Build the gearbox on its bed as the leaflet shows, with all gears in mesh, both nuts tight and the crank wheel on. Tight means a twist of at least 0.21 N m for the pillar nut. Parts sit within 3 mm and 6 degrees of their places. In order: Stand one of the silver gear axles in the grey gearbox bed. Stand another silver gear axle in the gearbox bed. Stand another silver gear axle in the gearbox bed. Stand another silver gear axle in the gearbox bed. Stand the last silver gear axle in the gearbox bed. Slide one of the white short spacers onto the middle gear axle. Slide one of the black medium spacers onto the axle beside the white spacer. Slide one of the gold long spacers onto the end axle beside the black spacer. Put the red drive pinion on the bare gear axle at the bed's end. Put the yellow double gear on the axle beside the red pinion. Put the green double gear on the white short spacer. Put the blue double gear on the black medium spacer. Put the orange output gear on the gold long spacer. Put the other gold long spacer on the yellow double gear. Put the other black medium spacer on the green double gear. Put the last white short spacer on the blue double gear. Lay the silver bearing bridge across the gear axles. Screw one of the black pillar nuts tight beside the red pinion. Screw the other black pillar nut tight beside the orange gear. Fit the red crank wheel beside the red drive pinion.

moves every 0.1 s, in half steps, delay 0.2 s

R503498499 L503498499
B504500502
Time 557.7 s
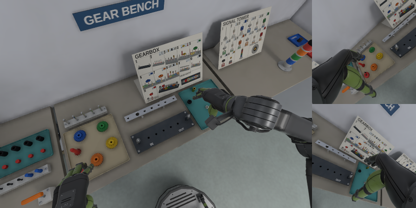C564 R544623300500600500466500594096t515488623i521606624m504606625r487607622l472604602e622608267 L453628237500600499534499406096t515512623i521394624m504394625r487393622l472396602e437623157

B513501506
L502498501 B526503511
B538505516
B547506520
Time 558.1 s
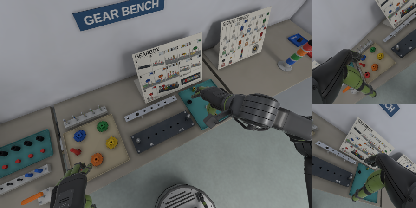C564 R540622303500600500465499594096t515488623i521606624m504606625r487607622l472604602e617608272 L450627239500600500535500406096t515512623i521394624m504394625r487393622l472396602e435623160

B552506522
B552506521
R505496496 B547506520
B539505517
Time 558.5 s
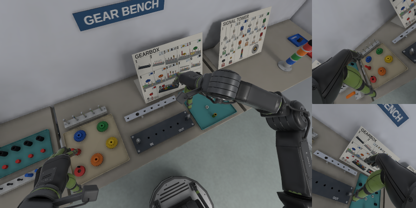C564 R523624319500600500460500592096t515488623i521606624m504606625r487607622l472604602e605608288 L437628250500600499540499409096t515512623i521394624m504394625r487393622l472396602e428623168

B529503513
B515502506
hold
hold
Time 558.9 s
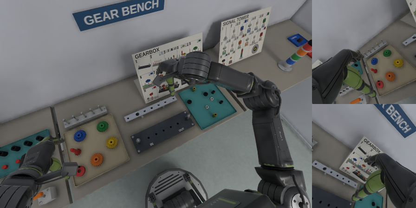C564 R508624331500600500455500590096t515488623i521606624m504606625r487607622l472604602e591607306 L425628258501600499545499410096t515512623i521394624m504394625r487393622l472396602e420623175

hold
hold
hold
hold
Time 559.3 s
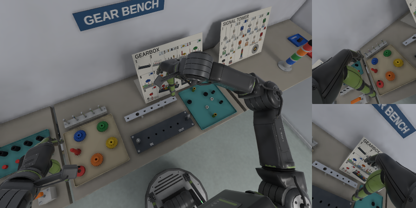C564 R509623329500600500456500590096t515488623i521606624m504606625r487607622l472604602e591607306 L426627257500600500545500410096t515512623i521394624m504394625r487393622l472396602e419622176

hold
hold
R504496498 L504496498
R503498499 Li499500500m500507500r500502500
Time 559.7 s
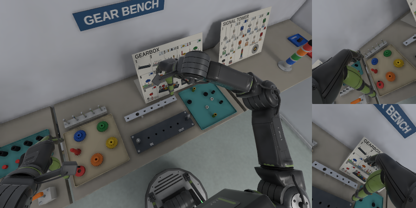C564 R509623330500600500456500590096t515488623i521606624m504606625r487607622l472604602e590608307 L426628258500600499544499410096t515512623i521394624m504394625r487393622l472396602e419623176

Li497500500m500533494r500520501l501508504
Li495500500m501556473r501552487l503537506
Li495500500m502552456r502563458l507561486
Lm502529460r502544447l506556457
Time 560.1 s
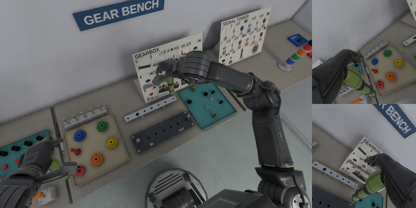C564 R509623330500600500456500590096t515488623i521606624m504606625r487607622l472604602e590608306 L426628258500600499545499410086t515512623i518394624m504427619r488416622l473407607e419623177

Lm501509477r502516459l505528452
Lm501503492r501502485l501504471
Lm500501494r500500498l500499493
Lm500500496r500500498l500500498
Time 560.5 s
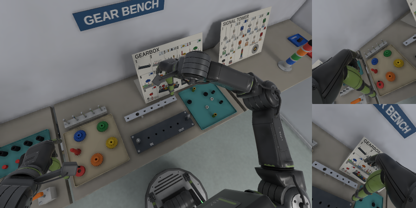C564 R509623330500600500456500590096t515488623i521606624m504606625r487607622l472604602e590608306 L426628258500600499545499410072t515512623i515395624m506456579r490460570l479462565e419623177

Lr500500498l500500498
Lr500500498l500500498
Lr500500498
hold
hold
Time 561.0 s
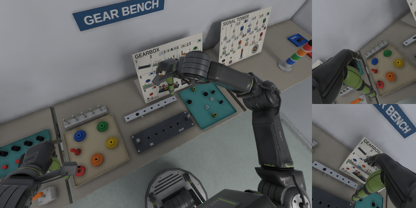C564 R509623330500600500456500590096t515488623i521606624m504606625r487607622l472604602e590608307 L426628258500600499545499410072t515512623i515395624m506457575r490460567l479461560e419623177

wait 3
R513498501 L503498507t500492502i500514502
R527498502 L504500516500502500500t500488501i500517498
R545504506500502500500 L504510533t500488501i500516496
R560514508 L504520544500502500500t500490498i500512486
R578526510500502500500 L503530558500504500500t500491494i501512485
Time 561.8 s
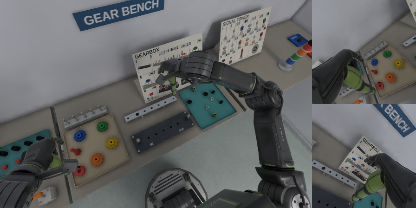C564 R514624331500600500456500590096t515488623i521606624m504606625r487607622l472604602e595608307 L426629262501600499544499410052t515501625i515412623m506457575r490460566l479461560e419623180

R593534512500502500500 L502538567500506500500t500488486i501510488
R606540514500504500500 L503546576502506501500t500489484i501510495
R615544515 L505552582502506501500t501489488i501508499
R617546514500504500500 L504556584502506501500t501488494i501505500
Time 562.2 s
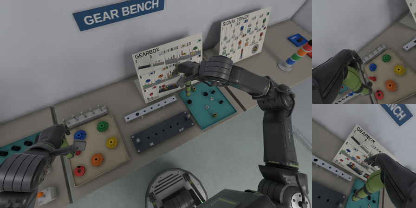C564 R532631334500600501458499591096t515488623i521606624m504606625r487607622l472604602e613615307 L426637276501600499540499408031t516487613i516425608m506457575r490460566l479461560e419625189

R617548514 L501558584502506501500t500494499i500501499
R615550515500504500500 L501558584502504501500t500497498i501506498m500500498r500499499l500499499
R615552515498504499500 L502558583502504501500t500501500i500501500m500500499r500499500l500499500e518518560
R615554515498504499500 L502560583502506501500t501499500m500500501e521518562
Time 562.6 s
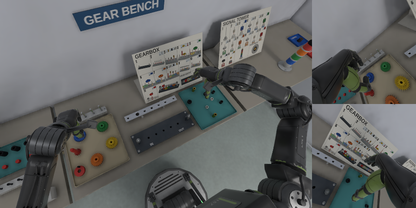C564 R557642338500600501460499592096t515488623i521606624m504606625r487607622l472604602e636623299 L426650294501600499536499407019t516478607i517431607m506457574r490460566l479461560e422630202

R613554514500504500500 L500560582502506501500t501498500i500499501m500500501e525516564
R601552511 L500562582502506501500t501493498i501506498m500500499r500500498l501500498
R585542509500502500500 L499558579502506501500t500497500i500499500m500499500r500501500l500501500
R568538508500502500500 L499558572502504501500t500499500i500498500m500500501
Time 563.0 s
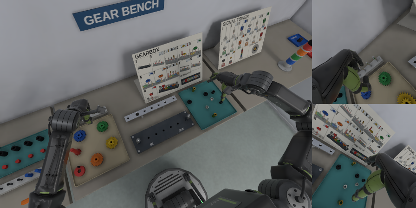C564 R578652342500600501463499593096t515488623i521606624m504606625r487607622l472604602e651627288 L426662310501600498533498406017t517477607i517432608m506457574r490459566l478460560e425633213

R551532507 L498550562502504501500m500500501r500500501
R531522502500502500500 L497540547
R517512499 L498532534
R507506497 L498522520
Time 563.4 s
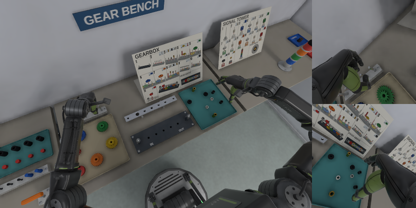C564 R591661344499600500464499593096t515488623i521606624m504606625r487607622l472604602e661629277 L426674325501600498529498404015t517474606i517431607m506456575r490460566l478461560e433637226

L498514508503502499500
L499506502
L498500499502500501500
hold
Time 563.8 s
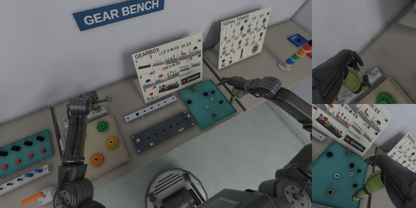C564 R593662344499600500464499593096t515488623i521606624m504606625r487607622l472604602e662629275 L425679329501600499528499404016t517475606i517431607m506457574r490460566l478461560e436639231

hold
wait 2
R498494496 L500496496
R496494495 L499496495
hold
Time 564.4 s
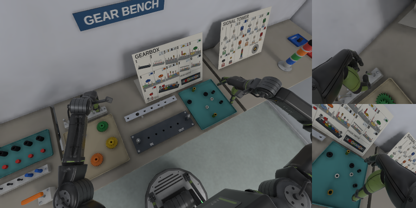C564 R593662344499600500464499593096t515488623i521606624m504606625r487607622l472604602e662629275 L425679329500600499528499404016t517475606i517431607m506457574r490460566l478461560e436639231

hold
hold
L498514499t500495500i500504500
L496530500
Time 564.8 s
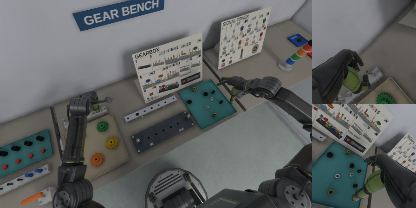C564 R592662344499600501464499593096t515488623i521606624m504606625r487607622l472604602e662629275 L425679329500600499529499404016t517475606i517431607m506457574r490460566l478461560e436639230

L494538499499500497500i500504500
L497536498i500505500
L498526499
L499518497t500503500i500505500
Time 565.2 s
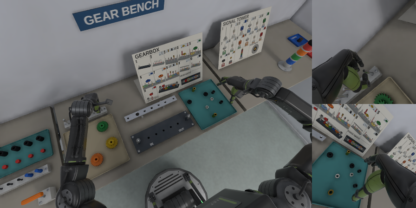C564 R592662344499600500464499593096t515488623i521606624m504606625r487607622l472604602e662629275 L424685329501600499529499404009t517470606i518435607m506457574r490460566l478461560e437642231

Lt500504500i501505500
L499500497
Li500505500
Li500505500
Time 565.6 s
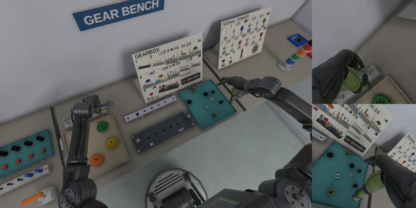C564 R592662344499600500464499593096t515488623i521606624m504606625r487607622l472604602e662629275 L424689329501600499528499404009t517473606i519441608m506457574r490460566l478461560e437644231

Li500505500
Li501505500
Lt500498500i500501499
Lt501495499i501503498m500500498r500500498l501499498
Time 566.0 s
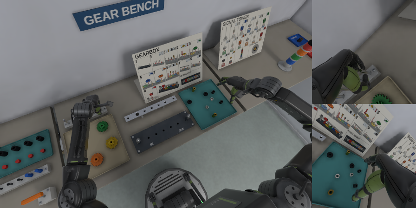C564 R593662344499600500464499593096t515488623i521606624m504606625r487607622l472604602e662629275 L424689329501600499528499404007t517473606i519446608m506457574r490460566l478461560e437644231

L499490497t501492498i501505497m500500497r500500497l501499497
L499484497t501493498i501506497m500500497r500500497
L499480497i501506497m500500497r500500497l501500497
L499482495i501508496m500500497r500500497
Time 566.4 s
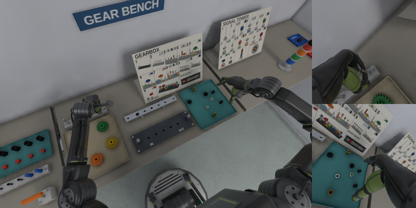C564 R592662344499600500464499593096t515488623i521606624m504606625r487607622l472604602e662629275 L424687330501600499528499404001t518468606i519447608m506457572r490460563l479460557e437643231

Lm500500497l500500498
Lt499497498m500500497r500500497l500500498
L499498497
Li502508495m500500497r500499497l500499498
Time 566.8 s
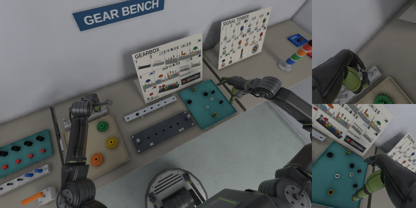C564 R593662344499600500464499593096t515488623i521606624m504606625r487607622l472604602e662629275 L424685329501600499529499404001t518467607i519446609m506456569r490460561l479460555e437642231

L501496498
L499486497m500500497l500499498
L503474495m500499498r499499498
L523466493502502501500e492484493
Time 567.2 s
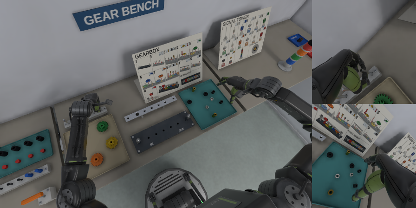C564 R592662344499600500464499593096t515488623i521606624m504606625r487607622l472604602e662629275 L424684329501600499529499404000t518467607i520446609m506456565r490459558l479459552e437642231

L547468488502506501500t500500499i500506496m500499499l500499499
L577476483500510500500r500498500l500499500
L601488479500512500500i500507496
L618492478503514499500t500500499i500506496m500500501r500499501
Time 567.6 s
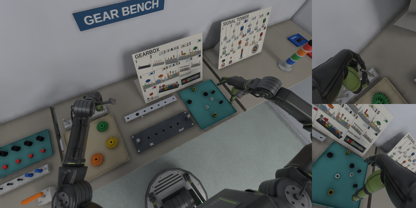C564 R592662344499600500464499593096t515488623i521606624m504606625r487607622l472604602e662628275 L434678328501600500525500403001t518467606i520447609m506455563r490458556l478458551e435640229

L631492476503516499500t500499499
R499496497 L638494473501516498500t500498498i501507495e508504510
L638498473500516500500t500497498m500500499r500500499e517502522
L635498473502516501500t500496498i502508495e523504528
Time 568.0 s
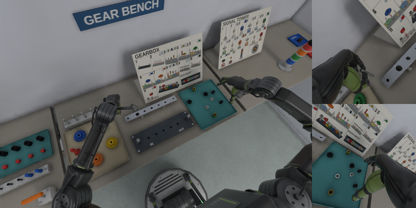C564 R593662344499600500464499593096t515488623i521606624m504606625r487607622l472604602e662628275 L457677324500600501516501401001t518468606i519447608m506455564r490457557l478458552e435642228

L635500473501516498500e531506535
L635500473501516498500l500500499
L634500475503516499500
L635504473503518499500t501498498
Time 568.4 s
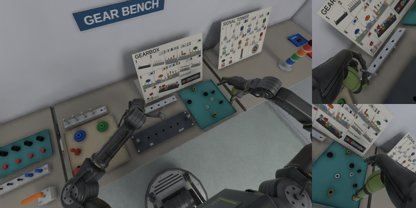C564 R593662344499600500464499593096t515488623i521606624m504606625r487607622l472604602e662628275 L487678319500600502504502400000t517466606i523448609m506455563r490457556l478458551e439643233

L632504474500516500500t501499498i497507495
L622504475500514500500t501500499
L606506479503512499500t501501499i498505496m500500501l501500501e556502538
L582510484503510499500r500500501
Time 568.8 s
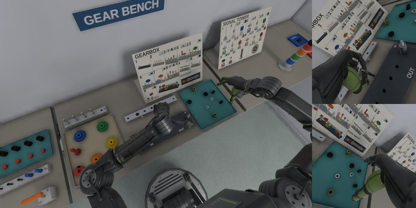C564 R593662344499600500464499593096t515488623i521606624m504606625r487607622l472604602e662628275 L516679315501600504492504400001t518467607i520447609m506455563r490457556l478458551e450645243

L562508486501510498500m500500502l501501502
L537512489r500500502
L517512494
L504508498t499499500m500500501r500501501
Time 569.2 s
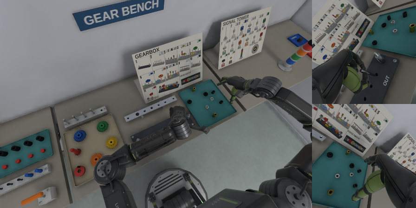C564 R593662344499600500464499593096t515488623i521606624m504606625r487607622l472604602e662628275 L532681312501600505485505401002t518468606i519448608m506455564r490457557l478459552e460646249

hold
hold
L499496497502500501500
hold
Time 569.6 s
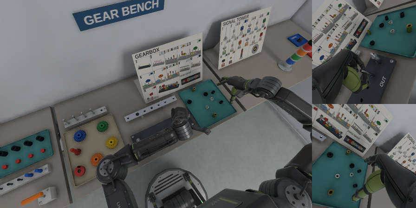C564 R592662344499600500464499593096t515488623i521606624m504606625r487607622l472604602e662628275 L534683312501600504485505401002t518468607i519448608m506455565r490458559l478459553e461648249

hold
hold
L497500501
L496502502503500499500
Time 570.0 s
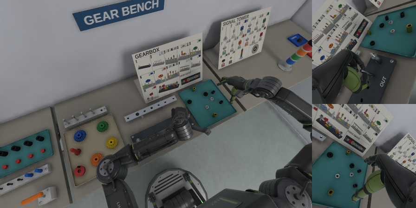C564 R593662344499600500464499593096t515488623i521606624m504606625r487607622l472604602e662628275 L534683312501600505485505401002t518468607i519448608m506455565r490458559l478459553e461648250

L496506500
L498508496
L499510497
L499510497
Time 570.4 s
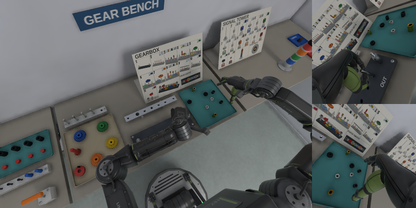C564 R593662344499600500464499593096t515488623i521606624m504606625r487607622l472604602e662628275 L533684312501600506485506401002t518468607i519448607m506455565r490458559l478459553e461649249

L499496497t500498498i501505497
Lm500500499r500499499
Ll500499499
hold
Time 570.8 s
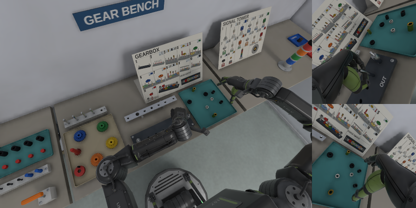C564 R593662344499600500464499593096t515488623i521606624m504606625r487607622l472604602e662628275 L533684312501600506485506401002t518468607i520448607m506455565r490458559l478459553e461649249

hold
hold
L499496497502500501500
L499492497505500503500
L499490497508500502500t500497498m500500499r500500498l500500499
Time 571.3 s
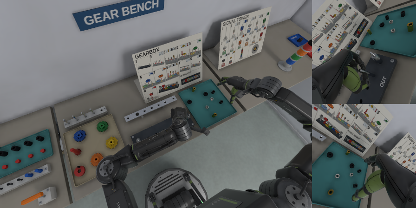C564 R593662344499600500464499593096t515488623i521606624m504606625r487607622l472604602e662628275 L533684312501600506485506401002t518468607i520448607m506455565r490457558l478458552e461649249

L499498497
L499506497502500501500i500506497m500499498
L499510497
L499510497
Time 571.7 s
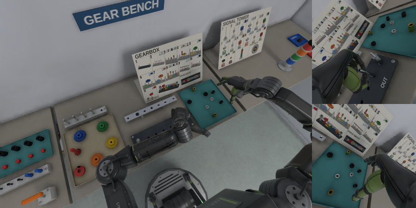C564 R593662344499600500464499593096t515488623i521606624m504606625r487607622l472604602e662628275 L533684312500600510485510402001t518468607i520448608m506455564r490457556l478458551e461649249

L498510496t500497498
L498496496i501507496
L499494497
Lt500497498i502508495
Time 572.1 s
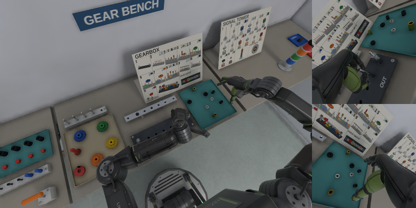C564 R593662344499600501464499593096t515488623i521606624m504606625r487607622l472604602e662628275 L533685312499600510485510402002t518467607i519447608m506455562r490458556l478458551e461650249

hold
hold
hold
L497494498501500503500
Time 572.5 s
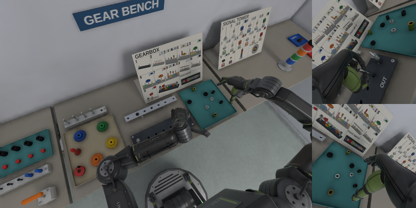C564 R593662344499600500464499593096t515488623i521606624m504606625r487607622l472604602e662628275 L533685312499600510484510402001t518467607i521447608m506455562r490458556l478458551e461650249

L497490498500500504500t500500498i499506496
L499486497500498507500t500501499i498505497m500501501r500500501l501500501
L499492497m500501502r500500502
L499502497501500503500t500499499i499504497m500501503l501501502
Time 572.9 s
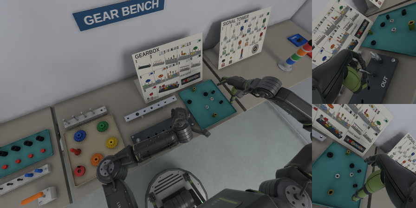C564 R593662344499600500464499593096t515488623i521606624m504606625r487607622l472604602e662628275 L533683312496599510485509402002t518468607i521448608m506455563r490457556l478458551e462648250

L499508497
L499510497
L499510497
L499510497
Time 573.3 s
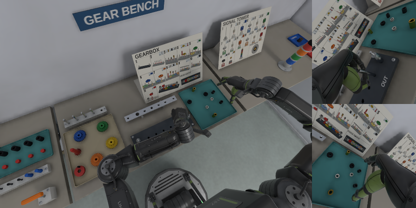C564 R593662344499600500464499593096t515488623i521606624m504606625r487607622l472604602e662628275 L533685312495599510485509402002t518469607i519448608m507456565r490458558l479459553e462648250

L499496497t500498499
L499496497
hold
Lm500500499
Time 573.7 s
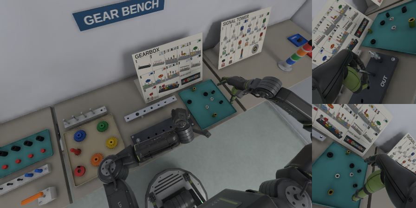C564 R593662344499600500464499593096t515488623i521606624m504606625r487607622l472604602e662628275 L533685312495599510485509402002t518468607i519448607m507456565r490458558l479459553e462649250

hold
hold
L499494497500500504500
L502490497502500508500
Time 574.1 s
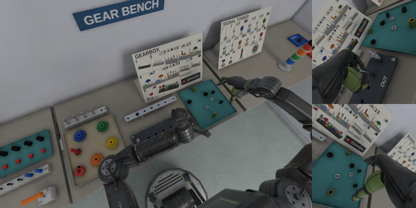C564 R593662344499600500464499593096t515488623i521606624m504606625r487607622l472604602e662628275 L533685312495599510485509402001t518468607i519448607m507456564r490458558l479459553e462649250

L504490498503498511500
L503494499503498514500t499498498i501505497r500500499l500499499
hold
hold
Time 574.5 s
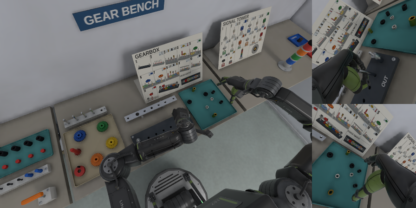C564 R593662344499600500464499593096t515488623i521606624m504606625r487607622l472604602e662628275 L533684312488599511485509402001t518468607i519448607m507456564r490458558l479459553e464647251

hold
L499496497499500502500
L498498499t499497498m500499499
L498498499499500502500r499499499l500500499
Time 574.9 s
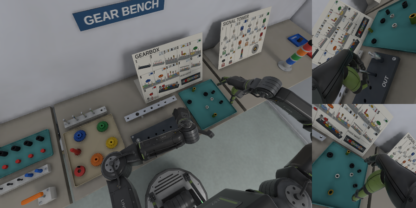C564 R593662344499600500464499593096t515488623i521606624m504606625r487607622l472604602e662628275 L533684313485598511485509402001t518468607i519448607m507456564r490458557l478458552e466646252

L498504499i501506497
L499506497m500500499
L499510497r500500499
L499508497
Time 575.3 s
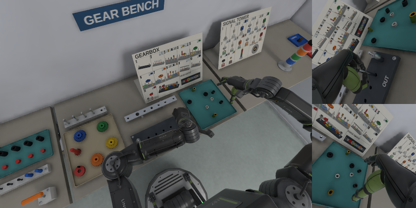C564 R593662344499600500464499593096t515488623i521606624m504606625r487607622l472604602e662628275 L533685313484598510485508402002t518468607i519447608m507455563r490457556l478458551e466646252

L499510497
L499510497t500497497
L499510497i502507496
L499508497t500496497
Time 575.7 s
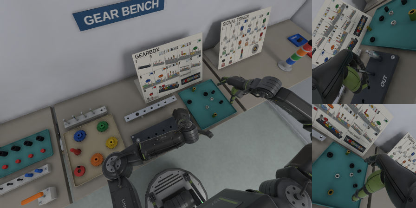C564 R593662344499600500464499593096t515488623i521606624m504606625r487607622l472604602e662628275 L533688313484598510485508402002t518468607i519448608m507455563r490457556l478458551e466648252

L499506497t499496497
hold
L499498497
Lt500496497i498507495
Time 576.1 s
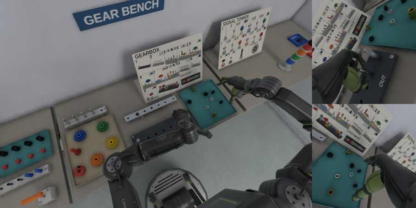C564 R593662344499600500464499593096t515488623i521606624m504606625r487607622l472604602e662628275 L533689313484598511485508402001t518467607i522448608m507455563r490457556l478458551e466649252

hold
hold
hold
hold
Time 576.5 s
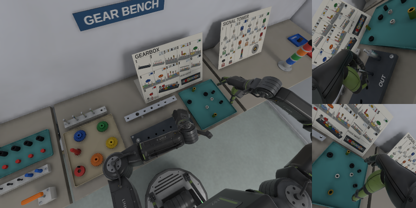C564 R593662344499600500464499593096t515488623i521606624m504606625r487607622l472604602e662628275 L533689313484598510485508402001t517466607i519446609m507455563r490457556l478458551e466649252

L498496499t500498499i501506496
L498492499t500500499i500501499
L499484497t500502500i500498500
L498474496t500504500i500496500
L492458498t500506500i499491500m500500501r500500501l500500501
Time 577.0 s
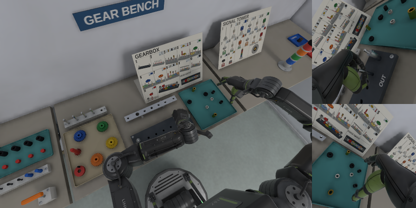C564 R593662344499600500464499593096t515488623i521606624m504606625r487607622l472604602e662628275 L533688313484598510485508402001t517467607i519446608m507455563r490457556l478458551e466649252

L477446500500496500500t499509499i498486499m500501505r500502504l500501504
L444452504498492499500t499505499m500501506r500501503l500501503
L409468508498490496500t500502500i499494500m500500506r500502506l501502505
L380478510499486495500m500500506r500500504l501500503e427490459
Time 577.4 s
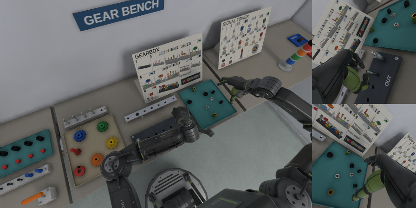C564 R593662344499600500464499593096t515488623i521606624m504606625r487607622l472604602e662628275 L530679313484598510486508401014t517475606i517435608m507456565r490458558l478459553e462644251

L367484511499484495500m500500505r500500504l500500503e426488453
L366488513497484493500m500501504r500500502l500500502
L366492513497484493500r500500502
L365492512499484495500l501500501
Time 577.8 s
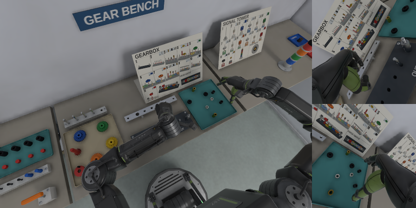C564 R592662344499600500464499593096t515488623i521606624m504606625r487607622l472604602e662629275 L504676316487599507497507400016t517475607i517432608m507456573r490459563l478460557e447642241

L365496512499484495500r500500502l501500501
L365498512499484495500e461494456
L365498512499482495500r500501501e466490459
L365498512499482495500l500501501
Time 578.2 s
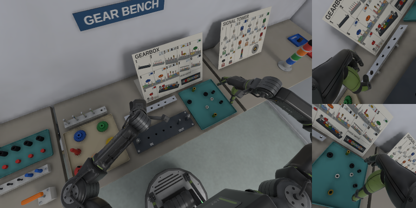C564 R593662344499600501464499593096t515488623i521606624m504606625r487607622l472604602e662629275 L479675318491599504507505400016t517475607i517432608m507457574r490459565l479460558e438642232

L366502513499484495500
L365504512499484495500
L367504511499484495500
L378506509499484495500
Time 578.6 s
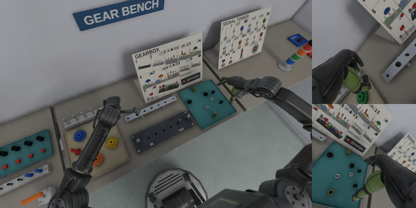C564 R593662344499600500464499593096t515488623i521606624m504606625r487607622l472604602e662628275 L450675321495600502520503402016t517475607i517432608m507457574r490460566l479461559e433641225

L394506509499488497500
L419506507499490497500
L436506506499492497500
L459508503500494500500
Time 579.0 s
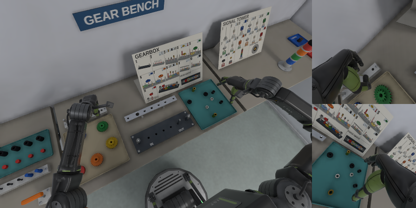C564 R592662344499600501464499593096t515488623i521606624m504606625r487607622l472604602e662628275 L424677323499600499530500405016t517475607i517432608m507457574r490460566l478461560e432640225

L477508500
L489504498
hold
hold
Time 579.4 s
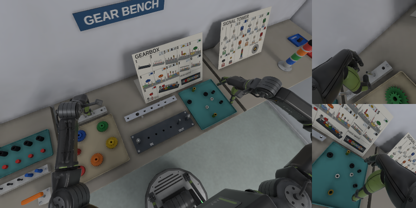C564 R593662344499600500464499593096t515488623i521606624m504606625r487607622l472604602e662628275 L415679324500600499534499406016t517475607i517432608m507457574r490460566l478461560e434640227

hold
L501514498t500495500i501506500
L501528498501500498500e500508496
L502536497
L499532497t500498500i501506500
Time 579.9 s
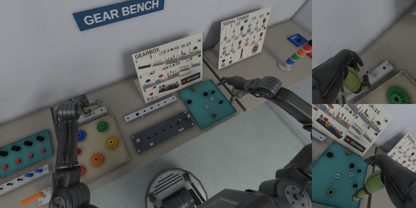C564 R593662344499600501464499593096t515488623i521606624m504606625r487607622l472604602e662628275 L414680324500600499535499406015t517474607i517433608m507457574r490460566l478461560e434640227

L499526497t500499500i500506500
L499516497t500498500i500506500
L499506497t500497500i500506500
Lt500496500i501506500
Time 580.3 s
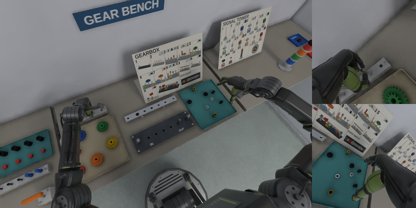C564 R593662344499600500464499593096t515488623i521606624m504606625r487607622l472604602e662628275 L414688324500600499534499406006t517470607i518440608m507457574r490460566l478461560e434643227

Lt500496500i501506499
Lt500499499i500502498
Lt501497498i501504497m500500499r500500499l501500499
Lt501494496i501506495m500500497r500500497l501500497
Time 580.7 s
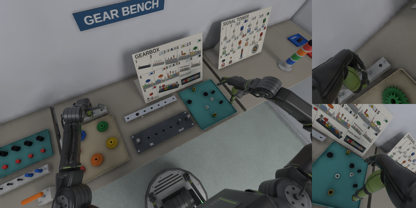C564 R593662344499600501464499593096t515488623i521606624m504606625r487607622l472604602e662628275 L414688324500600499534499406001t517467607i519446609m507457574r490460566l478461560e434643227

Lt501493496
Lt500495497i501506496m500500497r500500497
L502490497t500498499i501504498m500500497r500500497l501499497
L500484496t500499499m500500497
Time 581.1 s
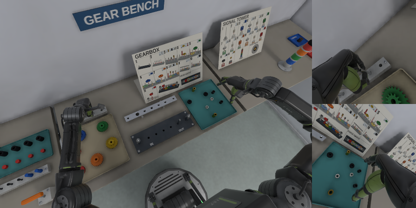C564 R592662344499600500464499593096t515488623i521606624m504606625r487607622l472604602e662628275 L414689324500600499534499406000t518466606i519445608m507457572r490460564l479461557e434643227

L499480497i501504498m500500497r500500497
L499482497m500500497r500499498l500499499
L501486498
Lt500498498i501505497m500499498r500499498l500499499
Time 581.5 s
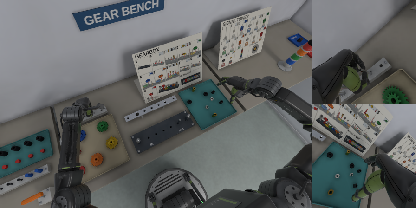C564 R593662344499600500464499593096t515488623i521606624m504606625r487607622l472604602e662628275 L414686324500600499535499406000t518466606i519445608m507457568r490460561l479460554e434643226

Lt500497498m500499498l500499498
L499498497i501506497m500499498r500499498
L499496497t500495497i501507496m500499498r500499498l500499498
L499486497
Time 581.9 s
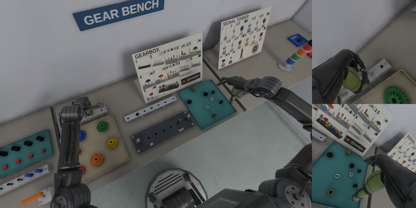C564 R593662344499600500464499593096t515488623i521606624m504606625r487607622l472604602e662628275 L415685324500600499534499406000t518466606i519445608m507456565r490459559l479459553e434642227

L505474496m500500499r499499498
L523468493500502500500
L547470488502506501500
L576478485502508501500
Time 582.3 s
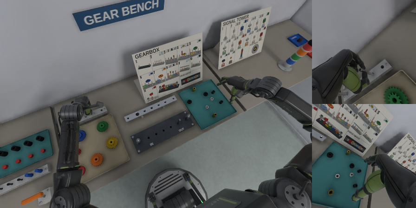C564 R592662344499600500464499593096t515488623i521606624m504606625r487607622l472604602e662628275 L415683324500600499534499406000t518466606i519445608m507455563r490458557l478458551e434641226

L600486481501512498500
L621492477501514498500e494508487
L629494475502516501500e497504493
L635496473502516501500e504506505
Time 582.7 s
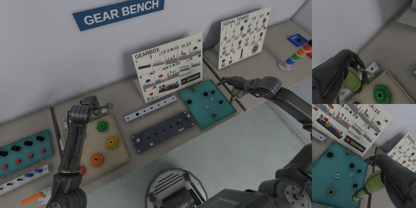C564 R593662344499600500464499593096t515488623i521606624m504606625r487607622l472604602e662628275 L430678322500600501529501404000t518465606i519445608m507455563r490458556l478458551e431642223

L636496474501516498500e511510513
L636498474501518498500e515508521
L635500473501518498500
L634502475503516499500
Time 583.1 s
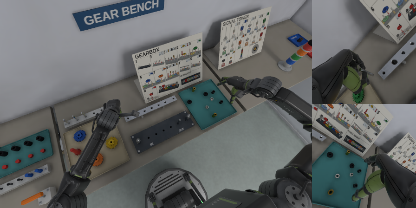C564 R593662344499600500464499593096t515488623i521606624m504606625r487607622l472604602e662628275 L458677317499600502518502402000t518465606i519445608m507455563r490458556l478458551e432643223

L635502473502516501500
L635502473502516501500
L632504474501516498500
L619506476501516498500e552504550
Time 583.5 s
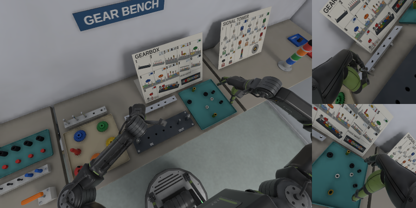C564 R593662344499600500464499593096t515488623i521606624m504606625r487607622l472604602e662628275 L491678312499600504504504400000t518465606i519445608m507455563r490458556l478458551e440646233

L603506480502514501500
L582508484502510501500t500498499i501506496m500500499r500499500
L564510487501508498500t499500500i500504498m499500500
L536512491m500500501r500500501l500501501
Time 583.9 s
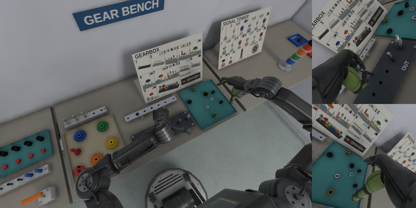C564 R593662344499600500464499593096t515488623i521606624m504606625r487607622l472604602e662629275 L516680308500600505493505400000t518465606i519445608m507455563r490457556l478458551e451648242

L516512493i501504497m500500502r500501502l500501502
L503508495m500500502
hold
hold
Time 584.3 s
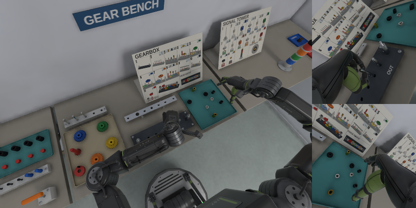C564 R593662344499600500464499593096t515488623i521606624m504606625r487607622l472604602e662629275 L523682307500600505491505401001t517466606i519446608m507455564r490458557l478459552e453650244

hold
L500498500502500504500
L499500502502500508500
L500502500502500508500
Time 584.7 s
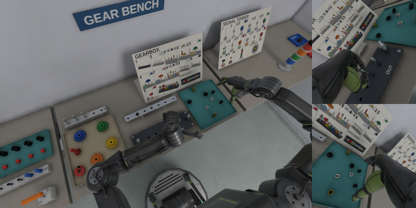C564 R593662344499600500464499593096t515488623i521606624m504606625r487607622l472604602e662629275 L523683307500600506491506401001t517466607i519446608m506455565r490458558l478459553e453650244

L500506500
L499508497
L499510497
L499510497
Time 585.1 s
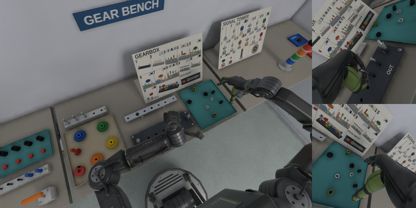C564 R593662344499600500464499593096t515488623i521606624m504606625r487607622l472604602e662629275 L523684307496600507491506401001t517466607i519446608m506455565r490458558l478459553e455650245

L499510497
L499508497t501498498i501503498
L498508499
L498508499
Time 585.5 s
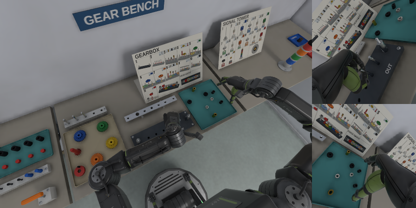C564 R593662344499600500464499593096t515488623i521606624m504606625r487607622l472604602e662629275 L523687307496600507490506401001t517466607i519446608m506455565r490458558l478459553e455651244

L499506497
hold
Lt500499499i500505498
L499500497r500499499l501500499
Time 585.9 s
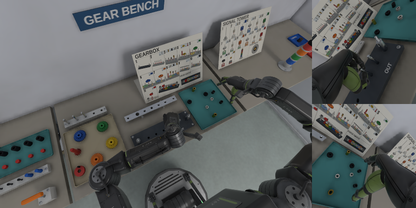C564 R593662344499600501464499593096t515488623i521606624m504606625r487607622l472604602e662629275 L523688307496600507491506401001t518466606i519445608m506455565r490458558l478459553e455652244

Lt500499500i500504498r500500499
Li501502499l501500500
L499498497t500501500i500499500r500500501l500500501
L499490497t500503501i500497500r500500501
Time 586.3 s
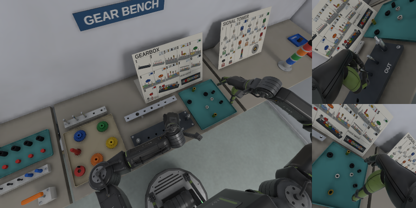C564 R593662344499600500464499593096t515488623i521606624m504606625r487607622l472604602e662629275 L523688307496600507491506401001t518466606i519445608m506455565r490458557l479459552e455652244

L498480499t500505501i500495500
L488464500500498500500t499509499i499487500m500501503r500500502l500501502
L472452500t499506500m500501505l501502503
L445452502500494500500m500500506l500501502e470470487
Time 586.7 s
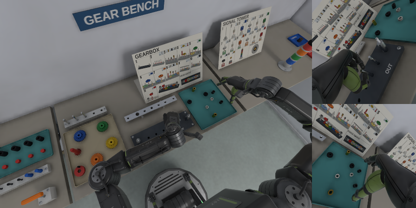C564 R593662344499600500464499593096t515488623i521606624m504606625r487607622l472604602e662629275 L523686307496600507491506401006t518470607i519441608m506455565r490458558l478459553e455651244

L414460507498490499500m500500506r500500502l500500502e454470472
L389470510498486499500i499500500l500500502e443476459
L373476513499484497500r500503504
L369482512499484497500m500500501r500502504l500500502
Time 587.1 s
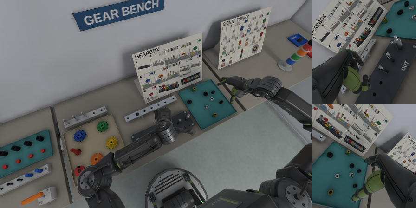C564 R593662344499600500464499593096t515488623i521606624m504606625r487607622l472604602e662628275 L509677309496600506496505400016t517475607i518431608m506456572r490458561l478460556e448646241

L367488511498484499500m500500501
L369492512498484499500r500500502l501500502
L368494514498484499500l501500501
L366498513498484499500e471488459
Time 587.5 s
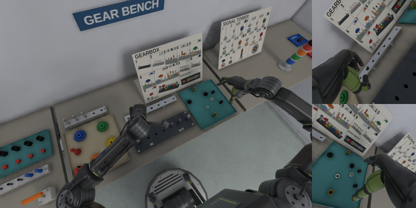C564 R592662344499600501464499593096t515488623i521606624m504606625r487607622l472604602e662628275 L481674311497600504508504400016t517475607i517432608m506456574r490460565l478460558e436643229

L367500511499484497500l500500501
L367500511499484497500
L367502511498484499500
L369504512498484499500
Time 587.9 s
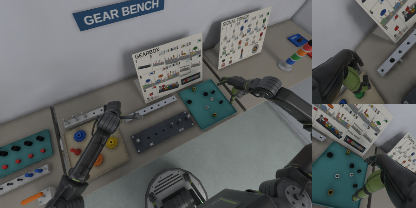C564 R593662344499600500464499593096t515488623i521606624m504606625r487607622l472604602e662628275 L453674314498600502520502402016t517475607i517432608m506456574r490460566l479461559e430642220

L369504512498484499500
L379508511500484500500
L392508510500486500500
L412510508500488500500
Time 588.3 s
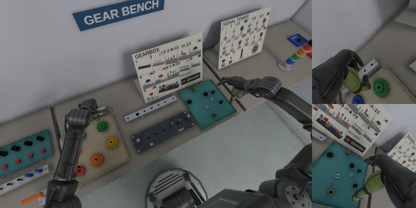C564 R593662344499600500464499593096t515488623i521606624m504606625r487607622l472604602e662628275 L424676317500600500532500405016t517475607i517432608m506456574r490460566l478461560e429641218

L430510507500492500500
L456510504500494500500
L474506501
L487504499
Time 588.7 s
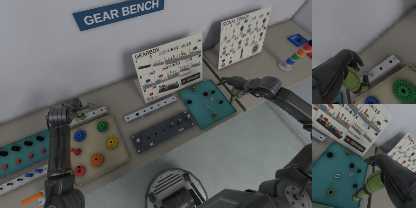C564 R592662344499600500464499593096t515488623i521606624m504606625r487607622l472604602e662628275 L406679319501600499539499408016t517475607i517432608m506456574r490460566l478461560e431640223

hold
hold
hold
hold
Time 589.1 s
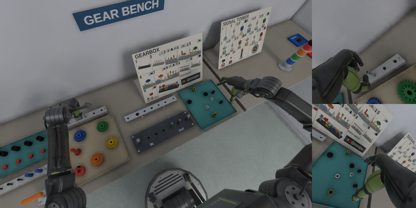C564 R592662344499600501464499593096t515488623i521606624m504606625r487607622l472604602e662628275 L404679319501600499540499408016t517475607i517432608m506456574r490460566l478461560e432640224

hold
L499512497t501495500i501505500e500500500
L501528498e501508498
L501534498i501505500e503514499
L501534498i500505500e504516498
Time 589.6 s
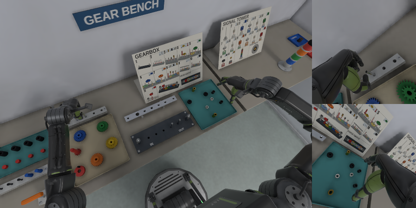C564 R593662344499600501464499593096t515488623i521606624m504606625r487607622l472604602e662628275 L404682319500600499539499408011t518472607i518435608m506456574r490460566l478461560e432640224

L499524497i500505500
L499516497t500498500i501505500
Lt500497500i501506500
Lt500496500i501506500
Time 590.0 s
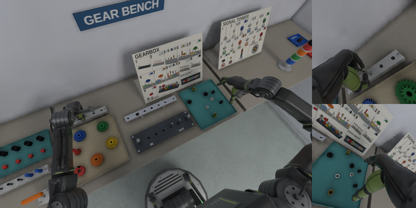C564 R592662344499600500464499593096t515488623i521606624m504606625r487607622l472604602e662628275 L404688319500600499540499408006t518470607i518440608m506456574r490460566l478461560e432643223

Lt499496500i500506500
Lt500498499i500501499
Lt500499498i500503498l501500499
L499500497t501496497i501505496m500500497r500500498l501500498
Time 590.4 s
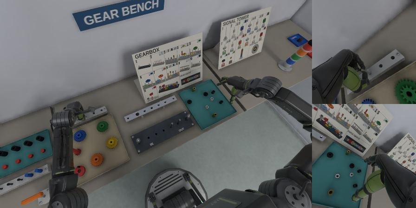C564 R593662344499600501464499593096t515488623i521606624m504606625r487607622l472604602e662628275 L404688319500600499540499408001t517466607i519445609m506456574r490460566l478461560e432643223

Lt501494496i502507495r500500497l501500497
L501496498i501506496m500500497
L501490498t500493497i501508496m500500497r500500497l500500497
L501482498m500500497r500500497
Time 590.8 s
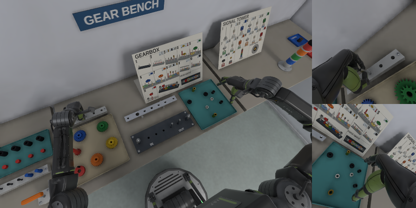C564 R592662344499600500464499593096t515488623i521606624m504606625r487607622l472604602e662628275 L404689319500600499540499408000t518466606i519445608m506456572r490460564l479460557e432643223

L500480496m500500497l500500498
L500482496m500500497r500500497l501499498
L499488497
Lm500500497r500499497l500499498
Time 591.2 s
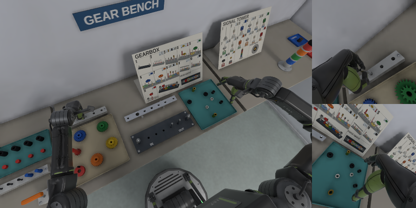C564 R592662344499600500464499593096t515488623i521606624m504606625r487607622l472604602e662628275 L404686319500600499539499408000t518466606i519445608m506456568r490460560l479460555e432642223

hold
Lm500500497l500500498
L501494498
L501484498m500499498r500499499l500499498
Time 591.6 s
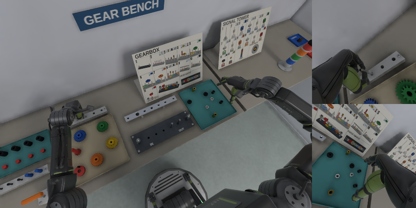C564 R592662344499600500464499593096t515488623i521606624m504606625r487607622l472604602e662628275 L404685319500600499540499408000t518466606i519445608m507456565r490460558l479459553e432642223

L505474496
L523468493500502500500
L547470488502504501500r499499499
L575478484502508501500
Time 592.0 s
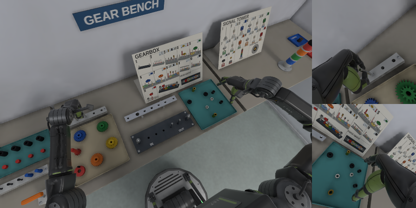C564 R592662344499600500464499593096t515488623i521606624m504606625r487607622l472604602e662628275 L405682319500600499539499408000t518466606i519445608m507455563r490459557l478458551e432641223

L599488478500512500500
L619492476500514500500e489508475
L631494476503516499500e493506484
L635496476503516499500e499506495
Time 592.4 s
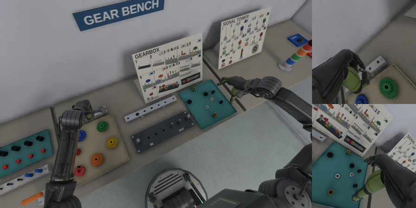C564 R592662344499600500464499593096t515488623i521606624m504606625r487607622l472604602e662628275 L423678316499600500533501406000t518466606i519445608m507455563r490458556l478458551e429641218

L636498474500516500500
L638498473500516500500
L636500474501516498500
L636502474501518498500
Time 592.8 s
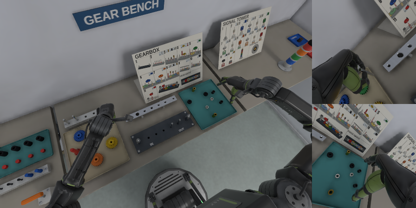C564 R593662344499600500464499593096t515488623i521606624m504606625r487607622l472604602e662628275 L455677311499600502521503402000t518466606i519445608m507455563r490458556l478458551e429643217

L635502473503518499500
L636504474503516499500e534508548
L632506474500514500500
L618506478500514500500
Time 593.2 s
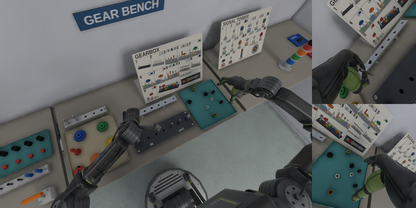C564 R593662344499600500464499593096t515488623i521606624m504606625r487607622l472604602e662628275 L481678307499600504510505401000t518466606i519445608m507455563r490458556l478458551e432646223

L603506480503514499500
L583508482503512499500
L563510484500508500500
L538512490
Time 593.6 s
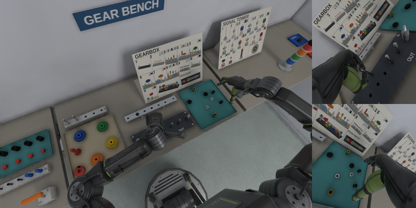C564 R593662344499600500464499593096t515488623i521606624m504606625r487607622l472604602e662628275 L506680303500600506500506400000t518466606i519445608m507455563r490458556l478458551e441648233

L517512494
L504508498
hold
hold
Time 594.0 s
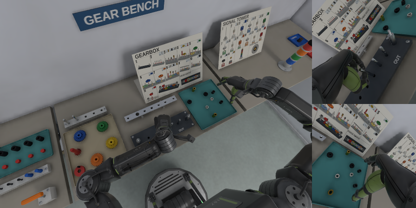C564 R593662344499600500464499593096t515488623i521606624m504606625r487607622l472604602e662628275 L513683302499600505497505400000t518466606i519445608m507455563r490458556l478458551e446651238

hold
L499498497502500501500
hold
L498500496501500503500
L498504496
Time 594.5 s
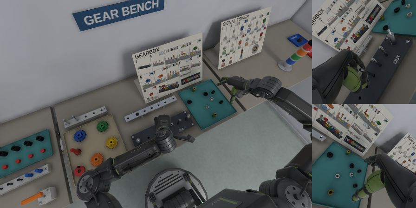C564 R593662344499600500464499593096t515488623i521606624m504606625r487607622l472604602e662628275 L513683302499600506497506400000t518466606i519445608m507455563r490458556l478458551e446651238

L499508497502500501500t500494498i502509495r500499500
L499510497
L498510499
L498510499
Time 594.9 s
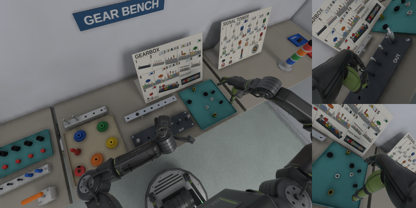C564 R593662344499600500464499593096t515488623i521606624m504606625r487607622l472604602e662628275 L513685302498600506497506400000t518466607i519446609m507455563r490458556l478458551e446652237

L499510497
L499510497e498500499
L499508497
L499504497
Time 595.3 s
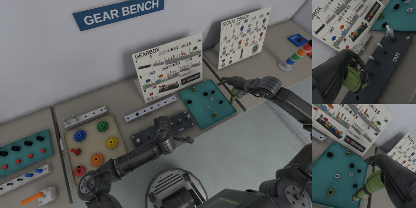C564 R593662344499600500464499593096t515488623i521606624m504606625r487607622l472604602e662628275 L513687302498600506497506400000t518466607i520446609m507455563r490457556l478458551e446653237

hold
hold
Lt500496498i500505496
L499496497t500499499i500501499
L499486497t500502500i500499500
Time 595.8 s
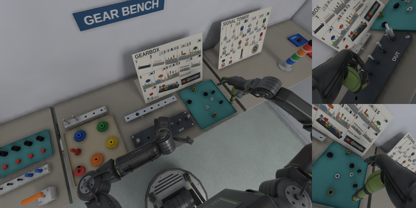C564 R593662344499600500464499593096t515488623i521606624m504606625r487607622l472604602e662628275 L513688302498600507497507400000t517466607i520446609m507455563r490457556l478458551e446653237

L497474498t500504500i501497500
L484460500t500507501i500491500m500500501r500500501l500500501
L466450503500496500500t499509499i498485499m500501505r500501502l500502504
L436454506498492499500t500505499i498489499m500501506r500502506l501503504
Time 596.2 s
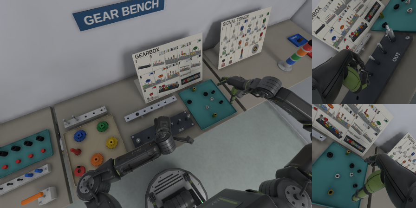C564 R593662344499600500464499593096t515488623i521606624m504606625r487607622l472604602e662628275 L513686302498600506497506400003t517468607i519445609m507455563r490457556l478458551e446652237

L407464507498488499500t500502499m500500506r500501504l500501504
L384474510498486499500i499499500m500500506l500500502
L373480513498486499500m500500505r500500502l500500502e451478445
L368484514498484499500m500501504e453480442
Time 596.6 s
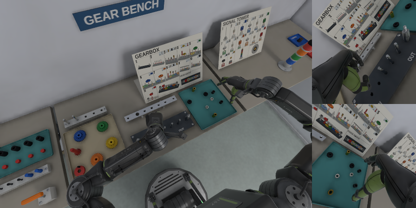C564 R593662344499600500464499593096t515488623i521606624m504606625r487607622l472604602e662628275 L497677303498600505504505400016t517475606i518431608m507456569r490459561l478460555e437646229

L369488512498484499500r500500502l501500502e464486448
L369494512498484499500r500500502e469488451
L368496514498484499500r500500502l501500502
L366496513498484499500r500500502l500500502
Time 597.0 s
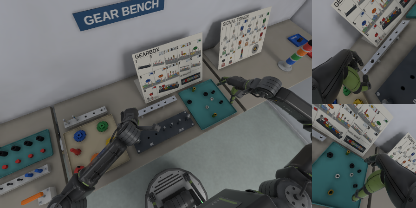C564 R592662344499600501464499593096t515488623i521606624m504606625r487607622l472604602e662628275 L469674306498600503515503401016t517475606i517431608m507457574r490459563l478461557e429642218

L366498513498484499500
L369502512500484500500r500501501l500500501
L369504512500484500500r500501501
L367506511498484499500
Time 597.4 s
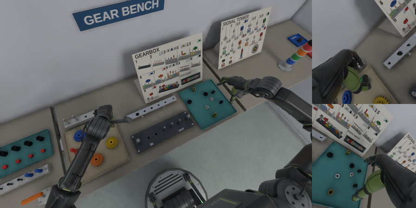C564 R593662344499600500464499593096t515488623i521606624m504606625r487607622l472604602e662628275 L444674309499600501525502403016t517475606i517431608m507457574r490459565l478461559e426641213

L371506514498484499500
L382508514500486500500
L398508511500488500500
L420508508500490500500
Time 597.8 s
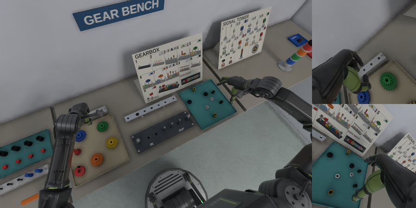C564 R592662344499600501464499593096t515488623i521606624m504606625r487607622l472604602e662628275 L416676312501600500537500407016t517475606i517431608m507457574r490460566l478461559e427640214

L439510505501492503500
L460508504501494503500
L478506501
L491502499
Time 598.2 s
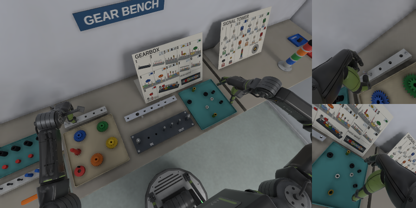C564 R592662344499600501464499593096t515488623i521606624m504606625r487607622l472604602e662628275 L397678313501600499543499410016t517475606i517431608m507457574r490460566l478461559e429639220

hold
hold
hold
hold
L501514498t500495501i500505500
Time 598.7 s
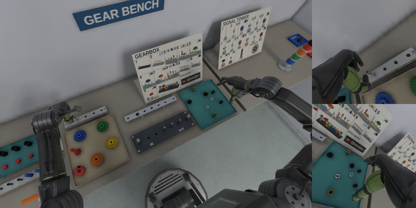C564 R592662344499600501464499593096t515488623i521606624m504606625r487607622l472604602e662628275 L394679314501600499545499410016t517475606i517431608m507457574r490460566l478461559e430639221

L501528498e500504500
L501536498t500496500i500505500e502510501
L499530497t500498500i501505500
L501526498i501505500
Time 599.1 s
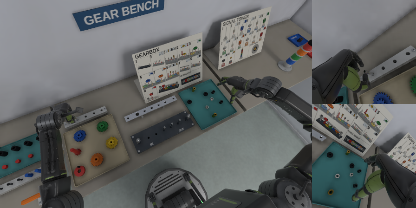C564 R592662344499600500464499593096t515488623i521606624m504606625r487607622l472604602e662628275 L394683314500600499545499410010t517471607i517435608m507457574r490460566l478461559e430640221

L501516498t500499500i501505500
L501506498t500497500i500505500
Lt500496500i500505500
Lt500496500i500505500
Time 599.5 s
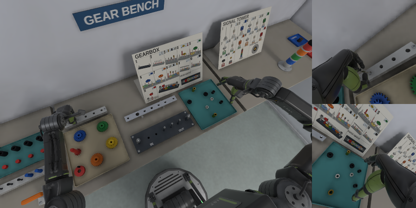C564 R592662344499600500464499593096t515488623i521606624m504606625r487607622l472604602e662628275 L394689314500600499545499410004t517469607i518441608m507457574r490460566l478461559e431642221

Lt500496500i501505500
Lt500500499i500502499
Lt501498497i501504497m500500499r500500498l501500499
Lt501495496i501506495m500500497r500500497l501500497
Lt501493496
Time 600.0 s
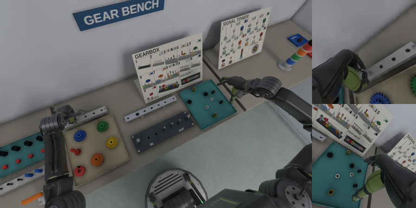C564 R592662344499600500464499593096t515488623i521606624m504606625r487607622l472604602e662628275 L394688314500600499545499410000t517466607i519445609m507457574r490460566l478461559e431642221

L499490497t500493497i501507496m500500497r500500497
L499484497m500500497r500500497l501500498
L499480497m500500497l501500498
L502482497m500500497r500500497l500500498
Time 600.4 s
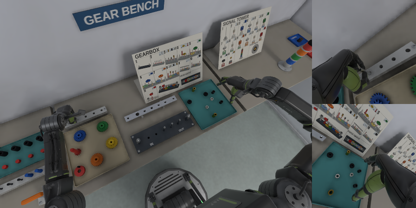C564 R592662344499600500464499593096t515488623i521606624m504606625r487607622l472604602e662628275 L394688314500600499545499410000t518465606i519445608m507457571r490460563l479461557e431642221

L502486497m500500497l500500498
hold
Lm500500497r500499498l500499498
hold
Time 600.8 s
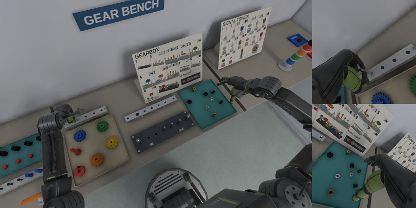C564 R592662344499600500464499593096t515488623i521606624m504606625r487607622l472604602e662628275 L394685314500600499545499410000t518465606i519445608m507457567r490460559l479460554e430641221

L499496497
L499486497m500499498r500499498l500499499
L504474498
L525466494500502500500
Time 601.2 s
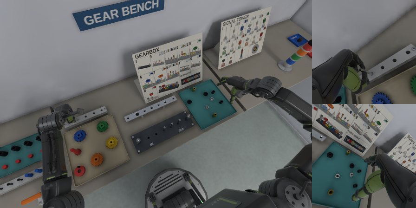C564 R592662344499600500464499593096t515488623i521606624m504606625r487607622l472604602e662628275 L394685314500600499545499411000t518465606i519445608m507457564r490459558l479460552e430641221

L548470489500506500500i502508496m500499499r499498499l500499499
L575478484502508501500
L600486481502512501500
L619492476502514501500e484506465
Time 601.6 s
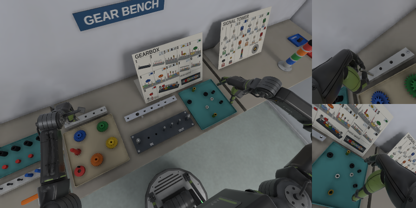C564 R592662344499600500464499593096t515488623i521606624m504606625r487607622l472604602e662628275 L399679313500600500543500410000t518465606i519445608m507455563r490458556l478459551e429640218

L631494476500514500500e490506471
L635496473501516498500e495506485
L636498474501516498500e500510496
L636500474501516498500e505510508
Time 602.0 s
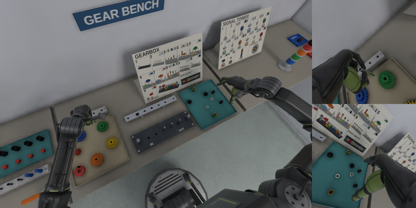C564 R592662344499600500464499593096t515488623i521606624m504606625r487607622l472604602e662628275 L423678309499600501534502406000t517465606i520445608m507455562r490457556l478458551e425642210

L636500474501516498500e509510517
L636502474500516500500e512508526
L636502474502516501500
L636502474503516499500
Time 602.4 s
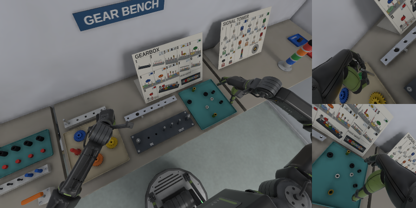C564 R593662344499600500464499593096t515488623i521606624m504606625r487607622l472604602e662628275 L453677305499600503523503403000t517465606i520445608m507455562r490457556l478458551e426644211

L631506476501514498500
L621508477500514500500
L606508479502512501500
L583508482503510499500
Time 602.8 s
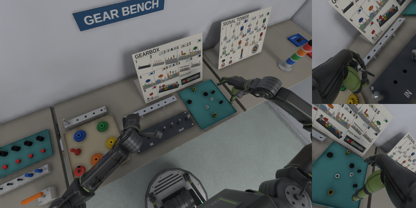C564 R593662344499600500464499593096t515488623i521606624m504606625r487607622l472604602e662628275 L482679300499600505512505401000t517465606i520445608m507455562r490457556l478458551e431647220

L565510485501508498500
L536512491500506500500e516504519
L517512494t502494498i500508495
L504506498
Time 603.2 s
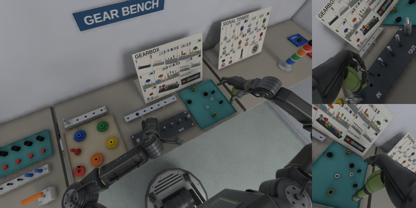C564 R593662344499600500464499593096t515488623i521606624m504606625r487607622l472604602e662628275 L502681297499600506504506400000t517465606i520445608m507455562r490457556l478458551e439650230

hold
hold
hold
L499498497499500502500
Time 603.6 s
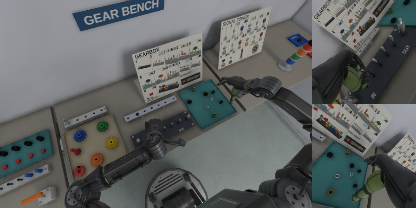C564 R592662344499600501464499593096t515488623i521606624m504606625r487607622l472604602e662629275 L503683297499600506504506400001t519466606i519446608m507455562r490457556l478458551e439651230

L498500499497500505500
L498502499499500506500
L498506499
L498510496
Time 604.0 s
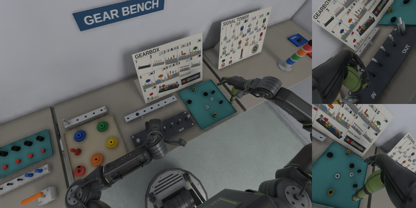C564 R593662344499600500464499593096t515488623i521606624m504606625r487607622l472604602e662629275 L503683297497600504503504400000t519466606i519446608m507455562r490457556l478458551e440650231

L498510496
L499508497
L499508497
L499510497
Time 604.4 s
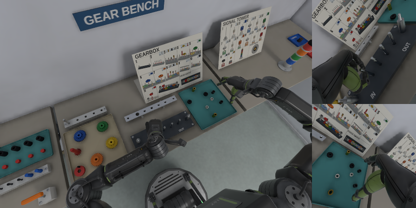C564 R593662344499600500464499593096t515488623i521606624m504606625r487607622l472604602e662629275 L503685297496600504503505400000t519466607i519446608m507455562r490457556l478458551e440651231

L499510497
L499510497
L498506499
L498502499
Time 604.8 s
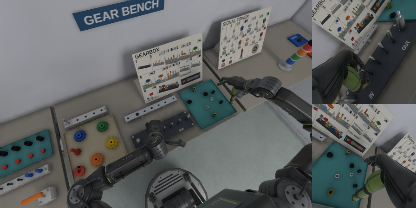C564 R593662344499600500464499593096t515488623i521606624m504606625r487607622l472604602e662629275 L503688297496600504503505400001t519466607i519446608m507455562r490457556l478458551e440652230

L499498497
hold
hold
hold
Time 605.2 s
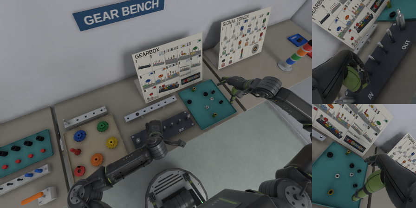C564 R593662344499600501464499593096t515488623i521606624m504606625r487607622l472604602e662629275 L503688297496600504503505400001t519466607i519446608m507455562r490457556l478458551e440653230

hold
Lt500493497
Lt500496498i501504497
L498496499t500499500i500501500
L498492499t500502500i500498500
L499482497t500504500i499496500
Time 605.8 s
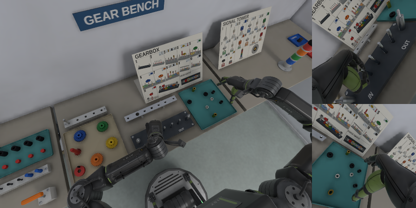C564 R593662344499600500464499593096t515488623i521606624m504606625r487607622l472604602e662629275 L503688297496600504503505400001t519466606i519446608m507455562r490457556l478458551e440653230

L495470497500498500500t500507500i499490499m500501502r500501501l500501501
L480456498t499509500i499487499m500501506r500501502l500500503
L457452502500496500500t499506501m500500507r500502506l500501504
L427458505499492497500t498502500i499495500m500500506r500501504l501502506
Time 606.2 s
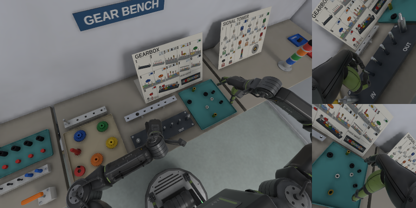C564 R593662344499600500464499593096t515488623i521606624m504606625r487607622l472604602e662629275 L502684297496600504504504400009t519471607i518439608m507455563r490458556l478458551e440651231

L401468510499488497500m499500506r501503504
L381474512498486499500r500502503l501501502
L372480512498484499500m500501504r500501503l500500502e461478444
L369486512499484497500e466480444
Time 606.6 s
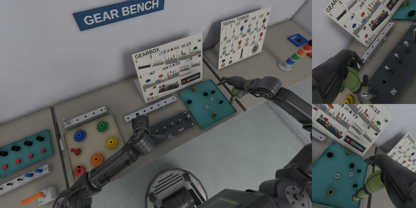C564 R593662344499600500464499593096t515488623i521606624m504606625r487607622l472604602e662629275 L485676299497600504511504401016t517475607i517431608m506456572r490460562l478460557e433647224

L368490514501484498500m500500501
L366494513500484500500r500499502
L366496513498484499500
L366498513498484499500l501501501
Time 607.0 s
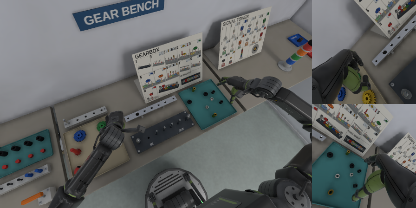C564 R593662344499600501464499593096t515488623i521606624m504606625r487607622l472604602e662629275 L453674302498600502524503403016t517475607i517431608m506456574r490461564l478460559e425642210

L366500513501484498500
L367502511501484498500
L370504511500484500500e500488504
L369504512500484500500
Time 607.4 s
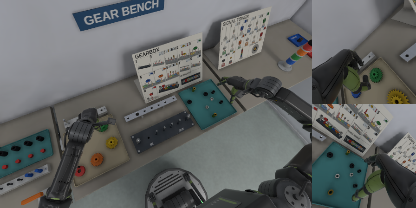C564 R592662344499600501464499593096t515488623i521606624m504606625r487607622l472604602e662629275 L425674305499600501535501406016t517475607i517431608m506456574r490460566l479461560e424642207

L372506515500484500500
L388510512500486500500
L405508511500490500500
L426510507499492502500
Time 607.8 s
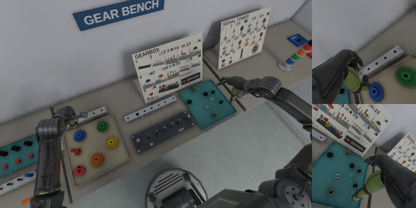C564 R592662344499600501464499593096t515488623i521606624m504606625r487607622l472604602e662628275 L400676307501600500544500410016t517475607i517431608m506456574r490460566l479461560e425640211

L448510506499492502500
L466508503
L483506501502498501500
hold
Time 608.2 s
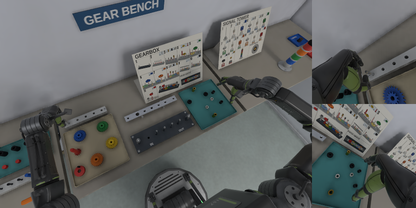C564 R592662344499600501464499593096t515488623i521606624m504606625r487607622l472604602e662628275 L385678308501600499550498413016t517475607i517431608m506456574r490460566l479461560e429638219

hold
hold
hold
hold
hold
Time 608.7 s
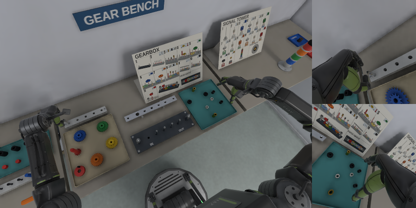C564 R592662344499600501464499593096t515488623i521606624m504606625r487607622l472604602e662628275 L384679309501600499550499413016t517475607i517431608m506456574r490460566l479461560e429638221

L500500500
hold
hold
L501496498
hold
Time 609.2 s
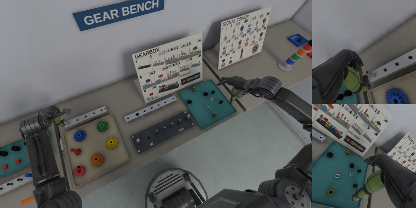C564 R592662344499600500464499593096t515488623i521606624m504606625r487607622l472604602e662628275 L384679309501600500550499413016t517475607i517431608m506456574r490460566l479461560e430638221

L502502497t501495500i501505500
L502518497
L500530496i501505500
L500534496499500502500i500505500
L501530498t500499500i500505500
L501522498t500499500i500505500
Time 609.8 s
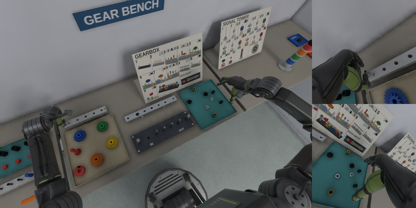C564 R592662344499600501464499593096t515488623i521606624m504606625r487607622l472604602e662628275 L384683309501600499550499413010t517471607i518436608m506456574r490460566l479461560e430640221

L501512498t500497500i501505500
Lt500496500i501505500
Lt500496500i501505500
Lt500496500i500505500
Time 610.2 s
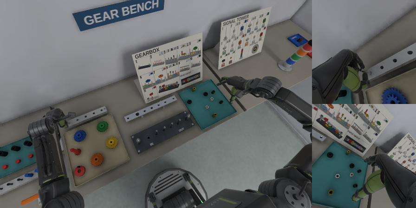C564 R592662344499600500464499593096t515488623i521606624m504606625r487607622l472604602e662628275 L384688309500600499550499413005t517469607i518441608m506456574r490460566l479461560e430642220

Lt500501499i500501499
Lt500498497i500503497m500500499r500500499l500500499
L499500497t501495496i501506496m500500497r500500497l500500497
Lt501493497l501500497
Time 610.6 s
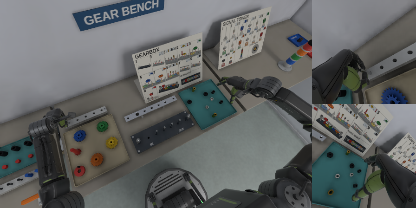C564 R592662344499600501464499593096t515488623i521606624m504606625r487607622l472604602e662628275 L384688309500600499550499413001t517466607i519445609m506456574r490460566l479461560e430642221

L502496497i501507497m500500497r500500497
L502488497t500496498i501505497m500500497r500500497l501499497
L499482497t500498499i501504498m500500497
L501478498m500500497r500500497
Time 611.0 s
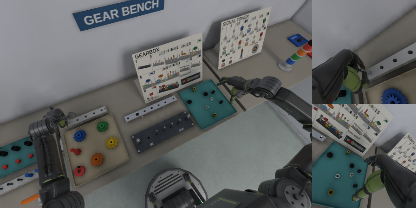C564 R592662344499600500464499593096t515488623i521606624m504606625r487607622l472604602e662628275 L384688309500600499550499413000t518466606i519445608m506456571r490460563l479461557e430642220

L502482497m500500497r500499498l500499498
Lt500497499m500500497
Lt500496498i501505497r500499498
Lt500495498i501506497m500499498l500499498
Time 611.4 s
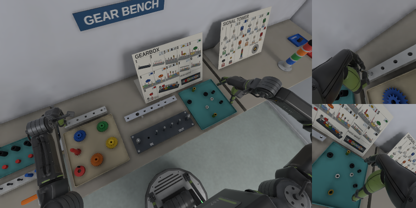C564 R592662344499600501464499593096t515488623i521606624m504606625r487607622l472604602e662628275 L384685309500600499550499413000t518466606i519445608m506456567r490460560l479460554e430641220

Lt500494497m500499498r500499498
L501492498t500493497i501507496m500499498
L501482498
L509472496m500500499r499499499l500500499
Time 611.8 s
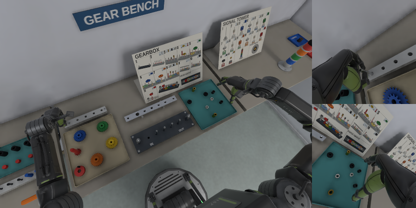C564 R592662344499600500464499593096t515488623i521606624m504606625r487607622l472604602e662628275 L384685309500600499550499413001t518466606i519445608m506455565r490459558l479459552e430641220

L530466492500502500500t500494497e487490478
L555468486501506498500e480496460
L585476483503510499500e476502451
L608486479502512501500
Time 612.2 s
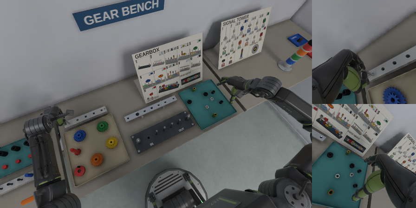C564 R592662344499600500464499593096t515488623i521606624m504606625r487607622l472604602e662628275 L389679308500600499549500413000t518465606i519445608m506455563r490458556l478458551e427639215

L626488477502514501500
L634490475501514498500
L639492474501516498500
L636494474501516498500
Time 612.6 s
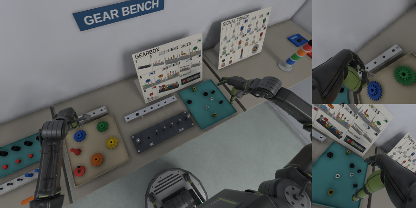C564 R592662344499600500464499593096t515488623i521606624m504606625r487607622l472604602e662628275 L412676304498600501541502409000t518465606i519445608m506455563r490458556l478458551e423641205

L639496474501516498500
L638498476501514498500e504504512
L638500476503514499500
L638500476503516499500
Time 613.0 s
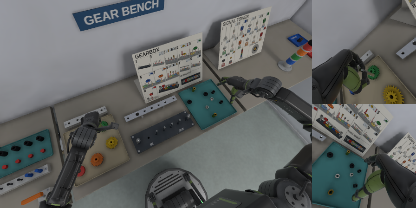C564 R592662344499600500464499593096t515488623i521606624m504606625r487607622l472604602e662629275 L438675300499600503532503405000t518465606i519445608m506455563r490458556l478458551e423643204

L638504473500516500500
L630508473500516500500
L616510478500514500500
L597514481501510498500
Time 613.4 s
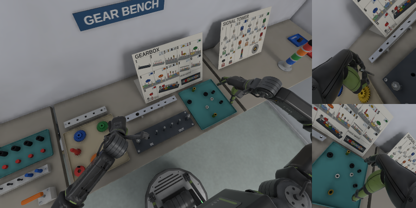C564 R593662344499600500464499593096t515488623i521606624m504606625r487607622l472604602e662628275 L467676295498600505521505402000t518465606i519445608m506455563r490458556l478458551e426645211

L576518485501508498500e524512538
L551520489500506500500t500495498r500499499
L527518493500504500500t500496498i501506496
L509514496t500499499i501504497
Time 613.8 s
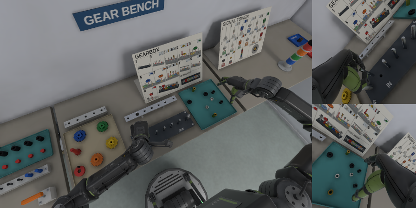C564 R593662344499600500464499593096t515488623i521606624m504606625r487607622l472604602e662629275 L489679292499600505513505401000t518465606i519445608m506455563r490458556l478458551e432649220

Lm500500501r500500501l500500501
Lm500500502r500501502l501500502
L499498497t499498499l501501502
hold
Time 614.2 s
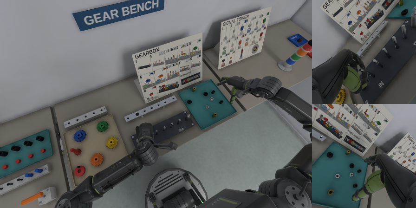C564 R592662344499600500464499593096t515488623i521606624m504606625r487607622l472604602e662629275 L493682291499600505512505401001t518466606i519445608m506455563r490457556l478458551e433650222

L498500496501500503500
L497500498502500508500
L498502499502500508500t500498499
L499506497501500505500i500505497
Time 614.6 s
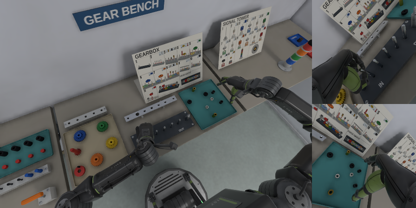C564 R593662344499600500464499593096t515488623i521606624m504606625r487607622l472604602e662629275 L493683291498600505512506401000t517466606i519445608m506455565r490458558l479459553e433650222

L499508497
L499510497t500497499i501505497m500500499r500499499l500499499
L499510497
L499510497
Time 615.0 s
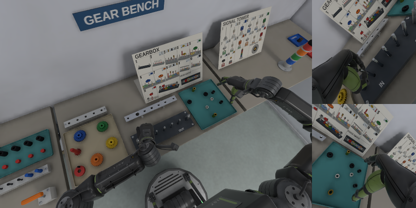C564 R593662344499600500464499593096t515488623i521606624m504606625r487607622l472604602e662629275 L492684291494600506511507401001t517466606i519445608m506455565r490458558l479459553e434651223

L499510497
L499510497
L499510497r500500499
L499506497m500500499
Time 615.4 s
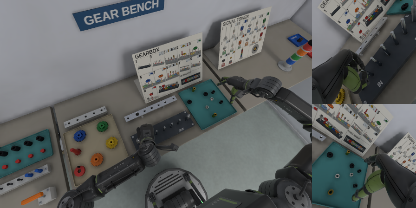C564 R593662344499600500464499593096t515488623i521606624m504606625r487607622l472604602e662629275 L493687291494600506511507401001t517466606i519445608m506455564r490457557l478458552e434652222

hold
Lt500496499i501506497l500500499
Lt500495498i501507496
Lt501495498
Lt501494498i502508496
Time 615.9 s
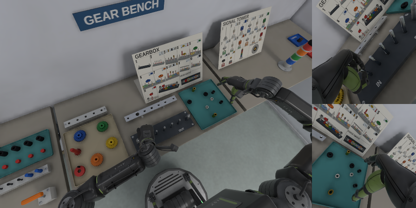C564 R593662344499600500464499593096t515488623i521606624m504606625r487607622l472604602e662629275 L493688291494600506511507401001t517466606i519445608m506455563r490457556l478458551e434653222

Ri501500500r500492501l500499501
Ri502500500m501500500r500462496l502480507
Rm502500500r502437471l505448499 Lt500494497
Ri502500500m502500500r502445450l507437472
Rr502472451l505457452
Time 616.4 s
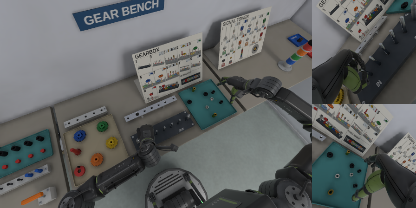C564 R593662344499600500464499593096t515488623i522605624m504606625r487594623l472600605e662629275 L493688291494600506511507401000t518466606i520446608m506455563r490457556l478458551e434653222

Rr501494471
Rl500500481
Rr500501497
Rt500511501i500485501m500488500r500501499l501500498 Lt501497499i500504498
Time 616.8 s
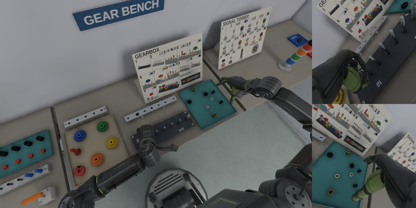C564 R593662344499600500464499593096t515488623i524605624m506606625r490540568l478539563e662629275 L493688291494600506511507401000t518466606i521446608m506455563r490457556l478458551e434653222

R498496496t500512501 Lt500501500i500501500
R493500496t500513501i500487500m500488500 L498492499t500502500i500498500
R490506494t500512500i500490500m500488500l500500499 L499482497t500505500i500495500
R488512493t500513500i500488500m500488500 L490466497500498500500t499509500i499487500m500501503r500501502l500501501
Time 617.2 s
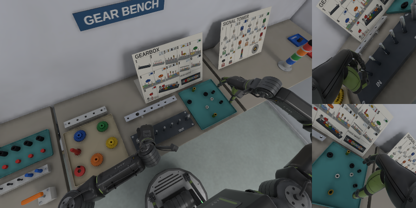C564 R593662344499600500464499593084t515496624i524593626m506597625r490541567l479539560e662629275 L493688291494600506511507401000t518466606i521446608m506455563r490457556l478458551e434653222

R486516492t500512500i500488500m500488500 L481452493t499507502i498489500m500500506r500501504l501503503
R484520492t500511500i500489500m500488500 L455442489498494499500t500502500i498493500m500500506l501502505
R484524492t500511500i500495500m500488500 L427444482499488497500i498498500m500500506r500501506e464462455
R484526492i500495500m500495500 L399450477499484497500m500501505r500501505e455464431
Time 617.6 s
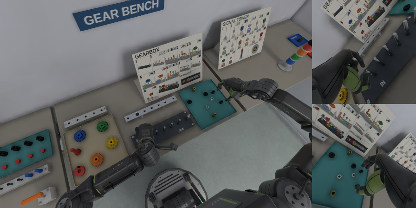C564 R590664343499600501464499593056t515511624i524580626m506583625r490541567l479539560e661629276 L491682291494600506512507401013t517474607i520435608m506456566r490458558l478460552e433650222

R485526491t500502500i500497500m500496500 L380456475498482496500m500501504r500501505l500499503e458470419
R485526491i500499500m500499500 L372462472498482496500m500500503r500500502e464472413
R485526493t500505499i500496499m500495499r500500499 L369466473498480496500r500500502l500500502e469474412
R485526493t500502500i500499500m500499500 L368472472498480496500m500500501l500500502e478476417
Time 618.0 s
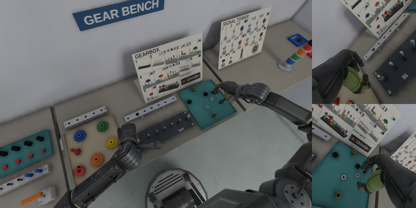C564 R587670342499600500464499593037t515521624i524573626m506574625r490541567l478539560e661630277 L471671287495600504523505403013t518473606i518433608m506457573r490460564l479461556e425643209

R485526493t500507499i500496499m500497499l500500499 L368476472498480496500
R486528492t500499500i500501500m500501500l501500500 L366478471498480499500l500500501
R486526492i500501500 L366480471498480499500l501501501
R488526493 L375486472499480497500
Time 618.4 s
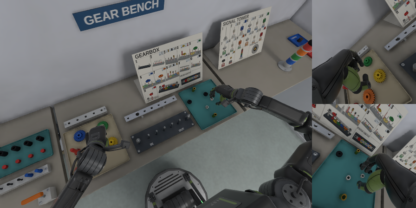C564 R584677341500600500464499593032t515523624i524570625m506571625r490540566l478539559e659631279 L443666281498600502537502407013t518473606i518433608m506456574r490460566l478460559e420638191

R490524494 L386490476499482497500
R491520495 L406496478498484499500
R495514497 L426500484498488499500
R498510496 L447502487500492500500
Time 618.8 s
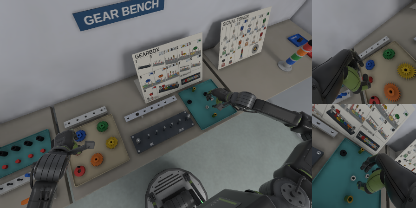C564 R581682339500600500464499593034t515522624i524571625m506571625r490540566l479539559e658633280 L416663275500600501550500413013t518473606i518433608m506456574r490460566l479461560e419636181

R499506497 L470504491500496500500
R501502498 L485504493499496502500
hold
L500500500500500500500
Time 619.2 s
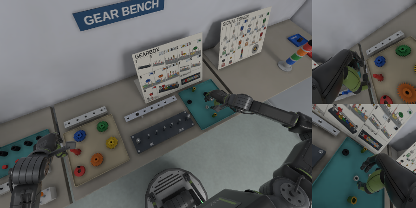C564 R580685339499600500464499593034t515522624i524571625m506571625r490540566l479539559e658634281 L404664272501600500555499417013t518473606i518433608m506456574r490460566l479461560e419636178

hold
R501498498
hold
hold
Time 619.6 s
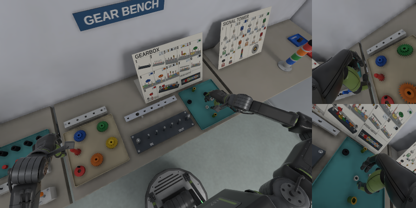C564 R580685339499600500464499593034t515522624i524571625m506571625r490540566l479539559e658634281 L403664272501600499556499417013t518473606i518433608m506456574r490460566l479461560e419636179

R503498499
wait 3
R502516497502498501500t500504500i500496500m500496500
R504534498
R504540498i500496500m500496500
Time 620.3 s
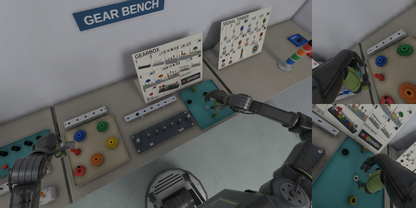C564 R580685339499600500464499593034t515522624i524571625m506571625r490540566l479539559e658634280 L403664272501600499556499417013t518473606i518433608m506456574r490460566l479461560e419636179

R501538498t500503500i500496500m500496500
R501528498t500503500i500496500m500496500
R501520498i500496500m500496500
Rt500503500i500496500m500496500
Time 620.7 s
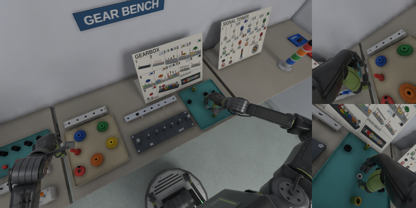C564 R580694339499600501463499593024t515526624i524566625m506566625r490540566l479539559e658636280 L403664272501600499556499417013t518473606i518433608m506456574r490460566l479461560e419636179

Rt500503500i500496500m500496500
Rt500503500i500496500m500496500
Rt500504500i500495500m500496500
Rt500504500i500495500m500496500
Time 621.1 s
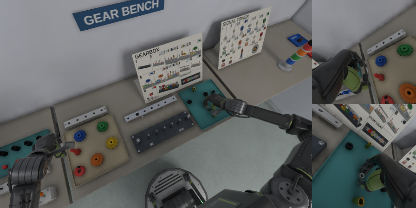C564 R580696339499600501463498593018t515528624i524561625m506562625r490540566l479539559e658636280 L403664272501600499556499417013t518473606i518433608m506456574r490460566l479461560e419636179

Rt500505500i500495500m500496500
Rt500501500i500498500m500495500
Rt501504499m500499499
R501502498t501508498i499497499m500498499r500500499l500500499
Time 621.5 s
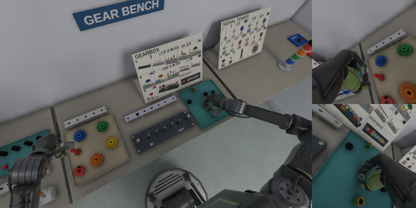C564 R580696339499600501463499593012t515530625i524556626m506557625r490540566l479539559e658636280 L403664272501600499556499417013t518473606i518433608m506456574r490460566l479461560e419636179

R501492498t501513497i498495498m500497498r500500497l500500497
R501478498t501513497m500496498
R496458495t501513496i499493497m500494497r500500497
R487442490500498500500r500500497l501501497
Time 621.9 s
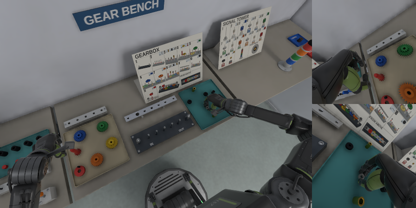C564 R580695339499600501463499593011t515531624i524556626m506557625r490540565l479539558e658636280 L403664272501600499556499417013t518473606i518433608m506456574r490460566l479461560e419636179

R467430480500492500500t501512497
R447426471500488500500r500500497
R425434458500484500500i498494498r500501497l500500498e465490539
R410444448500480500500e452496548 L501498498
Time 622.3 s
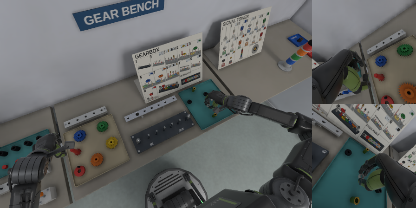C564 R577684337499600501461499592010t515532624i525556625m506557625r490540561l479540555e657634281 L403664272501600499556499417013t518473606i518433608m506456574r490460566l479461560e419636179

R399456442500478500500e441500556
R396472440497476501500r500501498l500501498
R393480441498476499500
R393486438500476500500
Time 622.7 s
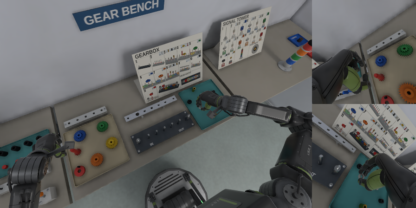C564 R559672327499600501449498586010t515532625i524556625m506557625r490541558l479540553e648633291 L403664272501600499556499417013t518473606i518433608m506456574r490460566l479461560e419635178

R393494438499476502500r499501499l500501499
R396502440499476502500
R403506444500478500500e407502535
R417510452500482500500
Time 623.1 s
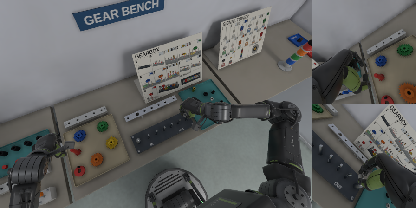C564 R536670314499600500434499575010t515532625i524556625m506557625r490542557l478541551e628635303 L403664272501600499556499417013t518473606i518433608m506456574r490460566l479461560e419635178

R435512461501486503500
R455514471501488503500
R475516483
R490512494
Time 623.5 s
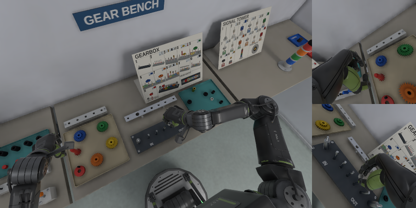C564 R517672303499600500424499566010t515532625i524556625m506557625r489542556l478542551e610636308 L403664272501600499556499417013t518473606i518433608m506456574r490460566l479461560e419635178

R499506497
hold
R503500499500498500500
hold
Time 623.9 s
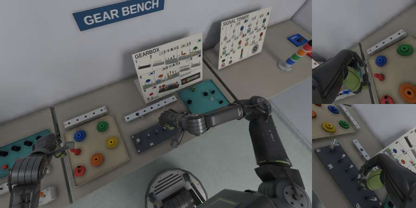C564 R513675301499600500423499563010t515532625i524556625m506557625r489542556l478542551e606638308 L403664272501600499556499417013t518473606i518433608m506456574r490460566l479461560e419635178

R503498499
hold
hold
R504498500
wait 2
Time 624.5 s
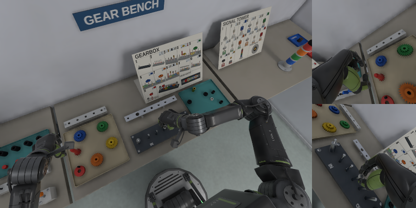C564 R513675301499600500422499563010t515532625i524556625m506557625r489542556l478542551e607638308 L403664272501600499556499417013t518473606i518433608m506456574r490460566l479461560e419635178

hold
R502502501496500500500
R501506503492502502500
R501510503493502500500
R503514499497500501500
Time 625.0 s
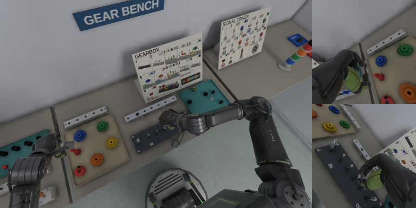C564 R513675301499600499422500563010t515532625i524556625m506557625r489542556l478542551e607638308 L403664272501600499556499417013t518473606i518433608m506456574r490460566l479461560e419635178

R502522497
R503532499
R503540499
R503544499
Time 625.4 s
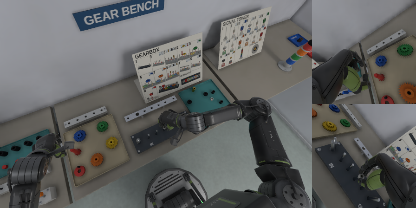C564 R513679301499600496422502563010t515532625i524556625m506557625r489542556l478542551e607640308 L403664272501600499556499417013t518473606i518433608m506456574r490460566l479461560e419635178

R503540499
R503534499
R503522499
R503512499
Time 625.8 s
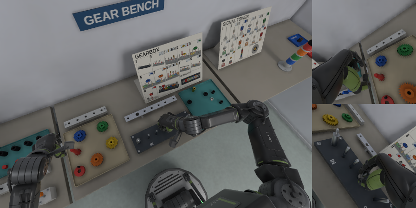C564 R513689302499600496422502563010t515532625i524556625m506557625r489542556l478542551e608646307 L403664272501600499556499417013t518473606i518433608m506456574r490460566l479461560e419635178

R502506497
hold
hold
hold
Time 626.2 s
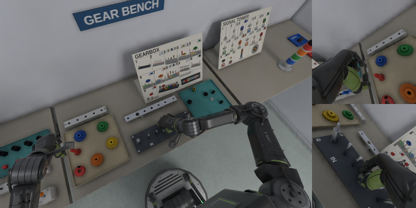C564 R513692302498600496422502563010t515532625i524556625m506557625r489542556l478542551e608647307 L403664272501600499556499417013t518473606i518433608m506456574r490460566l479461560e419635178

R503498499t501506498i499497499m500497499
R503496499t500499500i500499500m500499500
Rt500498500i500502500m500502500
R503494499t500496500i500504500m500504500
R503486499t500491500i501513500m500512500r500499502l500499501
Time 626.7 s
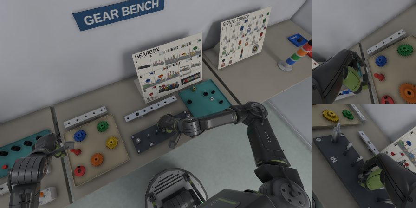C564 R513692302499600496422502563011t515531625i524557626m506557625r489542556l478542551e608647307 L403664272501600499556499417013t518473606i518433608m506456574r490460566l479461560e419635178

R503474499t500490500i500515500m500515500r500499504l501498505
R503456499t500494500i500511500m500510500l500499504
R503438499t500499500i499504500r500499507l501498504
R510422503500502500500l501499504
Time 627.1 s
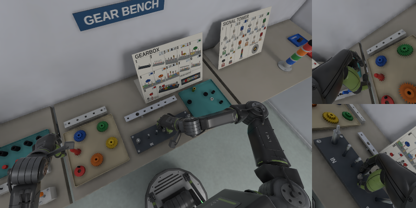C564 R513689301498600496422502563030t515523625i525568626m506568625r490541558l478540552e608645307 L403664272501600499556499417013t518473606i518433608m506456574r490460566l479461560e419635178

R522418511500504500500r500499505l501499504
R560442529501512498500
R598476547501520498500
R618494556500526500500l500500501
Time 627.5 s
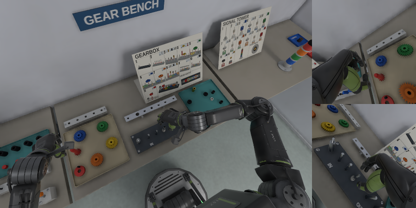C564 R515674303498600496423501564035t515522625i524572626m506572625r490540565l479539558e609637308 L403664272501600499556499417013t518473606i518433608m506456574r490460566l479461560e419635178

R620502556500526500500
R618504556501526498500
R616506555504526498500
R616508555504526498500
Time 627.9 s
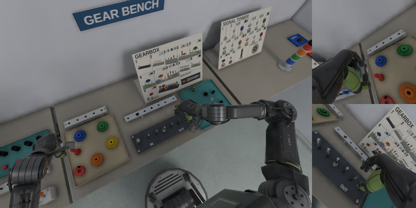C564 R537671314498600497435501576035t515522625i524572626m506572625r490540566l478539559e631635302 L403664272501600499556499417013t518473606i518433608m506456574r490460566l479461560e419635178

R618510556501524498500
R619512557501524498500
R616512555503526499500
R613514556503526499500
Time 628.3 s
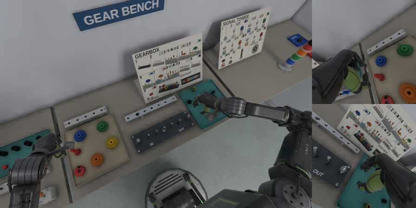C564 R562673327499600498451501587035t515522625i524572626m506572625r490540566l478539559e650634289 L403664272501600499556499417013t518473606i518433608m506456574r490460566l479461560e419635178

R612518555501524498500
R603520550501522498500
R589522542501520498500
R570522530503516499500
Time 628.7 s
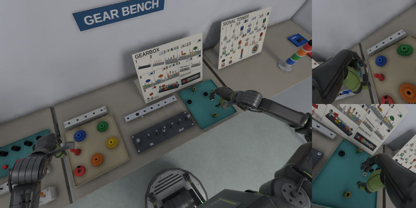C564 R586677339499600500468500595035t515522625i524572626m506572625r490540566l478539559e661631276 L403664272501600499556499417013t518473606i518433608m506456574r490460566l479461560e419636179

R552522522503512499500
R531518514
R515514507501504498500
R506506501
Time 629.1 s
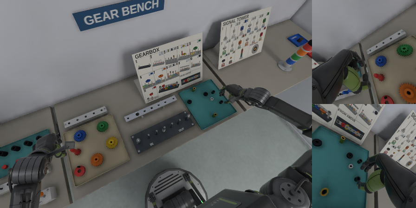C564 R602682347499600501479499598035t515522625i524572626m506572625r490540566l478539559e665630271 L403664272501600499556499417013t518473606i518433608m506456574r490460566l479461560e419635179

R501502498
hold
R499498497
hold
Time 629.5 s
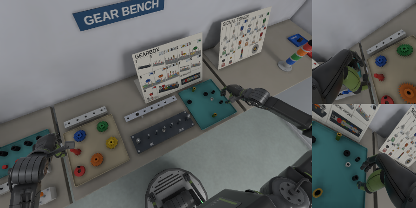C564 R604684348500600501481499598035t515522625i524572626m506572625r490540566l478539559e665630271 L403664272501600499556499417013t518473606i518433608m506456574r490460566l479461560e419635179

hold
R498498499
R497498498
hold
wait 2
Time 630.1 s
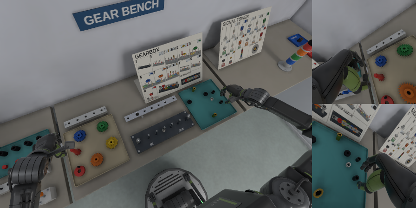C564 R603684348500600501481499598035t515522625i524572626m506572625r490540566l478539559e665630271 L403664272501600499556499417013t518473606i518433608m506456574r490460566l479461560e419635179

R501514498499500502500t500506500i500494500m500495500
R501532498
R502540497t500506500i500494500m500495500
R501538498t500506500i500493500m500495500
R501530498t500505500i500494500m500495500
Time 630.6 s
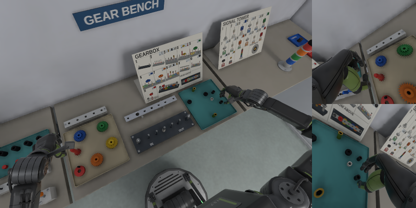C564 R603688348499600500481500598027t515526625i524568626m506569625r490540566l478539559e664630271 L403664272501600499556499417013t518473606i518433608m506456574r490460566l479461560e419635179

R501518498t500505500i500493500m500495500
R501508498t500505500i500493500m500495500
Rt500506500i500493500m500495500
Rt500502499i500498499m500499499
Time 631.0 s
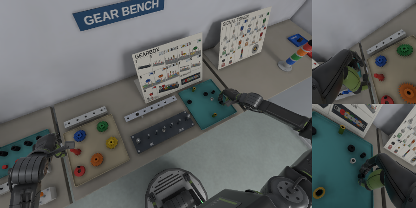C564 R604695348499600500481499598015t515532625i524560626m506563625r490540566l478539559e664631272 L403664272501600499556499417013t518473606i518433608m506456574r490460566l479461560e419635179

Rt501508497i499497498m500497498r500500499l501501499
Rt501513495i498495497m500495497r500500497l501501497
Rt502516494i498493497m499493497
Rt501514495r500500497
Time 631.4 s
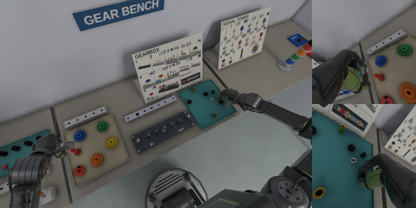C564 R604695348499600500481499598011t515533625i524557626m506561625r490540566l478539559e664631272 L403664272501600499556499417013t518473606i518433608m506456574r490460566l479461560e419635179

Rr500500497l501500498
R501494498t501513496l500500498
R499484497r500500497l500500498
R495472497500498500500r500501497l500500498
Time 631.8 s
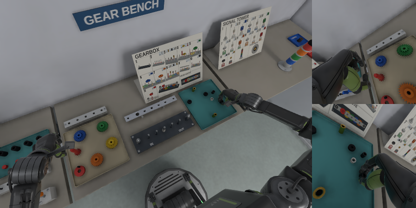C564 R604695348499600500481499598009t515535624i524557625m506561625r490540562l479540556e664631272 L403664272501600499556499417013t518473606i518433608m506456574r490460566l479461560e419635179

R478464489500494500500
R458458477500490500500r500501497l500501498
R433454464500484500500
R416450457500478500500
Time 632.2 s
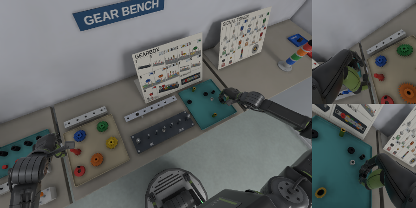C564 R602690347499600500479499598009t515535624i524557625m505561625r490541559l479540554e664631272 L403664272501600499556499417013t518473606i518433608m506456574r490460566l479461560e419635179

R401452448499474502500r500501499l500501499e477502538
R389452443499472502500
R384456440500470500500
R384462440498470499500r500501499l500501499
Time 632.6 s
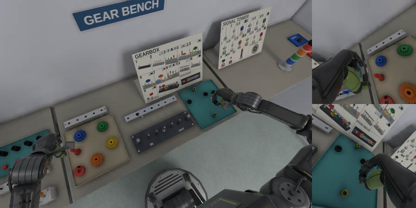C564 R585681338499600500465499594009t515535624i524557625m505561625r490541557l478541552e661631277 L403664272501600499556499417013t518473606i518433608m506456574r490460566l479461560e419635179

R384464440500470500500
R383468439499470502500
R379472437499470502500
R383480439500470500500e402498563
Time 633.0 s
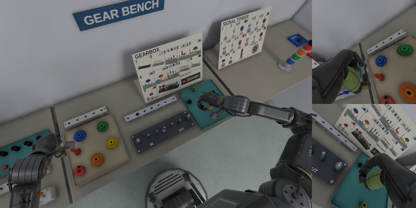C564 R560672325499600500445500584009t515535624i524557625m505561625r490542556l478542551e649633290 L403664272501600499556499417013t518473606i518433608m506456574r490460566l479461560e419635179

R394490444500472500500e409496551
R409500450499476502500
R432514462499482502500
R451524473499488502500
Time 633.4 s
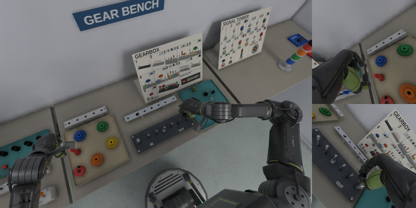C564 R532668311500600500427500568009t515535624i524557625m505561625r490543556l478542551e625634304 L403664272501600499556499417013t518473606i518433608m506456574r490460566l479461560e419635178

R476524486499494502500t500512496m500492497
R494520494
R503510499
R503502499502500501500
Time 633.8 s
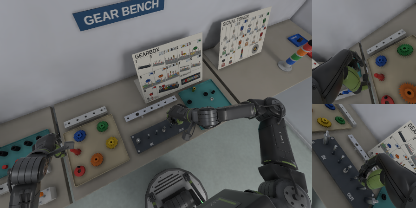C564 R523672306499600499422500562009t515535624i524557625m505561625r490543556l478542551e618636306 L403664272501600499556499417013t518473606i518433608m506456574r490460566l479461560e419635178

R503498499
hold
hold
hold
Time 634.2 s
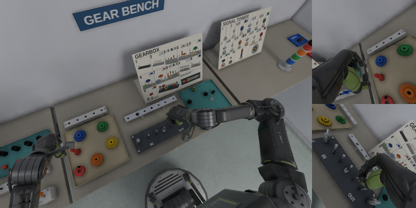C564 R523674306499600499422500562008t515535624i524557625m505561625r490543556l478542551e618637306 L403664272501600499556499417013t518473606i518433608m506456574r490460566l479461560e419635178

R504498500
hold
R504498500
hold
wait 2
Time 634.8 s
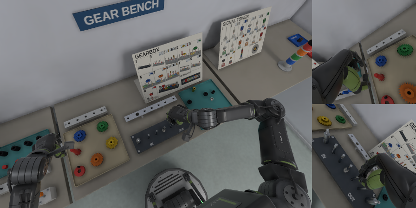C564 R524674306499600500422500562008t515535624i524557625m505561625r490543556l478542551e619637306 L403664272501600499556499417013t518473606i518433608m506456574r490460566l479461560e419635178

R500504496503500499500
R501508491506500501500
R501512491
R502516497
R503524499
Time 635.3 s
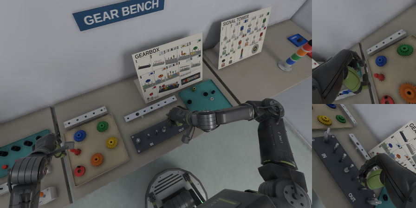C564 R523675306499600502422497562008t515535624i524557625m505561625r490543556l478542551e618638306 L403664272501600499556499417013t518473606i518433608m506456574r490460566l479461560e419635178

R503532499
R503540499
R503546499
R503542499
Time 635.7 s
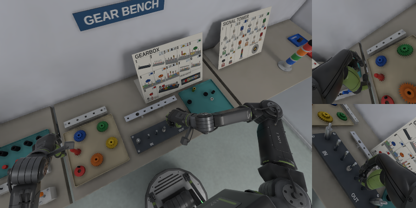C564 R523681306499600502422498562008t515535624i524557625m505561625r490543556l478542551e619641305 L403664272501600499556499417013t518473606i518433608m506456574r490460566l479461560e419635178

R503532499
R503522499
R503512499
R503504499
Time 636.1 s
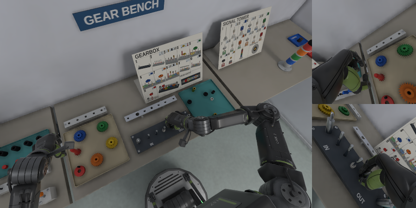C564 R523690306499600502422498562008t515535624i524557625m505561625r490543556l478542551e619645304 L403664272501600499556499417013t518473606i518433608m506456574r490460566l479461560e419635178

hold
hold
Rt500506498i499497499m500496498
R501498498t500499500i500499500m500499500
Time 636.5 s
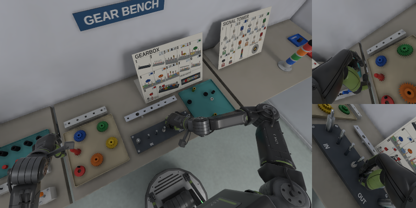C564 R523691306498600502422497562008t515535624i524557625m505561625r490543556l478542551e620646304 L403664272501600499556499417013t518473606i518433608m506456574r490460566l479461560e419635178

R501496498t500498500i500502500m500502500
R503494499t500496500i500504500m500504500
R503486499t500490500i500514500m500511500r500499502l500499501
R503476499t500489500i500515500m500512500r500497503l501498505
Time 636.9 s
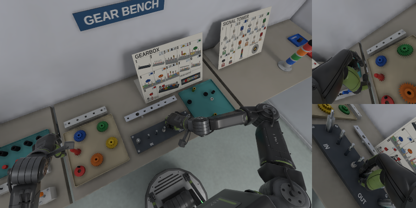C564 R523691306499600502422498562012t514533624i524558625m505562625r490543556l478542551e619646304 L403664272501600499556499417013t518473606i518433608m506456574r490460566l479461560e419635178

R503458499t501492500i500510500m501506500r500498506l500499503
R503440499r500499504l501498505
R506420501r500500503l500500503
R519410504500502500500r500500502
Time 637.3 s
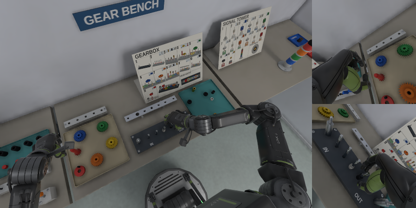C564 R523685306498600502422497562035t515522624i524572625m506573625r490540560l478541554e619644305 L403664272501600499556499417013t518473606i518433608m506456574r490460566l479461560e419635178

R555422514500510500500r500500502l500500502
R592446525498516499500r500500502
R614478531498520499500r500500502
R619500534498522499500r500500502l501500501
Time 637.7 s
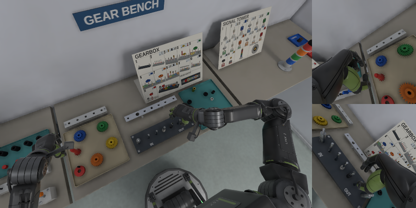C564 R531668308499600502425497566035t515522624i524572625m506572625r490540563l478540558e623635305 L403664272501600499556499417013t518473606i518433608m506456574r490460566l479461560e419635178

R618518533498520499500r500500502
R618526533498520499500
R616532532498520499500l500499501
R613536530500520500500
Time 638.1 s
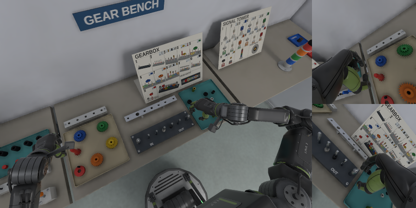C564 R556669315499600501436498577035t515522624i524572625m506572625r490540566l479540559e646633292 L403664272501600499556499417013t518473606i518433608m506456574r490460566l479461560e419635178

R603538527500518500500
R589536523500516500500
R570532519501514498500
R550528514499510497500
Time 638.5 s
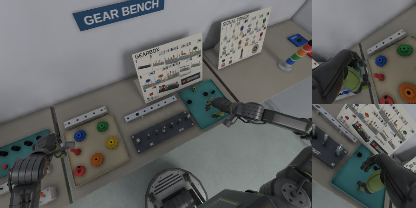C564 R579677322499600501447499585035t515522624i524572625m506572625r490540566l479539560e663630274 L403664272501600499556499417013t518473606i518433608m506456574r490460566l479461560e419635178

R531522507498506499500
R517516503
R506506501
R503500499
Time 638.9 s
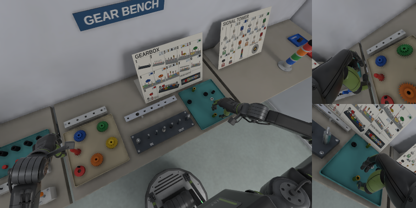C564 R588683325500600500453500588035t515522624i524572625m506572625r490540566l478539560e667628267 L403664272501600499556499417013t518473606i518433608m506456574r490460566l479461560e419635179

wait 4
R498498499
hold
R498498499
hold
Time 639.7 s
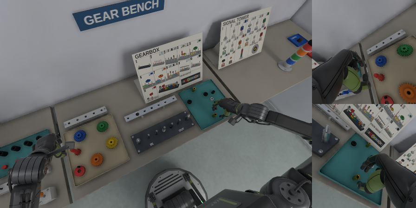C564 R589684325500600500453500588035t515522624i524572625m506572625r490540566l478539560e667628266 L403664272501600499556499417013t518473606i518433608m506456574r490460566l479461560e419635179

hold
hold
R503516499t500504500i500495500m500495500
R503534499502500501500
R501542498i500495500m500495500
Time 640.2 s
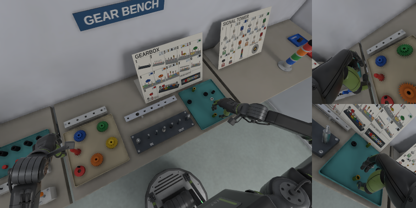C564 R588684325500600500453499588035t515522624i524572625m506572625r490540566l478539560e667628267 L403664272501600499556499417013t518473606i518433608m506456574r490460566l479461560e419635179

R501538498t500503500i500495500m500495500
R501528498t500503500i500495500m500495500
R501518498i500495500m500495500
R500508500t500503500i500495500m500495500
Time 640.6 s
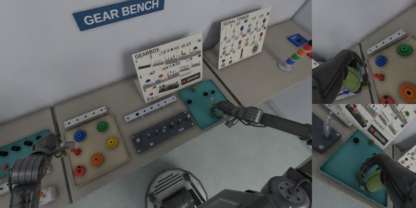C564 R588692325499600501453499588023t515526624i524565625m506565625r490540566l478539560e667629267 L403664272501600499556499417013t518473606i518433608m506456574r490460566l479461560e419635179

Rt499503500i500495500m500495500
Rt499504500i500495500m500495500
Rt500504500i500495500m500495500
Rt500499500i500494500m500499500
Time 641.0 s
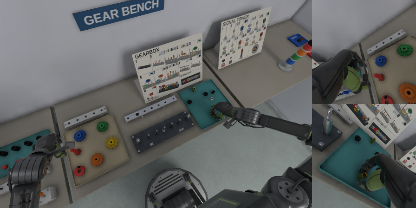C564 R588694325499600501453499588014t515530624i524559626m506559625r490540566l478539560e666629268 L403664272501600499556499417013t518473606i518433608m506456574r490460566l479461560e419635179

Rt500504499i499498499m500498499
Rt501511497i499496498m499495497r500501498l500501498
Rt502517495i498495497m499493497r500500497l501500497
Rt501513497i499495498m500495498l501501497
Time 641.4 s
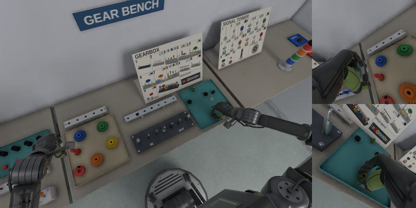C564 R588694325499600501453499588012t515529624i524556626m507557626r490540566l478539560e666629268 L403664272501600499556499417013t518473606i518433608m506456574r490460566l479461560e419635179

R501498498t501512497i499494498m500494498r500500497l501501497
R501496498m500494497r500500497
R501486498l500500498
R497474498r500500497l500500498
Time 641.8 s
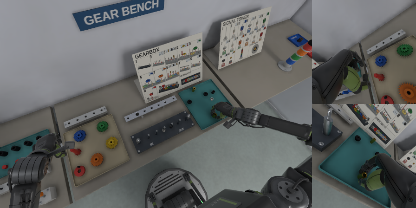C564 R588694325499600501453499588010t515532624i524557625m506557625r490540563l479540556e667629268 L403664272501600499556499417013t518473606i518433608m506456574r490460566l479461560e419635179

R481460496500498500500
R463450492500496500500i498494498r500501497l500501498
R439442485500494500500
R419438480500490500500
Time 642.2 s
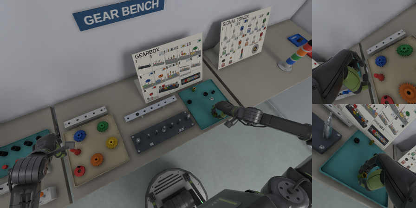C564 R587690325499600501452499588010t515532624i524556625m506557625r490540559l479540554e666629268 L403664272501600499556499417013t518473606i518433608m506456574r490460566l479461560e419635179

R401438475500488500500r499501498l500501498e443516580
R388442473500486500500t501512496e421510593
R379446472500486500500 Le499494497
R380456470500486500500t501514496i498492497m500493497r500502499
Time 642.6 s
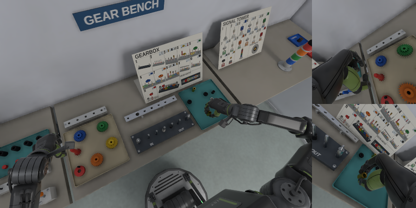C564 R571677321499600501447499585010t515532624i524557626m506557625r490541557l479541552e659632280 L403664272501600499556499417013t518473606i518433608m506456574r490460566l479461560e419635179

R391470472500486500500t501515496
R403486475500488500500
R428508480499492502500
R453524486499494502500
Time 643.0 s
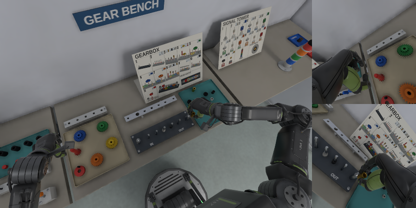C564 R543668314500600501437499578010t515532624i523557625m507557625r490543556l478542551e632633301 L403664272501600499556499417013t518473606i518433608m506456574r490460566l479461560e419635178

R477528491t501516495m499492497
R495520497
R503510499502500501500m499492496
hold
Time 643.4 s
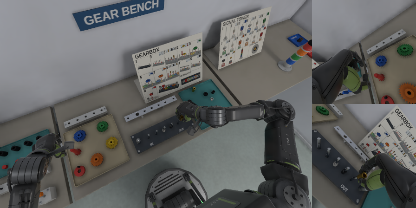C564 R533672311499600500434500575010t515532624i523557625m507557625r490543556l478542551e626635304 L403664272501600499556499417013t518473606i518433608m506456574r490460566l479461560e419635178

hold
hold
hold
hold
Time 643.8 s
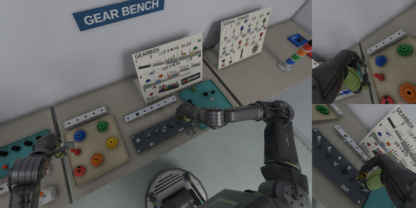C564 R533673311499600501434499575009t515532624i523557625m506556625r490543556l478542551e626636303 L403664272501600499556499417013t518473606i518433608m506456574r490460566l479461560e419635178

R504498500
hold
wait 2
R501502498
R498506499
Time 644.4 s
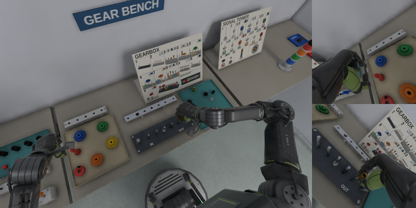C564 R534673312499600501434499575009t515532624i523557625m506556625r490543556l478542551e627636303 L403664272501600499556499417013t518473606i518433608m506456574r490460566l479461560e419635178

R498510499
R501514498
R504522498
R503532499
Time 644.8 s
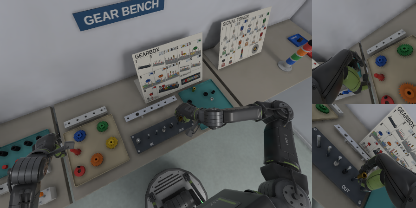C564 R533675312499600501434499575009t515532624i523557625m506556625r490543556l478542551e626637303 L403664272501600499556499417013t518473606i518433608m506456574r490460566l479461560e419635178

R503542499
R501544498
R503540499
R503532499
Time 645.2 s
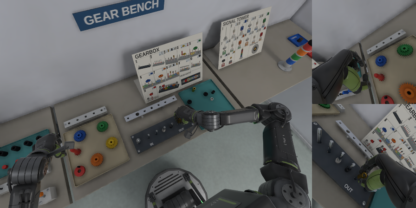C564 R533683312499600501434499575009t515532624i523557625m506556625r490543556l478542551e627640303 L403664272501600499556499417013t518473606i518433608m506456574r490460566l479461560e419635178

R504522498
R502512497
R501504498t500516495
hold
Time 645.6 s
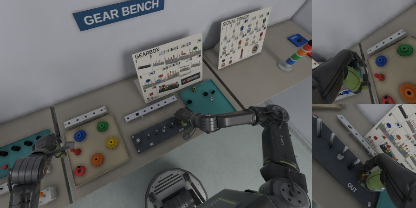C564 R533690312499600501434499576010t515532624i523557625m506557625r490543556l478542551e627644302 L403664272501600499556499417013t518473606i518433608m506456574r490460566l479461560e419635178

hold
hold
Lt500503504i499496506m500500504
Lt500513514i500484515m499498521
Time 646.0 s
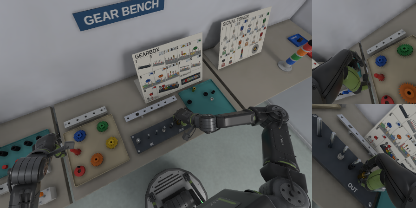C564 R533690312499600501434499575009t514532624i523557625m506557625r490543556l478542551e627644302 L403664272501600499556499417013t518473606i518433608m506456574r490460566l479461560e419635178

Lt500525518i501470516m498477542
Lt499533513i504467509m500445545
Lt500527504i505481502m501446529
Lt498515499i505494500m502459509
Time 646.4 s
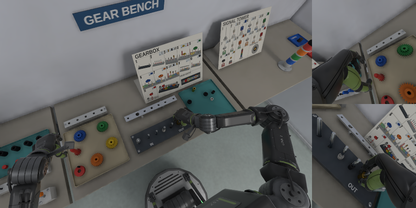C564 R533690312499600501434499575009t514532624i523557625m506557625r490543556l478542551e627644302 L403664272501600499556499417047t518490623i518410625m505447607r490460566l479461560e419635178

Lt498506498i503497499m501482500
Li502497499
hold
Lm500499500
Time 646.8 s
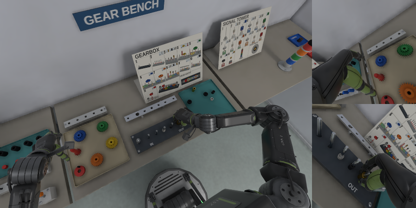C564 R533690312499600501434499575009t514532624i523557625m506557625r490543556l478542551e627644302 L403664272501600499556499417096t516511623i523396625m506396625r490460566l479461560e419635178

Lt500501500
hold
hold
hold
hold
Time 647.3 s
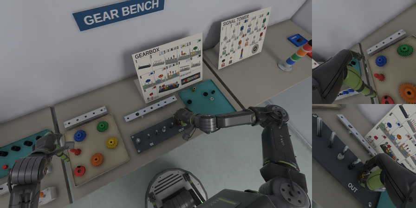C564 R533690312499600501434499575009t514532624i523557625m506557625r490543556l478542551e627644302 L403664272501600499556499417096t515513623i523398625m506394625r490460566l479461560e419635178

hold
Rt501514495i499493497m500493497 Lt500493501i500501500m500503500
Rt501506498i500497499m500497499 L503500499t500483502i500510500m500512500
R503496499t500499500i500501500m500501500 L503504499t500484501m500512500
R501494498t500497500i500503500m500503500 L504508498t500487500m500512500
R501486498t500495500i500505500m500505500 L502512497t500489500i500507499m500512500
R501474498t500492500i500512500m500511500r500498504l500499503 L501514498t500486500i500511500m500512500
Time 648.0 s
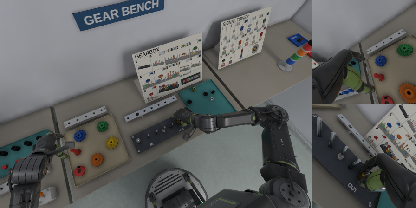C564 R533690312499600501434499575011t514531624i524557625m506558626r490543556l478542551e627644302 L403665272501600499556499417078t515499625i523407626m506404625r490460566l479461560e419635178

R503452499t501495500i500510500 L503516499t500485500i500512500m500512500
R503434502500502500500t501498500i500506500m500506500r500498507l501498506 L503518499i500511500m500512500
R513422513500510500500t501501500m500501500r500500504l500499503 L503518499t500498500i500511500m500511500
R525420529500524500500r500500504l500500503 L503518499t500499500i500505500m500505500
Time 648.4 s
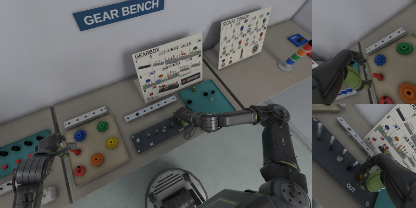C564 R533685311499600501434499575028t514524624i524567625m506567626r490542559l478541553e627642302 L403668272501600499556499417051t515484625i523417626m506418625r490460566l479461560e419636177

R548438557500548500500r500500502l500500502 L504518498t500499500i500505500m500503500
R566458581500566500500r500500502 L504518498501500503500t500496499i500501499m500502499r500500499l500500499
R576472595500576500500r500500502 L504516500t500498500i500502500m500501500r499500500
R580476597500580500500l500500501 L504512500t500496499i500502499m500503499r500500499
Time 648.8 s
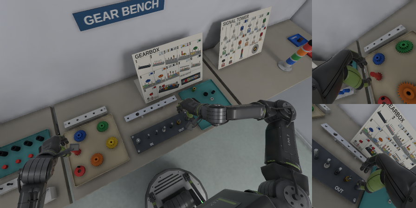C564 R538670318499600501450499586028t515525624i524568625m506568626r490541563l478540557e628635303 L403673272501600499556499417038t515480625i523426626m506427625r490460566l479461560e419637177

R578480596500580500500r500499501 L503510499t500501500i500499500m500499500r500500501
R577480597501580498500r500499501 L501508498i501500500m500500501r500500501
R578484596501580498500l501499501 Lm500499501r500500501l500500501
R578486596501580498500e474476512 L501500498
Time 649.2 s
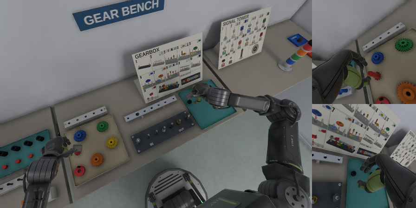C564 R554664339499600500505500600028t515525624i524568625m506568626r490541565l478540558e629632303 L403676272500600499556500417032t515476624i523429625m506429625r490460566l479461559e419638176

R571490587501572498500e469466512 L503500499r500500499e500498500
R563492577502564497500e468462511 Le500502500
R550498560502550497500e469478509 Li499500500
R539498547503540499500e472492509 L501496498
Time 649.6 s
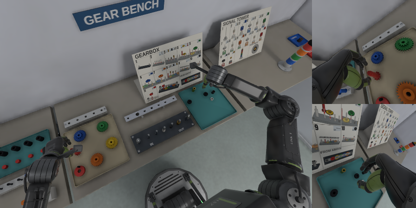C564 R570661359499600500558501582028t515525624i524568625m506568626r490540566l479539559e624627305 L403677272500600500556500417035t515478624i524428625m506428626r490460567l479461560e419637176

R528504531503526499500e477496507
R516508516503514499500e485500505
R509504505501506498500
hold
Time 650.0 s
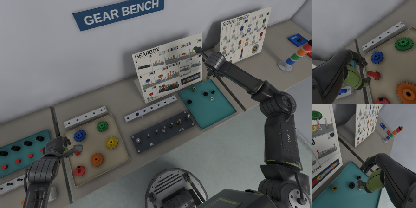C564 R578661370500600501580500561028t515525624i524568625m506568626r490540566l479539559e618624306 L403677272500600500556500417035t515478624i523428625m506428626r490460566l479461560e420638176

hold
hold
hold
hold
L503516499t500496500i500504500m500506499
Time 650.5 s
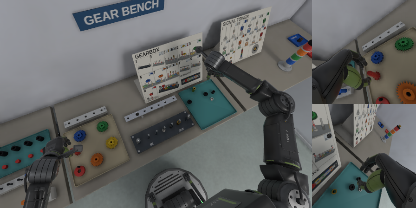C564 R579662370501600501581499558028t515525624i524568625m506568626r490540566l479539559e617624307 L403677272500600500556500417035t515478624i523428625m506428626r490460566l479461560e420638176

L503532499
L503540499499500497500i500504500
L501538498t500497500i500504500m500504500
L501530498t500497500i500504500m500504500
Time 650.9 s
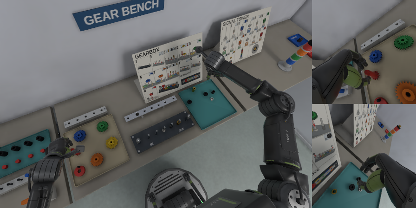C564 R579662370501600501581499558028t515525624i524568625m506568626r490540566l479539559e617624307 L403683272501600499556499417027t515474624i523432625m506434625r490460566l479461560e420639176

L501518498i500504500m500504500
L503506499t499497500i500504500m500504500
Lt499497500i500504500m500504500
Lt500496500i500504500m500504500
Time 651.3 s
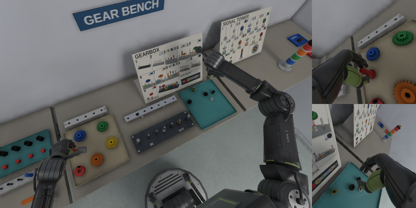C564 R579662370501600501581499558028t515525624i524568625m506568626r490540566l479539559e617624307 L403688272501600499556499417020t516472624i523436625m506438625r490460566l479461560e420640175

L501498498t500496500i500504500m500504500
Lt500496500i500504500m500504500
Lt500501500i500501500m501500500
Lt501495499i500502499m500502499l500500499
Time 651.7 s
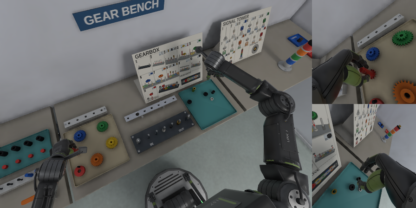C564 R579662370501600501581499558028t515525624i524568625m506568626r490540566l479539559e617624307 L404688272501600499556499417013t515469624i523440625m506442625r490460566l479461560e420641175

Lt501489496i499504498m500504497r500500497l501500497
Lt502484495i499506498m499506497
Lt501486496r500500497
Li499507498m499506498r500500497l501500497
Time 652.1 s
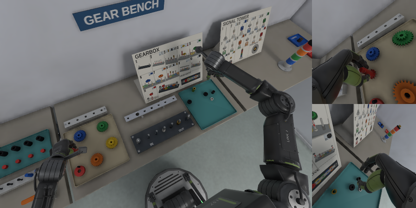C564 R579662371501600501581499558028t515525624i524568625m506568626r490540566l479539559e617624307 L404688272501600499556499417011t515468624i524441625m506442625r490460564l479461558e420641175

hold
L501496498i498508497r500500497
L503486499r500500497l500500498
L507472500502502501500
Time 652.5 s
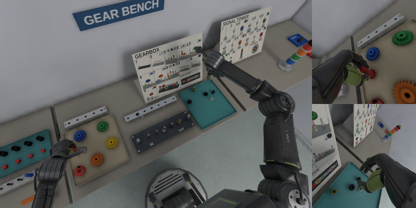C564 R579662370501600501581499558028t515525624i524568625m506568626r490540566l479539559e617624307 L404688272501600499556499417009t516466624i524440626m505443625r490460561l479461555e420641175

L526460504502504501500
L550456506500508500500r500499498l500499498
L576454513499512502500
L596450518499514502500
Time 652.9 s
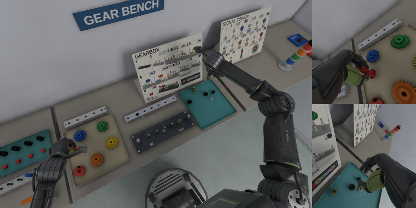C564 R579662370501600501581499558028t515525624i524568625m506568626r490540566l479539559e617624307 L407682273501600500554500416009t515466624i524440625m505444625r490460559l479461553e420640175

L613450521500516500500t500488496r499499499l500499499e499496541
L626452524498520499500e499492553
L630458524498520499500
L633460524500520500500i499508497r500498499l500499499
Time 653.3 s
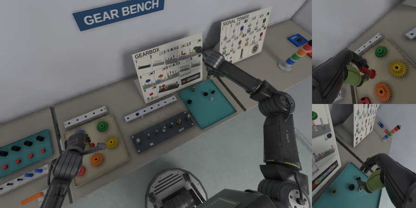C564 R579662371501600501581499558028t515525624i524568625m506568626r490540566l479539559e617624307 L428672277500600500544500410009t515466624i524440625m505444625r490459557l479460551e419639181

L633464524500520500500
L633466524500520500500
L636472526498522499500
R501498498 L633480524498520499500
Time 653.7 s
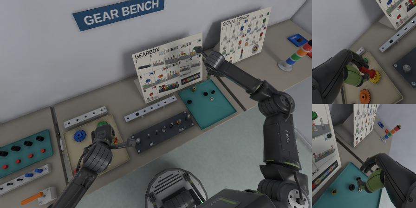C564 R579662371501600501581499558028t515525624i524568625m506568626r490540566l479539559e617624307 L456664283500600499531500405009t515466624i524441625m505444625r490457556l478458551e421638197

L623490520501520498500e542492590
L606500517501516498500
L578512514501512498500
L555524510500510500500
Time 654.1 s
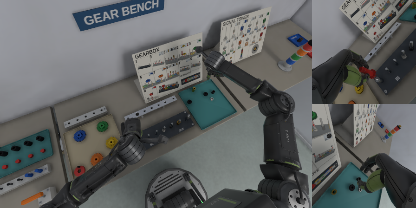C564 R579662371501600501581499558028t515525624i524568625m506568626r490540566l479539559e617624307 L483661289500600499516499401009t515466624i524441625m505444625r490457556l478458550e428637218

L528526503
L510520499
hold
L498502496
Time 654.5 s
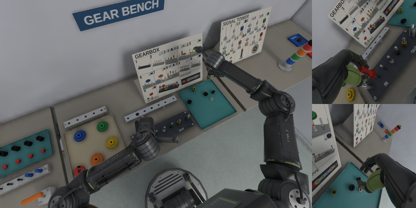C564 R579662371501600501581499558028t515525624i524568625m506568626r490540566l479539559e617624307 L494666291500600499511499401009t515466624i524441625m505444625r490457556l478458550e434639227

hold
hold
L498502496504500498500
L496508495508500498500
L496512495
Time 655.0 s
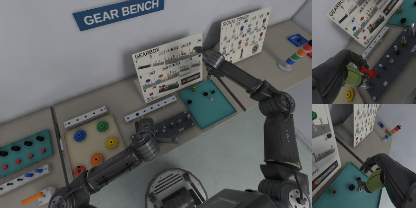C564 R579662371501600501581499558028t515525624i524568625m506568626r490540566l479539559e617624307 L493667291500600499511499401009t515466624i524441625m505444625r490457556l478458550e434640227

L498516496
L498522499
L499530497
L499540497
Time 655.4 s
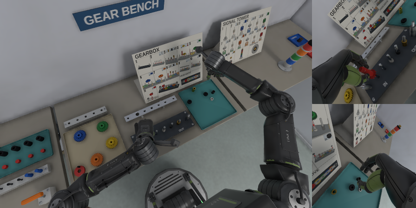C564 R579662371501600501581499558028t515525624i524568625m506568626r490540566l479539559e617624307 L493670291501600503511503401009t515466624i524441625m505444625r490457556l478458550e433643225

L499546497
L499542497
L499532497
L499522497e500508496
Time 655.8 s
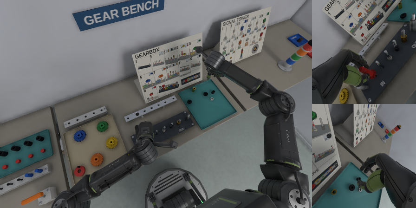C564 R579662371501600501581499558028t515525624i524568625m506568626r490540566l479539559e617624307 L493678291501600502511502401009t515466624i524441625m505444625r490457556l478458550e433647223

L499512497e499502497
Lt502488496i498509497e500498500
hold
hold
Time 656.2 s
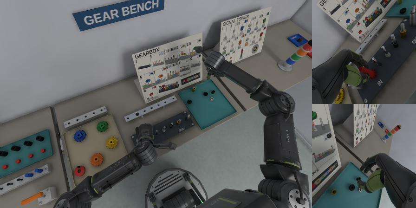C564 R579662371501600501581499558028t515525624i524568625m506568626r490540566l479539559e617624307 L493684291501600503511502401009t515466624i524441625m505444625r490457556l478458550e433650221

Lt501494499i499504499m500502499
L498496499t499500500i500500499m500500501
Lt500502500i500498500m500498500
L501494498t500504500i500496500m500496500
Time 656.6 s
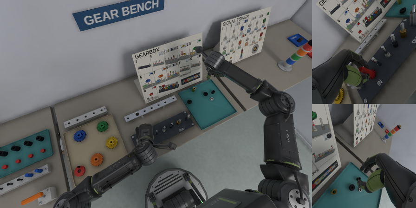C564 R579662371501600501581499558028t515525624i524568625m506568626r490540566l479539559e617624307 L493684291501600503511502401009t515466624i524441625m505444625r490457556l478458550e433650221

L501490498t500510499i500489500m500487499r500501502l500501501
L499482497t500512500i500488500m500486500r500503503l501502505
L499468497t500508500i500492500m501489500r500502506l500501504
L498456496r500501504l501502504
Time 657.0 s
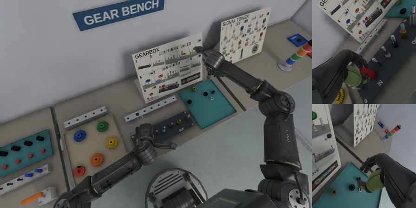C564 R579662371501600501581499558028t515525624i524568625m506568626r490540566l479539559e617624307 L493683291501600503511503401024t515474624i524433625m505435625r490458557l478459551e433649222

L484450495l500501504
L468454495t500499500i499500500r500500502l501501504
L459472494r500500502l500499503
L460492492r500500502l501500502
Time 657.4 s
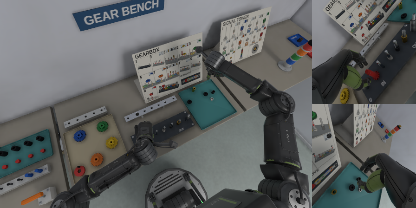C564 R579662371501600501581499558028t515525624i524568625m506568626r490540566l479539559e617624307 L492675291501600503511503401036t515479624i524428625m506428625r490459561l478461556e432645222

L471504494r500500502
L484506495r500500502
L495504497r500500502
hold
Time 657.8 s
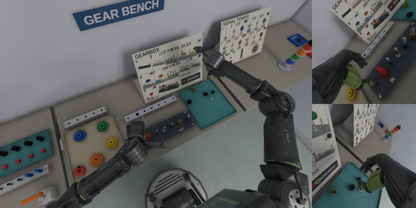C564 R579662371501600501581499558028t515525624i524568625m506568626r490540566l479539559e617624307 L484672290501600503511503401036t515478624i523428625m506428625r490459564l479461559e428643217

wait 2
Lt500501501i500498501m500501500
Lt500508502i499490502m499509496
Lt500520502i496478502m499521480
Lt501526500i495475500m499527461
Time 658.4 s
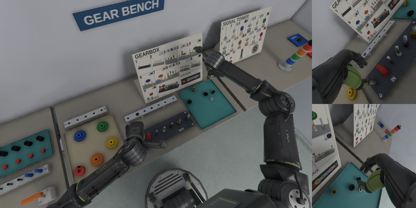C564 R579662371501600501581499558028t515525624i524568625m506568626r490540566l479539559e617624307 L483673289501600503511502401038t515480625i523425626m506430624r490460566l479461559e428644216

L498498499t501526497i495477496m500519456
Li498487497m500508472
L499498497t500508498i497493498m501501488
Li497498499m501500496
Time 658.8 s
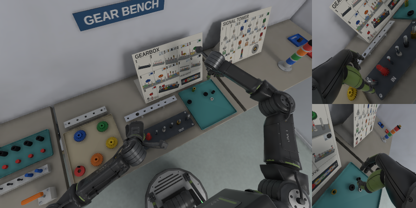C564 R579662371501600501581499558028t515525624i524568625m506568626r490540566l479539559e617624307 L483673290501600503511502401065t515507624i518399625m505456582r490460566l479461559e428644216

hold
hold
L495494497t500489501i500510501
L486492496t500485501i500512500
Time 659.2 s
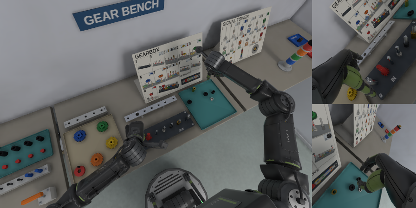C564 R579662371501600501581499558028t515525624i524568625m506568626r490540566l479539559e617624307 L483673289501600503511503401070t515512623i515398625m506457575r490460566l479461559e428644216

L473496495t500485499i500511500
L460502492498500499500t500489494i500510491
L447510491t500489487i501512482
L438516491499502497500t500489484i501510483
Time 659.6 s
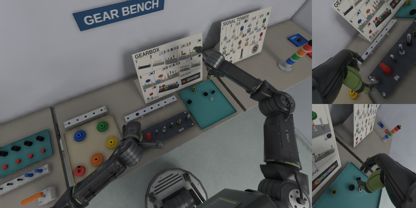C564 R579662371501600501581499558028t515525624i524568625m506568626r490540566l479539559e617624307 L479673289501600502511502401048t516497624i515410625m506457575r490460566l479461559e427643213

L430524488499502497500t500496491i500502492
L425528490499502497500t499498496i499499500e481498438
L425530490499502497500t500497499i500502500m500500499
L425532490499500497500t500498499i500501500m500500499
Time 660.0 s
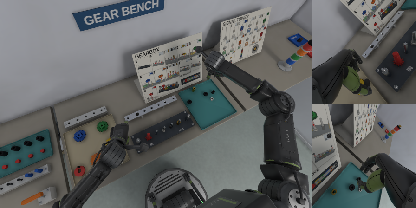C564 R579662371501600501581499558028t515525624i524568625m506568626r490540566l479539559e617624307 L464678287503600501510501400032t516486609i516420609m506457575r490460566l479461559e422644199

L433534490499500497500t500497499i500503499
L444532492t501495499i501505498m500500497r500500497l500500498
L457526493t500493499i501508498l501500497
L469522493498500499500t501492497i501507497m500500497r500500497
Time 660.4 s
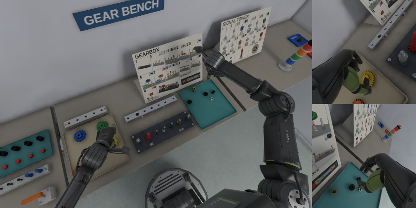C564 R579662371501600501581499558028t515525624i524568625m506568626r490540566l479539559e617624307 L450684285505600500509500400029t516483608i516423609m506457574r490460566l479461559e421644191

L483516497t500504499i499496500m500500503r500500502l500500502
L492512498i499493501r500500502l500500502
hold
L499500497r500500502l500500501
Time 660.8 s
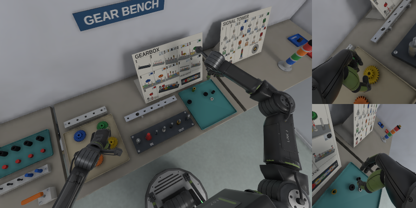C564 R579662371501600501581499558028t515525624i524568625m506568626r490540566l479539559e617624307 L445689284505600499509499400022t516479606i517427607m506457572r490460564l479461558e421645188

R501498498 Lr500500501
hold
L501500498500498500500t501495500i501505500
L500512500502482501500
L502526501502468501500i501505500
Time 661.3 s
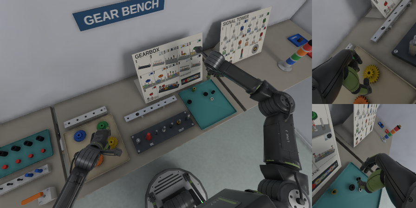C564 R579662371501600501581499558028t515525624i524568625m506568626r490540566l479539559e617624307 L444690284505600499510499400028t516483607i516423608m506456574r490460566l479461560e421645187

L503534499500472500500t500497500i500505500
L501534498500486500500i500505500
L501526498i500505500
L501516498t500499500i501505500
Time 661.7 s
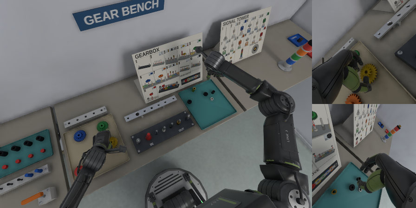C564 R579662371501600501581499558028t515525624i524568625m506568626r490540566l479539559e617624307 L444696284505600501526499404020t517478607i517429608m506456574r490460566l479461560e421648188

Lt501497500i501505500
Lt500500499i500501500
Lt500498499i500502499m500500499r500500499l500499499
Lt500495498i501505497m500500497r500500497l501500498
Lt500493498i501507497l501500497
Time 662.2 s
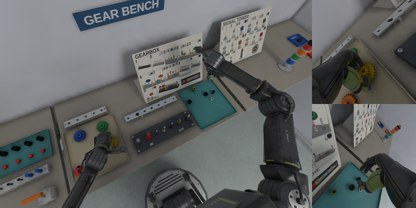C564 R579662371501600501581499558028t515525624i524568625m506568626r490540566l479539559e617624307 L444699284505600501527500404017t517477607i517433608m506456574r490460566l479461560e422650188

Lm500500497r500500497l501500497
Lt500493498i501509497m500500497r500500497
Lm500500497l501500497
Lm500500497r500500497
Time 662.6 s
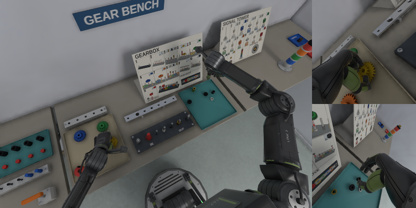C564 R579662371501600501581499558028t515525624i524568625m506568626r490540566l479539559e617624307 L444699284505600501527500404016t517476607i517433608m506456571r490460563l479461557e422650188

L501488498
L501476498m500500497r500500497l500500498
L509458501500504500500
L524444503500508500500
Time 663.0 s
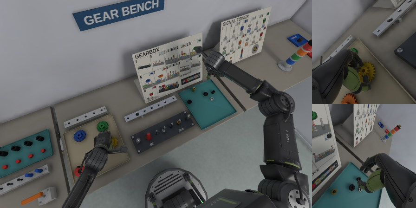C564 R579662371501600501581499558028t515525624i524568625m506568626r490540566l479539559e617624307 L444698284505600501527499404016t517476607i517433608m506456568r491460560l480461554e422649188

L549436508500514500500m500500497r499499499l500499499e498480527
L570434512500522500500e501480540
L591436515500530500500e507484555
L602438517500534500500m500499499r500499499l500499499
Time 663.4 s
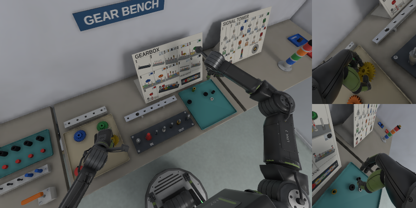C564 R579662371501600501581499558028t515525624i524568625m506568626r490540566l479539559e617624307 L449688286505600501521500402016t517476607i517433608m506456565r491460558l479461552e421646191

L610442519500536500500
L611448520500538500500
L618458521500538500500r500498499l500499499
L616470520500538500500
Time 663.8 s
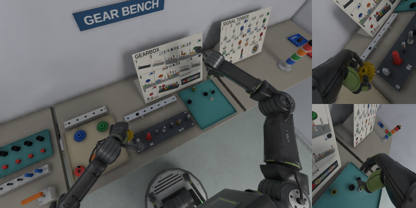C564 R579662371501600501581499558028t515525624i524568625m506568626r490540566l479539559e617624307 L470675290505600499498500400016t517476607i517433608m506456563r490459557l479459551e424643205

L606492517500534500500
L590512514501530498500e536506557
L559530510501520498500
L530538504501512498500
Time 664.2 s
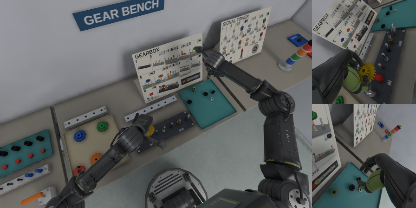C564 R579662371501600501581499558028t515525624i524568625m506568626r490540566l479539559e617624307 L494669295504600498470499404016t517476607i517433608m506455563r490457556l478458551e431642222

L512534500
L504524498
hold
hold
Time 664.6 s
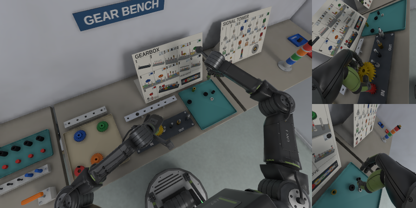C564 R579662371501600501581499558028t515525624i524568625m506568626r490540566l479539559e617624307 L503677297504600497460499408016t517476607i517433608m506455563r490457556l478458551e435646227

hold
hold
L498498496
hold
L497498498
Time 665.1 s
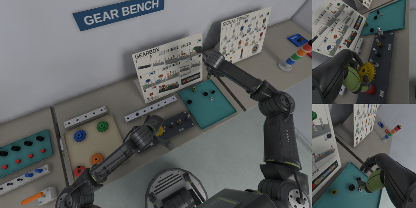C564 R579662371501600501581499558028t515525624i524568625m506568626r490540566l479539559e617624307 L504678297505600498460500408016t517476607i517433608m506455563r490457556l478458551e435647227

hold
hold
hold
L499500497502512501500
L500502496502526501500
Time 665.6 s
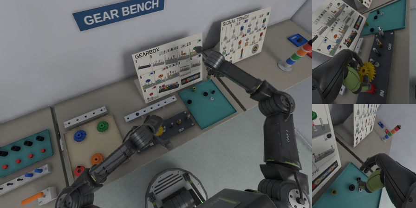C564 R579662371501600501581499558028t515525624i524568625m506568626r490540566l479539559e617624307 L503678297505600498460500408016t517476607i517433608m506455563r490457556l478458551e435647226

L500504496502532501500
L499504497501530503500
L499506497502518501500
L501512498500506500500
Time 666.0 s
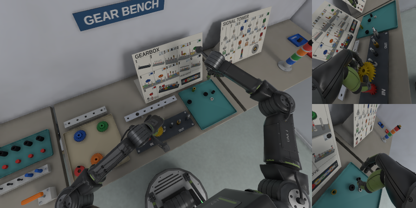C564 R579662371501600501581499558028t515525624i524568625m506568626r490540566l479539559e617624307 L503679296504600498447500415016t517476607i517433608m506455563r490457556l478458551e435647226

L499524497
L499532497
L499540497
L498544499
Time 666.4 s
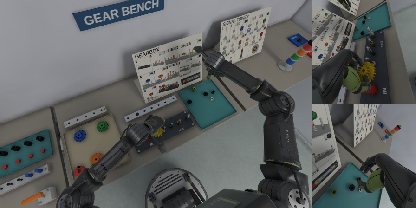C564 R579662371501600501581499558028t515525624i524568625m506568626r490540566l479539559e617624307 L503682296503600497440499420016t517476607i517433608m506455563r490457556l478458551e435649226

L498542499
L499532497
L499522497
L498512499
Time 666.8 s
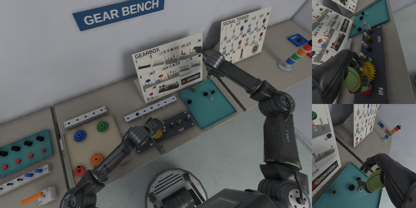C564 R579662371501600501581499558028t515525624i524568625m506568626r490540566l479539559e617624307 L503691296503600497440499420016t517476607i517433608m506455563r490457556l478458551e436653224

hold
hold
L499500497t499495498i501507497
L499496497t500498499i501502499
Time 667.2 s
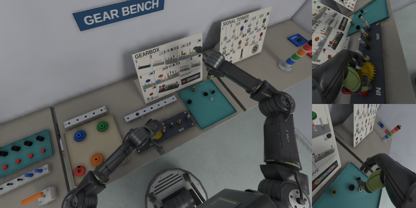C564 R579662371501600501581499558028t515525624i524568625m506568626r490540566l479539559e617624307 L503695296503600498441500420016t517476607i517433608m506455563r490457556l478458551e436655223

L499486497t500501500i500499500
L499472497t500504501i500497500
L499452497t499506500i499495500e495472509
L499432497t498509500i499489499m500501505r500502504l500501503
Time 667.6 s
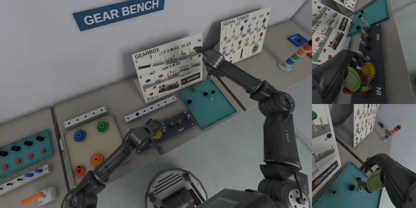C564 R579663371501600501581499558028t515525624i524568625m506568626r490540566l479539559e617624307 L503693296503600498441500420017t517476607i517433608m506455563r490457556l478458551e436655223

L494408499500498500500t499505499i499492499m500502507r500501504
L481396500500494500500m500501509r500502507l501502506
L440408506500478500500m500500506l500501503
L397436513499462497500m500499504r500500504
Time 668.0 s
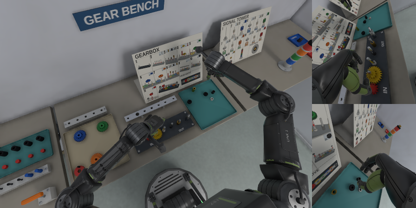C564 R579662371501600501581499558028t515525624i524568625m506568626r490540566l479539559e617624307 L502677297503600498441500419029t516484607i516423608m506457568r490458559l478459553e435648226

L372476515499454497500r500500502l500500502
L361506517498450499500r500500502e468494444
L363528518500450500500m500500501e476500451
L366538518500452500500r500500502l500500502
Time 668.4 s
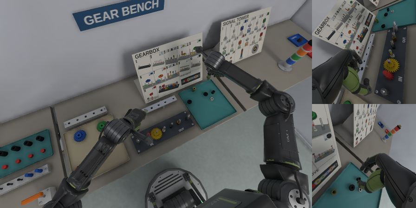C564 R579662371501600501581499558028t515525624i524568625m506568626r490540566l479539559e617624307 L480667299504600498466500406030t516484607i516423608m506456573r490459564l478460557e429641219

L369548517500452500500
L374550516500452500500
L389552515500458500500l501500501
L404550512502464501500r500501500
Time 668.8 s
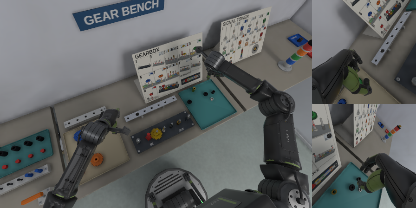C564 R579662371501600501581499558028t515525624i524568625m506568626r490540566l479539559e617624307 L451676303506600499502499400029t516484607i516423608m506456574r490459566l478460559e425642209

L424544510502472501500
L445536507502480501500
L467526504500486500500
L483516501
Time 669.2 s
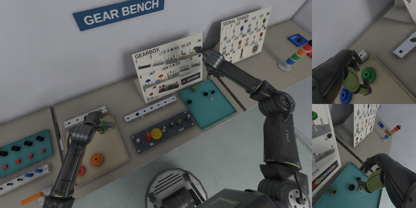C564 R579662371501600501581499558028t515525624i524568625m506568626r490540566l479539559e617624307 L432687306506600501526499404029t516484607i516422608m506456574r490460566l479461560e425646206

L496506500
hold
L501498498502498501500
hold
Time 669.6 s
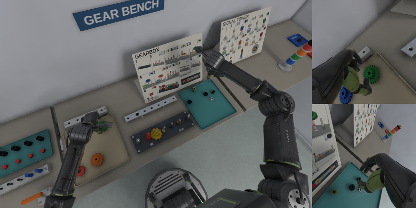C564 R579662371501600501581499558028t515525624i524568625m506568626r490540566l479539559e617624307 L429690306506600501530499405029t516484607i516422608m506456574r490460566l479461560e425647207

L501498498500500500500
L501498498
hold
hold
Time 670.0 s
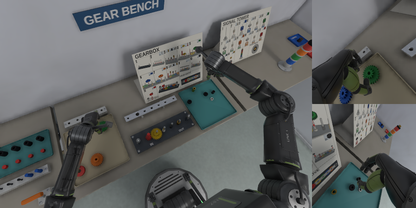C564 R579662371501600501581499558028t515525624i524568625m506568626r490540566l479539559e617624307 L428690306506600501531499405029t516484607i516422608m506456574r490460566l479461560e425647206

hold
hold
L503498499
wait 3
L502512497t500495499i500505500
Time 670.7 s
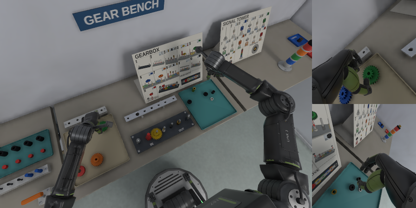C564 R579662371501600501581499558028t515525624i524568625m506568626r490540566l479539559e617624307 L429690307506600501531499405029t516484607i516422608m506456574r490460566l479461560e425647207

L502526497499500502500
L501534498i501505500e503508499
L500532500t501497500i501505500
L498522499i501505500
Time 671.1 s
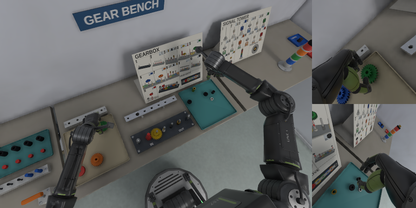C564 R579662371501600501581499558028t515525624i524568625m506568626r490540566l479539559e617624307 L429694306505600501531499405023t516480606i516427608m506456574r490460566l479461560e425649207

L499516497i500505500
Lt500498500i500505500
Lt500496500i500505500
Lt499500500i500501500
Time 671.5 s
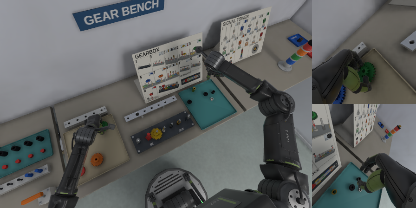C564 R579662371501600501581499558028t515525624i524568625m506568626r490540566l479539559e617624307 L429699306505600501531499405018t517478606i517432608m506456574r490460566l479461560e426650207

L501498498t500498499i500503498m500500499r500500499l500500499
Lt500495498i501505497m500500497r500500497l500500497
Lt501493498i501507497
Lt500494498m500500497r500500497
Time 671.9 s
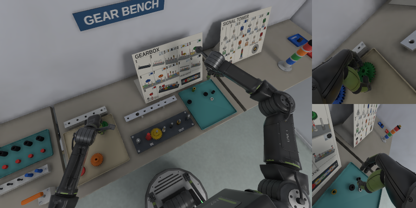C564 R579662371501600501581499558028t515525624i524568625m506568626r490540566l479539559e617624307 L429699306505600501531499405017t517477606i517433608m506456574r490460566l479461559e426650207

Lm500500497r500500497l501500498
L501496498t500494498i501508497m500500497l501499498
L504488498m500500497r500500497l501499498
L508476498m500500497r500500497l500500498
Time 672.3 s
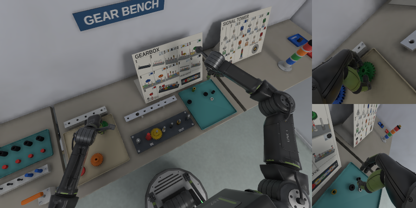C564 R579662371501600501581499558028t515525624i524568625m506568626r490540566l479539559e617624307 L429699306505600501531499405016t517476607i517433608m506456569r491460562l479460556e426650207

L526466495502504501500
L548464494500508500500m500500497r499499497l500500498
L573460495500512500500
L592456494500514500500
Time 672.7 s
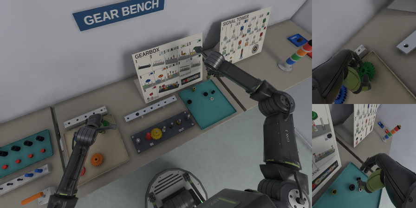C564 R579662371501600501581499558028t515525624i524568625m506568626r490540566l479539559e617624307 L434693306505600501528500404016t517475607i517433608m506456566r491460559l479460553e425649206

L606454491500516500500m500499498r500499499l500499498
L616454490500518500500e509488531
L620456490500520500500e513484540
L621460489498520499500r500498499
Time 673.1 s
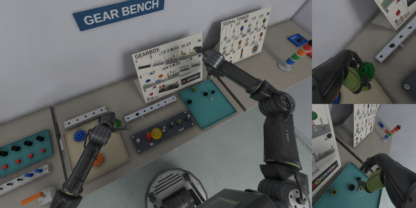C564 R579662371501600501581499558028t515525624i524568625m506568626r490540566l479539559e617624307 L453685305505600501519500402016t517475607i517433608m506456564r490459557l479459552e426647209

L624462488498520499500
L626462489500520500500
L626468489500522500500
L623474490500522500500
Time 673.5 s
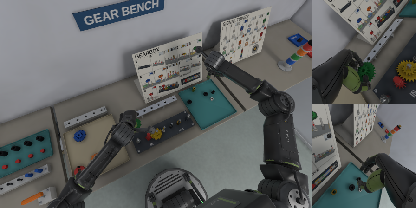C564 R579662371501600501581499558028t515525624i524568625m506568626r490540566l479539559e617624307 L479677303504600500504500400016t517475607i517433608m506455563r490457556l478459551e430645219

L611484490500518500500e544490559
L597496490500516500500
L572510492499512497500
L550522495499508497500
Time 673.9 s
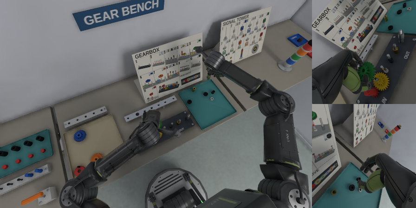C564 R579662371501600501581499558028t515525624i524568625m506568626r490540566l479539559e617624307 L506673302504600499488500401016t517475607i517433608m506455563r490457556l478459551e441643234

L525524497
L509518496
hold
hold
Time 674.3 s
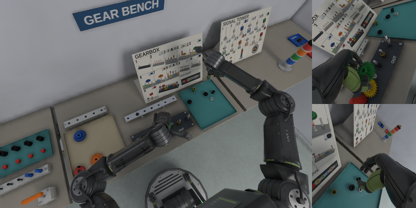C564 R579662371501600501581499558028t515525624i524568625m506568626r490540566l479539559e617624307 L513677302505600499485499401016t517475607i517433608m506455563r490457556l478459551e444646237

L498498499
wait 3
L498498496
hold
hold
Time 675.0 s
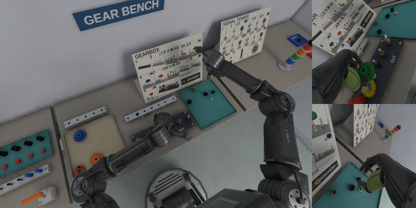C564 R579662371501600501581499558028t515525624i524568625m506568626r490540566l479539559e617624307 L514678302505600499485499401016t517475607i517433608m506455563r490457556l478459551e444647237

hold
L498502496503504499500
L497506498503508499500
L497510498
L498512496
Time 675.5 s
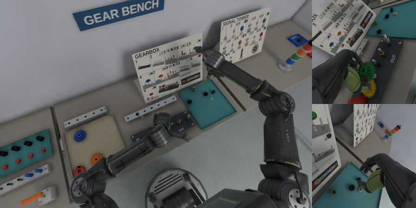C564 R579662371501600501581499558028t515525624i524568625m506568626r490540566l479539559e617624307 L513679301505600500483500401016t517475607i517433608m506455563r490457556l478459551e444647236

L498518496
L499526497
L499534497
L499536497
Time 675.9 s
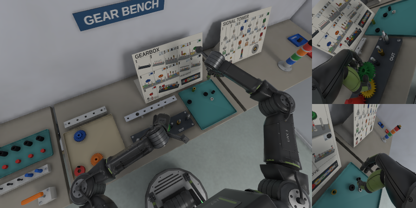C564 R579662371501600501581499558028t515525624i524568625m506568626r490540566l479539559e617624307 L513683301505600499481500402016t517475607i517433608m506455563r490457556l478459551e443649235

L499534497
L498526499
L499518497
L499510497
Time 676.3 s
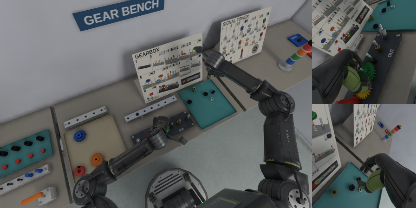C564 R579662371501600501581499558028t515525624i524568625m506568626r490540566l479539559e617624307 L513690301505600499481500402016t517475607i517433608m506455563r490457556l478459551e443653234

hold
hold
Lt499496498i501507498
L499496497t500498499i501502499
L499486497t500501500i500499500
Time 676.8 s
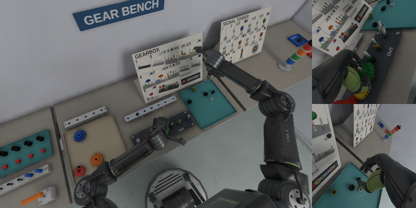C564 R579662371501600501581499558028t515525624i524568625m506568626r490540566l479539559e617624307 L513692301505600500481501402016t517475607i517433608m506455563r490457556l478459551e444655233

L499474497t500504501i500497500
L498454499t499506500i499495500e495470509
L492438498t498508500i498490499m500501505r500500503l500500503
L461432495500492500500m500502507r500501504l500501503
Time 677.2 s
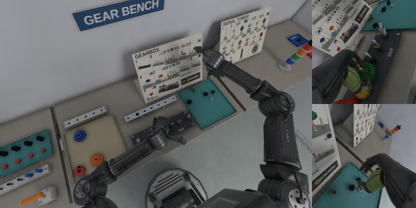C564 R579662371501600501581499558028t515525624i524568625m506568626r490540566l479539559e617624307 L513690301505600499481500402018t517476607i517432608m506455563r490457556l478459551e443654234

L426438491500484500500t499503500i499495499m500501509r500502507l501502506
L396456491501476498500t500501500i500499500r500501504l500501504
L376474489498472499500m500499504r499499503l500500503
L367490488498470499500r500500502l500500502
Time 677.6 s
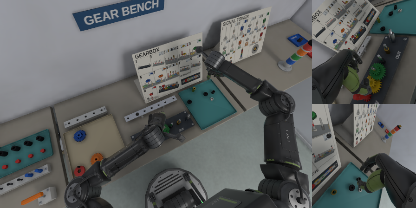C564 R579663371501600501581499558028t515525624i524568625m506568626r490540566l479539559e617624307 L505677301505600500487501401029t516484607i516422607m506457570r490458560l478460554e439646231

L366498490500468500500r500500502e458490430
L369506489500468500500m500500501e464490432
L369510489500470500500r500501501l500500501
L367514488500470500500r500501501l500500501
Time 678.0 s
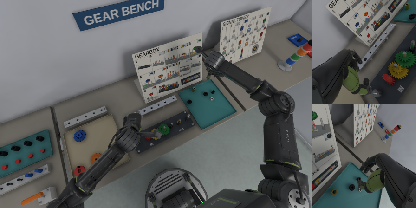C564 R579662371501600501581499558028t515525624i524568625m506568626r490540566l479539559e617624307 L474674298506600501512500401030t516484607i516422607m506456574r490459564l478460558e427643213

L369516489500470500500
L368518491499468502500r500500501
L371522490499470502500r500500501
L371524490500470500500e492498470
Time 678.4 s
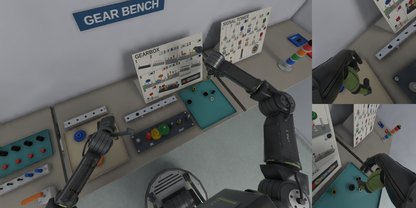C564 R579662371501600501581499558028t515525624i524568625m506568626r490540566l479539559e617624307 L449677296506600502531500405030t516484607i516422607m506456574r490460565l478461559e423643203

L375524491500470500500e494496478
L385524489502472501500
L400524492501476503500
L422522493499482502500
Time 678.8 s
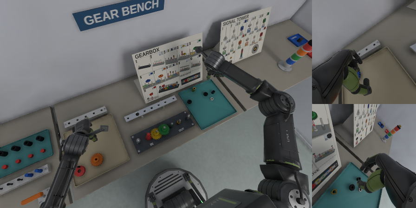C564 R579662371501600501581499558028t515525624i524568625m506568626r490540566l479539559e617624307 L421683294506600502552499414030t516484607i516422607m506456574r490460566l478461559e421643196

L444518497500486500500
L464514497502490501500
L479510497
L492504498
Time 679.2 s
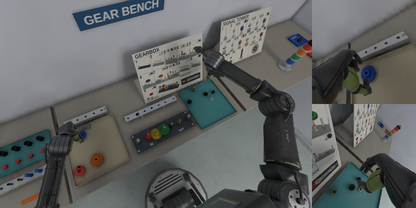C564 R579662371501600501581499558028t515525624i524568625m506568626r490540566l479539559e617624307 L404688293505600503563499423030t516484607i516422607m506456574r490460566l478461559e422644196

L499500497500498500500
hold
L503498499
hold
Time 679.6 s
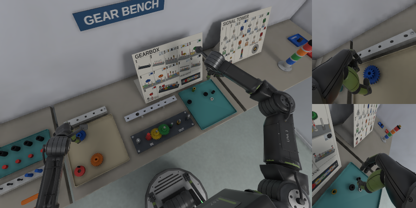C564 R579662371501600501581499558028t515525624i524568625m506568626r490540566l479539559e617624307 L400690293505600503565499424030t516484607i516422607m506456574r490460566l478461559e422645196

hold
hold
L503496499
hold
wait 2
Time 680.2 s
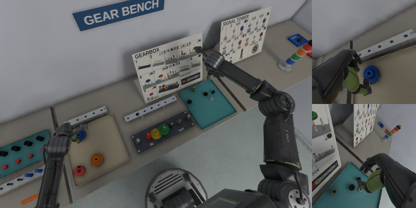C564 R579662371501600501581499558028t515525624i524568625m506568626r490540566l479539559e617624307 L401690293505600503566499425030t516484607i516422607m506456574r490460566l478461559e422645196

L503512499499500502500t501495499i501505500
L504528498
L504536498t501495500i501505500
L501532498t500497500i500505500
L501524498i500505500
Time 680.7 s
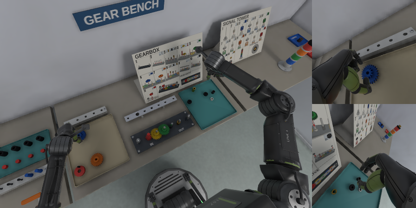C564 R579662371501600501581499558028t515525624i524568625m506568626r490540566l479539559e617624307 L401693293504600503566499425025t516481606i517426608m506456574r490460566l478461559e422646196

L501514498t500498500i500505500
L503506499i501505500
Lt501497500i501505500
Lt500500499i500501500
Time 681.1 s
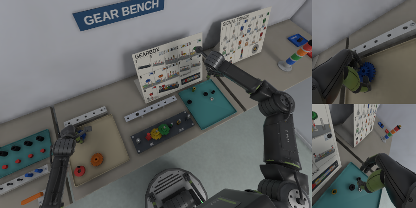C564 R579662371501600501581499558028t515525624i524568625m506568626r490540566l479539559e617624307 L401699293504600503566499425018t516477606i517432608m506456574r490460566l478461559e423648196

L501498498t500497499i500502499m500500498r500500498l501500499
Lt500494498i500505497m500500497r500500497l501500497
Li501506497
Lt501493498i502508497m500500497r500500497
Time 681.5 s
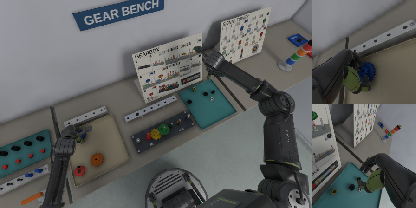C564 R579662371501600501581499558028t515525624i524568625m506568626r490540566l479539559e617624307 L401699293504600503566499425017t517477606i517433608m506456574r490460566l478461559e423648196

Lm500500497r500500497l500500498
L501496498m500500497l500500498
L501486498t500494498i501509497m500500497r500500497l500499498
L505472499
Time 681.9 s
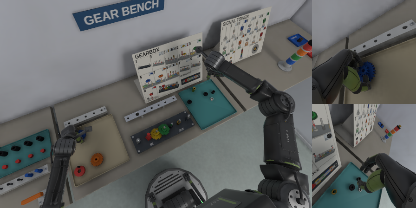C564 R579662371501600501581499558028t515525624i524568625m506568626r490540566l479539559e617624307 L401699293504600503566499425016t517475607i518433608m506456569r490460561l479460555e423648196

L523460500501504503500m500500497r500499497l500499498
L547454503501510503500e496484502
L575452507500516500500m500500497r500499498l500499498e497482505
L597454509498520499500e499488509
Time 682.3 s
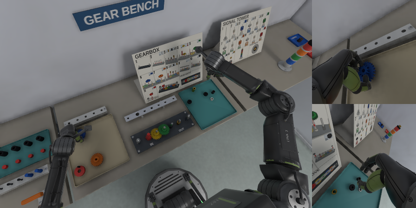C564 R579662371501600501581499558028t515525624i524568625m506568626r490540566l479539559e617624307 L403694293504600503565500424016t517475607i517433608m507456567r490460559l479459554e422647196

L618458510500522500500m500499498r499499498l500499498e502492520
L630462513500524500500
L634466513500526500500
L635470511498528499500
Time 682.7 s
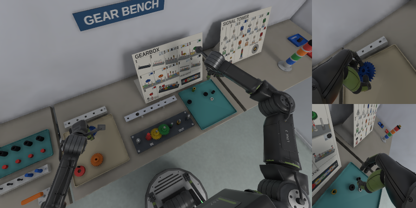C564 R579662371501600501581499558028t515525624i524568625m506568626r490540566l479539559e617624307 L426684296503600503552500415016t517475607i517433608m507456563r490458556l478458551e422644199

L635472511498528499500
L635474511501528498500e521494559
L635478511501526498500
L637480512500526500500
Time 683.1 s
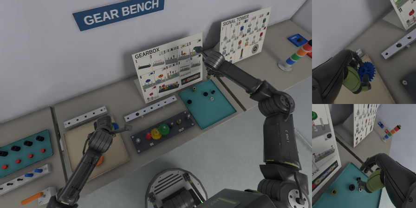C564 R579662371501600501581499558028t515525624i524568625m506568626r490540566l479539559e617624307 L451679298504600501536500407016t517475607i517433608m506455563r490458556l478458551e424644207

L637486512500528500500
L637486512500528500500
L637488512500528500500
L633492512500526500500e561496574
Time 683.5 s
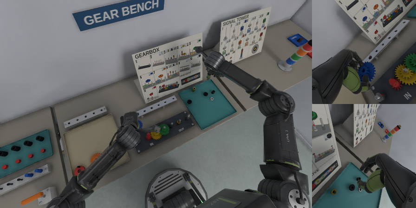C564 R579662371501600501581499558028t515525624i524568625m506568626r490540566l479539559e617624307 L481675302504600501517500401016t517475607i517433608m506455563r490458556l478458551e431644222

L623498508501524498500e563496566
L607500508501522498500e558496556
L583508505501518498500e550504541
L562512502500512500500
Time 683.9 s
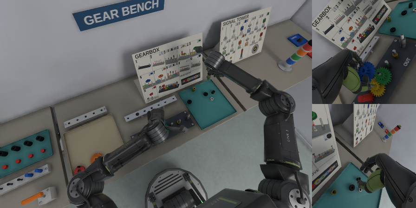C564 R579662371501600501581499558028t515525624i524568625m506568626r490540566l479539559e617624307 L509674305504600500497500400016t517475607i517433608m506455563r490458556l478458551e444644238

L535514500500506500500
L513516498
L501510498501502498500
hold
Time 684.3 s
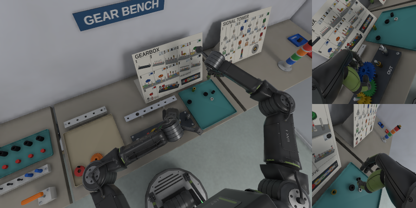C564 R579662371501600501581499558028t515525624i524568625m506568626r490540566l479539559e617624307 L523677306504600499488500401016t517475607i517433608m506455563r490458556l478458551e453645245

hold
hold
hold
hold
L498498496
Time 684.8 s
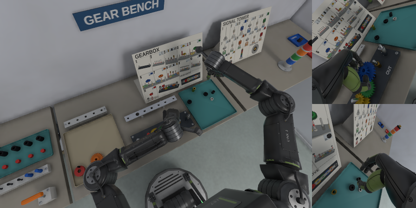C564 R579662371501600501581499558028t515525624i524568625m506568626r490540566l479539559e617624307 L524678307504600499487500401016t517475607i517433608m506455563r490458556l478458551e453646245

hold
L498498496
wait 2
L498502499
L496506500
L497510498
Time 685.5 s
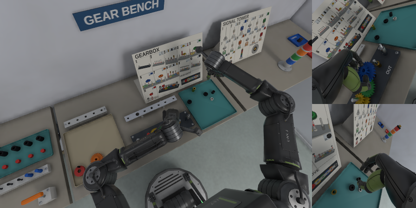C564 R579662371501600501581499558028t515525624i524568625m506568626r490540566l479539559e617624307 L523678306504600499487500401016t517475607i517433608m506455563r490458556l478458551e452646244

L498514496
L499524497
L498530499
L498534499
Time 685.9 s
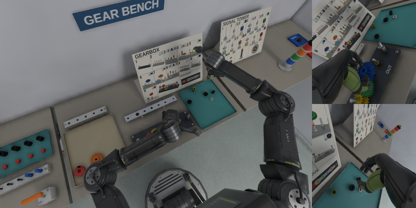C564 R579662371501600501581499558028t515525624i524568625m506568626r490540566l479539559e617624307 L523681306504600499487500401016t517475607i517433608m506455563r490458556l478458551e452647244

L499530497
L499522497
L499512497
L499504497
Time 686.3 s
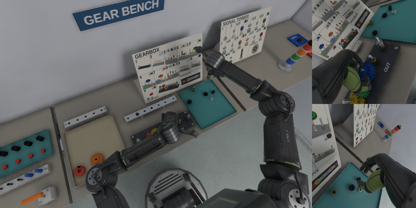C564 R579662371501600501581499558028t515525624i524568625m506568626r490540566l479539559e617624307 L523688307504600499487500401016t517475607i517433608m506455563r490458556l478458551e452651243

L499500497
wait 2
Lt500497499i501505498
L499496497t500500501i500501500
L499486497t500502500i500498500
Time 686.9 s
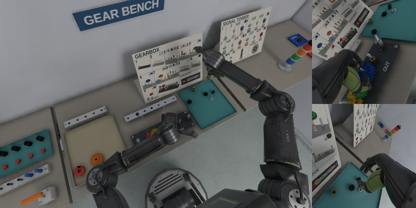C564 R579662371501600501581499558028t515525624i524568625m506568626r490540566l479539559e617624307 L523690307504600499487500401016t517475607i517433608m506455563r490458556l478458551e452652242

L499474497t499505500i499495500
L494456494t499507499i499490499m500501503r500501502l500501501
L483444490501498498500i499492499m500501506r500501506l501503503
L449452476501490498500i500496499r500501505l500501504e462474477
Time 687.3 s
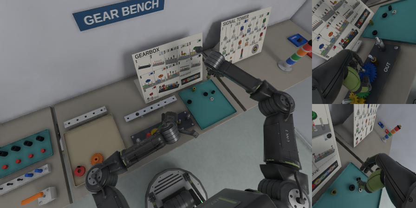C564 R579663371501600501581499558028t515525624i524568625m506568626r490540566l479539559e617624307 L523686306504600499487500401021t517479607i517430608m506455563r490458556l478458551e452651243

L416468461500484500500t500501500m500500506l500501503e439478454
L390482450498480499500t500499500m500500505r500500502l501501506
L380492444499478497500t500499500m500500505r500500502
L376498442498476499500
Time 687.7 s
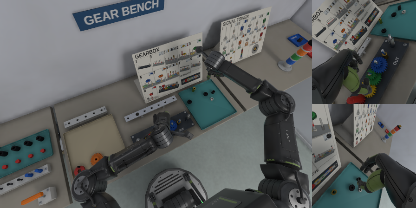C564 R579662371501600501581499558028t515525624i524568625m506568626r490540566l479539559e617624307 L510678301505600500495501400028t516483607i517424607m506456570r490459561l478460555e444646238

L376502442500476500500r500500502
L378506443500476500500r500500502
L375508444498476499500r500500502e452486385
L375510444498476499500r500500502e460478380
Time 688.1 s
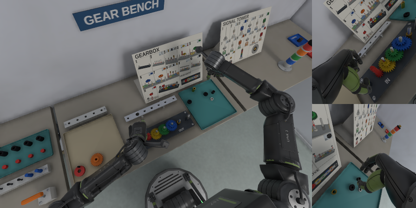C564 R579662371501600501581499558028t515525624i524568625m506568626r490540566l479539559e617624307 L480678287506600502515501401027t516482607i517424607m506456574r490459564l479461559e426646210

L378512443500476500500
L378516443500476500500
L379518446500478500500
L390522450498480499500
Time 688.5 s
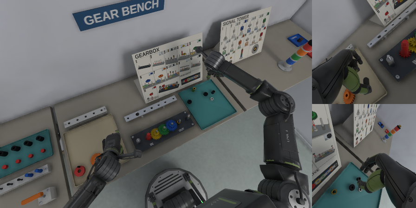C564 R579662371501600501581499558028t515525624i524568625m506568626r490540566l479539559e617624307 L457681277506600502530500405027t516482607i517424607m506456574r490459566l479461559e421643191

L407522456499482497500
L427522466500484500500
L445522474500488500500
L467520485500494500500
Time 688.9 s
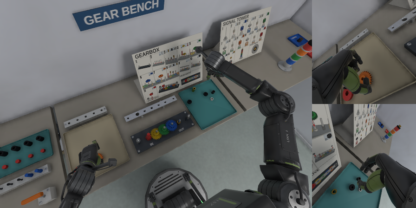C564 R579662371501600501581499558028t515525624i524568625m506568626r490540566l479539559e617624307 L435686266507600503544499410027t516482607i517424607m506456574r490459566l479461559e420639170

L485516491
L496508495
hold
hold
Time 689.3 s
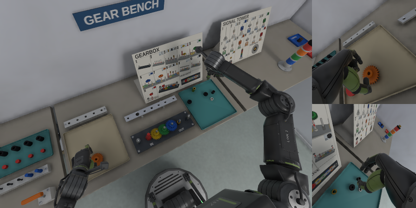C564 R579662371501600501581499558028t515525624i524568625m506568626r490540566l479539559e617624307 L429690263507600503547499412027t516482607i517424607m506456574r490459566l479461559e421638165

L503498499500498500500
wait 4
L502496501
hold
hold
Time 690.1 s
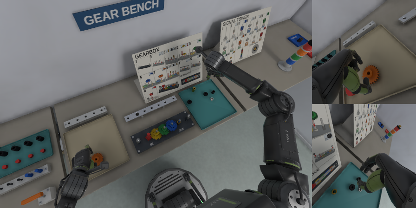C564 R579662371501600501581499558028t515525624i524568625m506568626r490540566l479539559e617624307 L429690263507600503548499412027t516482607i517424607m506456574r490459566l479461559e421638165

L503498499
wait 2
L502514497501500503500t501495500i500505500
L502528497
L504534498i500505500
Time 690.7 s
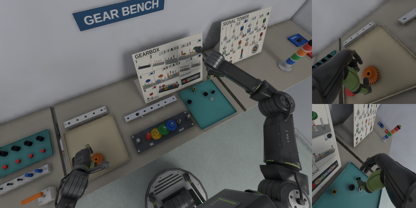C564 R579662371501600501581499558028t515525624i524568625m506568626r490540566l479539559e617624307 L429690264507600503548499412027t516482607i517424607m506456574r490459566l479461559e421638165

L501532498i500505500
L501524498i501505500
L501516498t499502500i500505500
Lt499504500i500505500
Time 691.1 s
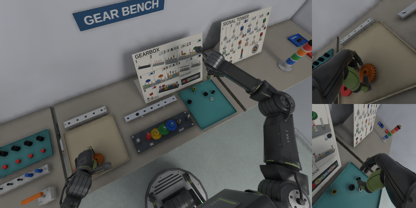C564 R579662371501600501581499558028t515525624i524568625m506568626r490540566l479539559e617624307 L429697264506600503548500412019t517477607i517430607m506456574r490459566l479461559e421640166

Li500505501
Li501505500
Li501505500
Li501505500
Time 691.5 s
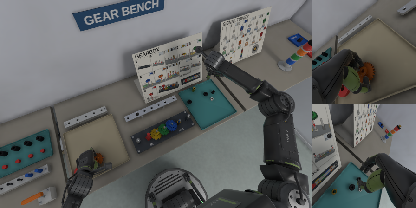C564 R579662371501600501581499558028t515525624i524568625m506568626r490540566l479539559e617624307 L429699264506600503548500412019t516480607i518436608m507456574r490459566l479461559e421640166

Li500505500
Li500505500
Li500501500
Lt500497499i500502498m500500499r500500499
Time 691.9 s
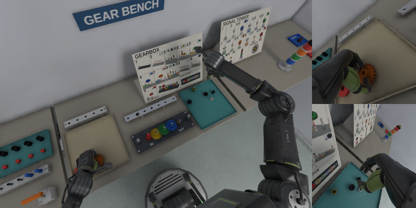C564 R579662371501600501581499558028t515525624i524568625m506568626r490540566l479539559e617624307 L429699264506600503548500412017t516481607i518441608m507456574r490459566l479461559e421640166

Lt501494498i501503497m500500497r500500497l500500498
Lt501495499l501500497
Lt500496499i501506497m500500497r500500497
Lt499499499i500505498m500500497r500500497l501499497
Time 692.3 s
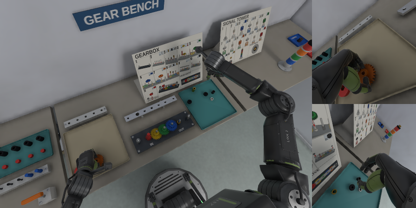C564 R579662371501600501581499558028t515525624i524568625m506568626r490540566l479539559e617624307 L429699263506600503548500412015t516479606i518442608m507456573r490459565l479461559e421640166

L501486498i501505498m500500497
L503472499m500500497r500499497
L511454504500502500500m500500497l500499499
L524440510499504502500
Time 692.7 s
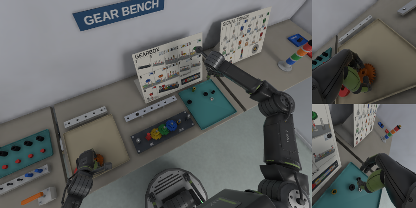C564 R579662371501600501581499558028t515525624i524568625m506568626r490540566l479539559e617624307 L429698263506600503548500412014t517478606i518441608m507456569r490460561l479460555e421640166

L549434520499508502500e493496531
L573434530500512500500e493498551
L595442540500516500500
L612450551500520500500
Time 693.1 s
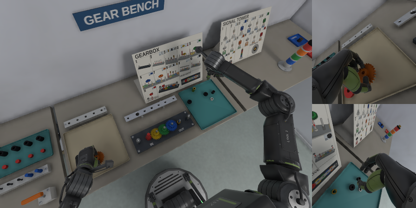C564 R579662371501600501581499558028t515525624i524568625m506568626r490540566l479539559e617624307 L436685267506600503544500410014t516478606i519442608m507456566r490459559l479460554e420639172

L620462553500520500500
L621470554500520500500i501505498
L623478552500520500500t500499500i500505498l500500499e525508622
L623484552500522500500
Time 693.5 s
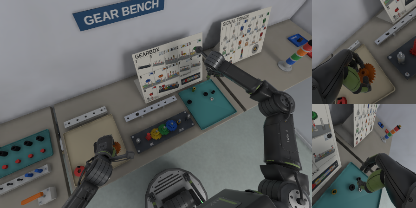C564 R579662371501600501581499558028t515525624i524568625m506568626r490540566l479539559e617624307 L456677276506600502533500406014t516478606i519442608m507456566r490459559l479460554e420642188

L621488554500522500500
L623490555501520498500
L623496552501520498500
L623498552502522501500t500498499l500500501e573498600
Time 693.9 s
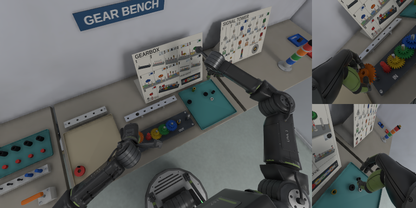C564 R579662371501600501581499558028t515525624i524568625m506568626r490540566l479539559e617624307 L482673289506600501518500402015t517479607i518442609m507456566r490459559l479460553e427643215

L623502552502522501500t500497499i501505497e580494592
L620504553501520498500i501506497m500500499r500499499l500499499e584500581
L609506547501518498500t499496498i501507496m500499498r500499498e583502568
L593508539503516499500l500499498e570498551
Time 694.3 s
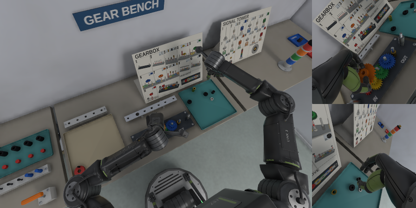C564 R579662371501600501581499558028t515525624i524568625m506568626r490540566l479539559e617624307 L509673301506600500503500400014t517478607i518442609m507456566r490459559l478460554e443643237

L574512533503512499500t500495498m500499498r500499498e559502538
L553510525503510499500t500496498m500500498l500500499
L531514514i502508495
L513512505501502498500i502509495
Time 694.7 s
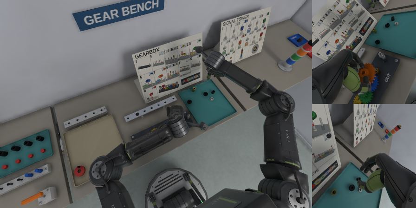C564 R579662371501600501581499558028t515525624i524568625m506568626r490540566l479539559e617624307 L530675311506600499491500400014t517477607i518441609m507455564r490458557l478458552e459643249

L503508499t498499498i501507496
Lt499501498i501505497m500500501
Lm500500502r500501501l501500501
Li501505497m500500503r500501502l501501502
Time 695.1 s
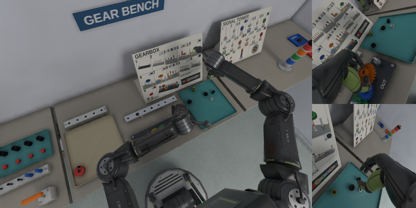C564 R579662371501600501581499558028t515525624i524568625m506568626r490540566l479539559e617624307 L534678313506600499488500401014t517477607i518441609m507455563r490457556l478459551e462645251

hold
hold
L498498496
L496498495
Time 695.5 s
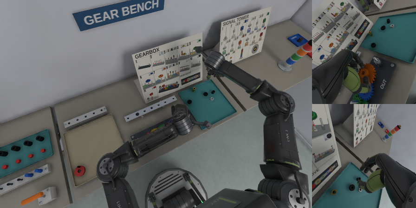C564 R579662371501600501581499558028t515525624i524568625m506568626r490540566l479539559e617624307 L534678313506600499488500401015t516479606i518442608m507455565r490458558l479459553e462645251

hold
hold
L499496497
hold
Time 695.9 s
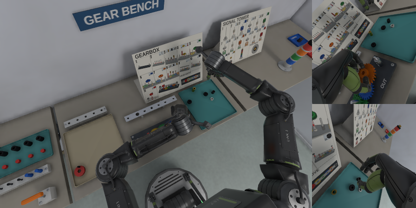C564 R579662371501600501581499558028t515525624i524568625m506568626r490540566l479539559e617624307 L534679313506600499488500401015t516479606i518442608m507455566r490458559l479460553e462645251

L499498497502496504500
L500504500506490513500t499498500i501504498m500501501r500500501l500500501
L500508500508490514500
L500510500
L499516497
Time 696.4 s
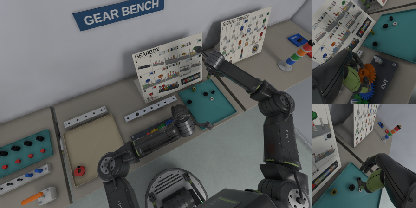C564 R579662371501600501581499558028t515525624i524568625m506568626r490540566l479539559e617624307 L534680313500600503493503400015t516479607i519442608m507456566r490458559l478460554e464644252

L498522496502500501500
L497524498
L499524497
L499520497
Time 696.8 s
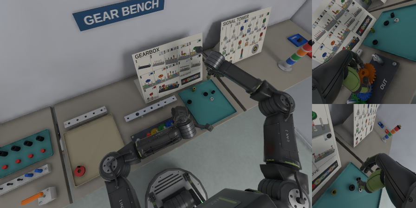C564 R579662371501600501581499558028t515525624i524568625m506568626r490540566l479539559e617624307 L534684313499600504493504400014t516479607i519442608m507456567r490458560l478460554e464646252

L499514497
hold
L499500497
L499500497
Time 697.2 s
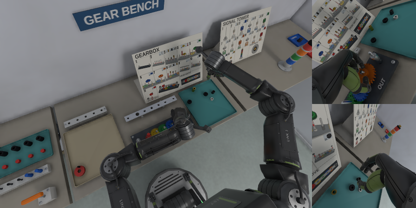C564 R579662371501600501581499558028t515525624i524568625m506568626r490540566l479539559e617624307 L534688313499600504493504400014t516479607i519442608m507456567r490458560l478460554e464649251

hold
hold
R490500497t500497500i500503500m500503500 Lt500499499i500502499
R480506495 L499494497t500500501i500501500
R468522495 L499486497t500502500i500498500
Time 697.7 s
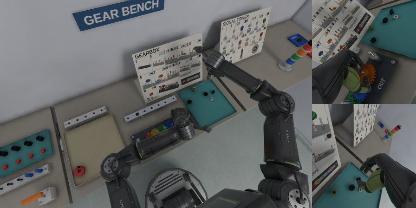C564 R579662371501600501581499558028t515525624i524568625m506568626r490540566l479539559e617624307 L534688313499600504493504400014t516479607i519442608m507456567r490458560l478460554e464649251

R460538492501500503500 L497474498500500500500t499505500i500496500
R451554492 L485462491500498500500t499508502i499485499m500500502r500501502l500500501
R450564491 L467458480500494500500t500504500i498486499m500500505r500502503l500501503
R454560491 L438462467500490500500t501499499m500500506r500501505l500501504e451480477
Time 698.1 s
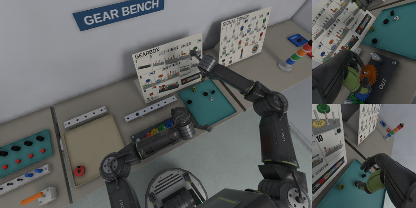C564 R572669370499600501581500559034t515522624i524571625m506571626r490540566l479539559e613626308 L533684313499600504494504400019t515482607i518439608m507456567r490458560l478460554e464647251

R466548491 L411468454498484499500t501494498i499497500l501501503e432486462
R481532493 L391472444498482499500t501495499m499500503r500500502e415488444
R490518497 L384476440498480499500r500500502l500500501
R499508497 L379476437498478499500l500500501
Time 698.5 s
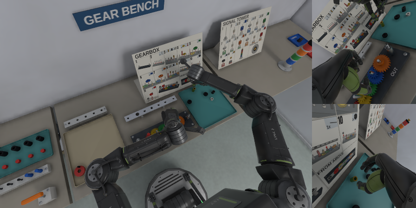C564 R563681369499600501581500559034t515522624i524571625m506571626r490540566l479539559e607632309 L519677306499600504503504400025t516482607i517426607m507456573r490459564l479461558e454644246

R499500497 L379476437498478499500
L379478437498480499500e425486404
L377480436496480500500e430484395
L375480437496478500500e438482389
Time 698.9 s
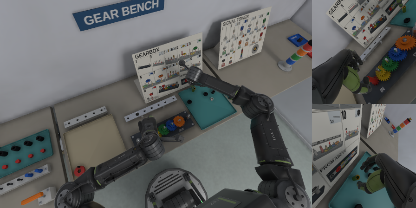C564 R563683369499600501581500558034t515522624i524571625m506571626r490540566l479539559e606634309 L493672293499600503518503402023t517480606i517427607m506457574r490460566l479461559e436643229

L377482436498478499500e452484385
L379480437498480499500e461482381
L381482438498480499500e471480378
L378482439498478499500
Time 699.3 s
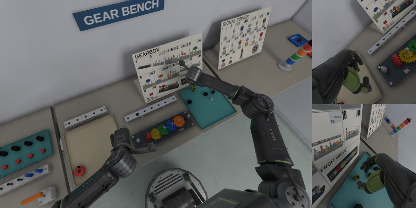C564 R563683369499600501581500558034t515522624i524571625m506571626r490540566l479539559e606634309 L467668279500600502533502406023t517480606i517427607m506457574r490460566l479461559e423639205

L379484437497478501500
L379484437497480501500
L383486439500480500500
L391488444500480500500
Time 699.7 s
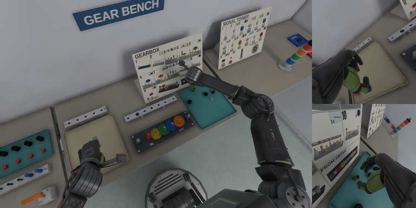C564 R562683369499600501581500558034t515522624i524571625m506571626r490540566l479539559e606633309 L441665265500600500548500412023t517480606i517427607m506457574r490460566l479461559e419635179

L407490453500484500500
L425494462498486499500
L443498471499490502500
L461500479499492502500
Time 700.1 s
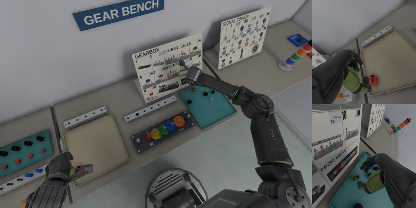C564 R562683368499600501581500558034t515522624i524571625m506571626r490540566l479539559e605634309 L417663253501600500560499420023t517480606i517427607m506457574r490460566l479461559e422630159

L479502488
L492500493
hold
L503498499
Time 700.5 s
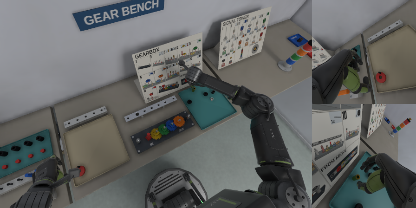C564 R562683369499600501581500558034t515522624i524571625m506571626r490540566l479539559e605634309 L411664250501600499562499422023t517480606i517427607m506457574r490460566l479461559e423629156

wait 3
L504496500
L506496501
hold
L504498500
hold
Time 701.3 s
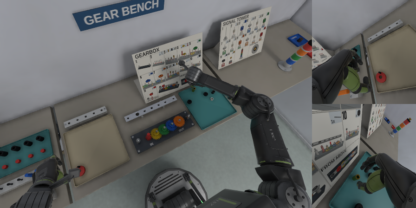C564 R562683368499600501581500559034t515522624i524571625m506571626r490540566l479539559e605634309 L411664250501600499562499422023t517480606i517427607m506457574r490460566l479461559e423629156

hold
R504516500499500502500t500505500i500495500m500494500
R506534501
R506542501t500505500i500495500m500494500
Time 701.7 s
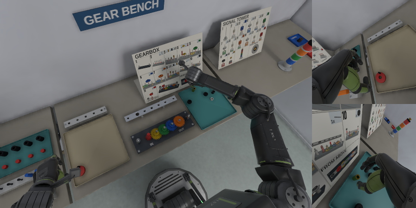C564 R562683369499600501581500559034t515522624i524571625m506571626r490540566l479539559e606634309 L411664250501600499562499422023t517480606i517427607m506457574r490460566l479461559e423629156

R503538499t500504500i500495500m500494500
R501528498t500504500i500495500m500494500
R502520497t500504500i500495500m500494500
R503508499t500504500i500494500m500494500
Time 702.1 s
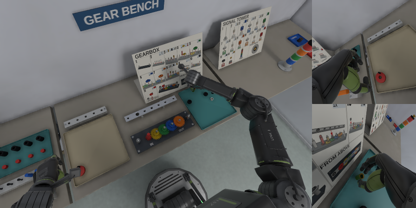C564 R563691369499600500581501558022t515528624i524566626m506564626r490540566l479539559e605637309 L412664250501600499562499422023t517480606i517427607m506457574r490460566l479461559e423629156

R503502499t500504500i500494500m500494500
Rt500499500i500494500m500499499
Rt500501500i499498500m500498499
Rt501508498i499497499m499496498r500500499l500500499
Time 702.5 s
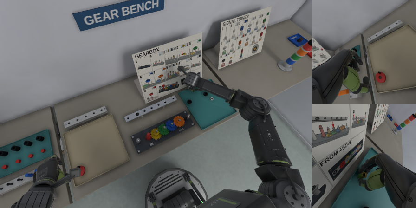C564 R563694369499600501581501558012t515531625i524559626m507557626r490540566l479539559e605638309 L412664250501600499562499422023t517480606i517427607m506457574r490460566l479461559e423629156

Rt501516495i498495497m499493497r500500497l500500497
Rt501515496l501500497
Ri499494497r500500497
R503496499i499493498m500493498r500500497l501501498
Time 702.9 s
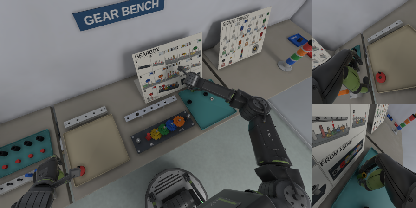C564 R563694369499600501581501558010t515531624i524558626m506557625r490540565l479539558e605638309 L411664250501600499562499422023t517480606i517427607m506457574r490460566l479461559e423629156

R501486498l500500498
R497474493500498500500r500500497l500500498
R485464479500486500500m500493497r500500497l500500498
R470460461500472500500
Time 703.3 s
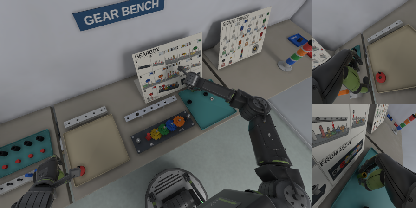C564 R563693369499600500581501559010t515532624i524558626m506556626r490540561l479539555e605637309 L411664250501600499562499422023t517480606i517427607m506457574r490460566l479461559e423629156

R454462440500456500500r500501497l500501498
R440462425499446502500
R428464410497436501500t501514495i499493497m499492496l500501498
R419466402497428501500t501516495i498492497r499501499l500501499
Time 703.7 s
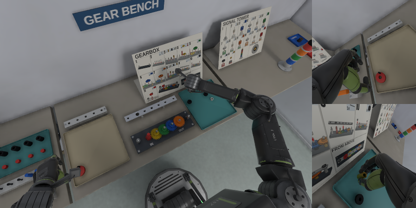C564 R556686361499600501568500573010t515532624i524558626m506556626r490540559l479540553e609634308 L411664250501600499562499422023t517480606i517427607m506457574r490460566l479461559e423629156

R416468399498424499500t501518494i498491497m499491495
R414470398499424502500r499501499l500501499
R414472395499424502500r500502499
R416474396497426501500m500492496
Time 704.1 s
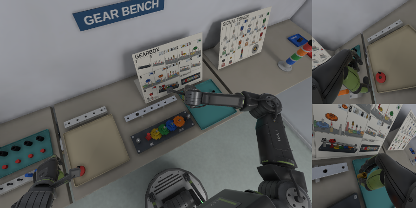C564 R540679341500600500524500597009t515533624i524558625m506556626r490541557l478541551e611631308 L411664250501600499562499422023t517480606i517427607m506457574r490460566l479461559e423629156

R416478396497424501500
R414480398499424502500
R421484406499432502500
R433488418499440502500
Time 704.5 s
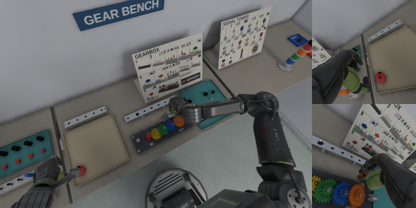C564 R521674318500600499468501595009t515533624i524558626m505555625r490543556l478542551e606629309 L411664250501600499562499422023t517480606i517427607m506457574r490460566l479461559e423629156

R447494433497450501500
R461498449499462502500
R476506469499478502500
R490510485499490502500
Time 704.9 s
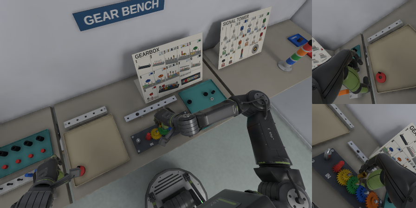C564 R507672300501600499430501571009t515533624i524558626m505555625r490543556l478542551e597628310 L411664250501600499562499422023t517480606i517427607m506457574r490460566l479461559e423629156

hold
R503500499
hold
hold
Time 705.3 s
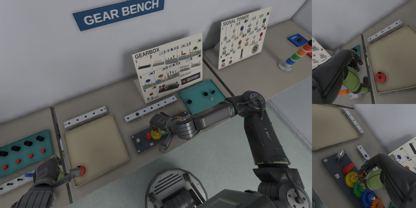C564 R503673296501600499423501563009t515533624i524558626m505555625r490543556l478542551e594629310 L411664250501600499562499422023t517480606i517427607m506457574r490460566l479461559e423629156

R503502499499500502500
R502506501
R503510499t500517494i498490496m500493497
R503516499
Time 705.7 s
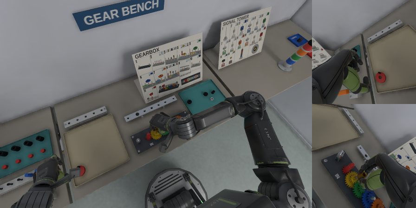C564 R503674296500600498423501563009t515533624i524558626m505555625r490543556l478542551e595630310 L411664250501600499562499422023t517480606i517427607m506457574r490460566l479461559e423629156

R503524499
R503532499
R501534498
R501530498
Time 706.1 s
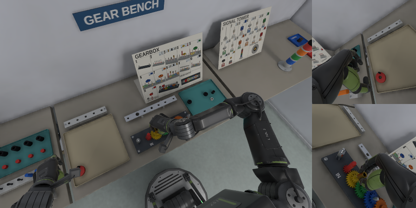C564 R503678296500600498423501563008t514533624i524557625m506556626r490543556l478542551e595632310 L411664250501600499562499422023t517480606i517427607m506457574r490460566l479461559e423629156

R503522499
R504514498
hold
hold
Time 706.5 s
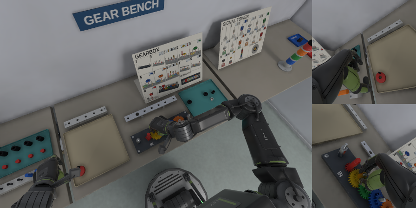C564 R503685296500600498423501564008t513533624i524557625m506556626r490543556l478542551e595636309 L411664250501600499562499422023t517480606i517427607m506457574r490460566l479461559e423629156

Rt503517495m500491496
hold
R503498499t502513496i498493497m500493497
Rt500504499i499498499m500498499
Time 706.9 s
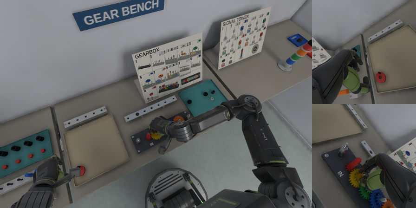C564 R503685296500600498423501564008t514533624i524557625m506556626r490543556l478542551e595636309 L411664250501600499562499422023t517480606i517427607m506457574r490460566l479461559e423629156

Rt500499500i500501500m500501500
R503496499t500497500i500503500m500503500
R503494499t500495500i500505500m500505500
R503484499t501487500i501513500m500514499r500498504l500498504
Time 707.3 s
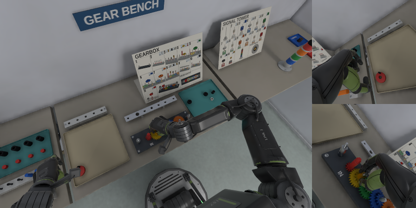C564 R503685296500600498423501563012t514531624i524559625m506557626r490543556l478542551e595636309 L411664250501600499562499422023t517480606i517427607m506457574r490460566l479461559e423629156

R503474499t501491500i500512500m500514499r500499504l500499503
R505456503t501495500m500510500r500498507l501498506
R514442508500502500500i499502500m500503500l501499503
R538438525500508500500r500500504l500500502
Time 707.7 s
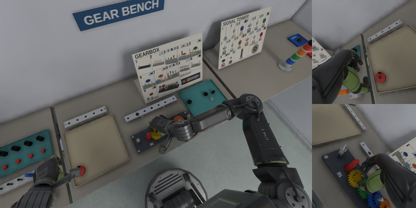C564 R503680296500600498423501563036t514521624i524572625m506572625r490541560l478540554e595633309 L411664250501600499562499422023t517480606i517427607m506457574r490460566l479461559e423629156

R567448547500512500500r500500502l500500502
R593464567500518500500r500500502
R605480574500520500500
R607492578500520500500r500500502l500500502
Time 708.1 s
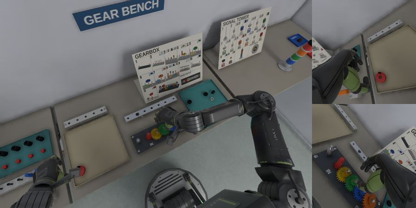C564 R516669306499600499429501570035t515521624i524571625m506572625r490541564l478539558e609628309 L411664250501600499562499422023t517480606i517427607m506457574r490460566l479461559e423629156

R609500579500520500500
R607508578501522498500
R607512578501522498500l501500501
R609514579500520500500
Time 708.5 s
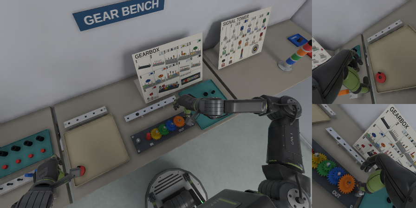C564 R538669323499600499440501580035t515521624i524571625m506572625r490541566l478539559e631629302 L412664250501600499562499422023t517480606i517427607m506457574r490460566l479461559e423629156

R610516577502520501500
R608518576503522499500
R605520577503522499500
R605524577501520498500
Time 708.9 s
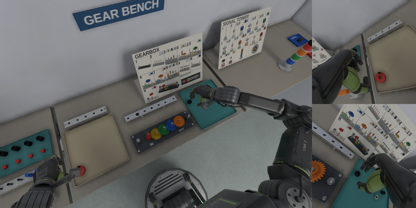C564 R561673341499600499453500589035t515521624i524571625m506572625r490541566l479539560e646630293 L412664250501600499562499422023t517480606i517427607m506457574r490460566l479461559e423629156

R604526576501520498500 L501498498
R594526568502518501500
R582524558502516501500
R566522546503514499500
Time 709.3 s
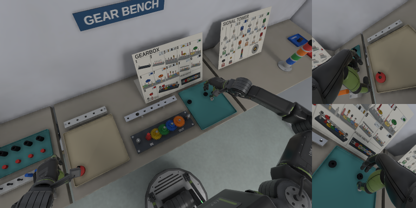C564 R580678355499600500465500594035t515521624i524571625m506572625r490541566l479539560e651631288 L412664250501600499562499422023t517480606i517427607m506457574r490460566l479461559e423629156

R549520534501510498500
R533516522501506498500
R519510511
R508504502502502501500
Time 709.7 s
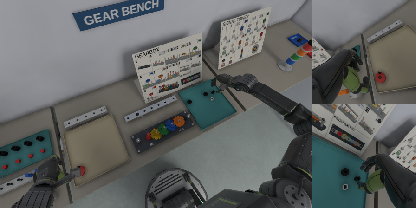C564 R593683365499600500474500596035t515521624i524571625m506572625r490541566l479539560e653632286 L412664250501600499562499422023t517480606i517427607m506457574r490460566l479461559e423629156

hold
hold
hold
R500498500
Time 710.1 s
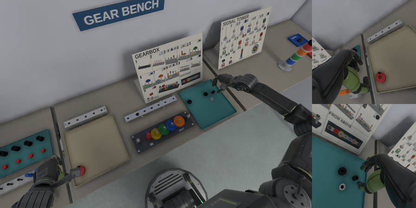C564 R595684366499600501475499597035t515521624i524571625m506572625r490541566l479539560e653633285 L412664250501600499562499422023t517480606i517427607m506457574r490460566l479461559e423629156

R498508499t500505500i500495500m501495500
R497524498498500499500
R499536497t500505500i500495500m500495500
R501540498t500505500i500495500m500495500
R501534498t500504500i500495500m500495500
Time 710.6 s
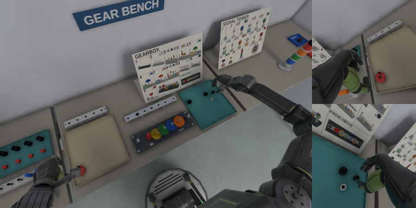C564 R594687366499600500475500597028t515525624i524568625m507569625r490541566l479539560e653633286 L412664250501600499562499422023t517480606i517427607m506457574r490460566l479461559e423629156

R501524498t500504500i500495500m500495500
R501512498t500504500i500494500m500495500
R498504499t500504500i500494500m500495500
Rt500505500i500494500m500495500
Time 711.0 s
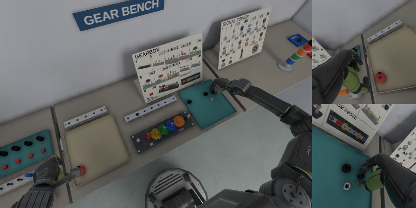C564 R594694366500600500475500597018t515530624i524562626m506563625r490541566l479539560e652635286 L412664250501600499562499422023t517480606i517427607m506457574r490460566l479461559e423629156

Rt501500500i500499500m500497500
R501498498t501506498i499497499m500498499r500500499l500500499
Rt501512496i498495497m500496497r500500497l500500497
Rt501517495i498493497m499495497
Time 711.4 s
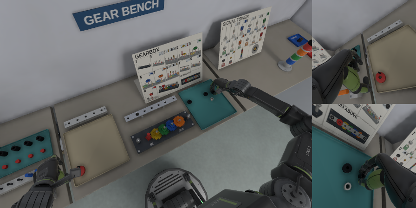C564 R594695366499600500475500597012t515531625i524558626m506559626r490541566l479539560e652635286 L412664250501600499562499422023t517480606i517427607m506457574r490460566l479461559e423629156

Rt501515495m499494497r500500497
Ri499492498r500500497l501501498
Rr500500497l501501498
Rt502513496i498491497m500493497r500500497l501501498
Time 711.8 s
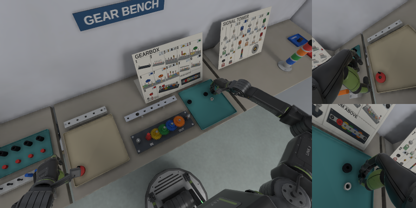C564 R594695366499600500475500597010t514533624i524558625m506559625r490541564l479539557e652635286 L412664250501600499562499422023t517480606i517427607m506457574r490460566l479461559e423629156

R499498497r500500497l500500498
hold
Rr500501497l500500498
hold
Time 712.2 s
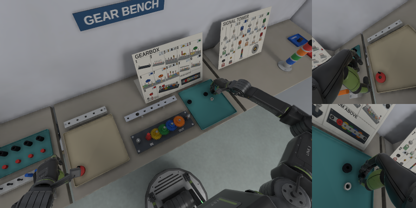C564 R594695366499600500475500597009t515533624i524558626m506558625r490541560l479541555e652635286 L412664250501600499562499422023t517480606i517427607m506457574r490460566l479461559e423629156

Ri499492497l500501498
R500496500r499501498
R500486500
R498472496
R483460485500496500500
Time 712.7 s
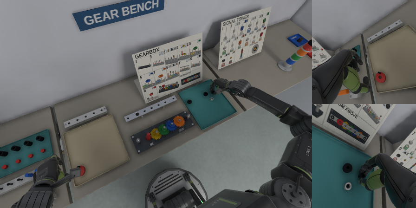C564 R594695366499600500475500597009t515533624i524557626m506558625r490542557l478541552e652635286 L412664250501600499562499422023t517480606i517427607m506457574r490460566l479461559e423629156

R467452473500494500500e502482501
R447450456500490500500
R430452442500486500500
R413456431500482500500
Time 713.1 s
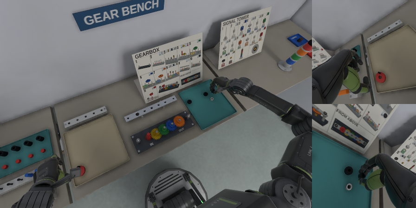C564 R590688363499600500473500596009t515533624i524557626m506558625r490542556l478541552e653633286 L412664250501600499562499422023t517480606i517427607m506457574r490460566l479461559e423629156

R405460425500482500500
R398464421500480500500
R397468420500480500500
R398472418497480501500
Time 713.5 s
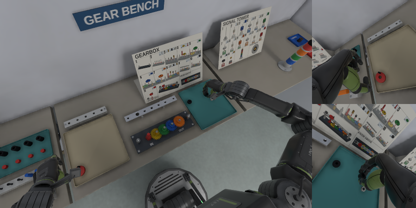C564 R573678349500600501461499592009t515533624i524557626m506558625r490542556l478541552e650632289 L412664250501600499562499422023t517480606i517427607m506457574r490460566l479461559e423629156

R396476417497480501500e441488544
R398480418500480500500
R396482417500478500500
R398486418499478502500
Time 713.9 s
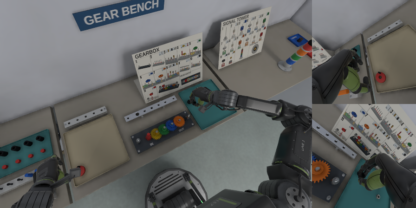C564 R551673332500600500448500586009t515533624i524557626m506558625r490542556l478541552e640630297 L412664250501600499562499422023t517480606i517427607m506457574r490460566l479461559e423630156

R399490419499480502500
R409496427500482500500
R421500437500484500500
R438508449499488502500
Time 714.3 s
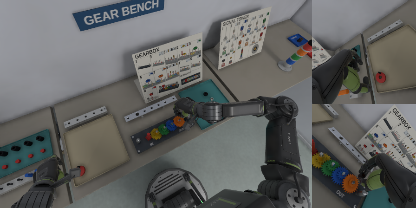C564 R529670314500600500435500576009t515533624i524557626m506558625r490542556l478541552e621629306 L411664250501600499562499422023t517480606i517427607m506457574r490460566l479461559e423630156

R455514459499490502500
R477516477
R493514491
R501510498
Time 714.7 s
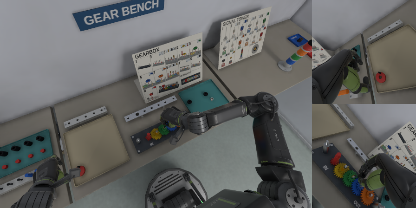C564 R514672302500600500428500570009t515533624i524557626m506558625r490542556l478541552e606630309 L411664250501600499562499422023t517480606i517427607m506457574r490460566l479461559e423630156

hold
hold
hold
hold
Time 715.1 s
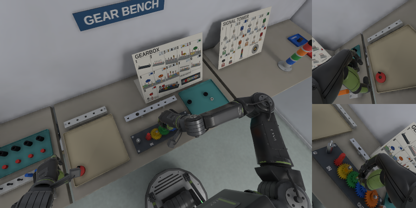C564 R513674301499600500428500569009t515533624i524557626m506558625r490542556l478541552e604632309 L411664250501600499562499422023t517480606i517427607m506457574r490460566l479461559e423630156

hold
hold
R504498500
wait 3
R501504498496500500500
R503508499491500499500
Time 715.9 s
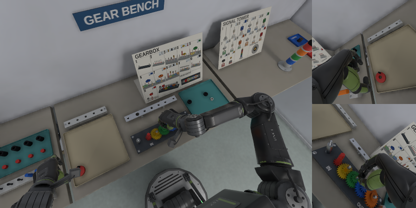C564 R513674301499600500428500569009t515533624i524557626m506558625r490542556l478541552e605632309 L411664250501600499562499422023t517480606i517427607m506457574r490460566l479461559e423630156

R503510499
R504512498
R504518498
R504524498
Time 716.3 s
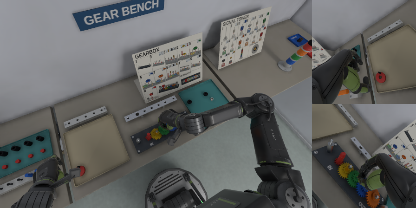C564 R513676301500600496428503569009t515533624i524557626m506558625r490542556l478541552e605632309 L411664250501600499562499422023t517480606i517427607m506457574r490460566l479461559e423630156

R503526499
R503524499
R503516499
R503510499
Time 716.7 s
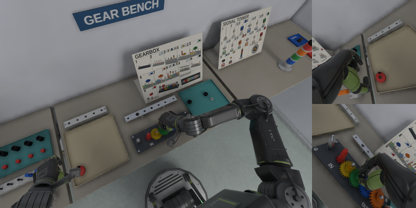C564 R513682301500600496428503569009t515533624i524557625m506558625r490542556l478541552e605636309 L411664250501600499562499422023t517480606i517427607m506457574r490460566l479461559e423630156

Rt501514496i498491497m500494498r500501499l500501499
hold
hold
Rt501507498i499496499m500497499
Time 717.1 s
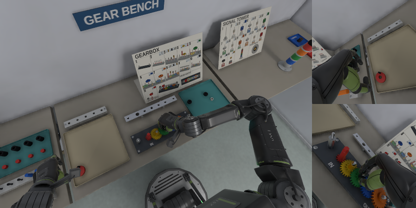C564 R513684301500600496428503569009t514533624i524557626m506558625r490543556l478542551e606637309 L411664250501600499562499422023t517480606i517427607m506457574r490460566l479461559e423630156

R501498498t501500500i500501500m500500499r500499501l500499501
R501496498t500498500i500502500m500502500
R503494499t500496500i500504500m500504500
R503486499t500490500i500512500m500511500r500499502l501500501
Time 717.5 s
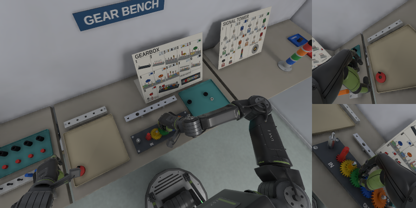C564 R513683301500600496428503569012t515532624i524558626m506559625r490542556l478542551e605637309 L411664250501600499562499422023t517480606i517427607m506457574r490460566l479461559e423630156

R504474500t500489500i500514500m500512500r500498503l500500501
R510454503500502500500t501494500i499510500m500509500r500499506l501498504
R521440512500506500500r500500504l500499503
R549442532500514500500r500500503l501498505
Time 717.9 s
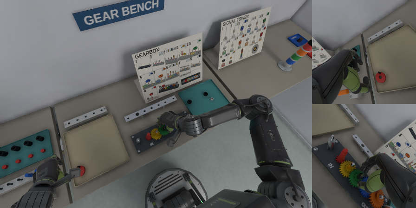C564 R513680301500600496428503569033t514522625i524570626m506570625r490540559l478541552e606635309 L411664250501600499562499422023t517480606i517427607m506457574r490460566l479461559e423630156

R581456551501522498500r500500502l501499504
R604476567503528499500r500500502l501499504
R618492575503532499500r500500502l500500502
R620506576503534499500i500499500r500500502l500500501
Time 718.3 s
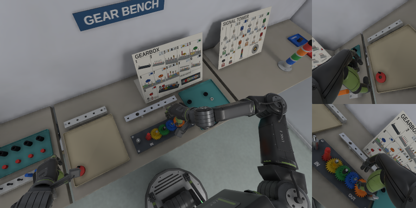C564 R529669312500600497439502580035t515522624i523572626m506572625r490540563l479539558e620629306 L411664250501600499562499422023t517480606i517427607m506457574r490460566l479461559e423630156

R618514575501534498500r500500502e592498455
R620520576501534498500
R619524578503534499500
R616530574503534499500
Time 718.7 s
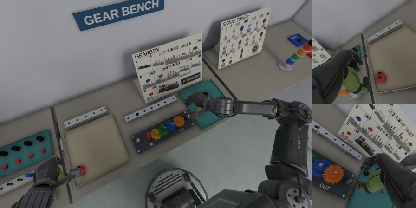C564 R551671327499600498458502591034t515522624i523571626m506572625r490540565l479539559e636630299 L412664250501600499562499422023t517480606i517427607m506457574r490460566l479461559e423630156

R615532573503534499500
R604534567503530499500
R591532559503526499500
R571528545501520498500
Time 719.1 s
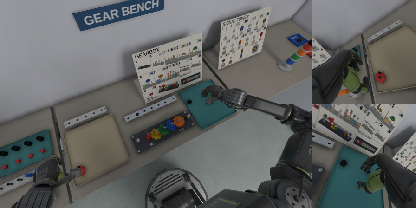C564 R575678343499600499482500598034t515522624i523571626m506572625r490540566l479539559e650631289 L412664250501600499562499422023t517480606i517427607m506457574r490460566l479461559e423630156

R552524534501516498500
R533520522503510499500
R519514511503506499500
R510506503
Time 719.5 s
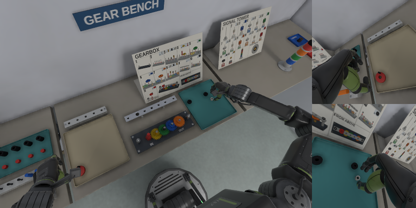C564 R589685353500600500496500600034t515522624i523571626m506572625r490540566l479539559e654632284 L412664250501600499562499422023t517480606i517427607m506457574r490460566l479461559e423630156

hold
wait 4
R498498499
hold
R499498497
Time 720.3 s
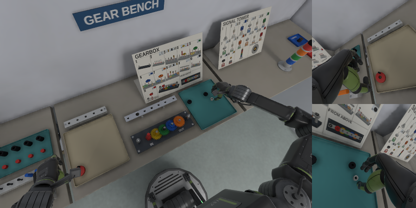C564 R591686354500600501498499600034t515522624i523571626m506572625r490540566l479539559e655633284 L412664250501600499562499422023t517480606i517427607m506457574r490460566l479461559e423630156

hold
R501498498
R501502498t500505500i500494500m500495500
R503516499
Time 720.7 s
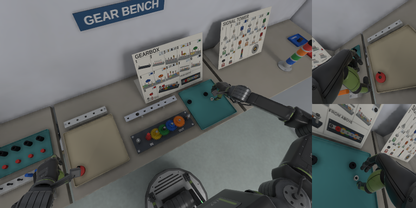C564 R590686354500600501498499600034t515522624i523571626m506572625r490540566l479539559e654633284 L412664250501600499562499422023t517480606i517427607m506457574r490460566l479461559e423630156

R503530499t500505500i500494500m500495500
R502538501499500502500t500504500i500493500m500495500
R500538500t500504500i500494500m500495500
R501528498t500504500i500493499m500495500
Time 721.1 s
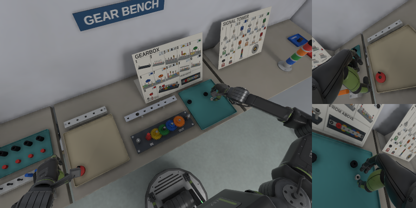C564 R590691354500600500498500600022t515528624i523564626m506566625r490540566l479539559e654634285 L412664250501600499562499422023t517480606i517427607m506457574r490460566l479461559e423630156

R501518498t500504500i500493499m500495500
R501508498t500505500i500494500m500495500
Ri500495500m500495500
Rt500502500i500499500m500499500
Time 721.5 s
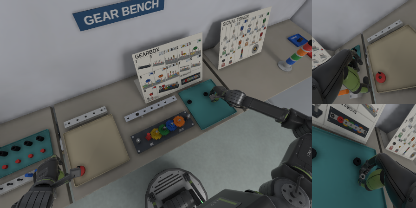C564 R590696354499600500498500600013t515531625i524557625m506561625r490540566l479539559e654635285 L412664250501600499562499422023t517480606i517427607m506457574r490460566l479461559e423630156

Rt500506498i499498498m500497498r500500499l500500499
Rt501510497i499497498m500496498r500500497l501500497
Rt501512496i499495498m500494497
Rr500500497
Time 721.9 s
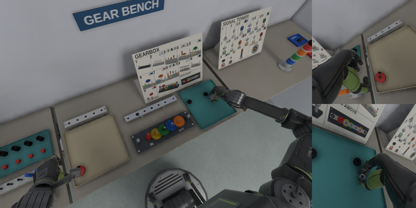C564 R590696354499600500498500600010t515532625i523555625m506560625r490540565l479539558e654635285 L412664250501600499562499422023t517480606i517427607m506457574r490460566l479461559e423630156

Rt501512496r500500497l501501497
R500500500t501512497m499494498
R500490500r500500497
R497478498500498500500r500501497l500500498
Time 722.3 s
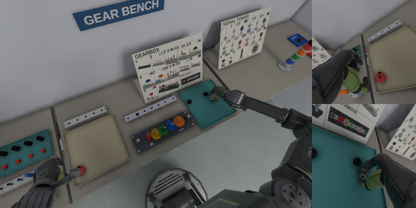C564 R590696354499600500498500600009t515533624i524555625m507560625r490540561l479539555e654635285 L412664250501600499562499422023t517480606i517427607m506457574r490460566l479461559e423630156

R484464488500494500500m500492497l500500498
R466456475500490500500t500507498i499497499m500494497r500501497l500500498
R446452461500484500500l500501499e491484511
R431450452500480500500t500507498r499501499l500501499
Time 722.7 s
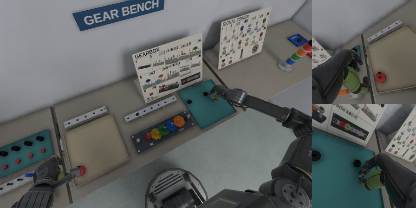C564 R588691352499600500495500600008t516534624i524554625m506560626r490541558l479540553e654634285 L412664250501600499562499422023t517480606i517427607m506457574r490460566l479461559e423630156

R418452442500476500500
R408454436500472500500
R403456433500470500500r500502499l500501499
R401458432500470500500t500509497
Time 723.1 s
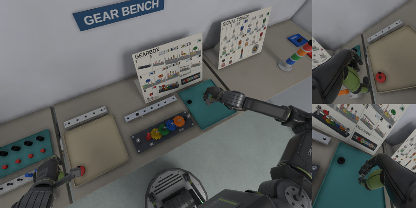C564 R570679339499600501476499597009t516533624i524554625m506560625r490541557l479541552e649632289 L412664250501600499562499422023t517480606i517427607m506457574r490460566l479461559e423629156

R401462432499470502500t500508498
R402468430497470501500
R400474429498470499500e426486546
R399478430500470500500
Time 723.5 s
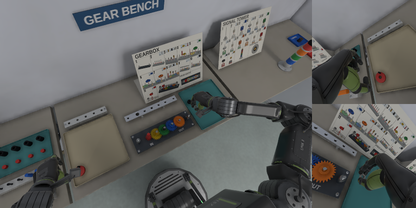C564 R551673326499600500458499591009t515533624i524554625m506560625r490543556l478542551e641631296 L412664250501600499562499422023t517480606i517427607m506457574r490460566l479461559e423629156

R408488436499472502500
R423500445499476502500
R444514457499482502500
R462524470500488500500
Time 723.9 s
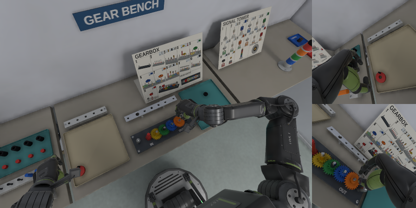C564 R531669312500600500440500580009t515533625i524554625m506560625r490543556l478542551e624629305 L411664250501600499562499422023t517480606i517427607m506457574r490460566l479461559e423630156

R483526485500494500500
R496520495
hold
hold
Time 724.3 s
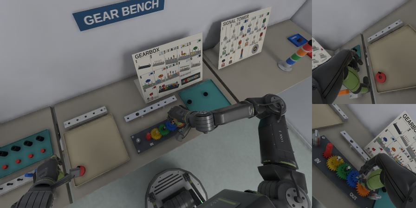C564 R523675307500600500434500575009t515533625i524554625m506560625r490543556l478542551e615632307 L411664250501600499562499422023t517480606i517427607m506457574r490460566l479461559e423630156

R503498499
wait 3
R505500499
hold
hold
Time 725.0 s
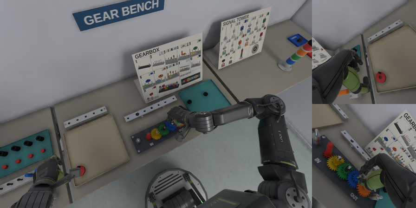C564 R523675307500600500434500575009t515533625i524554625m506560625r490543556l478542551e615632307 L411664250501600499562499422023t517480606i517427607m506457574r490460566l479461559e423630156

hold
R503498499499500502500
R501500498498500503500t499508497i500498499
R499502497497500505500
R500504496495500504500
R500506496
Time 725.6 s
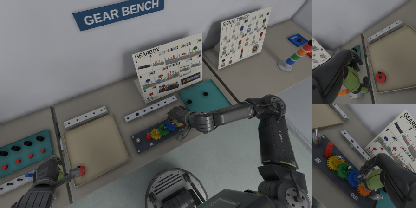C564 R523675306499600499434500575009t515533624i524554625m506560625r490543556l478542551e616632307 L411664250501600499562499422023t517480606i517427607m506457574r490460566l479461559e423630156

R501510498
R503518499
R503524499
R503520499
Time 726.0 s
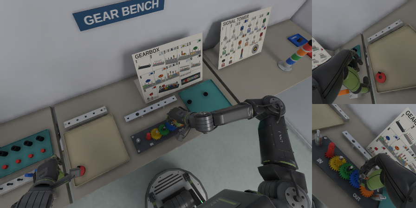C564 R523678306497600497434501575009t515533624i524554625m506560625r490543556l478542551e616634307 L411664250501600499562499422023t517480606i517427607m506457574r490460566l479461559e423630156

R503512499t500509498
Rm500494498
hold
Ri499497499m500493497
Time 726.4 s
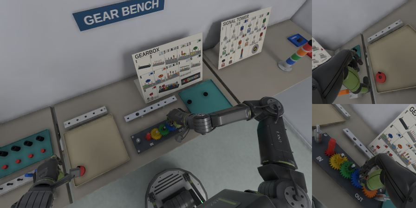C564 R523682306497600497434501575009t515533624i524554625m506560625r490543556l478542551e616636307 L411664250501600499562499422023t517480606i517427607m506457574r490460566l479461559e423630156

Rt500509497
Rt500507498i499498499m500494498
Rt500503500i500499500m500498500
R504496498t500499500i500501500m500501500
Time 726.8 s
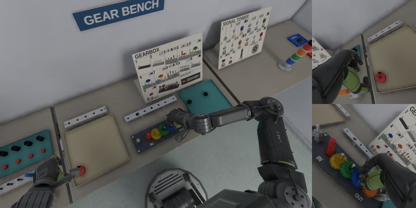C564 R523682306497600497434501575009t515533624i524554625m506560625r490543556l478542551e616636307 L411664250501600499562499422023t517480606i517427607m506457574r490460566l479461559e423630156

Rt500497500i500504500m500503500
R503494499t500495500i500506500m500505500
R503488499t500483499i500520500m500515499r500498503l500498504
R502478501t500482500i500523501m500519500r500499503l500499503
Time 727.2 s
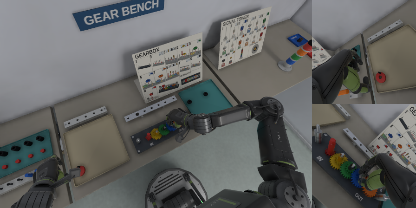C564 R523681306497600497434501575012t515531625i524555625m507562626r490543556l478542551e616636307 L411664250501600499562499422023t517480606i517427607m506457574r490460566l479461559e423630156

R497462505r500498507l501498506
R489454514500504500500i500510500m500507500r500500504
R470466535503510499500r500500504l500500503
R446486559503514499500r500500502l500500502
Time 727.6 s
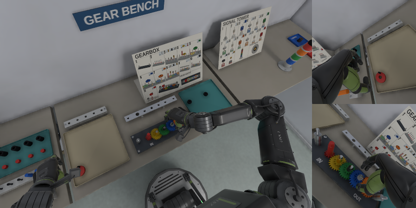C564 R522677306497600497434500575049t515514624i524578626m507580626r490542560l478540554e616634307 L411664250501600499562499422023t517480606i517427607m506457574r490460566l479461559e423630156

R431510576502518497500r500500502l500500502
R428524581504522498500
R435530573504520500500r500499501
R446530563504516500500r500499501
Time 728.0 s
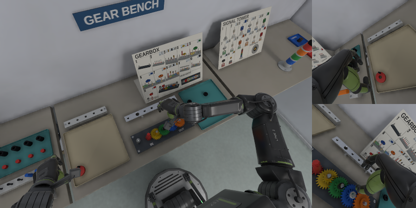C564 R510675320499600498443501582054t515512624i524582625m507581625r490541564l478539559e599632309 L411664250501600499562499422023t517480606i517427607m506457574r490460566l479461559e423630156

R459530550503512499500
R470528535503510499500
R482522522r500500501
R493516512502504501500
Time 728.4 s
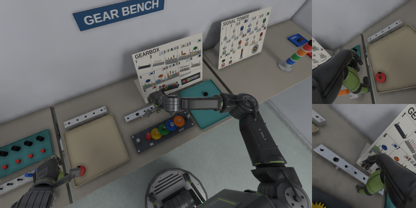C564 R499680332500600499452500588054t515512624i524582625m507581625r490540565l478539559e589634309 L411664250501600499562499422023t517480606i517427607m506457574r490460566l479461559e423630156

R500508504
hold
hold
R501514498t500505500i500495500m500495500
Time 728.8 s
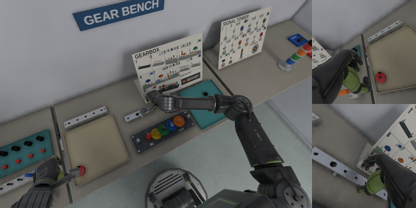C564 R496684335500600500455500589054t515512624i524582625m507581625r490540566l478539559e586636308 L411664250501600499562499422023t517480606i517427607m506457574r490460566l479461559e423630156

R501530498
R503538499t500505500i500495500m500495500
R503534499t500504500i500495500m500495500
R504526498t500504500i500495500m500495500
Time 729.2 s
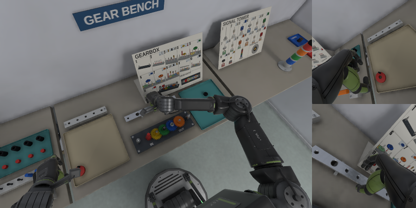C564 R496689335499600500455499589046t515516624i524577625m507577625r490540566l478539559e585639308 L411664250501600499562499422023t517480606i517427607m506457574r490460566l479461559e423630156

R501516498t500504500i500495500m500495500
R503508499t500504500i500495500m500495500
Rt500504500i500495500m500495500
Rt500504500i500495500m500495500
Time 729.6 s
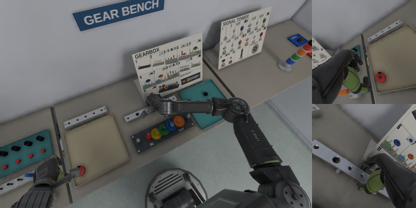C564 R496694335499600500455499589037t515520624i524572625m507572625r490540566l478539559e585641308 L411664250501600499562499422023t517480606i517427607m506457574r490460566l479461559e423630156

Rt500505500i500495500m500500499
Rt501505499i499498500m500497499r500500499
Rt501514496i499494498m499494497r500500497l501500498
Rt502522494i498490497m499489497
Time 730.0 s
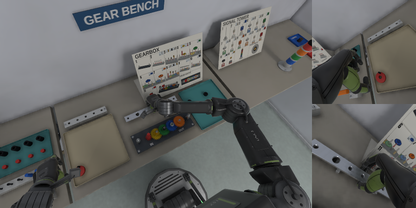C564 R496694335499600500455499589031t515522625i524568626m507569625r490540566l478539559e585641308 L411664250501600499562499422023t517480606i517427607m506457574r490460566l479461559e423630156

Rt502523493i499489496m499489496r500500497l501500497
R503494499i498489497m500488496r500500497
R503486499l500500498
R502474497r500500497l500500498
R507460488r500500497l500500498
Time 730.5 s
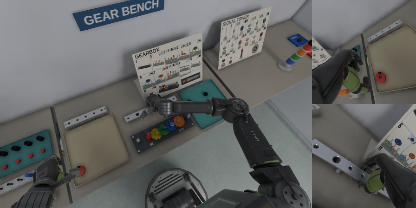C564 R496694335500600500455499589028t515524624i524568625m506568625r490540562l479540556e585641308 L411664250501600499562499422023t517480606i517427607m506457574r490460566l479461559e423630156

R515448474
R525440454i499488497r500501497l500501498
R534440436
R540440421
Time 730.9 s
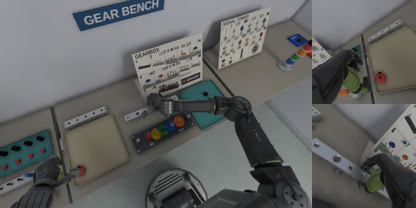C564 R497687332499600501455499589028t515524624i523568625m507568625r490540559l479540554e587638309 L411664250501600499562499422023t517480606i517427607m506457574r490460566l479461559e423630156

R545444413t501522494r499501499l500501498
R544452415
R540462421
R534478436i499489497r500501499
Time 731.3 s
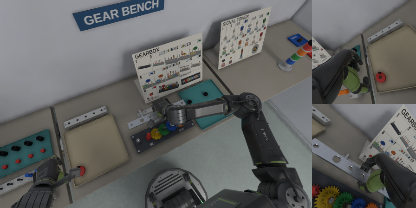C564 R505675317499600501455499589028t515524624i524568625m507568625r490541557l478541552e593632309 L411664250501600499562499422023t517480606i517427607m506457574r490460566l479461559e423630156

R527490451
R516500470
R507508488
R503508495
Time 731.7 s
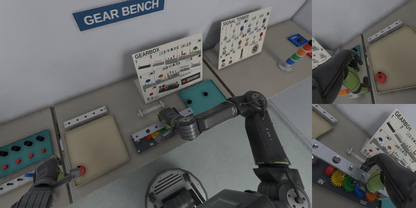C564 R513671302499600501455499589028t514524624i524567625m507568625r490542556l478541551e596629310 L411664250501600499562499422023t517480606i517427607m506457574r490460566l479461559e423630156

hold
hold
hold
R502500501501500498500
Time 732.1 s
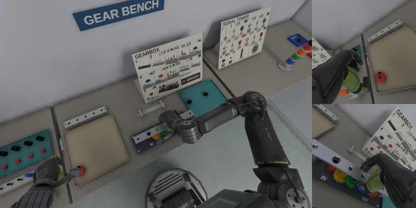C564 R513672301499600501455499589028t514524624i524567625m507568625r490542556l478541551e596630310 L411664250501600499562499422023t517480606i517427607m506457574r490460566l479461559e423630156

R502502501501502498500
R500506500501502498500
R501508498
R503508499
R503508499t503523493r500501500
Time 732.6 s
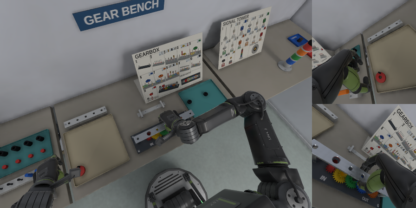C564 R513673301501600501456499590028t514524624i524567625m507568625r490542556l478541551e595630310 L411664250501600499562499422023t517480606i517427607m506457574r490460566l479461559e423630156

R503508499
R504508498
R504508498
R503508499
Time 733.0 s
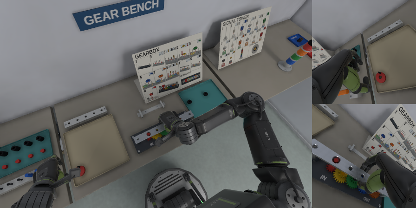C564 R513676301501600501456499590028t515524624i524567625m507568625r490543556l478541551e595631310 L411664250501600499562499422023t517480606i517427607m506457574r490460566l479461559e423630156

R503508499
R503508499
R503508499
R503510499
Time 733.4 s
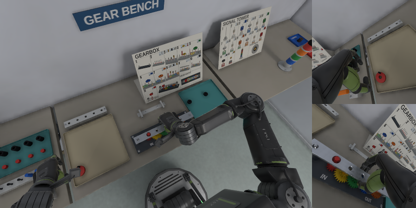C564 R513678301501600501456499590028t515524624i524567625m507568625r490543556l478541551e595633309 L411664250501600499562499422023t517480606i517427607m506457574r490460566l479461559e423630156

R503506499
hold
hold
hold
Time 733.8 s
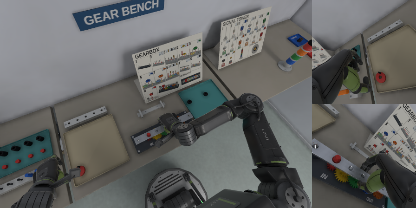C564 R513680301501600501456499590028t515524624i524567625m507568625r490543556l478541551e595634309 L411664250501600499562499422023t517480606i517427607m506457574r490460566l479461559e423630156

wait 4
Rt502516496i499492498m499492497
R503496499t500505499i500498499m500498499
Rt500499500i500501500m500501500
R503494499t500497500i500503500m500503500
R503484499t500495500i500506500m500506500
R505476503t500492500i500510500m500510500r500500503l501498503
R520470517t500494500i500507500m500507500r500498506l500498505
R537466536t500497500r500499504l500499504
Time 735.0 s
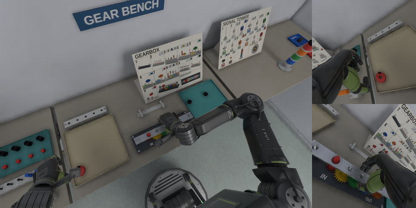C564 R513678302501600501456499590037t515520624i524572625m507572625r490543556l478541551e595633309 L411664250501600499562499422023t517480606i517427607m506457574r490460566l479461559e423630156

R557470557501498503500r500498506l500499506
R570478574501496503500
R581488586500494500500r500498503
R590494596500494500500r500500502
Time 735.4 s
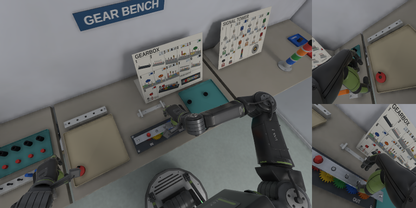C564 R522673311500600502455499589047t515515624i524578625m507578625r490541563l478539557e605630309 L411664250501600499562499422023t517480606i517427607m506457574r490460566l479461559e423630156

R593506598499496502500
R590514596499496502500r500500501
R581524586500496500500
R569530572502496501500
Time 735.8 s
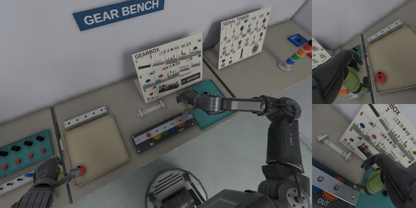C564 R542673334500600500451499587047t515515624i524578625m507578625r490540566l478539559e631631302 L412664250501600499562499422023t517480606i517427607m506457574r490460566l479461559e423630156

R550538549
R536538533
R519532519500500500500
R508522507
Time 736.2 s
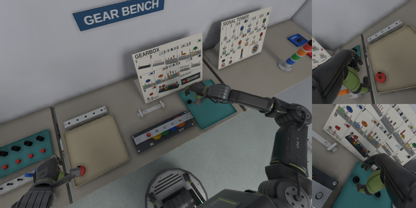C564 R553680346499600501449499586047t515515624i524578625m507578625r490540566l478539559e638633298 L412664250501600499562499422023t517480606i517427607m506457574r490460566l479461559e423630156

hold
hold
hold
hold
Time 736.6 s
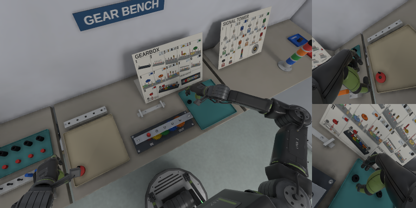C564 R554684347499600501449499586047t515515624i524578625m507578625r490540566l478539559e639635297 L412664250501600499562499422023t517480606i517427607m506457574r490460566l479461559e423630156

hold
hold
R499498497
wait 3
R503516499t500505500i499495500m500495500
R503534499
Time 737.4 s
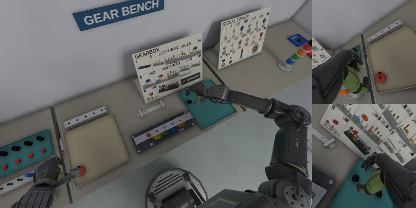C564 R554684347499600501449499586047t515515624i524578625m507578625r490540566l478539559e639635297 L412664250501600499562499422023t517480606i517427607m506457574r490460566l479461559e423630156

R504542498t500505500i500495500m500495500
R503538499t500504500i500495500m500495500
R503530499t500504500i500495500m500495500
R501518498t500504500i500495500m500495500
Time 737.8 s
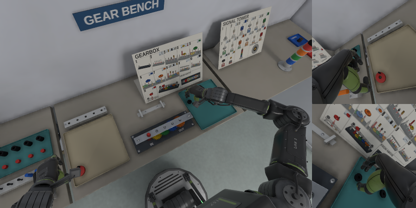C564 R554690347499600501449499586038t515520624i523573625m507573625r490540566l478539559e638637297 L412664250501600499562499422023t517480606i517427607m506457574r490460566l479461559e423630156

Rt500504500i500495500m500495500
R501500498t500504500i500495500m500495500
Rt500504500i500495500m500495500
Rt500504500i500495500m500495500
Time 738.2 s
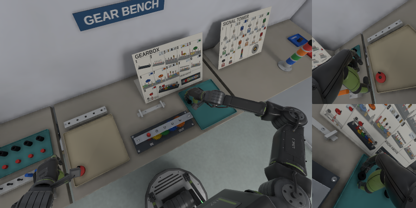C564 R554695347499600501449499586028t515524624i524567625m507567625r490540566l478539559e638638297 L412664250501600499562499422023t517480606i517427607m506457574r490460566l479461559e423630156

Rt500501500i500499500m500499500
Rt501506499i500498499m500498499
Rt501511497i499497498m499496497r500500497l501501498
Rt501514496i499494498m499494497
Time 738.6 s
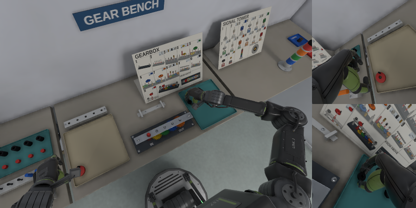C564 R554695347499600501449499586023t515525625i524563626m507564626r490540566l478539559e638638297 L412664250501600499562499422023t517480606i517427607m506457574r490460566l479461559e423630156

Rr500500497l501501497
Ri499493498m500494498r500500497
R501496498r500500497l500500498
R501486498r500500497l500500498
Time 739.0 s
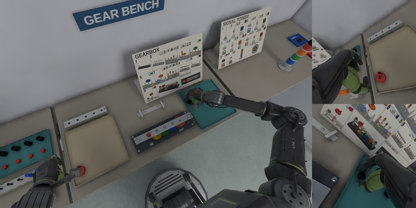C564 R554695347499600501449499586021t515527624i524564625m506564625r490540562l479540556e638638297 L412664250501600499562499422023t517480606i517427607m506457574r490460566l479461559e423630156

R497472493500498500500
R481462481500496500500r500501497l500501498
R461458465500494500500
R440456448500492500500e467486520
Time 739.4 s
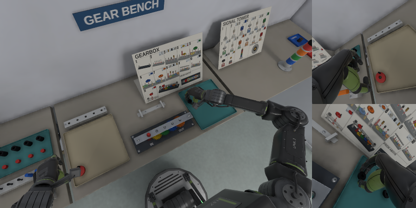C564 R553691347499600501449499586021t515527624i524563625m506564625r490540560l479540554e638638297 L412664250501600499562499422023t517480606i517427607m506457574r490460566l479461559e423630156

R424456436500490500500r500501498l500501498e454486526
R408456424500488500500e434486533
R400458414500488500500e423484535
R396456410500488500500r499501499e409486534
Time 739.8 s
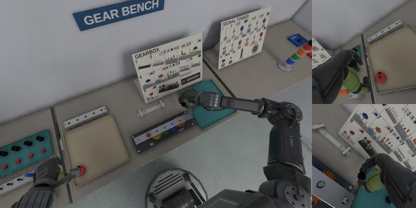C564 R536681333499600501442499582021t515527624i524563625m506564625r490541557l478541552e628634303 L412664250501600499562499422023t517480606i517427607m506457574r490460566l479461559e423629156

R397462411498486499500e401488529
R393462410499486502500e386482523
R395468411499486502500
R396472410500486500500
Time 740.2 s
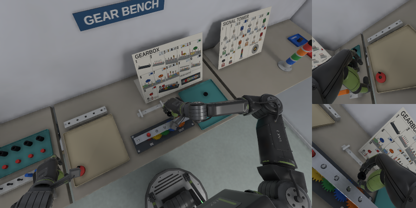C564 R514673313499600500435499576021t515527624i524563625m506564625r490542556l478542551e606631309 L411664250501600499562499422023t517480606i517427607m506457574r490460566l479461559e423630156

R397474411500486500500
R407482418499488502500
R418488427499488502500
R436498443499490502500
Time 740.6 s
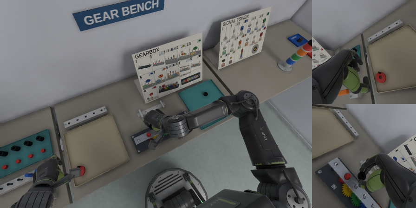C564 R492668294499600500427500569021t515527624i524563625m506564625r490542556l478542551e581627308 L411664250501600499562499422023t517480606i517427607m506457574r490460566l479461559e423630156

R453506458502494501500
R475514476502496501500
R490516489
R499510497
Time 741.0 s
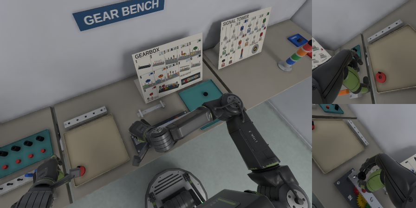C564 R480670285500600500424500565021t515527624i524563625m506564625r490542556l478542551e569627305 L411664250501600499562499422023t517480606i517427607m506457574r490460566l479461559e423630156

R503502499499500502500
hold
hold
hold
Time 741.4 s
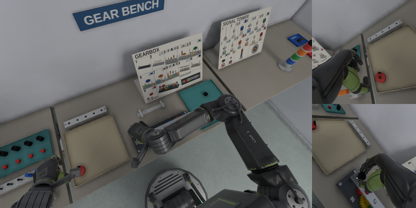C564 R480671284499600500424499565021t515527624i524563625m506564625r490542556l478542551e568628304 L412664250501600499562499422023t517480606i517427607m506457574r490460566l479461559e423630156

hold
R502500497501500498500
R502504497
R503508499
R503510499
R503510499
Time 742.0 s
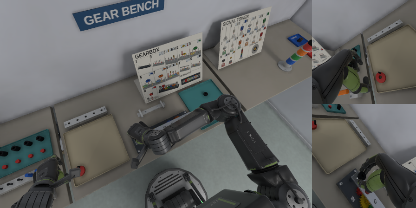C564 R480672284500600500424500565021t515527624i524563625m506564625r490542556l478542551e568628304 L411664250501600499562499422023t517480606i517427607m506457574r490460566l479461559e423630156

R503510499
R504510498
hold
hold
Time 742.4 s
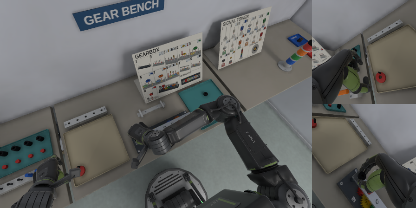C564 R480674284500600500424500565021t515527624i524563625m506564625r490542556l478542551e568630304 L411664250501600499562499422023t517480606i517427607m506457574r490460566l479461559e423630156

hold
R504498498
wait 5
R488502481500502500500t500506499i499496499m500496499
R479504464500504500500t500501500i500499500m500499500
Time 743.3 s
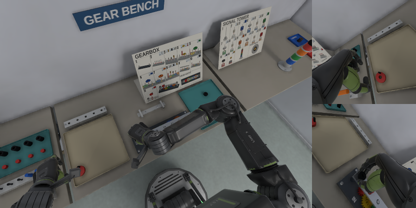C564 R480675284500600500424500565021t514528624i524563625m506564625r490542556l478542551e568630304 L411664250501600499562499422023t517480606i517427607m506457574r490460566l479461559e423630156

R487502455t502498500i500503500m500501500
R507500465t501493500i501508501m500502499
R528498500t500495500
R541498536
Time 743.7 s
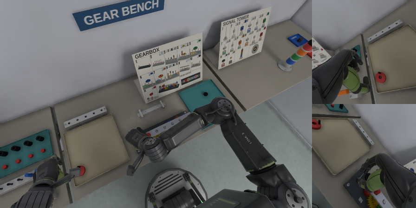C564 R477676278500600500425500566021t514528624i524563625m506566626r490542556l478542551e563630302 L411664250501600499562499422023t517480606i517427607m506457574r490460566l479461559e423630156

R549498555
R550500556
R517502545i498494499m498489497
R475500530i497490498m500497499
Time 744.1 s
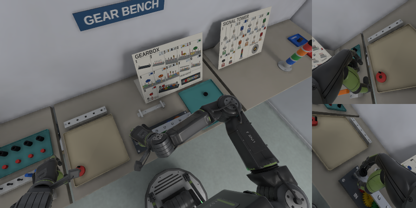C564 R484676284499600500424499565035t514524624i526576626m507573626r490542556l478542551e570630305 L411664250501600499562499422023t517480606i517427607m506457574r490460566l479461559e423630156

R455498501i499498499m500501500r500499502l500499501
R459498475i500501500m501503501r501497503l500498504
R466498463t501500501i500503501m500503501r500499506l500499503
R471496459t507503501
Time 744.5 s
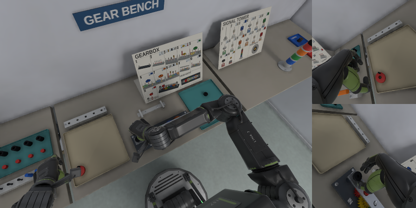C564 R480676288500600500425500566030t511522624i523568625m506568625r490542557l478541552e570630305 L412664250501600499562499422023t517480606i517427607m506457574r490460566l479461559e423630156

R494496455t509508500r500500503l501500502
R524498456r500500502
R542498488t500501500r500500502
R546498528t499499500r500500502l500500502e544506520
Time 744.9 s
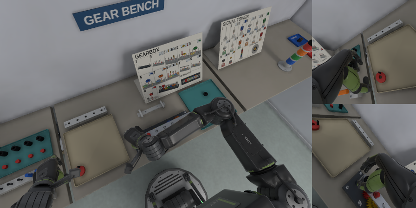C564 R476676279500600500425500566031t516524624i523570626m506570625r490540562l478540555e562630302 L411664250501600499562499422023t517480606i517427607m506457574r490460566l479461559e423630156

R549498550r500500502e555510521 Le500500500
R549500550m498491498r500500502l500500502
R514500543498502499500m499492498
R473500530i499491498m500498499
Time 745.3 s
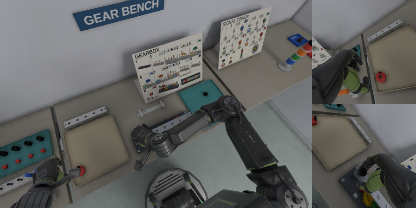C564 R484676284499600500425499566037t515523624i525578626m506573626r490540565l478540558e570631305 L411664250501600499562499422023t517480606i517427607m506457574r490460566l479461559e423631156

R455496501i500497499m500501500
R460498474i501500500l500499501
R468498464i500501500
R471496462
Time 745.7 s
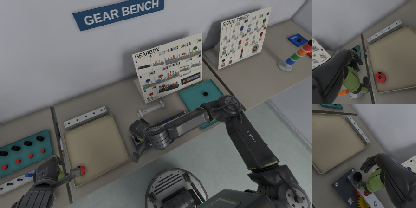C564 R480676288500600499425500566033t512521624i524569625m506570625r490540566l478540558e570631305 L411664250501600499562499422023t517480606i517427607m506457574r490460566l479461559e423630156

R494496455t506508500i500501500l501500500
R525498454l501500500
R542498488t500501500
R547498530
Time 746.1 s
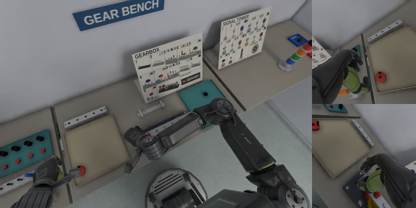C564 R476676279500600500425500566031t516523624i524570625m506570625r490540566l479539559e563630302 L411664250501600499562499422023t517480606i517427607m506457574r490460566l479461559e423630156

R549498550
R549500550m498491498
R514500543i498494500m499491498
R473500530i498491499m500498500
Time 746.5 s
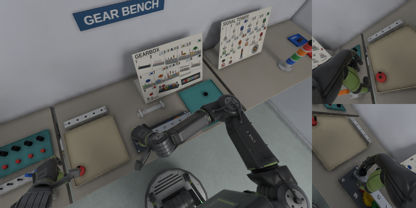C564 R485676286499600500425499566035t515524624i525577626m506572625r490540566l479539559e574630306 L411664250501600499562499422023t517480606i517427607m506457574r490460566l479461559e423630156

R455498501i499497500
R459498475i500500499m501502501
R466498463i500501500
R471496459t506504500m500501500
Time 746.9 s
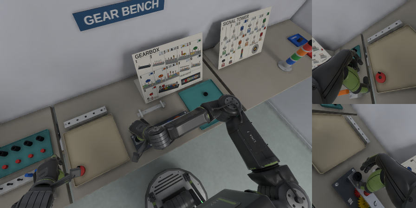C564 R480676288500600500425500566032t511522624i523569625m506569625r490540566l479539559e570630305 L412664250501600499562499422023t517480606i517427607m506457574r490460566l479461559e423630156

R496496456t507508500
R527498455e497506498
R541498490t500501500
R545498529
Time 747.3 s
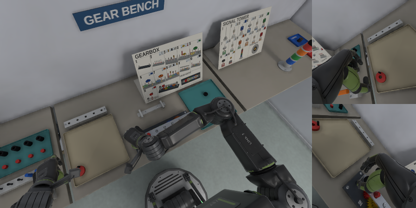C564 R477676278500600500425500566031t516524625i524570625m506570625r490540566l479539559e563630302 L411664250501600499562499422023t517480606i517427607m506457574r490460566l479461559e423630156

R549498550t499499500
R551500551m498492498
R515500544m499491498
R471500529i498492499m500498499
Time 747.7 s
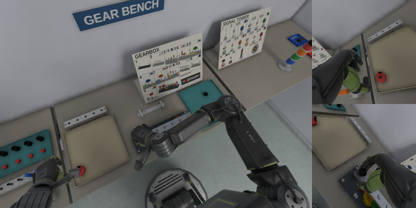C564 R484676284499600500425499566036t515524625i525578626m506573626r490540566l479539559e570630305 L411664250501600499562499422023t517480606i517427607m506457574r490460566l479461559e423630156

R455498501i500498500
R459498475m500502500
R466498463
R469496463
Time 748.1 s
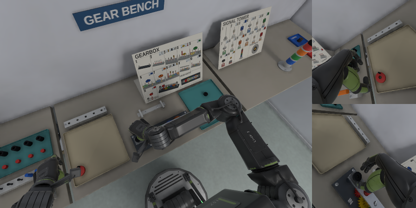C564 R480676288500600500425500566033t512522625i523570625m506569625r490540566l479539559e570630305 L411664250501600499562499422023t517480606i517427607m506457574r490460566l479461559e423630156

R480496479t506508499
hold
Rt500501500
hold
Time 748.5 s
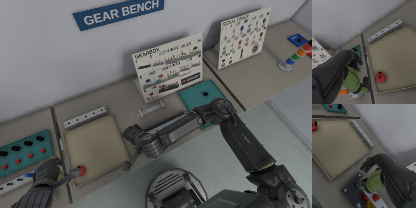C564 R474676282500600500425500566031t515523624i524570625m506571625r490540566l479539559e562630302 L411664250501600499562499422023t517480606i517427607m506457574r490460566l479461559e423630156

hold
hold
R516498477
R533498461
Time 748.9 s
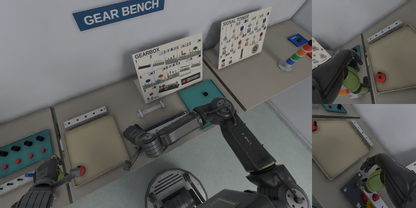C564 R474676282500600500425500566031t515524624i524570625m506571625r490540566l479539559e562630302 L412664250501600499562499422023t517480606i517427607m506457574r490460566l479461559e423630156

R542498488502500501500
R544498528
R549500550e553506520
R549502550m499492499e552508517 Le500500500
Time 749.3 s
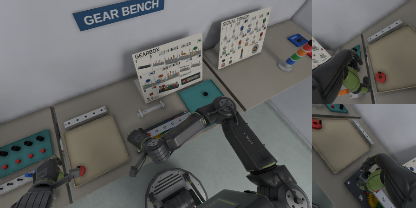C564 R480676279498600500425499566034t515524624i524570625m507576626r490540566l479539559e565630303 L411664250501600499562499422023t517480606i517427607m506457574r490460566l479461559e423630156

R514500543m500493499e516504505
R470496531i498493499m500498500
R454500503
R459498475i499500500m500501500
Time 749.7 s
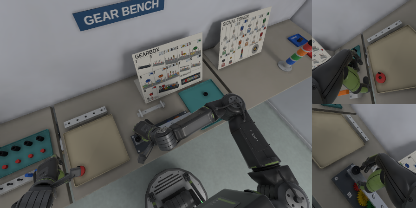C564 R483676290499600500425499566031t515524625i524570625m506569625r490540566l479539559e572631306 L412664251500600499562499422023t517480606i517427607m506457574r490460566l479461559e423630156

R466498463t501500500i500501500
R470496456t508504500m500501500
R494496452t510509499
R524498456t504506499
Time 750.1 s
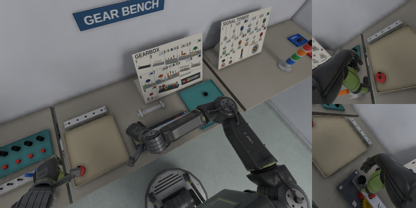C564 R476676284500600500425500566039t510516625i523570625m506570625r490540566l479539559e566630303 L412664250501600499562499422023t517480606i517427607m506457574r490460566l479461559e423630156

R542498488t500501500
R547498530
R550498549
R549500550t499499500m499492498
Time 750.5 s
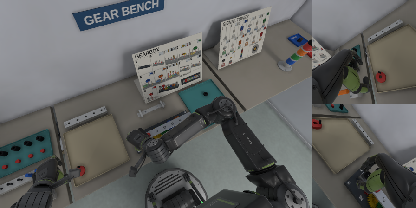C564 R480676279499600500425499566033t516524624i523570625m507575626r490540566l479539559e565630303 L411664250501600499562499422023t517480606i517427607m506457574r490460566l479461559e423630156

R512500542i499494499m499494499
R471500529i499493499m500499500
R453500500i500498500
R459498475
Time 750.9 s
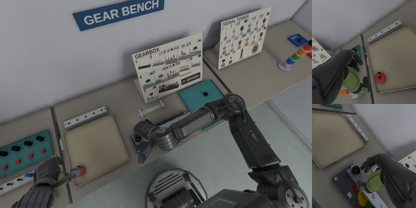C564 R483676290499600500425499566031t515523624i524570625m506569625r490540566l479539559e572630306 L412663251500600499562499422023t517480606i517427607m506457574r490460566l479461559e423630156

R468496464t501501500i500501500
R471496459t507505500e457506482 Le500498500
R494498452t509510500
R525498454
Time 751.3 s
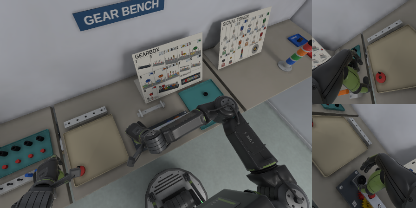C564 R476676285500600500425500566039t511516625i524570625m506570625r490540566l479539559e566630303 L412664250501600499562499422023t517480606i517427607m506457574r490460566l479461559e423630156

R541498490t500501500
R545496529
R550498549
R549500550m498493498
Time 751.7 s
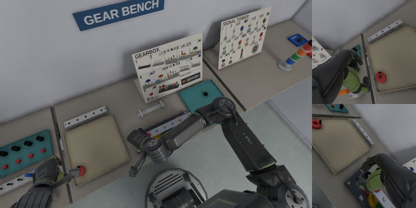C564 R480676280499600500425499566034t516524624i523570625m508577627r490540566l479539559e567630304 L411664250501600499562499422023t517480606i517427607m506457574r490460566l479461559e423630156

R514500543m499493498
R471500529i499493499m500499500
R453498500i500498500
R459498475
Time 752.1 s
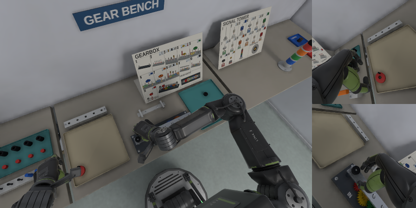C564 R483676290499600500425499566031t515524624i524570625m506569625r490540566l479539559e572630306 L412663251500600499562499422023t517480606i517427607m506457574r490460566l479461559e423630156

R468496464i500501500
R471496459t507504500
R494498452t509509500
R522498455
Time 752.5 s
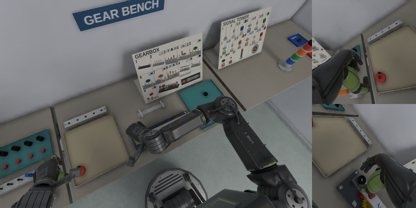C564 R476676285500600500425500566038t510516625i524570625m506570625r490540566l479539559e566630303 L412664250501600499562499422023t517480606i517427607m506457574r490460566l479461559e423630156

R542498488t500501500e523504509
R547496530e544506520
R550498549e558506521
R549500550m498492498
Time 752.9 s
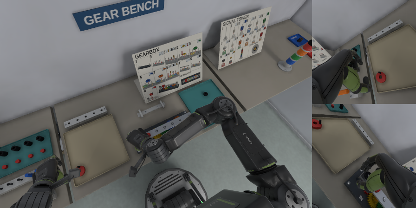C564 R480676279499600500425499566033t516524624i524570625m508575626r490540566l479539559e565630303 L411664250501600499562499422023t517480606i517427607m506457574r490460566l479461559e423630156

R512500542i499494500m499493498
R471502529i499493500m500499500
R455498501i500498500
R462498477
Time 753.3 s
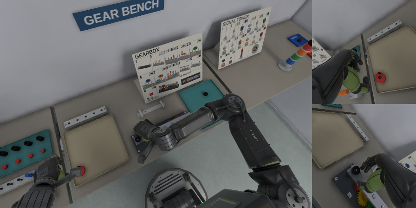C564 R484676289499600500425499566031t515524624i524571625m506569625r490540566l479539559e574631306 L412664251500600499562499422023t517480606i517427607m506457574r490460566l479461559e423630156

R475496471i500501500m500501500
R484496476t507503500
R505496484t510507500
R522498490t510510499
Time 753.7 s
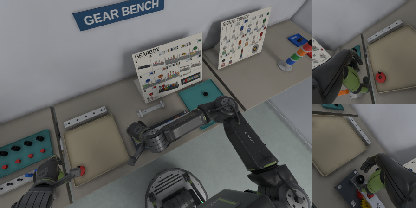C564 R478676286500600500425500566038t507517624i524570625m506570625r490540566l479539559e567630304 L412664250501600499562499422023t517480606i517427607m506457574r490460566l479461559e423630156

R524498496t506508499
Rt501503500
Rt498499500
Rt497498500
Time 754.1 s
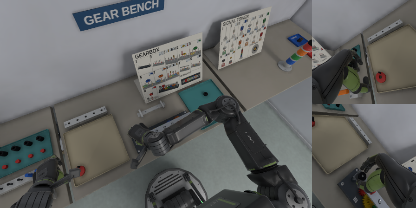C564 R480676284499600500425499566029t519526624i524570626m506570625r490540566l479539559e568630304 L411664250501600499562499422023t517480606i517427607m506457574r490460566l479461559e423630156

Rt497503500i500494500m500495500
hold
Ri500494500m500495500
Rt500499500i500494500m500495500
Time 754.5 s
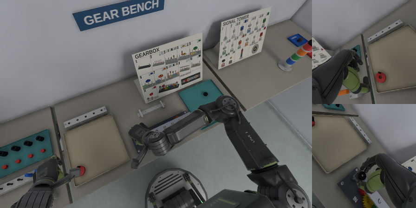C564 R480676284499600500425499566027t515526624i524568626m506568625r490540566l479539559e568630304 L411664250501600499562499422023t517480606i517427607m506457574r490460566l479461559e423630156

Rt500505499i500496499m500497499
Rt502517495i499492497m500493497r500500498l500500498
Rt503529490i498487495m499488494r500500497
Rt503530488i497486495m499487494l501500497
R503496499500502500500t503530489i497485495m499486494r500500497
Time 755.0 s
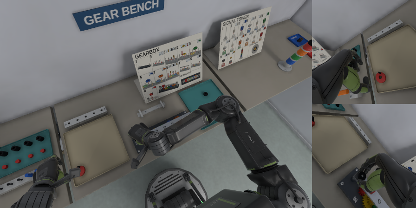C564 R480676284499600500425499566021t515528624i524564625m506565625r490540565l479539558e568630304 L411664250501600499562499422023t517480606i517427607m506457574r490460566l479461559e423630156

R503496499500514500500i497484495r500500497l501501498
R502496501500528500500l500500498
R502496501500536500500r500500497l500500498
R504498500502536501500l500500498
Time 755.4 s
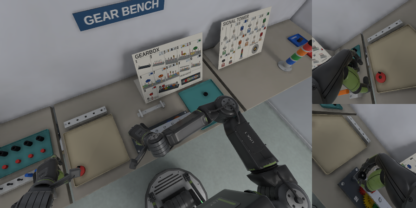C564 R480676284499600500430500571019t515530624i524563625m505565625r490540561l479540555e567630304 L411664250501600499562499422023t517480606i517427607m506457574r490460566l479461559e423630156

R504498500503536499500
R504496500501536498500m500485494r500501497l500501498
R504496500500536500500
R504498500500534500500
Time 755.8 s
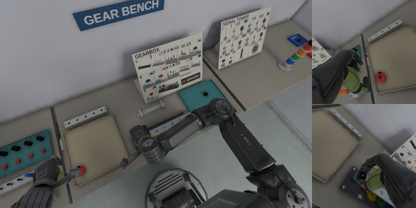C564 R480676284499600501451499587019t513530624i524563626m506565625r490540559l479540553e561630301 L411664250501600499562499422023t517480606i517427607m506457574r490460566l479461559e423630156

R504498500500526500500e474488485
R504496500500518500500t508529488r499501499l500501499
R506498501500514500500e486486492 Le501500498
R506498501499512497500
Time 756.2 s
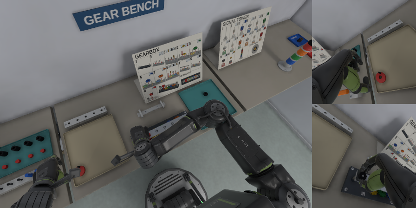C564 R480676284499600501471499596019t511530624i524562625m506565625r490541557l478541552e555628298 L411664250501600499562499422023t517480606i517427607m506457574r490460566l479461559e423629156

R506496501499512497500t509529489m499484493r500502499l500501500
R506496501500514500500
R507498500500514500500
R507498500500512500500t510529488
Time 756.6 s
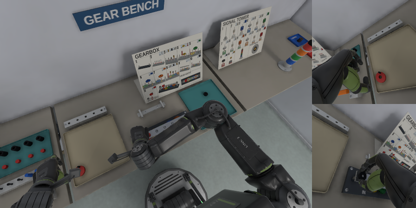C564 R480676284500600501478499598019t512530624i524562625m506565625r490543556l478542551e554627297 L411664250501600499562499422023t517480606i517427607m506457574r490460566l479461559e423629156

R506498501500512500500e489486491
R507498500500512500500 Le500504500
R505496499498514499500
R504498500498514499500
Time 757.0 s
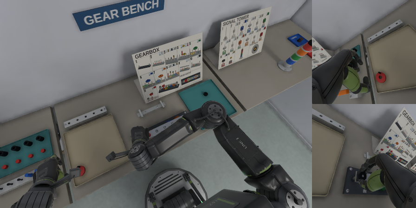C564 R480676284499600501487499599019t512529624i524562625m506565625r490543556l478542551e552626296 L411664250501600499562499422023t517480606i517427607m506457574r490460566l479461559e423630156

R504498500500514500500t511529488i497485494
R505496499500512500500
R506496501500512500500
R504498500500514500500t512529488
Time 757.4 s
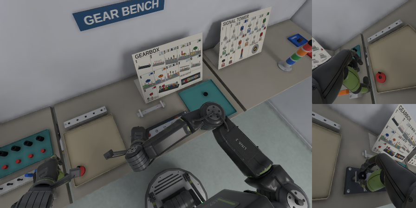C564 R480676284499600501496499600018t512530624i525562625m506565625r490543556l478542551e550625294 L411664250501600499562499422023t517480606i517427607m506457574r490460566l479461559e423630156

R504496500500514500500
R505496499498512499500
R505498499498514499500t513530488e486494489
R505498499501514498500
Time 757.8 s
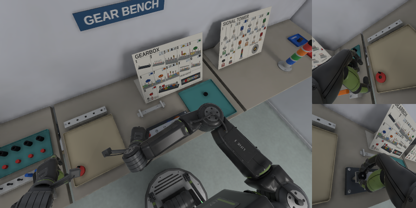C564 R480676284499600501504499600018t512530624i525562625m506565625r490543556l478542551e548625293 L411664250501600499562499422023t517480606i517427607m506457574r490460566l479461559e423630156

R505496499500512500500e486492489
R505496499500512500500t514530488i496485494
R503498499500498500500
hold
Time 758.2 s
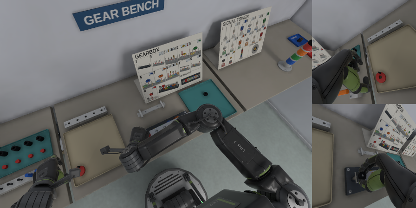C564 R480676284500600501513499599018t512530624i525562625m506565625r490543556l478542551e546624292 L411664250501600499562499422023t517480606i517427607m506457574r490460566l479461559e423630156

Rt506527488m500483492
Rt495520492i497486494m500483492
Rt490507497i498491496m500488495
R505496496500500500500t490507498i498488496m499487495
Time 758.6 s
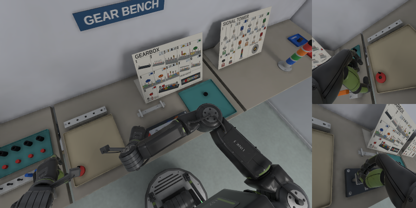C564 R479677285500600502511498599000t529551616i523557624m506561624r490543556l478542551e547623292 L411664251501600499562499422023t517480606i517427607m506457574r490460566l479461559e423629156

Rt490508497
Rt491509496i498488496m500486494
Rt491510496i498487496
Rt493510496i498487495m500486494
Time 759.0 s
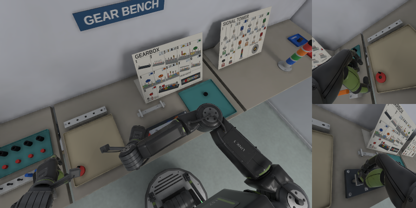C564 R479676286499600502512498599000t528550617i523556624m505560624r490543556l478542551e547623292 L411664250501600499562499422023t517480606i517427607m506457574r490460566l479461559e423629156

Rt492502500i499493497m499492496r500499502l501499501
Rt489485505i501505500m500504499r500499504l501499503
Rt490471507i501512501m501513501r500496507l501497506
R503500490t489467507i501513501m501514501r500498508l501498507
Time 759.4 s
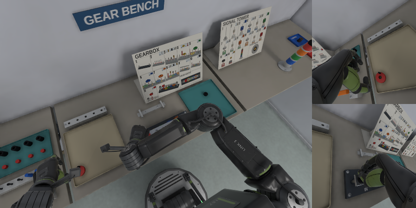C564 R479676286499600502512498599000t528551618i522557625m505558625r490543557l478542552e547623292 L411664251501600499562499422023t517480606i517427607m506457574r490460566l479461559e423629156

Rt487464506i501512501m500511501
Rt485462505l500500503
Rt484462504i500503500m500501500r500500502
Rt490487500r500500501
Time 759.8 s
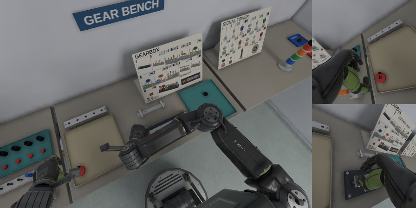C564 R479676285500600502512498599036t519521624i524572626m506573625r490540565l479539559e546623292 L411664250501600499562499422023t517480606i517427607m506457574r490460566l479461559e423629156

Rt500507500
Rt503514501
Rt504512501
Rt503507500
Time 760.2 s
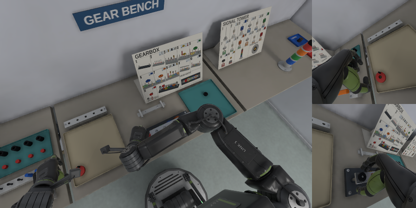C564 R480676285500600502511498599043t512515624i524573626m506573625r490540566l478539560e546623292 L411664250501600499562499422023t517480606i517427607m506457574r490460566l479461559e423630156

Rt501503500
R504498498500496500500
R503498495500474500500
R502498492500450500500
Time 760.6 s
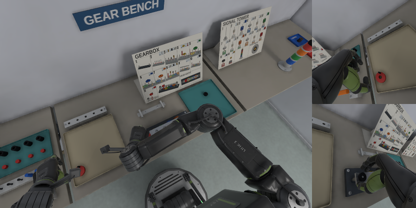C564 R479676285500600502511498599036t515521624i524573626m506573625r490540566l478539560e546623292 L411664250501600499562499422023t517480606i517427607m506457574r490460566l479461559e423629156

R502496492500438500500
R501496494499436502500
R503498495499436502500
R503498495500436500500
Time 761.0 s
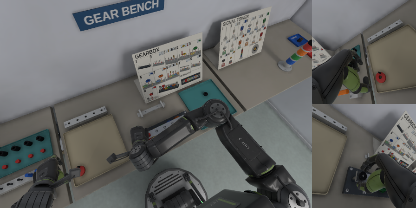C564 R479676284500600502475498597036t515521625i524573626m506573625r490540566l479539560e552621296 L411664250501600499562499422023t517480606i517427607m506457574r490460566l479461559e423629156

R502498497500436500500
R502498497499438502500e549508523
R504498498499460502500
R504498498500484500500
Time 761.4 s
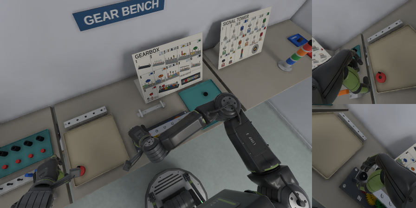C564 R479676283499600501433498574036t515521625i524573626m506573625r490540566l479539560e562620301 L411664250501600499562499422023t517480606i517427607m506457574r490460566l479461559e423629156

R501496498
hold
R501498498t500501500i500499500
R493498491497502501500t501506499i500497499m500498499r500500499
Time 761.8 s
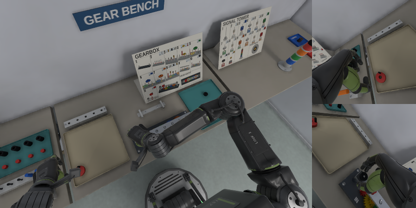C564 R479676283499600501424498565036t515521625i524573626m506573625r490540566l479539560e567621303 L411664250501600499562499422023t517480606i517427607m506457574r490460566l479461559e423630156

R485498482496504500500t500502500i500498500m500498500r500500501
R491498472t500506499i500497500m500497500r500500499l500500499
R508496472t500498500i500500501m500499500r500500501l501500500
R525496497
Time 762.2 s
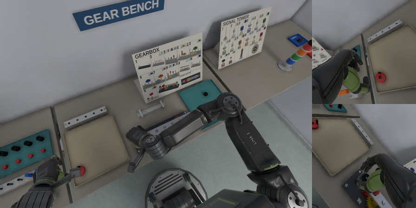C564 R477676280499600499425500567031t515525624i524570625m506571625r490540566l478539560e565621302 L411664250501600499562499422023t517480606i517427607m506457574r490460566l479461559e423630156

R539496533i500501500l500500501
R549498550m499499500
R553502552m498493499
R518502544m499492499
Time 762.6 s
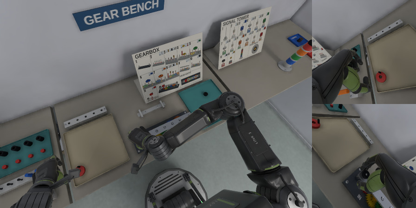C564 R481676282499600499425499566036t515523624i524571626m508577626r490540567l479539560e567621303 L411664250501600499562499422023t517480606i517427607m506457574r490460566l479461559e423630156

R474500531i499492499m500498500
R455498506i500498499r500500499
R460498478m500501500
R474498473i500501500m500501500
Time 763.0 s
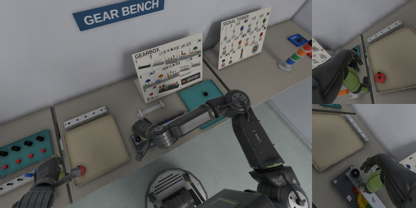C564 R481676290499600499425500567031t515523624i524569625m506569625r490540567l478539560e570622305 L412664251501600499562499422023t517480606i517427607m506457574r490460566l479461559e423630156

R484496476t507503501
R503496483t511507501
R522496487t511510500
R524498496t506509499
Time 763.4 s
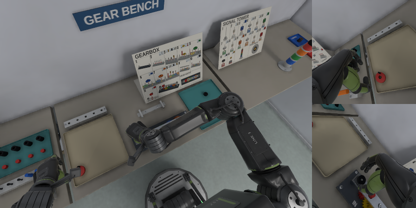C564 R477676285500600499425500566039t511516625i524571625m506570625r490540566l478539560e566621303 L412664250501600499562499422023t517480606i517427607m506457574r490460566l479461559e423630156

Rt501503499
Rt497499500
hold
Rt497498500
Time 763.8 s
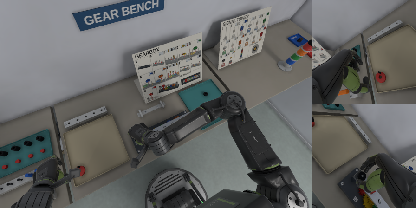C564 R480676284499600499425500567030t518526624i524571625m506570625r490540566l478539560e568621304 L411664250501600499562499422023t517480606i517427607m506457574r490460566l479461559e423630156

hold
hold
R504498500
hold
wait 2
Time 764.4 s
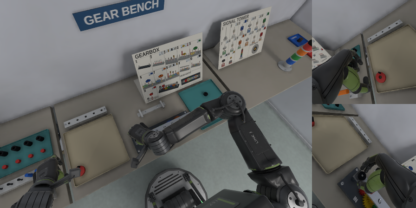C564 R480676284499600499425500567032t515524624i524571625m506570625r490540566l478539560e568621304 L411664250501600499562499422023t517480606i517427607m506457574r490460566l479461559e423630156

Rt500505500i500495500m500495500
hold
Ri500495500m500495500
Rt500499500i500495500m500495500
Ri500499500m500495500
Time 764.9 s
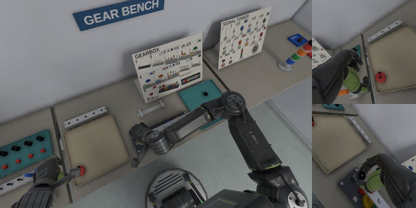C564 R480676285499600499425500567024t515527624i524566625m506566625r490540566l478539560e568621304 L411664250501600499562499422023t517480606i517427607m506457574r490460566l479461559e423630156

Rt501510498i499496499m500496498l501500499
Rt502522494i498491497m500491496r500500497l501500497
Rt503527491i498488496m500489494
R503496499500508500500i498487496m499488495r500500497
R503496499500520500500t503526490i498486495m499486494r500500497l501500497
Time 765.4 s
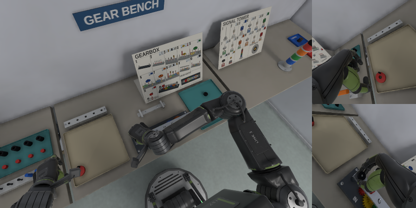C564 R480676285499600499425500567021t515528624i524565625m506564625r490540565l479539559e568621304 L411664250501600499562499422023t517480606i517427607m506457574r490460566l479461559e423630156

R503496499502530501500t503526490
R503496499502536501500t504529489i498484495m500484493r500500497
R503496499501536498500r500500497l500500498
R504496500501536498500t507529489l500500498
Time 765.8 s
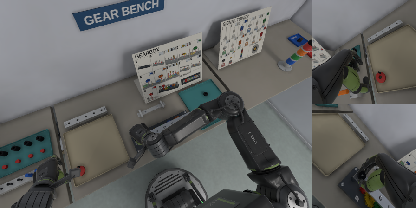C564 R480676284499600499434500575019t513529624i524564625m506564625r490540561l479539555e566621303 L411664250501600499562499422023t517480606i517427607m506457574r490460566l479461559e423630156

R504496500500536500500i497486495r500501497l500500498e469506486
R504496500500536500500
R505496499500532500500t511529489l500501499
R505498499500522500500t513529488r499501499l500501499
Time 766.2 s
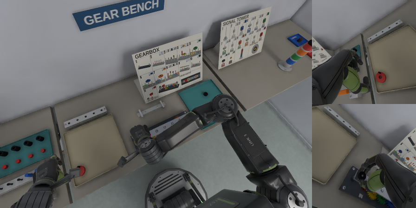C564 R480676284499600500456500590018t509530624i525562625m507564625r490540558l479539553e559621300 L411664250501600499562499422023t517480606i517427607m506457574r490460566l479461559e423630156

R505496499500516500500
R505496499500514500500t516529488m498483492r500501499l500501499
R505496499500514500500
R501496498500512500500t516529489i496485495r500502499l500501499
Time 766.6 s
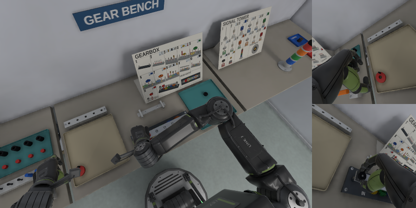C564 R480676284499600500472500596018t508530623i525562625m507564625r490541557l479540552e556621298 L411664250501600499562499422023t517480606i517427607m506457574r490460566l479461559e423630156

R499496497500512500500i496484494m499487494
R499496497500512500500
R499496497500514500500t516529488
R499496497498514499500
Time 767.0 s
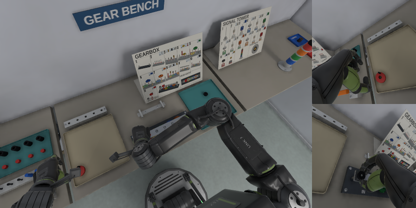C564 R481676285499600500481499598017t510531623i524564625m506561624r490543556l478542551e554621297 L412664250501600499562499422023t517480606i517427607m506457574r490460566l479461559e423630156

R499496497498512499500
R498496496499512502500t517529488i497482493m500490496
R497496498501512503500
R497496498500512500500
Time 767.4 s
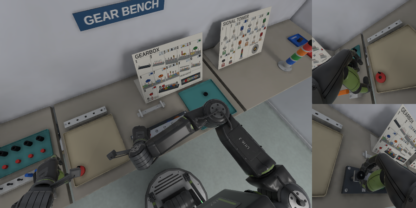C564 R481677285500600500490500599015t510531623i524564625m505559623r490543556l478542551e552622295 L412664250501600499562499422023t517480606i517427607m506457574r490460566l479461559e423630156

R497496498500512500500t518530487m500493497
R495496497499512502500
R495496497499514502500
R497496498499514502500t520530487i496481493
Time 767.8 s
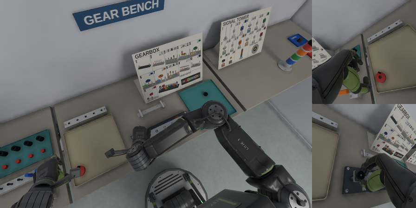C564 R481677285500600501499499600015t510531623i525564625m505558624r490543556l478542551e549622294 L412664250501600499562499422023t517480606i517427607m506457574r490460566l479461559e423630156

R497496498499512502500
R497496498499512502500
R495496497501512503500
R494496499502512501500
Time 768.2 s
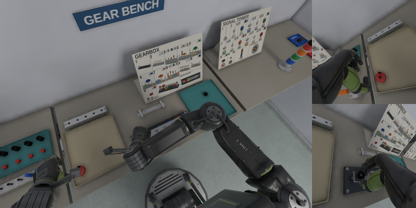C564 R481676284500600500508500600015t511531623i524564625m505558624r490543556l478542551e548623293 L412664250501600499562499422023t517480606i517427607m506457574r490460566l479461559e423630156

R494496499500512500500
R494496499499514502500
R496498500499518502500
R495498501501526503500i497479492m501495498e478496482
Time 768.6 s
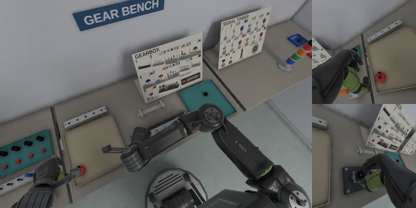C564 R482676284500600501516499599015t511532623i524565626m505558623r490543556l478542551e546623291 L412664250501600499562499422023t517480606i517427607m506457574r490460566l479461559e423630156

R493496500501526503500e481486481
R493496500501516503500
hold
hold
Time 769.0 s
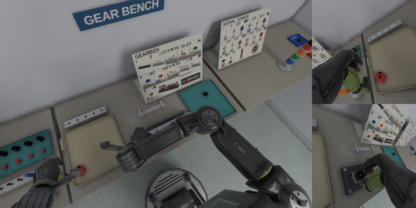C564 R482676284500600501531499595013t511532623i524565626m506557623r490543556l478542551e544622289 L412664250501600499562499422023t517480606i517427607m506457574r490460566l479461559e423629156

Ri496478491
R500500500500500500500
hold
hold
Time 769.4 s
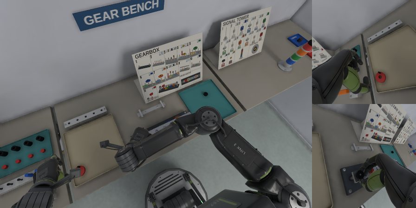C564 R482677284500600501533499594013t511533623i524565625m506557623r490543556l478542551e543622289 L412664250501600499562499422023t517480606i517427607m506457574r490460566l479461559e423630156

R495498504t517525489i498479492m500496498
Rt514524490i498481493
Rt508512496i499490497m500499499
Rt499500500i499500500m500503501
Rt500498500i500502500m500505502
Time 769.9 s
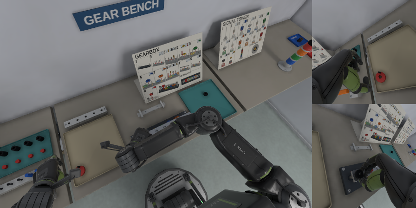C564 R483677284501600501533499594009t513533623i523565626m506551620r490543556l478542551e544622289 L412664250501600499562499422023t517480606i517427607m506457574r490460566l479461559e423630156

Rt501496500i500504500m500507502
Rt503490500i500510499m500515503r500498502l500499502
Rt504488501i501510499m501520504r500499504l500499503
Rt503489501i501504500m501523504r500497505l501497504
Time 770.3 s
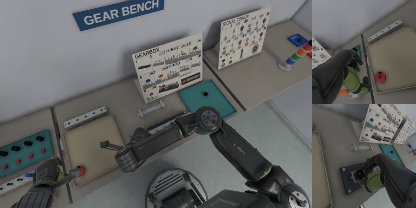C564 R482677284501600501533499594015t512530623i523568626m506553620r490543556l478542551e543622289 L411664250501600499562499422023t517480606i517427607m506457574r490460566l479461559e423630156

Rt501496501i501498500m500511502r500499506l501499505
R502496501499480502500t500501500m500502501
R496496502498448503500t500502500r500500504l500500503
R497496505499428502500m500497500
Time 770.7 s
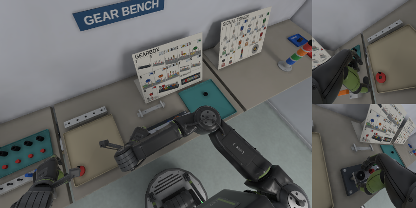C564 R481677284500600501531499595041t515519624i524574625m506576625r490540562l479539556e543622289 L411664250501600499562499422023t517480606i517427607m506457574r490460566l479461559e423630156

R500496504500420500500r500500502l500500502e553490536
R501498503500420500500e560510540
R501498503499420502500r500500501e561524539
R500498504499420502500
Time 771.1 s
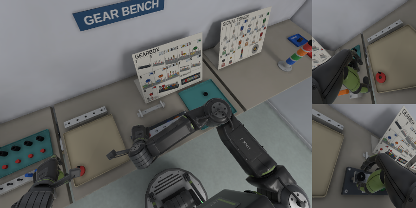C564 R480676285500600500472500596036t515521624i524573625m506572625r490540565l478539559e555620298 L412664250501600499562499422023t517480606i517427607m506457574r490460566l479461559e423630156

R500498504499420502500
R502498501499442502500
R502498501500474500500t500501500
R501498498500494500500
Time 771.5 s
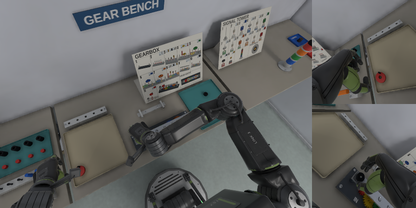C564 R480676286499600500429500571037t515520624i524573625m506572625r490540566l478539559e566622303 L411664250501600499562499422023t517480606i517427607m506457574r490460566l479461559e423629156

hold
Rt500499500m500499500
R495498485t500504500i500499500m500498500
R482496464t501513497i499494499m500494498r500500498l501500499
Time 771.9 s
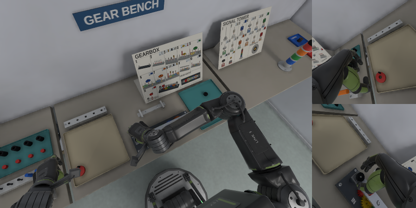C564 R480676286500600500425500566037t515521624i524573625m506572625r490540566l478539559e568622304 L411664250501600499562499422023t517480606i517427607m506457574r490460566l479461559e423629156

R487496452t502524494i499489498m500490497r500500497l501500497
R502496457t502525492i499487497m500488496
R522498487t499491502i501503501m500504502r500500502l500500501
R535498523m500508503r500500502l500500502
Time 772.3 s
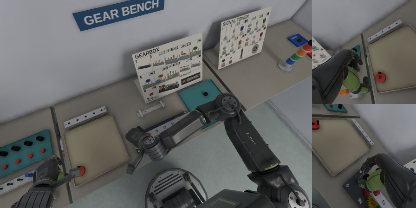C564 R477676279499600500425500566013t516537621i523565624m506565623r490540564l479539557e564622302 L411664250501600499562499422023t517480606i517427607m506457574r490460566l479461559e423629156

R548500548500500500500m500510503
R558504567m499508503r500500501l500500501
R541506580m495505502
R504510591m491500500
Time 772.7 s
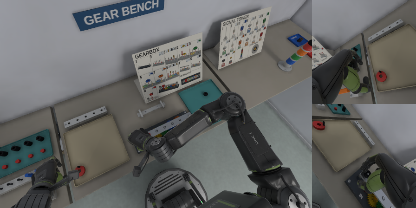C564 R481675278497600498422499563031t515525624i524570625m512572625r490540565l479539559e568622304 L411664248501600500563499422023t517480606i517427607m506457574r490460566l479461559e423630156

R475514553i498500500m494493499
R458506491i499500500m499495498
R458496461m501496499
R462494454
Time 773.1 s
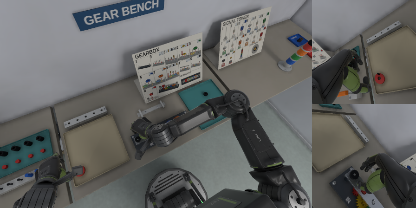C564 R481677291499600499425500566034t515523624i525570625m505573626r490540566l479539559e573622306 L413663252500600499562499421023t517480606i517427607m506457574r490460566l479461559e423630157

R481494449t509504501
R512496449t511509500
R538498476t503503500
R545498518t500501500
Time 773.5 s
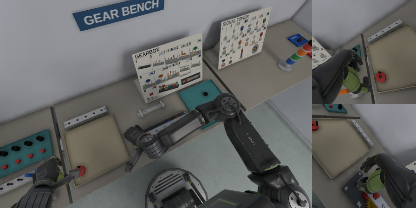C564 R475676280499600500425500566033t514522624i524570625m506570625r490540566l479539559e563622302 L411664250501600500562499422023t517480606i517427607m506457574r490460566l479461559e423629156

R548498545
R554500553
R529500545t499499500m499492498
R486500538i498492499
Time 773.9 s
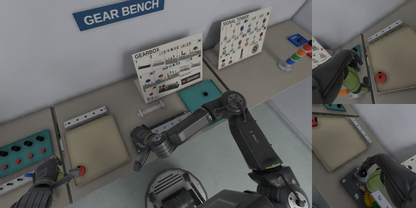C564 R484676285499600500425499566036t516524624i526578626m506572626r490540566l479539559e573621306 L411664250501600499562499422023t517480606i517427607m506457574r490460566l479461559e423630156

R459498515m500499500
R458498484m500501500
R470498473
R481496477t505502500
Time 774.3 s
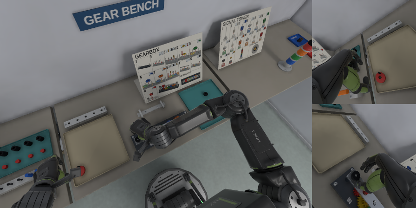C564 R480676289499600499425500566032t514522624i524570625m506569625r490540566l479539559e571622305 L412664250501600499562499422023t517480606i517427607m506457574r490460566l479461559e423629156

R496496479t511505500i500501500
R516496484t512508500
R524498491t509509499
R517498499t503505500
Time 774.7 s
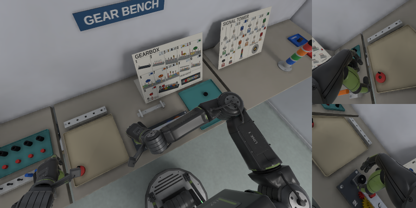C564 R478676284499600500425500566034t515521624i524570625m506571625r490540566l479539559e567621303 L411664250501600499562499422023t517480606i517427607m506457574r490460566l479461559e423629156

Rt498500500
hold
Rt497499500
Rt498503500i500496500m500496500
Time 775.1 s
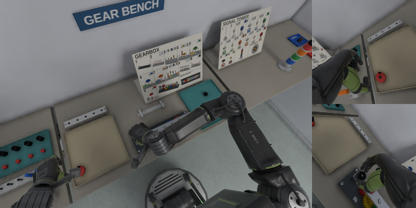C564 R480676284499600500425499566030t517525624i524571625m506571625r490540566l479539559e568621304 L411664250501600499562499422023t517480606i517427607m506457574r490460566l479461559e423629156

hold
Rt500504500i500496500m500496500
Rt500504500i500496500m500496500
Rt500499500i500496500m500496500
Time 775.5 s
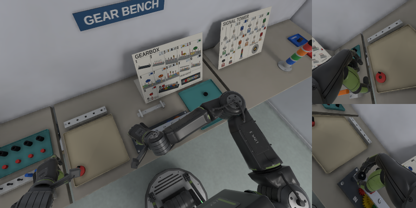C564 R480676284499600500425500566025t515527624i524567625m506567625r490540566l479539559e568621304 L411664250501600499562499422023t517480606i517427607m506457574r490460566l479461559e423629156

Rt500498500i500496500m500501500
Rt500507498i499498499m500497499
Rt502520495i499493498m500492497r500500498l500500498
Rt503528491i498489496m499487495r500500497
Rt502521493i499490497m499490496l501500497
R503498499500510500500i498489497m499489496r500500497
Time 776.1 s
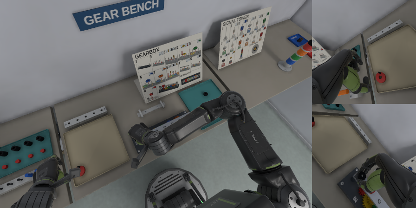C564 R480676284499600500425500566021t515528624i524565625m506565625r490540566l479539559e568621304 L411664250501600499562499422023t517480606i517427607m506457574r490460566l479461559e423629156

R502498501500524500500r500500497l501501498
R502498501500532500500l501500498
R503496499500534500500t503523492i498489496m500488495r500500497l500500498
R504496500500536500500t505527491i498488496m500486495l500500498e469504486
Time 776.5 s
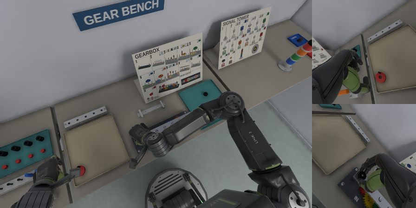C564 R480676284499600500430500572020t514529624i524564625m506565625r490540562l479540556e566621303 L411664250501600499562499422023t517480606i517427607m506457574r490460566l479461559e423629156

R504498500502536501500t507529489i498487495m500485493r500501497l500500498
R504498500502530501500t509529489m499484493l500501498
R506496501501520498500l500501498
R506496501499516497500t512529489r499501498
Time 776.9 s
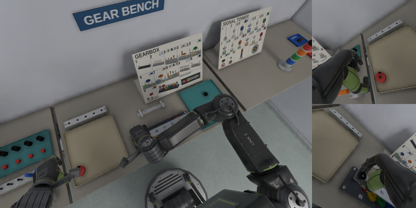C564 R480676284499600500451499587019t510530624i524562625m507565625r490540559l479540553e561622301 L411664250501600499562499422023t517480606i517427607m506457574r490460566l479461559e423630156

R504498500500514500500
R504496500500514500500
R504496500500512500500t513529489r500502499l500501499
R504498500500512500500
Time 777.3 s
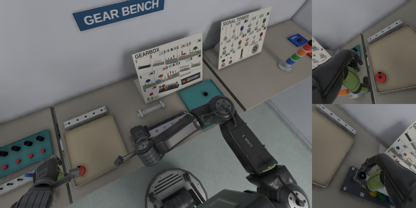C564 R480676284499600500462499593018t509530623i525562625m506565625r490541557l479541551e558621299 L411664250501600499562499422023t517480606i517427607m506457574r490460566l479461559e423630156

R504498500500514500500t515529488i497487495
R504496500500514500500
R503496499500514500500
R503498499500500500500
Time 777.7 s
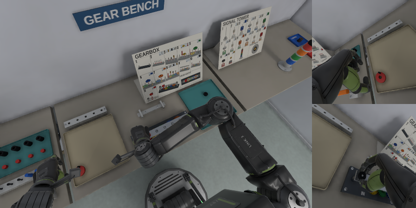C564 R480676284499600500470499595018t509530623i525563625m506564625r490543556l478542551e556622298 L412664250501600499562499422023t517480606i517427607m506457574r490460566l479461559e423630156

R503498499500494500500t516529488i496486495
hold
hold
Rt516529488i495485495
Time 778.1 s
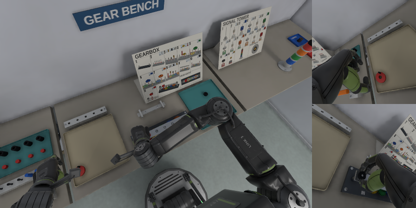C564 R480676284499600500471500596018t510531623i526563625m506564625r490543556l478542551e555622298 L411664250501600499562499422023t517480606i517427607m506457574r490460566l479461559e423630156

hold
R504498500500506500500
R507498500500510500500t501526490
R509498496500512500500t490516493i499490496m501488494
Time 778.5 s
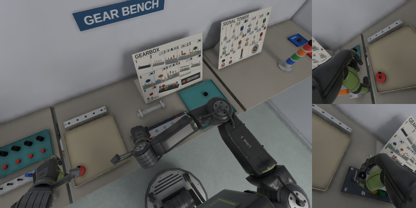C564 R480676284499600500471499596016t523532623i523562625m505564625r490543556l478542551e555622298 L411664250501600499562499422023t517480606i517427607m506457574r490460566l479461559e423630156

R508496491500512500500t490505499i499488496m500488495
R509498489498510499500t491505498
R506498490498510499500t491506498m499488495
R506500490499510497500t492506498i499486495m500487494
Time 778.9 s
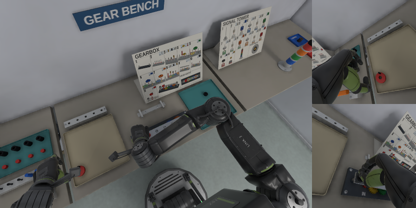C564 R480676286498600501479499598000t527554615i522560624m506560623r490543556l478542551e554622297 L411664251501600499562499422023t517480606i517427607m506457574r490460566l479461559e423630156

R506500490501512498500t492507497m500486494
R509500489500510500500i499485495
R506500490498510499500t492508497
Rm499485493
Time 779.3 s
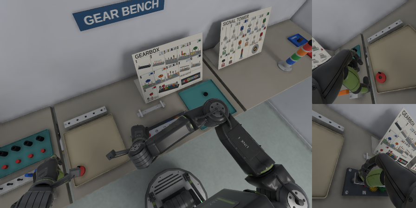C564 R480676286499600501487499599000t527554616i523560625m506560625r490543556l478542551e552622296 L411664250501600499562499422023t517480606i517427607m506457574r490460566l479461559e423630156

R507502488t492509496i497485494
R507502488498500499500i497484494m499484493
hold
Rt493509496
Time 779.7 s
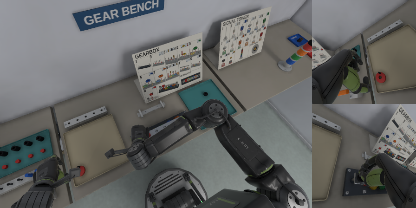C564 R480676286498600501492499600000t527554617i523560625m506560625r490543556l478542551e551622295 L411664250501600499562499422023t517480606i517427607m506457574r490460566l479461559e423630156

Rt495502499i499488495m499489494r500499502l500499501
R505498487t492486505i500500499m499501498r500497503l501498505
R505496487t489473507i500509500m500510500r500498508l500499505
R504492489t489471507i500511500m500512500r500499505l501499505
R504494493498492499500t489467506m500512500r500500504
R502500497498482499500t492473503m500505500r500500502l500500502
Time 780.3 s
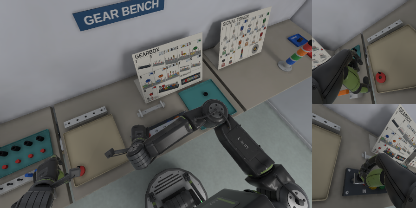C564 R480675285498600501492499600004t521545620i523564625m506565625r490540561l478540555e551621295 L412664250501600499562499422023t517480606i517427607m506457574r490460566l479461559e423630156

R502498501500472500500t497488501m500501500r500500502l500500502
R502496501500466500500t501500500r500500502
R504498498500464500500t502506500m500499500r500500502
R504500498500464500500t502505500l500500501
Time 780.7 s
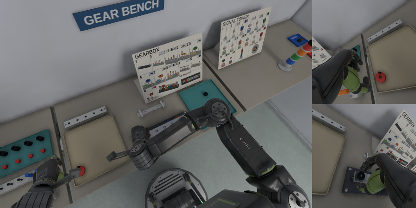C564 R480674284499600500481500598040t513516624i524571625m506572625r490540564l478540558e553621296 L411664250501600499562499422023t517480606i517427607m506457574r490460566l479461559e423630156

R503502499502464501500l500499501
R503504499499470502500
R503506499499480502500
R503508499500490500500
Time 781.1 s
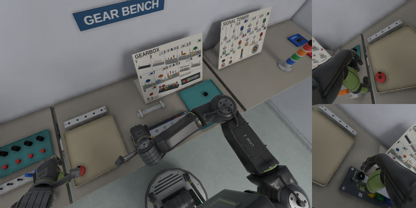C564 R480675284499600501455499589034t515522624i524571625m506572625r490540566l478540559e559620300 L411664250501600499562499422023t517480606i517427607m506457574r490460566l479461559e423630156

R501506498500496500500l501500500
hold
hold
hold
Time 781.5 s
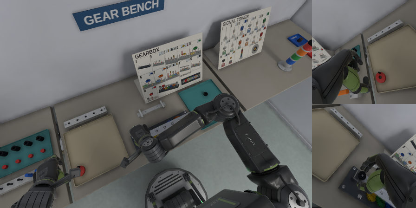C564 R480677284499600500447500584034t515522624i524571625m506572625r490540566l479539559e562621301 L411664250501600499562499422023t517480606i517427607m506457574r490460566l479461559e423630156

R504500500t500504500i500495500m500495500
hold
R504500500t500504500m500495500
Rt500504500i500495500m500495500
R503498499500508500500t500504500i500495500m500495500
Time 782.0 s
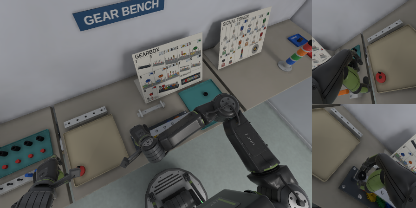C564 R480677284499600500447500585027t515525624i524567625m506567625r490540566l479539559e562621301 L411664250501600499562499422023t517480606i517427607m506457574r490460566l479461559e423630156

R503498499500516500500t500504500i500499500m500495500
R504498498500520500500t500506499i499497499m500498499
R504498498500522500500t502518495i498492497m500493496r500500498l500500498
R503498499500522500500t504528489i498486495m499487493r500500497
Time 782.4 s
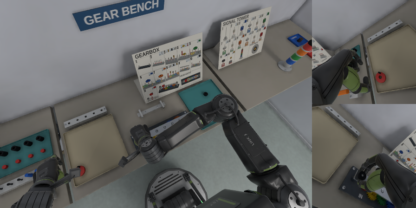C564 R480677285499600500453500588023t514527625i524565626m506564626r490540566l479539559e561621301 L411664250501600499562499422023t517480606i517427607m506457574r490460566l479461559e423630156

R503498499500522500500t505529489i498485495m499485493l501500497
R503496499502522501500t505529489i498484495m499484494r500500497
R504496500502522501500t506528489r500500497l501501497e481506489
R504496500500522500500
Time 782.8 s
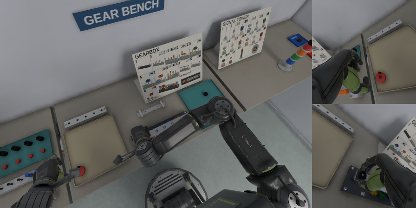C564 R480677284499600500468500595019t513530624i524564625m506564625r490540563l479539557e557621299 L411664250501600499562499422023t517480606i517427607m506457574r490460566l479461559e423630156

R503496499500522500500t508529488r500500497l500500498
R503496499500522500500m499485493l500500498
R504498500500520500500t510529489r500501497l500500498
R504498500500516500500
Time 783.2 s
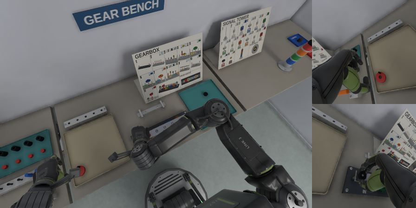C564 R480677284499600501483499599018t511530624i525563625m506564625r490540560l479540554e553622296 L411664250501600499562499422023t517480606i517427607m506457574r490460566l479461559e423631156

R504496500500510500500t512529488l500501498
R504496500500508500500i496485494r499501498
R503496499500508500500
R503496499500508500500t513529488r499501499l500501499
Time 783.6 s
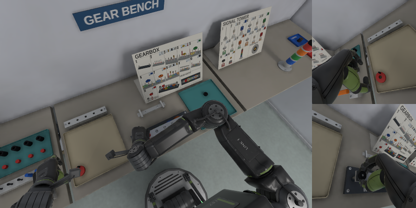C564 R480677284499600500493500600017t510530623i526563625m505563625r490541558l479540552e551623295 L411664250501600499562499422023t517480606i517427607m506457574r490460566l479461559e423631156

R503496499500508500500
R503496499500510500500t514529488i495484494r500501499
R504496500500510500500
R504496500500508500500t516529488
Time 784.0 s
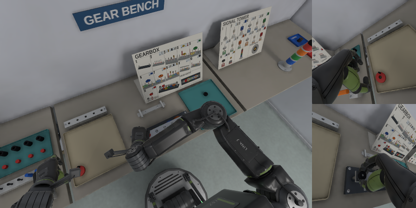C564 R480677284499600500498500600017t510530623i526563625m505563625r490542556l478541551e550623294 L411664250501600499562499422023t517480606i517427607m506457574r490460566l479461559e423631156

R503498499500498500500
hold
hold
hold
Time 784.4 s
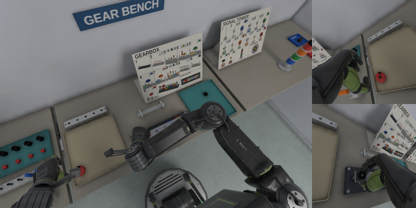C564 R481677284499600500498499600018t511530624i523564625m505562624r490543556l478542551e550623294 L412664250501600499562499422023t517480606i517427607m506457574r490460566l479461559e423631156

hold
R501496498t511520494i498488497m501492497
Rt503505499i500497499m500498499
R499494497t500498500i500501500m500501500
R499492497t500497500i500503500m499503500
R501484498t502493500i499507500m500506500r500500501l500500501
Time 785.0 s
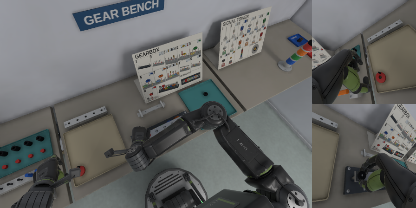C564 R480677284499600500499500600020t510528624i524565626m505563625r490543556l478542551e550623294 L411664250501600499562499422023t517480606i517427607m506457574r490460566l479461559e423631156

R506474501t503486500i500515500m500515500r500500503l500499503
R521462512t503488500i500511499m501515499r500497505l501497504
R538454525500496500500t503493500i500506500m501509500r500498506l501498505e538458518
R564460545500494500500t502499500m501502500r500499503l500499503e570434528
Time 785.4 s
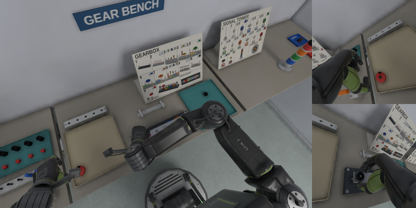C564 R481673285499600501499499600040t513519624i523575626m505573625r490542558l478541552e550621294 L411664250501600499562499422023t517480606i517427607m506457574r490460566l479461559e423631156

R585470560500492500500r500500502l500500502e593440535
R603482573500492500500r500500502l500500502e617468542
R612494581498490499500m500499500
R615502585498490499500r500500502
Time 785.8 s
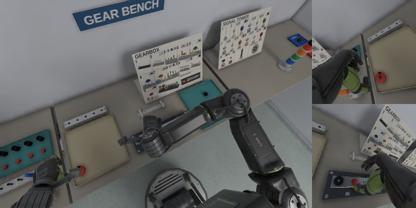C564 R498666298499600501494499600048t515515624i523578626m506579625r490540562l478539557e571609302 L411664250501600499562499422023t517480606i517427607m506457574r490460566l479461559e423630156

R616506586500490500500r500500502l501500502
R615512580500490500500r500500502
R615516580500490500500e634532494
R614518582500490500500r500500501e631540483
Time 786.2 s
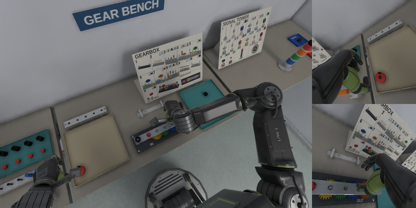C564 R519667314499600500487500599047t515515624i523578626m506578625r490540565l479539559e594611307 L412664250501600499562499422023t517480606i517427607m506457574r490460566l479461559e423631156

R613520584500490500500e622532471
R614522582500490500500
R616524583501490498500
R614528582503490499500
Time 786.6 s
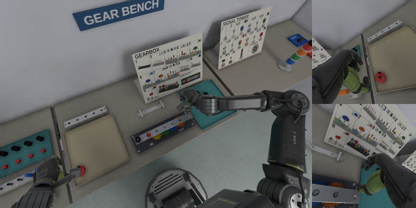C564 R543671332499600500479500598047t515515624i523578626m506578625r490540566l479539559e623618304 L412664250501600499562499422023t517480606i517427607m506457574r490460566l479461559e423631156

R611530580502490501500
R601528572500492500500
R589526562500494500500
R568522550502494501500
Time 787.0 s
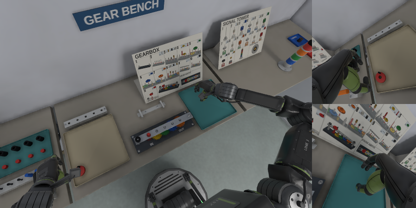C564 R566678350499600500472500596047t515515624i523578626m506578625r490540566l479539559e642624295 L412664250501600499562499422023t517480606i517427607m506457574r490460566l479461559e423631156

R552520538
R533516522501498498500
R519512511501498498500
R509504505
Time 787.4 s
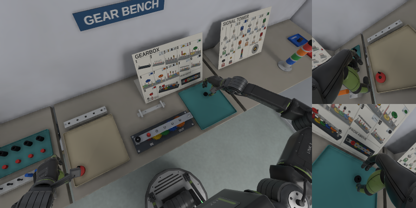C564 R580683361499600500468500595047t515515624i523578626m506578625r490540566l479539559e649627290 L412664250501600499562499422023t517480606i517427607m506457574r490460566l479461559e423631156

hold
hold
hold
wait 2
R499498497
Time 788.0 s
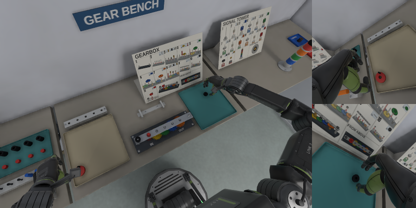C564 R581684362499600500468499595047t515515624i523578626m506578625r490540566l479539559e649628290 L412664250501600499562499422023t517480606i517427607m506457574r490460566l479461559e423631156

R498498496
hold
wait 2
R503516499t500505500i500494499m500496500e499496502 Le501488498
R504534500e499500502
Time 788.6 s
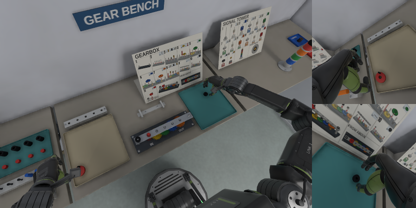C564 R581684362500600500468499595047t515515624i523578626m506578625r490540566l479539559e649628290 L412664250501600499562499422023t517480606i517427607m506457574r490460566l479461559e423631156

R504542500i500495500m500496500
R503542499t500504500i500496500m500496500
R501528498m500496500
R501518498t500503500i500495500m500496500
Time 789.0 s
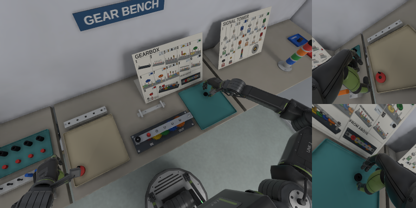C564 R581690362500600500468500595038t515520624i523572625m506574625r490540566l479539559e648628290 L412664250501600499562499422023t517480606i517427607m506457574r490460566l479461559e423629156

R501508498t500503500m500496500
Rt500503500i500496500m500496500
R501498498t500503500i500496500m500496500
Rt500504500i500496500m500496500
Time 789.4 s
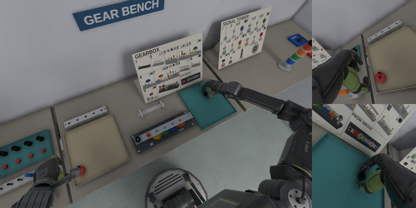C564 R582695362500600500468500595030t515523624i523568625m506569625r490540566l479539559e648629291 L412664250501600499562499422023t517480606i517427607m506457574r490460566l479461559e423629156

Ri500496500m500496500
Rt500499500i501500500m500496500
Rt500501500i500499500m501500500
Rt500507499i500497499m500499499r500500499l500500499
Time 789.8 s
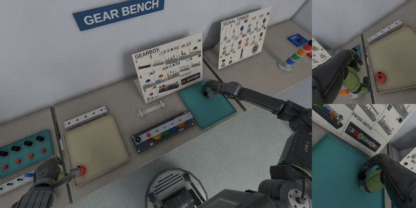C564 R581695362499600500468499595023t515526624i523564626m506564625r490540566l479539559e648629291 L412664250501600499562499422023t517480606i517427607m506457574r490460566l479461559e423629156

Rt501511498i499495499m500498499r500500497l500500497
Rt501508498i499496499
Rt501508498m500496499r500500497
Ri499495498r500500497l501501497
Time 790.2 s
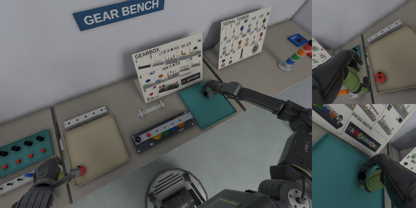C564 R582695362499600500468499595022t515527624i524564626m506565625r490540564l479539557e648629291 L412664250501600499562499422023t517480606i517427607m506457574r490460566l479461559e423629156

R501496498t501509498i499494498m500495498
R499486497r500500497
R496476495500498500500t501510498r500500497l500500498
R485466482500496500500l500500498
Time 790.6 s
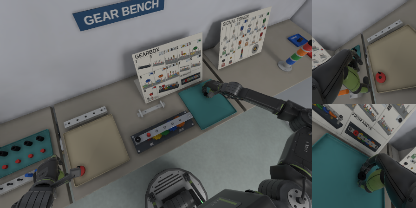C564 R582695362500600500468500595021t515527624i523563625m506564625r490540561l479540555e648629291 L412664250501600499562499422023t517480606i517427607m506457574r490460566l479461559e423629156

R472462465502492501500r500501497l500500498
R457458447500488500500l500501498
R448454434500484500500t501511498
R437448423499482502500t501512497i500494498m500495498r499501499
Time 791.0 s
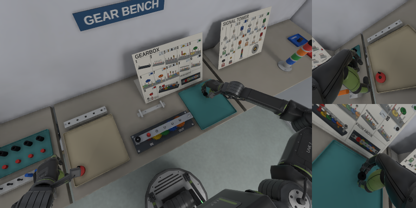C564 R577688357499600501464499593021t515527624i523563625m506564625r490541558l479540552e649628290 L412664250501600499562499422023t517480606i517427607m506457574r490460566l479461559e423629156

R431450412499480502500t501513497i499493498m500494498l500501499
R428452410500478500500r500502499e487476511
R430456411498478499500e478474517
R433460418498480499500
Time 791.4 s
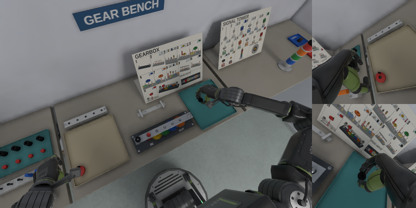C564 R564678340499600501451499587021t515527624i524563625m506564625r490542556l478541551e649626290 L412664250501600499562499422023t517480606i517427607m506457574r490460566l479461559e423629156

R443470428497482501500
R455480443499486502500
R466490456500490500500
R479500473500494500500
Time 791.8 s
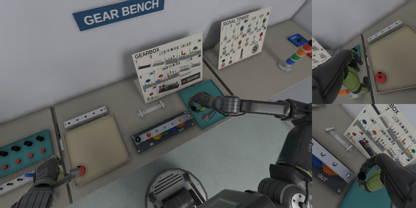C564 R550671323499600500439499580021t515527624i523563625m506564625r490543556l478542550e643622294 L411664250501600499562499422023t517480606i517427607m506457574r490460566l479461559e423629156

R491508488
R499508495497498501500
hold
hold
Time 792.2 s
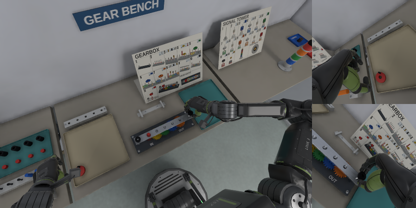C564 R546671318499600500436500577021t515527624i523563625m506564625r490543556l478542550e640621296 L412664250501600499562499422023t517480606i517427607m506457574r490460566l479461559e423629156

hold
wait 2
R504498500
R504498500502500501500
hold
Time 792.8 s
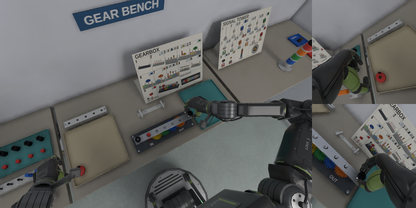C564 R546671318499600499436500577021t515527624i523563625m506564625r490543556l478542550e640621296 L412664250501600499562499422023t517480606i517427607m506457574r490460566l479461559e423629156

hold
hold
R498502499499500497500
R498504499499500495500
R499506497
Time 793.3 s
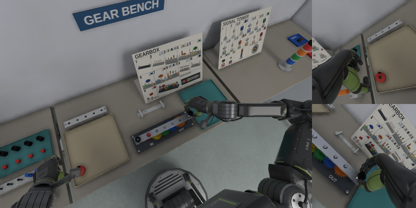C564 R546671318499600500436499577021t515527624i523563625m506564625r490543556l478542550e640621296 L412664250501600499562499422023t517480606i517427607m506457574r490460566l479461559e423629156

R501508498
R501510498
R503510499
R503510499
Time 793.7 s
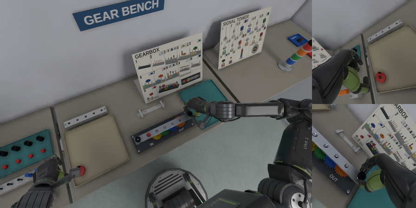C564 R546674318501600499436501577021t515527624i523563625m506564625r490543556l478542550e638622297 L412664250501600499562499422023t517480606i517427607m506457574r490460566l479461559e423629156

R503508499i500494499
R501504498
hold
hold
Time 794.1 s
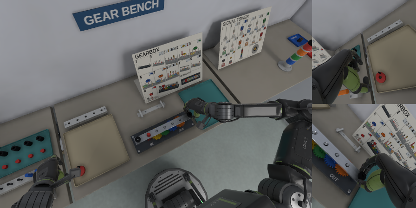C564 R546675318501600500436501577021t515527624i524563625m506564625r490543556l478542550e639622297 L412664250501600499562499422023t517480606i517427607m506457574r490460566l479461559e423629156

R501498498
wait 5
R486502485501500503500t501507498i499497499m500497499
R474506470502500504500t500501500i500499500m500499500
R480504460t501498500i500504500m500501500
R503502464t500493501i501507501m500502500
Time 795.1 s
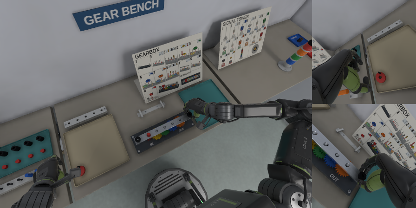C564 R545675318501600500437500577021t514527624i524562625m506565625r490543556l478542550e638623298 L412664250501600499562499422023t517480606i517427607m506457574r490460566l479461559e423629156

R526498495t500493500i500507500m500504499
R545498527
R558498544i500502500m499500499
R558500544m498492498
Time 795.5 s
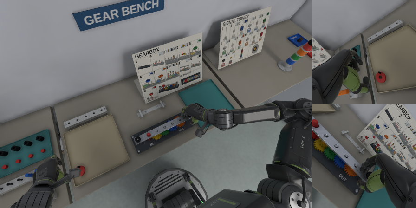C564 R544676312499600500436499577029t515524624i525567625m507570626r490543556l478542550e638623298 L411664250501600499562499422023t517480606i517427607m506457574r490460566l479461559e423629156

R522502541m499492498
R477500535i498491499m500498500
R456498511i499499499m500501500r500499502l500499501
R456498483t500501501r500497503l500499503
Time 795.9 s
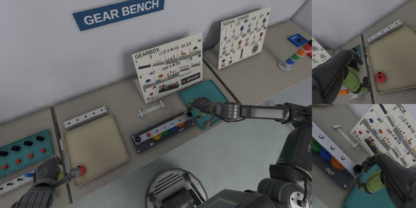C564 R552676321499600500436499577033t515522624i525571626m506569625r490543556l478542550e645625293 L412664251501600499562499422023t517480606i517427607m506457574r490460566l479461559e423629156

R460498469i500502500r500498506l501498506e466492522
R463496464t505505500e463488520
R486496457t507509499
R515498451r500500502l500500502
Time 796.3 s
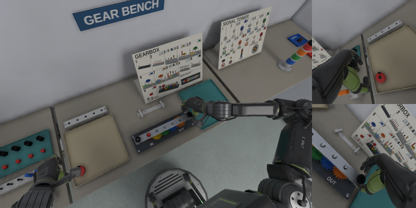C564 R543677320500600500436500577038t510516625i524570625m506570625r490540559l478540553e636623299 L412664251501600499562499422023t517480606i517427607m506457574r490460566l479461559e423629156

R539498481t501501500r500500502l500500502
R550498521t499499500
R557500541m499499500r500500502l500500502
R556502543t499499500m498492499
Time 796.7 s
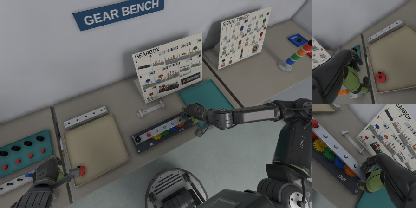C564 R545676313499600501436499577033t516524624i524570625m508575626r490541563l479539558e640623296 L411664250501600499562499422023t517480606i517427607m506457574r490460566l479461559e423630156

R520502540i498495499m499493499
R477500535i498493499m500498500
R456498511m500501500r500500501
R456498483i500500501
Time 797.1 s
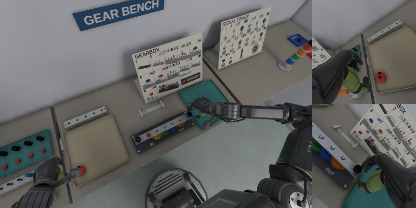C564 R551676322499600500436499577031t515523624i524571625m506569625r490541565l478539559e642624295 L412663250500600499562499422023t517480606i517427607m506457574r490460566l479461559e423630156

R462498470i500501500e462490521
R463498464t506504500e467492520
R486496454t508508500e489496507
R515498451t504507500e512496491
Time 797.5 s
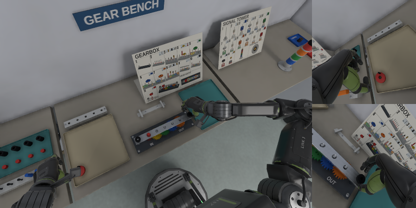C564 R544677320500600500436500577038t509517624i524570626m506570625r490541566l478539559e637623299 L412664251501600499562499422023t517480606i517427607m506457574r490460566l479461559e423630156

R538498483t501502500e538504479
R548498522t499499500e543506472
R555500540
R555502540m499492498
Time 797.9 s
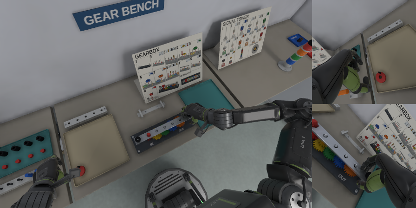C564 R545676313499600501436499577033t516525624i524571625m507575626r490541566l478539559e640623296 L411664250501600499562499422023t517480606i517427607m506457574r490460566l479461559e423629156

R520500540i499495500m500493499
R477500535i499492500m500499500
R456498511i500497500
R458498484i500499500
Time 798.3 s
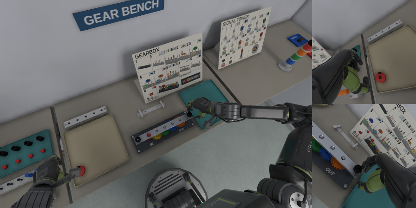C564 R552676321499600500436499577032t515523624i524572625m506570625r490541566l478539559e645624293 L412664250501600499562499422023t517480606i517427607m506457574r490460566l479461559e423630156

R460498469i500501500
R463496464t506504500
R486496454t507509500
R515498451
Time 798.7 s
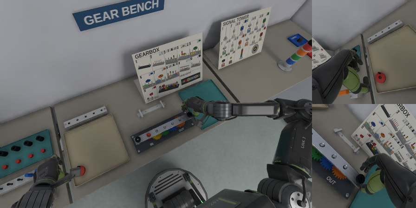C564 R544676320500600500436500577038t509516624i524569626m506570625r490541566l478539559e637623298 L412664251501600499562499422023t517480606i517427607m506457574r490460566l479461559e423630156

R538500483t500501500
R549498520
R558500539e548500466
R556502543m499492498
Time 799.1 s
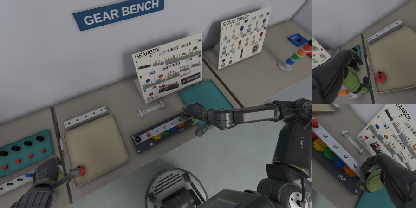C564 R544676312499600501436499577031t516525624i524570626m507572626r490541566l478539559e638624298 L411664250501600499562499422023t517480606i517427607m506457574r490460566l479461559e423630156

R519502542m499493498
R477500535i498492499m500499500
R456498511i500498499
R458498484
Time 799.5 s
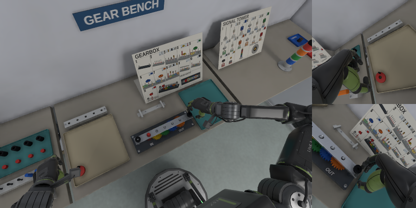C564 R552676321499600500436499577032t515524624i524572626m506570625r490541566l478539559e645624293 L412664250501600499562499422023t517480606i517427607m506457574r490460566l479461559e423629156

R460498469i500501500
R461496467
R473496479t509508500
Rt505507499
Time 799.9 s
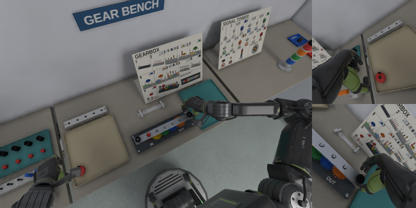C564 R544677320500600500436500577038t508516625i524570625m506570625r490541566l478539559e637623299 L412664251501600499562499422023t517480606i517427607m506457574r490460566l479461559e423629156

Rt501502500
Rt499500500
Rt498499500
hold
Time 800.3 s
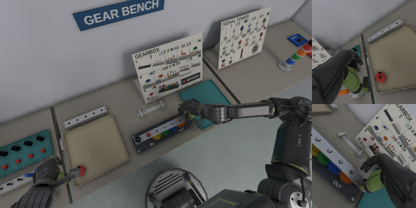C564 R540676317500600501436499577030t517525624i523570625m506570625r490541566l478539559e633623300 L411664250501600499562499422023t517480606i517427607m506457574r490460566l479461559e423629156

R509498485
R519498460
R532498466
R543498502
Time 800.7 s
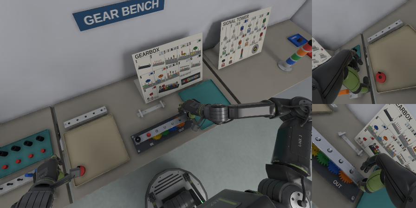C564 R540676316500600500436499577031t515524624i523570625m506570625r490541566l478539559e634623300 L411664250501600499562499422023t517480606i517427607m506457574r490460566l479461559e423629156

R550498533
R560500543500502500500
R541502541m499491498e527498479
R499502541i499492499
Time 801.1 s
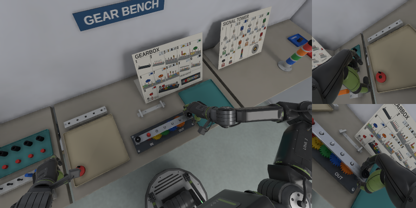C564 R547676315499600501436499577036t515524624i524572626m507577627r490541566l478539559e642624295 L411664250501600499562499422023t517480606i517427607m506457574r490460566l479461559e423629156

R461498526m500499499
R453498497i500499500m500501500
R459498475
R459498466i500501500
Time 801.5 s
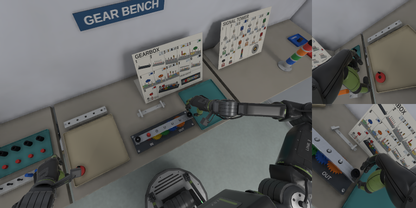C564 R547676323499600501436499577031t514523624i524570625m506569625r490541566l478539559e639623297 L412664250501600499562499422023t517480606i517427607m506457574r490460566l479461559e423630156

R472498457t509506500
R499498448t508509500
R527498463t503504500
R545498503t500501500
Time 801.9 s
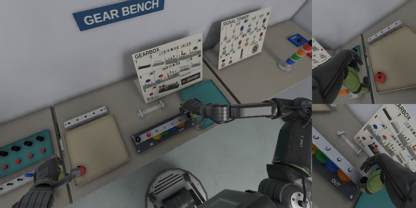C564 R541676317499600501436499577034t514521624i524570625m506570625r490541566l478539559e634623300 L412664250501600499562499422023t517480606i517427607m506457574r490460566l479461559e423630156

R553498532t498499500
R561500541
R539502540t499499500m499492498
R497502540i498492499e484494511
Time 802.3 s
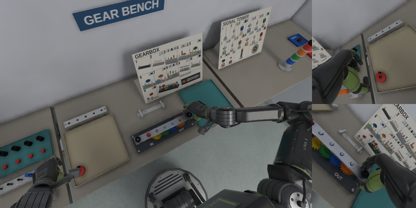C564 R549676316499600501436498577036t516524624i525575626m507575626r490541566l478539559e644624293 L411664250501600499562499422023t517480606i517427607m506457574r490460566l479461559e423630156

R464498525i499495500m500499500e459490529
R455498497i500499500m500501500e460490527
R459500475
R459496466m500501500
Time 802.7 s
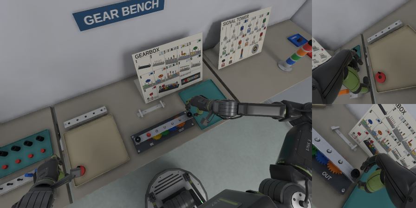C564 R549676323499600501436499577031t515524624i524570625m506569625r490541566l478539559e641623296 L412663250500600499562499422023t517480606i517427607m506457574r490460566l479461559e423629156

R472496457t508506500
R499498448t508509499
R527498463t502504500
R545498503t499500500
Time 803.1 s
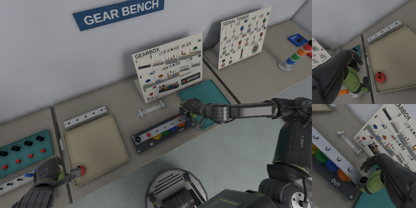C564 R541676315499600501436499577032t515522624i524570625m506570625r490541566l478539559e635623299 L412664250501600499562499422023t517480606i517427607m506457574r490460566l479461559e423629156

R552498534
R562500544t499499500
R541500541m499491499
R497502540i498492499m499497500
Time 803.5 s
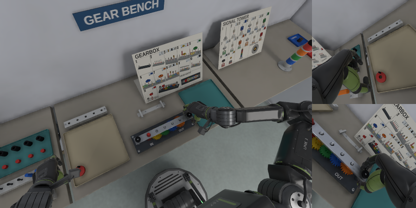C564 R547676315499600501436498577035t515524624i524571626m507577626r490541566l478539559e642624295 L411664250501600499562499422023t517480606i517427607m506457574r490460566l479461559e423629156

R462500524m500499500
R455498497i500499500m500501500e460488527
R459496475i500501500
R459496466i500501500
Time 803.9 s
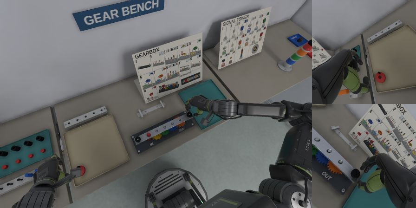C564 R549676323499600500436499577031t515524624i524570625m506569625r490541566l478539559e641624296 L412663250500600499562499422023t517480606i517427607m506457574r490460566l479461559e423629156

R472496457t508506500
R500498449t508509500
R527498463t502504500
R545498503t499500500
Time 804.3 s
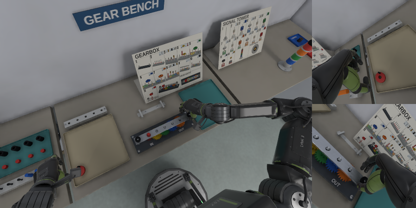C564 R541676317499600501436499577034t514521625i524570625m506570625r490541566l478539559e635622300 L412664250501600499562499422023t517480606i517427607m506457574r490460566l479461559e423629156

R552498534
R560502543
R539502540m499492498
R497500540i498492499
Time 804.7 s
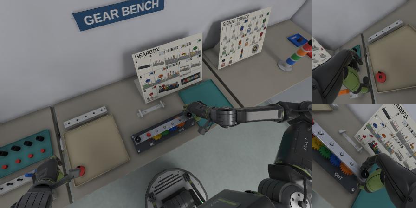C564 R547676315499600501436498577035t515524624i524572625m507577627r490541566l478539559e642624295 L411664250501600499562499422023t517480606i517427607m506457574r490460566l479461559e423629156

R464498525m500499500
R456498495i500499500m500501500e456488527
R466498479
R476496478i500501500
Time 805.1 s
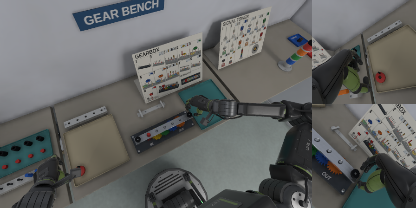C564 R547676323499600500436499577031t514523624i523569625m506569625r490541566l478539559e639623297 L412664250501600499562499422023t517480606i517427607m506457574r490460566l479461559e423629156

R490496482t508505500
R512498484t509508500
R521498489t508509499
R515498495t504505499
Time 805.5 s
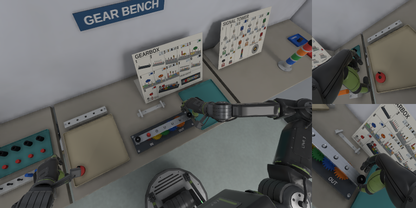C564 R544676319499600501436499577036t513519625i524570625m506570625r490541566l478539559e638623298 L412664250501600499562499422023t517480606i517427607m506457574r490460566l479461559e423630156

Rt499500500
Rt497498500
hold
R503500499t498504500i500496500m500495500
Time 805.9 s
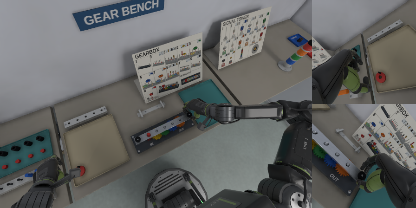C564 R546676318499600501436499577029t518526624i524570625m506570625r490541566l478539559e640623297 L412664250501600499562499422023t517480606i517427607m506457574r490460566l479461559e423630156

R503502499t499504500
R501504498i500496500
Rt500501500i500496500m500495500
R501500498500508500500t500499500i500496500m500500501
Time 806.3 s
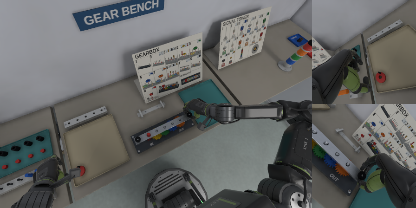C564 R546677318499600501436499577025t515527624i524568625m506567625r490541566l478539559e640623296 L411664250501600499562499422023t517480606i517427607m506457574r490460566l479461559e423630156

R503498499500520500500i500498500
R503500499500528500500t501511497i499496499m500495498r500500499
R503500499500530500500t502522493i499491497m499489495r500500497l500500497
R501498498500530500500t502519495i499492497m500491496l501500497
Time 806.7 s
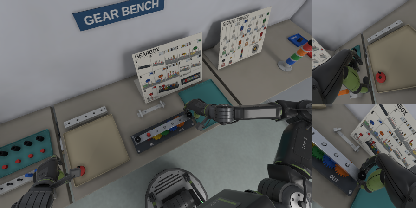C564 R546677318499600501442499581024t515526624i524565626m506566626r490541566l478539559e639623297 L412664250501600499562499422023t517480606i517427607m506457574r490460566l479461559e423630156

R503498499500532500500t503519494i499491497m500491496r500500497
R503498499500532500500t503520494i498491497m500491496r500500497l501501498
R501496498501530498500l500500498
R501496498501530498500r500500497l500500498
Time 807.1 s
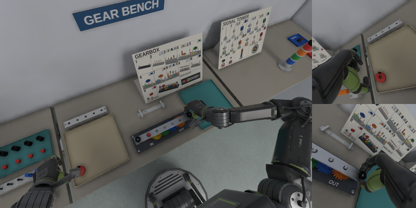C564 R546677318499600501462499592020t514529624i524564625m506564625r490540563l479539557e634623300 L411664250501600499562499422023t517480606i517427607m506457574r490460566l479461559e423630156

R503498499500530500500r499500497l500500498
R503498499500530500500
R503496499500532500500r500501497l500501498
R503496499500532500500e465492512
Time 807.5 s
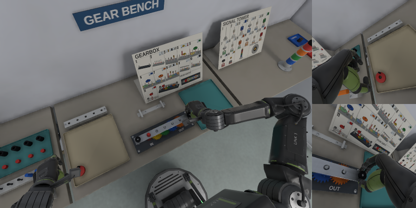C564 R546677318500600501483499599020t515529624i524564625m506564625r490540559l479540554e627622303 L411664250501600499562499422023t517480606i517427607m506457574r490460566l479461559e423630156

R503498499500530500500
R503498499501530498500r499501499l500501499
R503496499501532498500
R503498499500532500500e467494508
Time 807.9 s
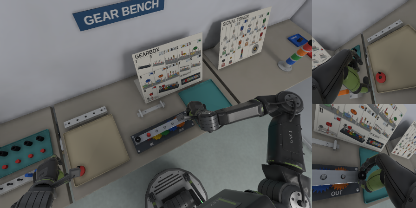C564 R546677318500600501509499600020t515529624i524564625m506564625r490541557l478541552e619621306 L411664250501600499562499422023t517480606i517427607m506457574r490460566l479461559e423629156

R503498499500530500500r500501499e471482506
R503496499500530500500e466468503
R503496499500530500500e468470502
R503496499500530500500e471472501
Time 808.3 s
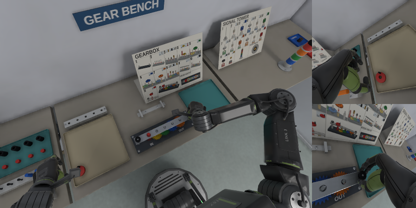C564 R546677318500600501529499596020t515529624i524564625m506564625r490542556l478542551e614620307 L411664250501600499562499422023t517480606i517427607m506457574r490460566l479461559e423629156

R503496499500532500500e469472500
R503498499501532498500e468470499
R503498499501530498500e469472498
R504496500500524500500t502521493i499490497
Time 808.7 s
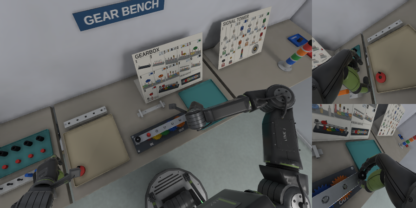C564 R546677318500600501550499586020t515529624i524564625m506564625r490543556l478542551e607614307 L411664250501600499562499422023t517480606i517427607m506457574r490460566l479461559e423629156

Rt502520494e489488498
Rt503521493
Rt503524491i498489496m499489495
Rt504527490i497488496m499488495
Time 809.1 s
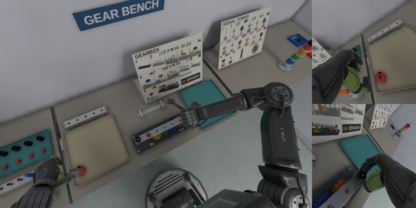C564 R546677318501600501564499577020t514529624i524564625m506564625r490543556l478542551e603610307 L411664250501600499562499422023t517480606i517427607m506457574r490460566l479461559e423629156

Rt502514496i499494498m500494498
Rt500499500i501500500m501500500
Rt500498500i501502500m501502500
Rt500496500i500504500m500504500
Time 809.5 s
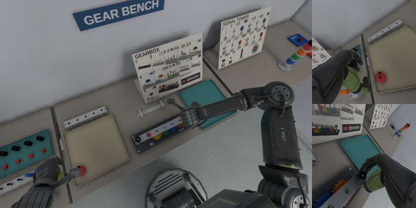C564 R546677318501600501564499577020t514529624i524564625m506564625r490543556l478542551e602609307 L411664250501600499562499422023t517480606i517427607m506457574r490460566l479461559e423629156

Rt500495500i500507500m500507500r500499502l500499501
Rt500494500i499506500r500497503l500500503
Rt501496500r500498506l500499504
Rt501499500r500499504
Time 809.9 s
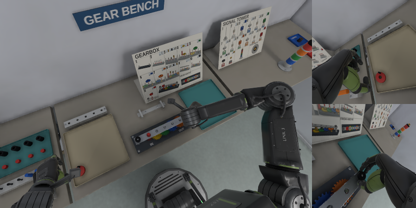C564 R546677318501600501564499577031t514523624i525569625m506570625r490542557l478541552e603609307 L411664250501600499562499422023t517480606i517427607m506457574r490460566l479461559e423629156

R501500498500480500500r500500503l501498504e509490496
R501500498500442500500r500500502
R504498498499416502500r500500502l501499503
R505498499499408502500r500500502e584498480
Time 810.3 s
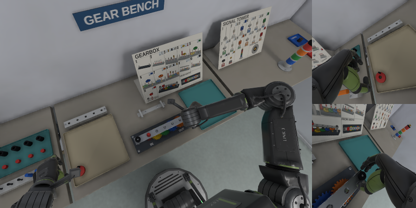C564 R546677318501600501555499584035t515521624i524572625m507572625r490540562l478540557e606608306 L411664250501600499562499422023t517480606i517427607m506457574r490460566l479461559e423629156

R504498498499408502500r500500502l500500502
R501498498501406503500r500500502
R501498498501406503500r500500502
R504498498499406502500
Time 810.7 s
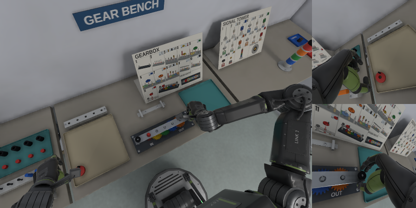C564 R546677318500600500490500600035t515521624i524572625m507572625r490540564l478539559e625609301 L412664250501600499562499422023t517480606i517427607m506457574r490460566l479461559e423629156

R503498499501426503500
R502496501502464504500e526502483
hold
hold
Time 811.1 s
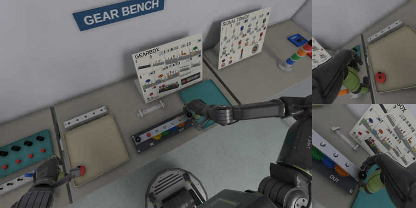C564 R546677318499600501437499578035t515521624i524572625m507572625r490540566l478539560e638612296 L412664250501600499562499422023t517480606i517427607m506457574r490460566l479461559e423630156

hold
hold
hold
R505500499498500499500
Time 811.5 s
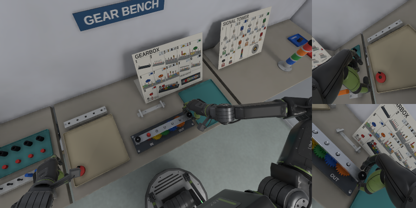C564 R546677318499600501436498577035t515521624i524572625m507572625r490540566l478539560e638612296 L411664250501600499562499422023t517480606i517427607m506457574r490460566l479461559e423630156

hold
hold
hold
R482496487t500503500m500499500
R469492474t501511499i499496500m500495499r500501498l501500498
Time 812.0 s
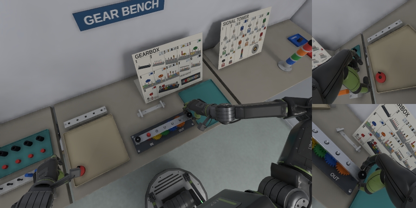C564 R547677318499600500436499577035t515521624i524572625m507572625r490540566l478539560e638612296 L412664250501600499562499422023t517480606i517427607m506457574r490460566l479461559e423630156

R478494466t500504499i500499500m500498499r500501500l501500500
R501496471t501512497i499494499m499494498r500500498l500500498
R525498497t499495501i500501501m500501501r500500501l500500501
R545498527m500502501
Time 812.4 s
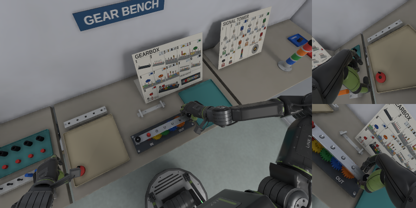C564 R542676313500600500436499577026t516528623i523570625m507569624r490541565l479539559e634611298 L411664250501600499562499422023t517480606i517427607m506457574r490460566l479461559e423630156

R559500542501502498500
R558502544
R521502543i499496499m499493499
R477500535i499493499m500498500
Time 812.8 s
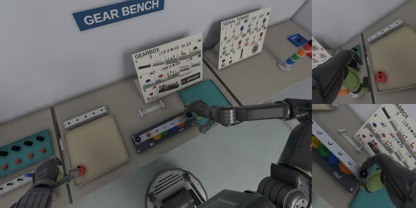C564 R550676318499600501436499577036t515524624i525577627m507573626r490540566l479539560e644614292 L411664250501600499562499422023t517480606i517427607m506457574r490460566l479461559e423630156

R454498510i500498499
R458498484m500501500e462482521
R471498478i500501500
R482498480t508503500
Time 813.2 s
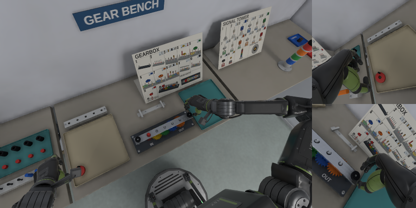C564 R547676323500600501436499577031t514523624i524570625m506570625r490541566l479539560e638613296 L412664251501600499562499422023t517480606i517427607m506457574r490460566l479461559e423630156

R501498479t513504500
R517496480t515507500
R518496490t510508499
Rt503504500
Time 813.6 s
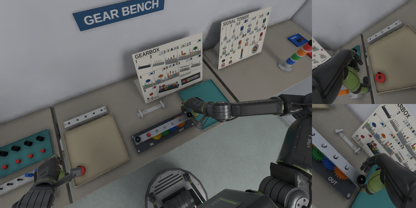C564 R544677319500600501436499577037t511518624i524570625m506570625r490541566l479539560e635611297 L412664251501600499562499422023t517480606i517427607m506457574r490460566l479461559e423629156

Rt497500500
Rt496498501
Rt496498500
Rt498504500i500495500m500495500
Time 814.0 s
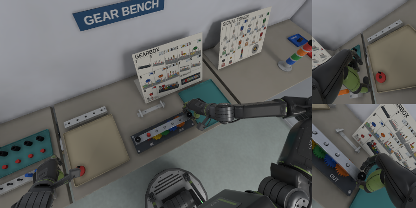C564 R546676318500600501436499577030t519525624i524570625m506570625r490541566l479539560e638612296 L411664250501600499562499422023t517480606i517427607m506457574r490460566l479461559e423629156

R502500497
R504502498i500495500m500495500
Rt500499500i500495500m500495500
R503500499500502500500t500499500i500499500m500499500
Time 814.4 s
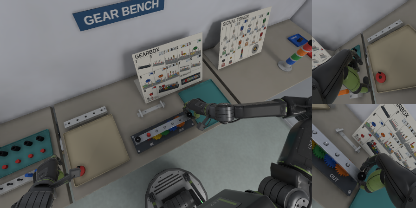C564 R546676318500600501436499577025t515526624i524567625m506567625r490541566l479539560e638612296 L411664250501600499562499422023t517480606i517427607m506457574r490460566l479461559e423629156

R503500499500514500500t501511498i499495499m500495498r500500499l500500499
R504500498500524500500t502523493i498490496m499490495r500500497l500500497
R504500498500530500500t503531488i498485494m499485493l501500497
R503498499500532500500t504528489r500500497
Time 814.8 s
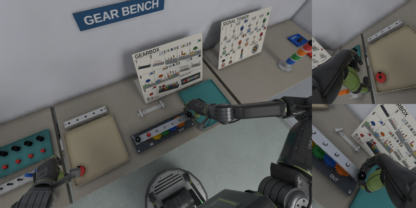C564 R546677318500600501440499580023t515527624i524565626m506565626r490541566l479539560e637612296 L411664250501600499562499422023t517480606i517427607m506457574r490460566l479461559e423629156

R502498501500532500500t505528489i498484495m500484494r500500497l501501498
R502498501500532500500l501500498
R503498499500532500500t507528489r500500497l500500498e465486512
R503498499501530498500t508529489i497486495m498484493r500500497l500500498
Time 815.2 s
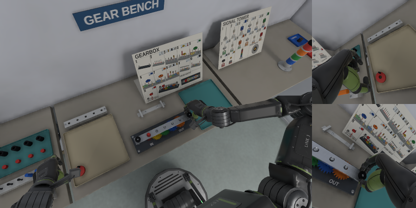C564 R546677318500600501459499591019t512530624i524563625m506565625r490540562l479539556e632611299 L411664250501600499562499422023t517480606i517427607m506457574r490460566l479461559e423629156

R504498500501530498500
R504498500500532500500t510529489r500501497l500501498
R504498500500532500500
R504498500500530500500
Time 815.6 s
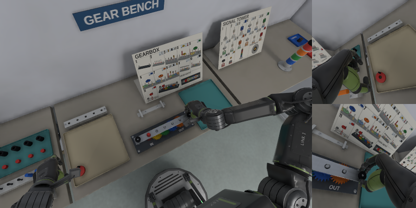C564 R546677318500600501480499598019t511530624i525563625m506565625r490540559l479540554e625609301 L411664250501600499562499422023t517480606i517427607m506457574r490460566l479461559e423629156

R503498499500524500500t511529488r499501499l500501499
R503498499500516500500
R504498500500512500500
R504498500500512500500t512529488i496486495r500502499l500501499
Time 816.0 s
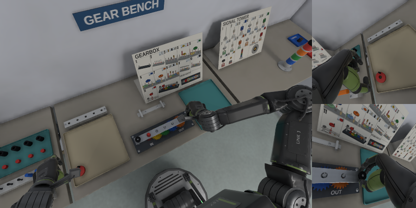C564 R546677318500600501501499600018t511530624i525563625m505564625r490541557l479541552e620608303 L411664250501600499562499422023t517480606i517427607m506457574r490460566l479461559e423629156

R504498500500512500500
R504498500500512500500
R504498500500512500500
R505498499500512500500
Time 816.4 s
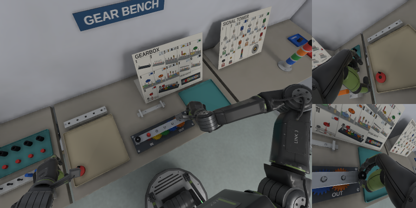C564 R546677318500600501510499600018t512530624i524563625m505564625r490543556l478542551e617608304 L411664250501600499562499422023t517480606i517427607m506457574r490460566l479461559e423629156

R505498499500510500500
R504498500500510500500
R504498500500512500500
R505498499500512500500
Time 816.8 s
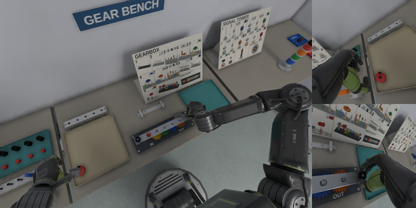C564 R546677318500600501516499599018t513530624i524563625m505564625r490543556l478542551e615608304 L411664250501600499562499422023t517480606i517427607m506457574r490460566l479461559e423629156

R503498499500496500500
hold
Rt512530488i497485495
hold
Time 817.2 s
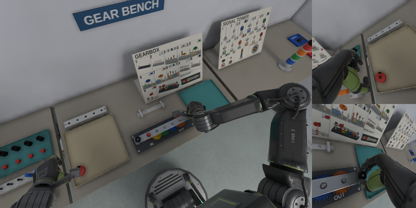C564 R546677318500600501518499598018t513530624i524563625m505564625r490543556l478542551e615608305 L411664250501600499562499422023t517480606i517427607m506457574r490460566l479461559e423629156

hold
Li500499501
Lt501503506i499494508
Lt503513515i498483516
Lt501524517i498474515
Lt498528510i500478508
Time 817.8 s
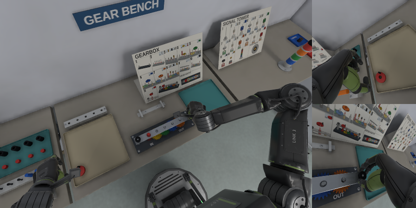C564 R546677318500600501517499599018t514530624i525563625m505564625r490543556l478542551e615608305 L411664250501600499562499422027t517481610i516423613m506457574r490460566l479461559e423629156

Lt499519503
Lt498509499i501495499
Lt498504499i500497499
hold
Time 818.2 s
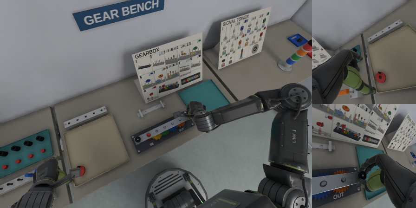C564 R546677318500600501517499599018t514530624i525563625m505564625r490543556l478542551e615608305 L411664250501600499562499422066t517508624i515397625m506457574r490460566l479461559e423629156

hold
hold
Ri496484494
hold
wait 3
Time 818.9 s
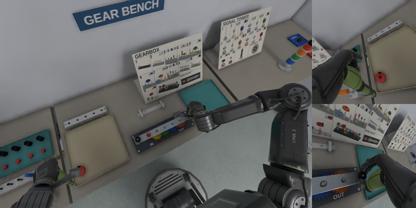C564 R546677318500600501517499599019t514530624i524563625m505564625r490543556l478542551e615608305 L411664250501600499562499422071t515512623i515394624m506457574r490460566l479461559e423629156

Rt501515495i499493497m501492497 L504506498t500483502i500517502
R505496499t495499500i500501500m501500500 L504516498
Rt495497500i500503500m500502500 L503530499i500514501
R504494498t496496500i500504500m499504500 L503544499t500499500i500501500
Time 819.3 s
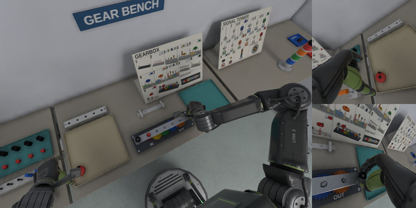C564 R546677318500600501517499599019t519530624i524563625m505565625r490543556l478542551e615608305 L411665250501600499562499422059t515504625i515403625m506457574r490460566l479461559e423629156

R504486498t497491500i500509500m499509500r500499502l500499501 L501558498t500495500i500506500m501500498r500500498l500500499
R506476501t499491500i500510500m501508500r500498505l501498505 L501566498t500500499i500501500m501500500r499500500l500500501
R516464512500494500500t500494500i500506500m501504500r500499504l500499503 L501560498t500495500i500506500m500500499r500500499l500500499
R531454523500486500500t501499500r500498506l501498505 L501548498t500500499i500498500m500500502r500500501l500500501
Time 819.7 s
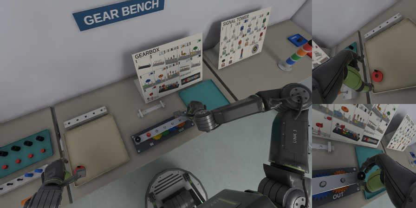C564 R546674318500600501518499598036t514521624i524572625m505573626r490542558l478541552e615607304 L411678250501600499562499422044t515494625i515414626m506456573r490460565l478461559e424630154

R550452537499474502500i500499500m501499500r500499505l500500503 L503528499
R565454551499466502500 L503514499t500501500m500500501
R574462559500464500500l500500502 L504506500
R573472558500464500500r500500502
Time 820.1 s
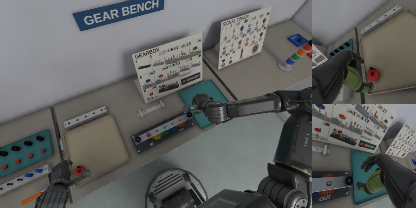C564 R553666324500600501504499600038t515520624i524574625m506573625r490541564l478540557e626606300 L411685250501600499562499422044t515494624i515413626m506457574r490460566l478461560e424631154

R562484549500468500500
R549494539502474501500l501500501
R531502523502484501500
R516508512500492500500l501499501
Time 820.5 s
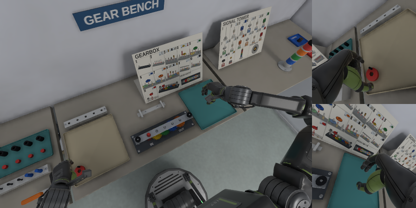C564 R567661336499600500480500598038t515520624i524573625m506573625r490541566l478540558e646612290 L412686250501600499562499422045t515494625i515412626m506457574r490460566l478461560e424631155

R507506504
hold
hold
hold
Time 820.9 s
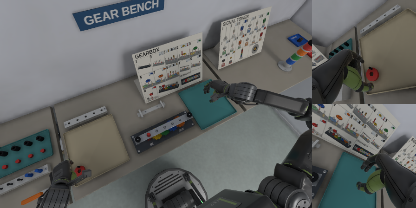C564 R570662338499600500474500597038t515520624i524573625m506573625r490541566l479539559e650615287 L411686250501600499562499422045t515494625i515412626m506457574r490460566l478461560e424631155

hold
hold
R498498499 L498498499
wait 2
R501498498 L501498498
hold
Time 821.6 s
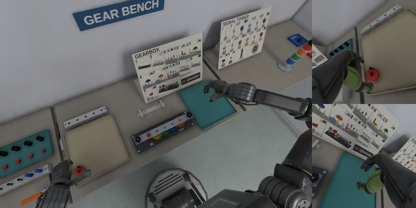C564 R570662338499600500474500597038t515520624i524573625m506573625r490541566l479539559e650615288 L411686250501600499562499422045t515494625i515412626m506457574r490460566l478461560e424631155

L501500498t500496500i500504500
L503516499501502503500
L503532499
L503538499t500497500i500504500
L500536500t500497500i500504500
L502528501t500497500i500504500
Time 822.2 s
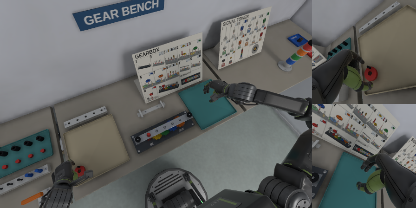C564 R570662338499600500474500597038t515520624i524573625m506573625r490541566l479539559e650615288 L411691250500600499562500421039t515491625i515416626m506457574r490460566l478461560e424632155

L503520499t500497500i500504500
L501508498t500497500i500505500
Lt500497500i500505500
Lt500496500i500506500
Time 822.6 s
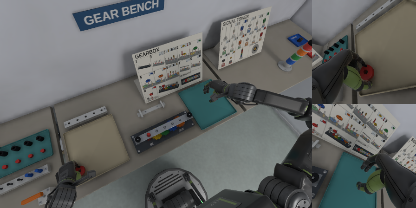C564 R570662338499600500474500597038t515520624i524573625m506573625r490541566l479539559e650615288 L411697250500600499562500421033t515487625i515421626m506457574r490460566l478461560e423633156

Lt500496500i500506500
Lt500500499i500502500
Lt501494499i501506499m500500499r500500499l501500499
Lt501489498i501511497m500500497r500500497l501500497
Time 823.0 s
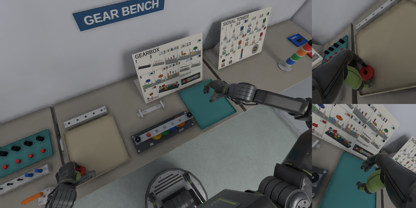C564 R570662338499600500474500597038t515520624i524573625m506573625r490541566l479539559e650615288 L411697250499600500562500421029t515485625i515425626m506457574r490460566l478461560e423633156

Lt501484498i501515497
Lm500500497r500500497
Lt501484498m500500497r500500497l501500498
L501496498m500500497l501499498
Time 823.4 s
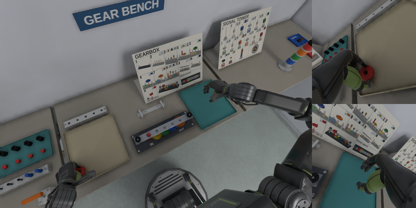C564 R570662338499600500474500597038t515520624i524573625m506573625r490541566l479539559e650615288 L411697250499600500562500421027t515484624i515427625m506457571r490460563l479461557e423633156

L503486499t501485498i502515497m500500497r500500497l501499498
L506474501m500500497r500500497l500500498
L523462512500504500500
L546456521500510500500m500500497r500499497l500500498
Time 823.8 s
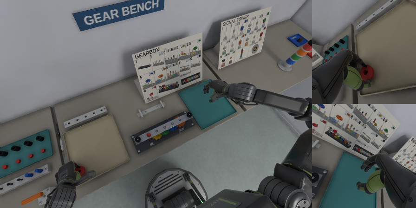C564 R570662338499600500474500597038t515520624i524573625m506573625r490541566l479539559e650615288 L411695250499600500562500421027t515484624i515427625m506457568r490460560l479460555e423633155

L568456531500514500500
L586454540500518500500
L603454550500522500500m500499498r499499499l500499499
L614454554500524500500e486520582
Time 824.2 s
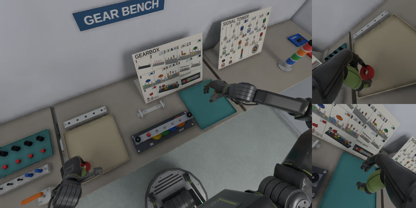C564 R570662338499600500474500597038t515520624i524573625m506573625r490541566l479539559e650615288 L422687256500600500555500417027t515484624i515427625m506456565r491459557l479460552e422634158

L618458556500526500500e489520596
L618460556500526500500t500485498m500499499r500499499l500499499e495516606
L620464556500526500500
L622468557500526500500
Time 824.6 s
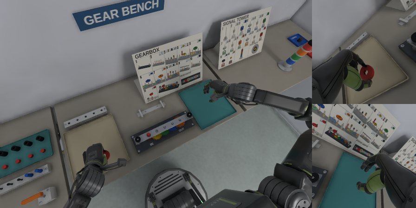C564 R570662338499600500474500597038t515520624i524573625m506573625r490541566l479539559e650615288 L446677268499600500539500408027t515484624i515427625m506455563r490458557l479459552e420638175

L619470557500526500500
L616474555500526500500
L610480550500524500500e541496611
L594488542501520498500e542492590
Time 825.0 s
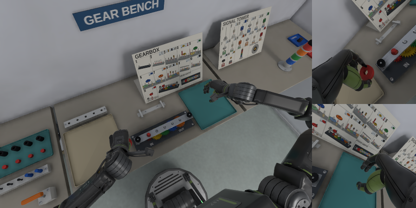C564 R570662339499600500474500597038t515520624i524573625m506573625r490541566l479539559e650615288 L472671281499600500521500402028t514484624i515427625m506455562r490458556l478458551e422641201

Re498492499 L575498534501516498500
L556508524501512498500
L531512514501508498500
L511516502
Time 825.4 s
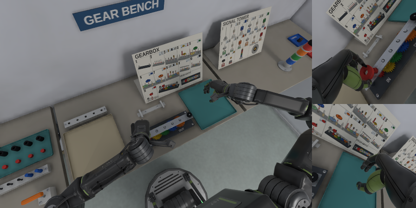C564 R570662339499600500474500597038t515520624i524573625m506573625r490541566l479539559e650615287 L490670290499600500507500400028t514484624i515427625m506455562r490458556l478458551e430641221

L501510498
hold
hold
hold
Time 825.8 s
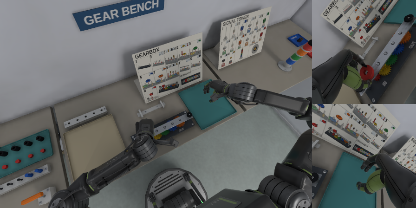C564 R570662339499600500474500597038t515520624i524573625m506573625r490541566l479539559e650614287 L493673291500600500505500400028t514484624i515427625m506455562r490458556l478458551e433642225

hold
hold
L498498496
hold
L498498496
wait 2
L499498497502502501500
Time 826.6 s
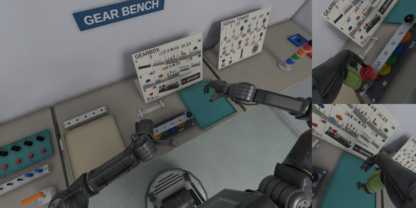C564 R570662339499600500474500597038t515520624i524573625m506573625r490541566l479539559e650614287 L493673291500600500505500400028t514484624i515427625m506455562r490458556l478458551e432642224

L499498497504506500500
L500500496505510499500
L498504496
L499508497
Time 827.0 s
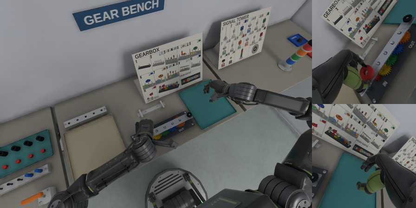C564 R570662339499600500474500597038t515520624i524573625m506573625r490541566l479539559e650614287 L493673291500600502501502400028t514484624i515427625m506455562r490458556l478458551e432643223

L499510497
L499510497
L499510497
L499510497
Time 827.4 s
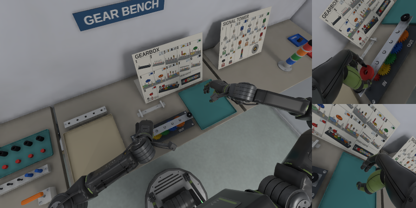C564 R570662339499600500474500597038t515520624i524573625m506573625r490541566l479539559e650614287 L493675291500600502500502400028t514484624i515427625m506455562r490458556l478458551e431645222

L499508497
L499506497
hold
hold
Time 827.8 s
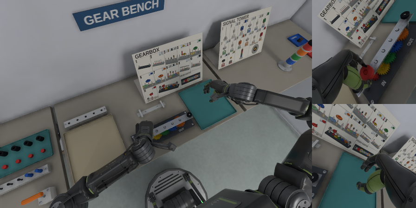C564 R570662339499600500474500597038t515520624i524573625m506573625r490541566l479539559e650614287 L493677291500600503500503400028t514484624i515427625m506455562r490458556l478458551e432646222

hold
L499496497t501493499i501508499
L499492497t499500500i500501500
L498484499t500502500i500498500
L498474499t500504500i500496500
L496456495t500507500i500490500m500501503r500501502l500501501
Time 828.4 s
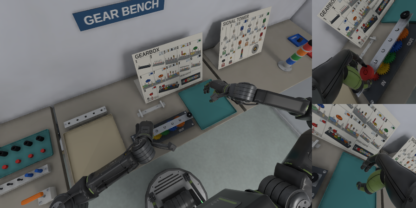C564 R570662339499600500474500597038t515520624i524573625m506573625r490541566l479539559e650614287 L493677291500600503500503400029t514484624i515426626m506455562r490458556l478458551e432646222

L486442492500496500500t501507500m500501506r500503503l501503503
L452448483500486500500t501502500i500494500r500502506l501502505
L414460472498474499500i500499500m500500506l500501503
L387472463498466499500m500500506r500500503l500500502
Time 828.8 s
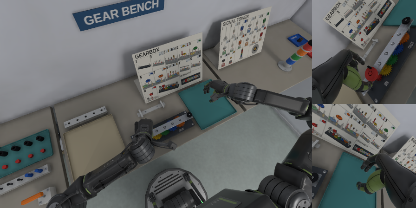C564 R570662339499600500474500597038t515520624i524573625m506573625r490541566l479539559e650614287 L491667290500600503502503400040t514492624i515417626m506456566r490460558l479460553e430640220

L378478459497462501500r500500502l500500502e464480420
L385486462497464501500m500501503r500500502e470480421
L400492468497468501500r500500502
L419500475498474499500r500500502l500500502
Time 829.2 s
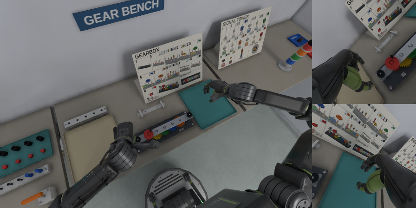C564 R570662338499600500474500597038t515520624i524573625m506573625r490541566l479539559e650614287 L470662284500600501524501403039t515490624i515416626m506456573r490460562l478461556e424637208

L437504481498480499500r500500502
L462506486499488502500
L480508490499494502500r500500501l501500501
L491506495
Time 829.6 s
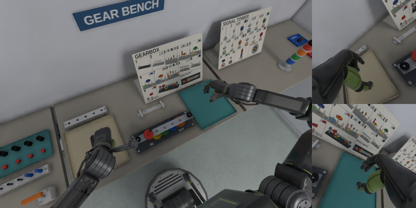C564 R570662338499600500474500597038t515520624i524573625m506573625r490541566l479539559e650614287 L452662278501600500543500410038t515490624i515416626m506457574r490460565l478461558e420636195

L497500498500498500500
L501498498
hold
hold
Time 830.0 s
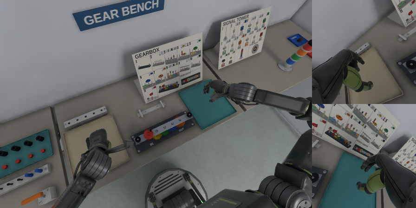C564 R570662338499600500474500597038t515520624i524573625m506573625r490541566l479539559e650614287 L449663277500600500545500411038t515490624i515416626m506457574r490460566l479461559e420636193

hold
hold
hold
hold
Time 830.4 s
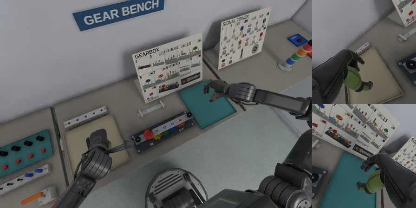C564 R570662338499600500474500597038t515520624i524573625m506573625r490541566l479539559e650614287 L450663277500600500546500411038t515490624i515416626m506457574r490460566l479461559e420636193

hold
hold
hold
hold
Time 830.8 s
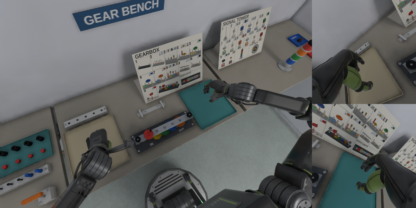C564 R570662338499600500474500597038t515520624i524573625m506573625r490541566l479539559e650614287 L450663277500600500546500411038t515490624i515416626m506457574r490460566l479461559e420636194

done
